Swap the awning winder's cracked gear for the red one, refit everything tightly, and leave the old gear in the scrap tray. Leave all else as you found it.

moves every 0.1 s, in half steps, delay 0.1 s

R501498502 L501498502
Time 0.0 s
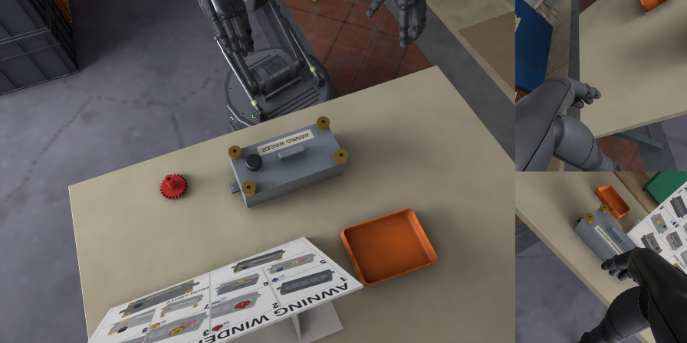C563 R480642408500600500555500417096t515488623i521606624m504606625r487607622l472604602e402589474 L568649416500600500445500583096t515512623i521394624m504394625r487393622l472396602e613634480

B502497499
B505490495
B511480490
B517469485
B522459481
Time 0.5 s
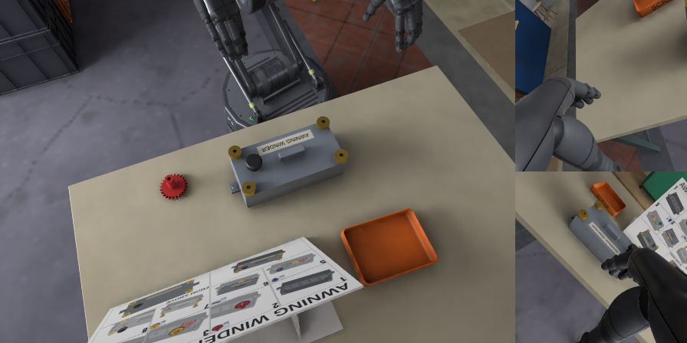C563 R474642403500600500553500415096t515488623i521606624m504606625r487607622l472604602e397589469 L562649408500600500447500585096t515512623i521394624m504394625r487393622l472396602e607634470

B525451477
B529445473
R498498501 L498498501 B531441471
B532439470
B532438470
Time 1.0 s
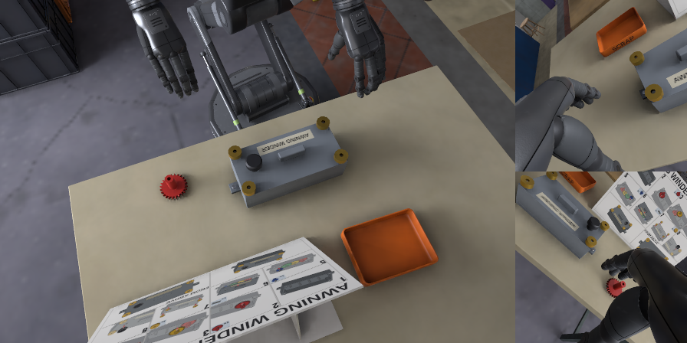C563 R446642378500600500545500411096t515488623i521606624m504606625r487607622l472604602e376589453 L534650376500600500455500589096t515512623i521394624m504394625r487393622l472396602e586634433

B532439470
B529443472
B527447475
B523455479
B520464482
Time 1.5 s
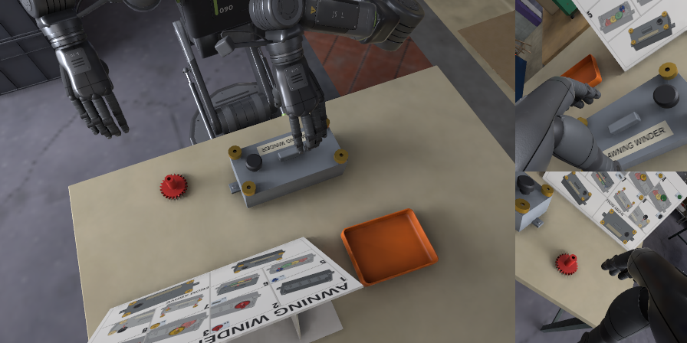C563 R415642358500600500536500407096t515488623i521606624m504606625r487607622l472604602e353589438 L503650346500600500464500593096t515512623i521394624m504394625r487393622l472396602e561634399

B515474487
B509484492
hold
hold
hold
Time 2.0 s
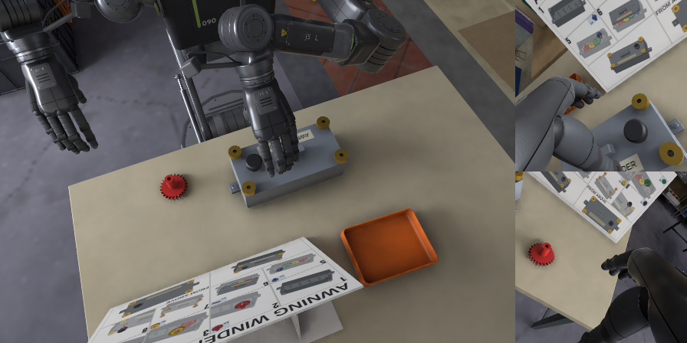C563 R407642353500600500534500406096t515488623i521606624m504606625r487607622l472604602e347589435 L495649339500600500466500594096t515512623i521394624m504394625r487393622l472396602e554634390

hold
hold
hold
hold
hold
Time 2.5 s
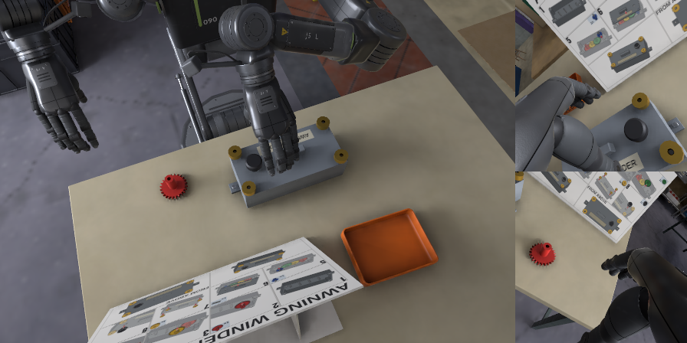C563 R407642353500600500534500406096t515488623i521606624m504606625r487607622l472604602e347589435 L495650339500600500466500594096t515512623i521394624m504394625r487393622l472396602e553634390

hold
hold
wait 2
Lr500504501
Li501500500m501500500r500524499l501512505
Li502500500m502500500r501558481l504543504
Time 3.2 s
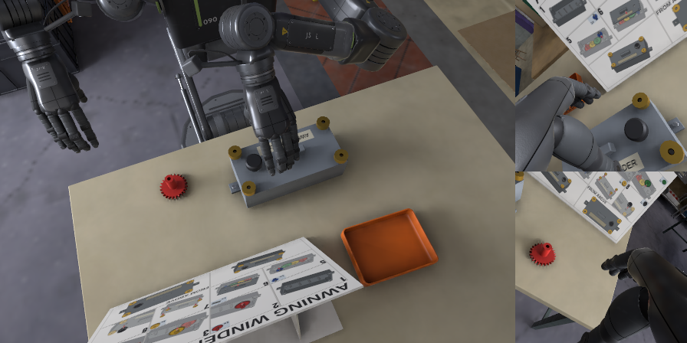C563 R407642353500600500534500406096t515488623i521606624m504606625r487607622l472604602e347589435 L495649339500600500466500594096t515512623i521394624m504394625r487394622l472396602e553634390

Li502500500r502559455l507563480
Lr503538450l506550456
Lr502511468l503522458
Ll500502476
Ll500499494
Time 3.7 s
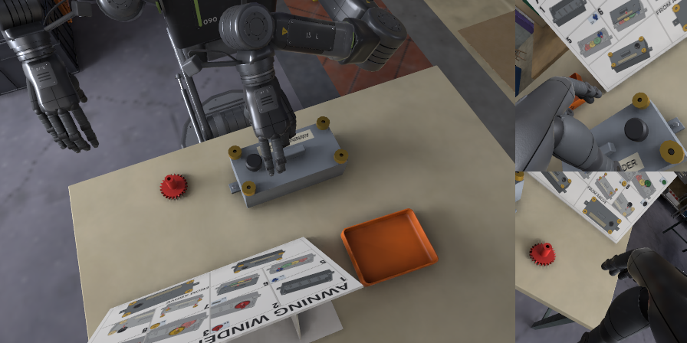C563 R407642353500600500534500406096t515488623i521606624m504606625r487607622l472604602e347589435 L495649339500600500466500594096t515512623i523394624m506394625r490460572l479463568e553634390

Lr500499495l500499496
Rr500497501
Ri501500500m501500500r500476499l501488505
Ri502500500m502500500r501442481l505457504
Ri502500500r502440455l507437480
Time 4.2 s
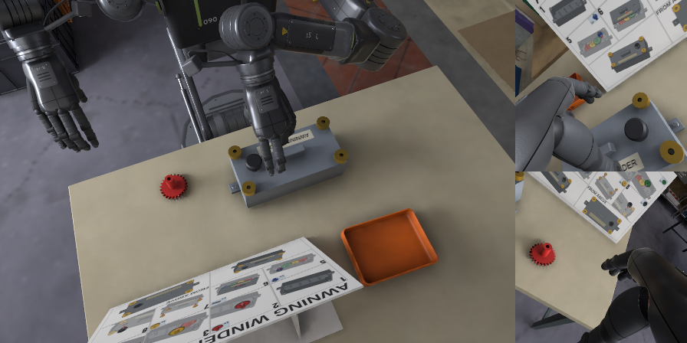C563 R407642353500600500534500406096t515488623i522605624m504606625r487590622l473597606e347589435 L495649339500600500466500594096t515512623i523394624m506394625r490460566l478461560e553634390

Rr502462451l505450456
Rl503478458
Rr501499489
Rr501500497l500502493
R514500499500498500500t500503501i501493501m500496500r501501495l500501496 L512500509500504500500t500496501i501507501m500504500e515496506
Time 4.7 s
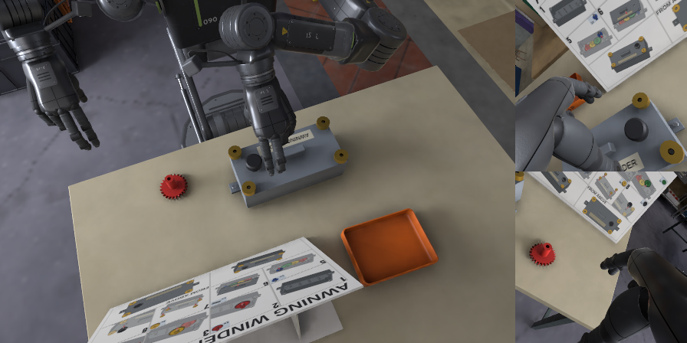C563 R407642353500600500534500406096t515488623i523606624m506606625r490539571l479538563e347589435 L495649339500600500466500594096t515512623i523394624m506394625r490460566l478461560e553634390

R556504490500496500500t500509501i501488501m500491500 L540504530500516500500t500491501i501512501m500509500e563484530
R598508483500492500500t500511501i500486501m500488500 L572510551500528500500t500489501i500514501m500512500e609472558
R621510481500490500500t500511500i500488500m500488500e553434402 L591514564500536500500t500487500i500512500m500512500e629470580
R625512480500488500500t500512500i500489500m500488500e568436401 L592516565501536502500t500488500i500511500m500512500e621494589
R623512480500488500500t500512500i500489500m500488500e569452392 L588512566501538502500t500487500i500511500m500512500e605516596
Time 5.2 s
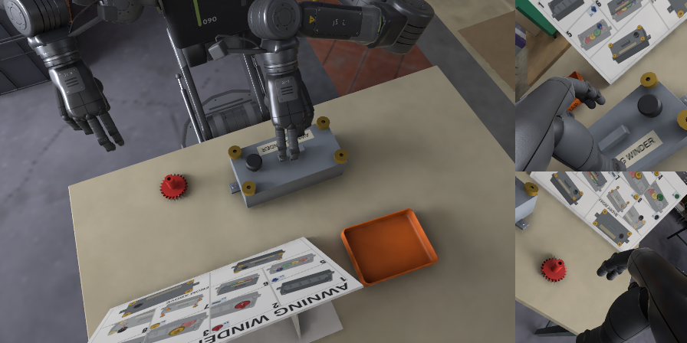C563 R425644349500600500539500408074t515501624i524588626m506592625r491540566l479539560e357577416 L508652349501600500484500599073t515498624i524412626m506408625r490460566l478461560e576630405

R620512479499490498500t500512500i500496500m501489500e563476384 L584516564501536502500t500487500i500510500m500512500e592530598
R619510478498490497500t500505500i500496500m501495500e564490383 L583520563500536500500t500495500i500505500m500510500e584540607
R619512478499490498500t500504500m500496500e572496387 L572522555500532500500t500497500i500504500m500505500e565540599
R620512479499488498500t500505500i500495500m500497500l500500499e578506391 L545514536500520500500t500497500m500503500e537528562
R620512479499488498500t500499500i500499500m500499500e584514396
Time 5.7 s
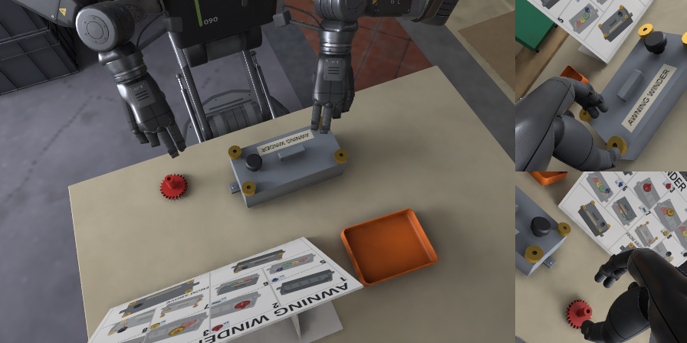C563 R455648344499600500547501412052t515513624i524579626m506580625r491540566l479539560e375573389 L528657363500600500513500599048t515486624i524423626m506423625r490460566l478461560e594638427

R620510479499490498500t500501500e585524400 L501498502t500494499i500503499m500504499
R617512479500490497500t500499500e587534406 L497498500t500499500i500499500m501500500
R611510481500490497500e580546414 Li500499500
R602510482499490498500e567574409
R567504489e539572430
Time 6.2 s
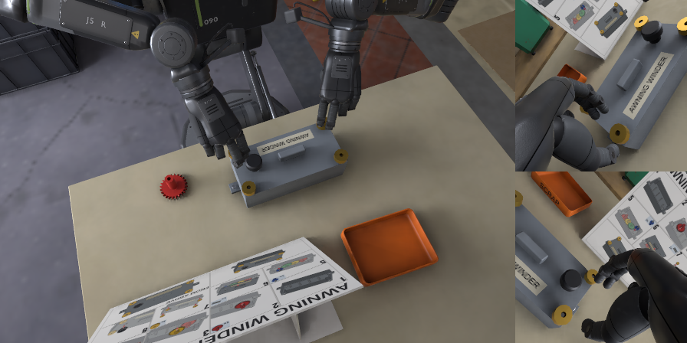C563 R483651339499600501555501417050t515514624i524579626m507580625r491540566l478539559e395583366 L529657364500600500515500599044t515483624i524424625m507424625r490460566l478461560e594638428

R528502494e517546462
hold
hold
hold
hold
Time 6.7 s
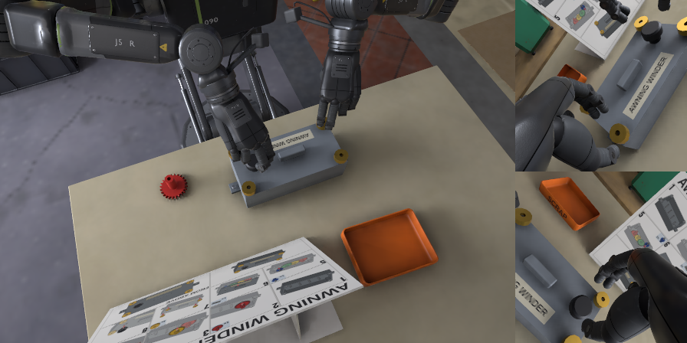C563 R489651338500600500556500417050t515514624i524579626m507580625r491540566l478539559e397588362 L528657364500600500515500599044t515483624i524424625m507424625r490460566l478461560e594638427

R501522502
R500544503e505524484 L500500500500502500500
R500552503e507530480
R498540501e505526484
R498526501
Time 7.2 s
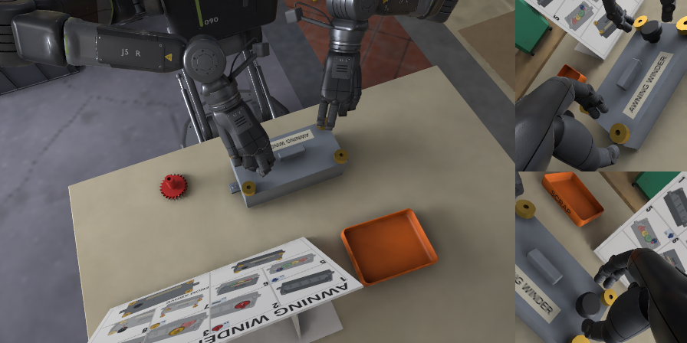C563 R490658338500600500556500417050t515514624i524579626m507580625r491540566l478539559e398592359 L529657364500600500515500599044t515483624i524424625m507424625r490460566l478461560e594639428

R498520504 L500498503
R498510501
hold
hold
hold
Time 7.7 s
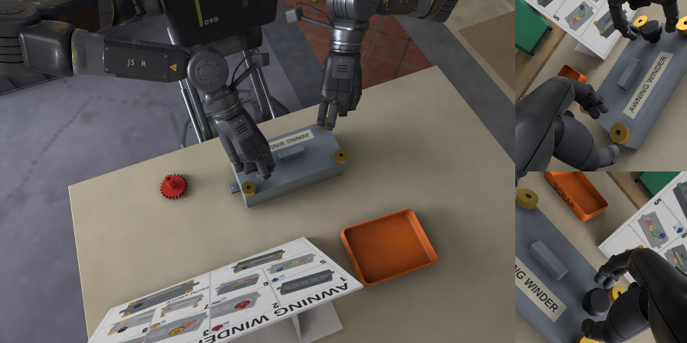C563 R490663338500600500556500417050t515514624i524579626m507580625r491540566l478539559e399594358 L529657364500600500515500599044t515483624i524424625m507424625r490460566l478461560e594638428

hold
R500496503
R498494504 L498496504
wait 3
Rt500503500i500497500m500497500 Lt500497500i500503500m500503500
Rt500505500i500495500m500495500 Lt500495500i500502500m499502500
Rt500505500i500494500m500495500 Lt501486498i499507499m499507498r500500498l501500498
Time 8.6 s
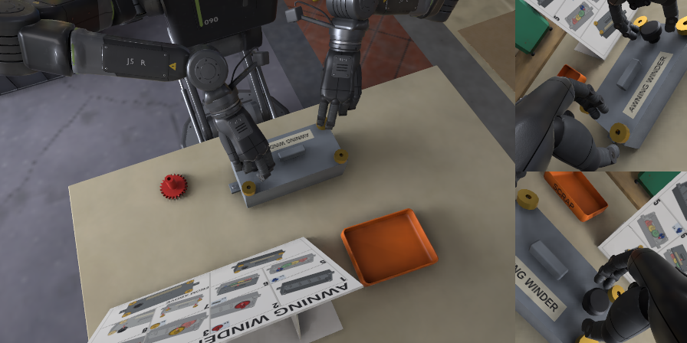C563 R490662338500600500556500417047t515515624i524577626m507578625r491540566l478539559e398594358 L529657364500600500515500599042t515482624i524425625m507425625r490460566l478461560e594638428

Rt500505500i500494500m500495500 Lt500497500i500502500m500502500r499500500l501500500
Rt500504500i500494500m500495500 Lt500502500r500500501
Rt500504500i500494500m500495500 Lt499506501i501498500m500498501r500500501l500500501
Rt500504500i500494500m500495500 Li500499500
Rt500504500i500494500m500495500 Li500499500
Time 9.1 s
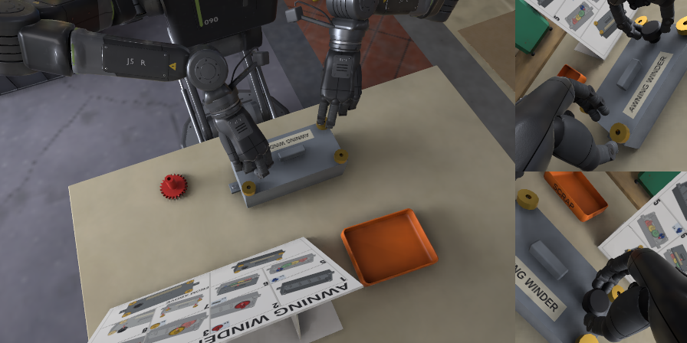C563 R490662338500600500556500417032t515522625i524568626m506570625r491540566l478539559e398594358 L529657364500600500515500599037t515479624i524427625m506427625r490460566l479461559e594638428

Rt499500500i500499500m500495500
Rt500512497i499494498m500495498r499500499
Rt502524493i498488496m499491496r500500497l501501498
Rt503529491i498486496m499489495
Rt502522494i498489497m499491496r500500497l501501497 L498500501
R498492501m500490496r500500497 L498512501
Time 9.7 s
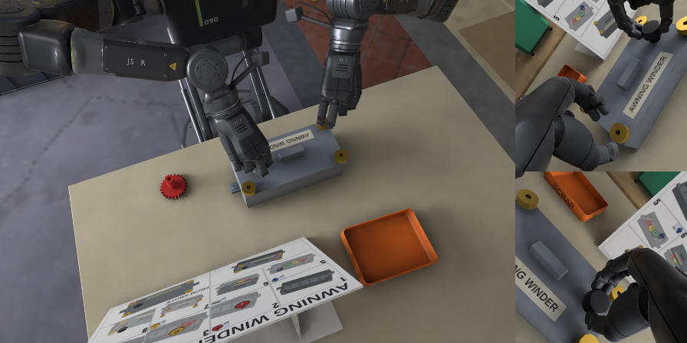C563 R490663338500600500556500417028t515524624i524566626m506568625r490540564l479540557e398594358 L529657364500600500515500599037t515479624i524427625m506427625r490460566l479461559e594638428

R498488501t502522494i498488496l500500498 L498528501
R498482501t502523493r500500497l500500498 L498536501
R498474501t502525493i498486496m500489496l500500498 L498536501
R500462503t503528491i498485495m500488495r500500497l500501498 L498528504
R492464499m500487495r500501497l500501498 L498520504
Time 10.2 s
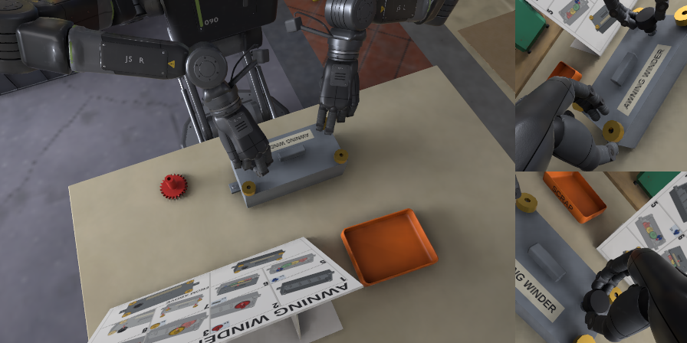C563 R490660338500600500556500417028t515524624i524566625m506568625r490540560l479540554e398592359 L529663363500600500515500599037t515479624i524427625m506427625r490460566l479461559e594642429

R456474486500504500500t503529490l500501498 L498510501
R415488471500506500500m499487495l500501498e421522518
R388498465500508500500r499501499e398534525
R384500463500510500500e397538530
R387498463500510500500e405536537
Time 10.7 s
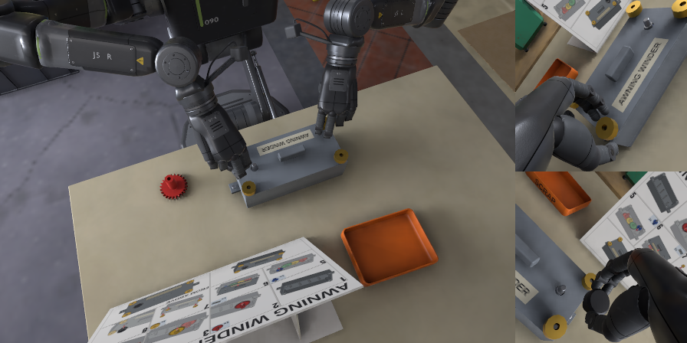C563 R477655333500600500554500416027t515524624i524566625m506568625r490541557l478542551e385594363 L529667364500600500515500599037t515479624i524427625m506427625r490460566l479461559e595644430

R388500465501510502500i498484495r500501499e412542539
R389500464500508500500
R389500464500508500500t504530490r500501499 L501498502
R389498464500510500500
R389502464500510503500
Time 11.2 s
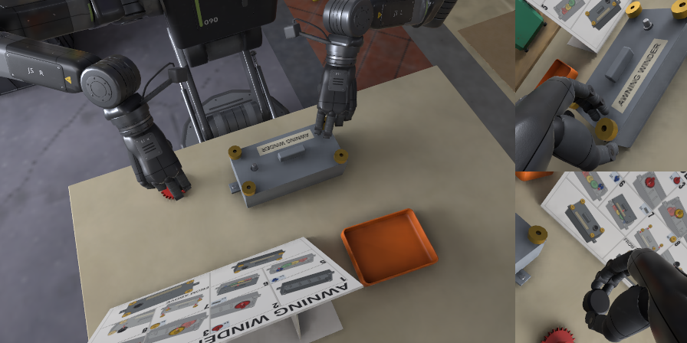C563 R446656323501600500546500411027t515524624i524566625m506568625r490543556l478542551e359607376 L528666364500600500515500599037t515479624i524427625m506427625r490460566l479461559e595644430

R396522466500510503500
R410548471500510500500
R440578480500510500500
R467594490500508500500e486542505
R490584500
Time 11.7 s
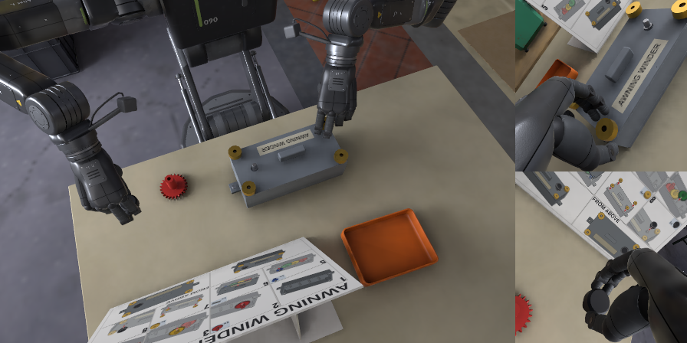C563 R425667315501600501539500408027t515524624i524566625m506568625r490543556l478542551e350618383 L528666364500600500515500599037t515479624i524427625m506427625r490460566l479461559e595643430

R497560502498502501500
R502536503
R502524503
R502512503
hold
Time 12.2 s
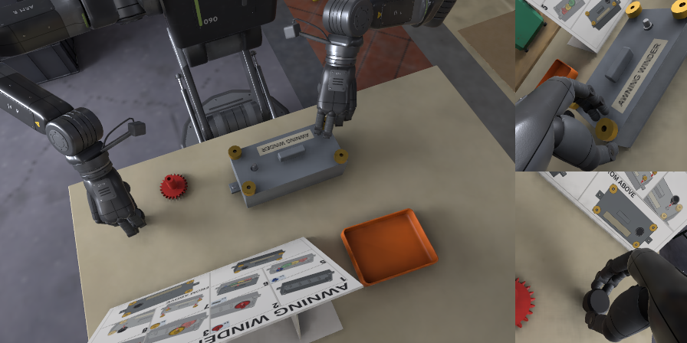C563 R424679315500600500537500407027t515524624i524566625m506568625r490543556l478542551e350621382 L528667364500600500515500599037t515479624i524427625m506427625r490460566l479461559e595643430

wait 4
L502498503
hold
hold
L501498502
hold
hold
Rt502516496i498491497m500493497
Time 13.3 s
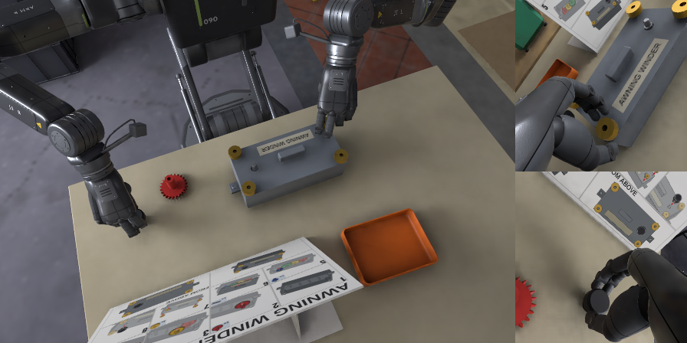C563 R424680315500600500537500407027t515524624i524566625m506568625r490543556l478542551e350621382 L529666364500600500515500599037t515479624i524427625m506427625r490460566l479461559e595643430

Rt501500500i500499500m500499500
Rt500499500i500501500m500501500
Rt500499500i500502500m500502500
Rt500499500i500502500m500502500
Rt500498500i500503500m500503500
Rt500493500i500509500m500508500r500500503l501498502
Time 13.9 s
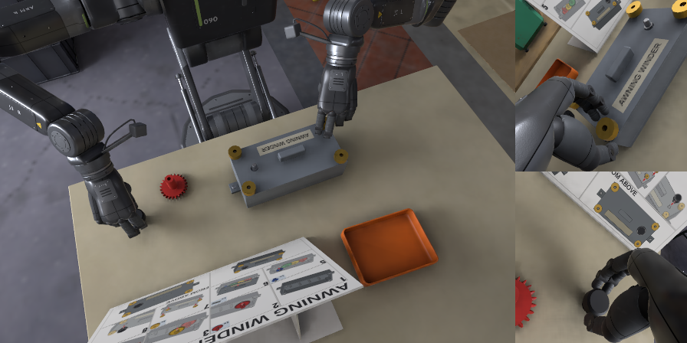C563 R424680315500600500537500407033t515521624i524569626m506570625r490543556l478542551e350621382 L529666364500600500515500599037t515479624i524427625m506427625r490460566l479461559e595643430

Rt500495500m500507500r500499504l501498503
Rr500498507l501498506
Rl500499505
R501494502r500500504l500499503
R501488502r500500502l500500502
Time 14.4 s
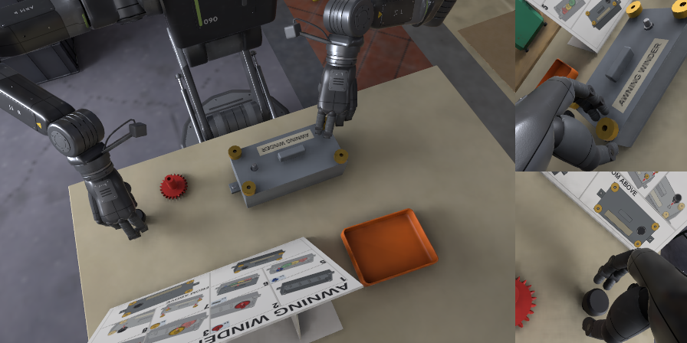C563 R424680315500600500537500407046t515516624i524577626m506577625r490541562l479539557e350621382 L529666364500600500515500599037t515479624i524427625m506427625r490460566l479461559e595643430

R501478502r500500502l500500502
R501470502
R501448502r500500502
R501416502
R501388502
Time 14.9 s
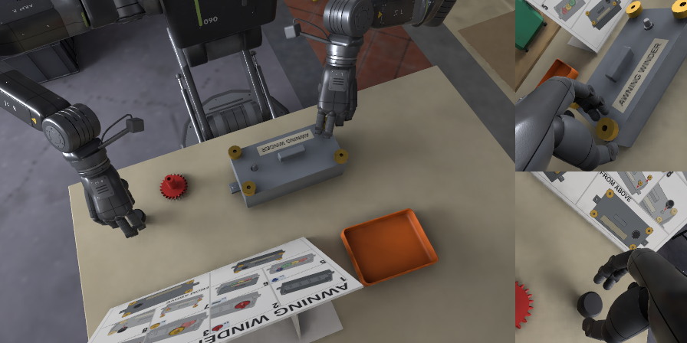C563 R424674315500600500537500407046t515516624i524577626m506578625r490541565l478539559e350619382 L529666364500600500515500599037t515479624i524427625m506427625r490460566l479461559e595643430

R502378503
R502404503
R502446503
hold
hold
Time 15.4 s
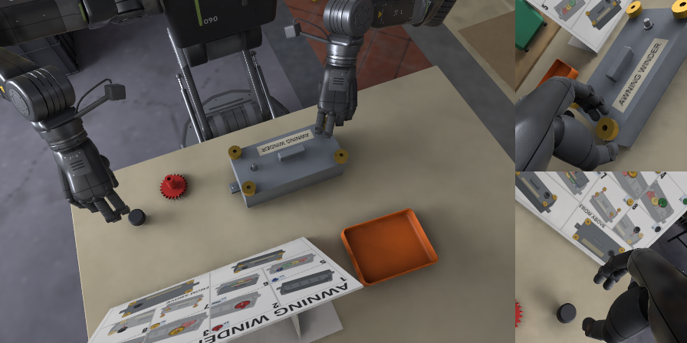C563 R425652315500600500537500407046t515516624i524577626m506578625r490541566l478539559e351613383 L529666364500600500515500599037t515479624i524427625m506427625r490460566l479461559e595643430

hold
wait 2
R500498503
R496498501500502500500
R490496500
R484496499499504498500
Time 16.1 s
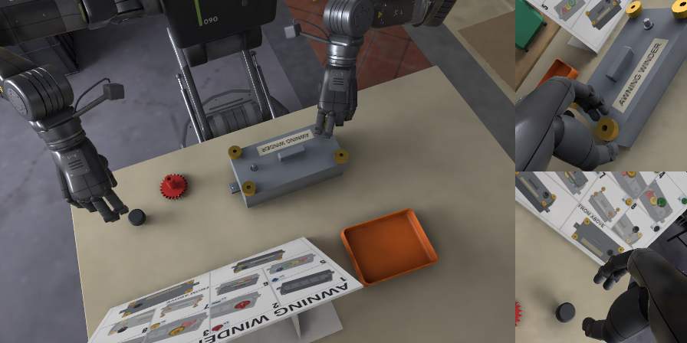C563 R424652315500600500537500407046t515516624i524577626m506578625r490541566l478539559e351613383 L529666364500600500515500599037t515479624i524427625m506427625r490460566l479461559e595643430

R480494500500506497500
R474496499500508497500
R470494500500510497500e489506516
R464496499500512497500e486506521
R463496501499512496500e485506524
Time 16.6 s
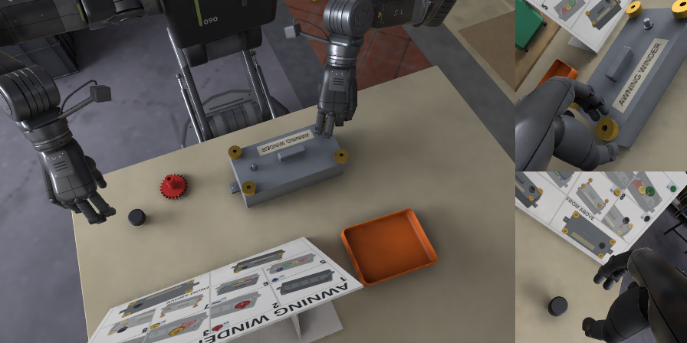C563 R417651314503600500530499405046t515516624i524577626m506578625r490541566l478539559e348616387 L529667364500600500515500599037t515479624i524427625m506427625r490460566l479461559e595643430

R460500500501512494500e484516522
R461502502501512492500e484522522
R458504501501514492500e484522525
R461506502503514490500e486526521
R465510504504512489500e485532524
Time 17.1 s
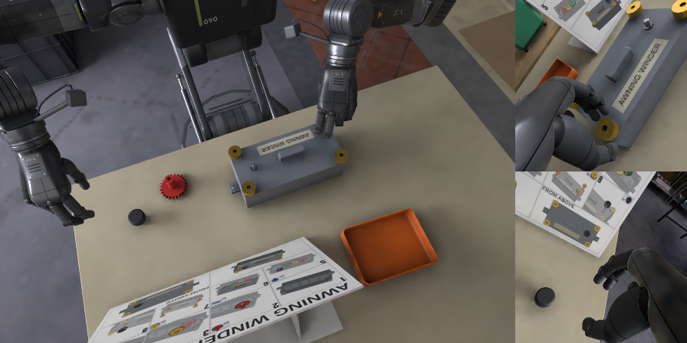C563 R408652314509600500520499402046t515516624i524577626m506578625r490541566l478539559e345619392 L528666364500600500515500599037t515479624i524427625m506427625r490460566l479461559e595643430

R471514505503512488500e490536520
R476516505505510486500
R485518504505508486500
R494522502505506484500
R504524502505506484500e500552500 Le499500498
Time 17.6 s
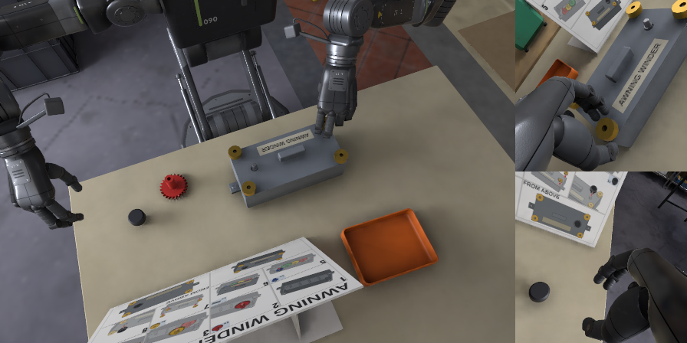C563 R403657314522598503511501401046t515516624i524577626m506578625r490541566l478539559e341631396 L528666364500600500515500599037t515479624i524427625m506427625r490460566l479461559e595643430

R517524502507502482500e504556495
R530522500507498482500e509556486
R544524499507496482500e514554479
R553518497505494484500e521550471
R566512498505490484500e525548466
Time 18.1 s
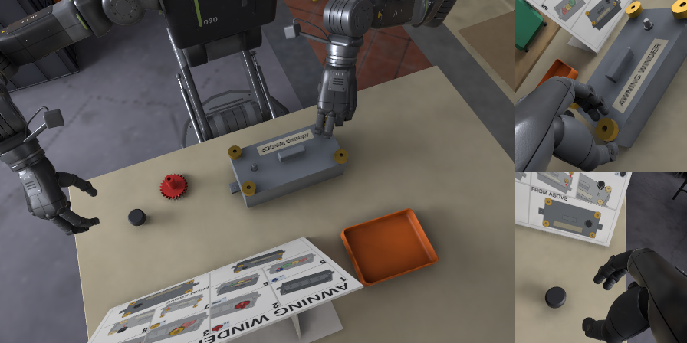C563 R409663314534593509512505401046t515516624i524577626m506578625r490541566l478539559e343641394 L528666364500600500515500599037t515479624i524427625m506427625r490460566l479461559e595643430

R575508496505488484500e530542460
R584504499503484488500e535534453
R590496499502482489500e538524448
R595488503500480493500e542514446
R598482506499480496500e545506443
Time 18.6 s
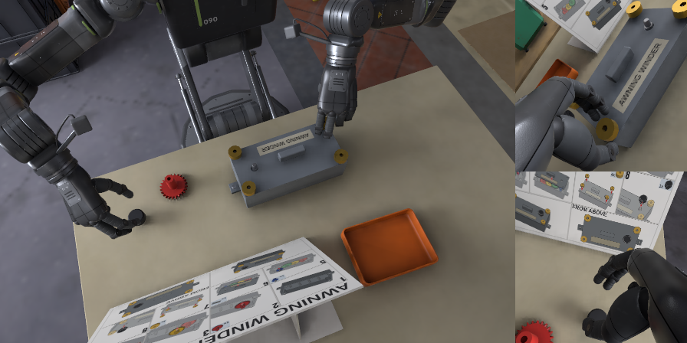C563 R429664313543589517525506403046t515516624i524577626m506578625r490541566l478539559e351650384 L529667364500600500515500599037t515479624i524427625m506427625r490460566l479461559e595643430

R600476509498478497500e548496441
R600474512497478500500e549490442
R597472515495478504500e550482444
R591468517492478506500e550470447
R586468520490478507500e550464450
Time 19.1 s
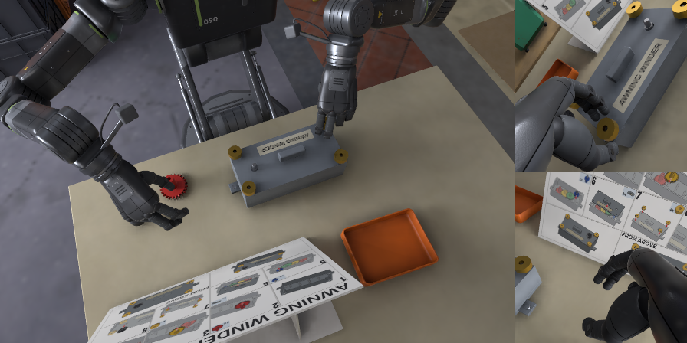C563 R455658316538590523545504411046t515516624i524577626m506578625r490541566l478539559e365648367 L529666364500600500515500599037t515479624i524427625m506427625r490460566l479461559e595643430

R581466521490480510500e548456454
R574468521490482513500e548452458
R566468520488484514500e545448463
R559468521487484515500e544446469
R550470520487486515500e539444475
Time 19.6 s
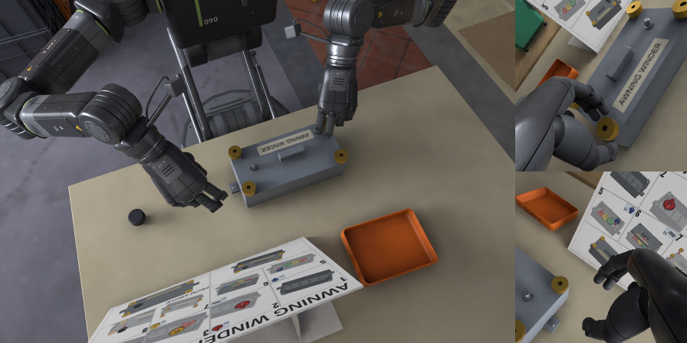C563 R472651321524595519558502418046t515516624i524577626m506578625r490541566l478539559e377636357 L529667364500600500515500599037t515479624i524427625m506427625r490460566l479461559e595644430

R543472517487488515500e535444481
R535476516487492515500e532446486
R531476514487492515500e532448489
R524476512487494512500e525452493
R520482510487494512500e522456496
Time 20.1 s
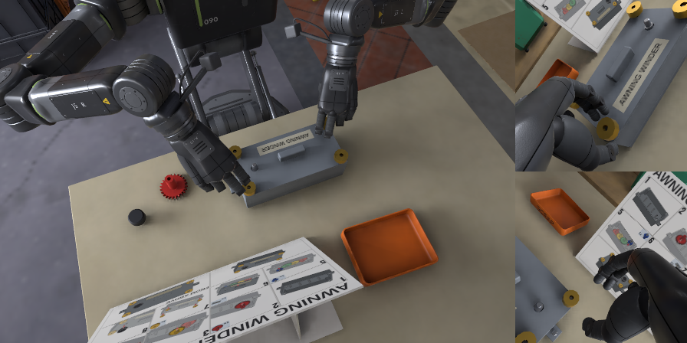C563 R480646324511599510564501423046t515516624i524577626m506578625r490541566l478539559e385622353 L529666364500600500515500599037t515479624i524427625m506427625r490460566l479461559e595643430

R513482508488496511500e519460498
R512484506491496512500e522462499
R508486504492498509500e516468501
R506488505493498508500e516472501
R504490505494500505500e507478502
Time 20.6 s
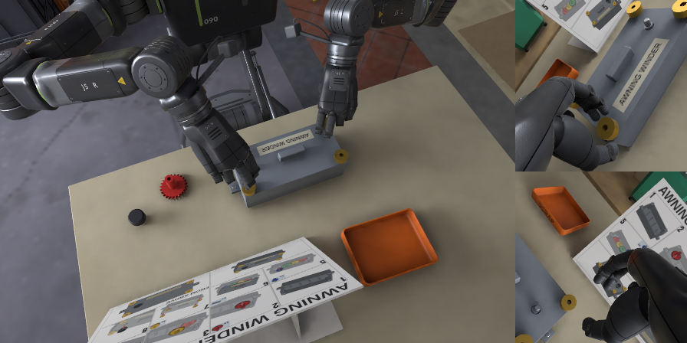C563 R482643325502600502566500425046t515516624i524577626m506578625r490541566l478539559e389613353 L529667364500600500515500599037t515479624i524427625m506427625r490460566l479461559e595643430

R502492503495500504500e506488501
hold
hold
hold
hold
hold
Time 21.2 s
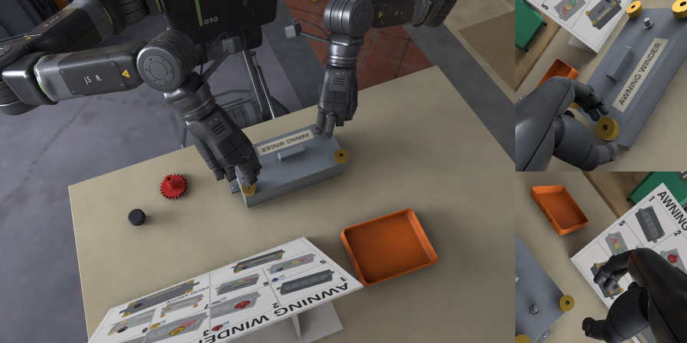C563 R483642325500600500566500425046t515516624i524577626m506578625r490541566l478539559e390612354 L529667364500600500515500599037t515479624i524427625m506427625r490460566l479461559e595643430

hold
hold
R497498502
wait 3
R508536501500496500500t500505500i500496500m500496500
R517572499500494500500t500508499i499496499m500496499r500500499
R521598501501492502500t500502500i500498500m500498500r500499500
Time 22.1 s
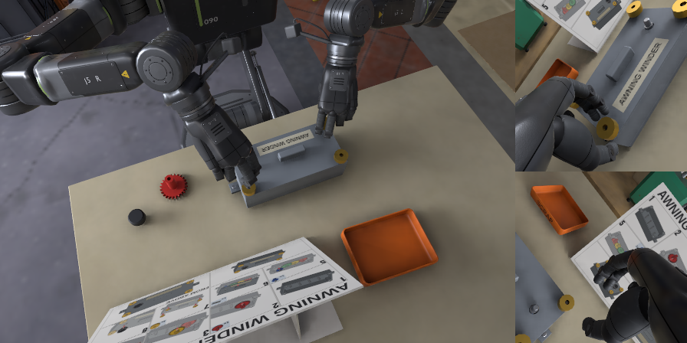C563 R483644325500600500566499425045t515517624i524577626m506577625r490541566l478539559e390613353 L529666364500600500515500599037t515479624i524427625m506427625r490460566l479461559e595643430

R518594501500492500500t500505499i499497499m500497499e506538491
R512574503t501514497i499492499m500492498r500500498l501500498
R502548503t500503500i500498500m500499500r500500499l501500500
R500528503t500495501i501502501r500500501l500500501
R498520501t499491502i501504501r500500501
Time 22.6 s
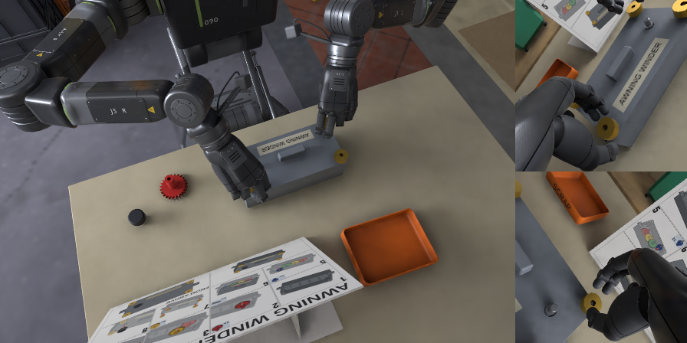C563 R487664325500600500570500429024t516530623i523569625m506569624r490540565l479539558e391621351 L529666364500600500515500599037t515479624i524427625m506427625r490460566l479461559e595643430

Rt500494501
R498502501t500498500
R498498501
hold
hold
R468498501 L481498525
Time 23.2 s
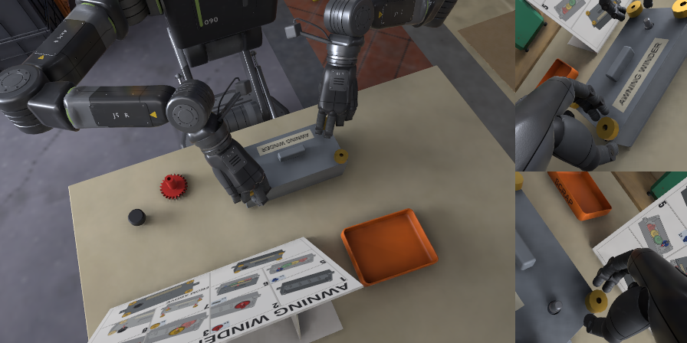C563 R487667325500600500570500429037t515520624i524573626m506573625r490540566l478539560e391623351 L529666364500600500515500599037t515479624i524427625m506427625r490460566l479461559e595643430

R449498506 L473500543
R479498531 L511498534
R537498555 L559498505m501506499
R575498529i499489499 L561500461m500512498
R578498483i499487498e573494477 L525500433i498507500m500511498
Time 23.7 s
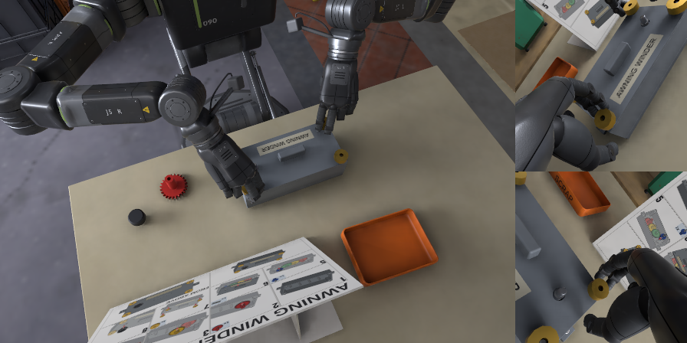C563 R487667329500600500570500428041t515520624i524575626m505579626r490540566l478539560e391623351 L533666365500600500516500599040t515479624i525423626m506426625r490460566l479461559e597644436

R522498436i500496499m501493499e527496492 L458500449i499505500m500502500
R457500427i500501500m501498500 L416498489i500501500m500499500
R418500475t499501500 L431498545e484494472
R418500525t491505500m500501500 L473496573t510494500m500498500
R478498567t491508499 L544498554500498500500t504496500
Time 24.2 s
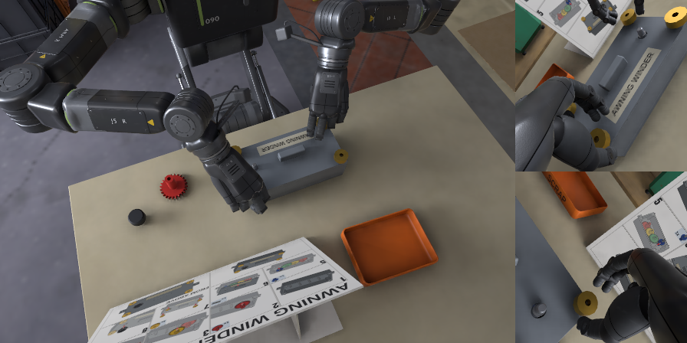C563 R483667321500600500570500428040t518517625i524572625m507572625r490540566l478539560e390623351 L523666364500600500516500599039t513481625i524427626m506428625r490460566l479461559e592644425

R546494573t497502500 L584498514t501499500
R584496534t499501500 L573500460m498507499
R579498485t501500500i501486499 L528502434m499510498
R518498438i500496500m501494499e522498493 L457498450i499504500m500502500
R453500428i500500501m500498500 L414498490
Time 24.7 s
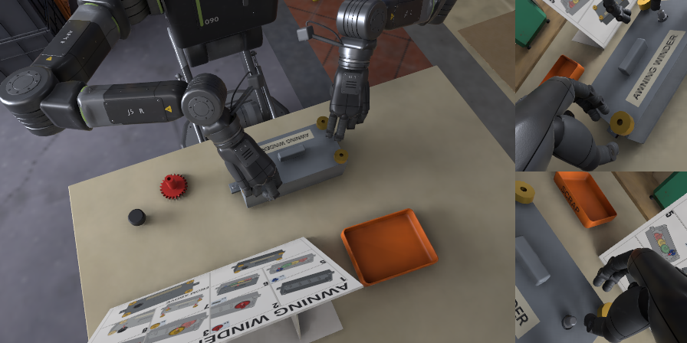C563 R493666326500600500570500429037t515521624i524572625m506574625r490540566l478539560e395623350 L534667360499600500515500599037t516479624i524427626m506428625r490460566l479461559e596644433

R418498475t499500500i500502500 L428496545
R417498523t491503500i500501500 L473496573t508493500
R477498565t490507499 L544498554e537492572
R544496574t497502500 L585498513t500499500e541490580
R584498534t498501500 L574500459
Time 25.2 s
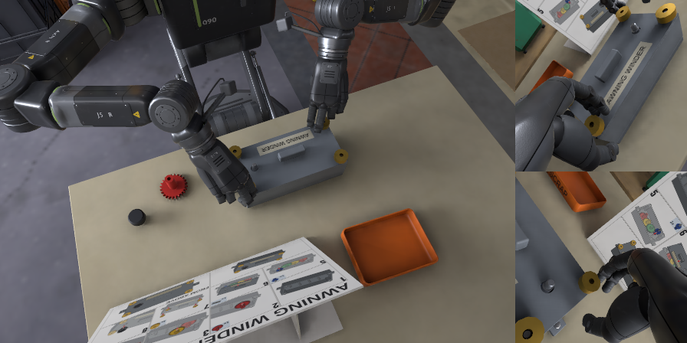C563 R481666326501600499569499428043t515520624i522584626m506573625r490540566l478539560e385624353 L527666368500600499516500599042t516479624i524427626m508418627r490460566l479461559e595644430

R582498485i501486499 L529500433i498504499m498510498
R521496439i500496500 L457496450i499504499m500502499
R454498430e472504509 L414496490
R415500474i500501500e430500523 L428496545m500499500
R414500523i500501500 L473496573t508493500
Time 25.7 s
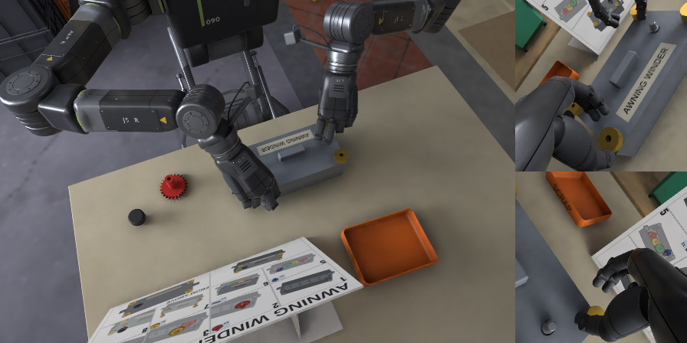C563 R486666321500600500570501429043t524514625i524572626m506573625r490540566l478539560e391623351 L524666362500600500515500599041t512483625i524427625m506428625r490460566l479461559e592643425

R476500564t489508499 L544500554
R545496572t498502500 L585500513t501499500
R584498534i501493499 L574500459m499507499
R580498487i501487499 L529500433m499510499
R520498440i500496499m501495499 L455498451m500502500
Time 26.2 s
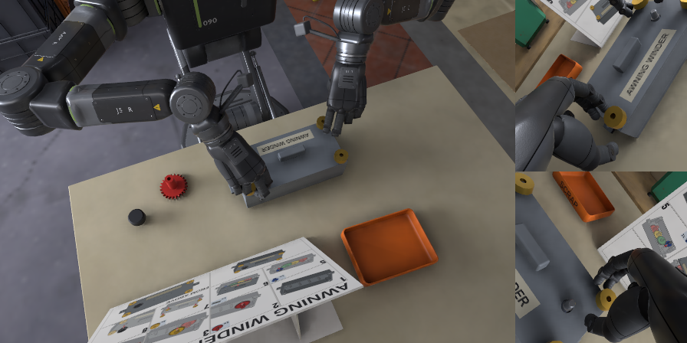C563 R490666328500600500570500428038t514521625i524574625m506575626r490540566l478539560e391623351 L534666363500600500515500599038t515479624i524426625m506426625r490460566l479461559e597644435

R454498427i500499500e473504508 L413498488
R415498474t499500500i500501500 L430496543m500499500
R414500523 L473494573t508493500e515492526
R477500565t489508499 L544498554
R546498573t498502499 L585498513t500499500
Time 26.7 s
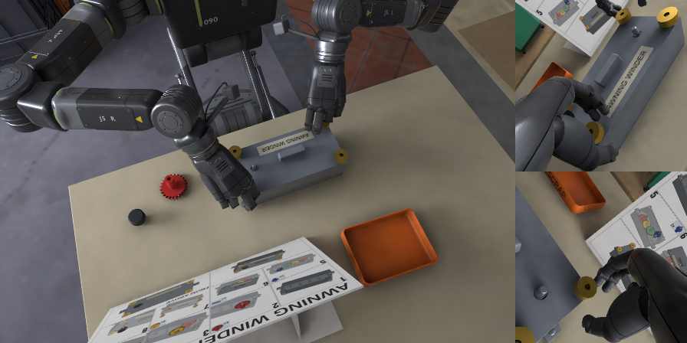C563 R480666324501600499569499428041t515520625i523579626m506573625r490540566l478539560e385623353 L525666368500600499516501599041t516479624i524427625m507421627r490460566l479461559e595643431

R584498534 L574502459
R579498485i500487499 L528500434m499510498
R518496438t501500500i500496500 L455498451m500502500
R454498430i500499500e473504508 L414496490
R416500476i500501500e431502522 L430498543m500499500
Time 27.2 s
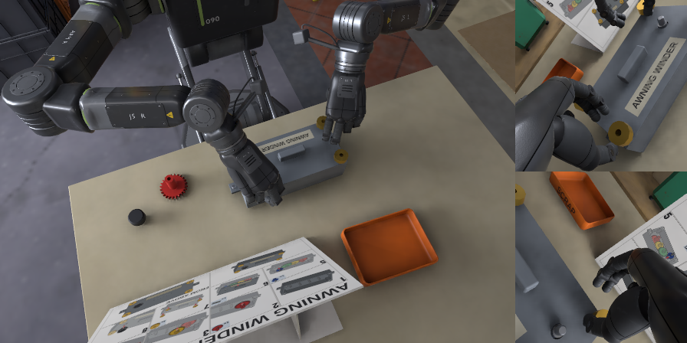C563 R491666322500600501571501429040t527517624i524572625m506573625r490540566l478539560e394623350 L528666360500600501515499599043t508485624i524427625m506428625r490460566l479461559e592644426

R415500524e425500527 L473496573t508493500
R476498564t489508499i500501500e473498511 L544498554
R545496572t498502500e532492489 L585498513t501499500
R584498534e569492475 L574500459
R579498485i501487499 L529500433m499510498
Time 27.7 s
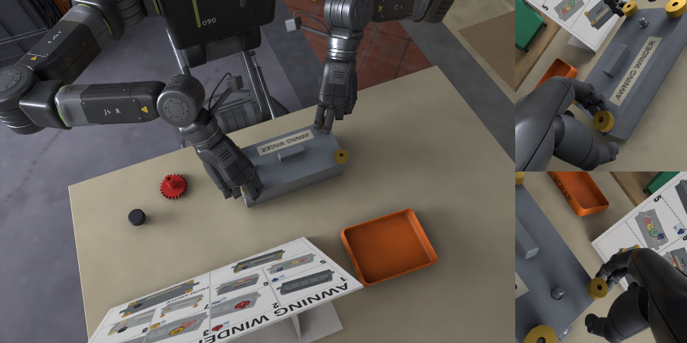C563 R488666329500600500569500428040t514521624i524576625m506577626r490540566l478539560e391622351 L533666365500600500515500599040t515479625i525424626m506426625r490460566l479461559e597644435

R518498438i500496500 L457498450m500502500
R454500430i500499500 L413498488e460496427
R416498476t499500500i500501500 L428498545m500499500
R415500524t491503500 L473496573t509494500m500499500
R476500564t489508499i500501500 L544498554
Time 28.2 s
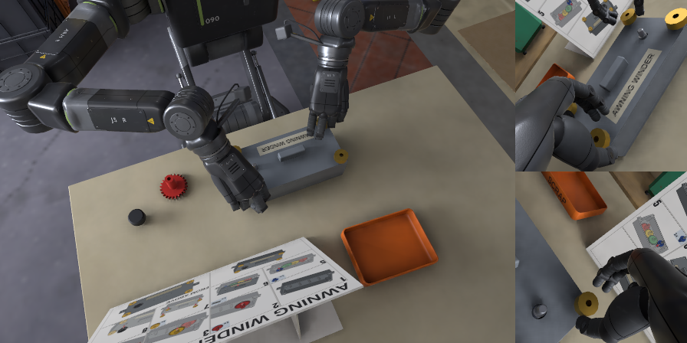C563 R483666321500600500570500428040t519517625i524572625m506573625r490540566l478539560e391623351 L523666364500600500515500599039t514481625i524427625m506427625r490460566l479461559e592644425

R544498574t497502499e532488489 L585498513
R584498534t498501500 L574500459m499507499
R579498485i500486499 L529502433t499500500m499510498
R520496437i500496500 L457498450m500502500
R460498427502502499500t501500500i500499500 L416498486499502498500
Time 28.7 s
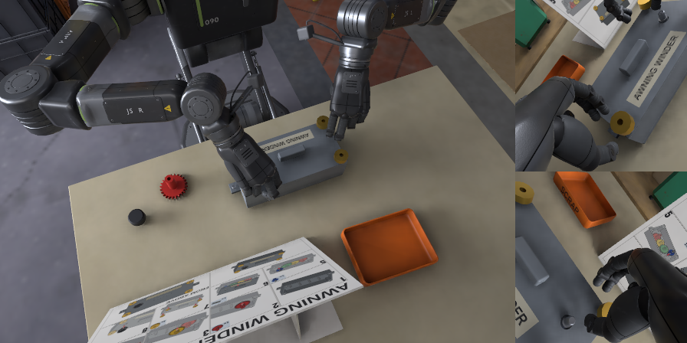C563 R493666326500600500570500429036t514521624i524572625m506573625r490540566l478539560e395622350 L534666360499600500515500599037t515479624i524427625m506428625r490460566l479461559e596644433

R446500476499516498500i500502500 L449496522499516498500
R465500519497528500500t491504500 L500496533499528498500t509494500e524496542
R493498533497524500500t489510499i500501500 L530498523500522500500t506493500
Rt495504499 L522498513t502498500
Rt497501500 Lt500499500
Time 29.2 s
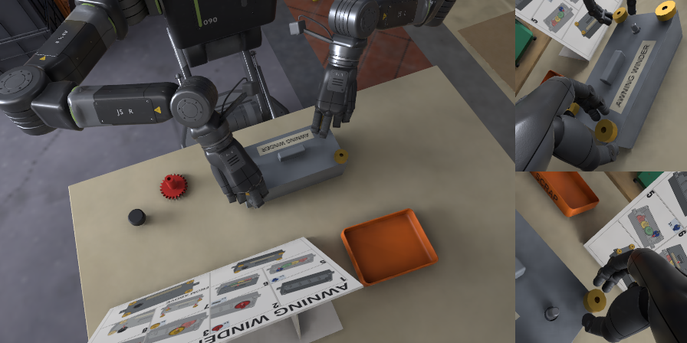C563 R487666324500600500559500419036t516521624i524573625m506573625r490540566l478539560e393623351 L529666364500600500529500596036t516478624i524427625m506427626r490460566l479461559e595644432

R497498502t499499500 Lt499501500
Lt499501500
hold
R494498502500498500500 L496498505500498500500
R470498500500484500500e462498513 L481498525500486500500
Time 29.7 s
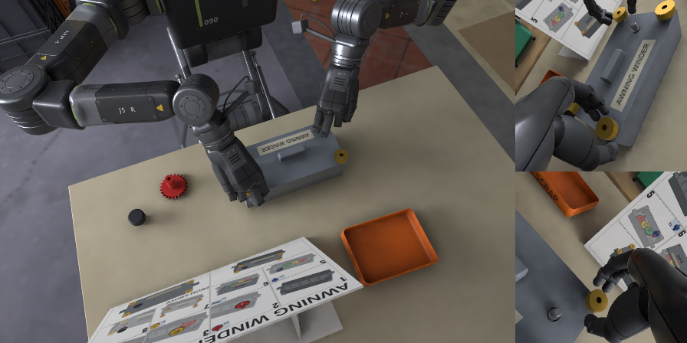C563 R486666324500600500559500420037t514520624i524573625m506573625r490540566l478539560e392623351 L529666364500600500528500596037t515479624i524427625m506427626r490460566l479461559e595644432

R451496505500472500500 L472498542500472500500
R483494531502476499500 L510496533499476498500
R537498555 L558498504m500506498
R577500529i500490499 L563500460m499512497
R579500485i500487499 L528500434m499512497
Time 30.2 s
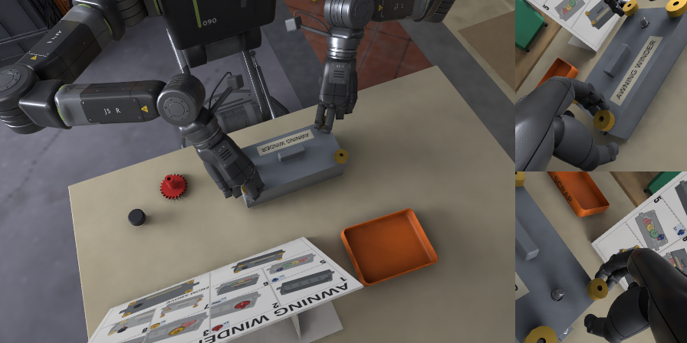C563 R487666329500600500569500428041t514520624i524575625m506579626r490540566l478539560e391622351 L533666365501600500515500599040t515479624i525423626m507426625r490460566l479461559e597643435

R524498439i500496500m501493499 L458500449i498505500m500502500
R455500428i500500501m500499500e473506508 L418500487i500501500m500498501
R418500475499500498500i500502500e431502522 L431498545
R415500524t492505500 L473496573t508492500i500499500
R481500570t494507500 L544498554
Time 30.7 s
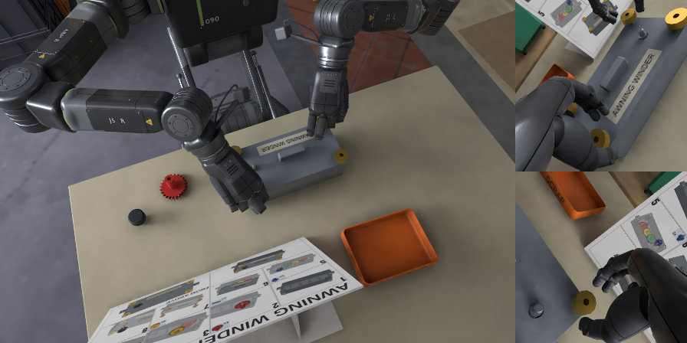C563 R481666322500600500570500428039t516519624i524572625m506573625r490540566l478539560e386623353 L523666366501600500515500599038t515480624i524428625m506427625r490460566l479461559e593644426

R546496573t499502500 L585498513t500499500
R585498533 L573500460m499506499
R579500485i500487499 L528502434i499505499m499510498e487498470
R517498437i500496500m501495499 L454498450i499505499m500502499
R453500428i500500501e473506508 L414498490i500501500
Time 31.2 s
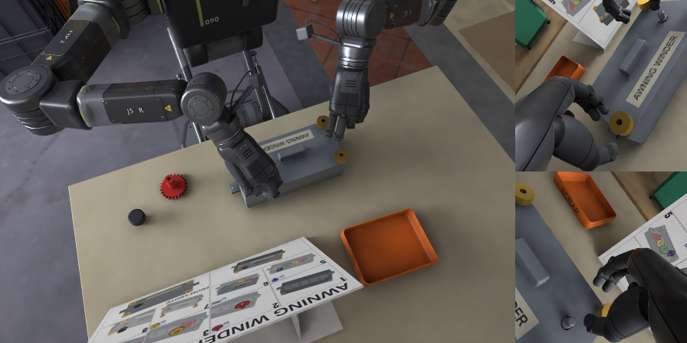C563 R493666324500600500570501429037t516521625i524572625m506573626r490540566l478539560e396623349 L532666359500600500515500599037t514480624i524427625m506428625r490460566l479461559e594644429

R418498475e436502521 L431496545m500499500
R418498525i500501500e429500526 L474496575t510493500
R479500569t493508499e473496511 L544498554
R544498574t498502500 L585498513t501499500
R584500534t500501500i500493499 L574502459
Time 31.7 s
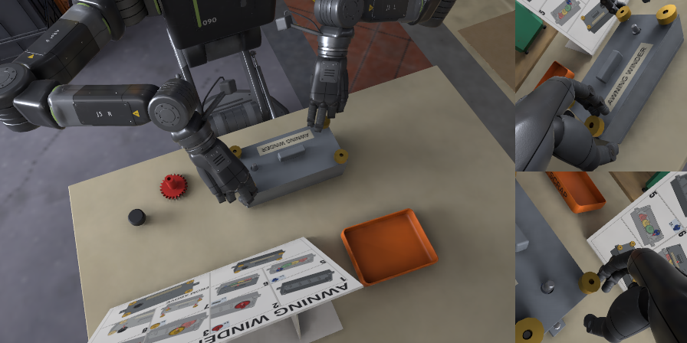C563 R483666327501600499569499428044t514521624i524583626m506577626r490540566l478539560e387622352 L529665367500600499516501599044t516479624i525422626m507420626r490460566l479461559e596643434

R578500483t501499500i499487499 L528502434m499509498
R516498435i500497500m500495499 L454500450i499504499m500502500
R453500428m500499500 L413498488i500501500
R418498475i500502500 L428496545
R417500523t489505500i500501500e428498527 L476496574t506492500
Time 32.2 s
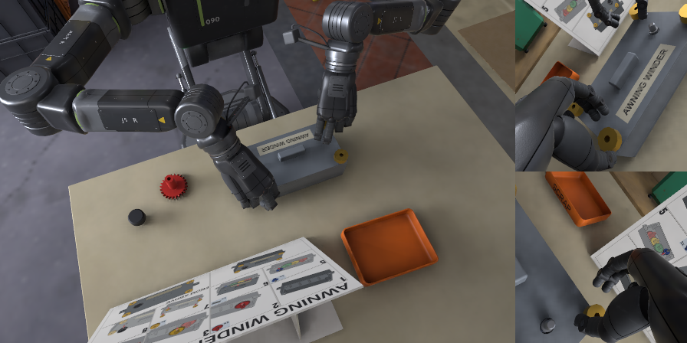C563 R486666320500600500570500428043t519515625i524572625m507573625r490540566l478539560e390624351 L524666362500600500515500599041t514483625i524427625m507427625r490460566l479461559e591644424

R479500569t494507499 L547498555
R544496574t499502500 L587498515
R584498534 L573502460
R578500483i500487499m501496499 L525502433m499509498
R518498434i500496500m500495499 L453498448m499502500e464498427
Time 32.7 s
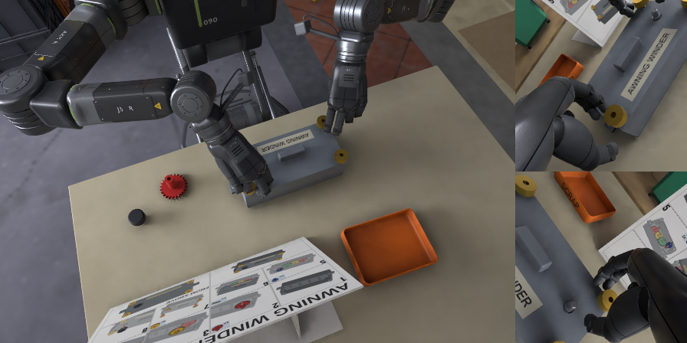C563 R492666328500600500570500429037t515521625i524573625m507574626r490540566l478539560e395623350 L534666362500600500515500599037t515479624i524426626m507427625r490460566l479461559e595645432

R460500427500502500500i500499500 L416496486500502500500m500499500
R448498474499516498500i500501500 L449498522500516500500m500499500
R466500521497528500500e486490505 L501498532500528500500t507492500
R495500536499524498500t491511499i500501500m500501500e503486500 L533500523500522500500t503494499
Rt498504499 L524498515498510501500
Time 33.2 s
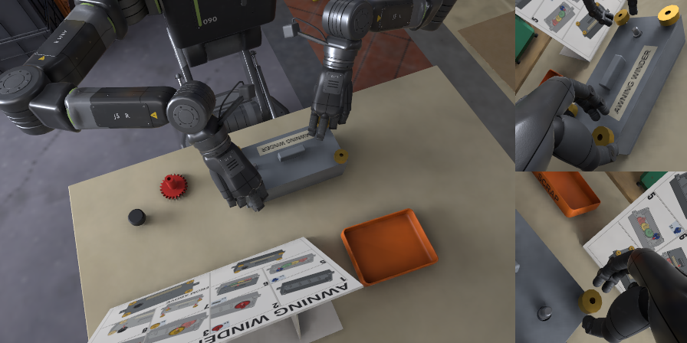C563 R486666324500600500560500420037t515520625i524572625m506573625r490540566l478539560e392622351 L528666363500600500528499596037t515479624i524427626m506427625r490460566l479461559e595644431

R502496506t500501500 Lt500499500
Rt502499500 Lt499502500
hold
hold
Rt500503500i500497500m500497500 Lt500498500i500504500m500502500
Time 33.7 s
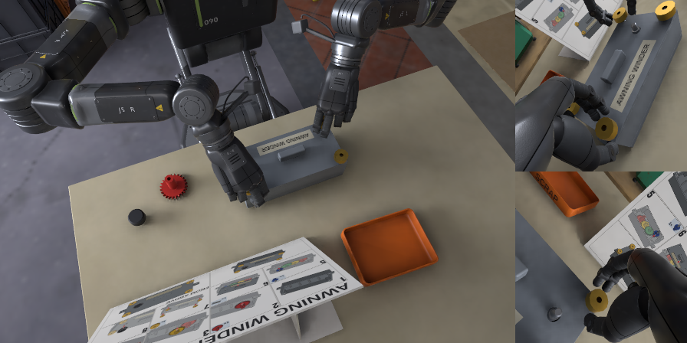C563 R487666324500600500559500419037t515521624i524573625m506573625r490540566l478539560e392622351 L529666364500600500528500596038t515480624i524427626m506427625r490460566l479461559e595645431

Rt500505500i500495500m500495500 Lt500496500i500506500m500505500
Rt500505500i500495500m500495500 Li500506500
Rt500505500i500495500m500495500 Lt500496500i500506500m500505500
Rt500504500i500495500m500495500 Li500506499m500505500
Rt500499500i500495500m500495500 Lt500497500i500501499m500505500
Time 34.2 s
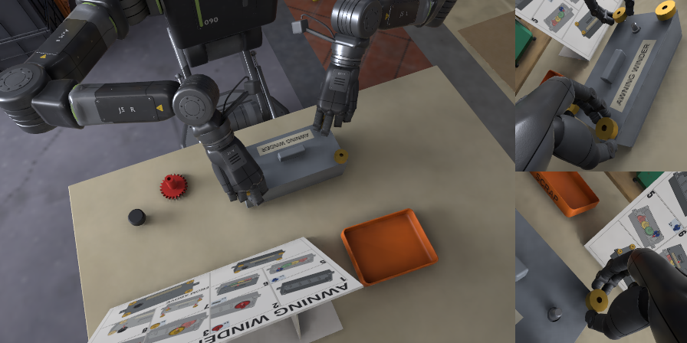C563 R487666324500600500559500419026t515526625i524566626m506567625r490540566l478539560e392622351 L529666364500600500528500596027t515475624i524434626m506433625r490460566l479461559e595645431

Ri500499500m500494500 L500498503t500497500m500505500
Rt500508498i499497499m500498499l501500499 Lt500498500i499503500m500501500
Rt501516496i499495498m500496497r500500497l501500497 Lt500492498i499507499m500503498r500500498l500500498
Rt501518495i499493498m500495497 Lt500489497i499509498m500505497r500500497l501500497
Rt501513497i499494498m500495498r500500497l501500497 Lm500506497r500500497
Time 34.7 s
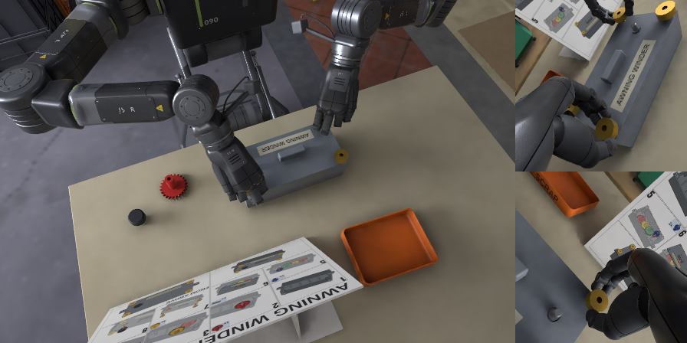C563 R487666324500600500559500419022t515527624i524565625m506565625r490540564l479539557e392622351 L529666364500600500528500596023t515473624i524435626m506435625r490460564l479461558e595645431

Rr500500497l501500497 Lm500505498r500500497l501499497
R500496503500498500500t501513497r500500497 L500496503500498500500r500500497
R500494503500486500500m499494498r500500497l500500498 L500494503500488500500t501488497i498508498m500506498r500500497l500500498
R500494503500474500500r500500497l500500498 L500494503500474500500t502486496i498509497m500507497r500500497l500500498
R500496503500466500500t501514496i499493498l500500498 L500496503500466500500l500500498
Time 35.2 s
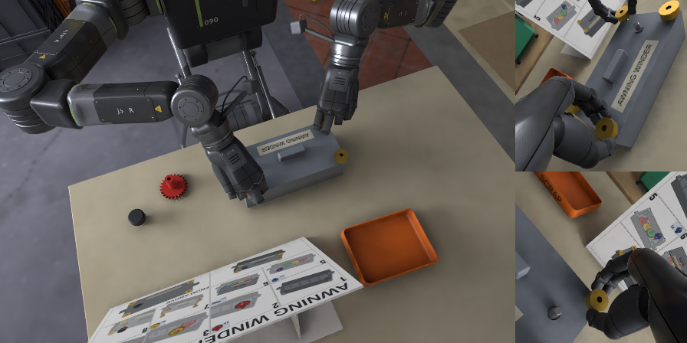C563 R486666325500600500566500425022t515528624i524565625m506565625r490540559l479539554e391622351 L529666364500600500521500598022t515472624i524435625m507435625r490460560l479460554e595644430

R501496502500464500500r500501498l500501498 L500496503500464500500t501488497i498509498m499506498r500499497l500499498
R500494500500464500500 L500494503500466500500t501491498i499507498m499505498l500499498
R498492501500470500500t502515496i499492498m500493497r499501499 L498492501499470498500
R500490503500482500500t502516496r499501499l500501499 L498490501500480497500r499499499l500499499
R501486502500492500500 L500486503502492499500m500504499
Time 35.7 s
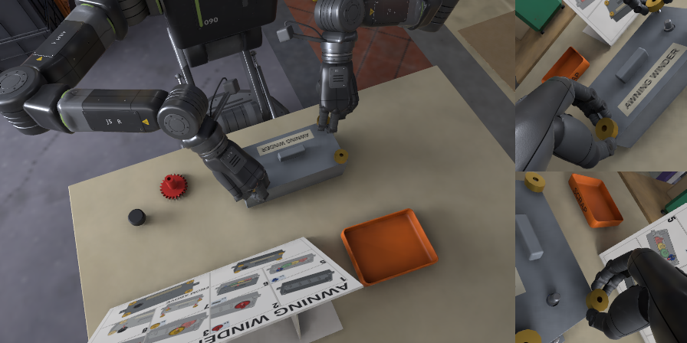C563 R486665325500600500582500443022t515528624i524565625m506565625r490541557l479540552e389624352 L529665364500600500496500600023t516473624i524435625m506436624r490459557l479459552e593643426

R501480502r500501499l500501499 L501480502
R493476500m500493497r500501499 L508476504500502500500r500499499
R457478490500510500500t501517495i498491497r500502499e468490514 L541478511500508500500
R417486477500518500500e438496527 L581486521500516500500t500488497i498507498m500505498r500498499
R398510472500524500500e424508535 L603508527500520500500t501487497i498508498m500506498
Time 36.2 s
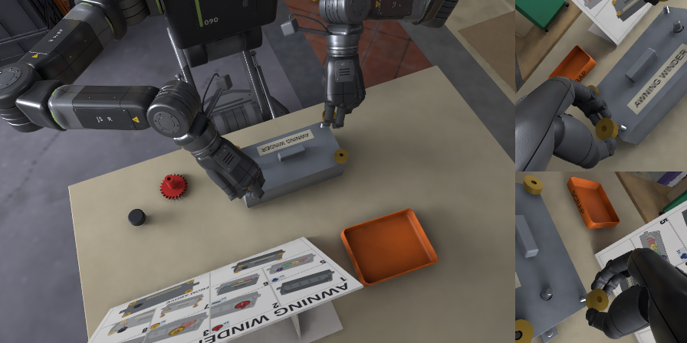C563 R482661323500600500581500442021t515528624i524565625m506565625r490543556l478541551e387623353 L534661365500600501497499600023t516473624i524435625m506436625r490458556l478458551e593641427

R407538473500524500500e433522534 L597536525500520500500t501485496i498509498
R434572480500524500500e455530524 L568572516500520500500
R463594488500524500500 L537594509498520501500
R486588498500516500500 L514588505
R496562501 L504562502
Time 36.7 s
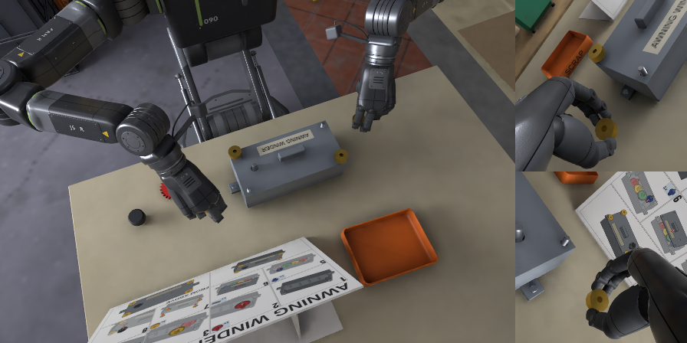C563 R465676317500600500568500427021t515528624i523565625m506565625r490543556l478541551e373628359 L551675369500600500514500599022t515473624i524436626m506436625r490457556l478458551e602645452

R500536503 L500536503
R500522503 L497524502
R500510503
L498504501
hold
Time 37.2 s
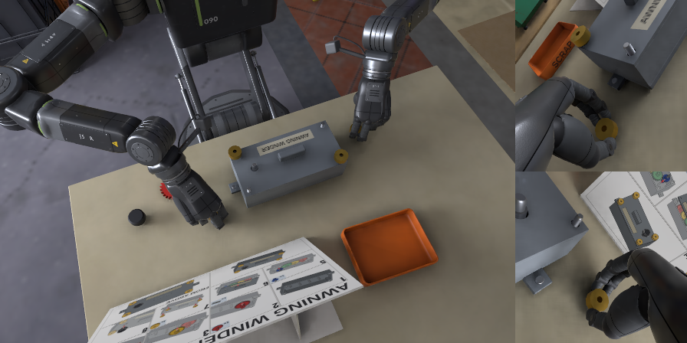C563 R465684318500600500567500426021t515528624i523565625m506565625r490543556l478541551e373632359 L551683369500600500515500599022t515473624i524436626m506436625r490457556l478458551e601648455

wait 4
L498498501
hold
hold
R498498501t500508498i500496499m500496499 Lt500492498i500505499m500503499
Rt500501500i500499500m500499500 Lt501500500i500501500m500501500
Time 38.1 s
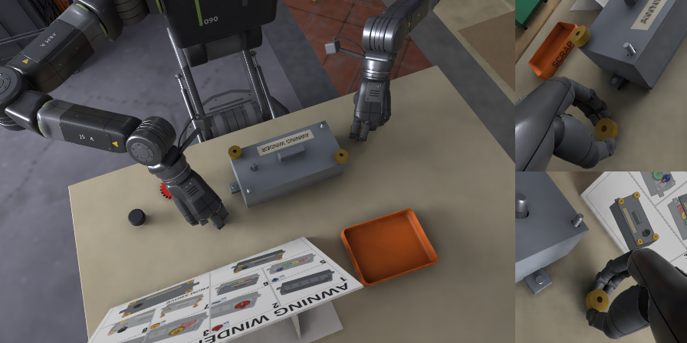C563 R465684318500600500567500426022t515528624i523565625m506565625r490543556l478541551e373632359 L551683369500600500515500599022t515473624i524436626m506436625r490457556l478458551e601649455

Rt500499500i500501500m500501500 Lt500501500i500499500m500499500
Rt500499500i500502500m500502500 Lt500502500i499498500m500498500
Rt500498500i500502500m500502500 Lt500502500i500497500m500497500
Rt500498500i500503500m500503500 Lt500502500i500497500m500497500
Rt500494500i500507500m500507500r500498503l500500502 Lt500506500i500492500m500493500r500502503l500501502
Rr500497504l500499503 Lt500504500m500493500r500501503l501502505
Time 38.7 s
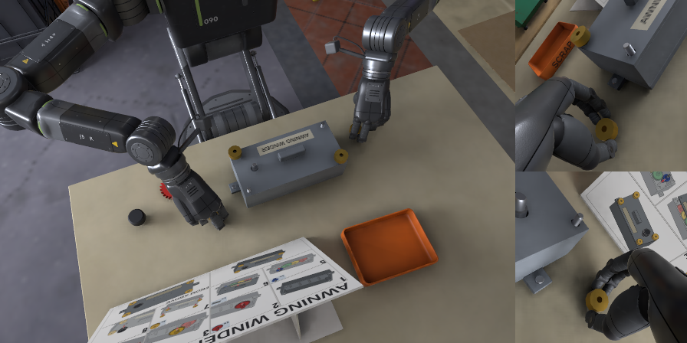C563 R465684318500600500567500426028t515525624i524568625m506568625r490543556l478541551e373632359 L551683369500600500515500599029t515476624i524432626m506433625r490457556l478458551e601649455

Rr500498506l501498506 Li500496499r500502506l500501504
hold
Rl500500503 Ll500500502
Rr500500502l500500502 Lr500500502
R501494502m501500500r500500502l500500502 L498494501r500500502
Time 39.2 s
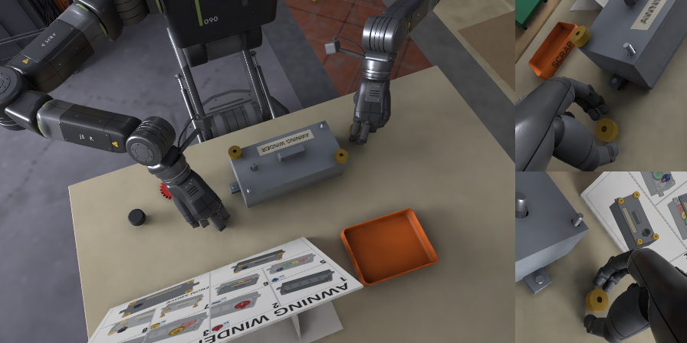C563 R465684318500600500567500426039t515520624i524574625m506574625r490541563l478540557e373632359 L551683369500600500515500599039t515480624i524426625m506426625r490459562l478460556e601649455

R501488502r500500502 L498488501r500500502l500500502
R501480502r500500502 L498480501r500500502
R498472501l500500501 L500472503
R498458501500508500500 L500460503500504500500r500501501l501500501
R498444501500522500500r500500501 L498446501500508500500r500501501
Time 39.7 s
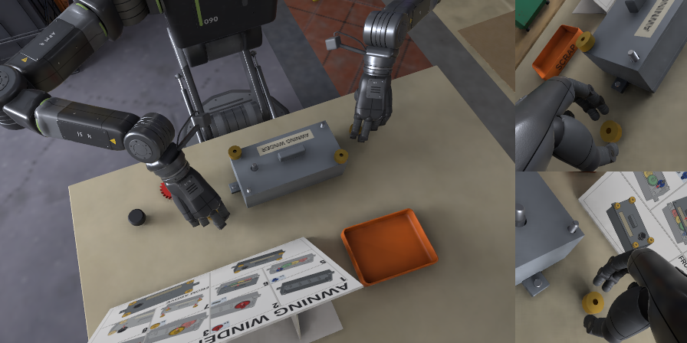C563 R465679317500600500566500425039t515519624i524574625m507574625r490540566l478540559e373630359 L551678369500600500515500599040t515480624i524426625m506426625r490459565l478460559e602647454

R502434506500532500500e514468492 L499436498500512500500
R504432509500536500500e520462490 L496434495500512500500l500501501e500474477
R509434518500536500500 L492438486500512500500
R513442530500536500500 L483444475500512500500
R520454543500538500500 L477454463500512500500
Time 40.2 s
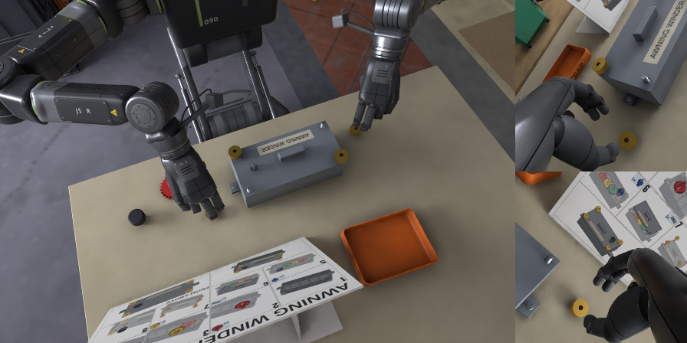C563 R466665320501600500545500411039t515519624i524574625m507574625r490540566l478540560e376624358 L550665367500600500524500597040t515480624i524426625m506426625r490460566l478461560e602643450

R526468553501538502500 L472466453500512500500
R528482559501538502500 L470480447500512500500
R530490563500536503500 L468490444500512500500
R530496563500536500500e568472481 L468494444499512498500
R530498563500536500500e577474482 L468498444499514498500
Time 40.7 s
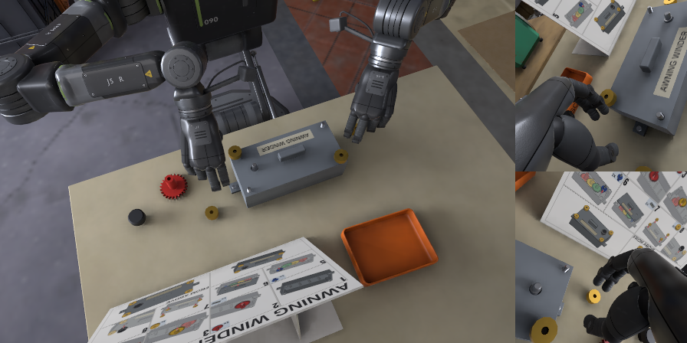C563 R473659334500600500511500401039t515519624i524574625m507574625r490540566l478540560e391616352 L542659353500600501535500594040t515480624i524426625m506426625r490460566l478461560e596642432

R530502563500538500500e576470485 L469502446499514498500
R529510561501538502500e581460491 L468510449500512500500
R522518549500530500500e568454501 L474516459498508501500
R511528527500516500500e540472503 L484526479498504501500
R502530509e512498499 L496530495
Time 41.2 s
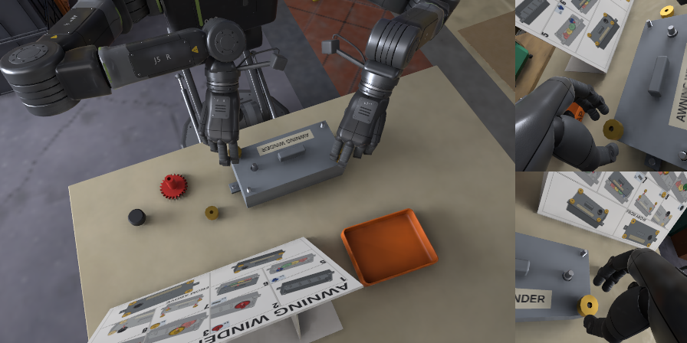C563 R479662346500600499486499401039t515519624i524574625m507574625r490540566l478540560e406609350 L536662342500600501543500590040t515480624i524426625m506426625r490460566l478461560e590642422

R498524501e503508498 L498524501
R498514501 L498514501
hold
R498500501
hold
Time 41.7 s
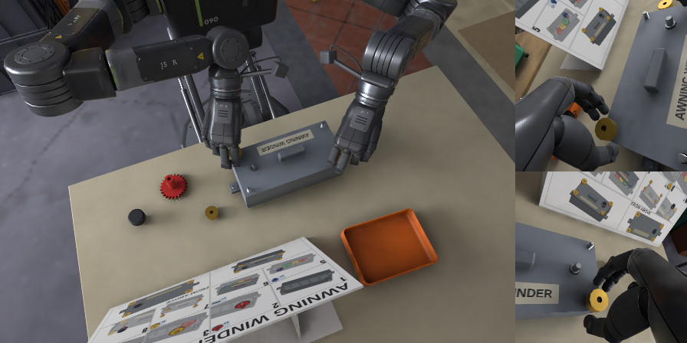C563 R479667346500600500485500401039t515519624i524574625m507574625r490540566l478540560e407609350 L536667342500600500543500590040t515480624i524426625m506426625r490460566l478461560e590645423

hold
R481498525t500501500i500499500m500499500e491490504 L487498530t500498500m501501500
R473498543e489474508 L486500551t500493499i500503500m500504499r500499499l501499499
R511498534e526472505 L520498530t500498500i500500501m500501500r500499500l501500500
R560498502e566482498 L559498485t500493499i500503500m500509498r500500499l500500498
R561498458i498488499 L549500442t501489498i499505499m499516497r500500497l500500497
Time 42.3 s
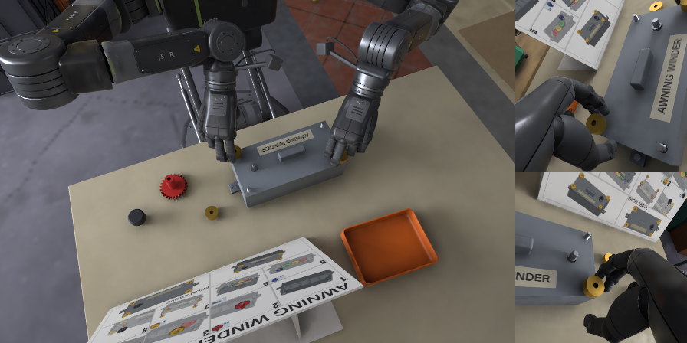C563 R478667351500600499484499401043t515520624i524583626m506574626r490540566l478540560e407605351 L536666346500600500544500590040t515476624i524427626m507417627r490459566l479461559e592646426

R528498431i499488499 L507502427t501486497i498511498m499516496l501500497
R459498446i500497500m500494499 L447500463t500507501i499503499m500498500r500500502l500500502
R414500490i500501500m500499500 L415496514i500496501r500500502l500500502e481496472
R429496549i500503500 L441494565t502514503r500500502l500500502e512498519
R471498577t493506500 L489496584t509506502m500498501r500500501
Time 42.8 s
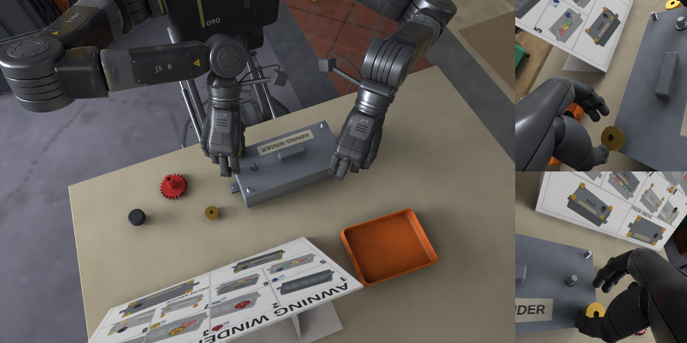C563 R477667343500600500486500401044t524512625i524571625m506572625r490540566l478540560e404606351 L534667340500600500543500590041t503483623i524428625m506428625r490460565l479461559e588645419

R541496557500500500500t494506499 L553498543t508498501
R586500510t498502500e594496491 L585502486t503498500
R574500456e552502496 L559504435t502497500m499506499
R529500430i501489499e497506500 L509504426m499511498
R457498450i500497500m500495499 L442498466m500503499
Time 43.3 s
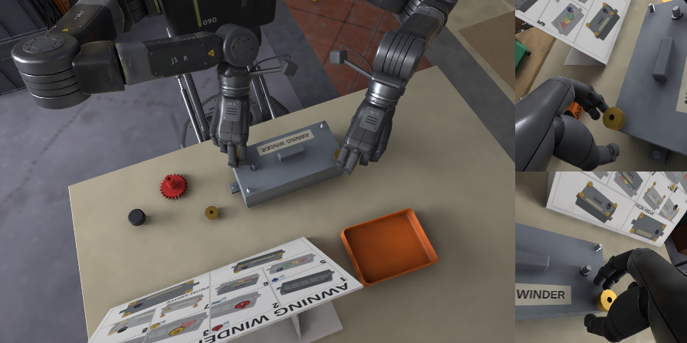C563 R485667344499600500485500401037t515521625i524573625m507574626r490540566l478540560e412605351 L541667338499600501543500590038t515480625i524426626m506427625r490460566l479461559e590645422

R412496494m500499500 L413492518m500501500
R429496549i500501501 L444492565m500499501
R473498576t492505499i500501500 L495494579t508493500
R544498554t495505499e569484495 L559498538m500499500
R586498510t499501500 L586502485t500499500
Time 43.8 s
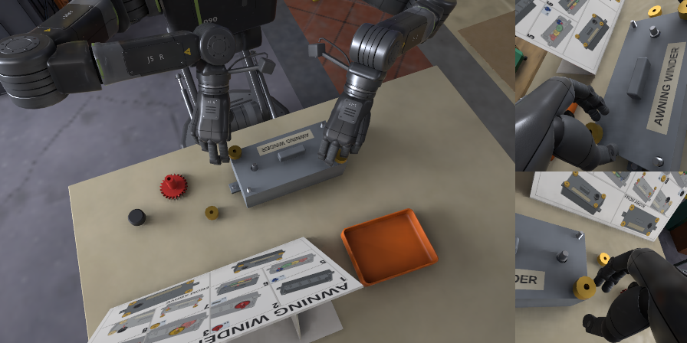C563 R474667351501600500485500401039t516520625i524575626m506573626r490540566l478540560e403606352 L532666348500600499543500590039t515480625i523427626m507425626r490460566l479461559e590646423

R574498456i501493500 L560504437
R528500431i501489499m501496499 L507502427m498510498e467490447
R456498448i500497500m500495499 L441498465i499504499m500503499
R411496492i500500499m500499500 L412494517i500501500m500501500
R429496549i500501500 L444494565m500499500
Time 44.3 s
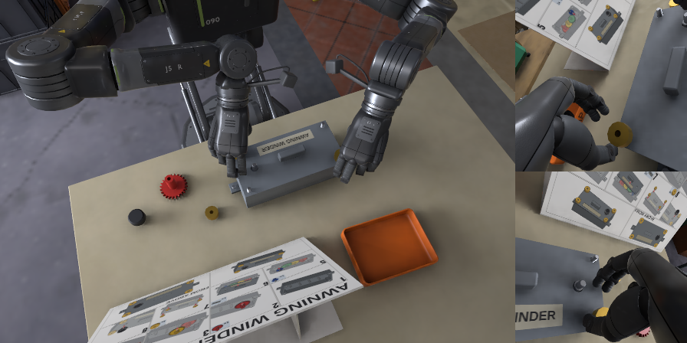C563 R479667342500600501485501401042t526515625i524572625m506573626r490540566l478540560e404606351 L534667338500600501543499590043t507486625i523427625m506428625r490460566l479461559e588645419

R473498576t489506499i500501500e505488504 L495494579t509493499
R544498554t495506499e569484495 L560498540t504496499
R587498509t499501499 L588500486t501499500
R574500456 L560504437m499506499
R529498433i500489499 L509502426m499511498
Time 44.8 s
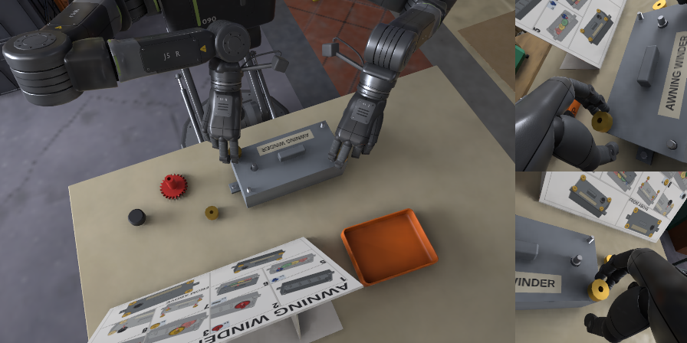C563 R483667348500600500484500401040t515521624i524575625m506577627r490540566l478540560e413605351 L541666342500600500544500590040t516479624i525423626m506425625r490460566l479461559e591645425

R456496448i500497500m500495498 L441498465i499504499m500503500
R411496492i500500501m500499499e410504511 L412494517m500500501
R429496549i500501501e446492511 L444494565m500499501e492498493
R473498576t493506500i500501500 L495494579t508493500m500499500e534500552
R544500554t495506500 L560500540
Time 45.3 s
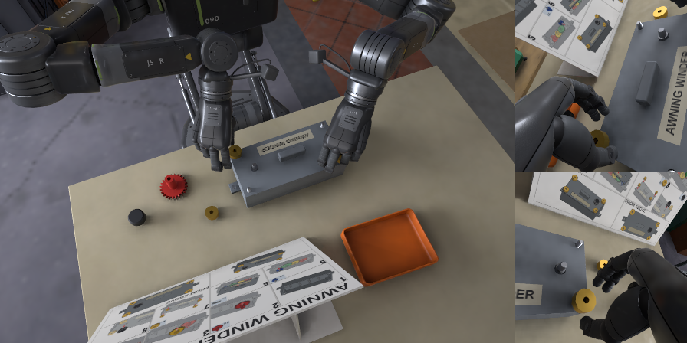C563 R473666349501600500485500401038t516519624i524573626m506573625r490540566l478540560e403605352 L531666346501600500543499590038t515480625i524427625m506427626r490460566l479461559e590646423

R587498509t498502500 L588500486
R573500457 L558502438
R529500433i500489499 L507502427i499503500m498510498
R458498449i500497499 L443498465i499504500m500503500
R413496491i500499500e412502509 L414494515i500501500m500501500
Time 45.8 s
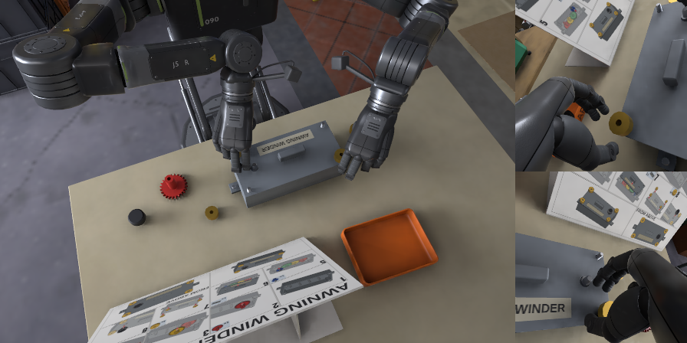C563 R482667341499600501485500401036t516521624i524571625m506573625r490540566l478540560e409606351 L538667337499600501543500590038t514480625i524427625m506428625r490460566l479461559e588645419

R429496549t499500500i500501500e446492511 L446494564t501500500m500499500e494502495
R473498576t493505500e505486504 L495494579t508493500m500499500e534502552
R544500554t495505499i500501500e570490492 L559502541e540500560
R587496509t498502500e593496490 L589500488t500499500
R574500459t498501500e554504492 L558502438
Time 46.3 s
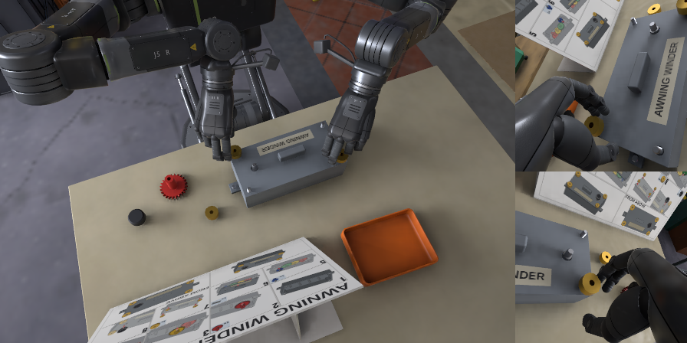C563 R479666350500600499483499401043t515521624i523581626m505577626r490540566l478540560e411604352 L537666345500600499544501590043t516479624i525424626m507419627r490460566l479461559e592645426

R526500432i500490499 L507502427m499510498
R456496448i500498500 L441498465m500502500
R413496491 L413494518
R432496549 L445494567m500499500
R474498575t489506499e508486504 L497496578t509492500
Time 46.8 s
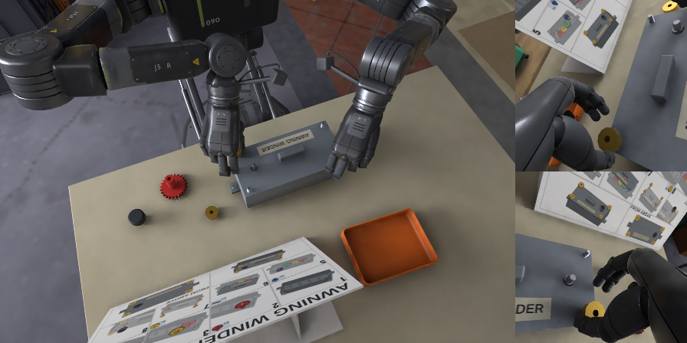C563 R474666345500600500485500401042t519516625i524573625m506573625r490540566l478540560e402606352 L531666342500600500543500590041t512483625i524427625m506427626r490460566l479461559e589645420

R544498554t495505499 L560500540
R586498510t499501500 L588500486t501499500
R573500457 L558502438
R529500433i500490499 L509502426m498511498
R457498450i500498500 L441500465m500503500
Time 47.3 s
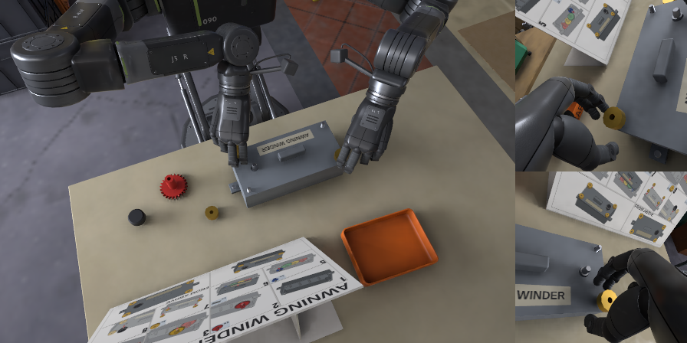C563 R485666344499600500485500401038t514520624i524573625m506574625r490540566l478540560e412605351 L541666338499600501543500590038t516479625i524427625m506427625r490460566l479461559e590645422

R416496489499502498500e416502511 L416496511499502498500m500501500e480504470
R448496524499514498500i500501500e475492507 L455494537499516498500m500499500e506498505
R499498536498528501500t493506499e550478502 L508494534498528501500t508492500
R528498524500522500500t493509499e563478500 L537496515500522500500t504493499
Rt498503499 L526502505t501498500
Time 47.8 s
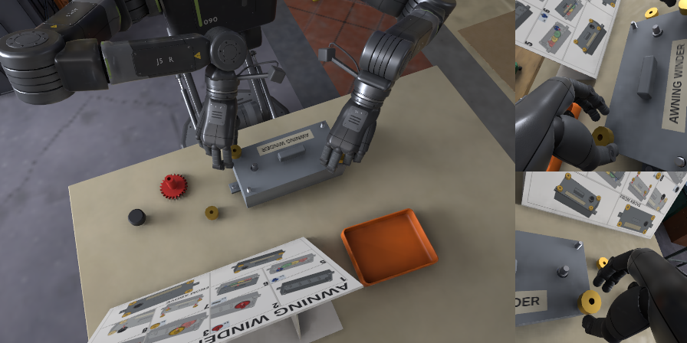C563 R477666346500600500474500404038t517520624i524573625m506573625r490540566l478540560e407604352 L534666342500600500554500584038t515480625i524427625m506427625r490460566l479461559e589644421

R504498502500502500500t499500500 L506498501500502500500
R497498502 Lt499501500
hold
hold
R481498525500484500500 L487498530500484500500
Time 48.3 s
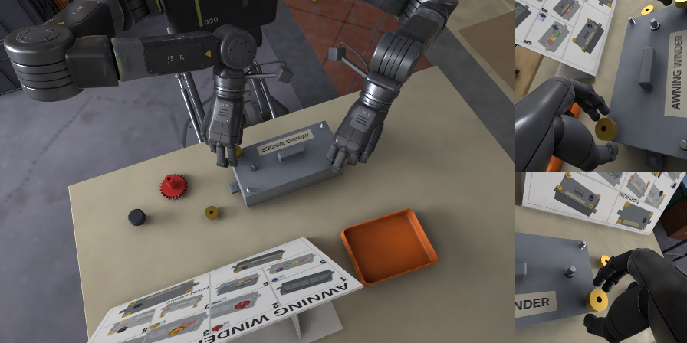C563 R479666346500600500472500404037t515521624i524573625m506573625r490540566l478540560e411602352 L536666342500600500555500583037t515479624i524427625m506427625r490460566l479461559e590645422

R473498543500472500500 L485498549500472500500
R510496533500476500500 L520498530500476500500
R561496504 L559498485
R564498459i500489499 L551500441m500511498
R529500433i500489499e494512495 L507502427m499512498
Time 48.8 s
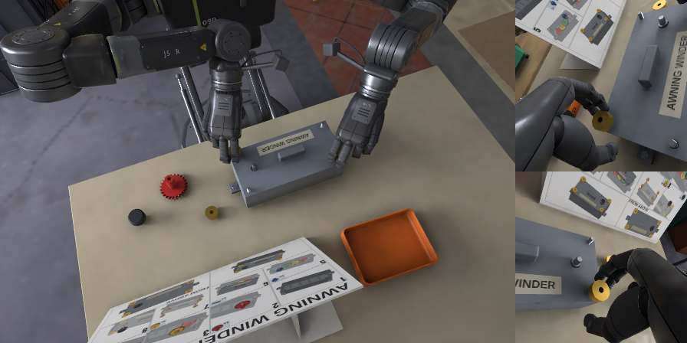C563 R483666348500600500484500401040t515520624i524574625m506578626r490540566l478540560e413602352 L540666342500600500544500590040t515479624i525423626m506426625r490460566l479461559e592645425

R459500446500498500500i500497500m501494499e438508504 L444500462m500503499
R413498488i500501500m500499500e411502512 L412494514m500499500
R429498549e444496510 L446494564
R473498576t493506500i500502500e505488504 L497494578t508493500m500498501
R545498556t496506499 L560498540
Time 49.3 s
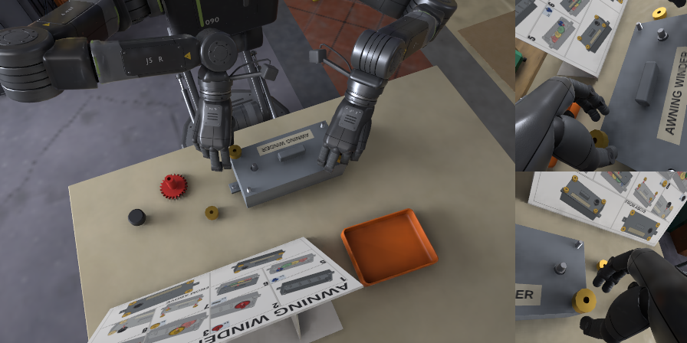C563 R473666349501600500485500401038t517519625i524572625m506573625r490540566l478540560e403602353 L531665346500600500544500590038t514480624i524427625m506427625r490460566l479461559e591644423

R586500510t498502500 L586504487t501499500
R573502457 L559502435m499506499
R526502432i500490499 L506502425m498511498
R456498448i500497500 L441498465m500503499
R413496491i500499500e411502512 L412494517e481494472
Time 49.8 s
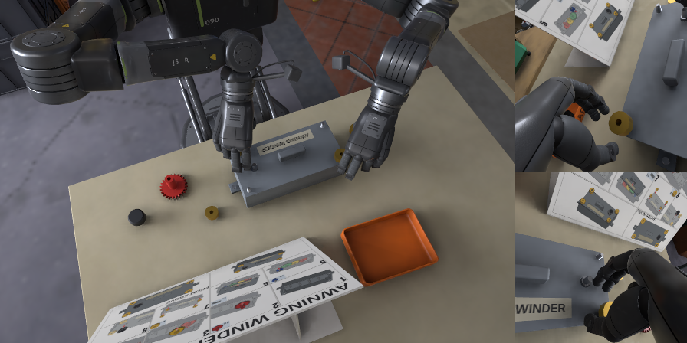C563 R482666341499600500485500401037t516521625i524572625m506573625r490540566l478540560e409604352 L538666337499600501544500590038t514480624i524427625m506428625r490460566l479461559e588645419

R429496549t499500500i500501500e446492511 L446494564m500499500
R474498575t491507499i500501500e505486504 L497494578t508492500
R545500556t497505499e571488494 L560498540
R587502509t499501500 L586502485t500499500
R573500457 L559502435m499506499
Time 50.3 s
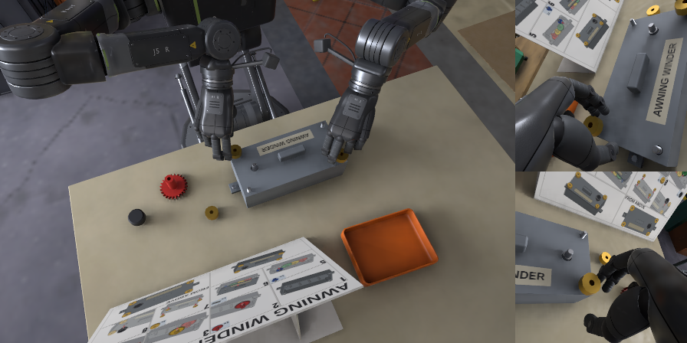C563 R477666351500600499484499401042t515521624i523583626m506573625r490540566l478540560e406602353 L535665347500600499545501589042t516479624i524427625m508418627r490460566l479461559e592644426

R526500432i500490499 L504502426m499510498
R454496450t501500500i500498500 L439498466m500503500
R413498488499502498500e417506510 L414494513499502498500m500500501
R447498526499516498500e474496505 L457494536499514498500t501500500m500499500
R501498534498528501500t491508499e549490498 L510496530497526500500t507492500m500499500
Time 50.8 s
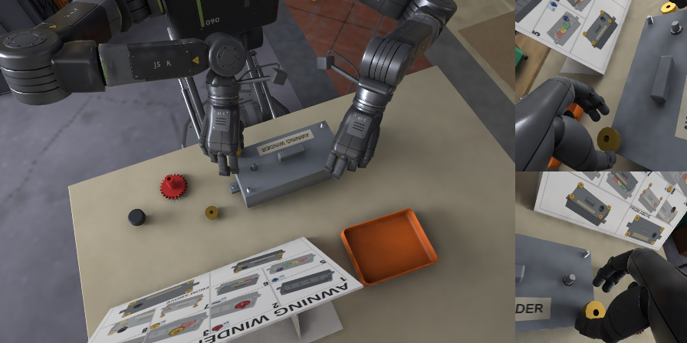C563 R476666343500600500484500401046t521512625i524572625m506573625r490540566l478540560e405604352 L532666340500600500545500589044t511486625i524427625m506427626r490460566l479461559e588644419

R534498525500524500500t496508499e569490495 L540498513500522500500
Rt499502500 L528504507501512502500
R505498504
Rt501499500 Lt500501500
L494494502
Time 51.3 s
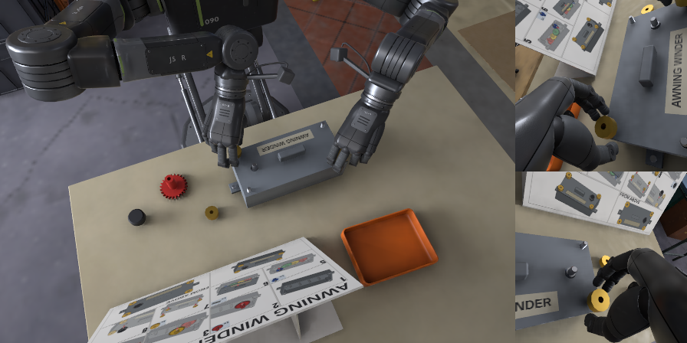C563 R479666346500600500471500404036t515521624i524573625m506573625r490540566l478540560e411602352 L536666342500600500556500583037t515479624i524427625m506427625r490460566l479461559e590645423

hold
Rt500503500i500497500m500497500 Lt500497500i500502500m500503500
Rt500505500i500495500m500495500 Lt500495500i500505500m500505500
Ri500495500m500495500 Lm500505500
Rt500504500i500495500m500495500 Lt500496500i500505500m500505500
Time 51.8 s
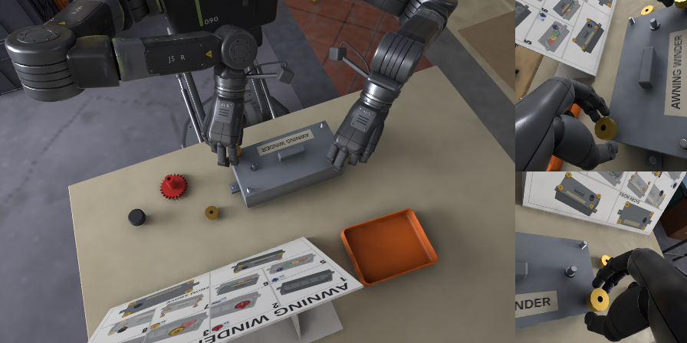C563 R479666346500600500471500404030t515524624i524569625m506569625r490540566l478540560e411602352 L536666342500600500555500583031t515476624i524430625m506430625r490460566l479461559e590645422

Rt500504500i500495500m500495500 Lt500496500i500505500m500505500
Rt500504500i500495500m500495500 Lt500496500i500505500m500505500
R498498501t500502499i499499499m500499499 Lt500499500i500501500m500501500
Rt501509498i499496499m500496498r500500498l501500499 Lt500493498i499503499m500503498r500500499l500500499
Rt501515496i499494498m500493497r500500497l501500497 Lt501486496i499506498m500506497r500500497l500500497
Rt501517495i499492498m500492497 Lt501483495i499508497m500508496l501500497
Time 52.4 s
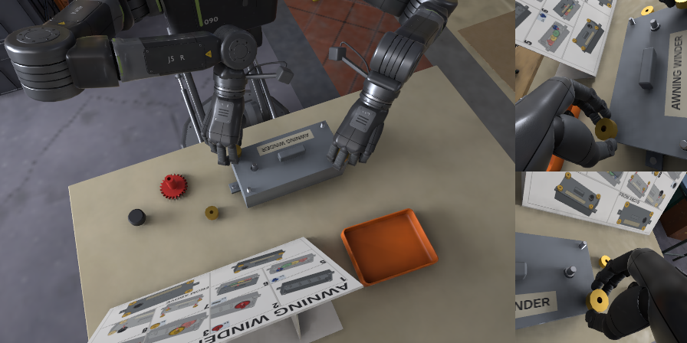C563 R479666346500600500471500404024t515527624i524565625m506566625r490540565l479540559e411602352 L536666342500600500556500583025t515473624i524434626m506434625r490460566l479461559e590645422

Rt501517495i499491498m500491497r500500497 Lm500508497r500500497
R498496501r500500497l500500498 Lt501484496i499509498m500509497r500500497l501499498
R498496501500498500500l501500498 L498496501500498500500t501486497i499507499m500508498l500500498
R498494501500486500500m499491497r500500497l501501498 L498494501500486500500t501489497i499506499m499507498r500500497l500500498
R498496501500474500500l500501498 L498494501499474498500r500500497l500500498
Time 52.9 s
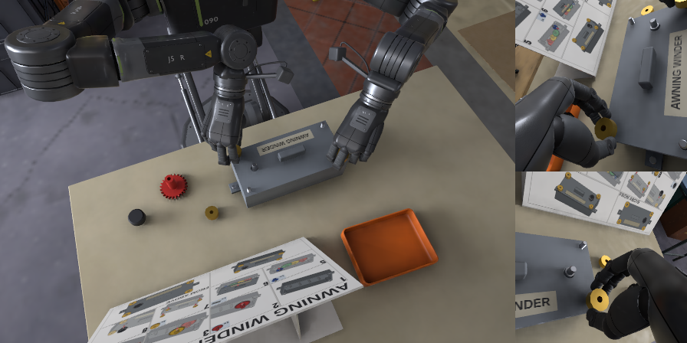C563 R479666346500600500472500404022t515528624i524564626m507566625r490540561l479540555e410602352 L536666342500600500555500584023t515472624i524435625m507434626r490460561l479461555e590645422

R498496501500466500500 L498496501499466498500l500499498
R498496501500464500500r500501497l500500498 L498496501500464500500r500499497l500499498
R498494501500466500500 L500496503500466500500
R498494501500470500500l500501498 L500492503500470500500
R500490503500480500500 L498490501500480500500r499499499l500499499
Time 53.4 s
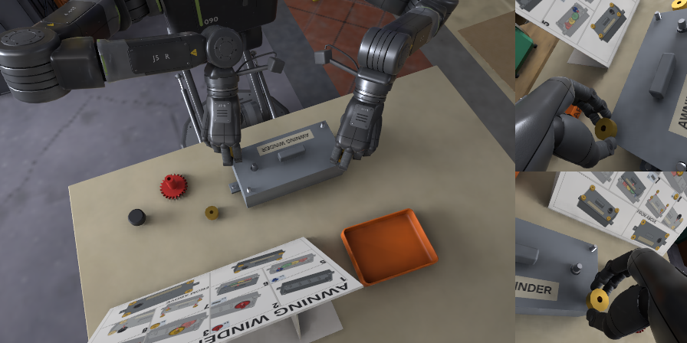C563 R479665346500600500500500400022t515528624i524564626m506565625r490541557l479541552e403603353 L536665342500600500530500596023t516473624i524435626m506434626r491459557l479460552e590644422

R500486503r499501499 L498486501
R500480503 L500480503
R493476498 L506474505500502500500t500489497r500498499
R464478479e452494514 L541476517500508500500
R431488459e417508520 L579486531500516500500t500488497e536492558
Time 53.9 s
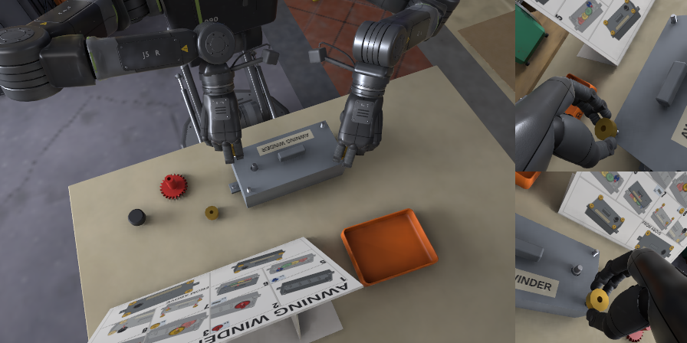C563 R479662346499600500506500400022t515528624i524564626m506565625r490542556l478542551e401603353 L536662342500600500524500597023t516473624i524435625m506435625r490458556l478459551e590642422

R417514450e403528521 L599510538500520500500t500486496i498507498m500507497
R424540457e418540517 L589534535500520500500t501484496i498508498m500508497
R448576472500500500500 L564574524500520500500t501483496m500509497
R472592483 L535596513500518500500
R491582494 L512586506500512500500
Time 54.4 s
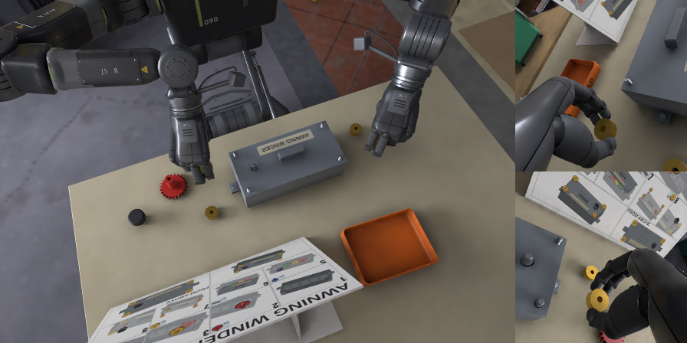C563 R463668336500600500506500400022t515528624i524564626m506565625r490542556l478542551e383609357 L556667350500600500538500593023t515473624i523435625m506435625r490457556l478459551e598644438

R496560501 L504562505
R498536504 L500534503499502498500
R498524504 L498524504
R500512503 L498512501
L498504501
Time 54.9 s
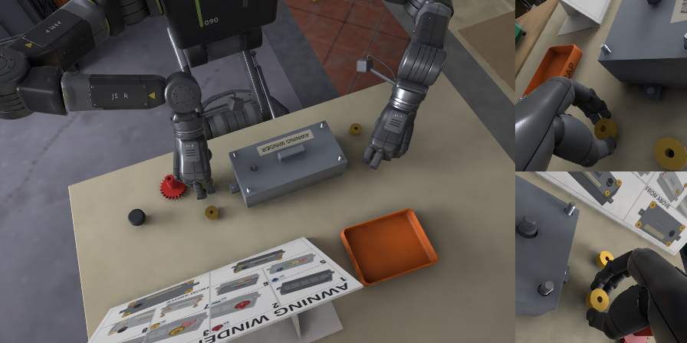C563 R462683336500600500506500400022t515528624i524564626m506565625r490542556l478542551e383617355 L557682350500600500543500590023t515472624i523435626m506435626r490457556l478459551e598650442

hold
hold
Rt501508498i499495498m500496498 Lt500492498i500504499m500505498
Rt501500500i500500501m500499500 Lt501500500i500500501m500501500
Rt500499500i500501500m500501500 Lt500501500i500499500m500499500
Rt500499500i500502500m500502500 Lt500501500i500498500m500498500
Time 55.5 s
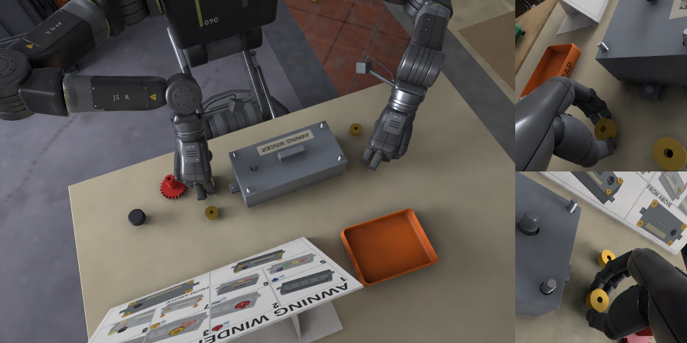C563 R462684335500600500506500400023t515527624i524565626m506565625r490542556l478542551e383617355 L557683350500600500543500590024t515473625i524435626m506434626r490457556l478459551e598651442

Rt500499500i500502500m500503500 Lt500501500i500498500m500497500
Rt500498500i500503500m500503500 Lt500502500i500497500m500497500
Rt500493500i500508500m500507500r500499504l500499501 Lt500508500i500492500m500492500r500502504l500500502
Rt500494500l501497503 Li500492500m500492500r500501504l500501503
Rt500496500r501498504l501498505 Lr500502507l501502506
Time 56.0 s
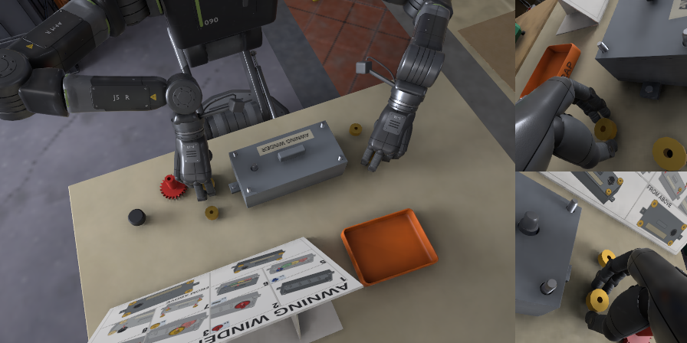C563 R462684335500600500506500400035t515522624i524571626m506572625r490541558l478541552e383617355 L557683350500600500543500590037t515479625i524428626m506427626r490458558l478459552e598651442

Rr500499505l500499503
Rl500500502 Li500499499r500500503l500500503
Rr500501503l500500502 Lr500500502l500500502
Rr500500502 Lr500500502l500500502
Ri499500499r500500502l501500502 Lm501501499
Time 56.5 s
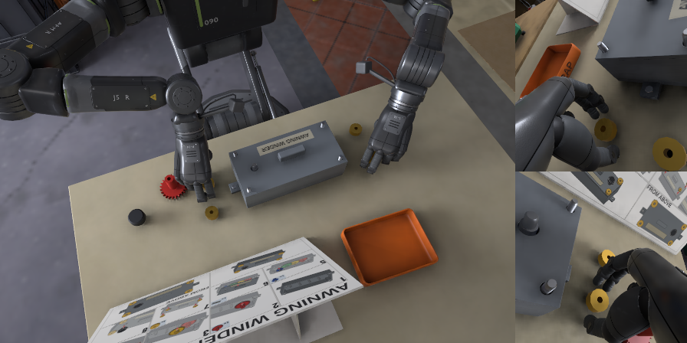C563 R462684335500600500506500400040t515519624i524574626m506574625r490540564l478539557e383617355 L557683350500600500543500590045t515483625i524424625m506423626r490459564l478461558e598651442

R498494501 L498494501r500500502
R498488501l500500502e500486503 L498488501
R500480500 L498480501
R500470500l500500501 L498472501
R498464501500496500500 L498454501500508500500
R497456500500488500500 L497424500500522500500
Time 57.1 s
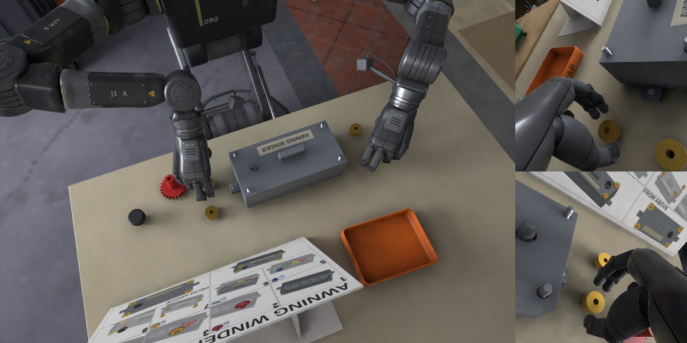C563 R462681335500600500506500400040t515519624i523574625m506574625r490540566l478539559e383615356 L557680350500600500543500590044t515483625i524424625m507424625r490459566l478461559e598649441

R496452498500482500500 L484404499500532500500
R496450495500480500500 L460404497500538500500
R497450492500480500500 L434428495500538500500
R496450491500482500500 L412456494500540500500e472482436
R494450489499482498500 L398480492500538500500e466490435
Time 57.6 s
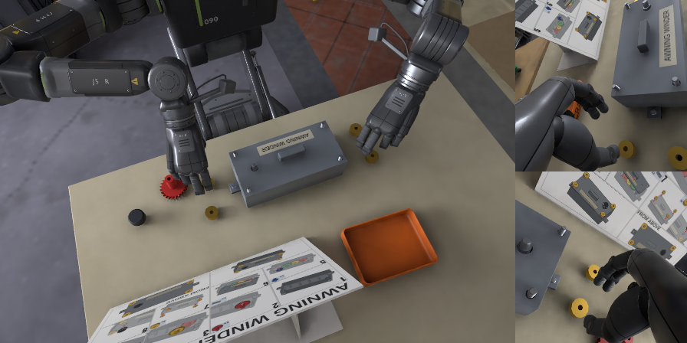C563 R461668334499600500521500402040t515519624i523574625m506574625r490540566l478539560e377611360 L549661349500600500567500575044t515483625i524424625m507424625r490459566l478461559e594643429

R493452488499480498500 L396492492500538500500e462496433
R492452486500480500500 L393496491500538500500e455502431
R491454484500480500500 L396498492500538500500e451502432
R493460488500484500500 L396498492500538500500e445500434
R496478495 L396502492500538500500e440500438
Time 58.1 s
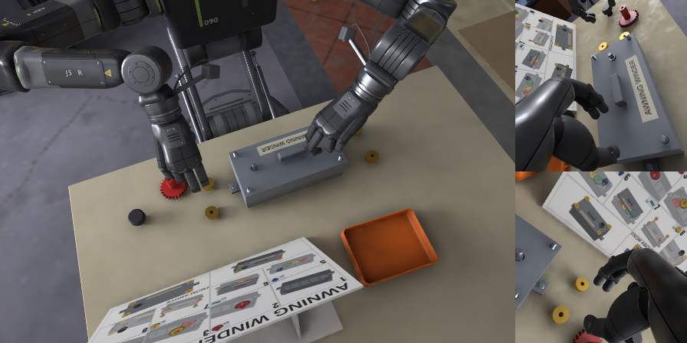C563 R460658331500600500535500406040t515519624i523574625m506574625r490540566l478539560e372610363 L526659347501600500586500552044t515483625i524424625m507424625r490459566l478461559e586642416

L415504494500532500500
L454502500
hold
hold
hold
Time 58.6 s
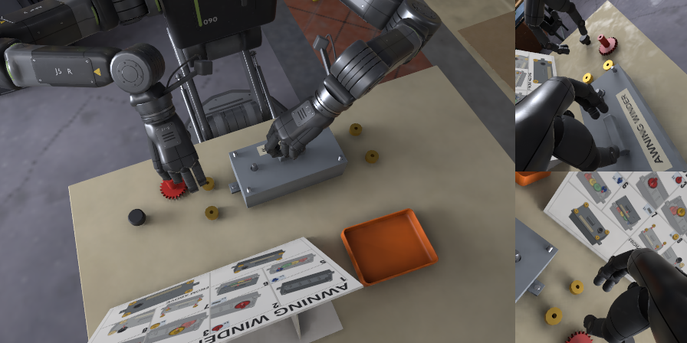C563 R459656330500600500538500408040t515519624i523574625m506574625r490540566l478539560e371609364 L509660345501600500594499533044t515483625i524424625m507424625r490459566l478461559e576642406

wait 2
Lt500501500i500499501
L501498502t499507501i498491502m499509497
Lt499517501i495481501m498525480
Lt500524499i494476498m499531460
Lt501522497i494480496m501521460
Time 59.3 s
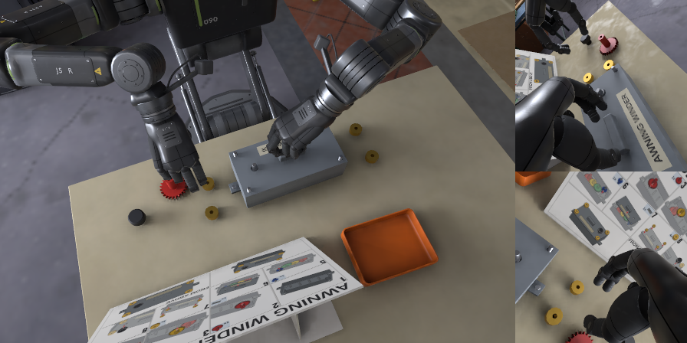C563 R459656330500600500538500408040t515519624i523574625m506574625r490540566l478539560e371609364 L510660345501600500594499533050t515490626i522414627m505436619r490459566l478461559e577642406

Li496489497m501508474
Lm501500488
Li499499500m500500494
hold
Rt500499500i500501501m500499500
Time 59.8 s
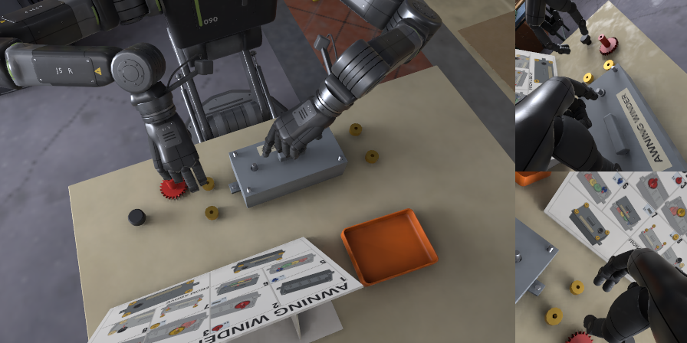C563 R459656330500600500538500408040t515519624i523574625m506574625r490540566l478539560e371609364 L510660345501600500594499533072t515512623i516394623m506456575r490459566l478461559e576642406

Rt500493501i499509502m500491497 Lm500500499
Rt500482502i496520502m499478480
Rt500474500i494526499m500471460
Rt501476497i494521496m501480456
Ri495511497
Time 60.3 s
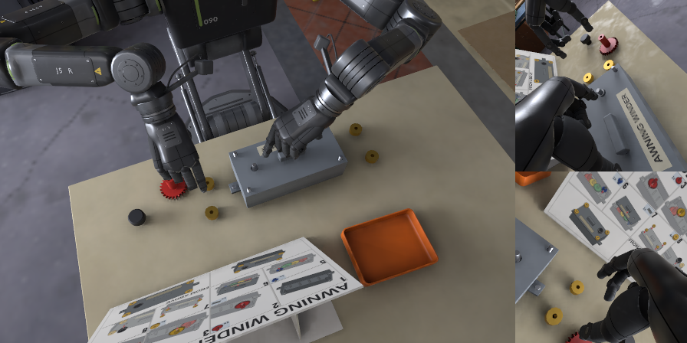C563 R459656330500600500538500408055t515502626i520595627m505551604r490540566l478539560e371609364 L510660345501600500594499533072t515512623i515394624m506457574r490459566l478461559e576642406

Rt500494498m501499491
Rm500500496
Rm500500498
L501500502t500489502i500505502
L501506502i500510502
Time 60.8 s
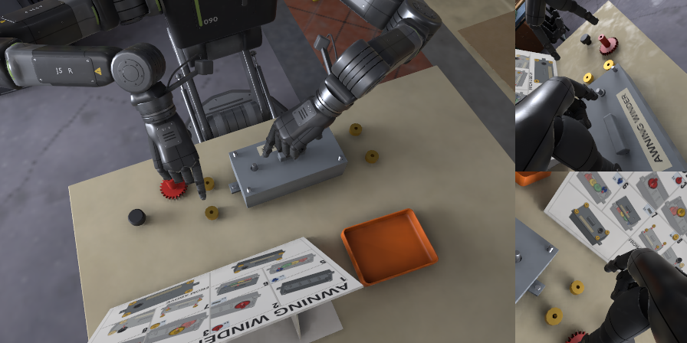C563 R459656330500600500538500408071t515488623i515605624m506543575r490540566l478539560e371609364 L510660345501600500594499533072t515512623i515394624m506457574r490459566l478461559e576642406

L501516502i500513501
L500526503t500495500i500506500
L500530503t500496500i500504500
L501526502t499496500i499502500
L501518502t500497500i500507500r500500499
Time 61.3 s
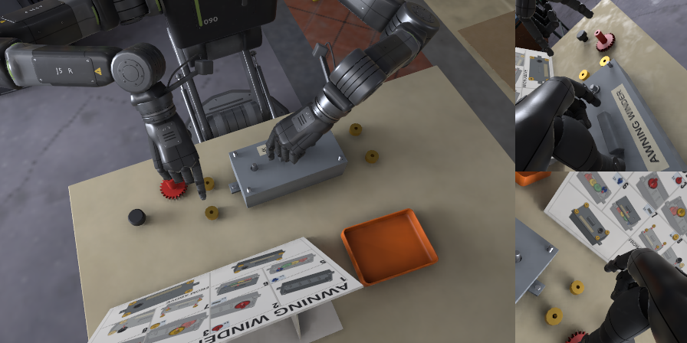C563 R459656330500600500538500408071t515488623i515605624m506543575r490540566l478539560e371609364 L510665345501600500594499533052t516499625i515407626m506457574r490459566l478461559e577645407

Lt500499500i500501500r500501500
hold
Li500498500
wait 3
L502498503
L502500503
hold
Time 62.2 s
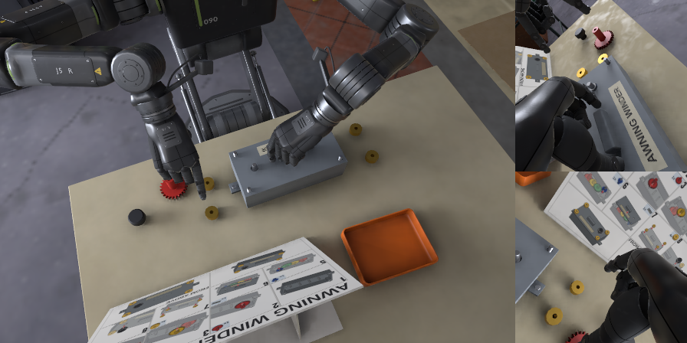C563 R459656330500600500538500408071t515488623i515605624m506543575r490540566l478539560e371609364 L510667345501600500594499533049t515497625i515409625m506457574r490460566l478461559e577646407

L501498502
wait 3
Rt500509502i500491502 Lt500497500i500504500
Rt500515502i500486502 Lt500496500i500505500
Rt500516501i500484501 Lt500496500i500505500
Rt500511500i500489500 Lt500496500i500505500
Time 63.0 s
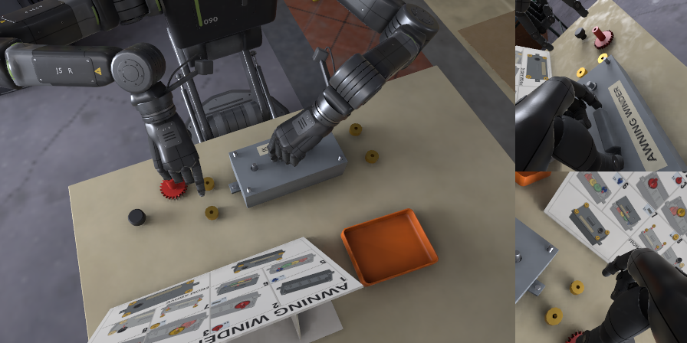C563 R459656330500600500538500408055t515499625i515594626m506543575r490540566l478539560e371609364 L510667345501600500594499533045t516494625i515413625m506457574r490460566l478461559e577646407

Rt500510500i500490500 Lt500496500i500505500
Rt500512500i500489500 Li500505500
Rt500512500i500489500 Lt500496500i500499500
Rt500510500i500491500 Li500499500
Rt500502500 Lt499500500i500501500
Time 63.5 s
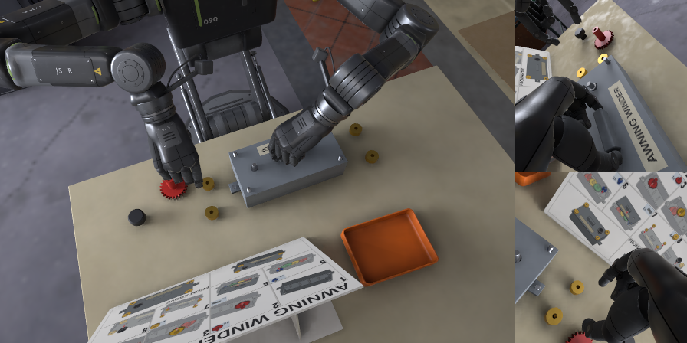C563 R459656330500600500538500408026t515518625i515575626m506543575r490540566l478539560e371609364 L510667345501600500594499533039t515490625i515416625m506457574r490460566l478461559e577646407

Rt500502500 Lt500491499i501512499m500500499r500499498l501500499
Rt500500499i500497499 Lt501481497i502522497m500500497r500500497l500500497
Rt501508498i501490498m500500498r500500499l500500499 Lt501474496i502527495r500500497l501500497
Rt500502500i499500500m500501500r500501500l501500500 Lm500500497r500500497
Ri500503501 L502492503t501473495i502528494m500500497r500500497l501499498
Ri499505501m500500501r500500501l500500501 L501486502t502473495m500500497r500500497l500500498
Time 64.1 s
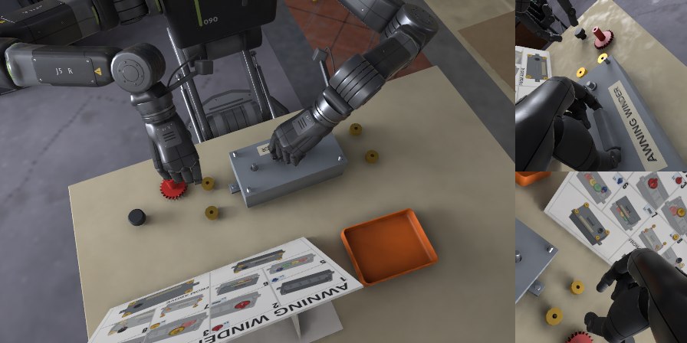C563 R459656330500600500538500408019t515523624i515569625m506544574r490540566l479539559e371609364 L510667345501600500594499533035t515488624i515419625m506456571r490460562l479460556e577646407

L501480502i503527495m500500497r500500497l500500498
L500474503m500500497r500500497l500500498
L500468503
L510462507m500500497r500499498l500499498
L546462520
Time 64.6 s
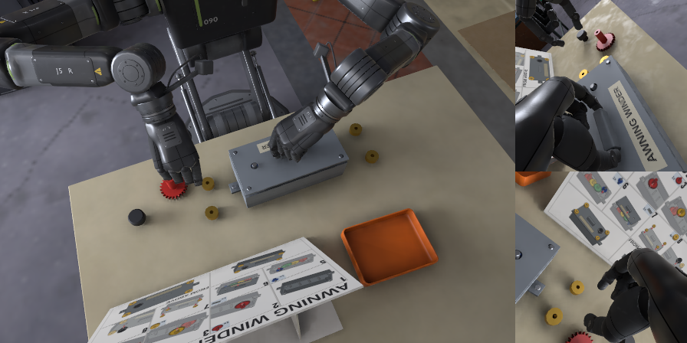C563 R459656330500600500538500408022t515521625i515572626m506544574r490540566l478539560e371609364 L510664345501600500594499533035t515488624i515419625m506456566r490460559l479460553e577644407

L582468535
L604480544m500499498r499499499l500499499e560496562
L609490548e558500569
L608496546e553502570
R507498502 L605494546r500499499e545502569
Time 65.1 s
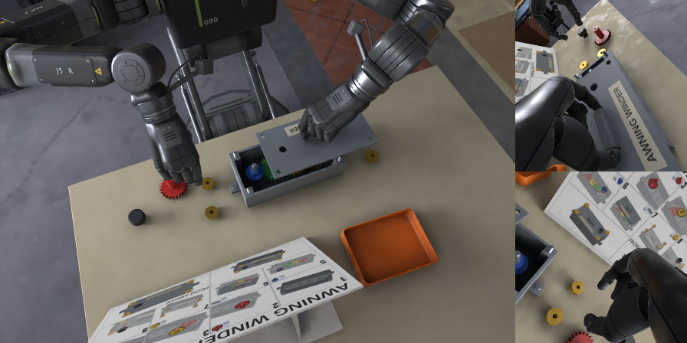C563 R460656330500600500538500408022t515521625i515572626m506544574r490540566l478539560e371609364 L531658354501600500594500534036t515487624i515419625m506455563r490459557l478458551e589643421

R527502509 L607496544e541502570
R551504514 L608494546e535496566
R563506520 L608498546e531498564
R565506519e562480473 L610496545e527496562
R563504517e563480474 L607496544e522494559
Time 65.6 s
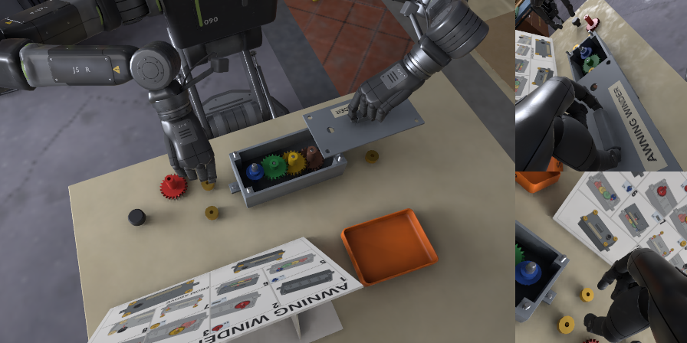C563 R468657332500600500538500408022t515521625i515572626m506544574r490540566l478539560e378607360 L554658363500600500594500533036t515487624i515419625m506455563r490458556l478458551e597643435

R563504517e565484476 L605494546e518492554
R562508518e566490478 L605496546e516492551
R559512518 L602504545e512494546
R555520516 L594524541e510500543
R545530513 L577550535e506508538
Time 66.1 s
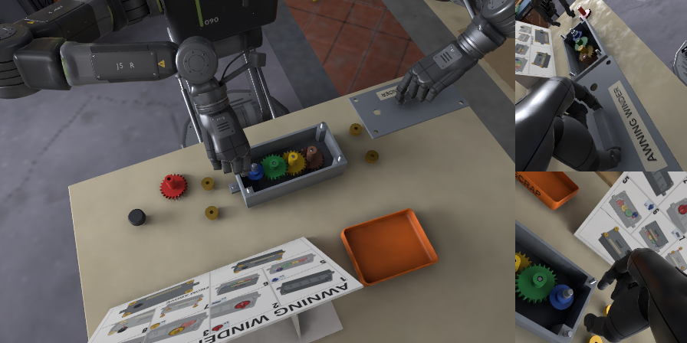C563 R485660336499600500538500408022t515521625i515572626m506544574r490540566l478539560e397603354 L583659375500600500594500533036t515487624i515419625m506455563r490458556l478458551e602641451

R524544509 L550580522e503520533
R507546502 L523590510e499524526
R496540501 L504578505
R497530502 L498552501500500500500
R497518502 L498528501
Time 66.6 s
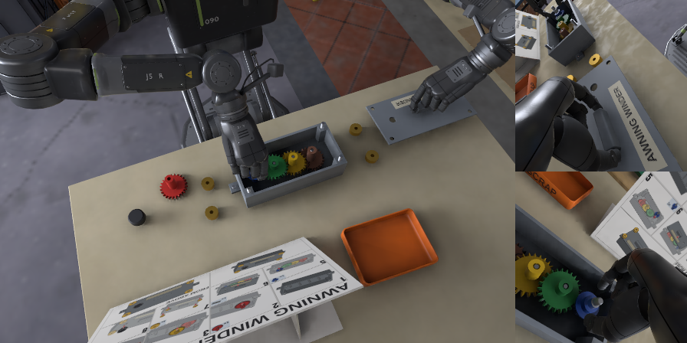C563 R490670337499600500538500408022t515521625i515572626m506544574r490540566l478539560e402607352 L592678379500600500594500533036t515488624i515419625m506455563r490458556l478458551e602646457

R498514504 L498518501
L497508502
hold
hold
R497498500
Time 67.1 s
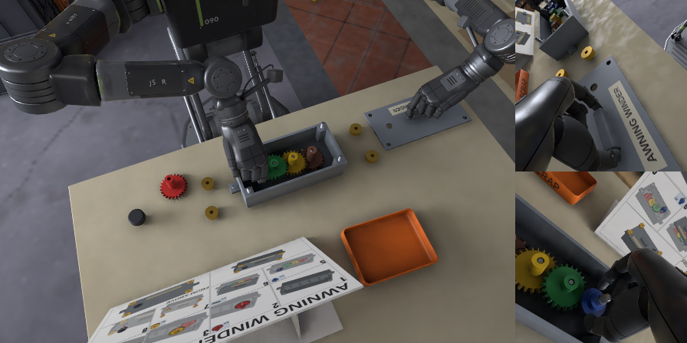C563 R490672338500600500538500408022t515521625i515572626m506544574r490540566l478539560e402608351 L592682379500600500594500533036t515488624i515419625m506455563r490458556l478458551e602647458

hold
hold
hold
R496498501
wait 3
Rt500505500i500495500 L498498501t501482498i502518498r500499500
Rt500506500i500494500 Lt500496500i500504500r500499500
Rt500506500i500494500 Lt500501500i500499500r500501500
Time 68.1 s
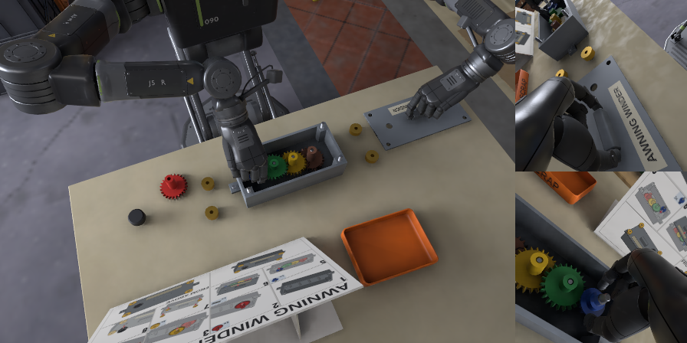C563 R489672338500600500538500408021t515522625i515572626m506543574r490540566l478539560e402609351 L592682379500600500594500533036t515488624i515419625m506455563r490458556l478458551e602647458

Rt500505500i500494500 Lt500501500i500499500r500501500
Rt500505500i500494500 Lt500502500i500498500
Rt500505500i501493500 Lt500502500i500498500
Rt500502499i500496499 Lt500507500i500494500m500501503r500501502l500501501
Rt501507498i502491497m500500498r500500498l501500498 Lt500505500i500495500m500500506r500502503l501503503
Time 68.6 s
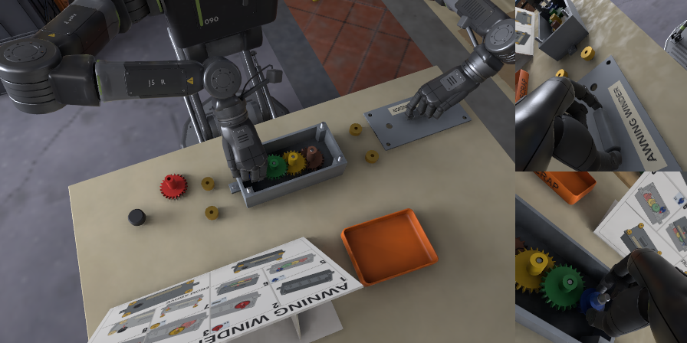C563 R489672338500600500538500408010t515528625i515565627m506543574r490540566l478539560e402608351 L593682379500600500594500533041t515491625i515415625m506455563r490458556l478458551e602647457

Rt501513496i502486495m500500497r500500497 Li500497500m500500506r500501506l500501504
Rt502515496i503484495m500500497r500500497l501500497 Lm500500506l500501503
R498494501t501515496m500500497r500500497l501500497 L497494502m500500505r500500503l500500502
R498486501m500500497r500500497 L497488502m500501504r500500502l500500503
R498472501i502483495m500500497r500500497l501500498 L497478500m500500503r500500502
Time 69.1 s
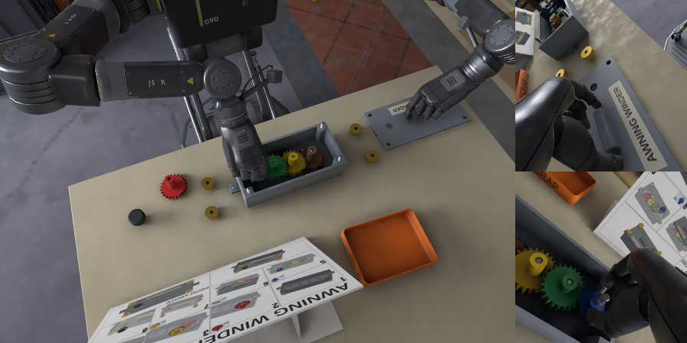C563 R489672337500600500538500408010t515529624i516565626m507544571r490540563l479539557e402608351 L592682379500600500594500533047t515496625i515411625m506456571r490460562l478460555e602647457

R497458502m500500497r500500497l500500498 L497468500r500500502l500500503
R497442502 L497454500500496500500r500500502
R497426502m500500497r500501497l500500498 L492426499500482500500r500500502l501500501
R495418494e492462516 L478404494499468498500l501500501
R487430472500494500500m500500497r500501498l500501498 L451408485499462498500
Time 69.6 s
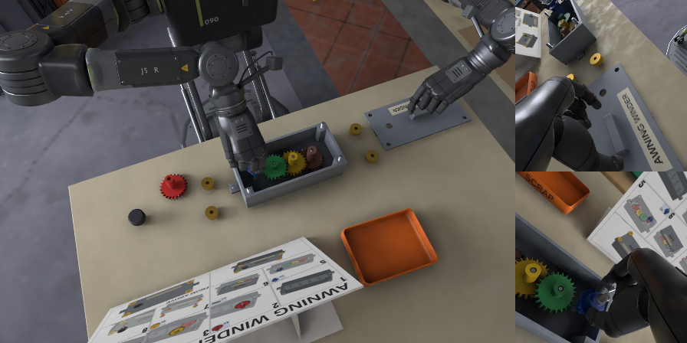C563 R489659338500600500538500408010t515529624i515564626m507544566r490540559l479539553e400602354 L592671379500600500592500540047t515496625i515411625m506456574r490460566l478460559e603643457

R476452453500488500500 L424430473500460500500e502480493
R469476436502484499500 L403462461501460502500e499490486
R467488430502484499500m500501499r499501499l500501499 L393484456500460500500e497498480
R468496429500484500500 L390496458500460500500e495504471
R469498430499484498500 L390498461498460501500
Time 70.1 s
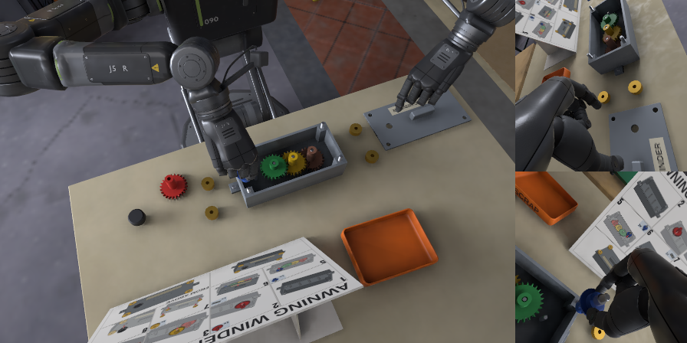C563 R484651326500600501547501412010t515529624i515564626m507544564r490541557l478540552e393603355 L574659372500600501576499566047t515496625i515411625m506456574r490460566l479460560e603641455

R468498429499484498500r500502499l500501500 L390496461498460501500
R467500430499486498500 L390496458498460501500
R468512431497486500500 L390496458498460501500
R470526437500484500500 L390498458498458501500
R475544451500484500500e495528494 L391498460500458500500
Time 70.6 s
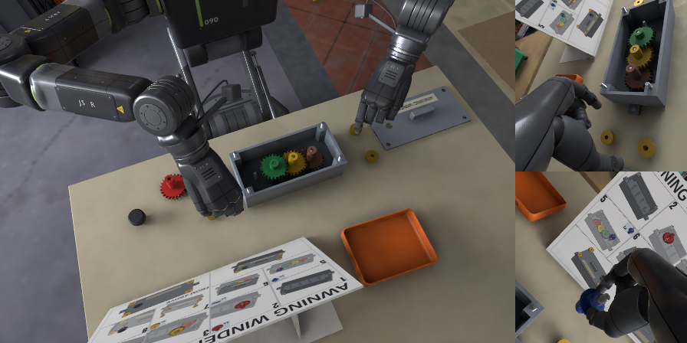C563 R477652308500600500558500418010t515529624i515564626m507545563r490543556l478542551e388609355 L548659361500600500550500587047t515496625i515411625m506456574r490460566l479460560e599642441

R485558467500484500500 L391498460500460500500
R491572484497484500500 L391498460500460500500
R495570494499486498500 L391498460500460500500e428482396
R497562500 L391498460498460501500e417478397
R498546501 L394502460497460500500
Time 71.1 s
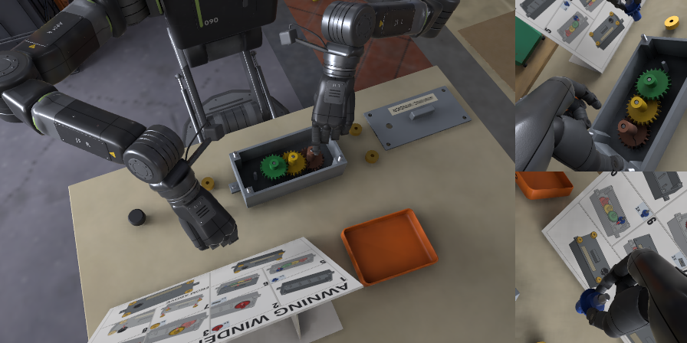C563 R474667300500600500568500427010t515529624i515564626m507545563r490543556l478542551e387618354 L522659350500600501518499598047t515496625i515411625m506456574r490460566l479460560e586640416

R501534504 L402522464500460500500
R502520503 L417530470500464500500
R502510503 L452524484498478501500
L482508496497490500500
hold
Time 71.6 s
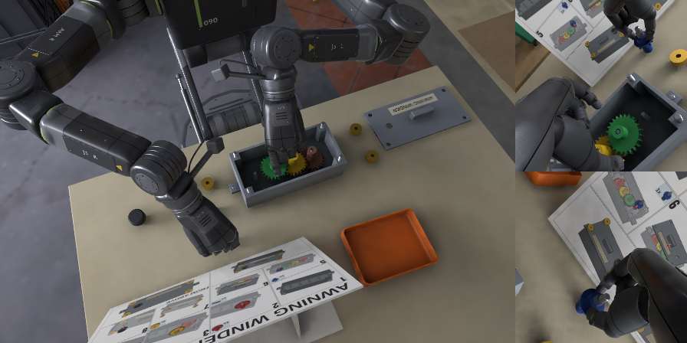C563 R474675300500600500569500428010t515529624i515564626m507545563r490543556l478542551e386621353 L500664342500600501488500599047t515496625i515411625m506456574r490460566l479460560e567638398

L502498503
hold
hold
hold
L504498502
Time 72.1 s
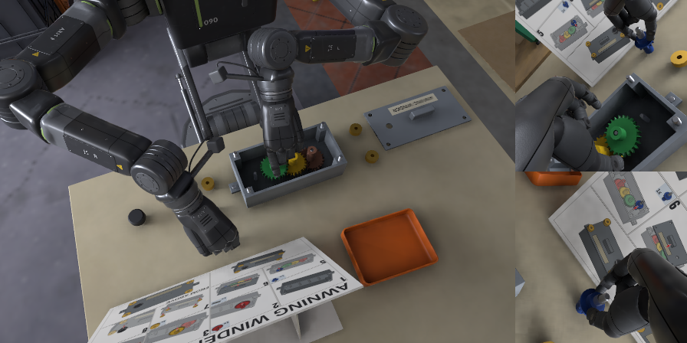C563 R474675300500600500569500428010t515529624i515564626m507545563r490543556l478542551e386621353 L500664342500600500487500599047t515496625i515411625m506456574r490460566l479460560e566638397

hold
hold
hold
L500502503t500497500i500504500
L500508503t500491500i500509500
L501522502t500489500i500512500
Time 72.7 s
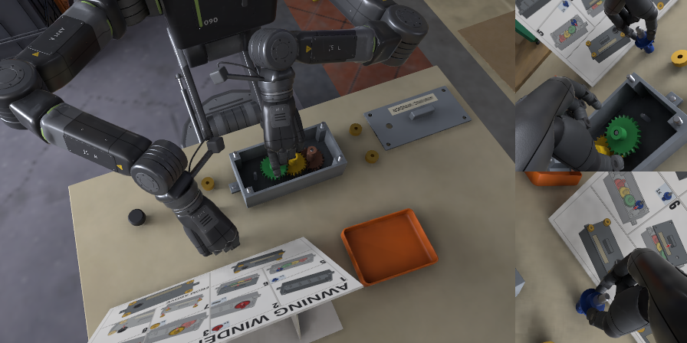C563 R474675300500600500569500428010t515529624i515564626m507545563r490543556l478542551e386621353 L500665342500600500487500599045t515494625i515413625m506456574r490460566l479460560e566639398

L501532502t500490500i500512500
L502534503t500490500i500507500
L502526503t500492500i500505500
L501518502t500500499i500504500
L501510502t501496499i501510499m500500498r500500498l500500499
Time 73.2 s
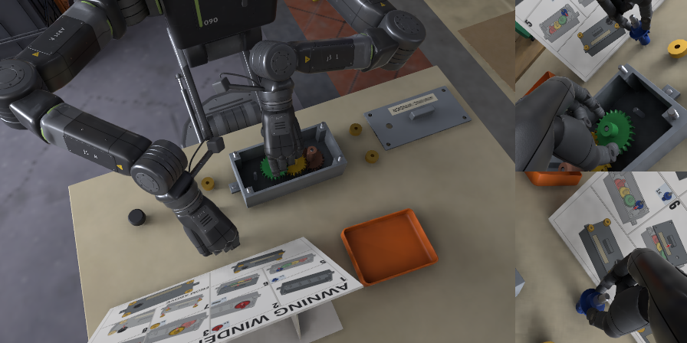C563 R474675300500600500569500428010t515529624i515564626m507545563r490543556l478542551e386621353 L500672342500600500487500599023t515479625i515427626m506456574r490460566l479460560e567643398

Lt500501500i500501500m500501500r499500500l500501500
Lt500494500i500504499m500500499r500500499
Lt499499500i499497500m500500501r500500501l500500501
hold
Lt500501500
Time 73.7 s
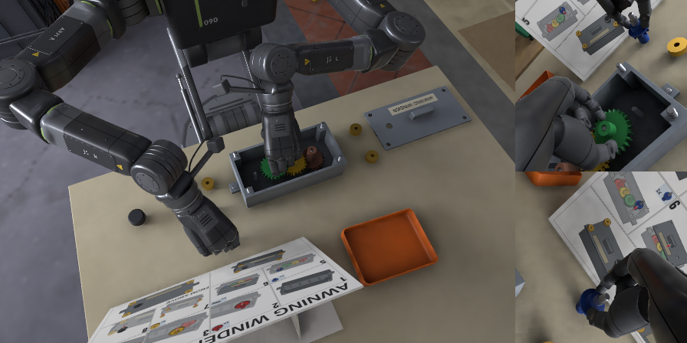C563 R474675300500600500569500428010t515529624i515564626m507545563r490543556l478542551e386621353 L500673341500600500487500599019t515477624i515430625m506456574r490460566l479461560e567644399

Rt501513496i502485495r500500501 Lt500496500i500504500
Rt501505498i501494497m500499504r500499502l500500502 Li500504500
Rt500497500i500503499m499499509r500499505l501497505 Li500504500
Rt500494500i500506499m499500507r500498505l501496506 Lt500497500i500504500
Rt500494500i500507500m500500504r500499504l501498506 Lt500497500i500504500
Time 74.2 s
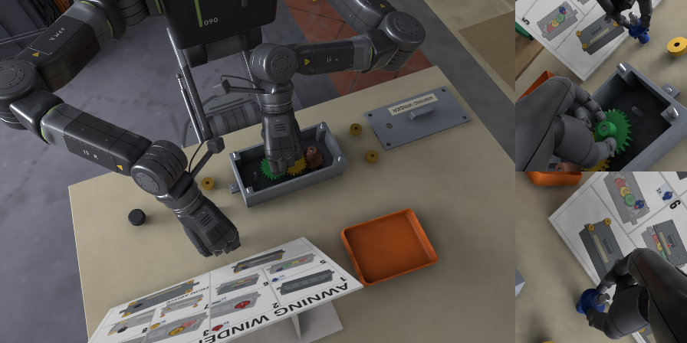C563 R474675300500600500569500428013t515527624i515567625m506544570r490542561l479539556e386621353 L500673341500600500487500599013t515473624i515434625m506456574r490460566l479461560e567644399

Rt501494500i500506500m500500502 Li500504500
Rt501498500i500502500m500500502r500500502 Lt500497500i500504500
Rm500500502r500500502 Lt500497500i500505500
Rt500501500m500500502r500500502 Lt500497500i500501500
Rr500500502 Lt500499500i500503499
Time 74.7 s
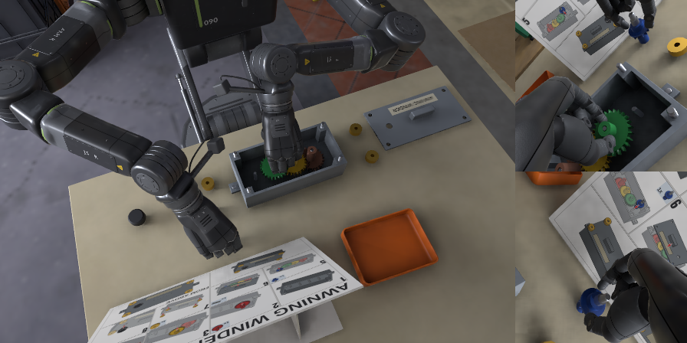C563 R474675300500600500569500428020t515522624i515572625m506544573r490541564l479539559e386621353 L500673341500600500487500599008t515470624i515438626m506456574r490460566l479461560e567644399

Lt500494498i501508497m500500499r500500499l500500498
Rr500499501 Lt501489497i502513496m500500497r500500497l501500497
Rr500499501 L500494503t501487496i502514495
L500484503m500500497r500500497l501499497
R500490503 L500468503m500500497r500500497e500478497
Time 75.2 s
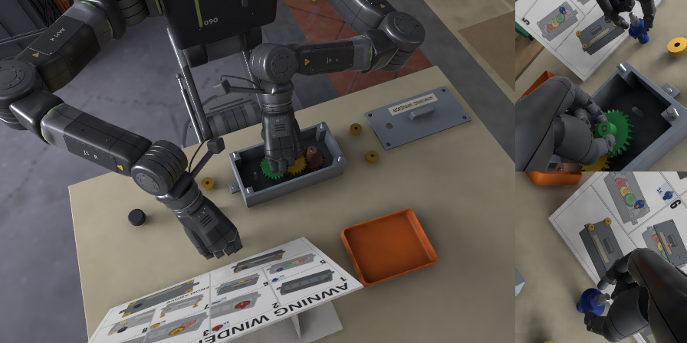C563 R474675300500600500569500428020t515523624i515572625m506543574r490540566l479539559e386621353 L500673341500600500487500599006t515468624i516440625m506456572r490460563l479461557e567644399

R500478503 L500454503m500500497l500500498
R501460502 L500436503i502514496m500500497r500500497l500500498
R501446502 L502420503
R511438514498502501500e511466502 L523418500500502500500m500500497r500499497l500499498
R531436537498506501500 L560434497
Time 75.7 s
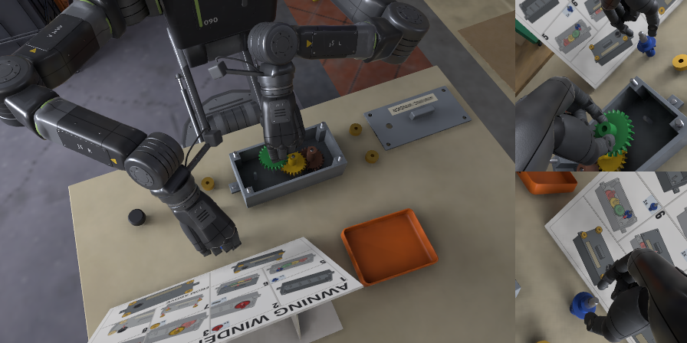C563 R474668300500600500569500428020t515523624i515572625m506543574r490540566l479539559e386619353 L500659341500600500487500599006t515468624i516440625m506456567r490460559l479460554e566636397

R552448561500508500500 L599458495501504502500t501487496m500500497r500499498l500499498
R565470576500510500500 L621480494501504502500
R570488582500510500500 L627494491500506500500i502513495m500499497r500499498l500499498
R570496585500510500500 L626498490e566508563
R567498585500510500500e558472491 L623496490500504500500e557504562
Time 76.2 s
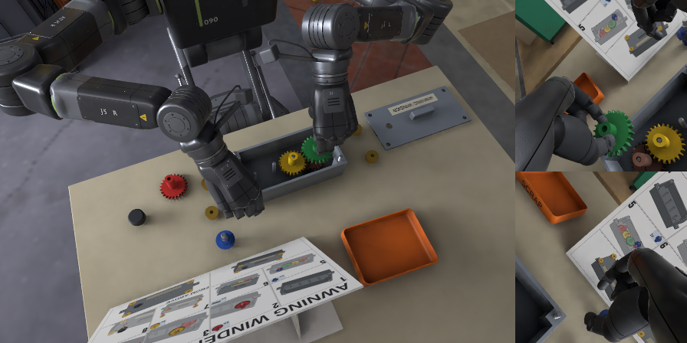C563 R487659316500600500563500423020t515523624i515572625m506543574r490540566l479539559e392611353 L525652339500600500491500600006t515468624i516440625m507455563r490459557l478458551e579634407

R568498586501510502500 L621496491500504500500r499498500e550504560
R570496585500510500500 L621496491500506500500
R570502585500512500500 L624500491
R565510579500512500500 L618510490499504498500
R557532572500510500500e580494497 L610530492497504500500
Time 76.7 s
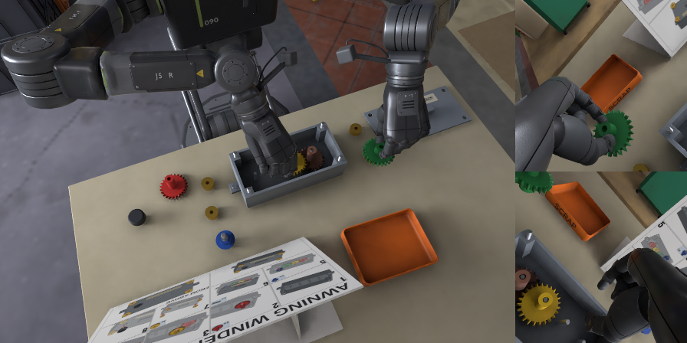C563 R504660336500600500556500417020t515523624i515572625m506543574r490540566l479539559e408605351 L556652337500600501495499600006t515468624i516440625m507455563r490457556l478458551e591635422

R541546554500508500500 L586560495499506498500
R519550528 L553590497500504500500e514538535
R503540508 L519594498500504500500
R496532501 L503574500
R496524501 L497548500
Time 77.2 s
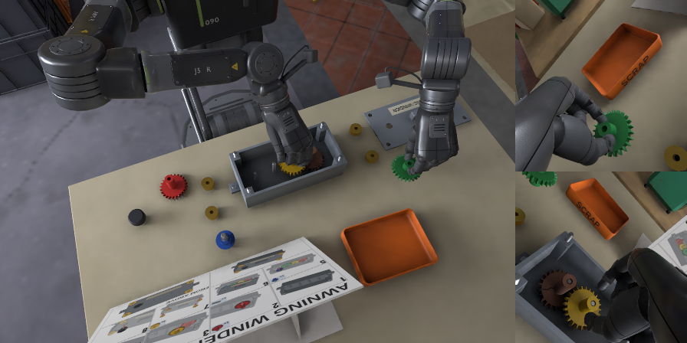C563 R511670345500600500552500414020t515523624i515572625m506543574r490540566l479539559e421606351 L571670336500600500499500600006t515468624i516440625m507455563r490457556l478458551e595643431

R497516502 L498530501
R498508501 L498518501
R498502501
hold
L497498502
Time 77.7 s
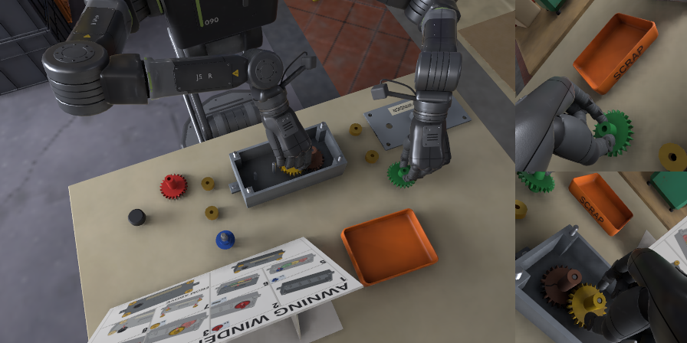C563 R511673345500600500552500415020t515523624i515572625m506543574r490540566l479539559e422609350 L571676336500600500499500600006t515468624i516440625m507455563r490457556l478458551e595646432

hold
Rt500502500i500499500 Lt501490497i501510497
Rt500504500i500497500 Lt500497499i500503499
Lt500501500i500499500
Rt500504500i500497500 Lt500501500i500499500
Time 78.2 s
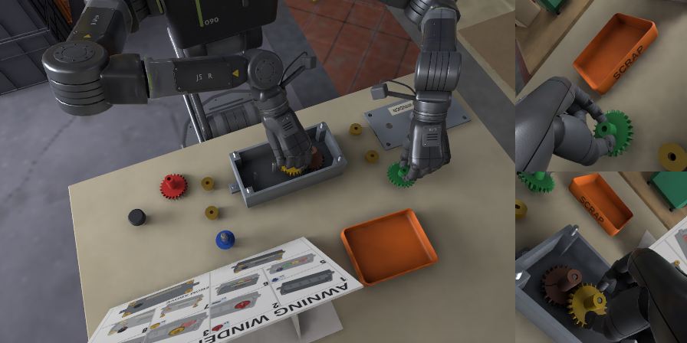C563 R511673345500600500552500415017t515525624i515570625m506543574r490540566l479539559e422609350 L571676336500600500499500600007t515469624i515439625m507455563r490457556l478458551e595646432

Rt500503500i500497500 Lt500502500i500498500
Rt500503500i500497500 Lt500502500i500498500
Rt500503500i500497500 Lt500506500i499493500m500500502r500501501l500501501
Rt499503500i499497500 Lt500506500i499492500r500500503
Rt499503500i499496500 Li500494500m500501507r500501504l501502505
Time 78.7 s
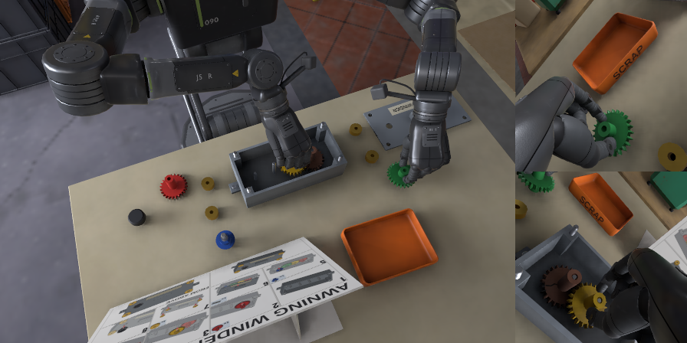C563 R511673345500600500552500415010t516530624i515566625m506543574r490540566l479539559e422609350 L571676336500600500499500600017t515475624i515432625m507455564r490457557l478459551e595646432

Rt500499500i500496500 Li500497500m500503506r500501503l501501504
Rt500498500i501496500 Lm500501508r500502506l501501506
Ri501496500 Lm500501504
Ri500496500 Lr500502503l500501504
Ri500496500 Lm500499502r500500502
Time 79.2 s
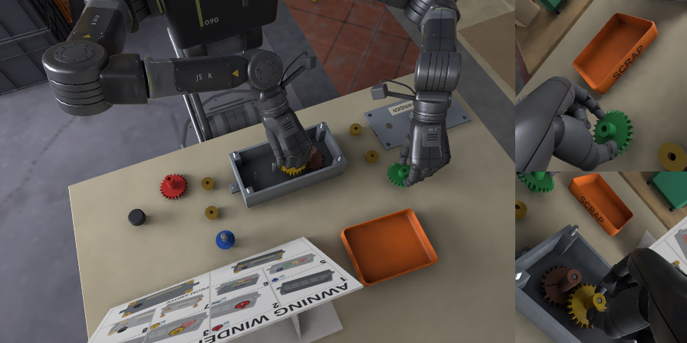C563 R511673345500600500552500415009t515528624i516561625m506544574r490540566l479539559e422609350 L571676336500600500499500600019t515477624i515429625m507457572r490459564l479461558e595646432

Rt500503499i500498499
Rt501509498i501493497m500500498r500500498l500500499 Lr500500501
Rm500500497r500500497l501500497
R497488502
R497476502i501493498m500500497r500500497l501501497 L498496501
R498460501m500500497r500500497l501500497 L498490501
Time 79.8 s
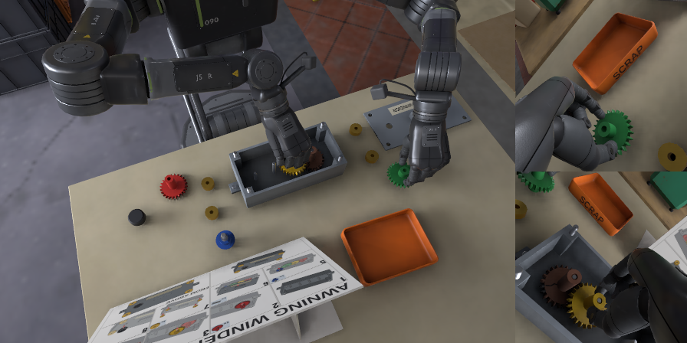C563 R511673345500600500552500415006t515531624i516560625m506544571r490540563l479539557e421608350 L571676336500600500499500600020t515477624i515429625m507456574r490460566l478461560e595646432

R498448501i501492498m500500497 L498484501
R498428501t500508498m500500497r500500497l500500498 L497476502
R496416495t500509498i501491498m500500497l500500498e488460514 L494466502
R486424468500494500500i501491497m500500497r500501497l500501498e474474509 L476436505500498500500
R476444435502490499500t501510497i502489496m500500497e458490504 L454416512500496500500
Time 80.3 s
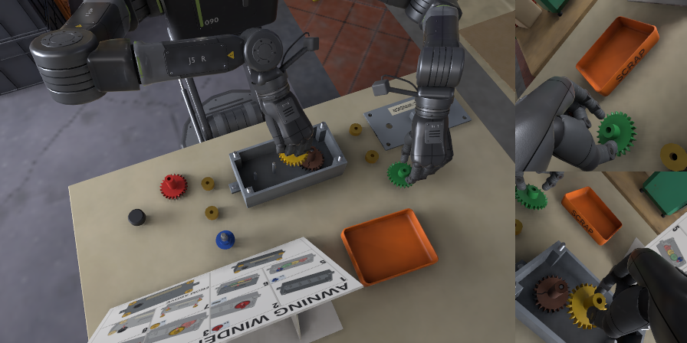C563 R511659345500600500552500415006t515530624i516560625m507544567r490540559l479539553e420602352 L571672336500600500499500600020t515477624i515429625m507456574r490460566l478461560e595645432

R467472410502488499500t501511497m500500497l500501499 L420430521500494500500
R464488399500486500500m500501498r499501499 L396460529502492499500
R465498398500486500500t501513496i502489496m500501498l500501499 L383482534500492500500
R465506401500486500500t501514496i502487496 L379492536500494500500
R468526409499488498500r500501499l500501499 L377498536500494500500e471494452
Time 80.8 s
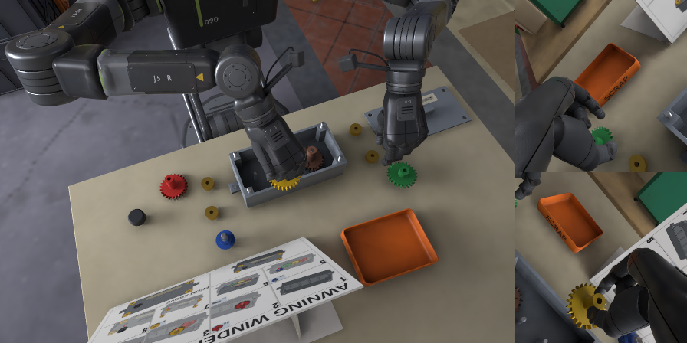C563 R504653322500600501561501421006t515531624i516559625m507545563r490541557l479541551e409606351 L550659342500600500493500600020t515477624i515429625m507456574r490460566l478461560e592640424

R471550422499486498500 L378502535502494499500
R480578450500486500500i502487495r500502499e492546489 L389522532500494500500
R488590474498488501500 L405540527500494500500
R498580494497492500500 L442552519
R500558500 L476546508
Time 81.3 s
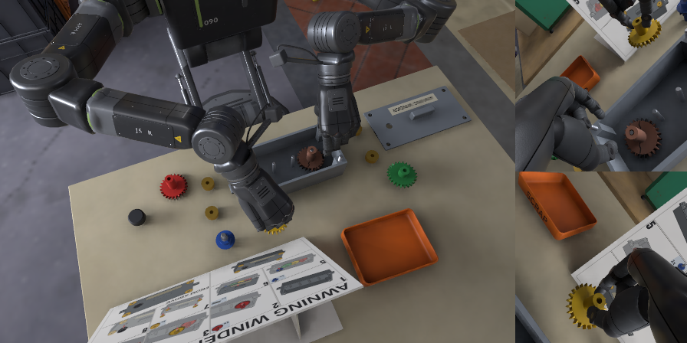C563 R499669307499600501569501428006t515531624i516559625m507545562r490543556l478542551e406617348 L523665349500600500488500599020t515477624i515429625m507456574r490460566l478461560e583642413

R501536504 L498538504
R501524504 L501526502
R500512503 L500518503
L498514501
hold
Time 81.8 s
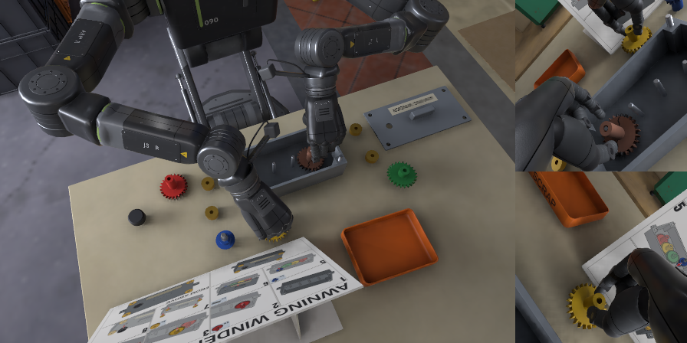C563 R499676308500600500570500429006t515531624i516559625m507545562r490543556l478542551e406621348 L522673349500600500487500599020t515477624i515429625m507456574r490460566l478461560e584646414

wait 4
R501498502
hold
hold
hold
Rt501507498i501494498 Lt500496500i500505500
R500498503t501500500i500499500
Rt500499500i500501500 Li500506500
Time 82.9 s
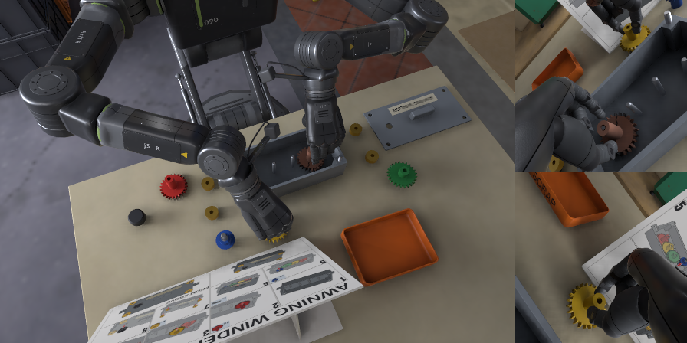C563 R499676307500600500570500429006t515531624i516559625m507545562r490543556l478542551e406621348 L522674349500600500487500599019t515477624i515430626m507456574r490460566l478461560e584647414

Rt500498500i500501500 Lt500497500i500506500
Rt500498500i500502500 Lt500497500i500506500
Rt500497500i500503500 Lt500497500i501506500
Rt500494500i500509500m500499504r500498504l500499503 Lt500497501i500502500
Rt500495500r500499503 Lt500497500
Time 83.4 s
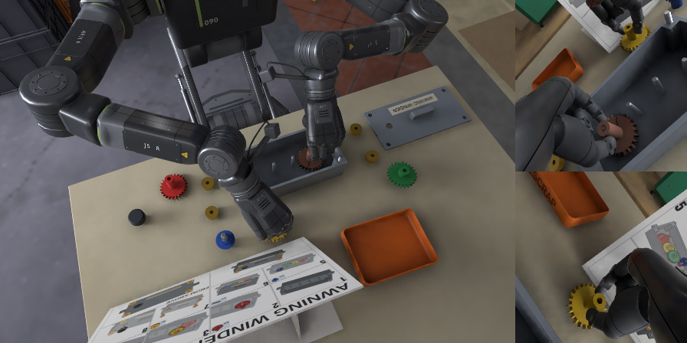C563 R499677308500600500570500429012t515527624i516563625m507545562r490543556l478542551e406621348 L522674349500600500487500599009t515471624i515438626m507456574r490460566l478461560e584647414

Ri499506500m500499508r500498507l501498506 Lt500496500i500500499
Rm500499507r500500504l500499503 Lt500498499i501504499
Rm500500506r500500504 Lt501494498i502510497m500500499r500500499l501500499
Rm500500502r500500502l500500502 Lt501489497i502515496m500500497r500500497l501500497
Rm500500502r500500502 Lt501486496i502517495
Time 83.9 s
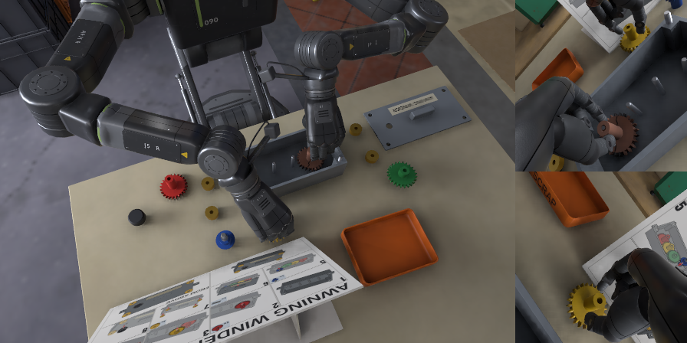C563 R499677308500600500570500429019t515523624i515571625m507543572r490541563l478540556e406621348 L522674349500600500487500599007t515469624i516439626m507456574r490460565l479461559e584647414

Lm500500497r500500497l501500497
R500494503r500499501l500500502 L498492504t501486496m500500497r500500497l501499497
R500488503r500499501 L498482504m500500497
R500478503l501500501 L498468504m500500497r500500497l500500498
R500468503r500500501 L500454503m500500497r500499497l500500498
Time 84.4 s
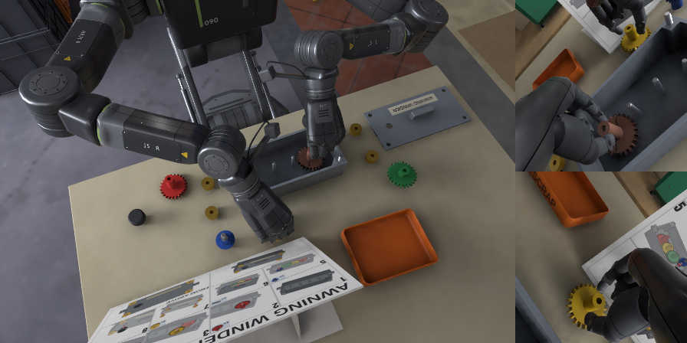C563 R499675308500600500570500429019t515522624i515571625m507543574r490540565l478539559e406620348 L522672349500600500487500599006t515468624i515440626m507456569r490460561l479460555e583645413

R492450506500502500500e496474505 L500436503
R477426513500504500500e478460511 L500420503t501487496i503516494m500500497r500499498l500499498
R451420525500508500500 L511418484500498500500
R425442537500508500500 L532434450m500500497r500499498e493460488
R408470545500508500500 L552456420500496500500
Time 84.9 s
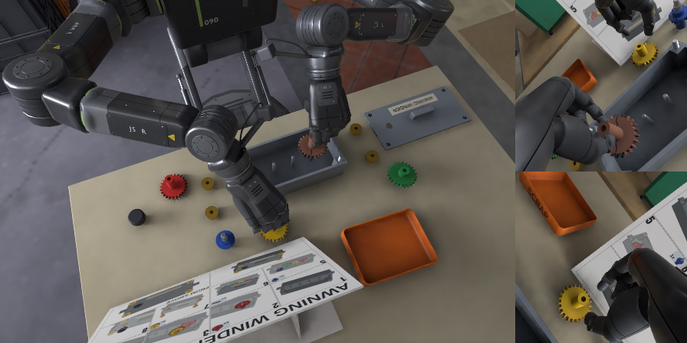C563 R493661311500600500567500426019t515522624i515571625m507543574r490541566l479540559e398612351 L523656347500600500487500599006t515469624i516441626m507456565r490459557l479460552e582636410

R401490548500508500500 L565480403500496500500m500499498r500499499l500499499
R398498550503508500500 L569494399500496500500
R399498552503508500500 L571498398500496500500
R397498553501508502500 L569498399497496500500t502486496i502514495r499499499
R397498553501508502500e408516557 L569498399497496500500
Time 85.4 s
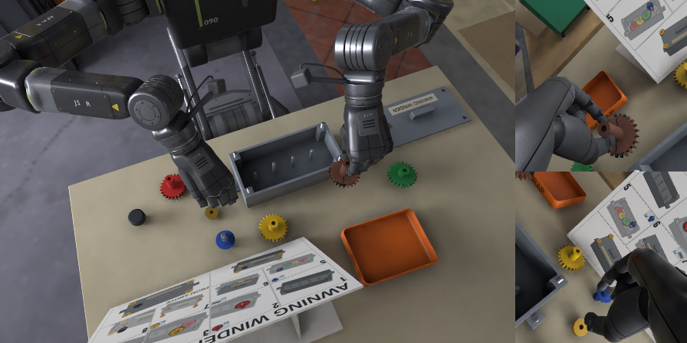C563 R471659321501600500563500422019t515522624i515571625m507543574r490541566l479540559e378614358 L537652326500600501484499599006t515469624i516441626m507455562r490458556l478459551e579634407

R396502552501506502500e410520566 L569502399497496500500
R400510551501506502500e413526571 L569510399497496500500
R411532545501508502500e426534564 L560538414496496498500
R432562536501508502500 L547572436496494498500
R458564524501506502500 L529578463
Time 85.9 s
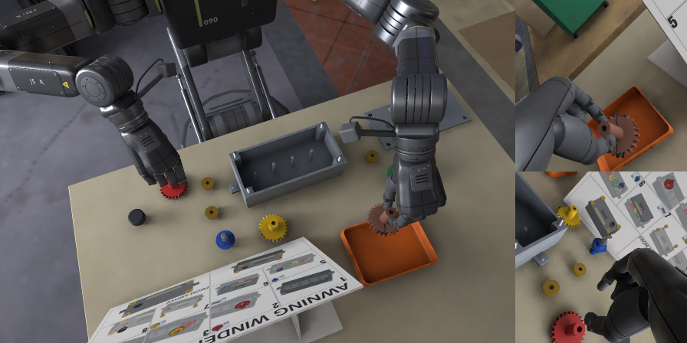C563 R447662332500600499558499418019t515522624i515571625m507543574r490541566l479540559e356620375 L553655302499600501481499598006t516469624i516441626m507455562r490457556l478459551e568631398

R482540513 L515550483499498498500
hold
R502498503500500500500
L501498504
hold
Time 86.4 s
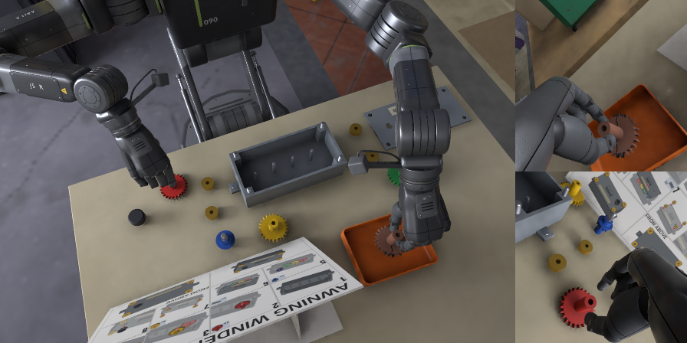C563 R441671335500600500555500417019t515522624i515571625m507543574r490541566l479540559e352624379 L557665297500600500480500598006t516469624i516441626m507455562r490457556l478459551e565635396

hold
hold
R501496502 L502500503
hold
hold
hold
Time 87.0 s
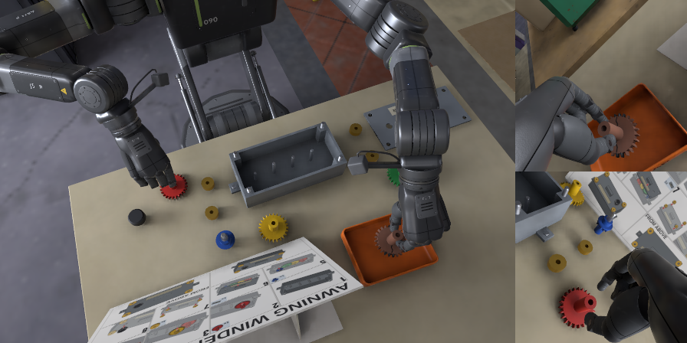C563 R441671335500600500555500417019t515522624i515571625m507543574r490541566l479540559e352624379 L557666297500600500480500598006t516469624i516441626m507455562r490457556l478459551e565635396

R504508502 L501510504
R504520502 L501524504
R504526502 L502538503
R501520502 L501538502
R501514502 L501534502
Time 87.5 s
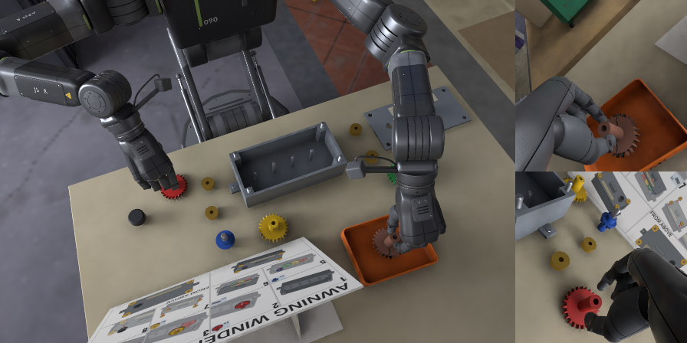C563 R442675335500600500555500417019t515522624i515571625m507543574r490541566l479540559e352625379 L557672297500600500480500598006t516469624i516441626m507455562r490457556l478459551e565638397

R500510503 L501524504
L501512504
hold
hold
L501498502
hold
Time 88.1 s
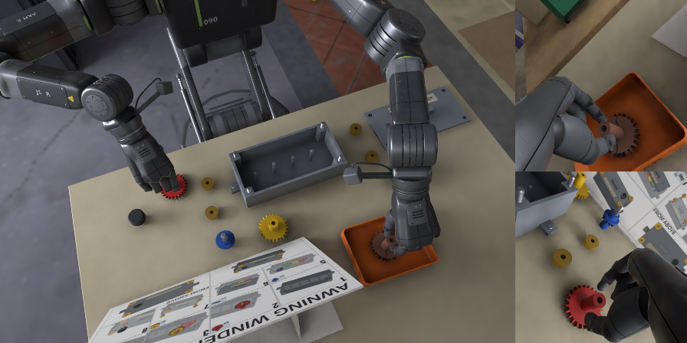C563 R442676335500600500555500417019t515522624i515571625m507543574r490541566l479540559e352626379 L557676297500600500480500598006t516469624i516441626m507455562r490457556l478459551e566641397

hold
Rt500504500i500495500 Lt500493498i501507498
Lt499500500i500501500
Rt500504500i500495500 Lt500501500i500499500
Rt500504500i500495500 Lt500501500i500499500
Ri501495500 Lt500502500i500498500
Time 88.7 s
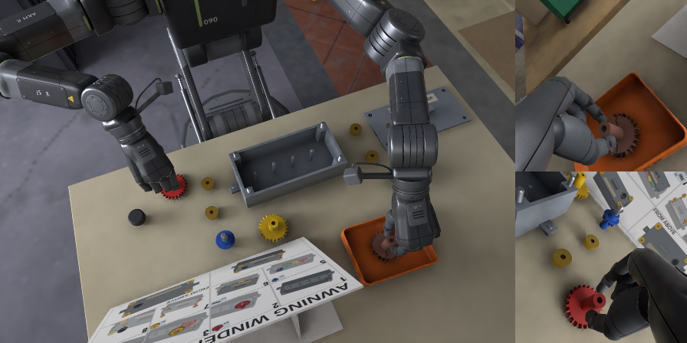C563 R442676335500600500555500417013t515527624i515566625m507543574r490541566l479540559e352626379 L557675297500600500480500598009t516471625i516439626m507455562r490457556l478459551e566640397

Rt500503500i501495500 Lt500503500i499497500
Rt500504500i501495500 Lt500508500i499490500m500501504r500500503l500500502
Ri500495500 Lt500506500r500501503l500501503
Rt500501500i500497499 Lt500503500m499501508r500502507l501502506
Rt500507498i501492497m500500499r500500498l500500499 Lr500501504
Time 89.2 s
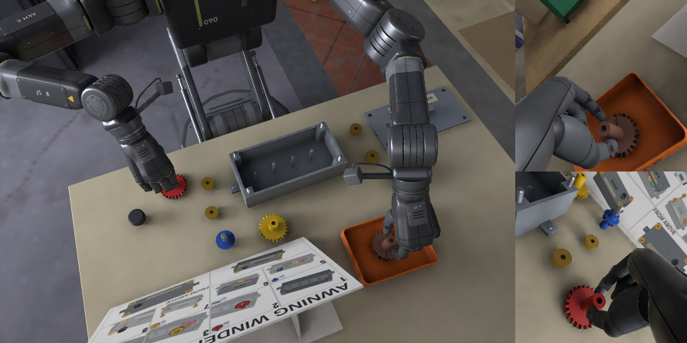C563 R442676335500600500555500417007t515530625i516561626m507543574r490541566l479540559e352625379 L557676297500600500480500598020t516478625i515429626m507456566r490458558l478459553e566640397

Rt501512496i502488495m500500497r500500497l500500497 Lm500500503l500500503
Rt501514495i502487495 Li500501500m500500502r500500502l500500502
R501492502t501515496i502487496m500500497r500500497 L500494503m500500502e502492499
R501478502m500500497r500500497l501501498 L500488503r500500502
R504450502t502514496m500500497l501501498 L502478503i500501499m500500502r500500502l501500501
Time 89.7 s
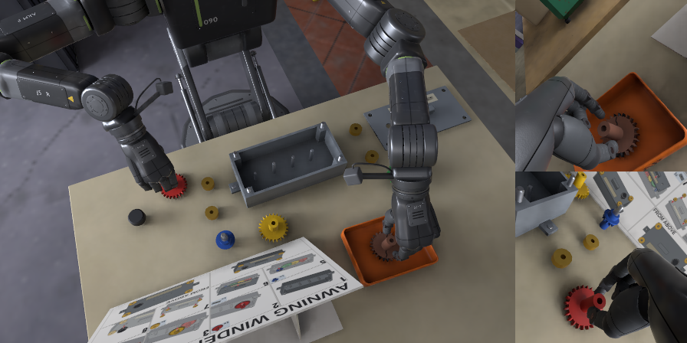C563 R442676335500600500555500417005t515531624i516559625m507543570r490540562l479540556e352626379 L557675297500600500480500598020t516477625i515429626m506456572r490459564l478461558e566639397

R507412502i502486495m500500497r500500497l501501498e505472494 L502468503m500500502
R525396506m500500497l500500498e524458482 L505468514m500500502
R554400512500502500500m500500497r500501497l500500498e545442460 L511476534500504500500r500501501l500500501
R587432519 L520490553500506500500
R610462519m500500497r500501498l500501498 L526496561500508500500
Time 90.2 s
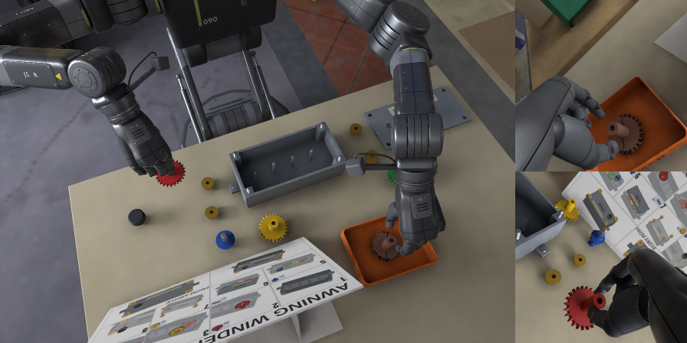C563 R446658336500600500555500417005t515531624i516559625m507544566r490541559l479541553e356618375 L558670299501600500480500598020t516477625i515429625m506457574r490459565l479461559e568637399

R620486522 L523496560500508500500
R620496522500502500500 L520496560501508502500
R621498524m499501499r499501499e619460442 L519498561501508502500
R623498522499502498500e623458454 L522498561501508502500
R621496524e628468463 L520496560500508500500
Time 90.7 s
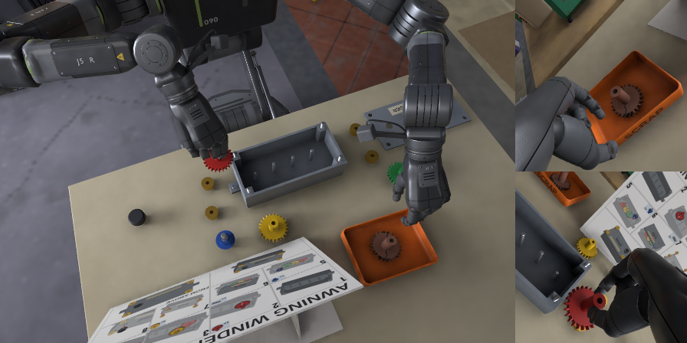C563 R477654341500600501554501416006t515531624i516559625m506544563r490542557l478542551e387604357 L564669315500600500487500599020t516477625i515429625m506457574r490460566l478461560e584642413

R621498524499502498500e631478471 L520498560500508500500
R621498524e630484479 L519496558500510500500
R620498522e627488489 L519500558501510502500
R617502522500502500500e629494497 L519500558501508502500
R616508520e625498506 L519502558500508500500
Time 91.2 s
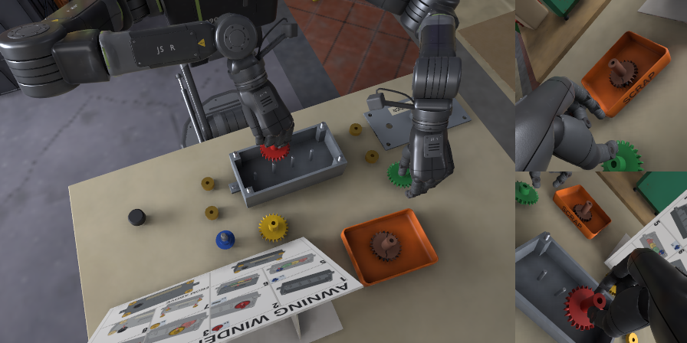C563 R504654346500600500553500415006t515531624i516559625m506545563r490542556l478542551e412600353 L568670328500600500494500600020t516477625i515429625m506457574r490460566l478461560e591643424

R590520519 L514506548
R548528511 L507504525
R510528503
R493524498
R494514499499500498500
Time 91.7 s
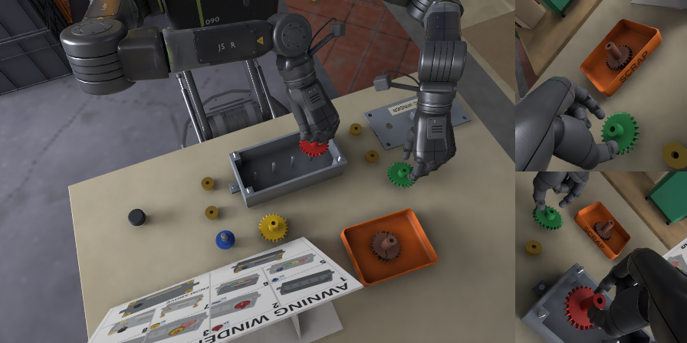C563 R522659349499600500552501415006t515531624i516559625m506545563r490542556l478542551e431603353 L571671336500600500498500600020t516477625i515429625m506457574r490460566l478461560e595644432

R497506502
L500496503
hold
hold
hold
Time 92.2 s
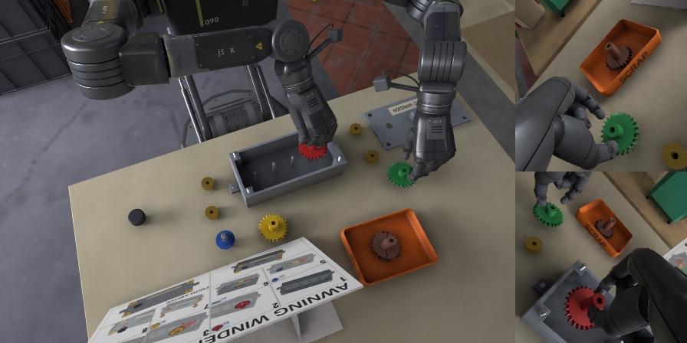C563 R522661349500600500552500415006t515531624i516559625m506545563r490542556l478542551e432603353 L572671336500600500498500600020t516477625i515429625m506457574r490460566l478461560e595644432

hold
R496496501
L496496501
L494496499
R496498501
hold
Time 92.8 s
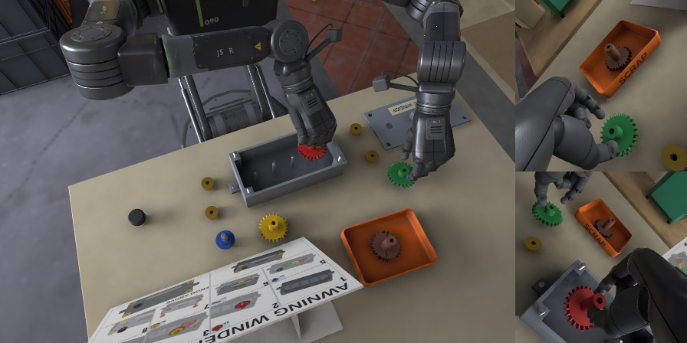C563 R522661349500600500552500415006t515531624i516559625m506545563r490542556l478542551e431603353 L571670336500600500498500600020t516477625i515429625m506457574r490460566l478461560e595644432

hold
R499500498
hold
R499502498
R498504501
R498506501
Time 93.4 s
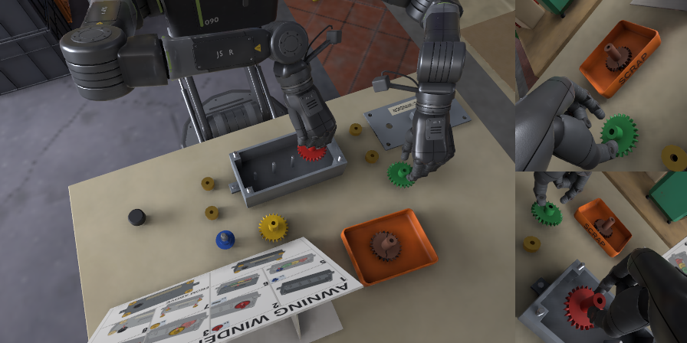C563 R522661349500600500552500415006t515531624i516559625m506545563r490542556l478542551e431604353 L571670336500600500498500600020t516477625i515429625m506457574r490460566l478461560e595644432

R497504502
R497502502
hold
hold
hold
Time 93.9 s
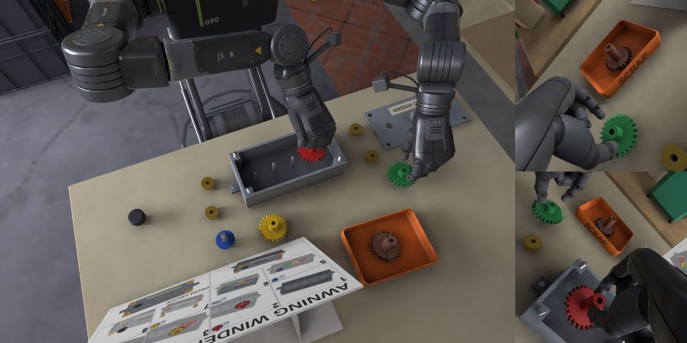C563 R522663349500600500552500415006t515531624i516559625m506545563r490542556l478542551e431604352 L571670336500600500498500600020t516477625i515429625m506457574r490460566l478461560e595644432

R498528501
R498554501
R498556501
R497532500
R496516501t503514496i502487495r500501499e502506499
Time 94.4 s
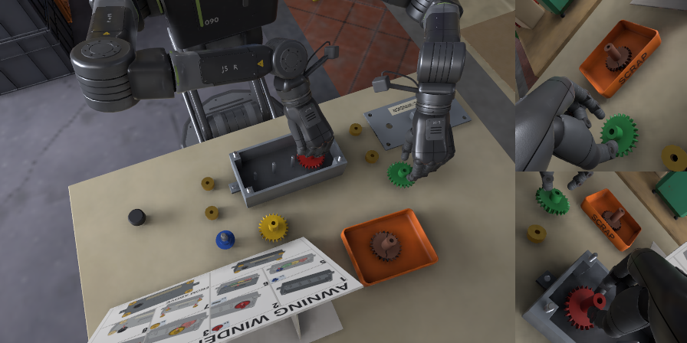C563 R522671349500600500552500415006t515531624i516559625m506545563r490542556l478542551e432609351 L571671336500600500498500600020t516477625i515429625m506457574r490460566l478461560e595644432

R496510501e500500500
hold
R498500501
hold
hold
Rt501507498i501494498
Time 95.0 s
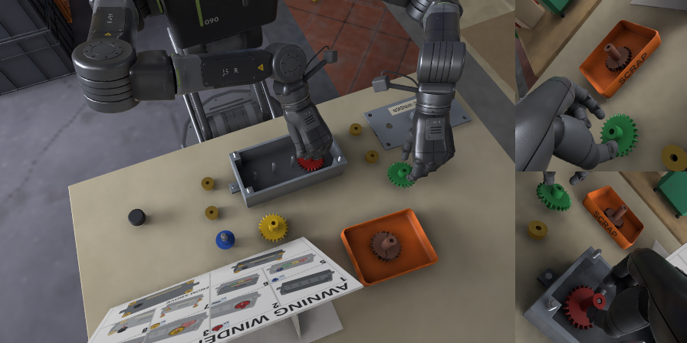C563 R522674349500600500552500415008t515529624i516560625m506545563r490543556l478542551e433609351 L571670336500600500498500600020t516477625i515429625m506457574r490460566l478461560e595644432

Rt499500500i500499500
Rt500499500i500501500
Rt500498500i500501500
Rt501498500i500502500
Rt500498500i499503500
Rt500493500i499509500m500499504r500499504l500499502
Rt500495500l501498505
Rt500497500i500506500m500499508r500498507l500499504
Rl500499502
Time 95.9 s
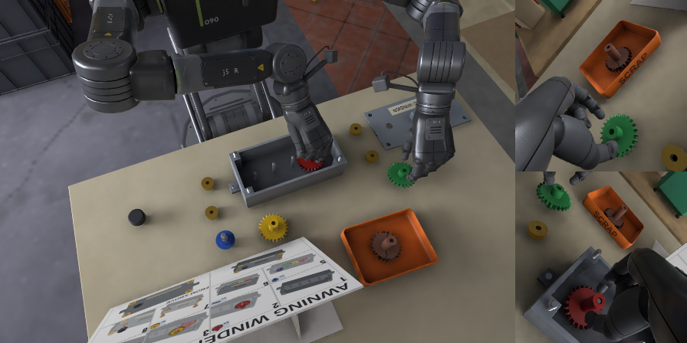C563 R522674349500600500552500415018t515523624i515568625m506544566r490542559l478540553e433609351 L571670336500600500498500600020t516477625i515429625m506457574r490460566l478461560e595644432

Ri500501500m500501504r500501503l500500502
Rm500500502r500500502
R498492501m500500502r500500502
R498482501m500500502r500499502l500500502
R498466501m500500502
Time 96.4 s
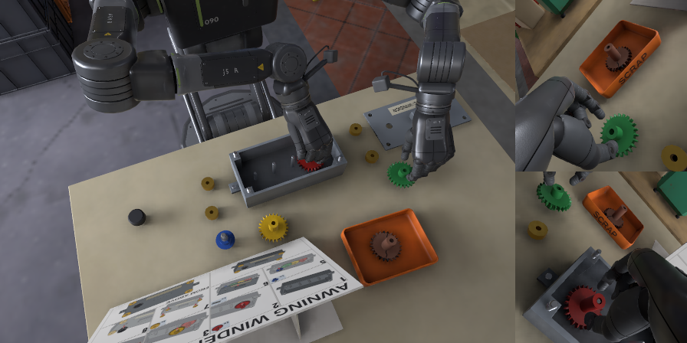C563 R522673349500600500552500415019t515523624i515571625m506543572r490541565l478540557e433609351 L571671336500600500498500600020t516477625i515429625m506457574r490460566l478461560e595644432

R497452502
R489444486500498500500r500500501l501500501
R473440458500492500500
R455452428500488500500
R445470411500488500500l500499501e428506492
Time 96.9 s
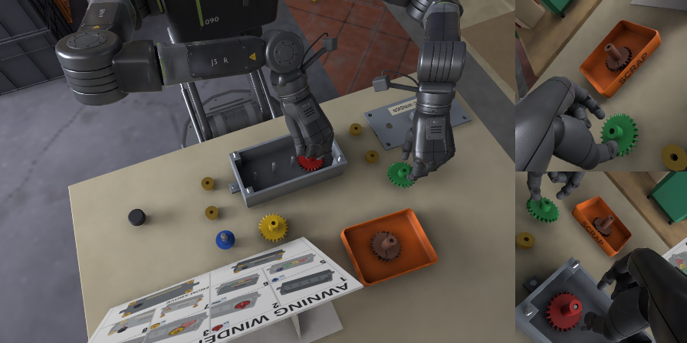C563 R518660341500600500556500417019t515523624i515571625m506543574r490540566l479540559e425605351 L571670336500600500498500600020t516477625i515429625m506457574r490460566l478461560e595644432

R442490404500488500500e431516492
R440496402499486498500e435520494
R440502402499486498500
R440508405500486500500
R449532416500488500500
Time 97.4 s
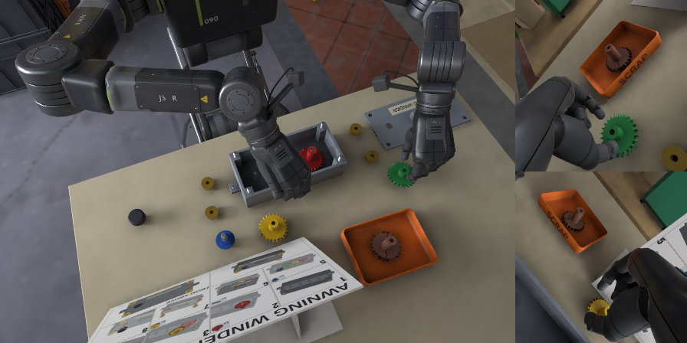C563 R506660320500600500564500423019t515523624i515571625m506543574r490540566l478539560e412609350 L571670336500600500498500600020t516477625i515429625m506457574r490460566l478461560e595644432

R459560433500488500500
R474566459499490498500
R487540482499494498500
hold
hold
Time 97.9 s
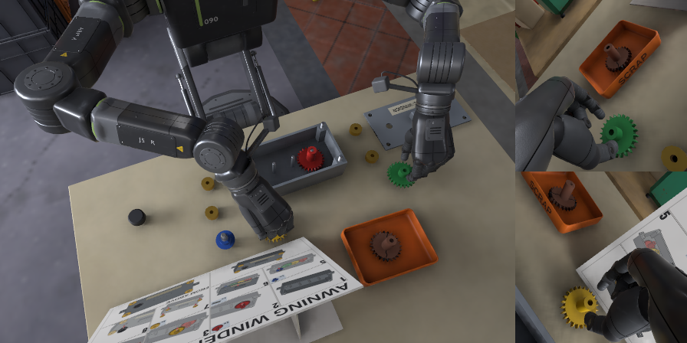C563 R499671308500600500570500428019t515523624i515571625m506543574r490540566l478539560e405618348 L571671336500600500498500600020t516477625i515429625m506457574r490460566l478461560e595644432

hold
hold
L498498501
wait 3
R500508503
R500518503e506502498
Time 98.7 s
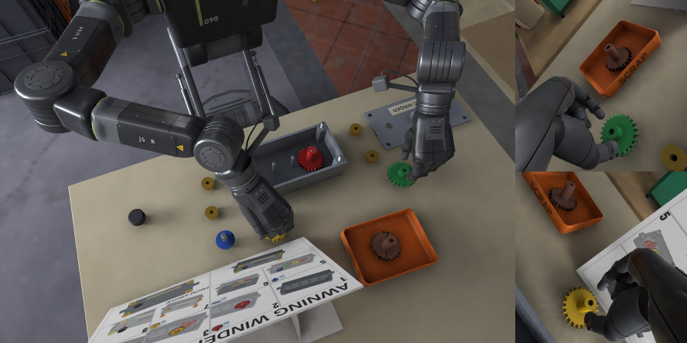C563 R499671308500600500570500428019t515523624i515571625m506543574r490540566l478539560e405619348 L571670336500600500498500600020t516477625i515429625m506457574r490460566l478461560e595644432

R500524503
R498520501
R498516501
R498512501
hold
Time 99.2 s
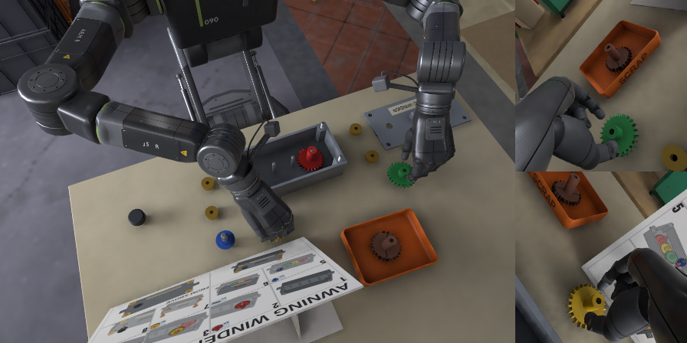C563 R499676308500600500570500428019t515523624i515571625m506543574r490540566l478539560e406620348 L571670336500600500498500600020t516477625i515429625m506457574r490460566l478461560e595644432

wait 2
Rt500502500i500497500
Rt500505500i500495500
Ri500495500
Rt499504500i500494500
Rt499504500i500494500
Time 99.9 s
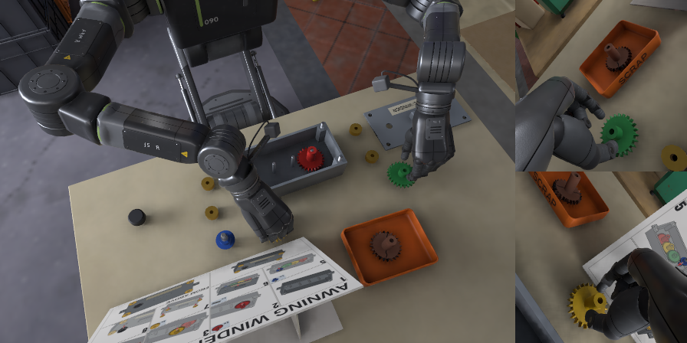C563 R499676308500600500570500428012t515527624i515567626m506543574r490540566l478539560e406620348 L571670336500600500498500600020t516477625i515429625m506457574r490460566l478461560e595644432

Ri500494500
Rt500504500i500494500
Rt500504500i501494500
Rt501503499i501495498
Rt501508497i502491496m500500498r500500498l501501498
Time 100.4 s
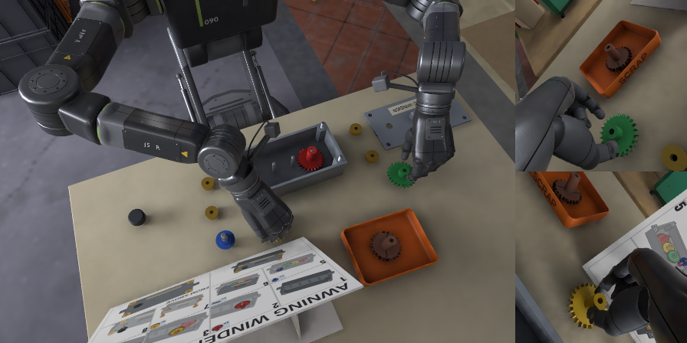C563 R499676308500600500570500428006t515530625i515561627m506543574r490540566l478539560e406620348 L571670336500600500498500600020t516477625i515429625m506457574r490460566l478461560e595644432

Rt501514495i502486494m500500497r500500497
Rt501515495m500500497l501500497
R498496501t501514496m500500497r500500497l501500497
R498484501m500500497r500500497
R498468501m500500497r500500497l500500498
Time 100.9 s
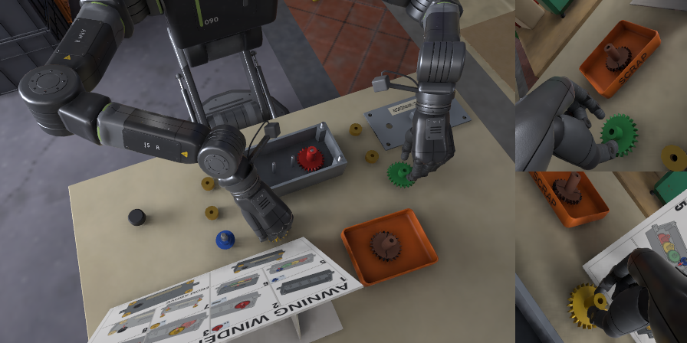C563 R499676308500600500570500428005t515531624i516559625m506543570r490540563l479539556e406620348 L571670336500600500498500600020t516477625i515429625m506457574r490460566l478461560e595644432

R498434504500504500500m500500497r500500497l500500498
R500408510500510500500
R509398531500512500500m500500497r500501497l500501498e513442510
R517414555500512500500
R525442579500512500500m500500497r500501498l500501498
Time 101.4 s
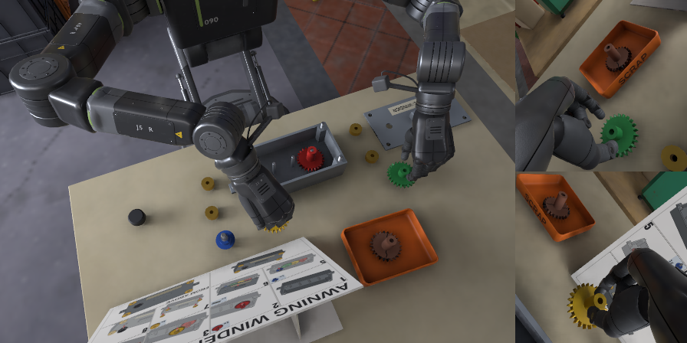C563 R500659311500600500565500424005t515531624i516559625m506544566r490541559l479540553e407610350 L571670336500600500498500600020t516477625i515429625m506457574r490460566l478461560e595644432

R530468595500514500500
R533490606501514502500m500501498r499501498
R534496607501514502500
R533506606500514500500i502488496m500501499l500501499e549472508
R530514595500512500500e549476508
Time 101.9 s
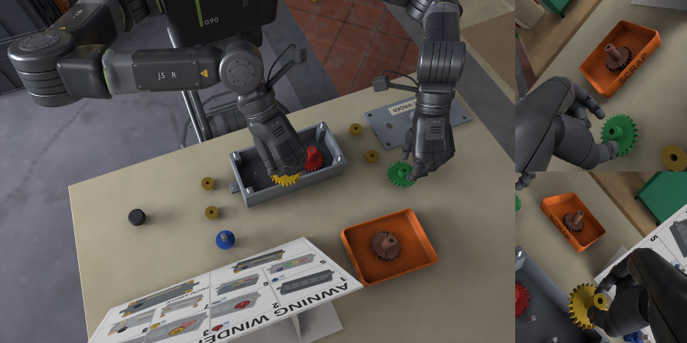C563 R507654332500600500557500418006t515531624i516559625m507544563r490542556l478541552e413604351 L571670336500600500498500600020t516477625i515429625m506457574r490460566l478461560e595644432

R517526565
R506528528
R498528504
R497520500
R497510500
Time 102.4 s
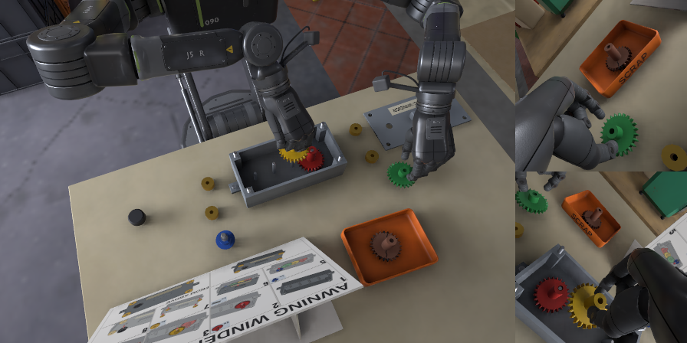C563 R511660345500600500553500415006t515531624i516559625m507545563r490542556l478542551e420603352 L571670336500600500498500600020t516477625i515429625m506457574r490460566l478461560e595644432

hold
hold
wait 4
R496498501
hold
hold
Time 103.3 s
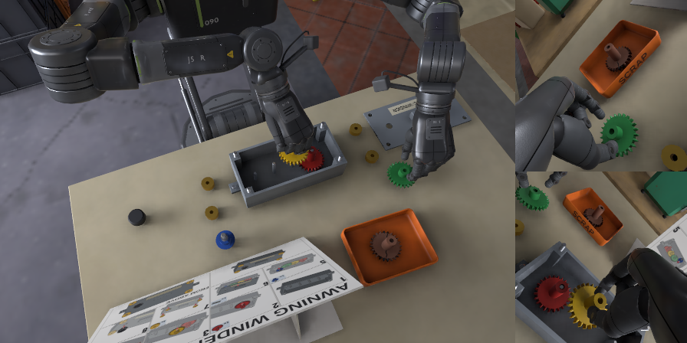C563 R511661345500600500553500415006t515531624i516559625m507545563r490542556l478542551e420603352 L571670336500600500498500600020t516477625i515429625m506457574r490460566l478461560e595644432

hold
R498498501
R498500501
R498504501
R497504500
R498504501
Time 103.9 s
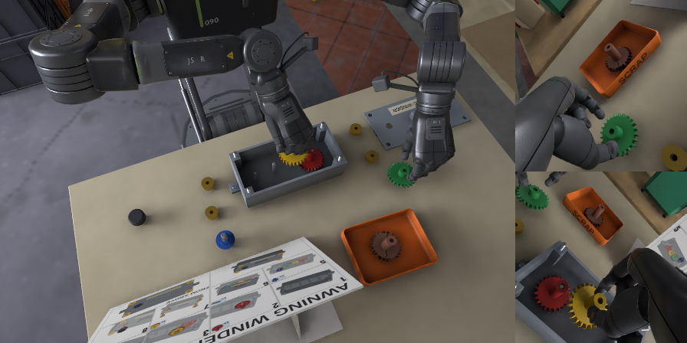C563 R511662345500600500553500415006t515531624i516559625m507545563r490542556l478542551e420603351 L571670336500600500498500600020t516477625i515429625m506457574r490460566l478461560e595644432

R498504501
hold
hold
hold
R497520502 L498508501500502500500
R497542502 L498518501
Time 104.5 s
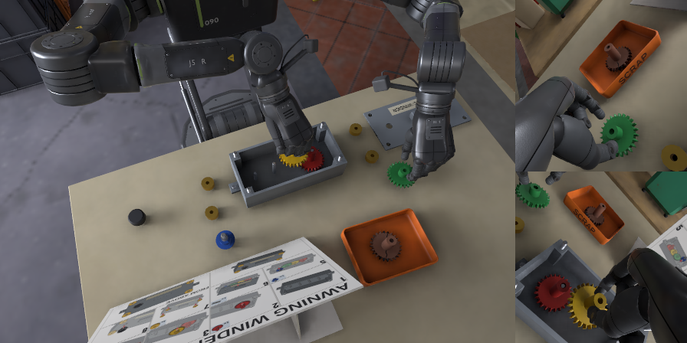C563 R511663345500600500553500415006t515531624i516559625m507545563r490542556l478542551e420605351 L571670336500600500498500600020t516477625i515429625m506457574r490460566l478461560e595645432

R496548501 L498522501
R497530500500504500500e508512497 L498518501
R498512501499516498500e517496502 L497512502
R498504501499530498500 L497508502
R498500501500540500500
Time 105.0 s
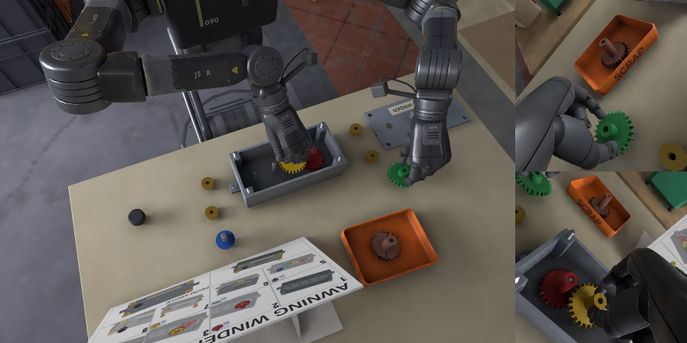C563 R511671345500600500547500412006t515531624i516559625m507545563r490542556l478542551e423607350 L571675336500600500499500600020t516477625i515429625m506457574r490460566l478461560e595646433

R498500501500542500500
R498498501500542500500 L498498501
R496500501498538501500
R497502502498526501500
R497506502
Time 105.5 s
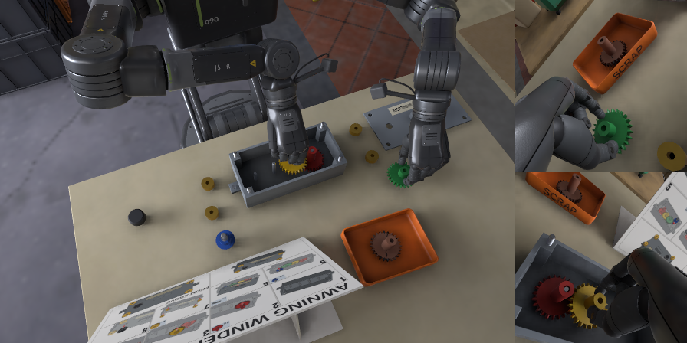C563 R511672345500600500518500402006t515531624i516559625m507545563r490542556l478542551e430607351 L571676336500600500499500600020t516477625i515429625m506457574r490460566l478461560e595647433

R498508501
R497508500
hold
hold
hold
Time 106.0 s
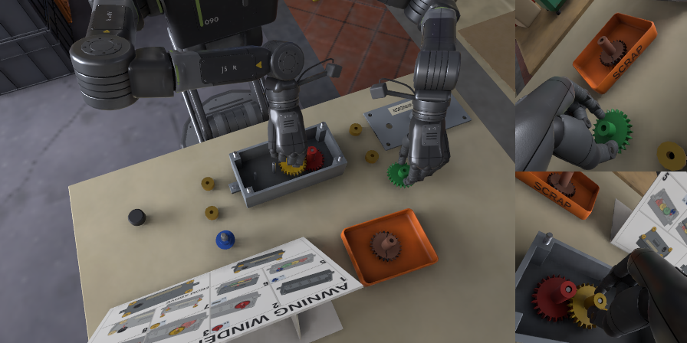C563 R511674345500600499513500401006t515531624i516560625m507545563r490542556l478542551e432608351 L571676336500600500499500600020t516477625i515429625m506457574r490460566l478461560e595647433

Rt501507498i501494498 Lt500494500i500504500
Rt500499500i500499500
Ri500501500 Li500504500
Rt500498500i500501500 Lt499495500i500504500
Rt500498500i500502500 Lt499496500i500504500
Rt500498500i500503500 Lt500496500i500504500
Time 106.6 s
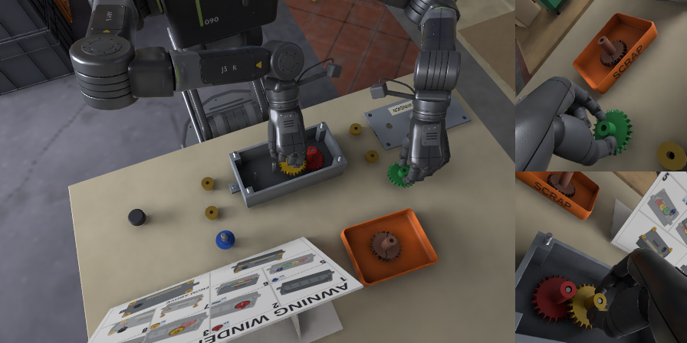C563 R511674345500600499513500401009t515529624i516561625m507545563r490542556l478542551e432608351 L571676336500600500499500600011t515471625i515434625m506457574r490460566l478461560e595647433

Rt500492500i499510500m500499504r500500503l500499503 Lt500495500i500504500
Rt500493500r500499503 Lt500497500i500505500
Rm500499508r500498507l501498506 Lt500496499i500503499
Ri500503500m500499507r500499505 Lt501491497i501508497m500500498r500499498l501500498
Rm500500506l500500503 Lt501486495i502513496m500500497r500500497
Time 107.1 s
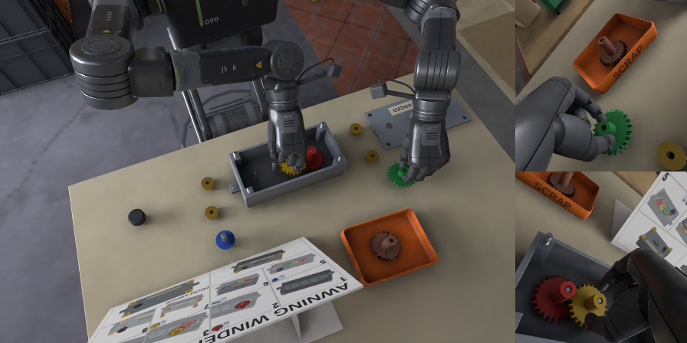C563 R511674345500600499513499401021t515521624i515572625m507543569r490540561l478540556e432608351 L571676336500600500499500600006t515468625i515437626m506456574r490460566l478461560e595647433

Rm500500502r500500502l500500502 Lt501486495i502513496l501500497
R497492502m500501502r500500502 L497490502t501486495i502514495m500500497r500500497
R497482502r500500502l501499502 L497478502m500500497r500500497l501500497
R498466501502500499500r500500502 L496452501500498500500m500500497r500500497
R498452501e496474508 L494420499i502513496m500500497r500500497l500500498
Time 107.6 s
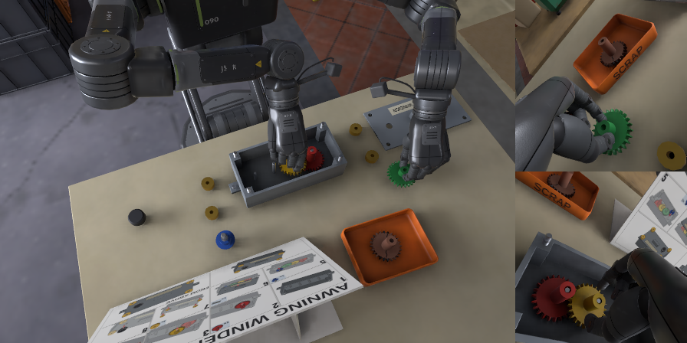C563 R511672345500600500513500401022t515521624i515573625m507544574r490540565l479539559e432606352 L571674336500600500499500600004t515466624i515438625m507456570r490460561l479461556e595645432

R486444488500494500500 L481400502500496500500m500500497r500499497l500500498
R467440467500482500500 L456400506500496500500
R448452444500474500500 L428428507502496499500m500500497r500499498l500499498e485464464
R434472427500470500500 L405456507502496499500e481474462
R429490421500468500500 L392480510500496500500
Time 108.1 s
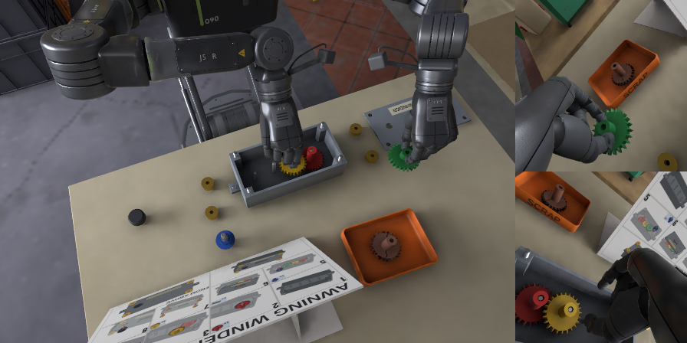C563 R506660339500600500522500403022t515521624i515573625m507544574r490540566l479539560e422602352 L564655337500600500496500600004t515466624i515438625m507456566r490459558l479460553e593638427

R429496421500468500500 L389492509500496500500i502514496m500499498r500499499l500499499
R429498421500470500500e412526504 L388496512500496500500
R428498419499470498500e420526508 L387498510500496500500
R428500419499470498500e423528511 L387496510500496500500r499499499l500499499
R428500419500468500500 L388498512
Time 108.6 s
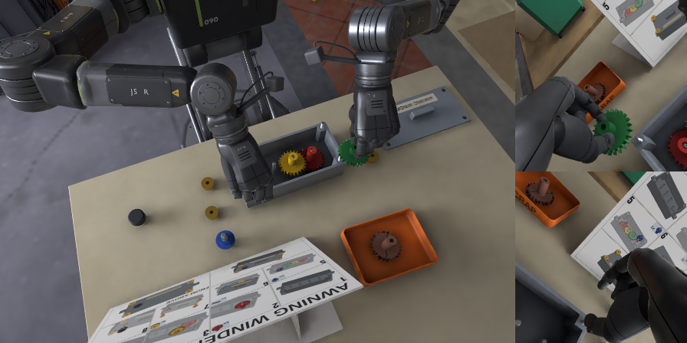C563 R490659319500600500547500412022t515521624i515573625m507544574r490540566l479539560e399608352 L538653339500600500492500600005t515466624i515438625m507455563r490458557l478459552e586635416

R433510422500468500500 L390496511500496500500
R438528429500468500500 L388498512500496500500e438484444
R454534450499476498500 L390502511500496500500
R475518474 L393510511500496500500
R495504496497496500500 L417522510
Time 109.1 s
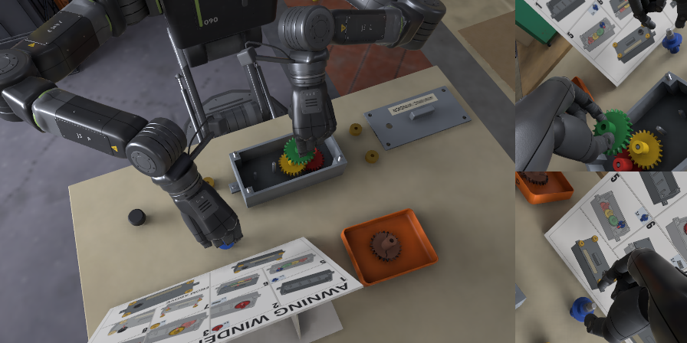C563 R474664300500600501568500427022t515521624i515573625m507544574r490540566l479539560e386617354 L508653341500600500489500599005t515466624i515438625m507455563r490458556l478458551e569632399

L458528507
L491528504
L504524502
L502514503
hold
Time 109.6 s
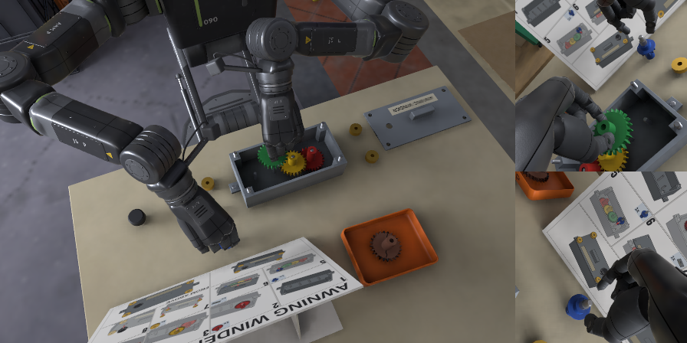C563 R474665300500600500569500428022t515521624i515573625m507544574r490540566l479539560e386617354 L500660341500600500487500599005t515466624i515438625m507455563r490458556l478458551e566636397

hold
L501498502
hold
hold
hold
R502498503 L502498503
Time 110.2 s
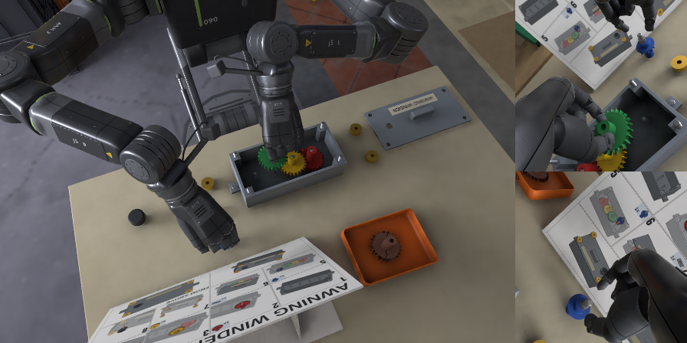C563 R473665300500600500569500427022t515521624i515573625m507544574r490540566l479539560e386617354 L500660341500600500488500599005t515466624i515438625m507455563r490458556l478458551e566636397

R504498505 L505498504
hold
R504496505
R502496503 L501496504
hold
hold
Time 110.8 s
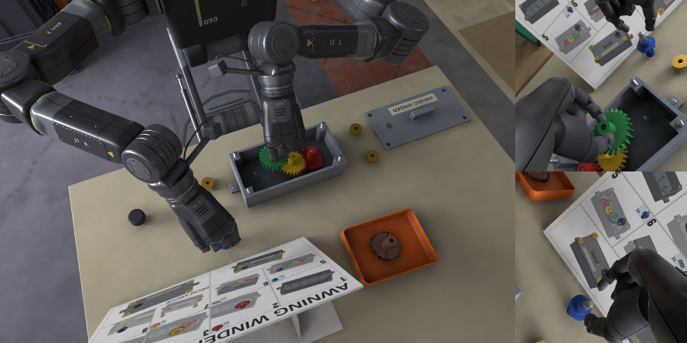C563 R474665301500600500569500427022t515521624i515573625m507544574r490540566l479539560e386617354 L500660342500600500488500599005t515466624i515438625m507455563r490458556l478458551e566636397

L501498502t500487496i502515495r500499500
L502500499
L502502499
L501504502
L500504503
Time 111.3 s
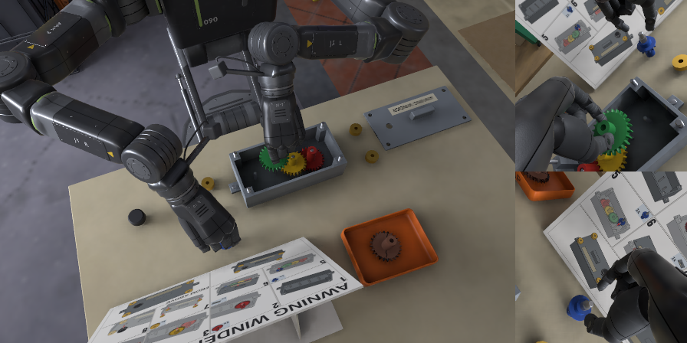C563 R474665301500600500569500427022t515521624i515573625m507544574r490540566l479539560e386617354 L500661341500600500488500599005t515466624i515438625m507455563r490457556l478458551e566637397

L501504504
L501504502
hold
L501498502
hold
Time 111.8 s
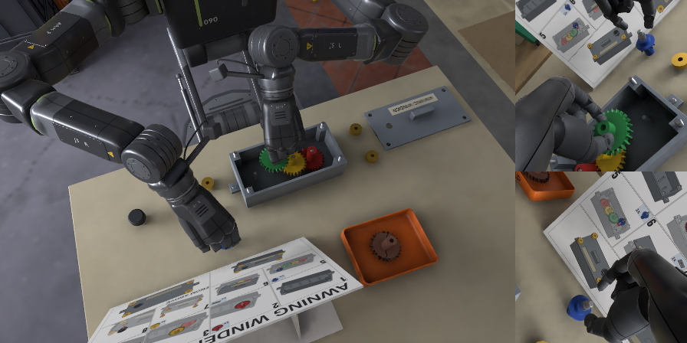C563 R474665301500600500569500427022t515521624i515573625m507544574r490540566l479539560e386617354 L500662341500600500488500599005t515466624i515438625m507455563r490457556l478458551e566637397

hold
hold
R501516502 L501520504
R501532502 L501542504
R500544503501500502500 L501548502e506524505
R501536502 L501530502500502500500
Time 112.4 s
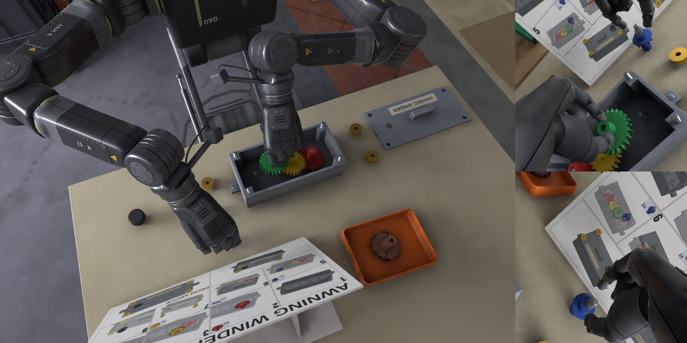C563 R474670300500600500569500427022t515521624i515573625m507544574r490540566l479539560e386619353 L500669341500600500488500599005t514466624i515438625m507455563r490457556l478458551e567641398

R501528504 L501514502500514500500
R501520504 L502504503498528501500
R501510504 L502500503498538501500
R501504502 L501498502500542500500
L501498502500542500500t502486496
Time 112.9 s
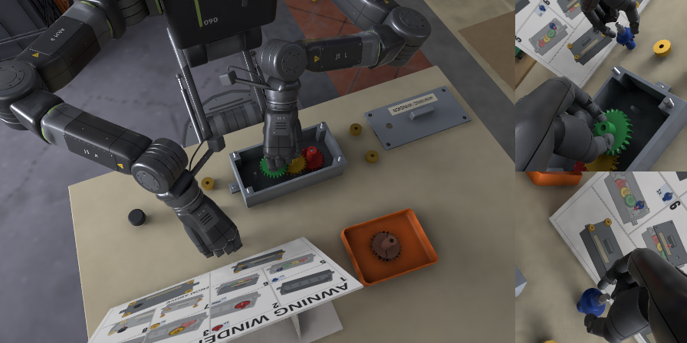C563 R474675301500600500569500427022t515521624i515573625m507544574r490540566l479539560e386622353 L500671341500600500511500599005t514467624i515438625m507455563r490457556l478458551e571643401

L501500502500538500500
L501504502498526501500
L501506502
L501510502501502502500
L501512502
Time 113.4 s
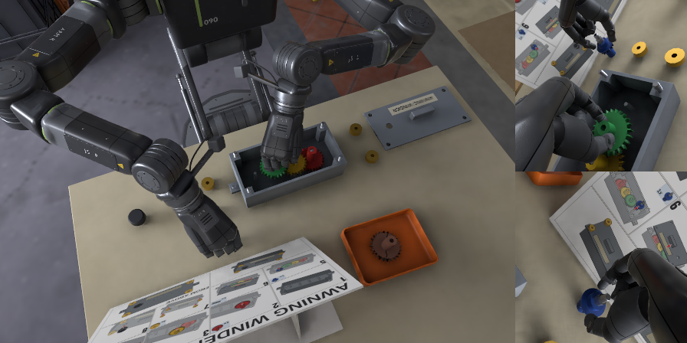C563 R474675301500600500569500427022t515521624i515573625m507544574r490540566l479539560e386622353 L500671341500600499529501596005t515467624i515439625m507455563r490457556l478458551e573644403

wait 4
R500496500
hold
hold
hold
L501504502
L501498502500496500500
L501498502500484500500
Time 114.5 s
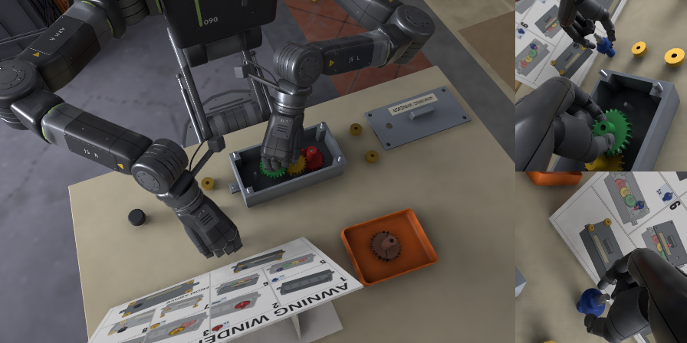C563 R474675300500600500569500427022t515521624i515573625m507544574r490540566l479539560e387622353 L500671341500600500529500596005t515467624i515439625m507455563r490457556l478458551e573644403

L501500504499470498500e487490490
L500500503499460498500
L500500503500456500500
R501500502 L501500502500458500500
L501500502500460500500
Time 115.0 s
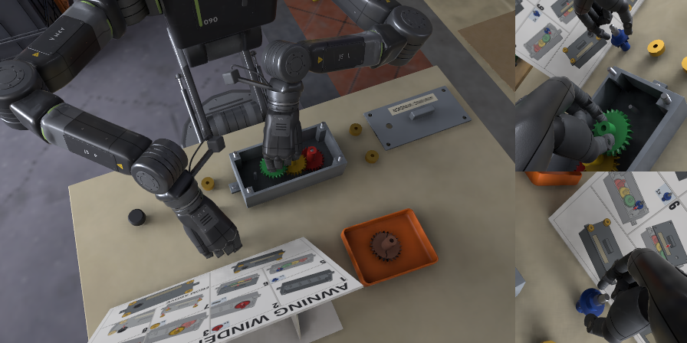C563 R474675300500600500569500427022t515521624i515573625m507544574r490540566l479539560e386622353 L500672341500600500502500600005t515467624i515439625m507455563r490457556l478458551e569643400

L501502502500474500500
L500504503
L502508503
L501508502
L501506502
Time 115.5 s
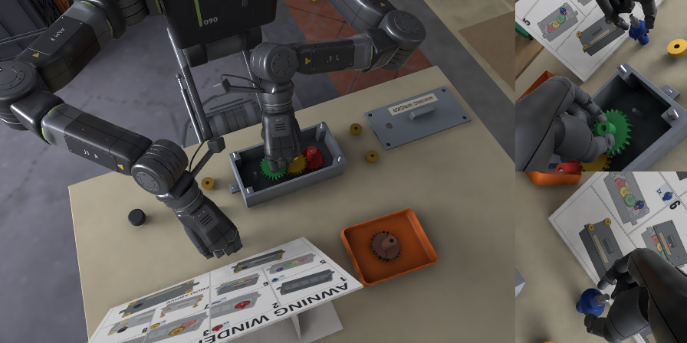C563 R474675300500600500569500427022t515521624i515573625m507544574r490540566l479539560e386622353 L500673341500600500487500599005t515467625i515439625m507455563r490457556l478458551e567643399

hold
hold
Rt500502500i500497500 Lt502489497i502510497
Rt500504500i500494500 Lt501496499i501503499
Lt500501500i500499500
Rt500504501i500494500 Lt500501500
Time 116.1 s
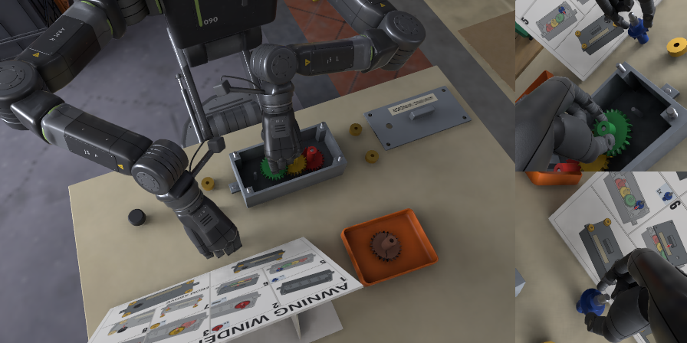C563 R474675300500600500569500427018t515523624i515569626m507544574r490540566l479539560e387622353 L500673341500600500487500599006t515468625i516438625m507455563r490457556l478458551e567643399

Ri500494500 Lt500502500i500498500
Rt500504500i500494500 Lt500502500i500498500
Rt500506500i501494500 Lt500507500i499494500m500500502r500501501l500501501
Rt500503499i500497499 Lt500513499i499489500m500500504r500500503l500500503
Rt500507498i501492497m500500499r500500499l500500499 Lt501520499i500482500m500501504r500502506l500501504
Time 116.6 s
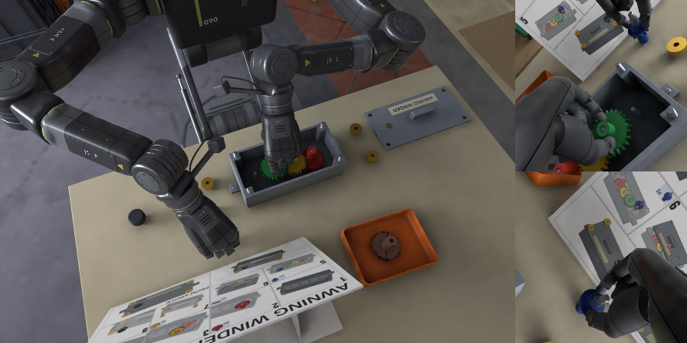C563 R474675300500600500569500427011t515527625i515564626m507544574r490540566l479539560e386622353 L500673341500600500487500599017t514475624i515432625m507455565r490458557l478458552e567644399

Rt501512496i502487495m500500497r500500497l501500497 Lt501525498i500477499m500502508r500501503l501502506
Rt502516496i503484495 Lt501518499i501478499m500501507r500503504
Rm500500497r500500497 Lt500508500i500490500r500502504l501500502
Rm500500497r500500497l501500497 Li500499501m499499502l500500502
Rt501515496m500500497
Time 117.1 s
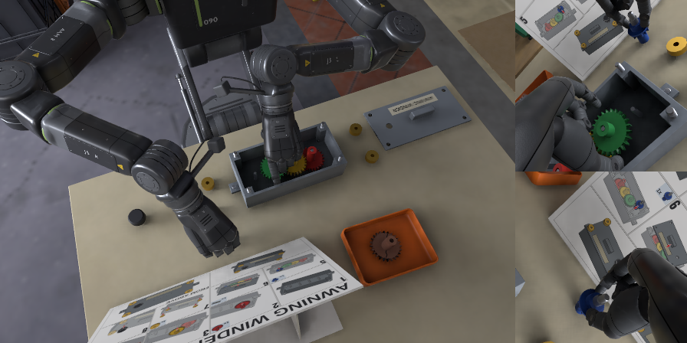C563 R474675300500600500569500427011t515528624i516564626m507544570r490540562l479539556e386622353 L500674341500600500487500599049t515496624i515409625m506456573r490461564l478460558e567644399

R501496502m500500497r500500497 L501496502m500500501r500499501
R501484502m500500497r500501497l500500498 L502486503t500502501r500499501
R502470503 L501474504t500501501r500499501l501501501
R501448504500502500500m500500497r500501497l500501498e504476502 L501458504
R501436504500506500500e507468502 L505448506500502500500
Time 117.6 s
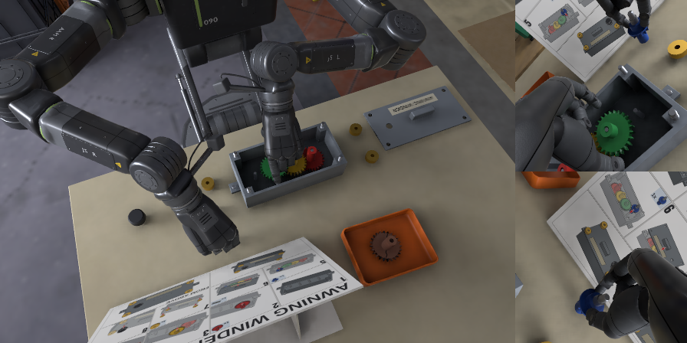C563 R474672300500600500569500427011t515528624i516564626m507544566r490541558l479539553e386621353 L500671341500600500487500599050t515497625i515409626m506456574r490460566l478461560e567643399

R503426508500508500500m500500497r500501498e504468505 L531440514500514500500
R507430515500508500500m500501498l500501499e510468503 L565444526500528500500
R513434528500508500500 L593460537500538500500
R520444543500508500500r499501499 L607480544500542500500
R524462555500508500500 L609496548500542500500
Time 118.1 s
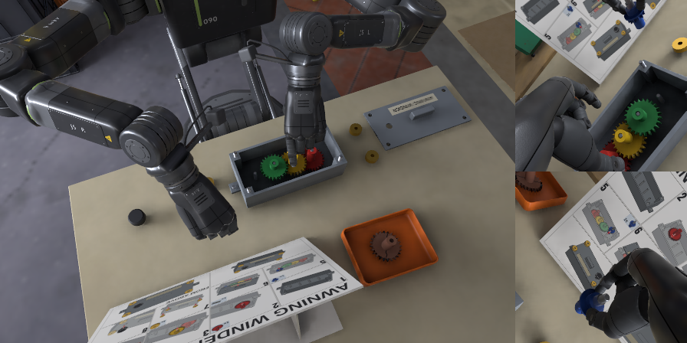C563 R476655305500600500563500423011t515528624i516564626m507545563r490542556l478541551e387612355 L516659348500600500510500599050t515498625i515409626m506456574r490460566l479461560e582638411

R526476561498508501500r500502499l500501500 L610498545500540500500e583512605
R527488565500508500500e511480502 L608498546500540500500e571508607
R528494567500506500500 L607498544500540500500e557506605
R527494565500506500500 L607496544500540500500
R526498568501508502500 L608498546500540500500
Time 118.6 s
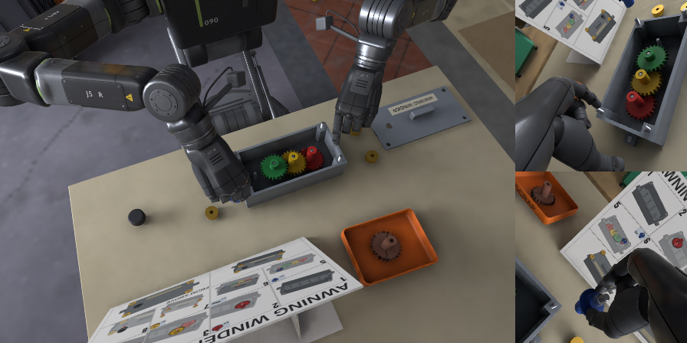C563 R482652320500600500559500419011t515528624i516564626m507545563r490543556l478542551e389607355 L542659359500600500543500590050t515498625i515409626m506456574r490460566l479461560e598640437

R526500568501508502500 L608500546500540500500
R528500567500508500500 L608500543500540500500
R526506563500508500500 L608498543502540499500
R524514557500508500500 L607498544502540499500
R515530539 L605498546502540499500
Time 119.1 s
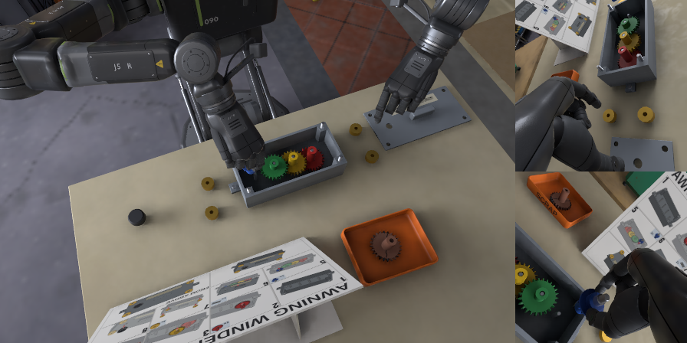C563 R489653336500600500552500415011t515528624i516564626m507545563r490543556l478542551e396603354 L569659370500600500570500571050t515498625i515409626m506456574r490460566l479461560e602641454

R503542518 L604502544500540500500
R497544502e502516493 L599520540500540500500
R496534501e502510496 L588544536500542497500
R498520501 L561574527500542497500e499514498
R498514501 L532590516500538497500e497520492
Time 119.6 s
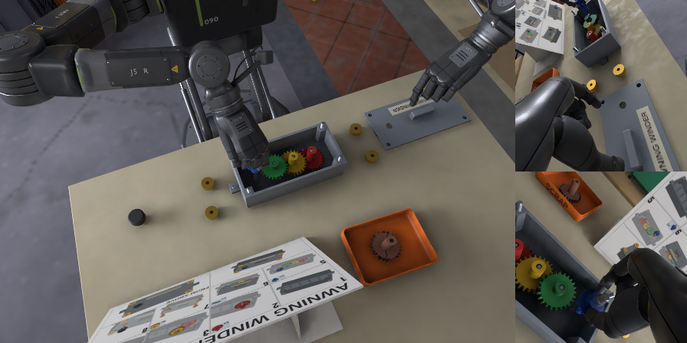C563 R490662338500600500552500415011t515528624i516564626m507545563r490543556l478542551e397606353 L590665379500600500588500547050t515498625i515409626m506456574r490460566l479461560e603642458

L510566507502526499500
hold
L498500501
R497498502
hold
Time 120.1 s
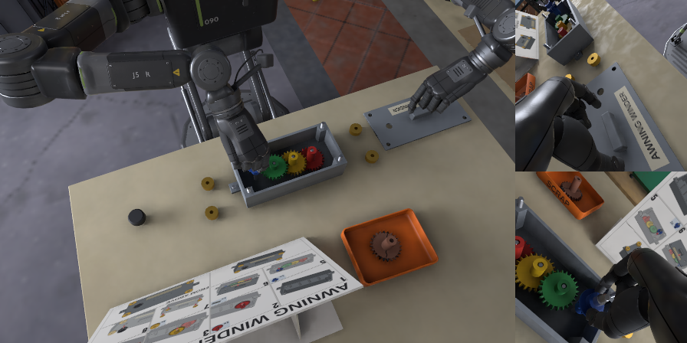C563 R490663338500600500552500415011t515528624i516564626m507545563r490543556l478542551e398606353 L593676380500600500594500533050t515498625i515409626m506456574r490460566l479461560e602644457

hold
hold
R496498501 L494496499
L493496498
hold
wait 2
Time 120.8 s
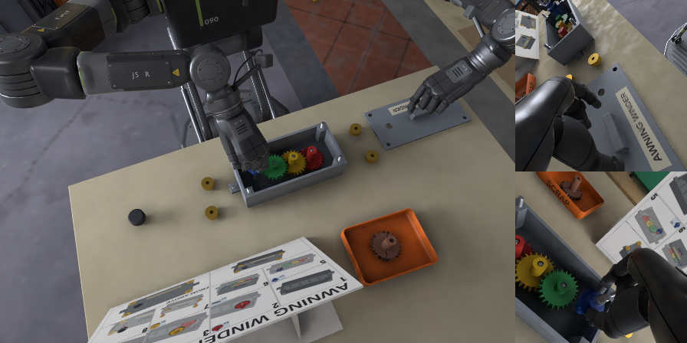C563 R490663338500600500552500415011t515528624i516564626m507545563r490543556l478542551e397607353 L593676379500600500594500533050t515498625i515409626m506456574r490460566l479461560e602644457

R497500500
R496502498
R496504498
R496502498
R497504500
R498504501
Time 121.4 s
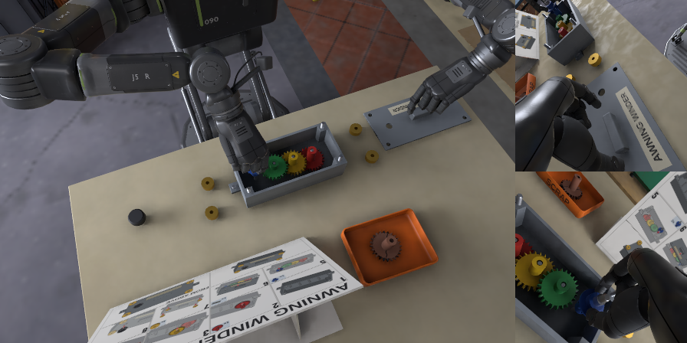C563 R489664337500600500552500415011t515528624i516564626m507545563r490543556l478542551e397607353 L593676379500600500594500533050t515498625i515409626m506456574r490460566l479461560e602644457

hold
hold
hold
R497506500 L497508502
R497514500 L497520502
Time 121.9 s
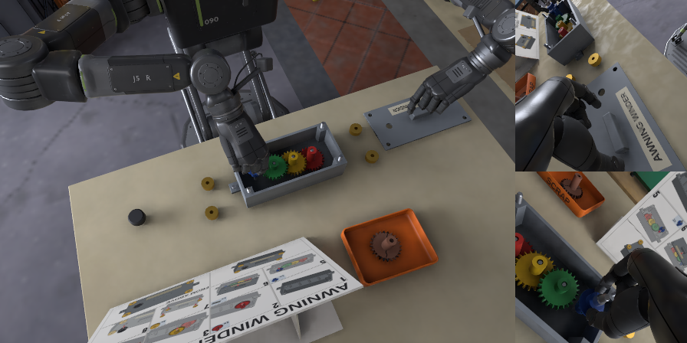C563 R490665337500600500552500415011t515528624i516564626m507545563r490543556l478542551e397608352 L593676379500600500594500533050t515498625i515409626m506456574r490460566l479461560e602645457

R497520502 L497526502
R497520502500502500500 L498522501
R498512501500516500500 L498518501
R498506501500530500500 L498512501
R498500501499538498500
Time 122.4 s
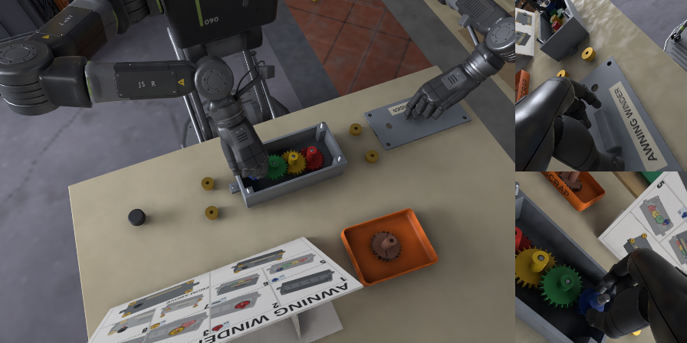C563 R489670337500600500546500411011t515528624i516564626m507545563r490543556l478542551e398610352 L593682379500600500594500533050t515498625i515409626m506456574r490460566l479461560e602646458

R498500501499540498500
R498498501500542500500e539490495
R498500501500540500500
R498502501500526500500
R498506501
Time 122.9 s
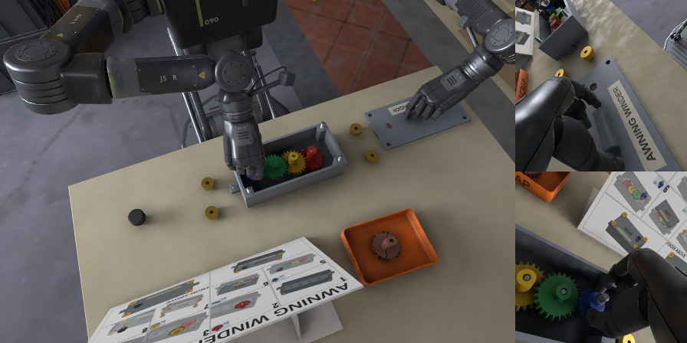C563 R490670337500600500513500401011t514528624i516564626m507545563r490543556l478542551e408608350 L593682379500600500594500533050t515498625i515409626m506456574r490460566l479461560e602647458

R497508502
R498508501500500500500
R498504501
hold
hold
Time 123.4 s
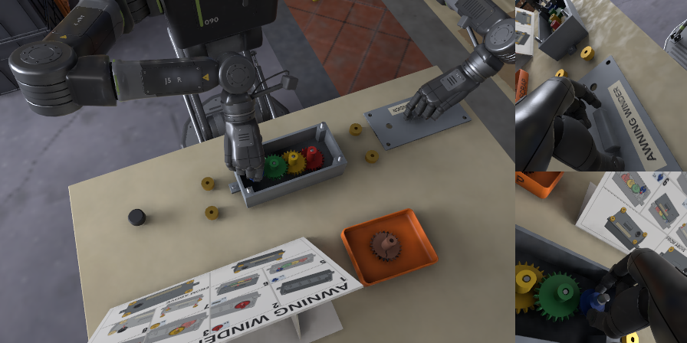C563 R489672337500600500513500401011t514528624i516564626m507545563r490543556l478542551e409609350 L593682379500600500594500533050t515498625i515409626m506456574r490460566l479461560e602647458

Rt502512497i502486496m500500501r500499501 Lt500498500i500504500
Rt501503499i500497498m500499505r500498504l501498502
Rt501493500i499508499m499499508r500498507l500499504 Li500504500
Rt501489500i499512499m499499509r500498508l500498505 Lt500498500i500504500
Rt501489500i500513500 Li500504500
Rt500494500i500506500m500499503r500499503l500500502 Lt500498500i500504500
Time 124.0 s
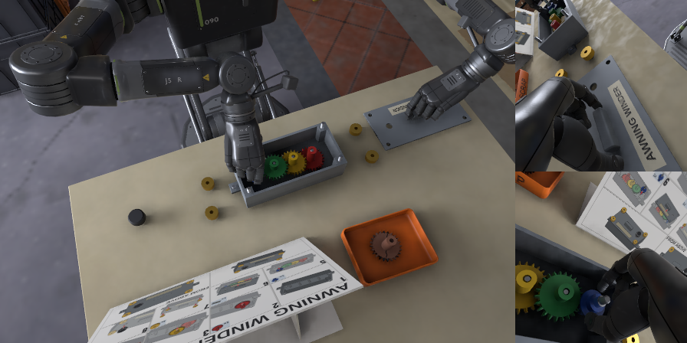C563 R490672337500600500513500401025t515519624i515575625m506544572r490540564l478539556e409609350 L593682379500600500594500533044t515495625i515415626m506456574r490460566l479461560e602647458

Rm500500502r500500502l501500502 Lt500498500i500499500
hold
Rl500500502 Lt500498500
Rt500501500l500500502 Lt500498500
hold
Lt500498500
hold
Lt500498500
Lt500498500
hold
Lt500498500
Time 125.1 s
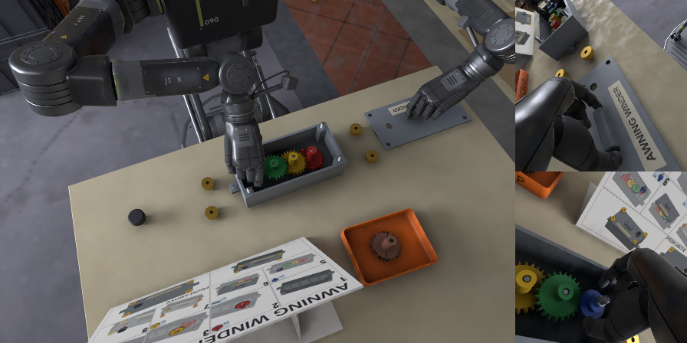C563 R490672337500600500513500401027t515518624i515576625m506544574r490540566l479539560e409609350 L593682379500600500594500533039t515490625i515414626m506456574r490460566l479461560e602647458

Lt500498500
Lt500498500
Lt500498500
Lt500501500
Lt500492499i500510500m500500499r500500499l500500499
Lt501481497i501520498m500500497r500500497l501500497
Lt501475495i502526496
R497492500 L497490500m500500497r500500497l501499497
R496480501 L497478500t502473495i503527495m500500497r500500497l501500497
R497462502e498478507 L496448501m500500497
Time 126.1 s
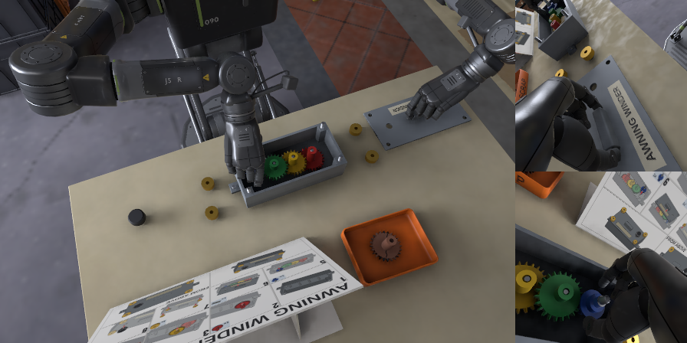C563 R490672337500600500513500401027t515518624i515576625m506544574r490540566l479539560e409609350 L593682379500600500594500533035t515486624i515417626m506456571r490460563l479461557e602647458

R497446502e499470508 L493412500m500500497r500500497l500500498
R486442501500504500500e488470511 L477390493m500500497r500499497l500500498e499478488
R462454499500510500500e471478512 L451396482e498476464
R439472496500514500500 L421426469m500500497r500499498l500499498
R428482495500516500500 L403454461500500500500
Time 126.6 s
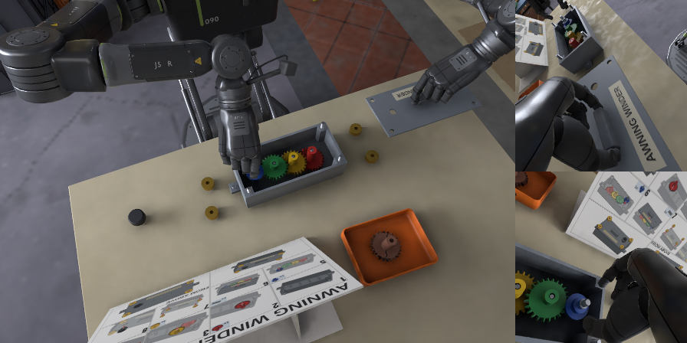C563 R487662337500600500510500401027t515518624i515576625m506544574r490540566l479539560e405603352 L589665378500600500594500533035t515487625i516418626m507456566r490459559l479461553e602642453

R423496498500516500500 L390482458
R426502499500516500500 L390492458m500499498r500499499l500499499
R430512498500516500500 L389494456
R436528498500516500500e456514511 L389496456e478502439
R449546499501516502500 L389496456r499499499l500499499e474500437
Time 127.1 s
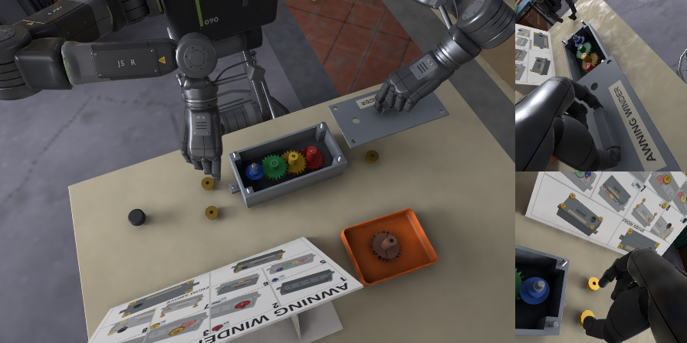C563 R470660336501600500496500400027t515518624i515576625m506544574r490540566l479539560e391605355 L564659367500600500594499533035t515487625i516418626m507455563r490458557l478459551e599643440

R464558499500516500500 L389494456e469500433
R480552500500514500500 L389494456e464502429
R491530502 L390496458e458500429
L389496459e453498428
L390494458e448496429
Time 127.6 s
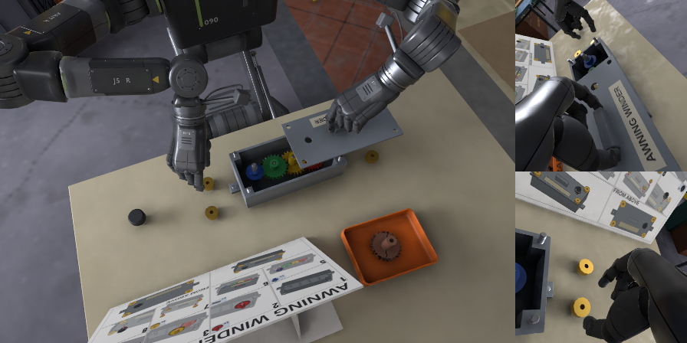C563 R462672335500600500485500401027t515518624i515576625m506544574r490540566l479539560e387609355 L534659355501600501594499533035t515487625i516418626m507455563r490458556l478458551e589642420

L390498458e443498428
L390506458e441500432
L413506468e450500448
L455502484e473500475
L490496497
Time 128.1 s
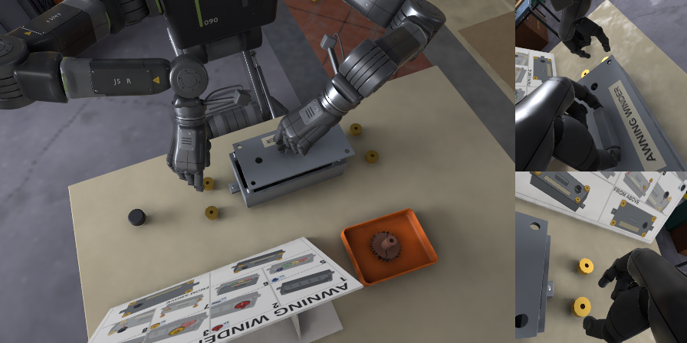C563 R462672335500600500485500401027t515518624i515576625m506544574r490540566l479539560e387609355 L511661345501600501594499533035t515486625i516418626m507455563r490458556l478458551e578642407

hold
hold
hold
L500496503
L500498503
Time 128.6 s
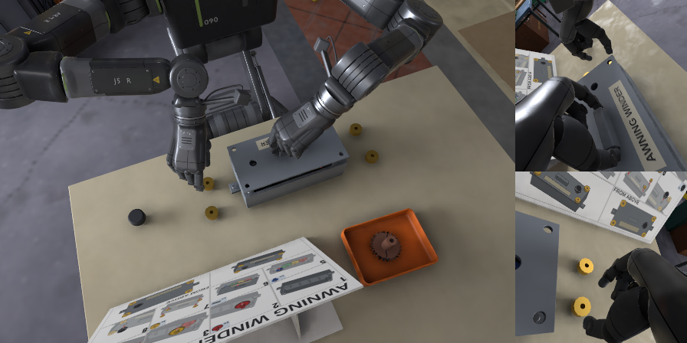C563 R462672335500600500485500401027t515518624i515576625m506544574r490540566l479539560e387609355 L510661345500600500594500533035t515486625i516418626m507455563r490458556l478458551e577642406

L500498503500498500500
L501502502t503473495i501527495r500499500
L502504503
L502506503
L500504503
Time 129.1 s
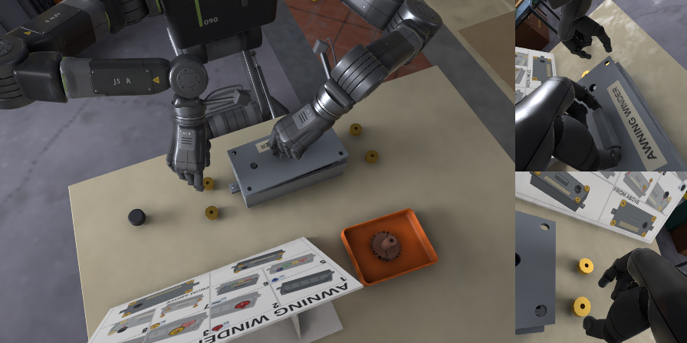C563 R462672335500600500485500401027t515518624i515576625m506544574r490540566l479539560e387609355 L510663345500600500594500534035t516487625i514418625m507455563r490457556l478458551e577643407

L500504503
hold
hold
L500492503
L500484503
L500484503
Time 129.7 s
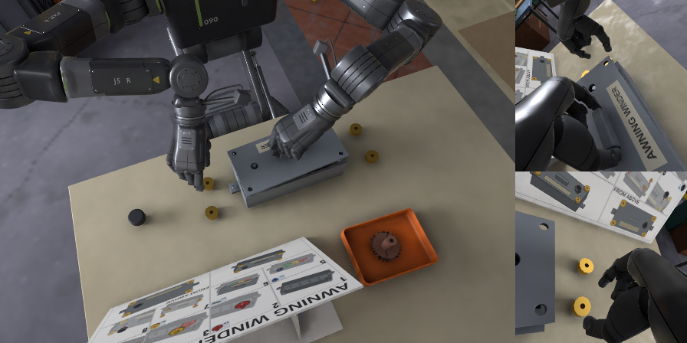C563 R462672335500600500485500401027t515518624i515576625m506544574r490540566l479539560e387609355 L510663345501600500594499534035t516487625i514418625m507455563r490457556l478458551e577643406

L500486503t500473494
L500492503
hold
hold
hold
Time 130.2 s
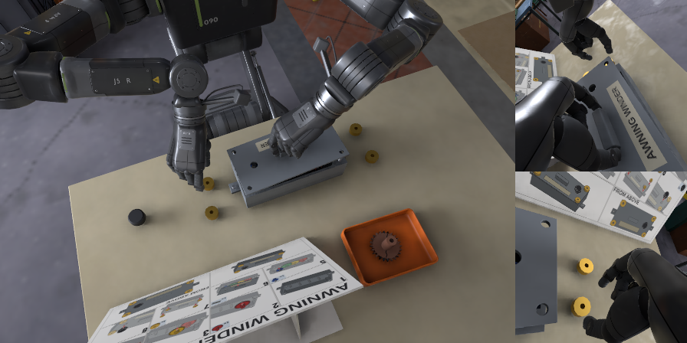C563 R462672335500600500485500401027t515518624i515576625m506544574r490540566l479539560e387609355 L510661345500600500594500534035t516486624i514418625m507455563r490457556l478458551e577642406

hold
L501496504
hold
L502496503t499473495i504527495
hold
hold
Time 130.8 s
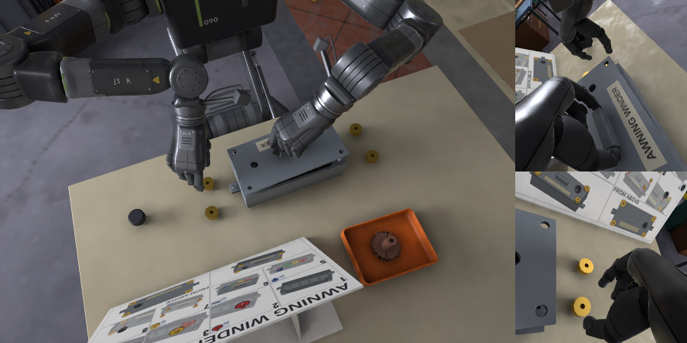C563 R462672335500600500485500401027t515518624i515576625m506544574r490540566l479539560e387609355 L510661345500600500594500534035t515486624i514418625m507455563r490457556l478458551e577642407

hold
L501498504t503473495
L499500506
L499502506
L500504503
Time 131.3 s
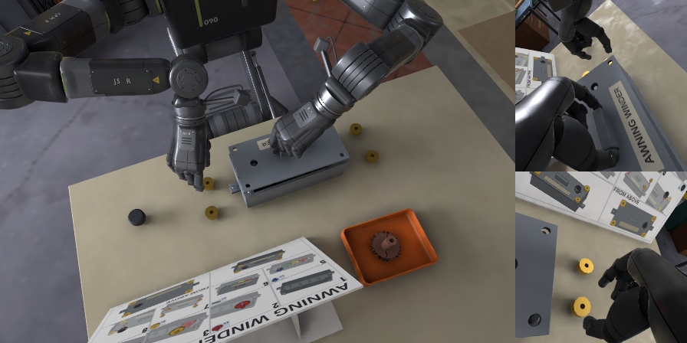C563 R462672335500600500485500401027t515518624i515576625m506544574r490540566l479539560e387609355 L510662345500600500594500534035t513487624i515418625m507455563r490457556l478458551e577643407

L500506503
L500506503
hold
hold
hold
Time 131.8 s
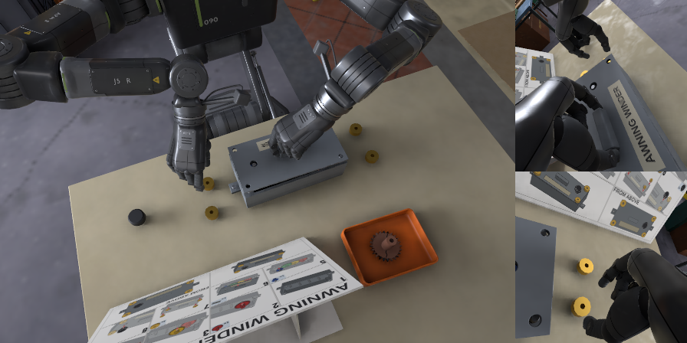C563 R462672335500600500485500401027t515518624i515576625m506544574r490540566l479539560e387609355 L510663345500600500594500534035t514487625i515418625m507455563r490457556l478458551e578644407

L501488502
L501478502
Lt504472494
L500486503
hold
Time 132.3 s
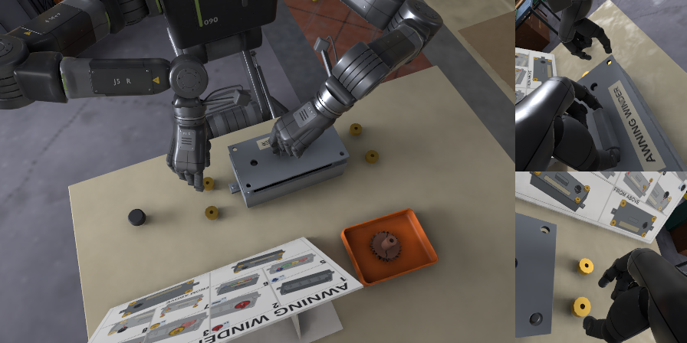C563 R462672335500600500485500401027t515518624i515576625m506544574r490540566l479539560e387609355 L510661345500600500594500534035t515487625i515418625m507455563r490457556l478458551e577643407

hold
hold
L500496500t501473494
L500496497498502501500
L500498497
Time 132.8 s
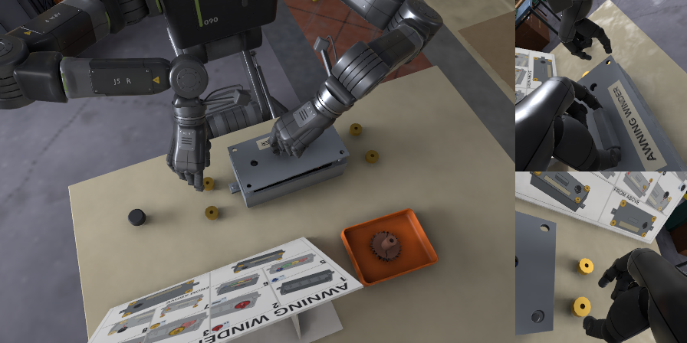C563 R462672335500600500485500401027t515518624i515576625m506544574r490540566l479539560e387609355 L510661345500600500594500534035t515487624i515418625m507455563r490457556l478458551e577642407

L500498500
L500502503500500500500
L500504503
L500506503
L500506503
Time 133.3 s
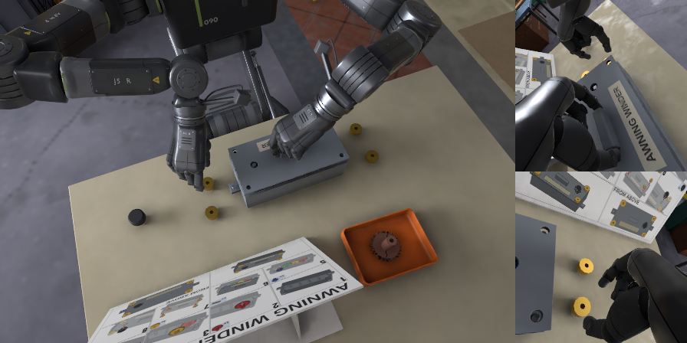C563 R462672335500600500485500401027t515518624i515576625m506544574r490540566l479539560e387609355 L510663345500600500594500533035t515487624i515418625m507455563r490457556l478458551e577643407

hold
hold
hold
L501502502
L501508502
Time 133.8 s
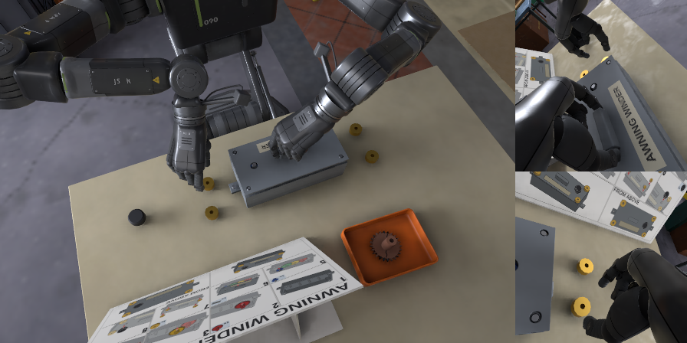C563 R462672335500600500485500401027t515518624i515576625m506544574r490540566l479539560e387609355 L510664345500600500594500533035t515487624i515418625m507455563r490457556l478458551e577644407

L501512502
L500508503
L500506503
L500506503
L501506502
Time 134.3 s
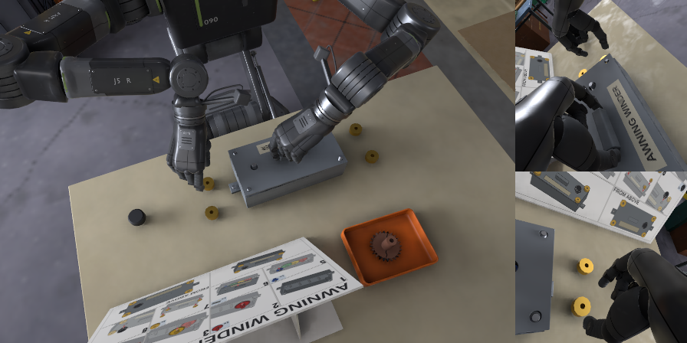C563 R462672335500600500485500401027t515518624i515576625m506544574r490540566l479539560e387609355 L510666345499600499594501533036t515487624i515419625m507455563r490457556l478458551e577646407

hold
hold
L501498502
L500494503
L500490503
L501488504
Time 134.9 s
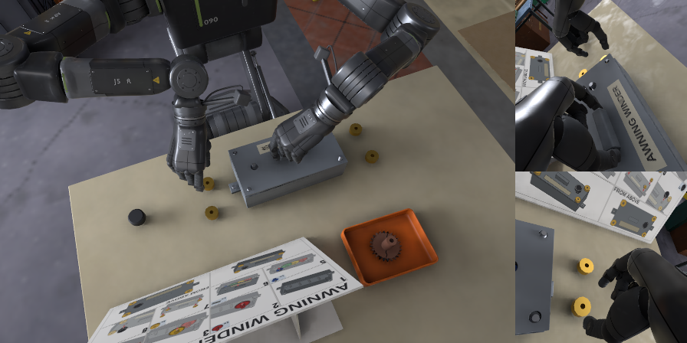C563 R462672335500600500485500401027t515518624i515576625m506544574r490540566l479539560e387609355 L510666345499600500594501533036t515487624i515419625m507455563r490457556l478458551e577646407

L501490504
L500496503
L500502503
L500504503
L500504503
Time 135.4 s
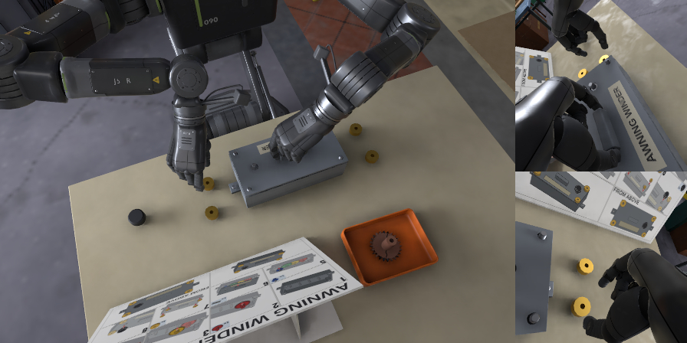C563 R462672335500600500485500401027t515518624i515576625m506544574r490540566l479539560e387609355 L510666345500600500594500533036t515487624i515419625m507455563r490457556l478458551e577646407

L500502503
L500500503
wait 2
L500498503t502479497i502519497
Lt500493500i500507500
Lt500501500i500499500
Lt500501500i500499500
Lt500501500i500498500
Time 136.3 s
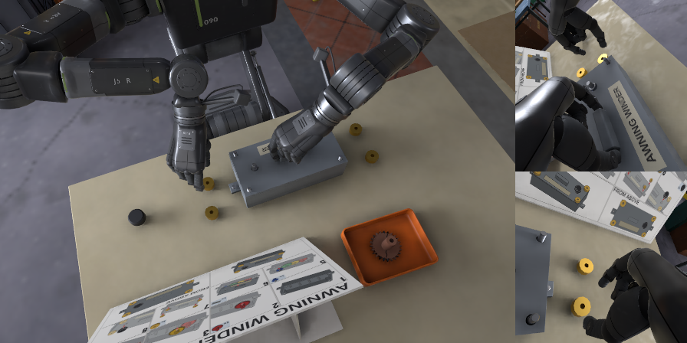C563 R462672335500600500485500401027t515518624i515576625m506544574r490540566l479539560e387609355 L510667345500600500594500533040t515490624i515416625m507455563r490457556l478458551e577646408

Lt500502500i500498500
Lt500506500i500495500m500500502r500501501l500501501
Lt500507500i500495500m500501506r500500503
Lt500504500i500497500r500501505l501502505
L501498502m500500506r500503505l501501504
Lt500499500m500500506r500502505l501501506
L501490502r500501504
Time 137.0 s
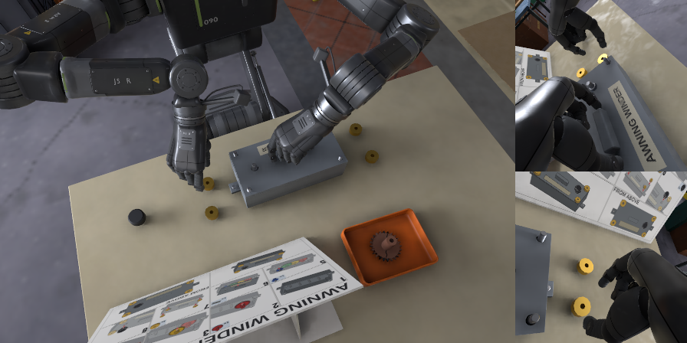C563 R462672335500600500485500401027t515518624i515576625m506544574r490540566l479539560e387609355 L510667345500600500594500533047t515496624i515411625m507456570r490459561l478460555e577646408

L500482503l500501504e500484497
L500470503m500500501r500500502l500500502
L507464502500498500500
L534466505500486500500r500500501
L566474508500472500500
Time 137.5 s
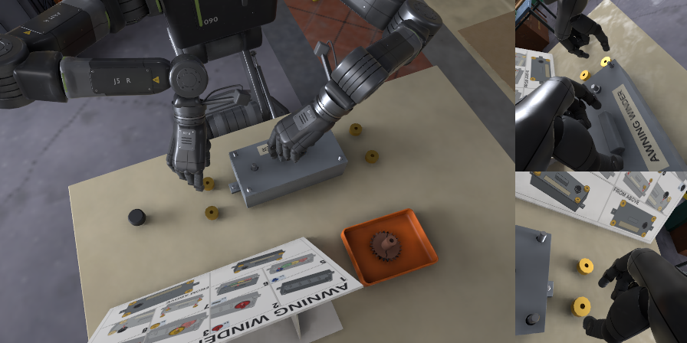C563 R462672335500600500485500401027t515518624i515576625m506544574r490540566l479539560e387609355 L510663345500600500594500534047t515495624i515411625m507456574r490460565l478461559e578643407

L590484512500462500500
L595492513500462500500
L595498513500462500500
L594498511500462500500
L594498511500460500500e542492561
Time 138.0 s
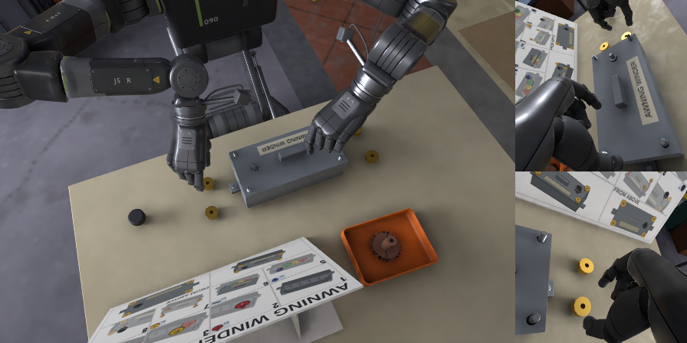C563 R462672335500600500485500401027t515518624i515576625m506544574r490540566l479539560e387609355 L532660348500600500579500561047t515495624i515411625m507456574r490460566l478461560e590642422

L593500510500462500500
L590512509500462500500
L583528510500462500500
L564554509500460500500
L540566507499464498500
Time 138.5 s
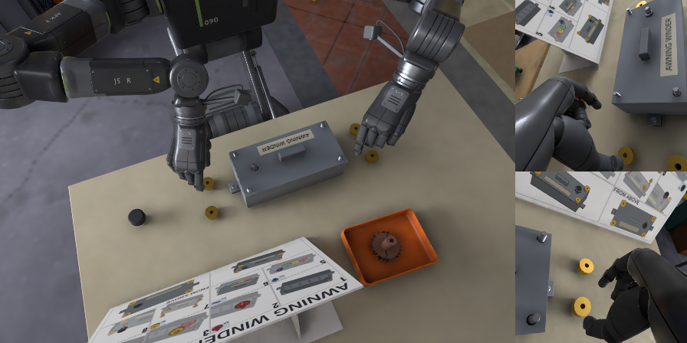C563 R462672335500600500485500401027t515518624i515576625m506544574r490540566l479539560e387609355 L552662349499600500558500582047t515495624i515411625m507456574r490460566l478461560e597642434

L518550504500478497500
L504520502
L500502500500498500500
hold
hold
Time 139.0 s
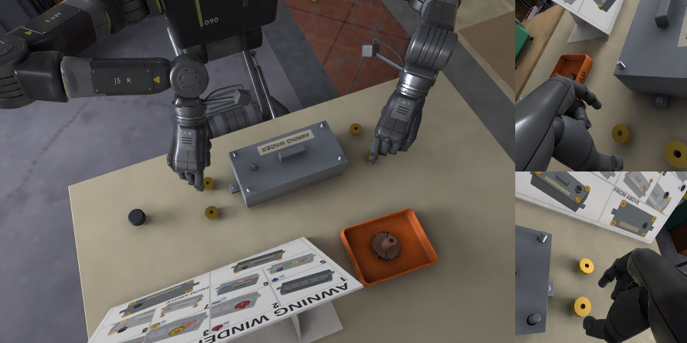C563 R462672335500600500485500401027t515518624i515576625m506544574r490540566l479539560e387609355 L558672350500600500543500590047t515495624i515411625m507456574r490460566l478461560e599645440

Li500499500m500500501
Lt500504501i502495501m499499512
Lt500510500i505489500m498489533
Lt500514499i506486499m499459547
Lt500513498i507489498m501445537
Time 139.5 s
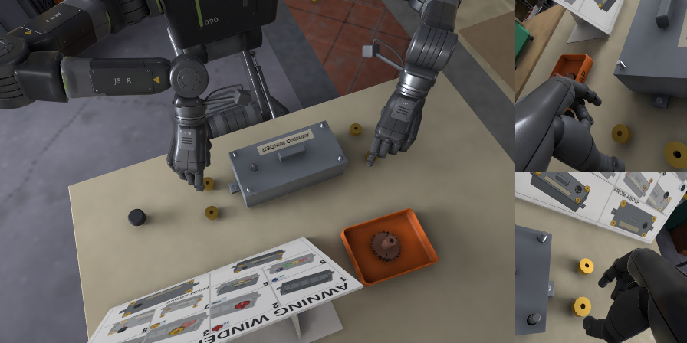C563 R462672335500600500485500401027t515518624i515576625m506544574r490540566l479539560e387609355 L558672350500600500543500590060t515502625i518403626m505452598r490460566l478461560e599645440

Lm502451517
Lm501472502
hold
hold
Rt500499500i500501500 Lm500499500
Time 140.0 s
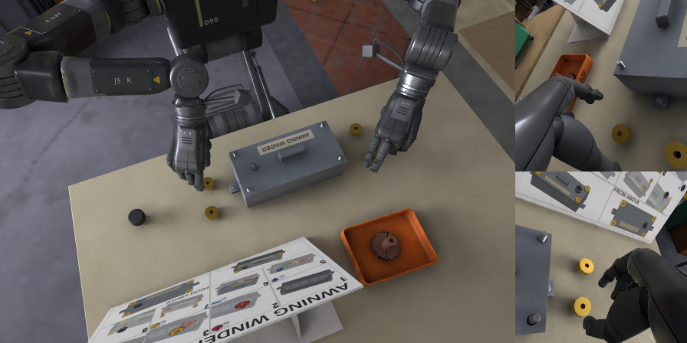C563 R462672335500600500485500401027t515518624i515576625m506544574r490540566l479539560e387609355 L558672350500600500543500590096t515512623i524398626m506394625r490460566l478461560e599645440

Rt500495501i501507502m500500508
Rt500485502i503517502m499510530
Rt500476500i505523500m499538547
Rt500476498i506521498m500559540
Ri506512497m501547519
Rm501529503
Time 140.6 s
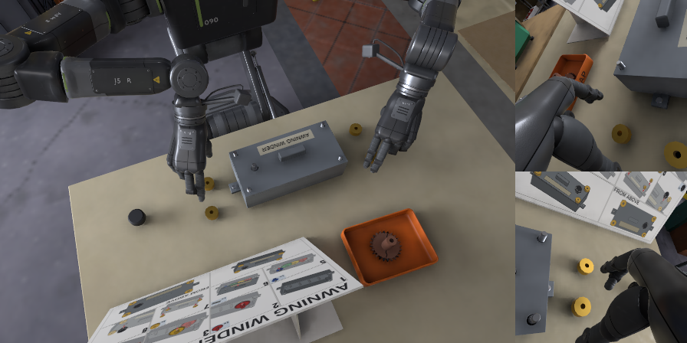C563 R462672335500600500485500401089t515491624i521603625m505588625r490540566l479539560e387609355 L558672350500600500543500590096t515512623i524398626m506394625r490460566l478461560e599645440

Ri502503499
hold
hold
R498532501t500506501i500499500m500499499 L498532501t500494502i500499500m500502500
R498564501t500512502i500493501m500493500 L498562501t500488502i500505500m500508500
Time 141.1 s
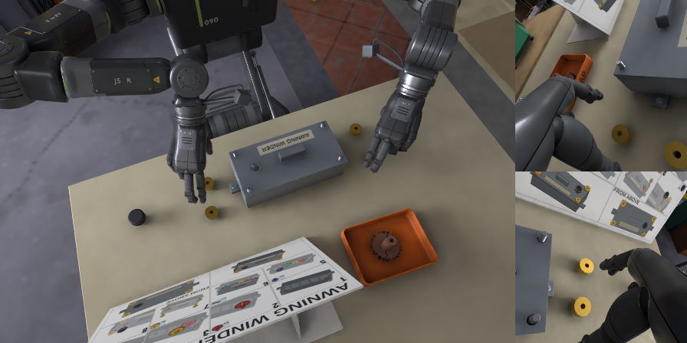C563 R462672335500600500485500401096t515488623i524604625m506606625r490540566l479539560e387609355 L558672350500600500543500590096t515512623i524398626m506394625r490460566l478461560e599645440

R500566503t500517501i500489500m500488500 L498564501t500485501i500510500m500512500
R501536502500500500500t500514500m500487500 L500534500t500489500i500510499m500512500
R498514501t500511500i500496498m500488500 L498514501t500492499i500509499m500512500
R497508502t500508500i500494499m500488500 L498510504t500490500i500511500m500512500
R498504501t500510500i500489500m501488500 Lt500487500i500513500m500512500
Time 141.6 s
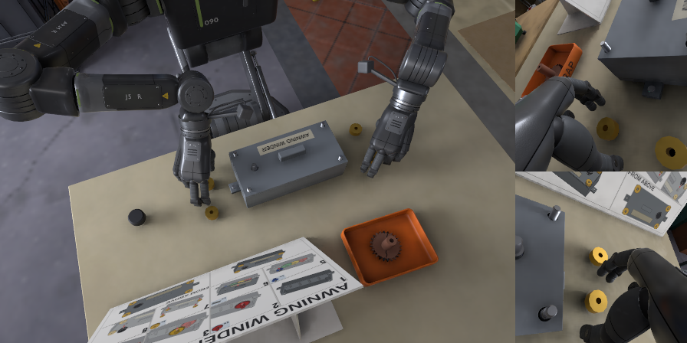C563 R462683335500600500485500401067t515508624i523592625m506589625r490540566l479539560e389615353 L558683350500600500543500590069t515495624i523412625m506410625r490460566l478461560e598650442

R498502501t500507500i500488500m501489500 Lt500499500i500506500
Rt500504500i500490500m500495500 Lt501493500i500502500m500502500l501500499
Rt500502500i500495500m500496500 Lt500501500i500502500m500502500l501500500
Ri500499500 Lt500497500i500504500m500504500
Rt501510499i500496500m500494499r500500498l500500498 Lt500498500i500502500m500502500
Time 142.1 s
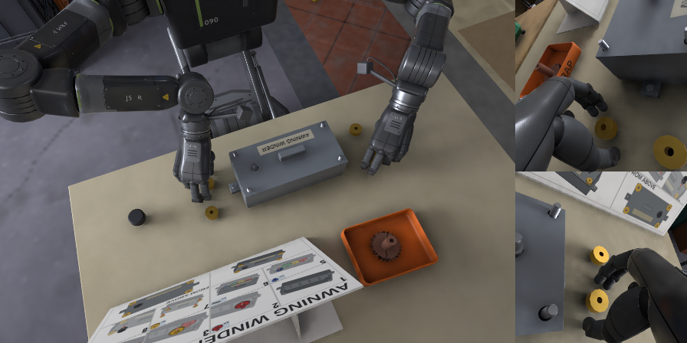C563 R462684335500600500485500401045t515517624i523577625m506577625r490540566l479539560e389616353 L558684350500600500543500590050t515486625i523421625m506420625r490460566l479461559e598650442

Rt500502500i500498500m500499500r499500500l501500500 Lt501486498i500506499m500506499r500500498l500500498
Rt500499500i500499500m500501500 L497498500t500499500i500501500m501500500r500500501l500501500
Rr500500501l500500501 Lt500491499i500505500m500506499r500500499l500500499
Lt499505501i500498501m500499501r500500501l500500501
Li500498500
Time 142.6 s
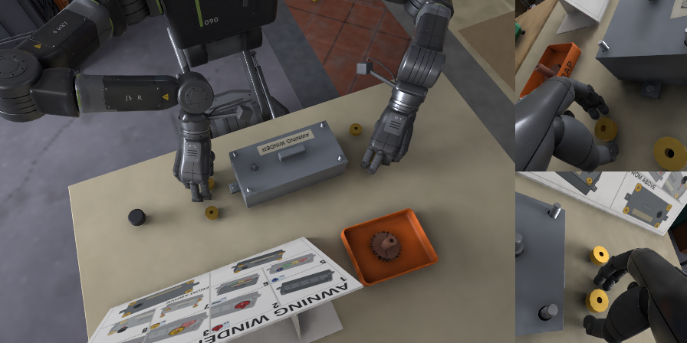C563 R462684335500600500485500401042t515518624i523576625m507576625r490540566l479539560e389616353 L558684350500600500543500590036t515477624i523427625m506426625r490460565l479461559e598650442

hold
Lt500502500m500499500
Rt500505500i500495500m500495500 Lt500494500i500505500m500506500
Li500505500m500506500
Rt500505500i500495500 Lt500494500
Rt500504500i500495500m500495500 Lt500495500i500505500m500506500
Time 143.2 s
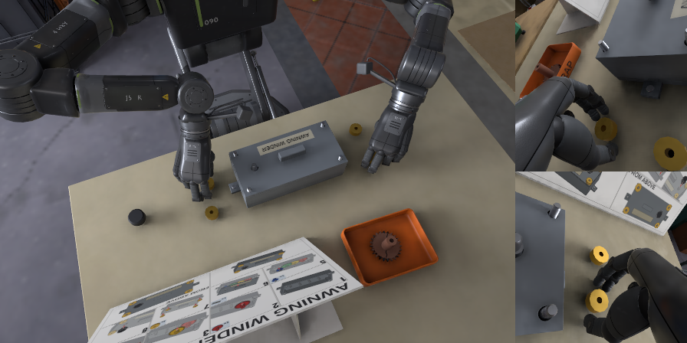C563 R462684335500600500485500401036t515521624i523572625m506572625r490540566l478539560e389616353 L558684350500600500543500590035t515478625i523428625m506428626r490460566l479461559e598650442

Rt500504500i500495500 Lt500495500m500506500
Rt500504500i500495500m500495500 Lt500495500i500504500m500506500
Rt500504500i500495500m500495500 Lt500499499i500505500m500501499
Rt500499500i500497500m500495500
Rt500501500i500499500m499500500 Lt500494499i500501500m500503499
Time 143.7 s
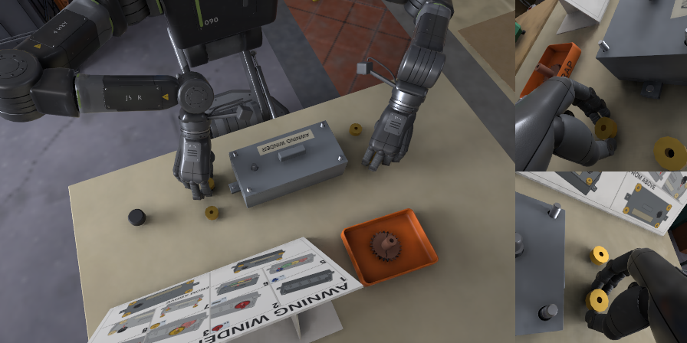C563 R462684335500600500485500401025t515526625i524566626m506566625r490540566l478539560e389616353 L558684350500600500543500590026t515474625i524434626m506434626r490460566l479461559e598650442

Rt501508498i500497499m500498499r500500499l501500499 Lt501486497i500502499m500507498r500500498l500500498
Rt501516496i499494498m500496498r500500497l501500497 Lt502484496i499504498m500507498r500500497l501500497
Rt501519495i499492497m500493497
R498490501t501517495i499491497r500500497l501500497 L498490501t501487497i499506499m500508498r500500497l501499497
R498478501m500492497r500500497l500500498 L498478501i499507498m500508497r500500497
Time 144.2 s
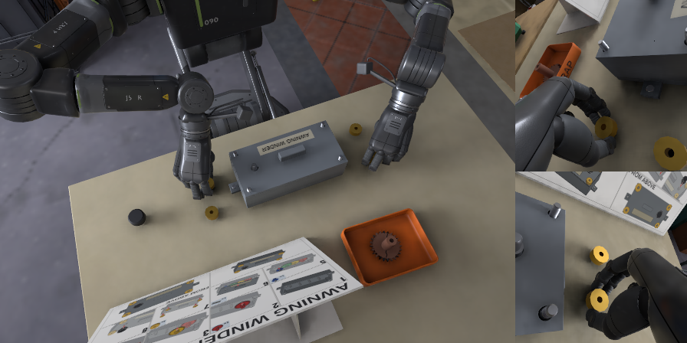C563 R462684335500600500485500401022t515528624i524565625m506565625r490540563l479539557e389616353 L558684350500600500543500590023t516471624i524433625m506434625r490460563l479461557e598650442

R498456501l500500498e496472508 L498454501l500500498e501476492
R500432503r500500497l500500498 L497426502t500486496r500500497l500500498
R508412507 L489406498t500484495l500500498
R517410512r500501497l500501498 L472406493t501483495i499507498m499509497r500499497l500499498
R534424522 L452424484t501482495l500499498
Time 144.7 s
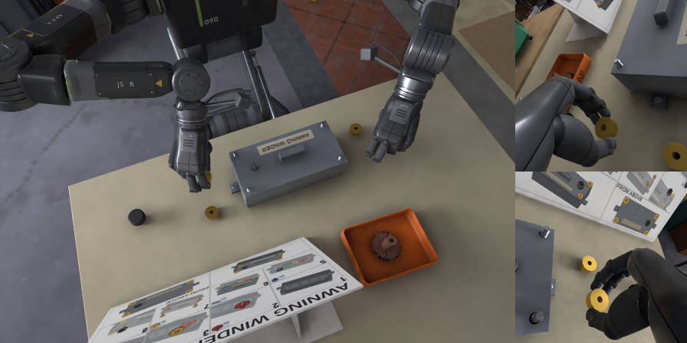C563 R463670336500600500485500401022t515528624i525564625m507565625r490540559l479539554e389607355 L556669350500600500543500590023t515472624i523434625m506435625r490460559l479460553e598643438

R553448533e559458495 L431450475r500499498
R568476544i498491498r499501498l500501498 L415480471i499508498r500499499l500499499
R572498548 L410502471
R557510539 L427510477
R529508521r500502499 L460506487r499499499
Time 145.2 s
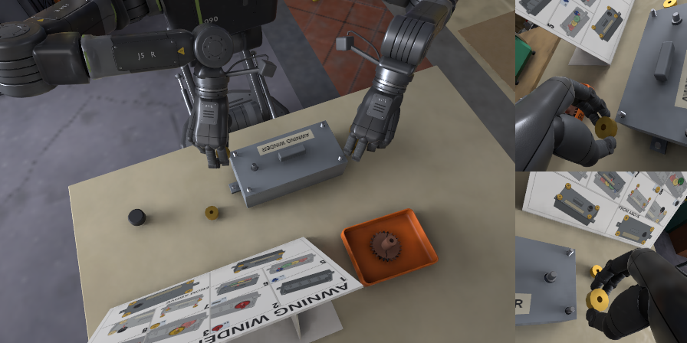C563 R475662344500600500485500401022t515528624i524564626m507565625r490541557l478541551e402601354 L541661344500600500543500590022t515472624i523433625m506435625r490458557l478458551e592641426

R508502507 L488500497
hold
L500498503
hold
hold
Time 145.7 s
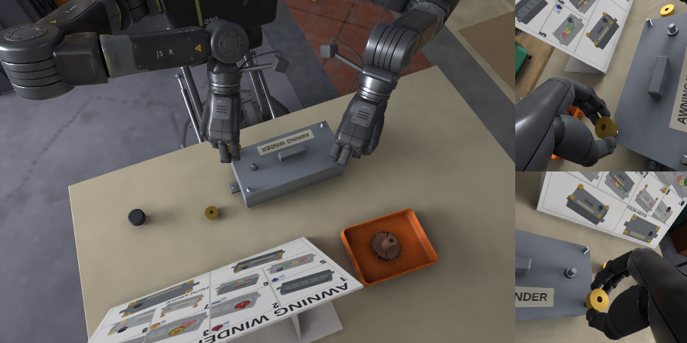C563 R479663346500600500485500401022t515528624i524564626m507565625r490543556l478541551e407601353 L536663342500600500543500590022t515471624i523433625m506435625r490458556l478458551e590642422

R498502501 L500498503
R498504504 L500500503
R498506504 L500502503t500483495m500510496r500499500
R500506503 L501504502
L501504502
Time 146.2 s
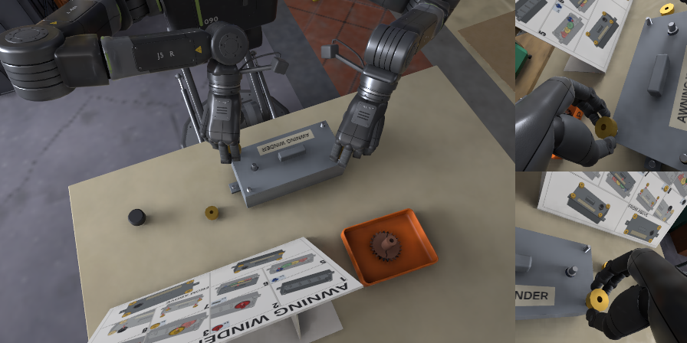C563 R479664346500600500485500401022t515528624i524564626m507565625r490543556l478541551e407602353 L536663342500600500543500590022t515472624i523433625m506435625r490457556l478458551e591642423

L498504501
L498502501
hold
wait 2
R498502501 L498502501
R498508501 L498506501
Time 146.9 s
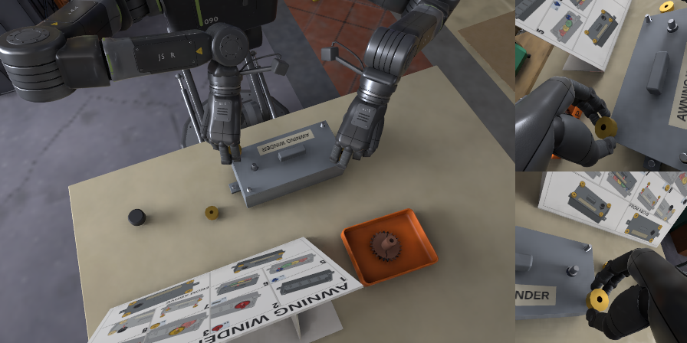C563 R479665346500600500485500401022t515528624i524564626m507565625r490543556l478541551e407603352 L536665342500600500543500590022t515472624i523434625m506435625r490457556l478458551e591643423

L498506501
L500502503
Rt502516496i498490497l500501500
hold
hold
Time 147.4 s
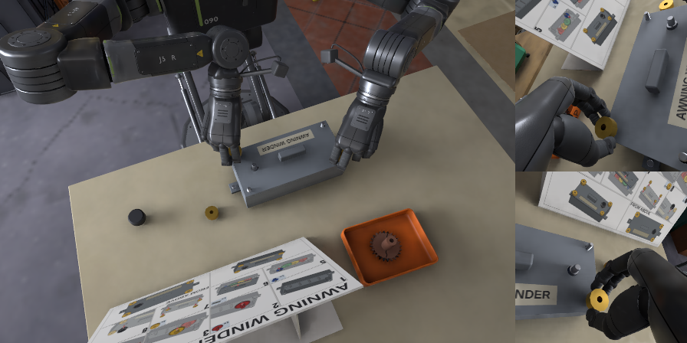C563 R479666346500600500485500401022t515528624i524564626m507565625r490543556l478542551e407603352 L536666342500600500543500590022t515471624i523433625m506435625r490457556l478458551e591643423

Rt501508498i499495499m500496499 Lt500492498i500504499m500505498
Rt499500500i501500500m500501500l500499500 Lt501500500i500500501m500501500
Rt500499500i500501500 Lt500501500i500499500m500499500
R500498503t500499500i500502500m500502500 Lt500502500i500499500m500499500
Rt500499500i500502500m500502500 Lt500502500i500498500m500498500
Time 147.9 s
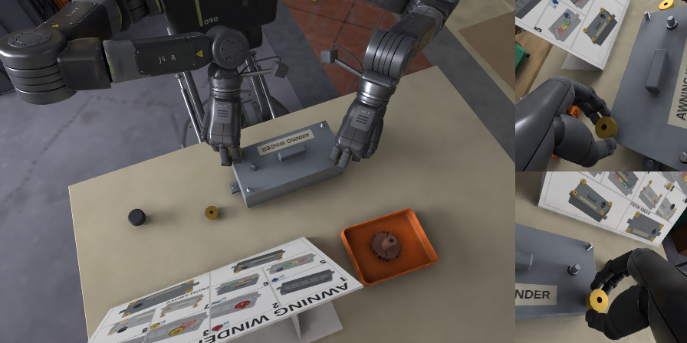C563 R479666346500600500485500401026t515526624i524566626m507567625r490543556l478541551e407603352 L536666342500600500543500590026t515474625i524432625m506433626r490457556l478458551e591643423

Rt500498500i500503500m500503500 Lt500502500i500497500m500498500
Rt500494500i500507500m500506500r500498503l500500502 Lt500506500i500494500m500493500r500502503l501502502
Rt500496500i499506500m500505500r500499503l501499503 Lt500505500i500496500m500495500r500503504l501502503
Rt500497500r500498506l501498506 Li500499500r500502507l500502505
Rr500499503 Ll500501504
R510498510l500500503 L512498506m501500499r500500504
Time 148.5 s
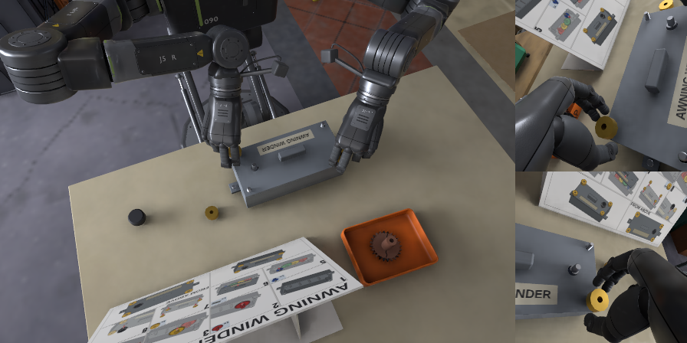C563 R479666346500600500485500401037t515521624i524573626m507573625r490541561l478540555e408603352 L536666342500600500543500590038t515479624i524427626m506427626r490460562l478461555e591643423

R537498525r500500502l501500502 L540500513l501500502
R521498534e536492501 L528500527r500500502
R464500532r500500502l501500502e475492507 L474500542r500500502l500500502
R427498503m499492498r500500502 L429498526i499509499l500500502
R433498458i500498499m498487498r500500502l500500501 L420498481i500514499m500501500e466494443
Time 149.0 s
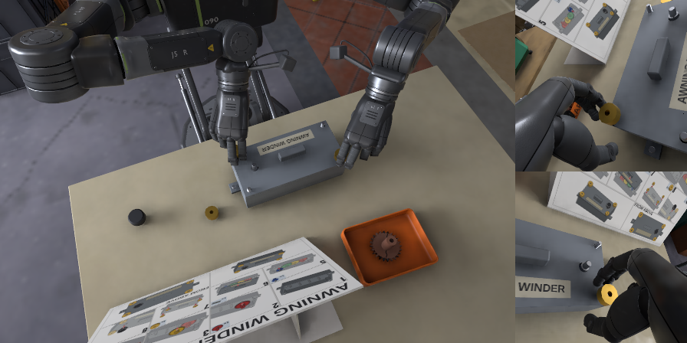C563 R479666350500600499485499401044t515521624i525579626m507581627r490541563l479539559e406602353 L538666346500600499542501591046t515479624i524417626m505421626r490460566l478461559e592643426

R484498437i498492499m499494499r500500502 L462498443i499508499m501509499
R552500443m500499500 L535498431i500501500
R582500493m500502500r500499501 L579502468i500498500m500501500
R570498549e578488496 L585502529
R513498570t510512500i500501500e531484504 L537502565t489489499m500499500
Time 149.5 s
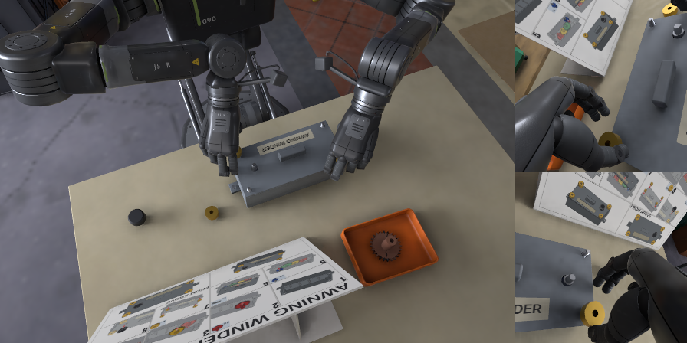C563 R480666342500600501486501401046t507511624i523572625m506572625r490541566l479539559e409604352 L536666338500600501543499590046t525489625i524429625m506428625r490460566l478461560e588643420

R442496559t502503500e462488509 L460498573t497496499
R412496509m500499500 L415494534t500499500
R424498457t499499500m498489499 L407494480i501512499
R483498438i498493499m500494499 L456496448i500511499m501507499
R554498446m500499500 L536498432i500502500m500503499
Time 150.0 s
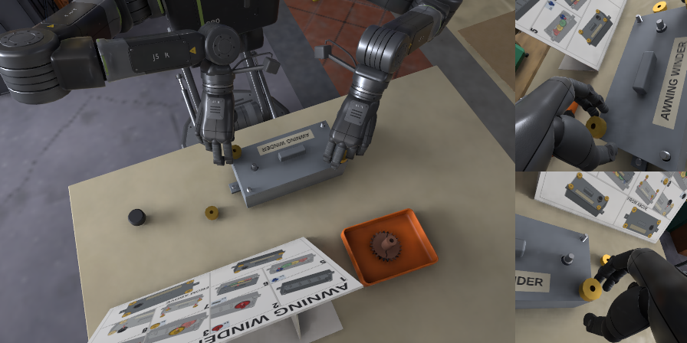C563 R474666347500600500485500401038t516521624i524575626m506574625r490540566l479539559e402603353 L532666345500600500543500590039t515479624i523426625m506424626r490460566l478461560e591644422

R585502493i500499500e584496489 L581504471m500501500e512494516
R572500548e578486496 L586502527i500498500
R515498569t510511500 L542502561t486491499
R444498558t502503500 L462498572
R412496509 L415494534t499499500
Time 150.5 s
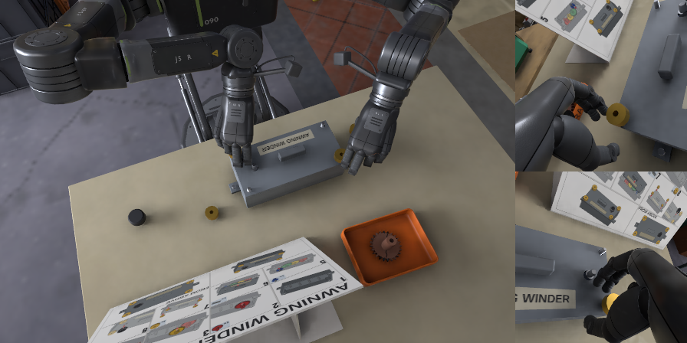C563 R485667349499600500485500401038t515520624i523573625m506574626r490540566l479539559e414603352 L543667343499600500543500591039t515480625i523426625m506427625r490460566l478461560e593643427

R423498458m498489498 L405496481t501500500i503511500
R483498438 L454496447i501511499
R554498446m500499500e546502490 L536496435i500502500
R585502493e586494490 L581502471
R572498548m500501500e580488497 L586502527t493498500
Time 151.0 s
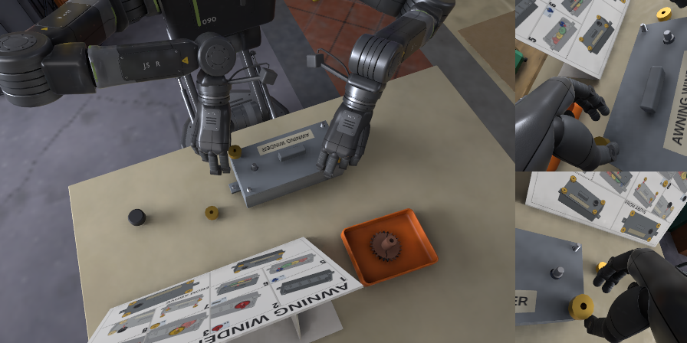C563 R476667342500600501485501401041t509517624i523573625m506572625r490540566l479539559e404605352 L531666338500600501543499590039t522481625i524428625m506427625r490460566l478461560e588643419

R516498568t510511500e528490501 L542504561t489492500i500499500
R444496558t502503500e458490507 L461498570t496497500
R412496509 L415496534t499499500
R423498458m498489498 L408494482i501512500
R483498438 L457496447i501510500
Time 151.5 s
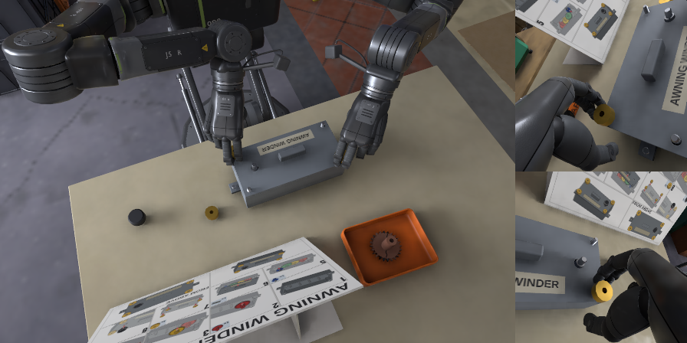C563 R475667349500600500485500401040t516521625i524576626m506575626r490540566l479539559e402604353 L534667345500600500542500591042t515479625i524424625m505422626r490460566l478461560e591644423

R554500446m500499500 L536498432i500502500
R585502493e584496489 L583504470e509494516
R572498548e579486498 L586502527
R516498568t510510500 L540502563t489491499i500499500
R444500558t502503499 L459500571t497497499
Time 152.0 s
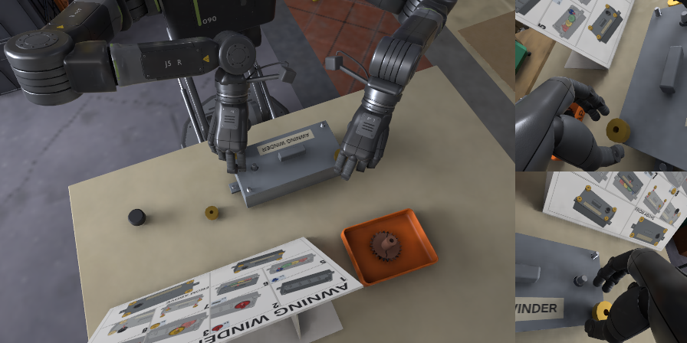C563 R485667347500600501485500401038t515519625i523573625m506573625r490540566l479539559e414603352 L542667341500600500543500590039t516481625i523428625m506427625r490460566l478461560e593644427

R412494509 L416492531t499499500
R421498459t499499500m498490498 L405496481i502512499
R481498439m499493498 L456496448i501511499
R556498445m500499500e548502491 L538496434i500502500e482492473
R587500492 L583502470i500499500e511492517
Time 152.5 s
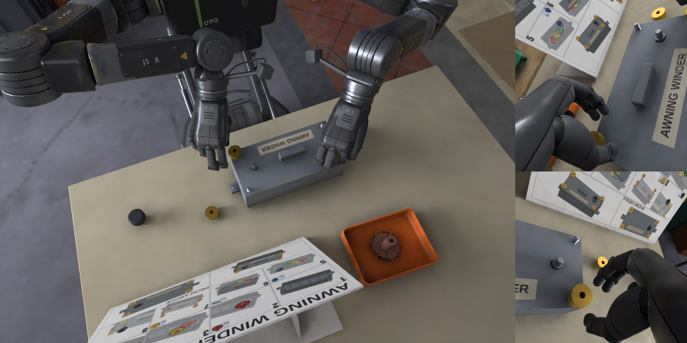C563 R474666343501600500485500401038t514520624i524573625m506572625r490540566l479539559e404605352 L530666340500600500543500590037t516480625i524429625m506427625r490460566l478461560e588643419

R572498548t506505500 L586502527
R512500569t509511500 L540502563t487491499
R441500558t502503500 L461500570t497497499
R410494508 L416494531
R423498458m497489498 L405496481t501501500i501512499
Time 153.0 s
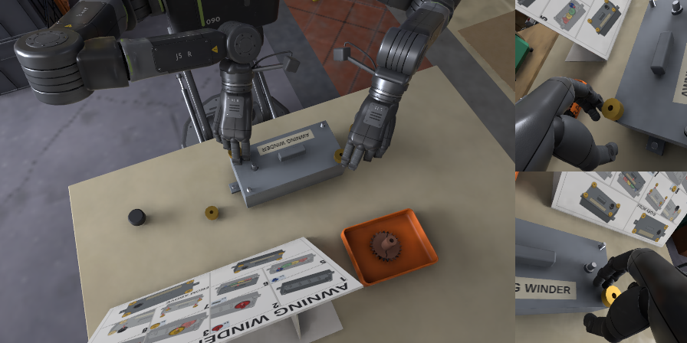C563 R483667350500600500486500401041t516521624i523573625m509583627r490540566l479539559e411603352 L542667345499600499542501591043t514479624i521416626m506427625r490460566l478461560e594643428

R483498438 L456496448i501511499
R556498448m500499500e548502491 L538498434i500502500
R585500493e586492490 L583502470
R571498547e579488495 L586500527t493497500
R514498568t509510500e528490501 L540500563t487491500i500499500e529502548
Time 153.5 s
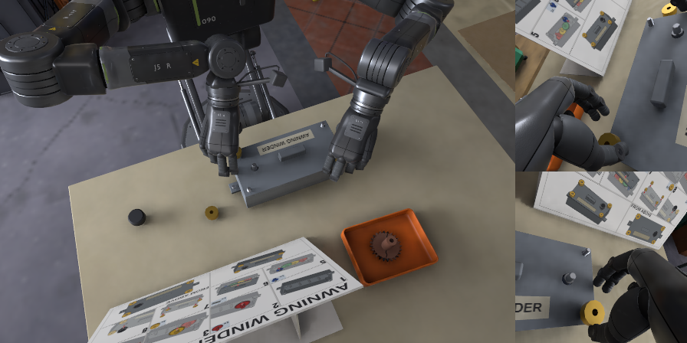C563 R483667343500600500485500401042t512516625i523573625m506572625r490540566l479539559e413604351 L538667338500600501543499590043t521485625i523428625m506427625r490460566l478461560e591643424

R442498559t502503500e459494506 L459498571e520500530
R412496509e418502507 L414496533t499499500e491496482
R423498458t499500500m497489498e418512507 L408496482i502512500
R483496438e474512499 L457494447t501501500i501510500
R554498446m500499500e547506489 L538496434i500502500
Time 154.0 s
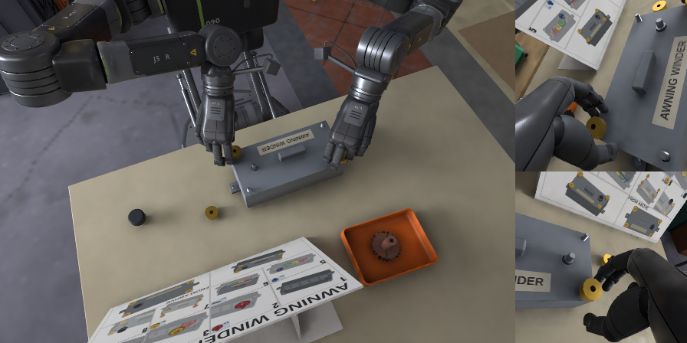C563 R473667345501600500485500401037t515521625i524573625m506573625r490540566l479539559e401605353 L530667343500600500543500590038t514479625i523427626m506426626r490460566l478461560e589642420

R573502484500492503500t500499500 L566504465500492500500
R534500525499476498500 L541504514500476500500t493498500i500498500
R494498535499474498500t514510500m500501500 L509502536497472500500t486491499i500499500
R477498525499484498500t505506500 L486498531t494493499
Rt500502500 L488494514499494498500t499498500
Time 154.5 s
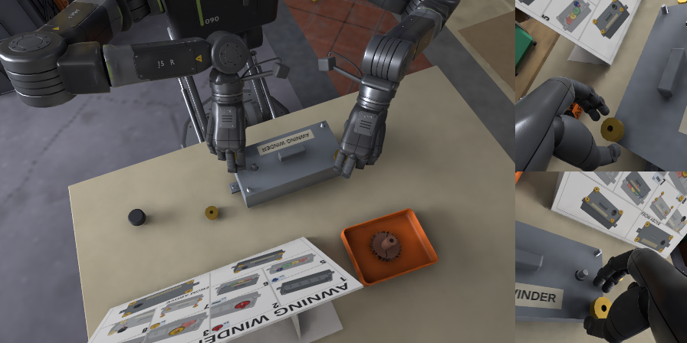C563 R481667345500600501497501400038t515519624i523573625m506573626r490540566l479539559e405605352 L537667340500600500532500595039t515481625i524427626m506427625r490460566l478461560e590643423

Rt498500500 Lt501500500
Rt498499500
hold
hold
R522498519500514500500 L527498512500516500500
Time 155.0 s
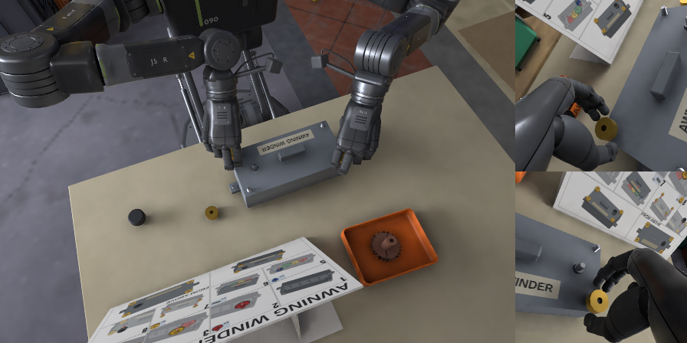C563 R479667346500600500499500400037t515521624i523573625m506573625r490540566l479539559e404605352 L536667342500600500530500596037t515479624i524427626m506427625r490460566l478461560e591643423

R537498535500528500500 L544498522500530500500
R499498538500524500500 L511498537500526500500
R441498522m500495499e456496508 L451500538
R423500481m499489498e420504511 L420498503i500512499
R450500445m499488498e439510506 L430498461i500515498
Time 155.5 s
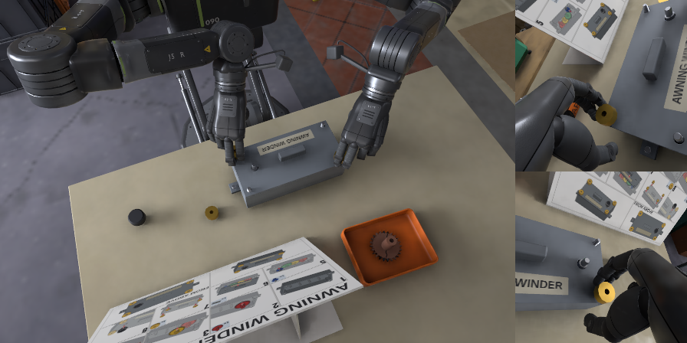C563 R480667350500600499486499401043t515521624i525578626m507581627r490540566l479539559e408604352 L539667345500600499542501591045t515479624i524416626m505422626r490460566l478461560e593643427

R520498437i499495499m500498499 L499496436i500504499m501507498
R574498461i500499500m500501500 L563500444i500499500m500501499
R581502524 L586504500i500497501
R551498564t512507500 L574502547t490495500m500499501
R478500567t506507500e496488505 L501500570t492493499e527506545
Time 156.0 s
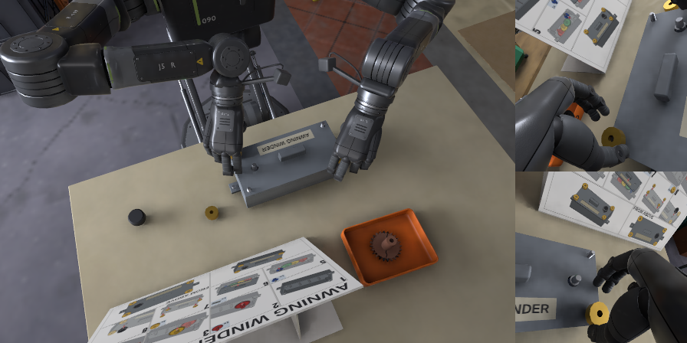C563 R484667345500600500486500401040t513518625i524573625m506572625r490540566l479539559e413605351 L541667339500600500543499590040t518482625i524428625m506427625r490460566l478461560e592643425

R421496538t501502500m500501500e434492510 L434496558t498498500e507498510
R411498482m499495499e414506510 L405496507
R445498444t499499500m498489498e441516505 L418494462t501501500i503514499
R518496441m500497500e514508495 L491494439i501507499m502506498
R576500465 L563502447i500501500
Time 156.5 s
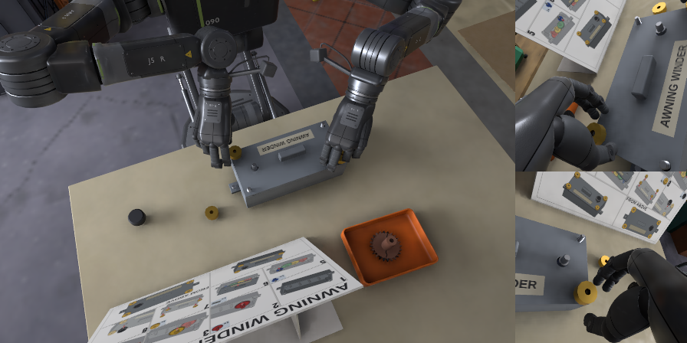C563 R473667344501600500485500401037t515521624i524573625m506573625r490540566l479539559e402605352 L529666341501600500543500590038t514479624i524428625m506426626r490460566l478461560e588642419

R584502521m500501500 L590504499
R553500563t511506501 L575504549t490498500
R481500567t507507500 L508500570t486493499
R422496539t501502500e434494510 L434496558t497498500
R411496482m499494499 L408496507
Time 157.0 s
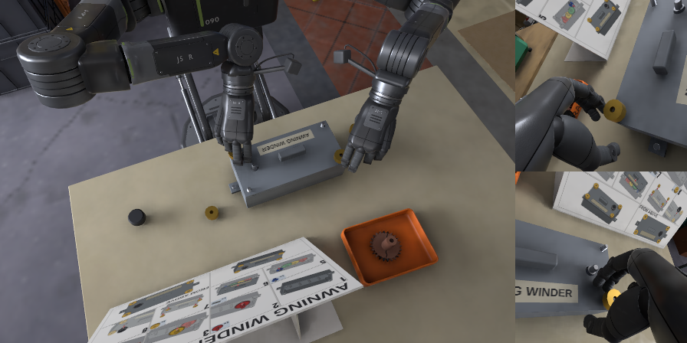C563 R483667350500600499486499401042t516521625i524573625m508583627r490540566l479539559e409604351 L542667345500600499542501591043t515480624i521416626m506427625r490460566l478461560e593643427

R445498444m499488498 L423494461i501516499
R517496439m500496500 L488496438t501500500i500508499m502506499
R578500463m500499500 L563500444i500501500m500501500
R584500521m500501500e588492491 L587504499i501498500
R551498564t511507500e564484499 L575504549t490497500e542498566
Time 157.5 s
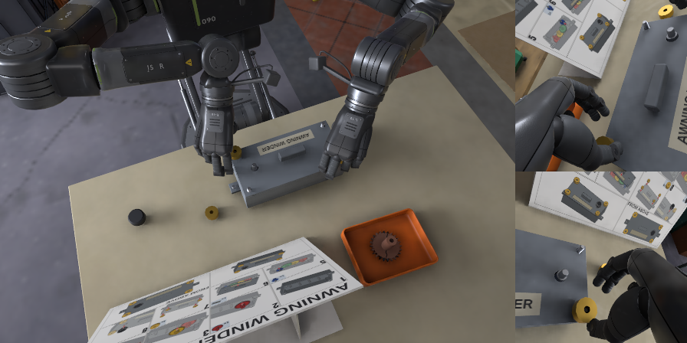C563 R477667342500600501486501401043t505515624i524573625m506572625r490540566l479539559e406606351 L532666338500600501544499590039t527482625i523429625m506427625r490460566l478461560e588643419

R478498567t506506500m500501500 L506500568t486493499i500499500
R422496539t501502500 L436494558t497498499
R413498481 L408496507t499500500
R444500442t499500500m498487498 L423496461i502516499
R515496441m500496499 L487496440
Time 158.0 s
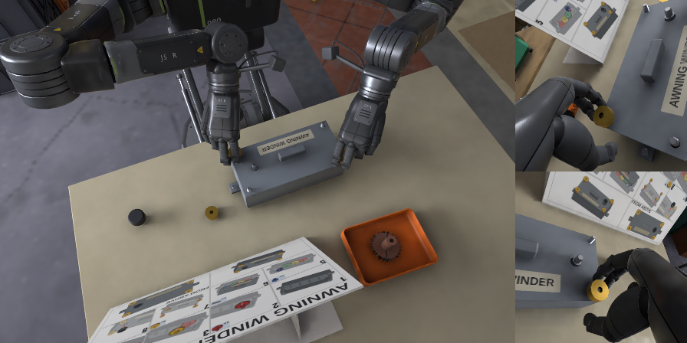C563 R475667347500600500486500401038t515521624i524575626m506574625r490540566l479539559e401606352 L532667344500600500542500591040t514479624i524425626m505424626r490460566l479461560e590643421

R571498464t500499500m500499500e567498489 L559498445500498500500i500501500
R558500506500486503500m500501500 L560504492500484503500
R515498533499474498500t513504501 L530504530498472501500t490497500i500498500
R486498531499476498500t513509500 L504500535497478500500t484493499i500499500
Rt504505500 L489496518499490498500t494496499
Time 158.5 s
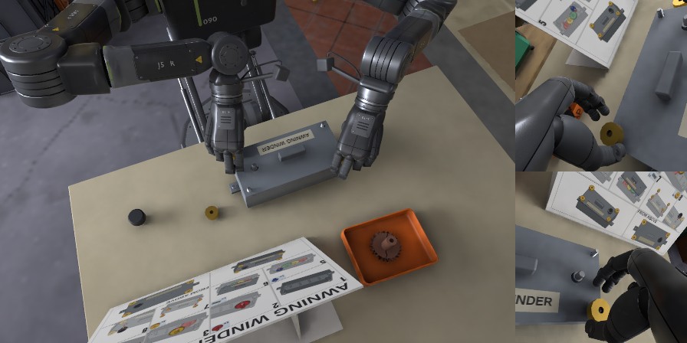C563 R481667344499600500494500400040t513518625i524573625m506572625r490540566l479539559e406606351 L537667340500600500534500594040t519482625i524428625m506427625r490460566l478461560e590643422

R492496506t500501500 Lt498499500
Rt498499500 Lt501501500
Rt498499500 L500498503
hold
hold
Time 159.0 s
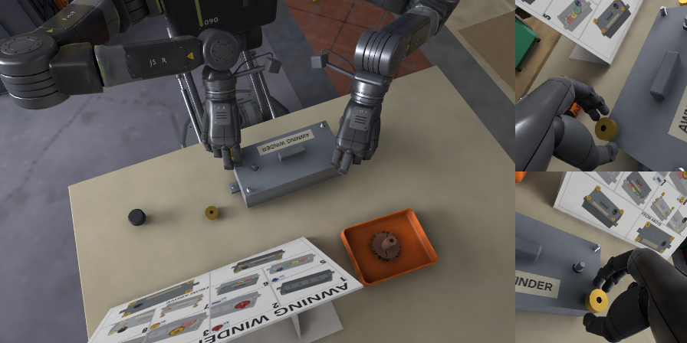C563 R479667346500600500499500400037t516521624i524573625m506573625r490540566l479539559e403606352 L536667342500600500530500595038t515479624i524427625m506427625r490460566l478461560e591643423

L500498503
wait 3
Rt499505500i500495500m500496500 Lt500496500i500505500m500505500
hold
Rt500505500i500495500m500496500 Lt500496500i500505500m500505500
Rt500505500i500495500m500496500 Lt500497500i500505500m500505500
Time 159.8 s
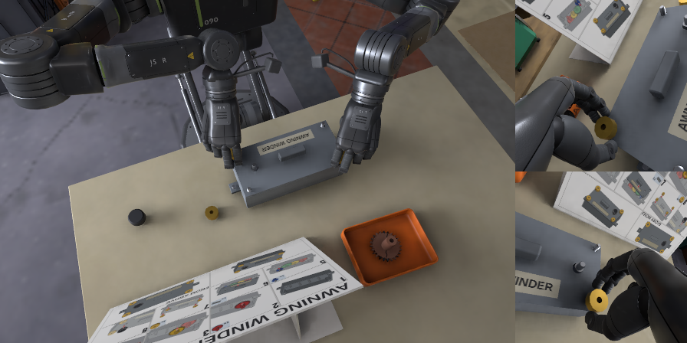C563 R479667346500600500499500400029t515525624i524568625m506569625r490540566l479539559e403606352 L536667342500600500530500595030t515476624i524431625m506431625r490460566l478461560e591643423

Ri500495500m500496500 Lt500497500i500505500m500505500
Rt500499500i500494500m500496500 Lt500497500i500499500m501500500
Rt500502499i500498499m500499500 Lt500496501i500499500m500499500
Rt501514496i499494498m500496498r500500499l500500499 L498498504t500496499i499505499m500504499
Rt503526492i498489496m499491496r500500497l500500497 Lt501485495i499511497m499511496r500500497l500500498
Rt503532488i497485495m499487494l501500497 Lt502474490i498517495m499516494l501500497
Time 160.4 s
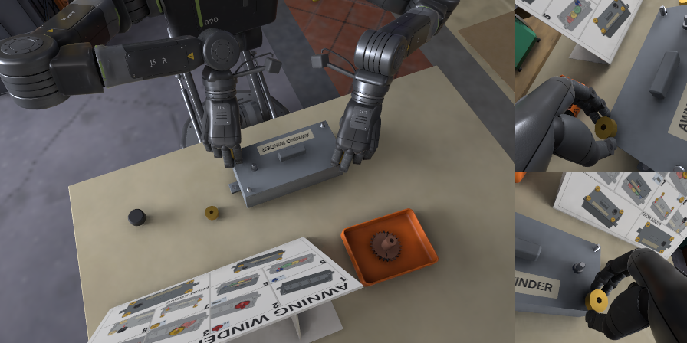C563 R479667346500600500499500400024t515526624i524565625m506566625r490540566l479539559e403606352 L536667342500600500530500595025t515473625i524433626m506433626r490460566l478461560e591643423

R498498501500508500500r500500497 L498498501500508500500t503472489i498517494m499516493r500500497
R498496501500520500500i498484495m500487495r500500497l501501498 L500498503500520500500i497517495r500500497l501499497e502496503
R498496501498532501500l500500498 L500496503500532500500m500515494r500500497
R497498500498536501500r500500497l500500498 L498496504500536500500r500500497l501500498
R497498500500536500500t506530488r500500497l500500498e534486502 L497498502500538500500t500473490i498518494r500500497l500500498
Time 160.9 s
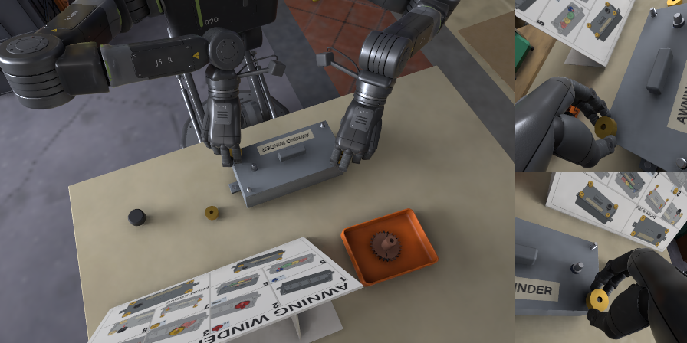C563 R479667346500600500485500401020t513529624i525563625m506565625r490540561l479540555e408605351 L536667342500600500543500590021t518471624i523434626m505436625r490460561l479460555e591643424

R498498501500536500500e535474506 L497498502500538500500
R496496501500538500500t509530488r500501498l500501498e537462512 L495498504500538500500t496473490r500499497l500500498
R496498501500538500500e541464514 L494498505500538500500
R496496501500530500500t512530488m499486494r500501498 L493496508502532499500i497519493m501511495l500499498
Re518486507 L493498508
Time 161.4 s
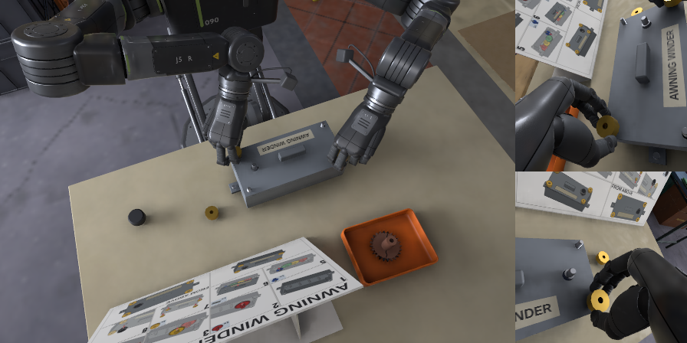C563 R479667346500600500459500409019t509529624i525562625m506566625r490540558l479541552e415599353 L537667341500600499566501576020t517471624i524433626m505438625r490459558l479460553e590644423

Rt514530488i496487495m499485494r499501499l500501499 Lr500499499
R494496502500502500500
Rt515530488r500502499
R497498502500500500500 Lt498473489i498518494r499499499l500499500
hold
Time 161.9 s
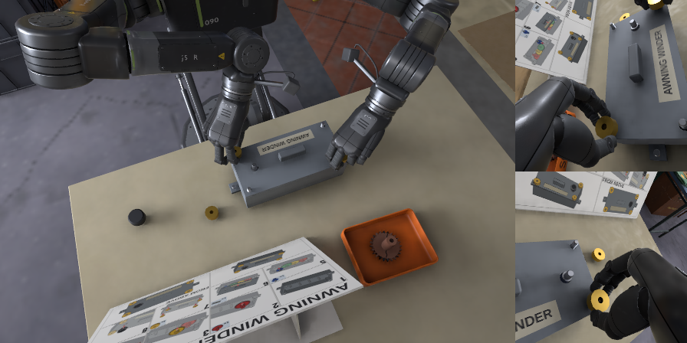C563 R479667346500600500453500412020t510529624i525563625m505565625r490542556l478542551e417597354 L537667342500600500571500570021t517471624i523434626m506437625r490458556l478459551e590644422

Rt514531488i497485495
hold
R498498501500500500500
R498498501
Rt514531488i496485494
Lt497473489r500499500
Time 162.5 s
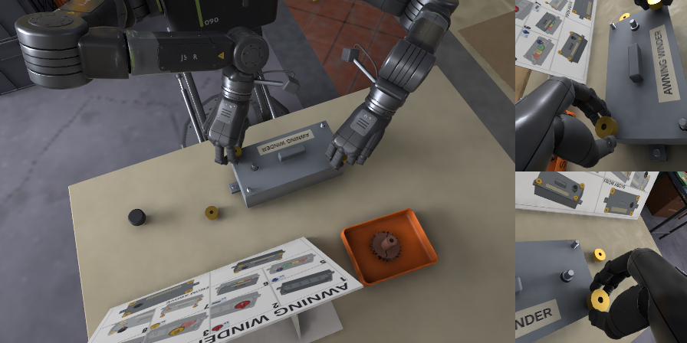C563 R479667346500600500454500411020t512529624i525563625m505566625r490543556l478542551e417597354 L536667342500600500571500571021t517471624i524434626m506436625r489458556l478458551e590644422

Rt514530488m500486494
Rt507515496i498493498m500493498 L496498505500510500500
Rt499500500i501500500m500500501 L496498505500524500500
Rt499499500i501501500m500501500 L496498505500534500500
Rt500499500i500502500m500502500 L496498505502538499500
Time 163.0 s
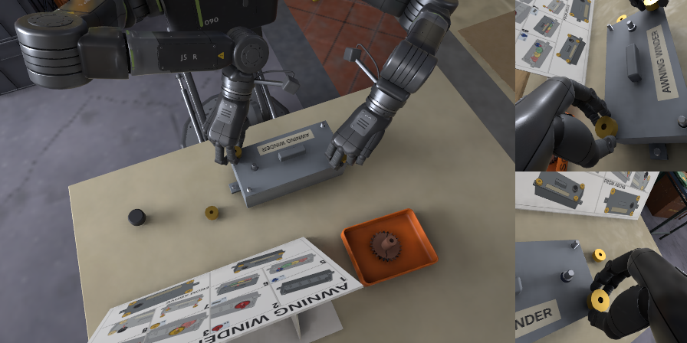C563 R479667346500600500454500411023t511527624i525564625m505567626r490543556l478542551e417597354 L536667342500600499577501564021t516471624i524434626m506436625r490457556l478458551e589644421

Rt501499500i500502500m500502499 L496498505502538499500
Rt501498500i500503500m500503500 L496498505502540499500
Rt502491500i499510500m500508500r500498503l500499501 L496498505500540500500
Rt503491500m501507500r500498506l501498505 L496498505500540500500
Rt503494500m501504500r500498506l500499504 L496498508503530500500t494473489
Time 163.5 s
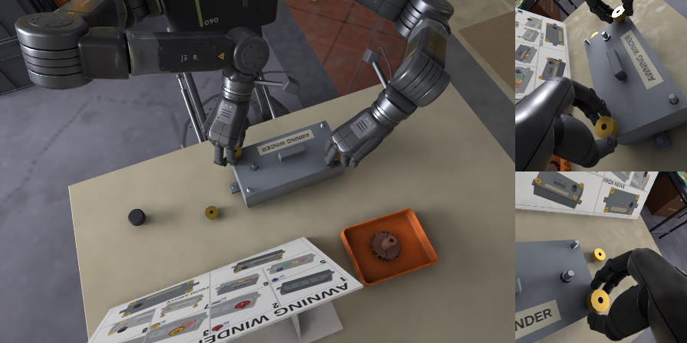C563 R479667346500600500454500411036t512521624i525571626m505573625r490541557l478541552e417597354 L536667341500600499592501538020t514471624i523434626m506437625r490457556l478458551e585645416

Rt502499500r500499503l500499503 L496498511503518500500t501474490i498519494
Rr500500502l500500502
Rr500500502 L497496512t511479493
Rl500500502
Rr500500502 Lt512478492i497519493
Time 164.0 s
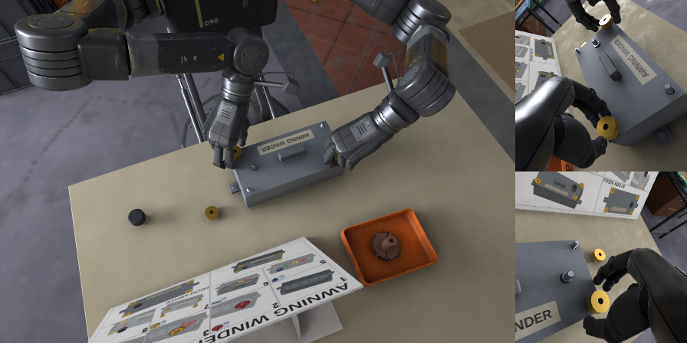C563 R479667346500600500454500411042t515518624i524575626m506575625r491540563l478540557e417597354 L536667341499600499596501529015t506467622i524435626m506440624r490457556l478458551e584644414

Rr500500502l500500502
R499496506500502500500 Lt513477492
R500496507500504500500l501499502 L498496514502502499500
Rr500500501 Lt515477492
Lt511476491i498516494m499510495
hold
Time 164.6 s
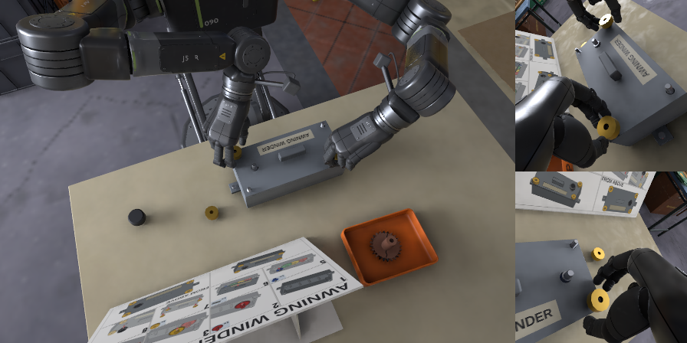C563 R479667346500600500452500412042t515518624i524575626m506575625r491540566l479539560e418597354 L536667341500600499596501529015t506467622i524434625m505440624r490457556l478458551e584644414

hold
L498496504500500500500
hold
L499496506
hold
L498498501500500500500
hold
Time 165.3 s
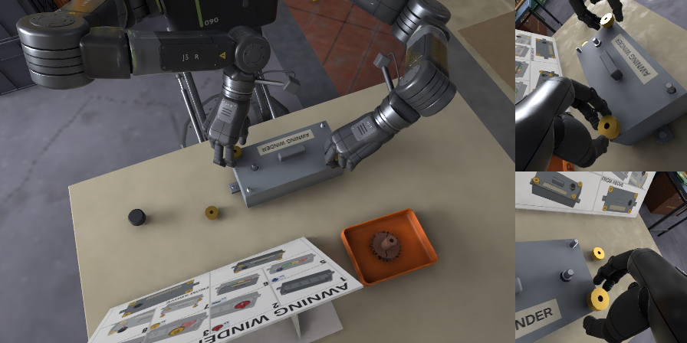C563 R479667347500600500452500412042t515518624i524575626m506575625r491540566l479539560e418597354 L536667340499600499596501530013t507466622i525434625m505442623r490457556l478458551e584644414

Lt509477491i496517494m500506497
hold
L498498501500500500500
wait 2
Lt507478491i497518494m500503499
hold
Lt503488496i499509497m500502499
Lt500501500i501500500m500500499
Li500499500m500499500
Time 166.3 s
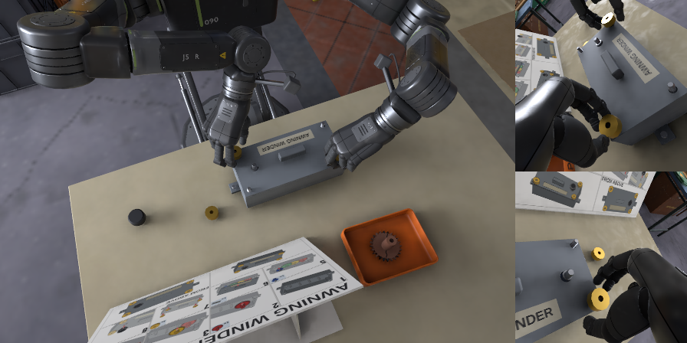C563 R480667347500600500452500412042t515518624i524575626m506575625r491540566l479539560e418597354 L537667340499600498595501530013t508466622i524434625m505444622r490457556l478458551e583645414

Lt501502500i499498500m500498500
Lt501501500i499498500m500498500
Lt501502500i500497500m500497500
Lt503510501i500493500m500488502r500502503l501502502
Lt506516502i500492500m501485503r500503504l500501503
Lt505512502i500495500m501487502r500502507l501502506
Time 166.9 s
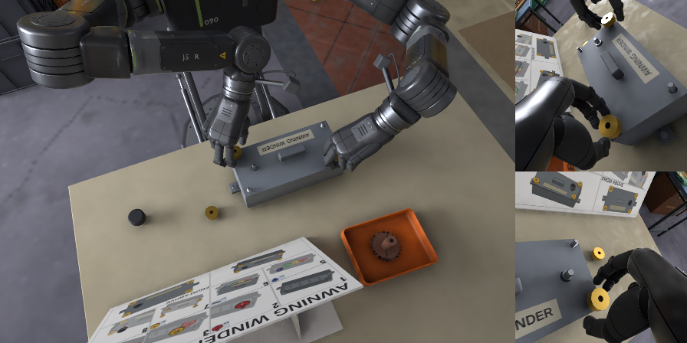C563 R480667347500600500452500412042t515518624i524575626m506575625r491540566l479539560e418597354 L536667340499600498595501530023t509471622i524429626m505438623r490457557l478459552e583645413

Lt503505501m501493501
Lr500500504l500500503
Lt501499500m500498500l500500502
L498498507502494499500t501500500r500500502
L497496515503480498500
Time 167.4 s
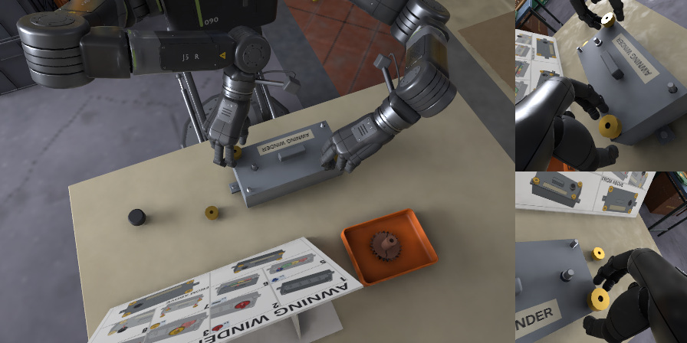C563 R480667347500600500452500412042t515518624i524575626m506575625r491540566l479539560e418597354 L536667340499600498595501530043t514482624i524424626m506425625r490460564l478460558e583645413

L496496518503468498500l501500501
L498496511500462500500
L498498504500458500500
L498500501500458500500
L497498500500460500500
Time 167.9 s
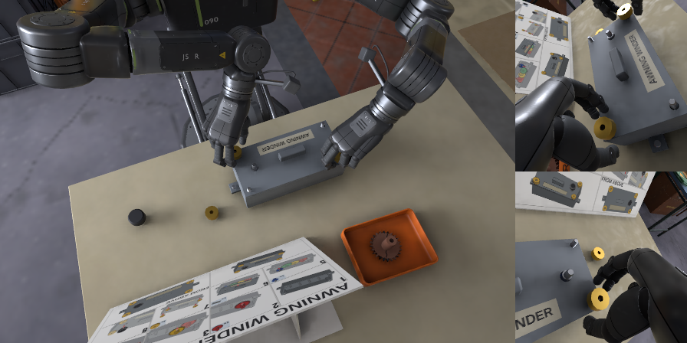C563 R480667347500600500452500412042t515518624i524575626m506575625r491540566l479539560e418597354 L536667342500600500583500556044t515482624i524424626m506424625r490460566l479461559e588645419

L498498501500460500500
L498496501500460500500
L500498503500458500500e511490514
L498496501500458500500
L497498502500460500500
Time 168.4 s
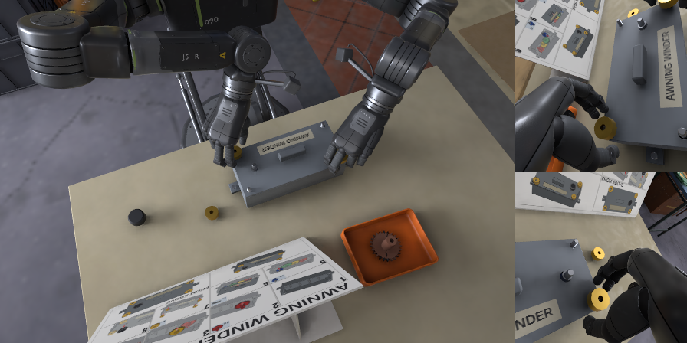C563 R480667347500600500452500412042t515518624i524575626m506575625r491540566l479539560e418597354 L536667342500600500562500579044t515482624i524424626m506424625r490460566l479461559e590644422

L498498501498468501500
L498498501
hold
hold
hold
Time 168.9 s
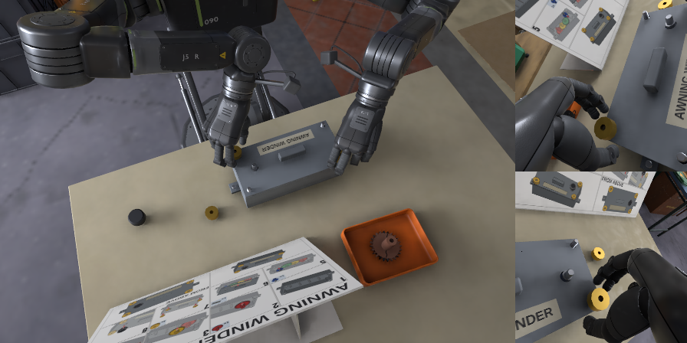C563 R480667347500600500452500412042t515518624i524575626m506575625r491540566l479539560e418597354 L536667342499600500544501590044t515482624i524424626m506424625r490460566l479461559e591643424

Lt500495500i500506500m500504500
hold
Li500506500m500504500
Lt500496500i500506500m500504500
Li500506500m500504500
Lt500497500i500506499m500504500
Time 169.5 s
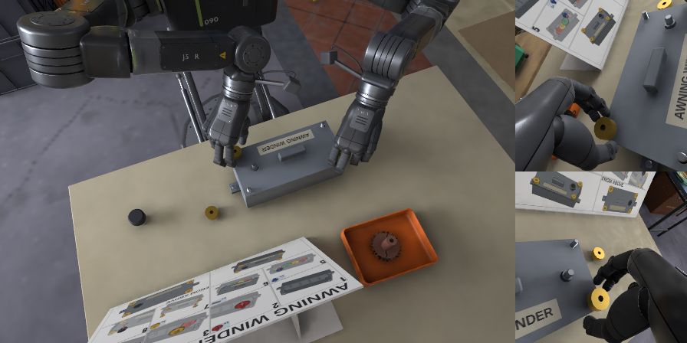C563 R480667347500600500452500412042t515518624i524575626m506575625r491540566l479539560e418597354 L536667342499600500544500590031t515477624i524432626m506429625r490460566l479461559e591643424

Lt500496500i500501499m500504500
Lt500496500m500504500
Lt500496500m500504500
Lt500495499i499503500m500502499
Lt501485496i498509498m500507497r500500498l500500498
Lt502479493i498512497m500510496r500500497
L500498503502506499500l501500497
L500498503500520497500t502479493i499512496m500511496r500500497
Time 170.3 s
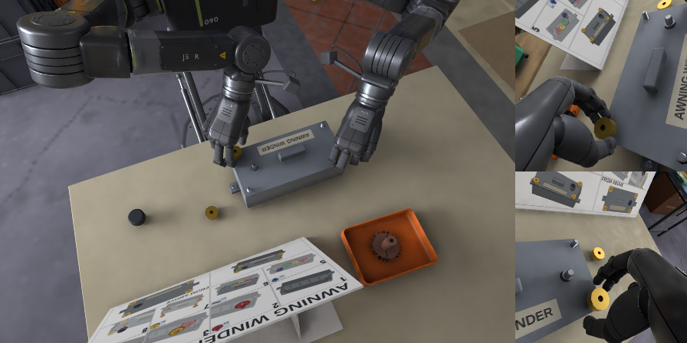C563 R480667347500600500452500412042t515518624i524575626m506575625r491540566l479539560e418597354 L536667342499600500544500590022t515471624i524435625m506434625r490460563l479461557e591643424

L498498501499530498500i498513496r500500497l501499498
L498498501500536500500t501476491i498515495m499513495l500500498
L498498504500536500500t500473490i498516495m499513495r500500497l500500498
L498498504500538500500t499471489i498517495m499513495l500500498
L498498504500536500500t497472489r500499497l500499498
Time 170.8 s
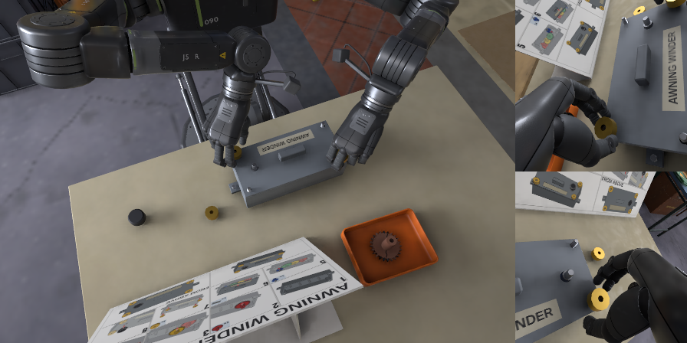C563 R480667347500600500452500412042t515518624i524575626m506575625r491540566l479539560e418597354 L536667342500600500565500576021t519471624i524435625m505435625r490460560l479460554e590644422

L500498500500536500500i497515495m501514494l500499498
L500498500500530500500t496473489r500499498l500499498
hold
Lt493473489r500499499l500499499
hold
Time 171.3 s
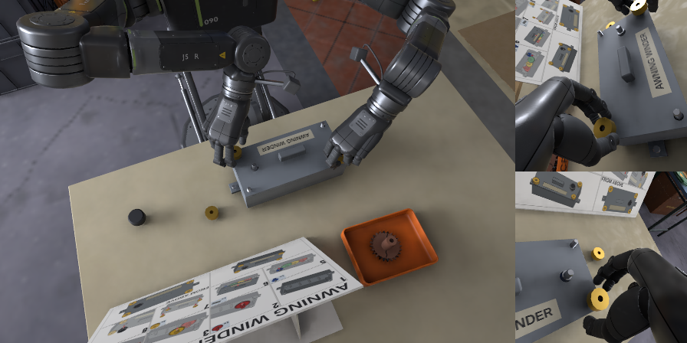C563 R479667347500600500452500412042t515518624i524575626m506575625r491540566l479539560e418597354 L536667342500600500580500560020t521470624i524436625m506435625r490458556l478458551e588645420

Lt491473489r500498499
Rt500499500i499501500m500501500 Lt494480493i498511496m500510496r500499499
Lt497493498i499504499m500504499r500501500
Lt500501500i500499500m500499500
Lt500501500i500499500m500499500
Lt499502500i500499500m500498500
Lt499502500i500498500m500498500
Lt498506500i500495500m500495500r500500502l500501501
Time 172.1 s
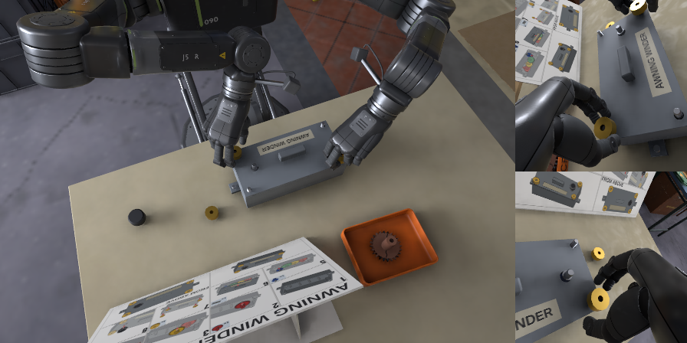C563 R480667347500600500452500412043t515517624i523576625m506576625r491540566l479539560e418597354 L536667342500600500580500560025t522473624i524433626m506432625r490459556l478458551e588645420

Lt496510501i500490500m501490500r500501504l501502503
Lt495508500i500492500m501492500l501502506
Lt496505500m500496500r500501506l500500504
Li500499500l500500503
Lt498501500r500500504l500500502
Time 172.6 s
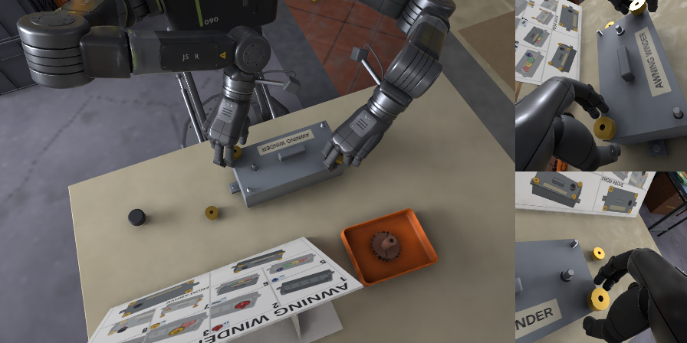C563 R480667347500600500452500412043t515517624i523576625m506576625r491540566l479539560e418597354 L536667342500600500580500559044t516482624i524423626m506423625r490460562l478460556e588645420

R498496501 L498496501
R496490501 L498490501t499500500r500500502l500500502
R494480499 L498480501
R496470501e494476512 L498470501
R497466500500498500500e495462519 L499464506l501501501
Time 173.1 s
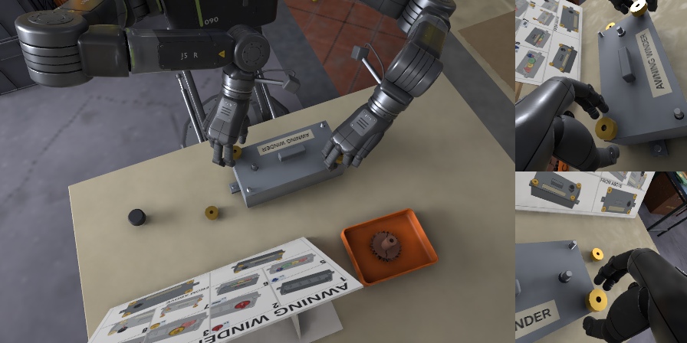C563 R479665346500600500452500412043t515517624i523576625m506576625r491540566l479539560e417595355 L536665342500600500580500559045t515483624i524423626m506423625r490460566l478460559e588644419

R490468487500484500500e476468518 L506468518500490500500
R483476471500470500500 L514476532500480500500
R476486458500462500500 L521486541500474500500
R476492455500460500500 L523492543500476500500
R475496454500460500500 L522496546500476500500e530492553
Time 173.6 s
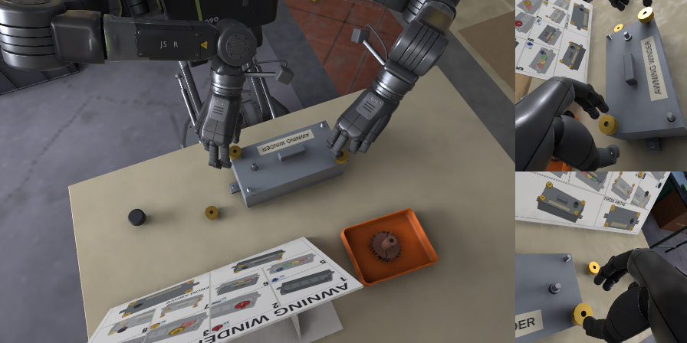C563 R477659341500600500467500406044t515517624i523576625m506576625r491540566l479539560e409592357 L539660347500600500574500568045t515483624i524423626m506423625r490460566l479461560e592642424

R473498455500458500500e427532500 L522498546502474499500
R474498457499460498500 L522496546500474500500
R476500455499460498500 L524498547500474500500
R475502454499460498500 L525502546500474500500
R476508455500460500500 L523508543500476500500
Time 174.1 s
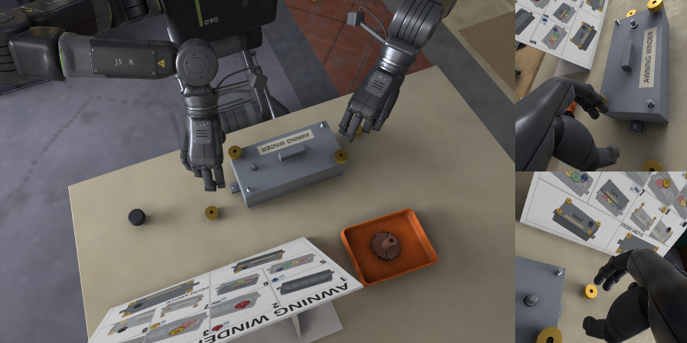C563 R471659329500600500504500400044t515517624i523576625m506576625r491540566l479539560e389600358 L545660359500600500556500583045t515483624i524423626m506423625r490460566l479461560e599640440

R476516458500460500500 L520516540500476500500
R479524463499460498500 L518524537502474499500
R481532469499460498500 L516534531502474499500
R486540478499460498500 L511540524500476500500
R492544486500460500500e475530504 L506546518500476500500
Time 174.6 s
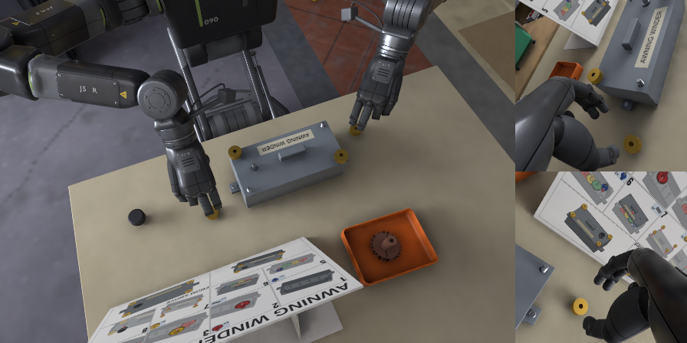C563 R466664320500600500534500406044t515517624i523576625m506576625r491540566l479539560e380607359 L550664367500600500538500592045t515483624i524423626m506423625r490460566l479461560e602641450

R494548492500460500500e480526503 L503546510500474500500
R498548497499460498500e485524504 L501548504500474500500
R497550500499462498500e484530502 L500548503500476500500
R500530503499474498500 L498528501500484500500
L498510501
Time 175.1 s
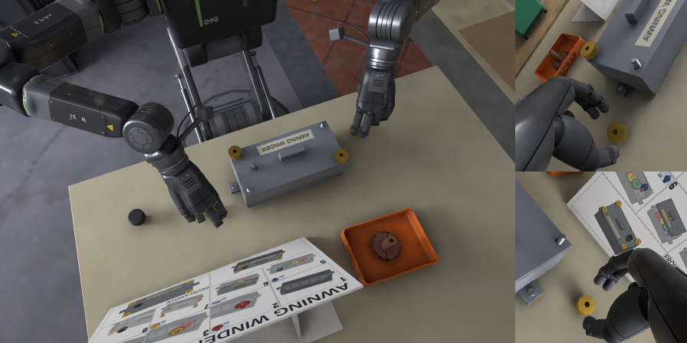C563 R465677318500600500566500425044t515517624i523576625m506576625r491540566l479539560e374616360 L551677369500600500516500599045t515483624i524423626m506423625r490460566l479461560e602644455

hold
hold
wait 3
R500498500
hold
hold
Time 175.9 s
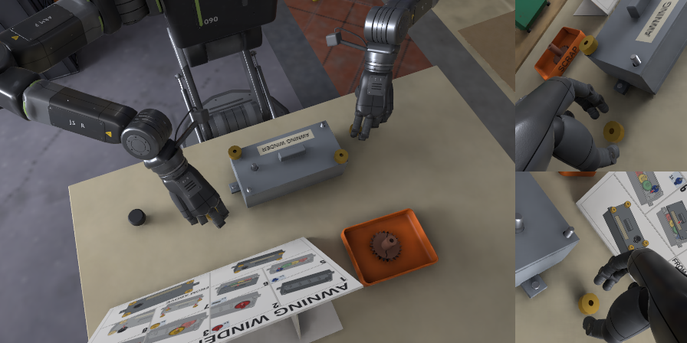C563 R465678318500600500567500426044t515517624i523576625m506576625r491540566l479539560e374616360 L551678369500600500515500599045t515483624i524423626m506423625r490460566l479461560e602644455

hold
R498510501 L500508503
R498520501 L500520503
R498524501 L500524503
R498520501 L501520502
R500514503 L501514502
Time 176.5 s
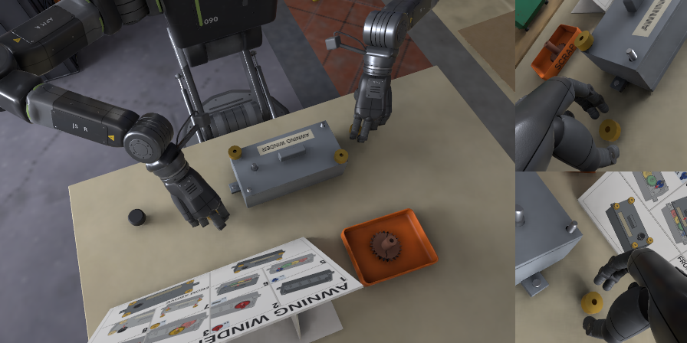C563 R465681317500600500567500426044t515517624i523576625m506576625r491540566l479539560e375618360 L551681369500600500515500599045t515483624i524423626m506423625r490460566l479461560e602646455

R500510503 L498510501
L498504501
R498500501
hold
hold
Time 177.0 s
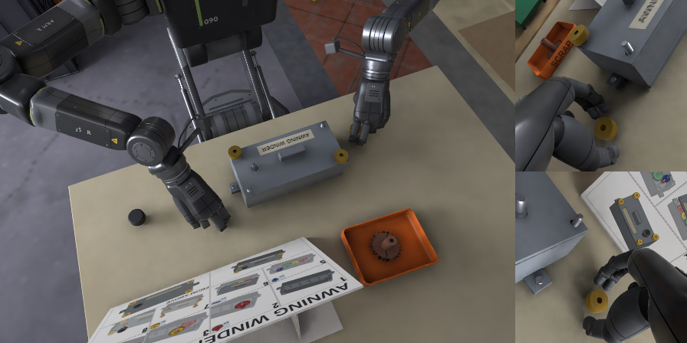C563 R465684317500600500567500426044t515517624i523576625m506576625r491540566l479539560e375618359 L551684369500600500515500599045t515483624i524423626m506423625r490460566l479461560e602646456

Rt500505500i500495500m500495500 Lt500495500i500506500m500505500
hold
Rt500505500i500495500m500495500 Li500506500m500505500
Rt500504500i500495500m500495500 Lt500496500i500506500m500505500
Rt500504500i500495500m500495500 Lt500496500i500506500m500505500
Rt500504500i500495500m500495500 Lt500496500i500506500m500505500
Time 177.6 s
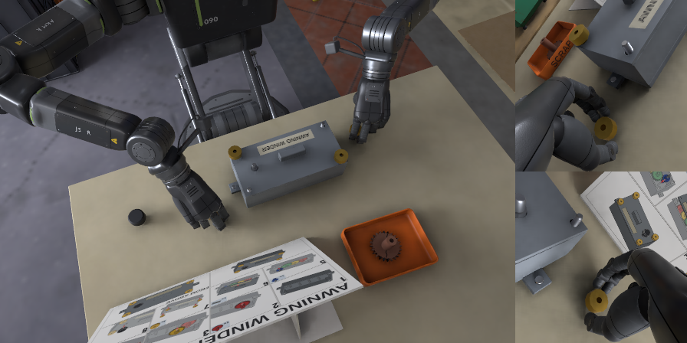C563 R465684317500600500567500426030t515523624i523569626m506569625r491540566l479539560e375618359 L551684369500600500515500599031t515477624i524432626m506431625r490460566l479461560e602646456

Rt500504500i500495500m500495500 Lt500496500i500506500m501505500
Rt500505500i500494500m500495500 Lt500496500i500502500m501505500
Rt500501500i500499500m500499500 Lt500501500m500505500
Rt501508498i500497499m500497498r500500499l500501499 Lt500495499i499505499m500502499
Rt501515496i499494498m500495497r500500497l500500497 Lt501488497i498508498m499504498r500499498l500500498
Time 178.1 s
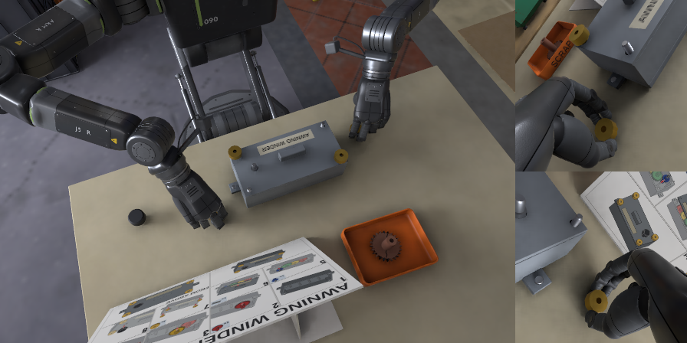C563 R465683317500600500567500426024t515525625i524565626m506564626r491540566l479539560e375618359 L551684369500600500515500599025t515475625i524435626m507436626r490460566l479461560e602646456

Rt502518494i499492497m500492496l501500497 Lt501485497r500500497
R500492503t501517495r500500497l501500497 L498492501i499507498m500504498l501500497
R500480503t501517495i499490497m500491497r499500497l501501497 L498478501t501486497i499508498m500505498r500500497
R501454502 L498454501r500500497l501499497
R500426500r500500497l500500498e498466507 L498426501t501486496i499509497m500506498r500500497
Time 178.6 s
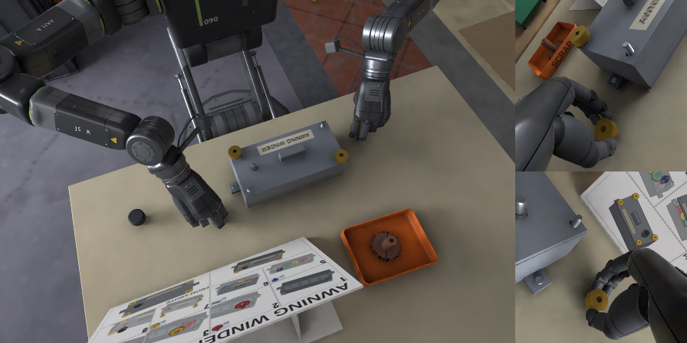C563 R465682318500600500567500426022t515528624i524565625m506564625r490540562l479539556e374618360 L551682369500600500515500599023t515474625i524437626m506436625r491460563l479461557e602646455

R510408503500498500500r500501497l500500498 L489410498t502485496r500500497l500500498e501468472
R524406509 L474406495t502483495i498510497m500507497r500500497l500500498
R548422516500496500500r500501498l500501498 L450422490t502482495i498510497m500508497l500500498
R568450524 L428452485r499499498l500499498
R583478527500496500500r500501498 L413480481
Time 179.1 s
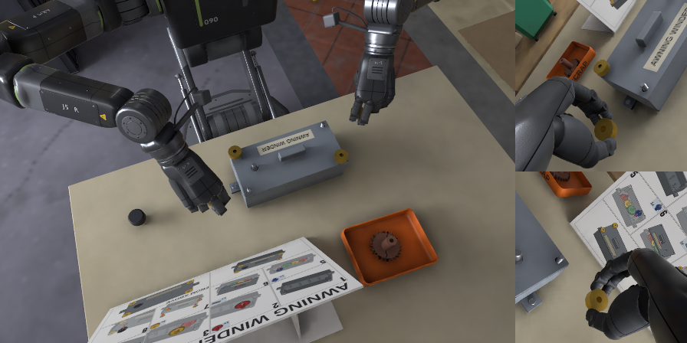C563 R469663319500600500568500427021t515527624i524564625m507564625r490541558l479540553e377609360 L546664368500600500515500599022t515473624i524437626m506436625r491460559l479460553e601640447

R587502529 L409502479l500499499
R569510525500498500500t502517495l500501499e560486480 L426510486r500499499l500499499
R535506516r499501499e537492489 L460508493
R510500507
Lt503482495m499508497r500499499
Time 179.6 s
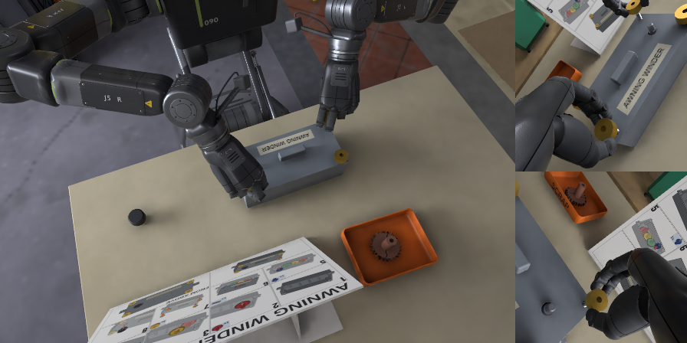C563 R487663324500600500570500428021t515527624i524564625m507564625r490542556l478541551e392605355 L528663364500600500515500599022t515473624i525437626m507436625r490459557l478459551e595640429

hold
hold
hold
hold
R497498502 L498498501
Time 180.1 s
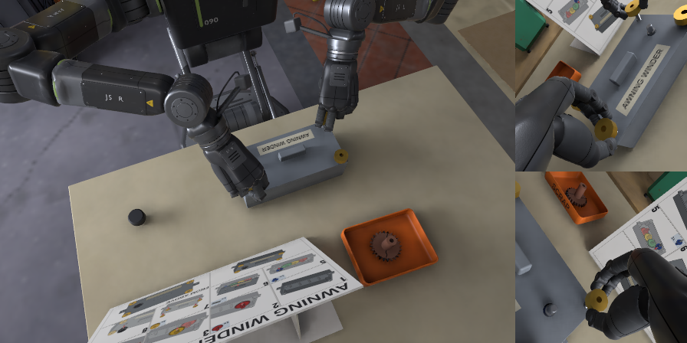C563 R487663324500600500570500428021t515527624i524564625m507564625r490542556l478542551e392605355 L528663364500600500515500599022t516473624i525437626m506437625r490458556l478459551e595640429

R497500502 L497500500
R497502502 L497502500
R498504501 L500504500
R498504501 L500504500
R498504501 L500504503
hold
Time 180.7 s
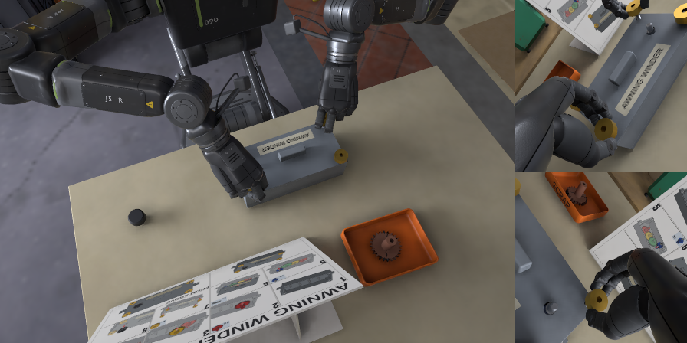C563 R486664324500600500570500428021t515527624i524564625m507564625r490542556l478542551e391606355 L528664363500600500515500599022t516473624i525437626m506437625r490458556l478459551e595641429

R500500503
L498498501
hold
hold
R498502501 L500504503
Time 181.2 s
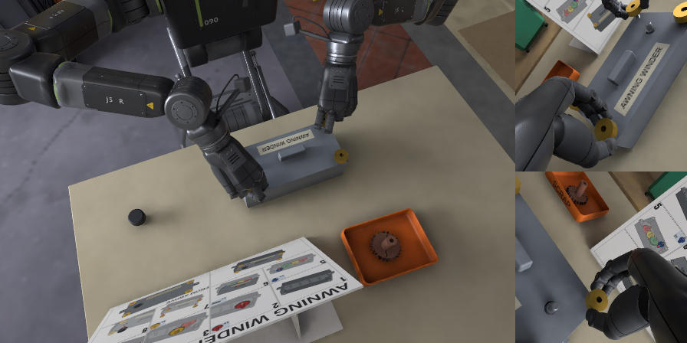C563 R486665325500600500570500428021t515527624i524564625m507564625r490542556l478542551e391606355 L528665363500600500515500599022t516473624i525437626m506437625r490458556l478459551e595641429

R498508501 L500508503
L500508503
R500502503
Lt501483495i497511496r500499500
hold
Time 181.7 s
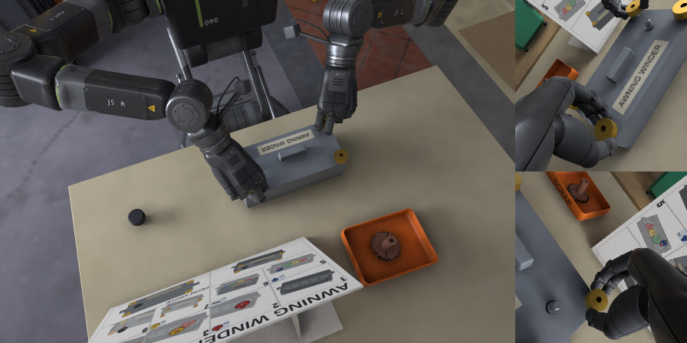C563 R486666324500600500570500428021t516528624i525564625m507564625r490542556l478542551e391607355 L528666363500600500515500599022t515473624i524437626m506437625r490457556l478459551e595642430

hold
Rt501509498i499495499m500495499 Lt501491498i499506499m500504499
Rt499500500i500499500m500499500 Lt501500500i501500500m500501500r500501500
Rt500499500i500501500m500501500 Lt500501500i501499500m500499500
Rt500498500i500501500m500501500 Lt500502500i500499500m500499500
Rt500498500i500502500m500502500 L498498501t500502500i500498500m500498500
Rt500498500i500503500m500503500 Lt500503500i500498500m500497500
Rt500495500i499507499m500508499r500500503l501498502 Lt500506500i499491499m500492499r500500503l500500502
Rt500496500m500506499r500499504l501497503 Lt500503500i499493499r500501504l500501503
Ri499504500r501497504l500498505 Lm500496500r500503504l500502506
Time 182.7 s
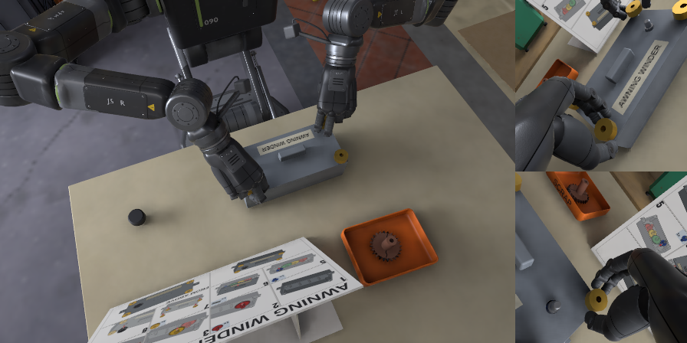C563 R486666325500600500570500428034t515522624i524571625m507571625r490542558l479540552e391607355 L528666363500600500515500599035t515479624i524429626m506429625r490458558l478459552e595642430

Rr500499505 Li500499500r500501506
R501498517l500500502 L514498512l500500503
R502500546r500500504l501500502 L537498529l501500502
R487500540r500500502 L522498539r500500502
R455498494m499497500r500500502l501500502e461506515 L464498535e495494486
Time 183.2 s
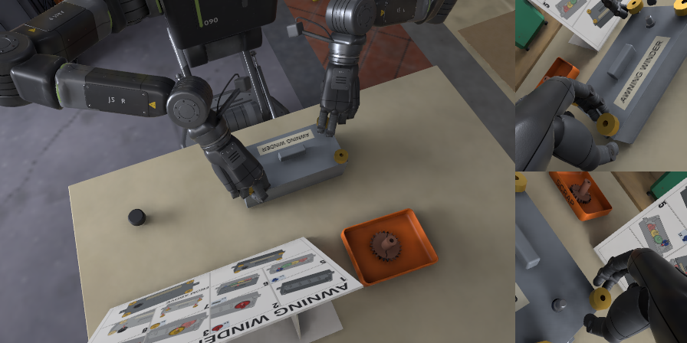C563 R487666328500600500570500428039t515521624i524574626m507575625r490540563l478539557e391607355 L531666365500600500515500599039t515479624i524425626m506427625r490460564l478460558e596642433

R456500446m499491499r500500502l500500502e473510508 L424500503i499509499l500500501e469496436
R493500422m499487498e517510489 L429500456i500515499m501500500
R542500453i498492499m500494499e562502476 L480500437i499510499m502509498
R577500512i500498500m501500500e576490477 L554500446i500501500m501503499
R559498561m500502500e544484492 L586498495i500498500
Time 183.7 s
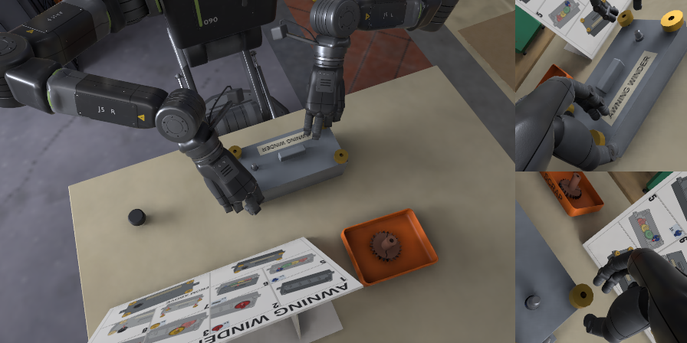C563 R485666319500600500570500428037t515520624i524573626m506571625r490540566l478539559e391608354 L522666361500600500515500599037t515479624i523429625m506427625r491460566l479461559e592642424

R505496586e489486508 L572498551t492497499
R455496550t507509500e445496520 L516498571t489490499
R419498489500500500500t501503500e424514523 L441500558
R440500438t500501500e457518510 L412498507t500499500
R487502417m498491499e513512490 L420498455i501512499
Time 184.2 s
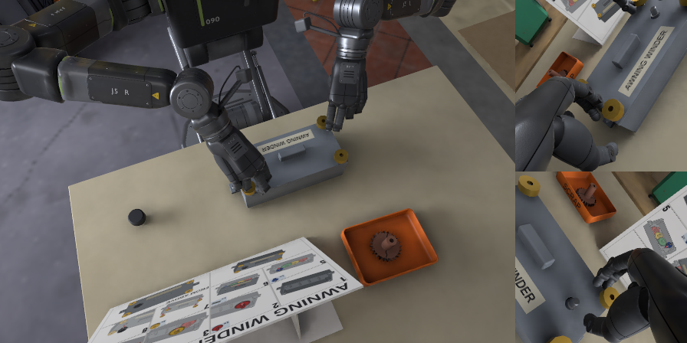C563 R484666327500600499571499429042t515521624i525576626m507581626r490540566l478539559e387607356 L530666368500600499513501599045t515479624i522414626m505424626r491460566l479461559e595641431

R540500454i498494499e560500477 L477498440i501510500
R579496515i499499499m500499500e576490477 L554498449i501502500
R560498565e544484492 L587500499i501500500
R507498585e493486508 L574500551t492497500
R455496550t508508500 L518498569i500499500
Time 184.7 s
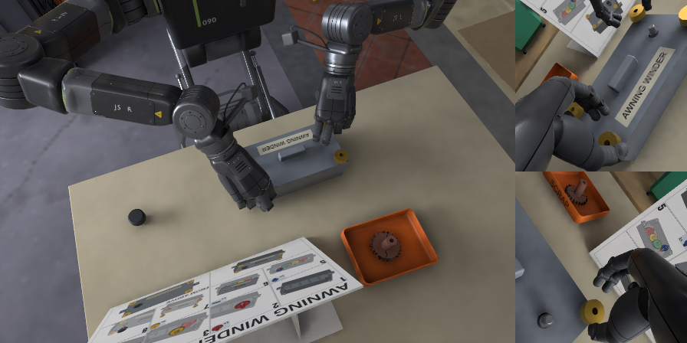C563 R490667324500600501570501429044t509514624i523573625m506573625r490540566l478539559e396606353 L529666360500600501515499599045t526488625i524428625m507427625r491460566l479461559e594642429

R419498489t502502500 L440500556
R441500439 L411500505
R488502418t499500500 L420500455t501500500i501513499
R540500454i499494500m499496499e563500477 L478498439i500509499
R579496515e577484479 L555496450i500502500
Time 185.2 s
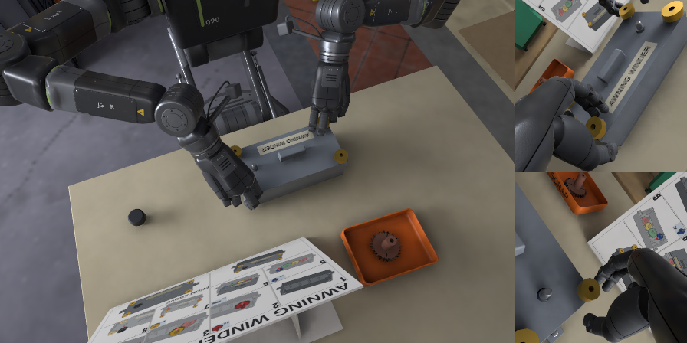C563 R482667321500600500570500429038t516521624i524574625m506573625r490540566l478539559e388608355 L523667365500600500514500599039t514479624i524426625m506425625r491460566l479461559e593642426

R558498564e547482492 L587500499i500499500
R507496585e487482510 L574498551t492498499
R453496551t509509500m500501500 L518500569t487490499
R420498488t502502500i500501500 L441498558t497497499
R441500439m500499500 L412498507t500499500i500502500e468496431
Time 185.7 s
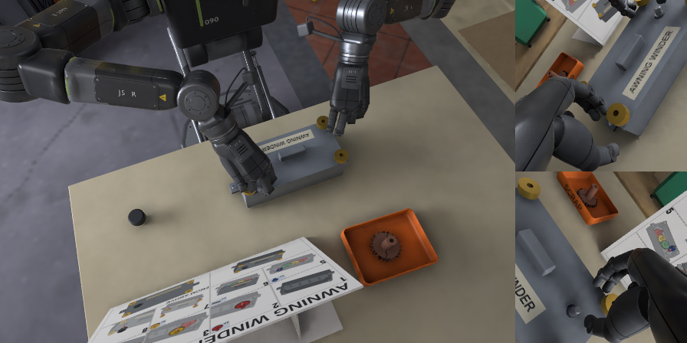C563 R487666331500600500570500429039t516521624i524572625m507579626r490540566l478539559e389606356 L534666368500600499514501599041t514479624i522421625m507427625r491460566l479461559e597642435

R488502418m499490499 L419500456i501512499
R540500454i498494499e561496478 L476500438i501511500m501507499
R579496515m500499500 L554498449i501502500
R558496564 L587498499
R507496585m500501500 L574500551t492497500i500498500
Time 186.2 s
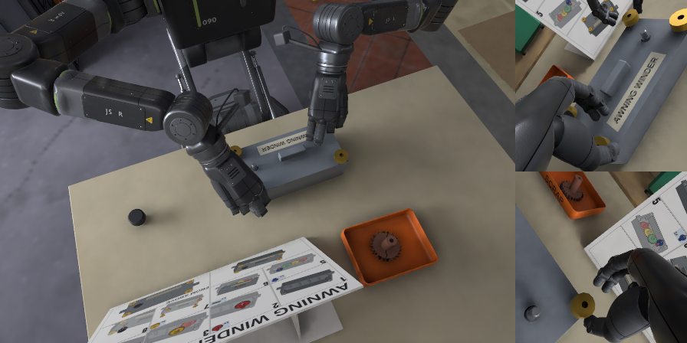C563 R488667320500600500570501428040t510517624i523573625m506572625r490540566l478539559e395606354 L525666359500600501516499599039t522482625i524429625m506427625r491460566l479461559e592641426

R455496550t507508500 L516500568t489491499
R419500489t501502500e427512523 L441500555
R441500439e458512511 L412498507t500499500i500502500
R487502417m498490498e516510491 L420500458i501512499
R542500453e560502477 L477498437i500510499
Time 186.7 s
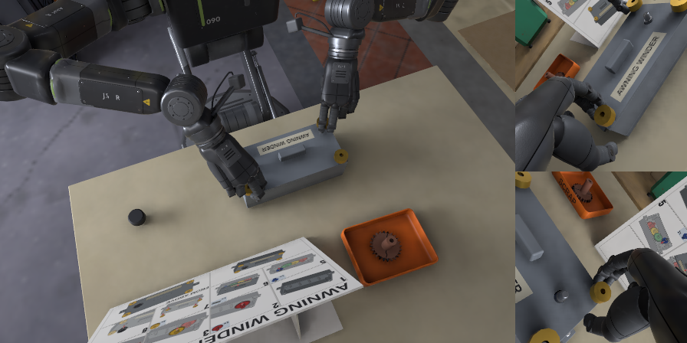C563 R483667325500600500570500429042t515521625i525579626m507577626r490540566l478539559e387607356 L528667367500600499513501599044t514479624i524420626m504420627r491460566l479461559e595642431

R579496515m500499500e580490477 L553496447i500502500m501503499
R558498564e542482493 L586498497
R507494585e489486508 L574498551
R455498550t508509500e446498518 L518500569t487490499i500499500
R419500489t502502500e423510524 L442500556t497497499
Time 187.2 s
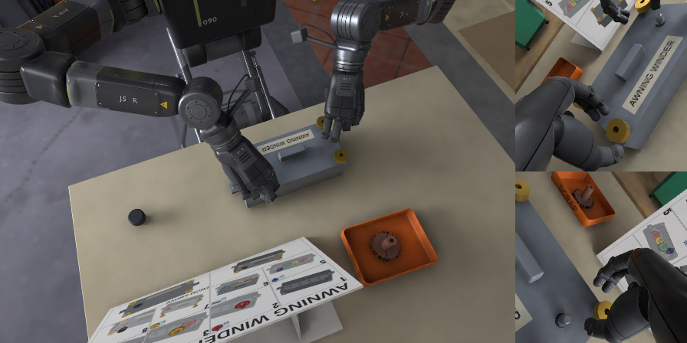C563 R491667328500600500570500429039t514519625i523573625m506573625r490540566l478539559e396604354 L534667362500600500515500599040t517482625i524428625m506427625r491460566l479461559e596642434

R440498438 L412498507
R488502418m498491498 L422500457t501501500i501512499m500499500
R543500454t499500500 L478498439i500510499m501507499
R579496515 L554498449i500502500m500503500
R558498564e542482493 L584500499m500501500e534496562
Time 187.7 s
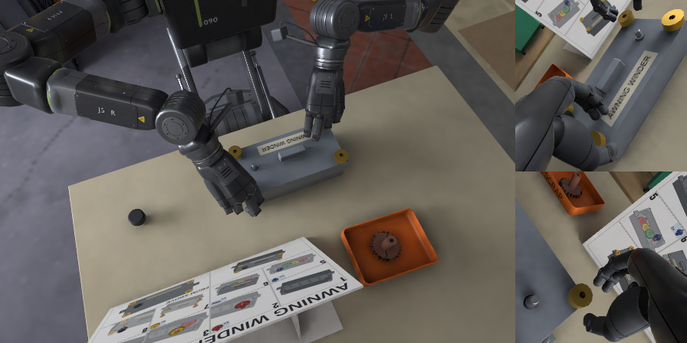C563 R485667319500600501570500429037t516521625i523573625m506573625r490540566l478539559e392607354 L522667361501600500515500599038t515479624i523428625m506426625r491460566l479461559e592642424

R507496585e490482510 L572500551t492497500i500498500e543492583
R455496550t509509499e446490521 L518498569t489490500
R419500489t502502499m500501500 L444500558t497496500
R438498439 L412498507t500499500
R488502418t499499500m498491498 L420500455i502513500
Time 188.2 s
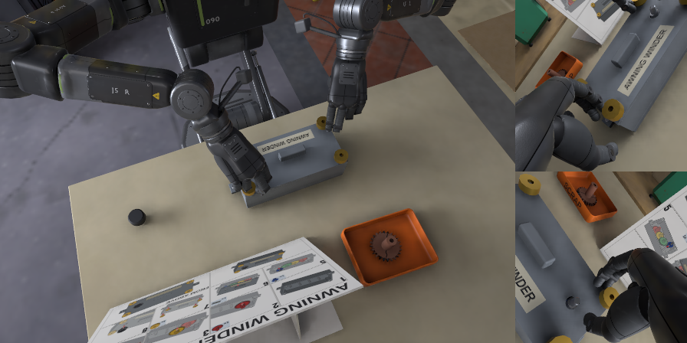C563 R484666327500600499571499429042t516521624i525577625m507580626r490540566l478539559e387606356 L530667368500600499513501599045t514479625i522414626m505425626r491460566l479461559e596641431

R542500453 L476498438i501511500
R579496515i500499500m500499500e581486478 L554496449i501502500
R558498549498492501500e541488491 L573498490498492501500i500499500
R504496542499476498500e482500506 L536500528497476500500
R468498511499474498500t508510500 L497500535497472500500t487490499
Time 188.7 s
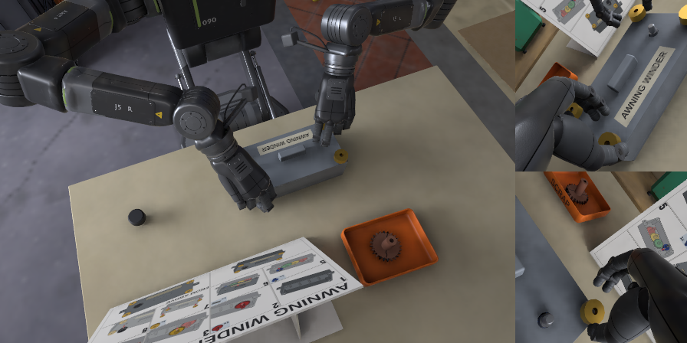C563 R491667325500600500572500431043t512515624i524573625m506573625r490540566l478539559e395605354 L530667360500600500512500599045t522487625i524428626m506427625r491460566l479461559e594642430

R465502497502484499500 L479500521
Rt500501500 Lt499499500
R497496502500498500500 Lt501500500
hold
hold
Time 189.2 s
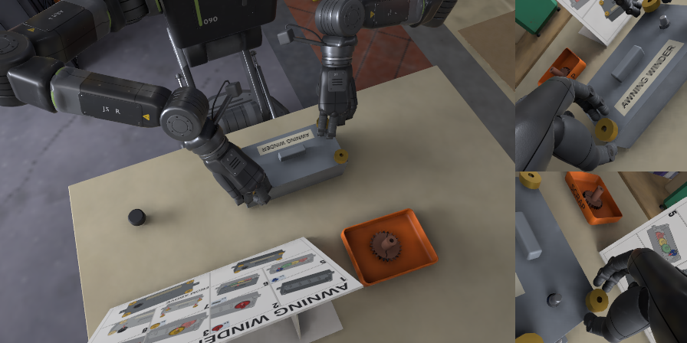C563 R487667324500600500579500439037t515521624i524573625m506573625r490540566l478539559e390607355 L529667363500600500501500600037t514479624i523427626m506427625r491460566l479461559e594641428

R501498532500516500500 L523498520500514500500
R496498551500530500500 L537500535500528500500
R471496522500526500500 L499500538500524500500
R450498468 L440500523
R471500429m499489498e492512499 L421500479i500512499
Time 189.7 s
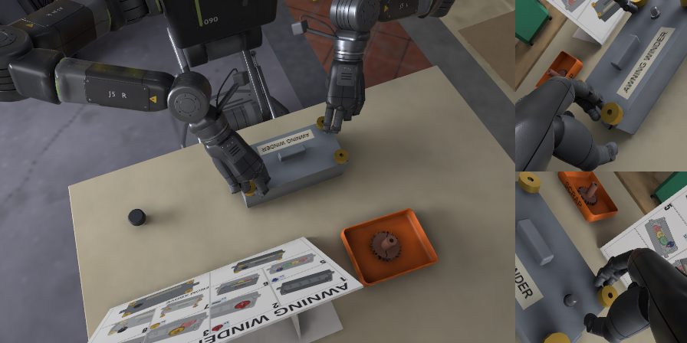C563 R486667330500600500571500429041t515521624i524573625m507582627r490540566l478539559e390604356 L533667368500600499513501599042t515479624i523417626m506427625r491460566l479461559e597641436

R515502428m499489498e541504484 L444500442503504500500i500515498e463500428
R562498483i499496500m500498500e571490478 L518496438i500505499m501508499
R577498539i500499500m500501500 L577498466i500499500m500501500
R532498579 L583498527t499500500
R481496577t510507500 L552498566t490495500
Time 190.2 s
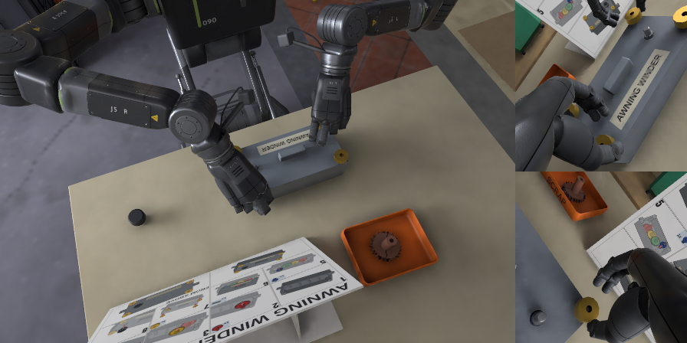C563 R489667321499600501570501428043t506514624i524573625m506572625r490540566l478539559e396605354 L527667359500600501516499599041t527484625i523429625m506428625r491460566l479461559e593642427

R432498519t504505500e429506522 L478500567t493493499
R421498462t501501500e433510521 L421498535t498498500
R462500423 L410500481
R514502429m499492499 L441498442i502515499
R563498484m500498500 L514496439i501506500m502506499
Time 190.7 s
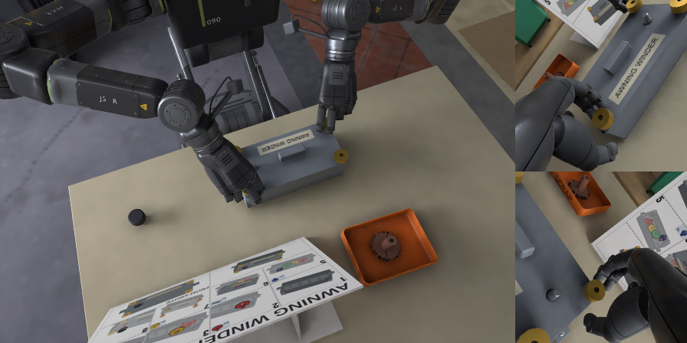C563 R483667321500600501570500429038t516521624i524574625m506573625r490540566l478539559e390606355 L524667365500600500514500599039t514479624i523425625m505424626r491460566l479461559e592642425

R577498542 L576498467i500501500
R535496579m500501500e517480502 L583498527e541494577
R481494577t509507500e467484515 L554498567t490494499i500499500e538490579
R432498519e430500523 L481498567t493493499i500499500
R423498461t500501500 L421498535t499498500
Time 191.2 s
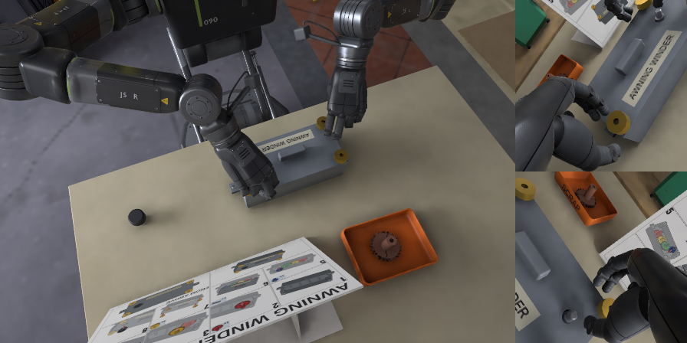C563 R490667330499600500570500429038t515520624i524573625m506573625r490540566l478539559e394603355 L534667365500600500514500599038t516481625i523428625m506427625r491460566l479461559e597641436

R462502423m499494499 L411500479
R515502431m499491499 L440498440t501501500i502516499
R565498486m500498500 L511498439
R577496542e568478486 L575498470i500501500
R534498577m500501500 L583498527
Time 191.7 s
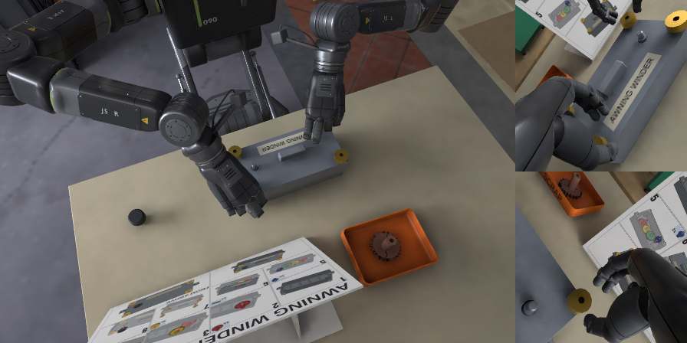C563 R488667320500600501570501428040t510517624i524573625m506572625r490540566l478539559e396604354 L525667359500600501515499599038t523481625i523429625m506427625r491460566l479461559e593642427

R481494577t509507500 L556500568t486498500
R433500521 L482500566t489494499i500499500
R423500461t501501500 L421498535t498498500
R463502422e487514500 L410498481e461498416
R513502428m499490498e542504483 L440498440i502516499e463498428
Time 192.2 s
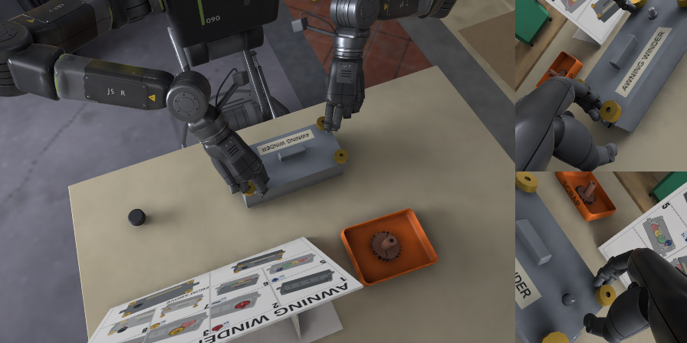C563 R483667325500600500570500429041t516521624i525578626m507577626r490540566l478539559e387605356 L529667368501600499512501599044t514479624i523417626m503424626r491460566l479461559e594642429

R563496484m500498499e576490477 L512496440t501500500i501507500e492498483
R576494537498498501500e566484485 L573498467500498500500i500501500
R532496549497484500500m500501500e513498498 L558500511498484501500
R485496534499472498500t512504501e459512509 L517498535497472500500t490499500i500498500
R464498502499478498500t508508500e452518509 L487498530498478501500t488491499
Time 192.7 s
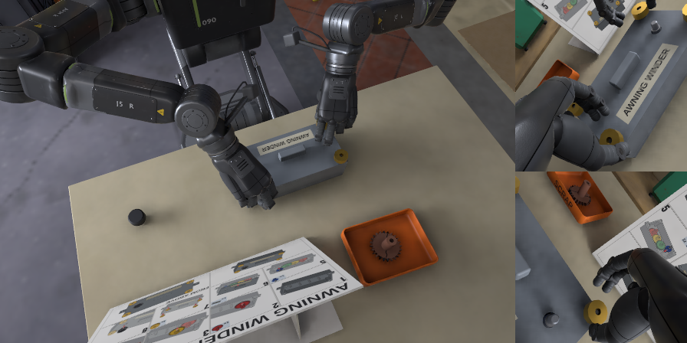C563 R490667325500600500574500433041t513517624i524573625m506573625r490540566l478539559e394604355 L530667361500600500508500600042t519484625i524428625m506427625r491460566l479461559e594641429

R475498497t502503500e472508506 L484496512t496497499
Rt499500500 Lt498499500
hold
R501498504 Lt501501500
hold
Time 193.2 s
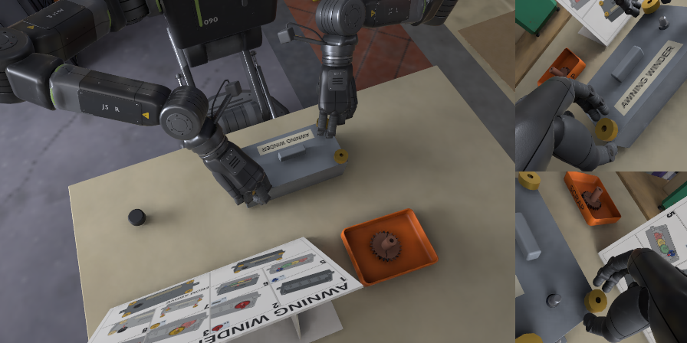C563 R487667324500600500579500439037t516521624i524573625m506573625r490540566l478539559e391605355 L528667364500600500501500600037t514479624i524427625m506427625r491460566l479461559e594641428

Rt500503500i500498500m500498500 Lt501497500i500503500m500503500
Rt500505500i500496500m500496500 L498498501499498498500t501495500i500505500m500505500
Ri500496500 L500498503m500505500
Rt500504500i500496500m500496500 Lt500496500i500505500m500505500
Rt500504500i500496500m500496500 Lt500497500i500505500m500505500
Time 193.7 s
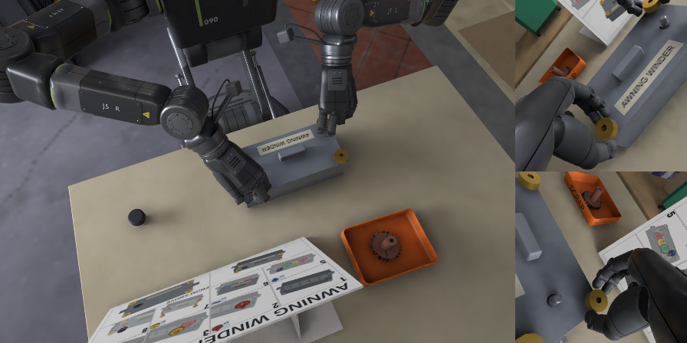C563 R487667325500600500579500439028t516525624i524568625m506569625r490540566l478539559e390605355 L528667364500600500501500600028t515475624i524432625m506432626r491460566l479461559e594641428

Rt499501500i500496500m500496500 Lt500497500i500505500m500506500
Rt500499500i500496500m500496500 Lt500499500i500501500m500501499
Ri500495500m500501500 Lt501488497i499506498m500506497r499500499l500500499
Rt501513497i499496499m500496499r500500499l501500499 Lt502477492i498511496m500511494r500500497l500500497
Rt502524493i498491497m500491496r500500497l501501498 Lt503470489i497515495m499515494
Rt502525492i498490496m500490496l501500497 L498498501500502500500r500500497
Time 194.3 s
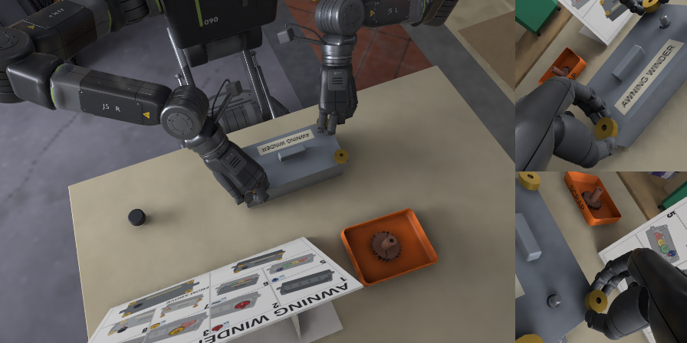C563 R487667325500600500579500439023t515527624i524564626m506565625r490540566l479539559e391605355 L529667364500600500501500600022t516472624i524434625m506435625r490460564l478460557e594641428

R498498501500512500500t502521493r500500497l501500497 L498498501500514500500i498516495m499515494r500500497l501499498
R500498500500526500500t501522493i499489496m499490496r500500497l500500498 L498498501500528500500l501499498
R500496500500536500500i498488496r500500497l500500498 L500498503500536500500t502471489r500500497l501499498
R500496500500536500500t503523493m499489496r500500497l500500498 L497498502501536502500m500513495r500500497l500500498
R498496501500536500500t505527491i498488496m500488495r500500497l500501498e523480500 L495498504501536502500
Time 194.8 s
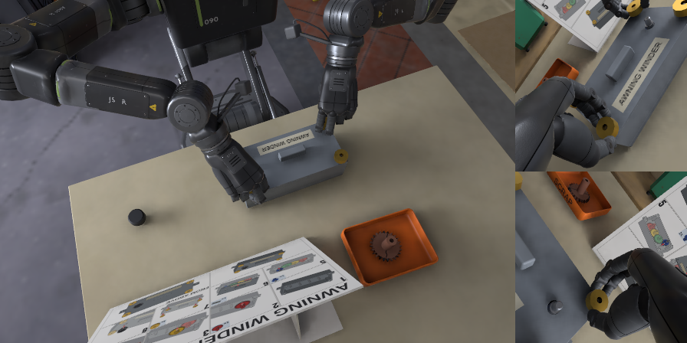C563 R487667325500600500567500426021t512528624i524563625m506565625r490540561l479539555e392604355 L529667364500600500518500598021t516471624i524434625m505437625r490460560l479459554e595641431

R497496500498536501500t507530489i498487496m500487495l500501498 L495498504500538500500t501472489i497517494r500499498l500500498
R497496500498538501500t509531488m500486494r500501497l500501498 L497498502500538500500
R497498500500536500500m499485494 L497498502500536500500
R497496500500524500500i497487495l500501499 L497498502500524500500t499473489r499499499l500499499
Rt511530488r499501499l500501499
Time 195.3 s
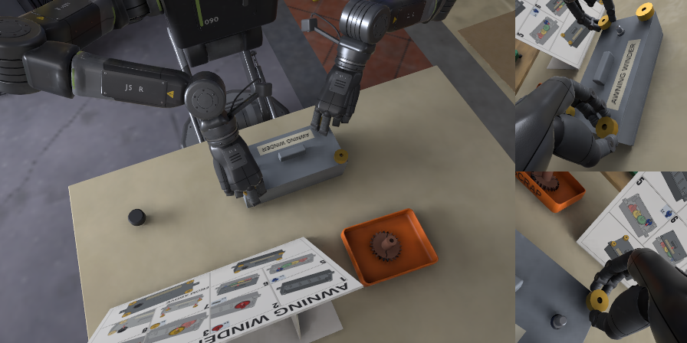C563 R487667325500600500542500409020t510529624i525562625m506565625r490541557l478541552e398600355 L529667364500600500547500588020t519471624i523434625m504437625r490459557l479459552e597642434

Lt496473489r499499499
hold
Rt512530488r500502499
Rt506516496i498493498m500492497r500501500 Lt497486496i499509498m501506498
Rt499500500i500499500m500499500r500499500 Lt501500500i500500501m500501500
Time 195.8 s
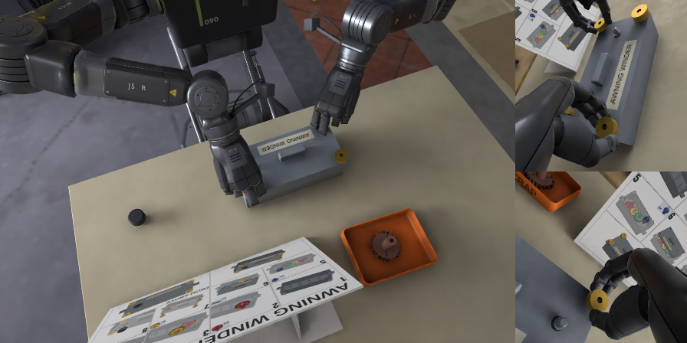C563 R487667325500600500542500409020t511529624i525563625m506565625r490543556l478541551e399600355 L529667364500600500548500588020t519471624i523434625m504437625r490458556l478458551e597642434

Rt500499500i500501500m500501500 Lt500501500i500499500m500499500
Rt500499500i500502500m500502500r500499500 Lt500501500i500499500m500498500
Rt501499500i500502500m500502500 Lt499501499i500498499m500498499
Rt500498500i500502500m500503500 Lt499502500i500497500m500498500
Rt502492500i499509500m500508500r500500502l500499503 Lt498508500i500493500m501491500r500500503l500501501
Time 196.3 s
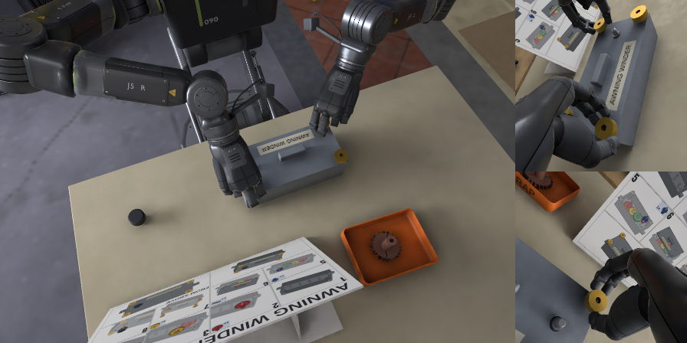C563 R486667324500600500541500409026t510525624i526566625m506567625r490541557l478541551e399600355 L528667364500600500548500588026t519473624i524432626m504434625r490458556l478458551e597642434

Rt503488500i499514500m500512500r500499506 Lt497507501i500495500m501490500r500501504l501502505
Rt504491500i499511500m500509500r500500505l501498504 Lm502493500r501503505l500501504
Rm500505500r500500503l501499504 Lt497502500m501498500r500501506l500501503
Ri499501500r500500502 Lm501501500r500500504l500500502
Rr500500502l500500503 Lt499500500r500499503
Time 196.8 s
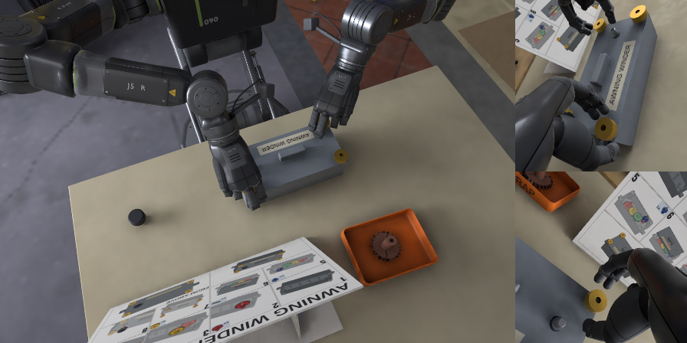C563 R486667324500600500541500409049t514514624i524579625m506579625r490541562l479539557e399600355 L528667364500600500548500588040t516481624i524426626m506425625r490460564l478460556e597642434

R500496503r500500502 L498492501r500500502l501500502
R500488503r500500502l500500502 L498486501
R500476503r500500502 L498476501r500500501l500500502
R498466501 L500468503
R478464497 L508464504500496500500
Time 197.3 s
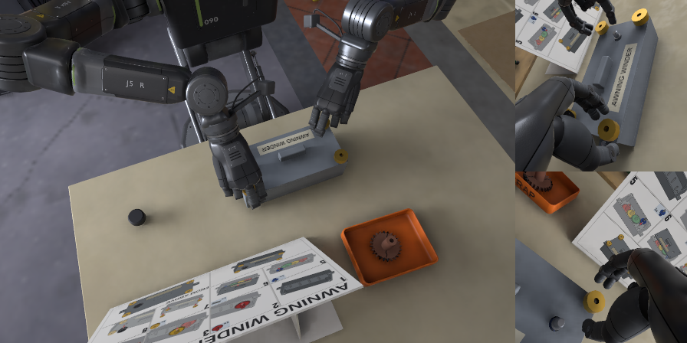C563 R487664325500600500541500409050t515514624i524579625m506579625r490541565l478539559e399599355 L528664364500600500548500588040t515481624i524426626m506426625r490460566l478460558e596641434

R441470492500502500500e445496520 L522464506500488500500l501501501
R409480489e416504529 L538470507500482500500
R393490486e405512534 L545474506500480500500
R391494485500502500500 L549478508500480500500
R392498487 L549482508500478500500
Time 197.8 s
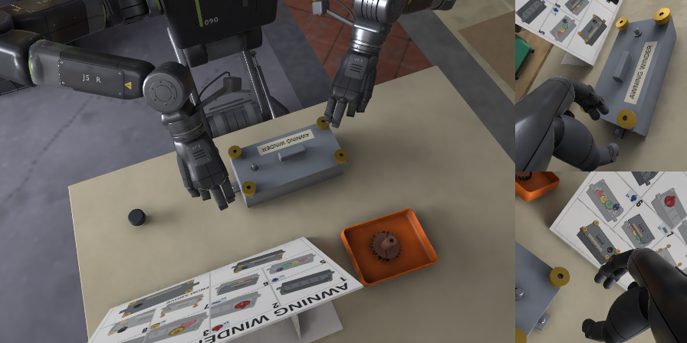C563 R467659321500600500540500408050t515514624i524579625m506579625r490541566l478539559e380600362 L537657365500600500536500593040t515481624i524426626m506426625r490460566l479461560e599637438

R395498487 L550484510500478500500
R393498486500502500500 L549484508500480500500
R392500484e422540552 L552484508500480500500
R393500486e428540555 L550484510500480500500
R398508488501502502500e439542552 L550482510500480497500
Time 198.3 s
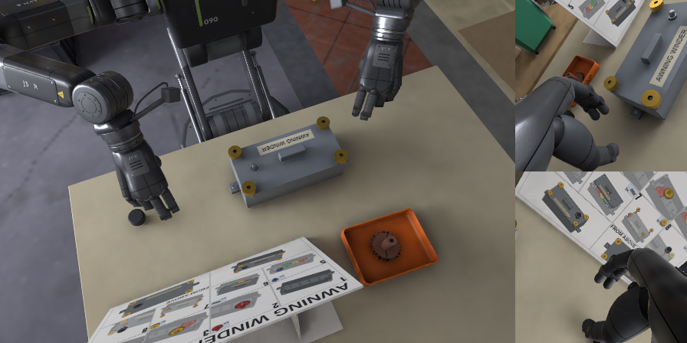C563 R441659317501600500539499408050t515514624i524579625m506579625r490541566l478539559e359610374 L549653367499600500519500598040t515481624i524426626m506426625r490460566l479461560e601636446

R400526488e445550550 L552482508500480497500
R422552489500502500500e459548539 L552484508500480500500
R448580492500502500500 L552486508500478500500
R474574499 L540486507500482500500
R491542502 L522492506
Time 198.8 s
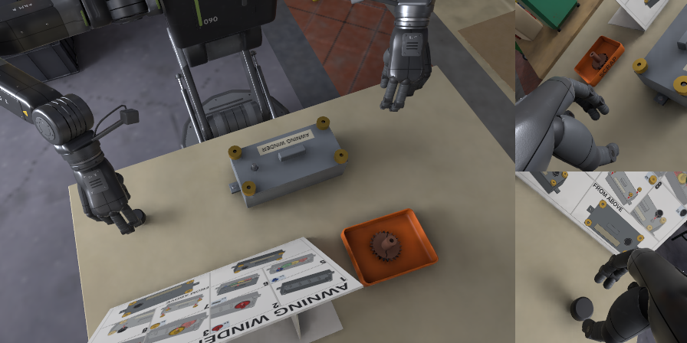C563 R424673315500600501538501407050t515514624i524579625m506579625r490541566l478539559e350621382 L561650369500600500502500600040t515481624i524426626m506426625r490460566l479461560e603634452

hold
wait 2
R500498503
R500500503
R502510503
R502518503
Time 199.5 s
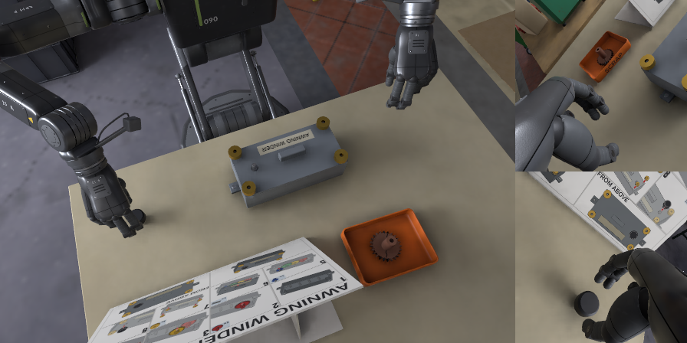C563 R424675315500600500537500407050t515514624i524579625m506579625r490541566l478539559e350621383 L562649369500600500501500600040t515481624i524426626m506426625r490460566l479461560e603634453

R502522503
R500520503
R500516503
R498510501
hold
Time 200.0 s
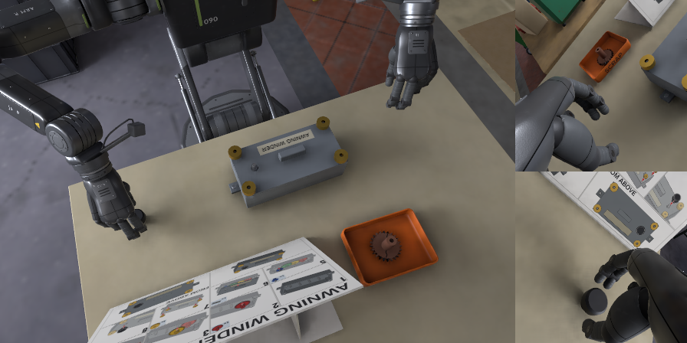C563 R424680315500600501537500407050t515514624i524579625m506579625r490541566l478539559e350622382 L562649369500600500501500600040t515481624i524426626m506426625r490460566l479461560e603634453

R501500502
hold
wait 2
Rt500505500i500495500m500495500
hold
Rt500505500i500495500m500495500
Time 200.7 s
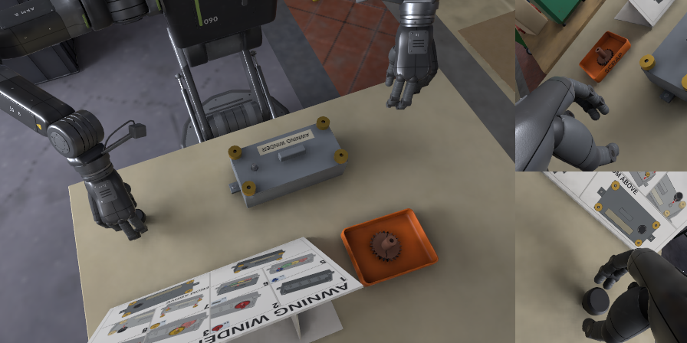C563 R424680315500600500537500407043t515517624i524575625m506576625r490541566l478539559e350623382 L562649369500600500501500600040t515481624i524426626m506426625r490460566l479461560e603634453

Rt500504500i500495500m500495500
Rt500504500i500495500m500495500
Rt500504500i500495500m500495500
Rt500504500i500495500m500495500
Rt500504500i500495500m500495500
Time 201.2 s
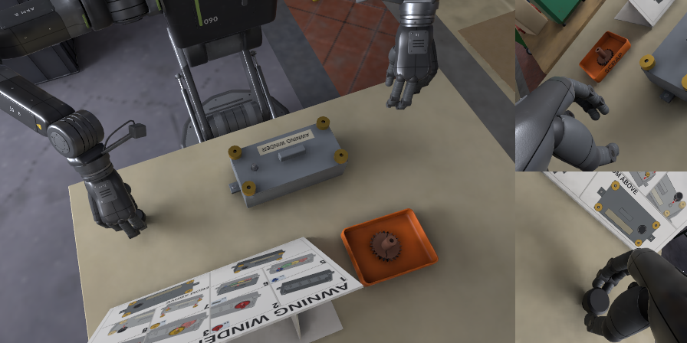C563 R424680315500600500537500407032t515522624i524569625m506569625r490541566l478539559e350623382 L562649369500600500501500600040t515481624i524426626m506426625r490460566l479461560e603634453

Rt501505499i500498499m500498499
Rt502517496i499494498m500493497r500500498l501500498
Rt503528491i498488496m499488495r500500497
Rt503531489i498486496m499486494l501500497
R500490503i498484495m499485494r500500497
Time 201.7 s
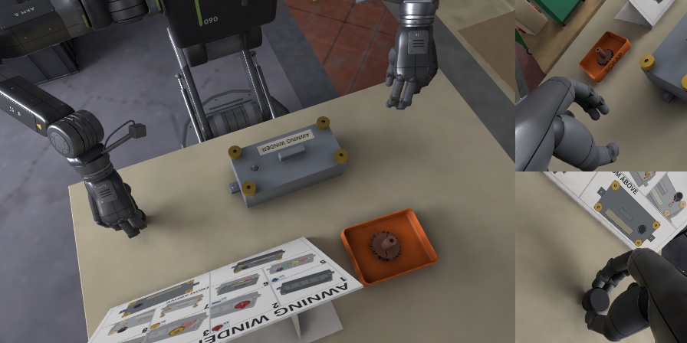C563 R424680315500600500537500407027t515525624i524568625m506568625r490541563l479539557e350623382 L562649369500600500501500600040t515481624i524426626m506426625r490460566l479461560e603634453

R500478503r500500497l501500498
R501450502l501500498
R504414502498496501500t502529490r500500497l500500498
R523396507500492500500
R552402518500490500500r500501497l500500498
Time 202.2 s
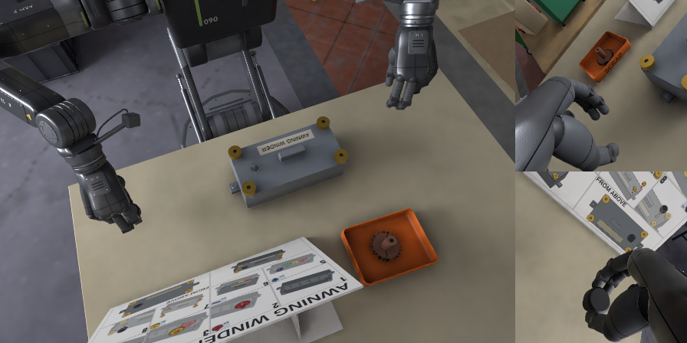C563 R425669315500600500539500408027t515525624i524568625m505568625r490540560l479539554e350621383 L562649369500600500501500600040t515481624i524426626m506426625r490460566l479461560e603634453

R582432528500490500500e539446465
R603462537500490500500e552444456 Le500498500
R613486542500492500500r500501498l500501499
R616494543500492500500
R616498543500490500500
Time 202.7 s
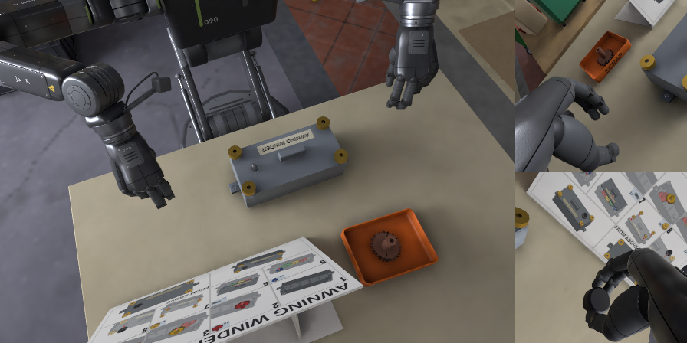C563 R449657324500600500546500411027t515525624i524568625m505568625r490542556l478540552e363608371 L562649369500600500501500600040t515481624i524426626m506426625r490460566l479461560e603633453

R614498541500490500500r499501499l500501499e585454450
R614498541500490500500e593454454
R616498540499490498500e598460458
R616500540500490497500e601470461
R611506541500492497500e606474467
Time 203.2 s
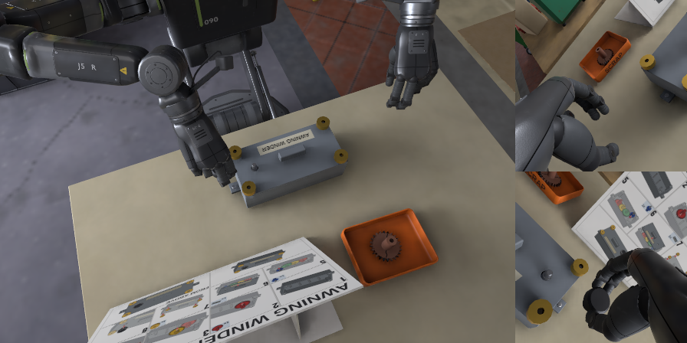C563 R475657333500600500553500415027t515525624i524568625m505568625r490543556l478541551e381599362 L563649369500600500501500600040t515481624i524426626m506426625r490460566l479461560e603633453

R587506532500494500500e585484476 L498498501
R547504519
hold
hold
hold
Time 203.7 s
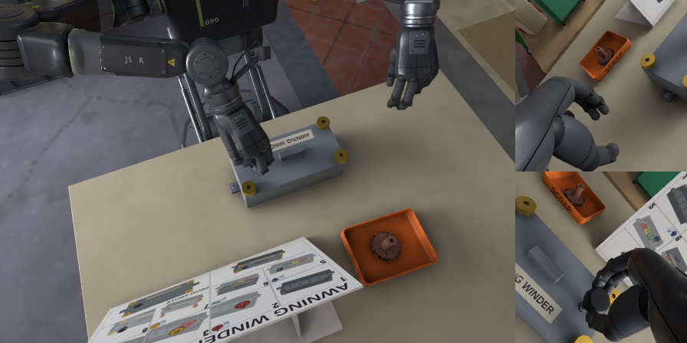C563 R490659338499600500556501417027t515525624i524568625m505568625r490543556l478541551e397596357 L563649369500600500501500600040t515481624i524426626m506426625r490460566l479461560e603633453

hold
hold
R500500503
R499500506
R499502506
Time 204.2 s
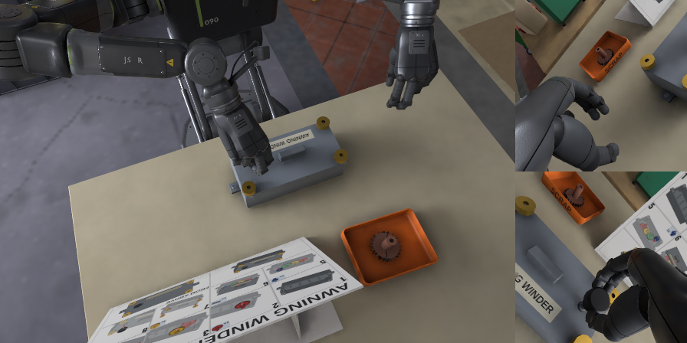C563 R490659338500600500556500417027t515525624i524568625m505568625r490543556l478541551e397596357 L563650369500600500501500600040t515481624i524426626m506426625r490460566l479461560e603633453

R498502504
R498504501
R497506500
hold
hold
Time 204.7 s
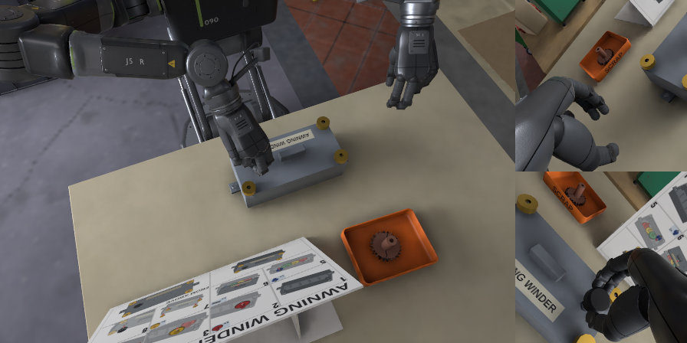C563 R490660338500600500556500417027t515525624i524568625m505568625r490543556l478541551e398596357 L563650369500600500501500600040t515481624i524426626m506426625r490460566l479461560e603633453

hold
R498494501
R498488501
R498488501
hold
R497496502
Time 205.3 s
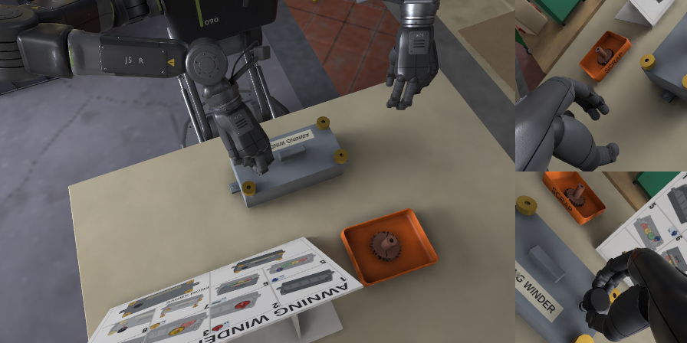C563 R490659338499600500556500417027t515525624i524568625m505568625r490543556l478541551e397596357 L563650369500600500501500600040t515481624i524426626m506426625r490460566l479461560e603633453

hold
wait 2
R498502501
R498504501t501529490i498483495m501485494l500501500
R498508501
R498506501
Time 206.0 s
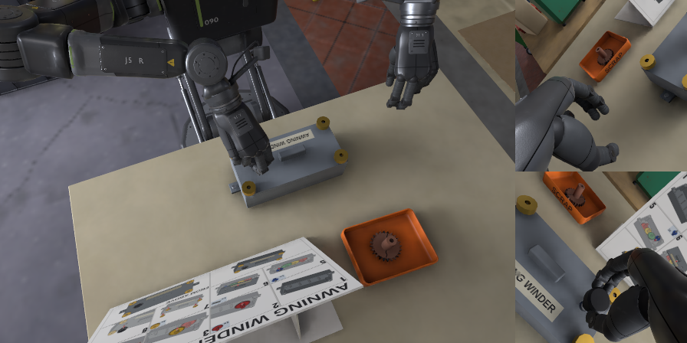C563 R490660338500600500556500417027t513525624i524567625m507568625r490543556l478542551e397596357 L563650369500600500501500600040t515481624i524426626m506426625r490460566l479461560e603633453

hold
hold
Rt505530489i497485495
hold
hold
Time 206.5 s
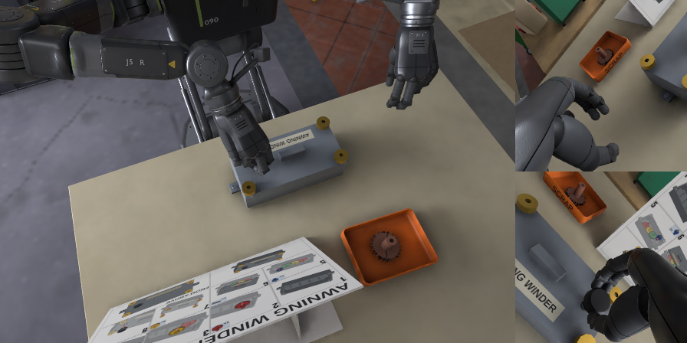C563 R490660338500600500556500417027t512525624i524566625m507568625r490543556l478542551e398597357 L563650369500600500501500600040t515481624i524426626m506426625r490460566l479461560e603633453

R497504502t506530489
R497510502
R497512502
R498510501
R498508501
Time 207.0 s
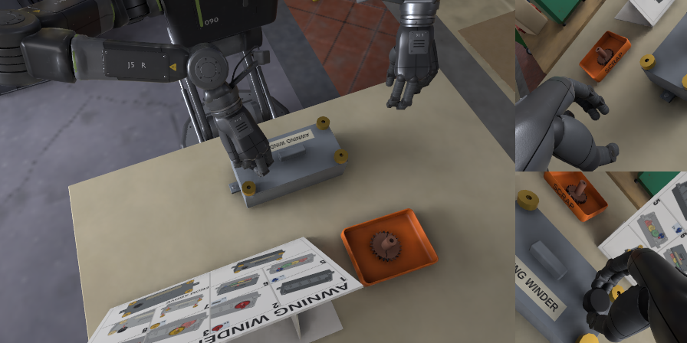C563 R490662338500600500556500417027t513525624i524566625m507568625r490543556l478542551e398597356 L563650369500600500501500600040t515481624i524426626m506426625r490460566l479461560e603633453

R498506501t506530489
R497506502
hold
R497504502
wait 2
R497496502
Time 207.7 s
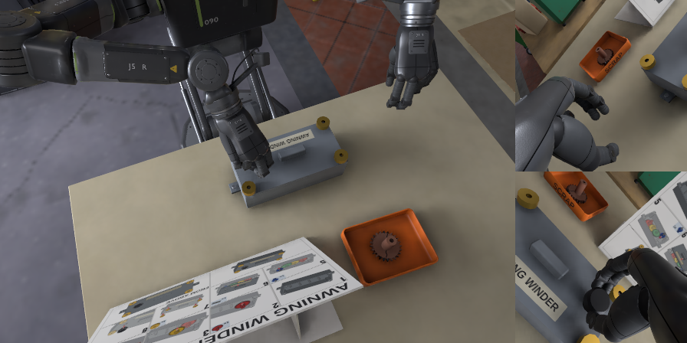C563 R490663338500600500556500417027t514525624i524566625m507568625r490543556l478542551e398598356 L563650369500600500501500600040t515481624i524426626m506426625r490460566l479461560e603633453

R497490502t507530489
hold
hold
hold
R497498502
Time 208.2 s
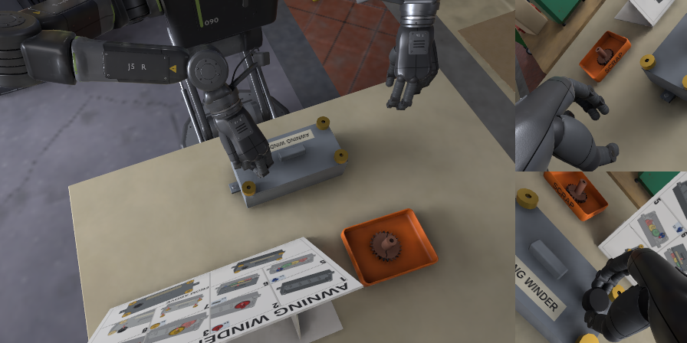C563 R490663338499600500556500417027t516525624i524567625m507567625r490543556l478542551e398598356 L563650369500600500501500600040t515481624i524426626m506426625r490460566l479461560e603633453

hold
hold
hold
Rt503530490m499486495
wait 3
Rt502529490m499487495
Rt501514497i499493498m499494498
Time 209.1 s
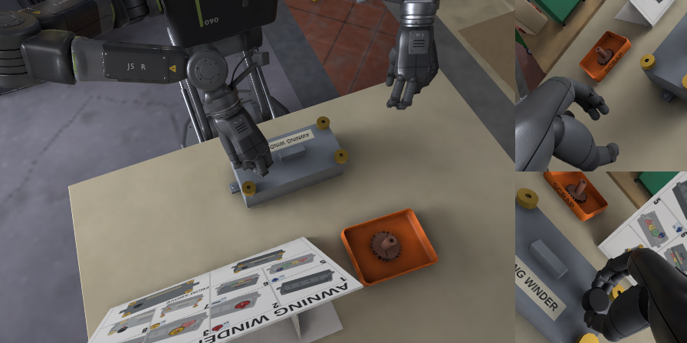C563 R489663338500600500556500417027t517524624i524567625m507567625r490543556l478542551e397598356 L563650369500600500501500600040t515481624i524426626m506426625r490460566l479461560e603633453

Rt501500500i500501500m501500500
Rt501499500m501501500
Rt500499500i500502500m501502500
Rt500499500i500502500m500502500
Rt500497500i500503500m500503500
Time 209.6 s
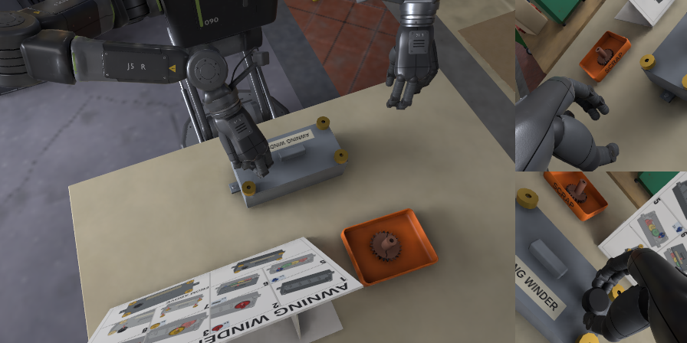C563 R489663338500600500556500417032t517522624i524570625m507570625r490543556l478542551e397598356 L563650369500600500501500600040t515481624i524426626m506426625r490460566l479461560e603633453

Rt499493500i500508500m499508500r500499502l500500502
Rt499494500i499506500r500498506l501498505
Rt499497500m499504500r500499504l501497506
Rm500501500r500499507l501499503
R498494501l500500502
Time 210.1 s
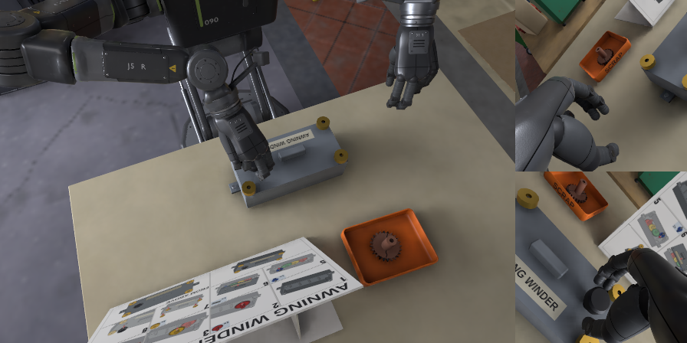C563 R489663338500600500556500417046t516516624i524577625m506577625r490541560l478540555e397598356 L563650369500600500501500600040t515481624i524426626m506426625r490460566l479461560e603633453

R500484503r500499505l500500502
R500474503r500500502
R500470503
R476468495499498498500l501500501
R439466486500496500500
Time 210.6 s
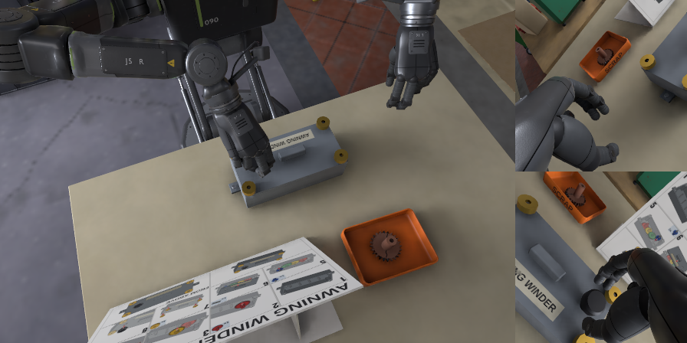C563 R490659339500600500556500417046t516516624i523577625m506577625r490540566l478540558e397597357 L563650369500600500501500600040t515481624i524426626m506426625r490460566l479461560e603633453

R407468480502494499500e403516531
R393474478500492500500l500499501e395520540
R393480478500492500500
R393482478500494500500
R393484478500494500500
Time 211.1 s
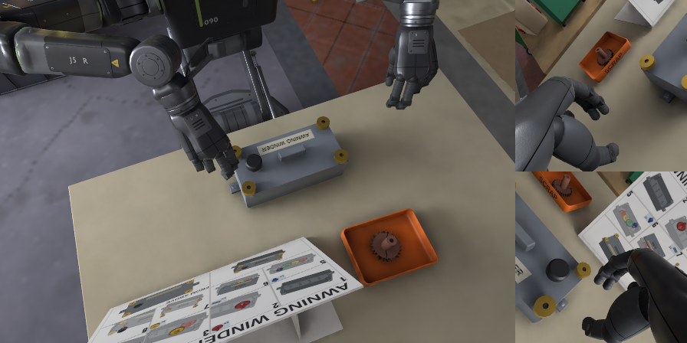C563 R467652333500600500561500421045t516516624i523577625m506577625r490540566l478539560e371603367 L562649369500600500501500600040t515481624i524426626m506426625r490460566l479461560e603633453

R395484477500494500500l501500500
R419486483
R458492492501498502500
hold
hold
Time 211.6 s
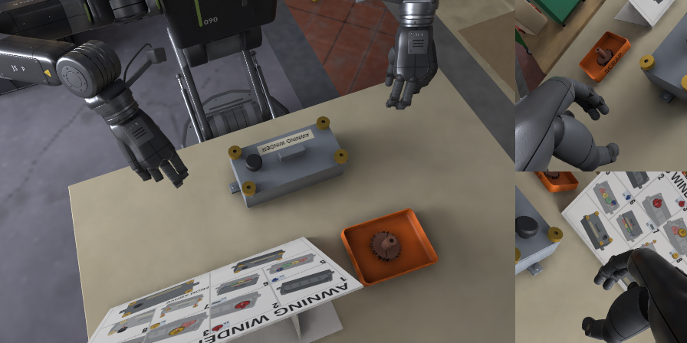C563 R449650329500600500563500423045t515516624i523577625m506577625r490540566l479539560e359610374 L562649369500600500501500600040t515481624i524426626m506426625r490460566l479461560e603633453

hold
hold
R498496504
hold
hold
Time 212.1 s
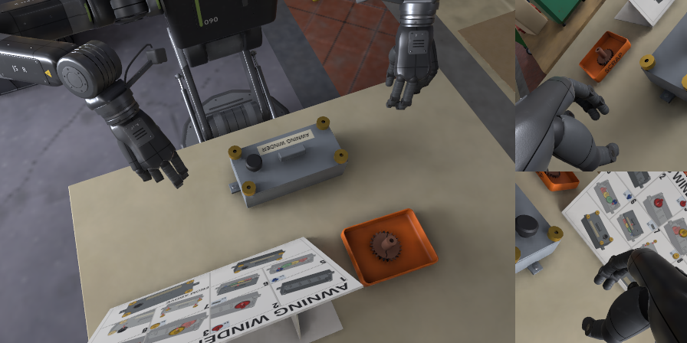C563 R449650329500600500563501423045t515516624i523577625m506577625r490540566l479539560e360610374 L562649369500600500501500600040t515481624i524426626m506426625r490460566l479461560e603633453

hold
hold
hold
hold
hold
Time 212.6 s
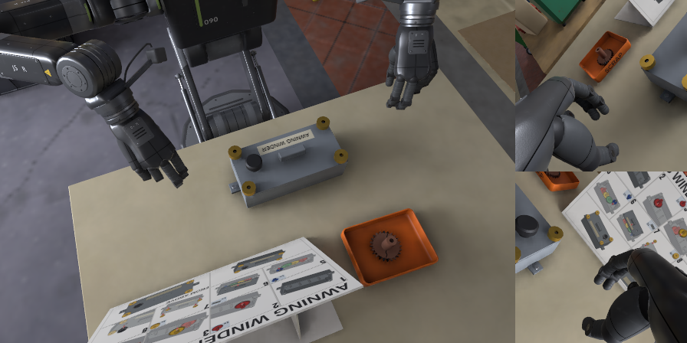C563 R449650329500600500563500423045t515516624i523577625m506577625r490540566l479539560e360610374 L562649369500600500501500600040t515481624i524426626m506426625r490460566l479461560e603633453

hold
hold
hold
hold
hold
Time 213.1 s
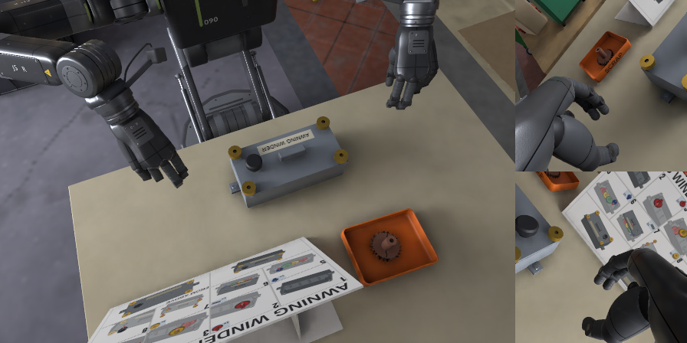C563 R449650329500600500563500423045t515516624i523577625m506577625r490540566l479539560e360610374 L562649369500600500501500600040t515481624i524426626m506426625r490460566l479461560e603633453

done
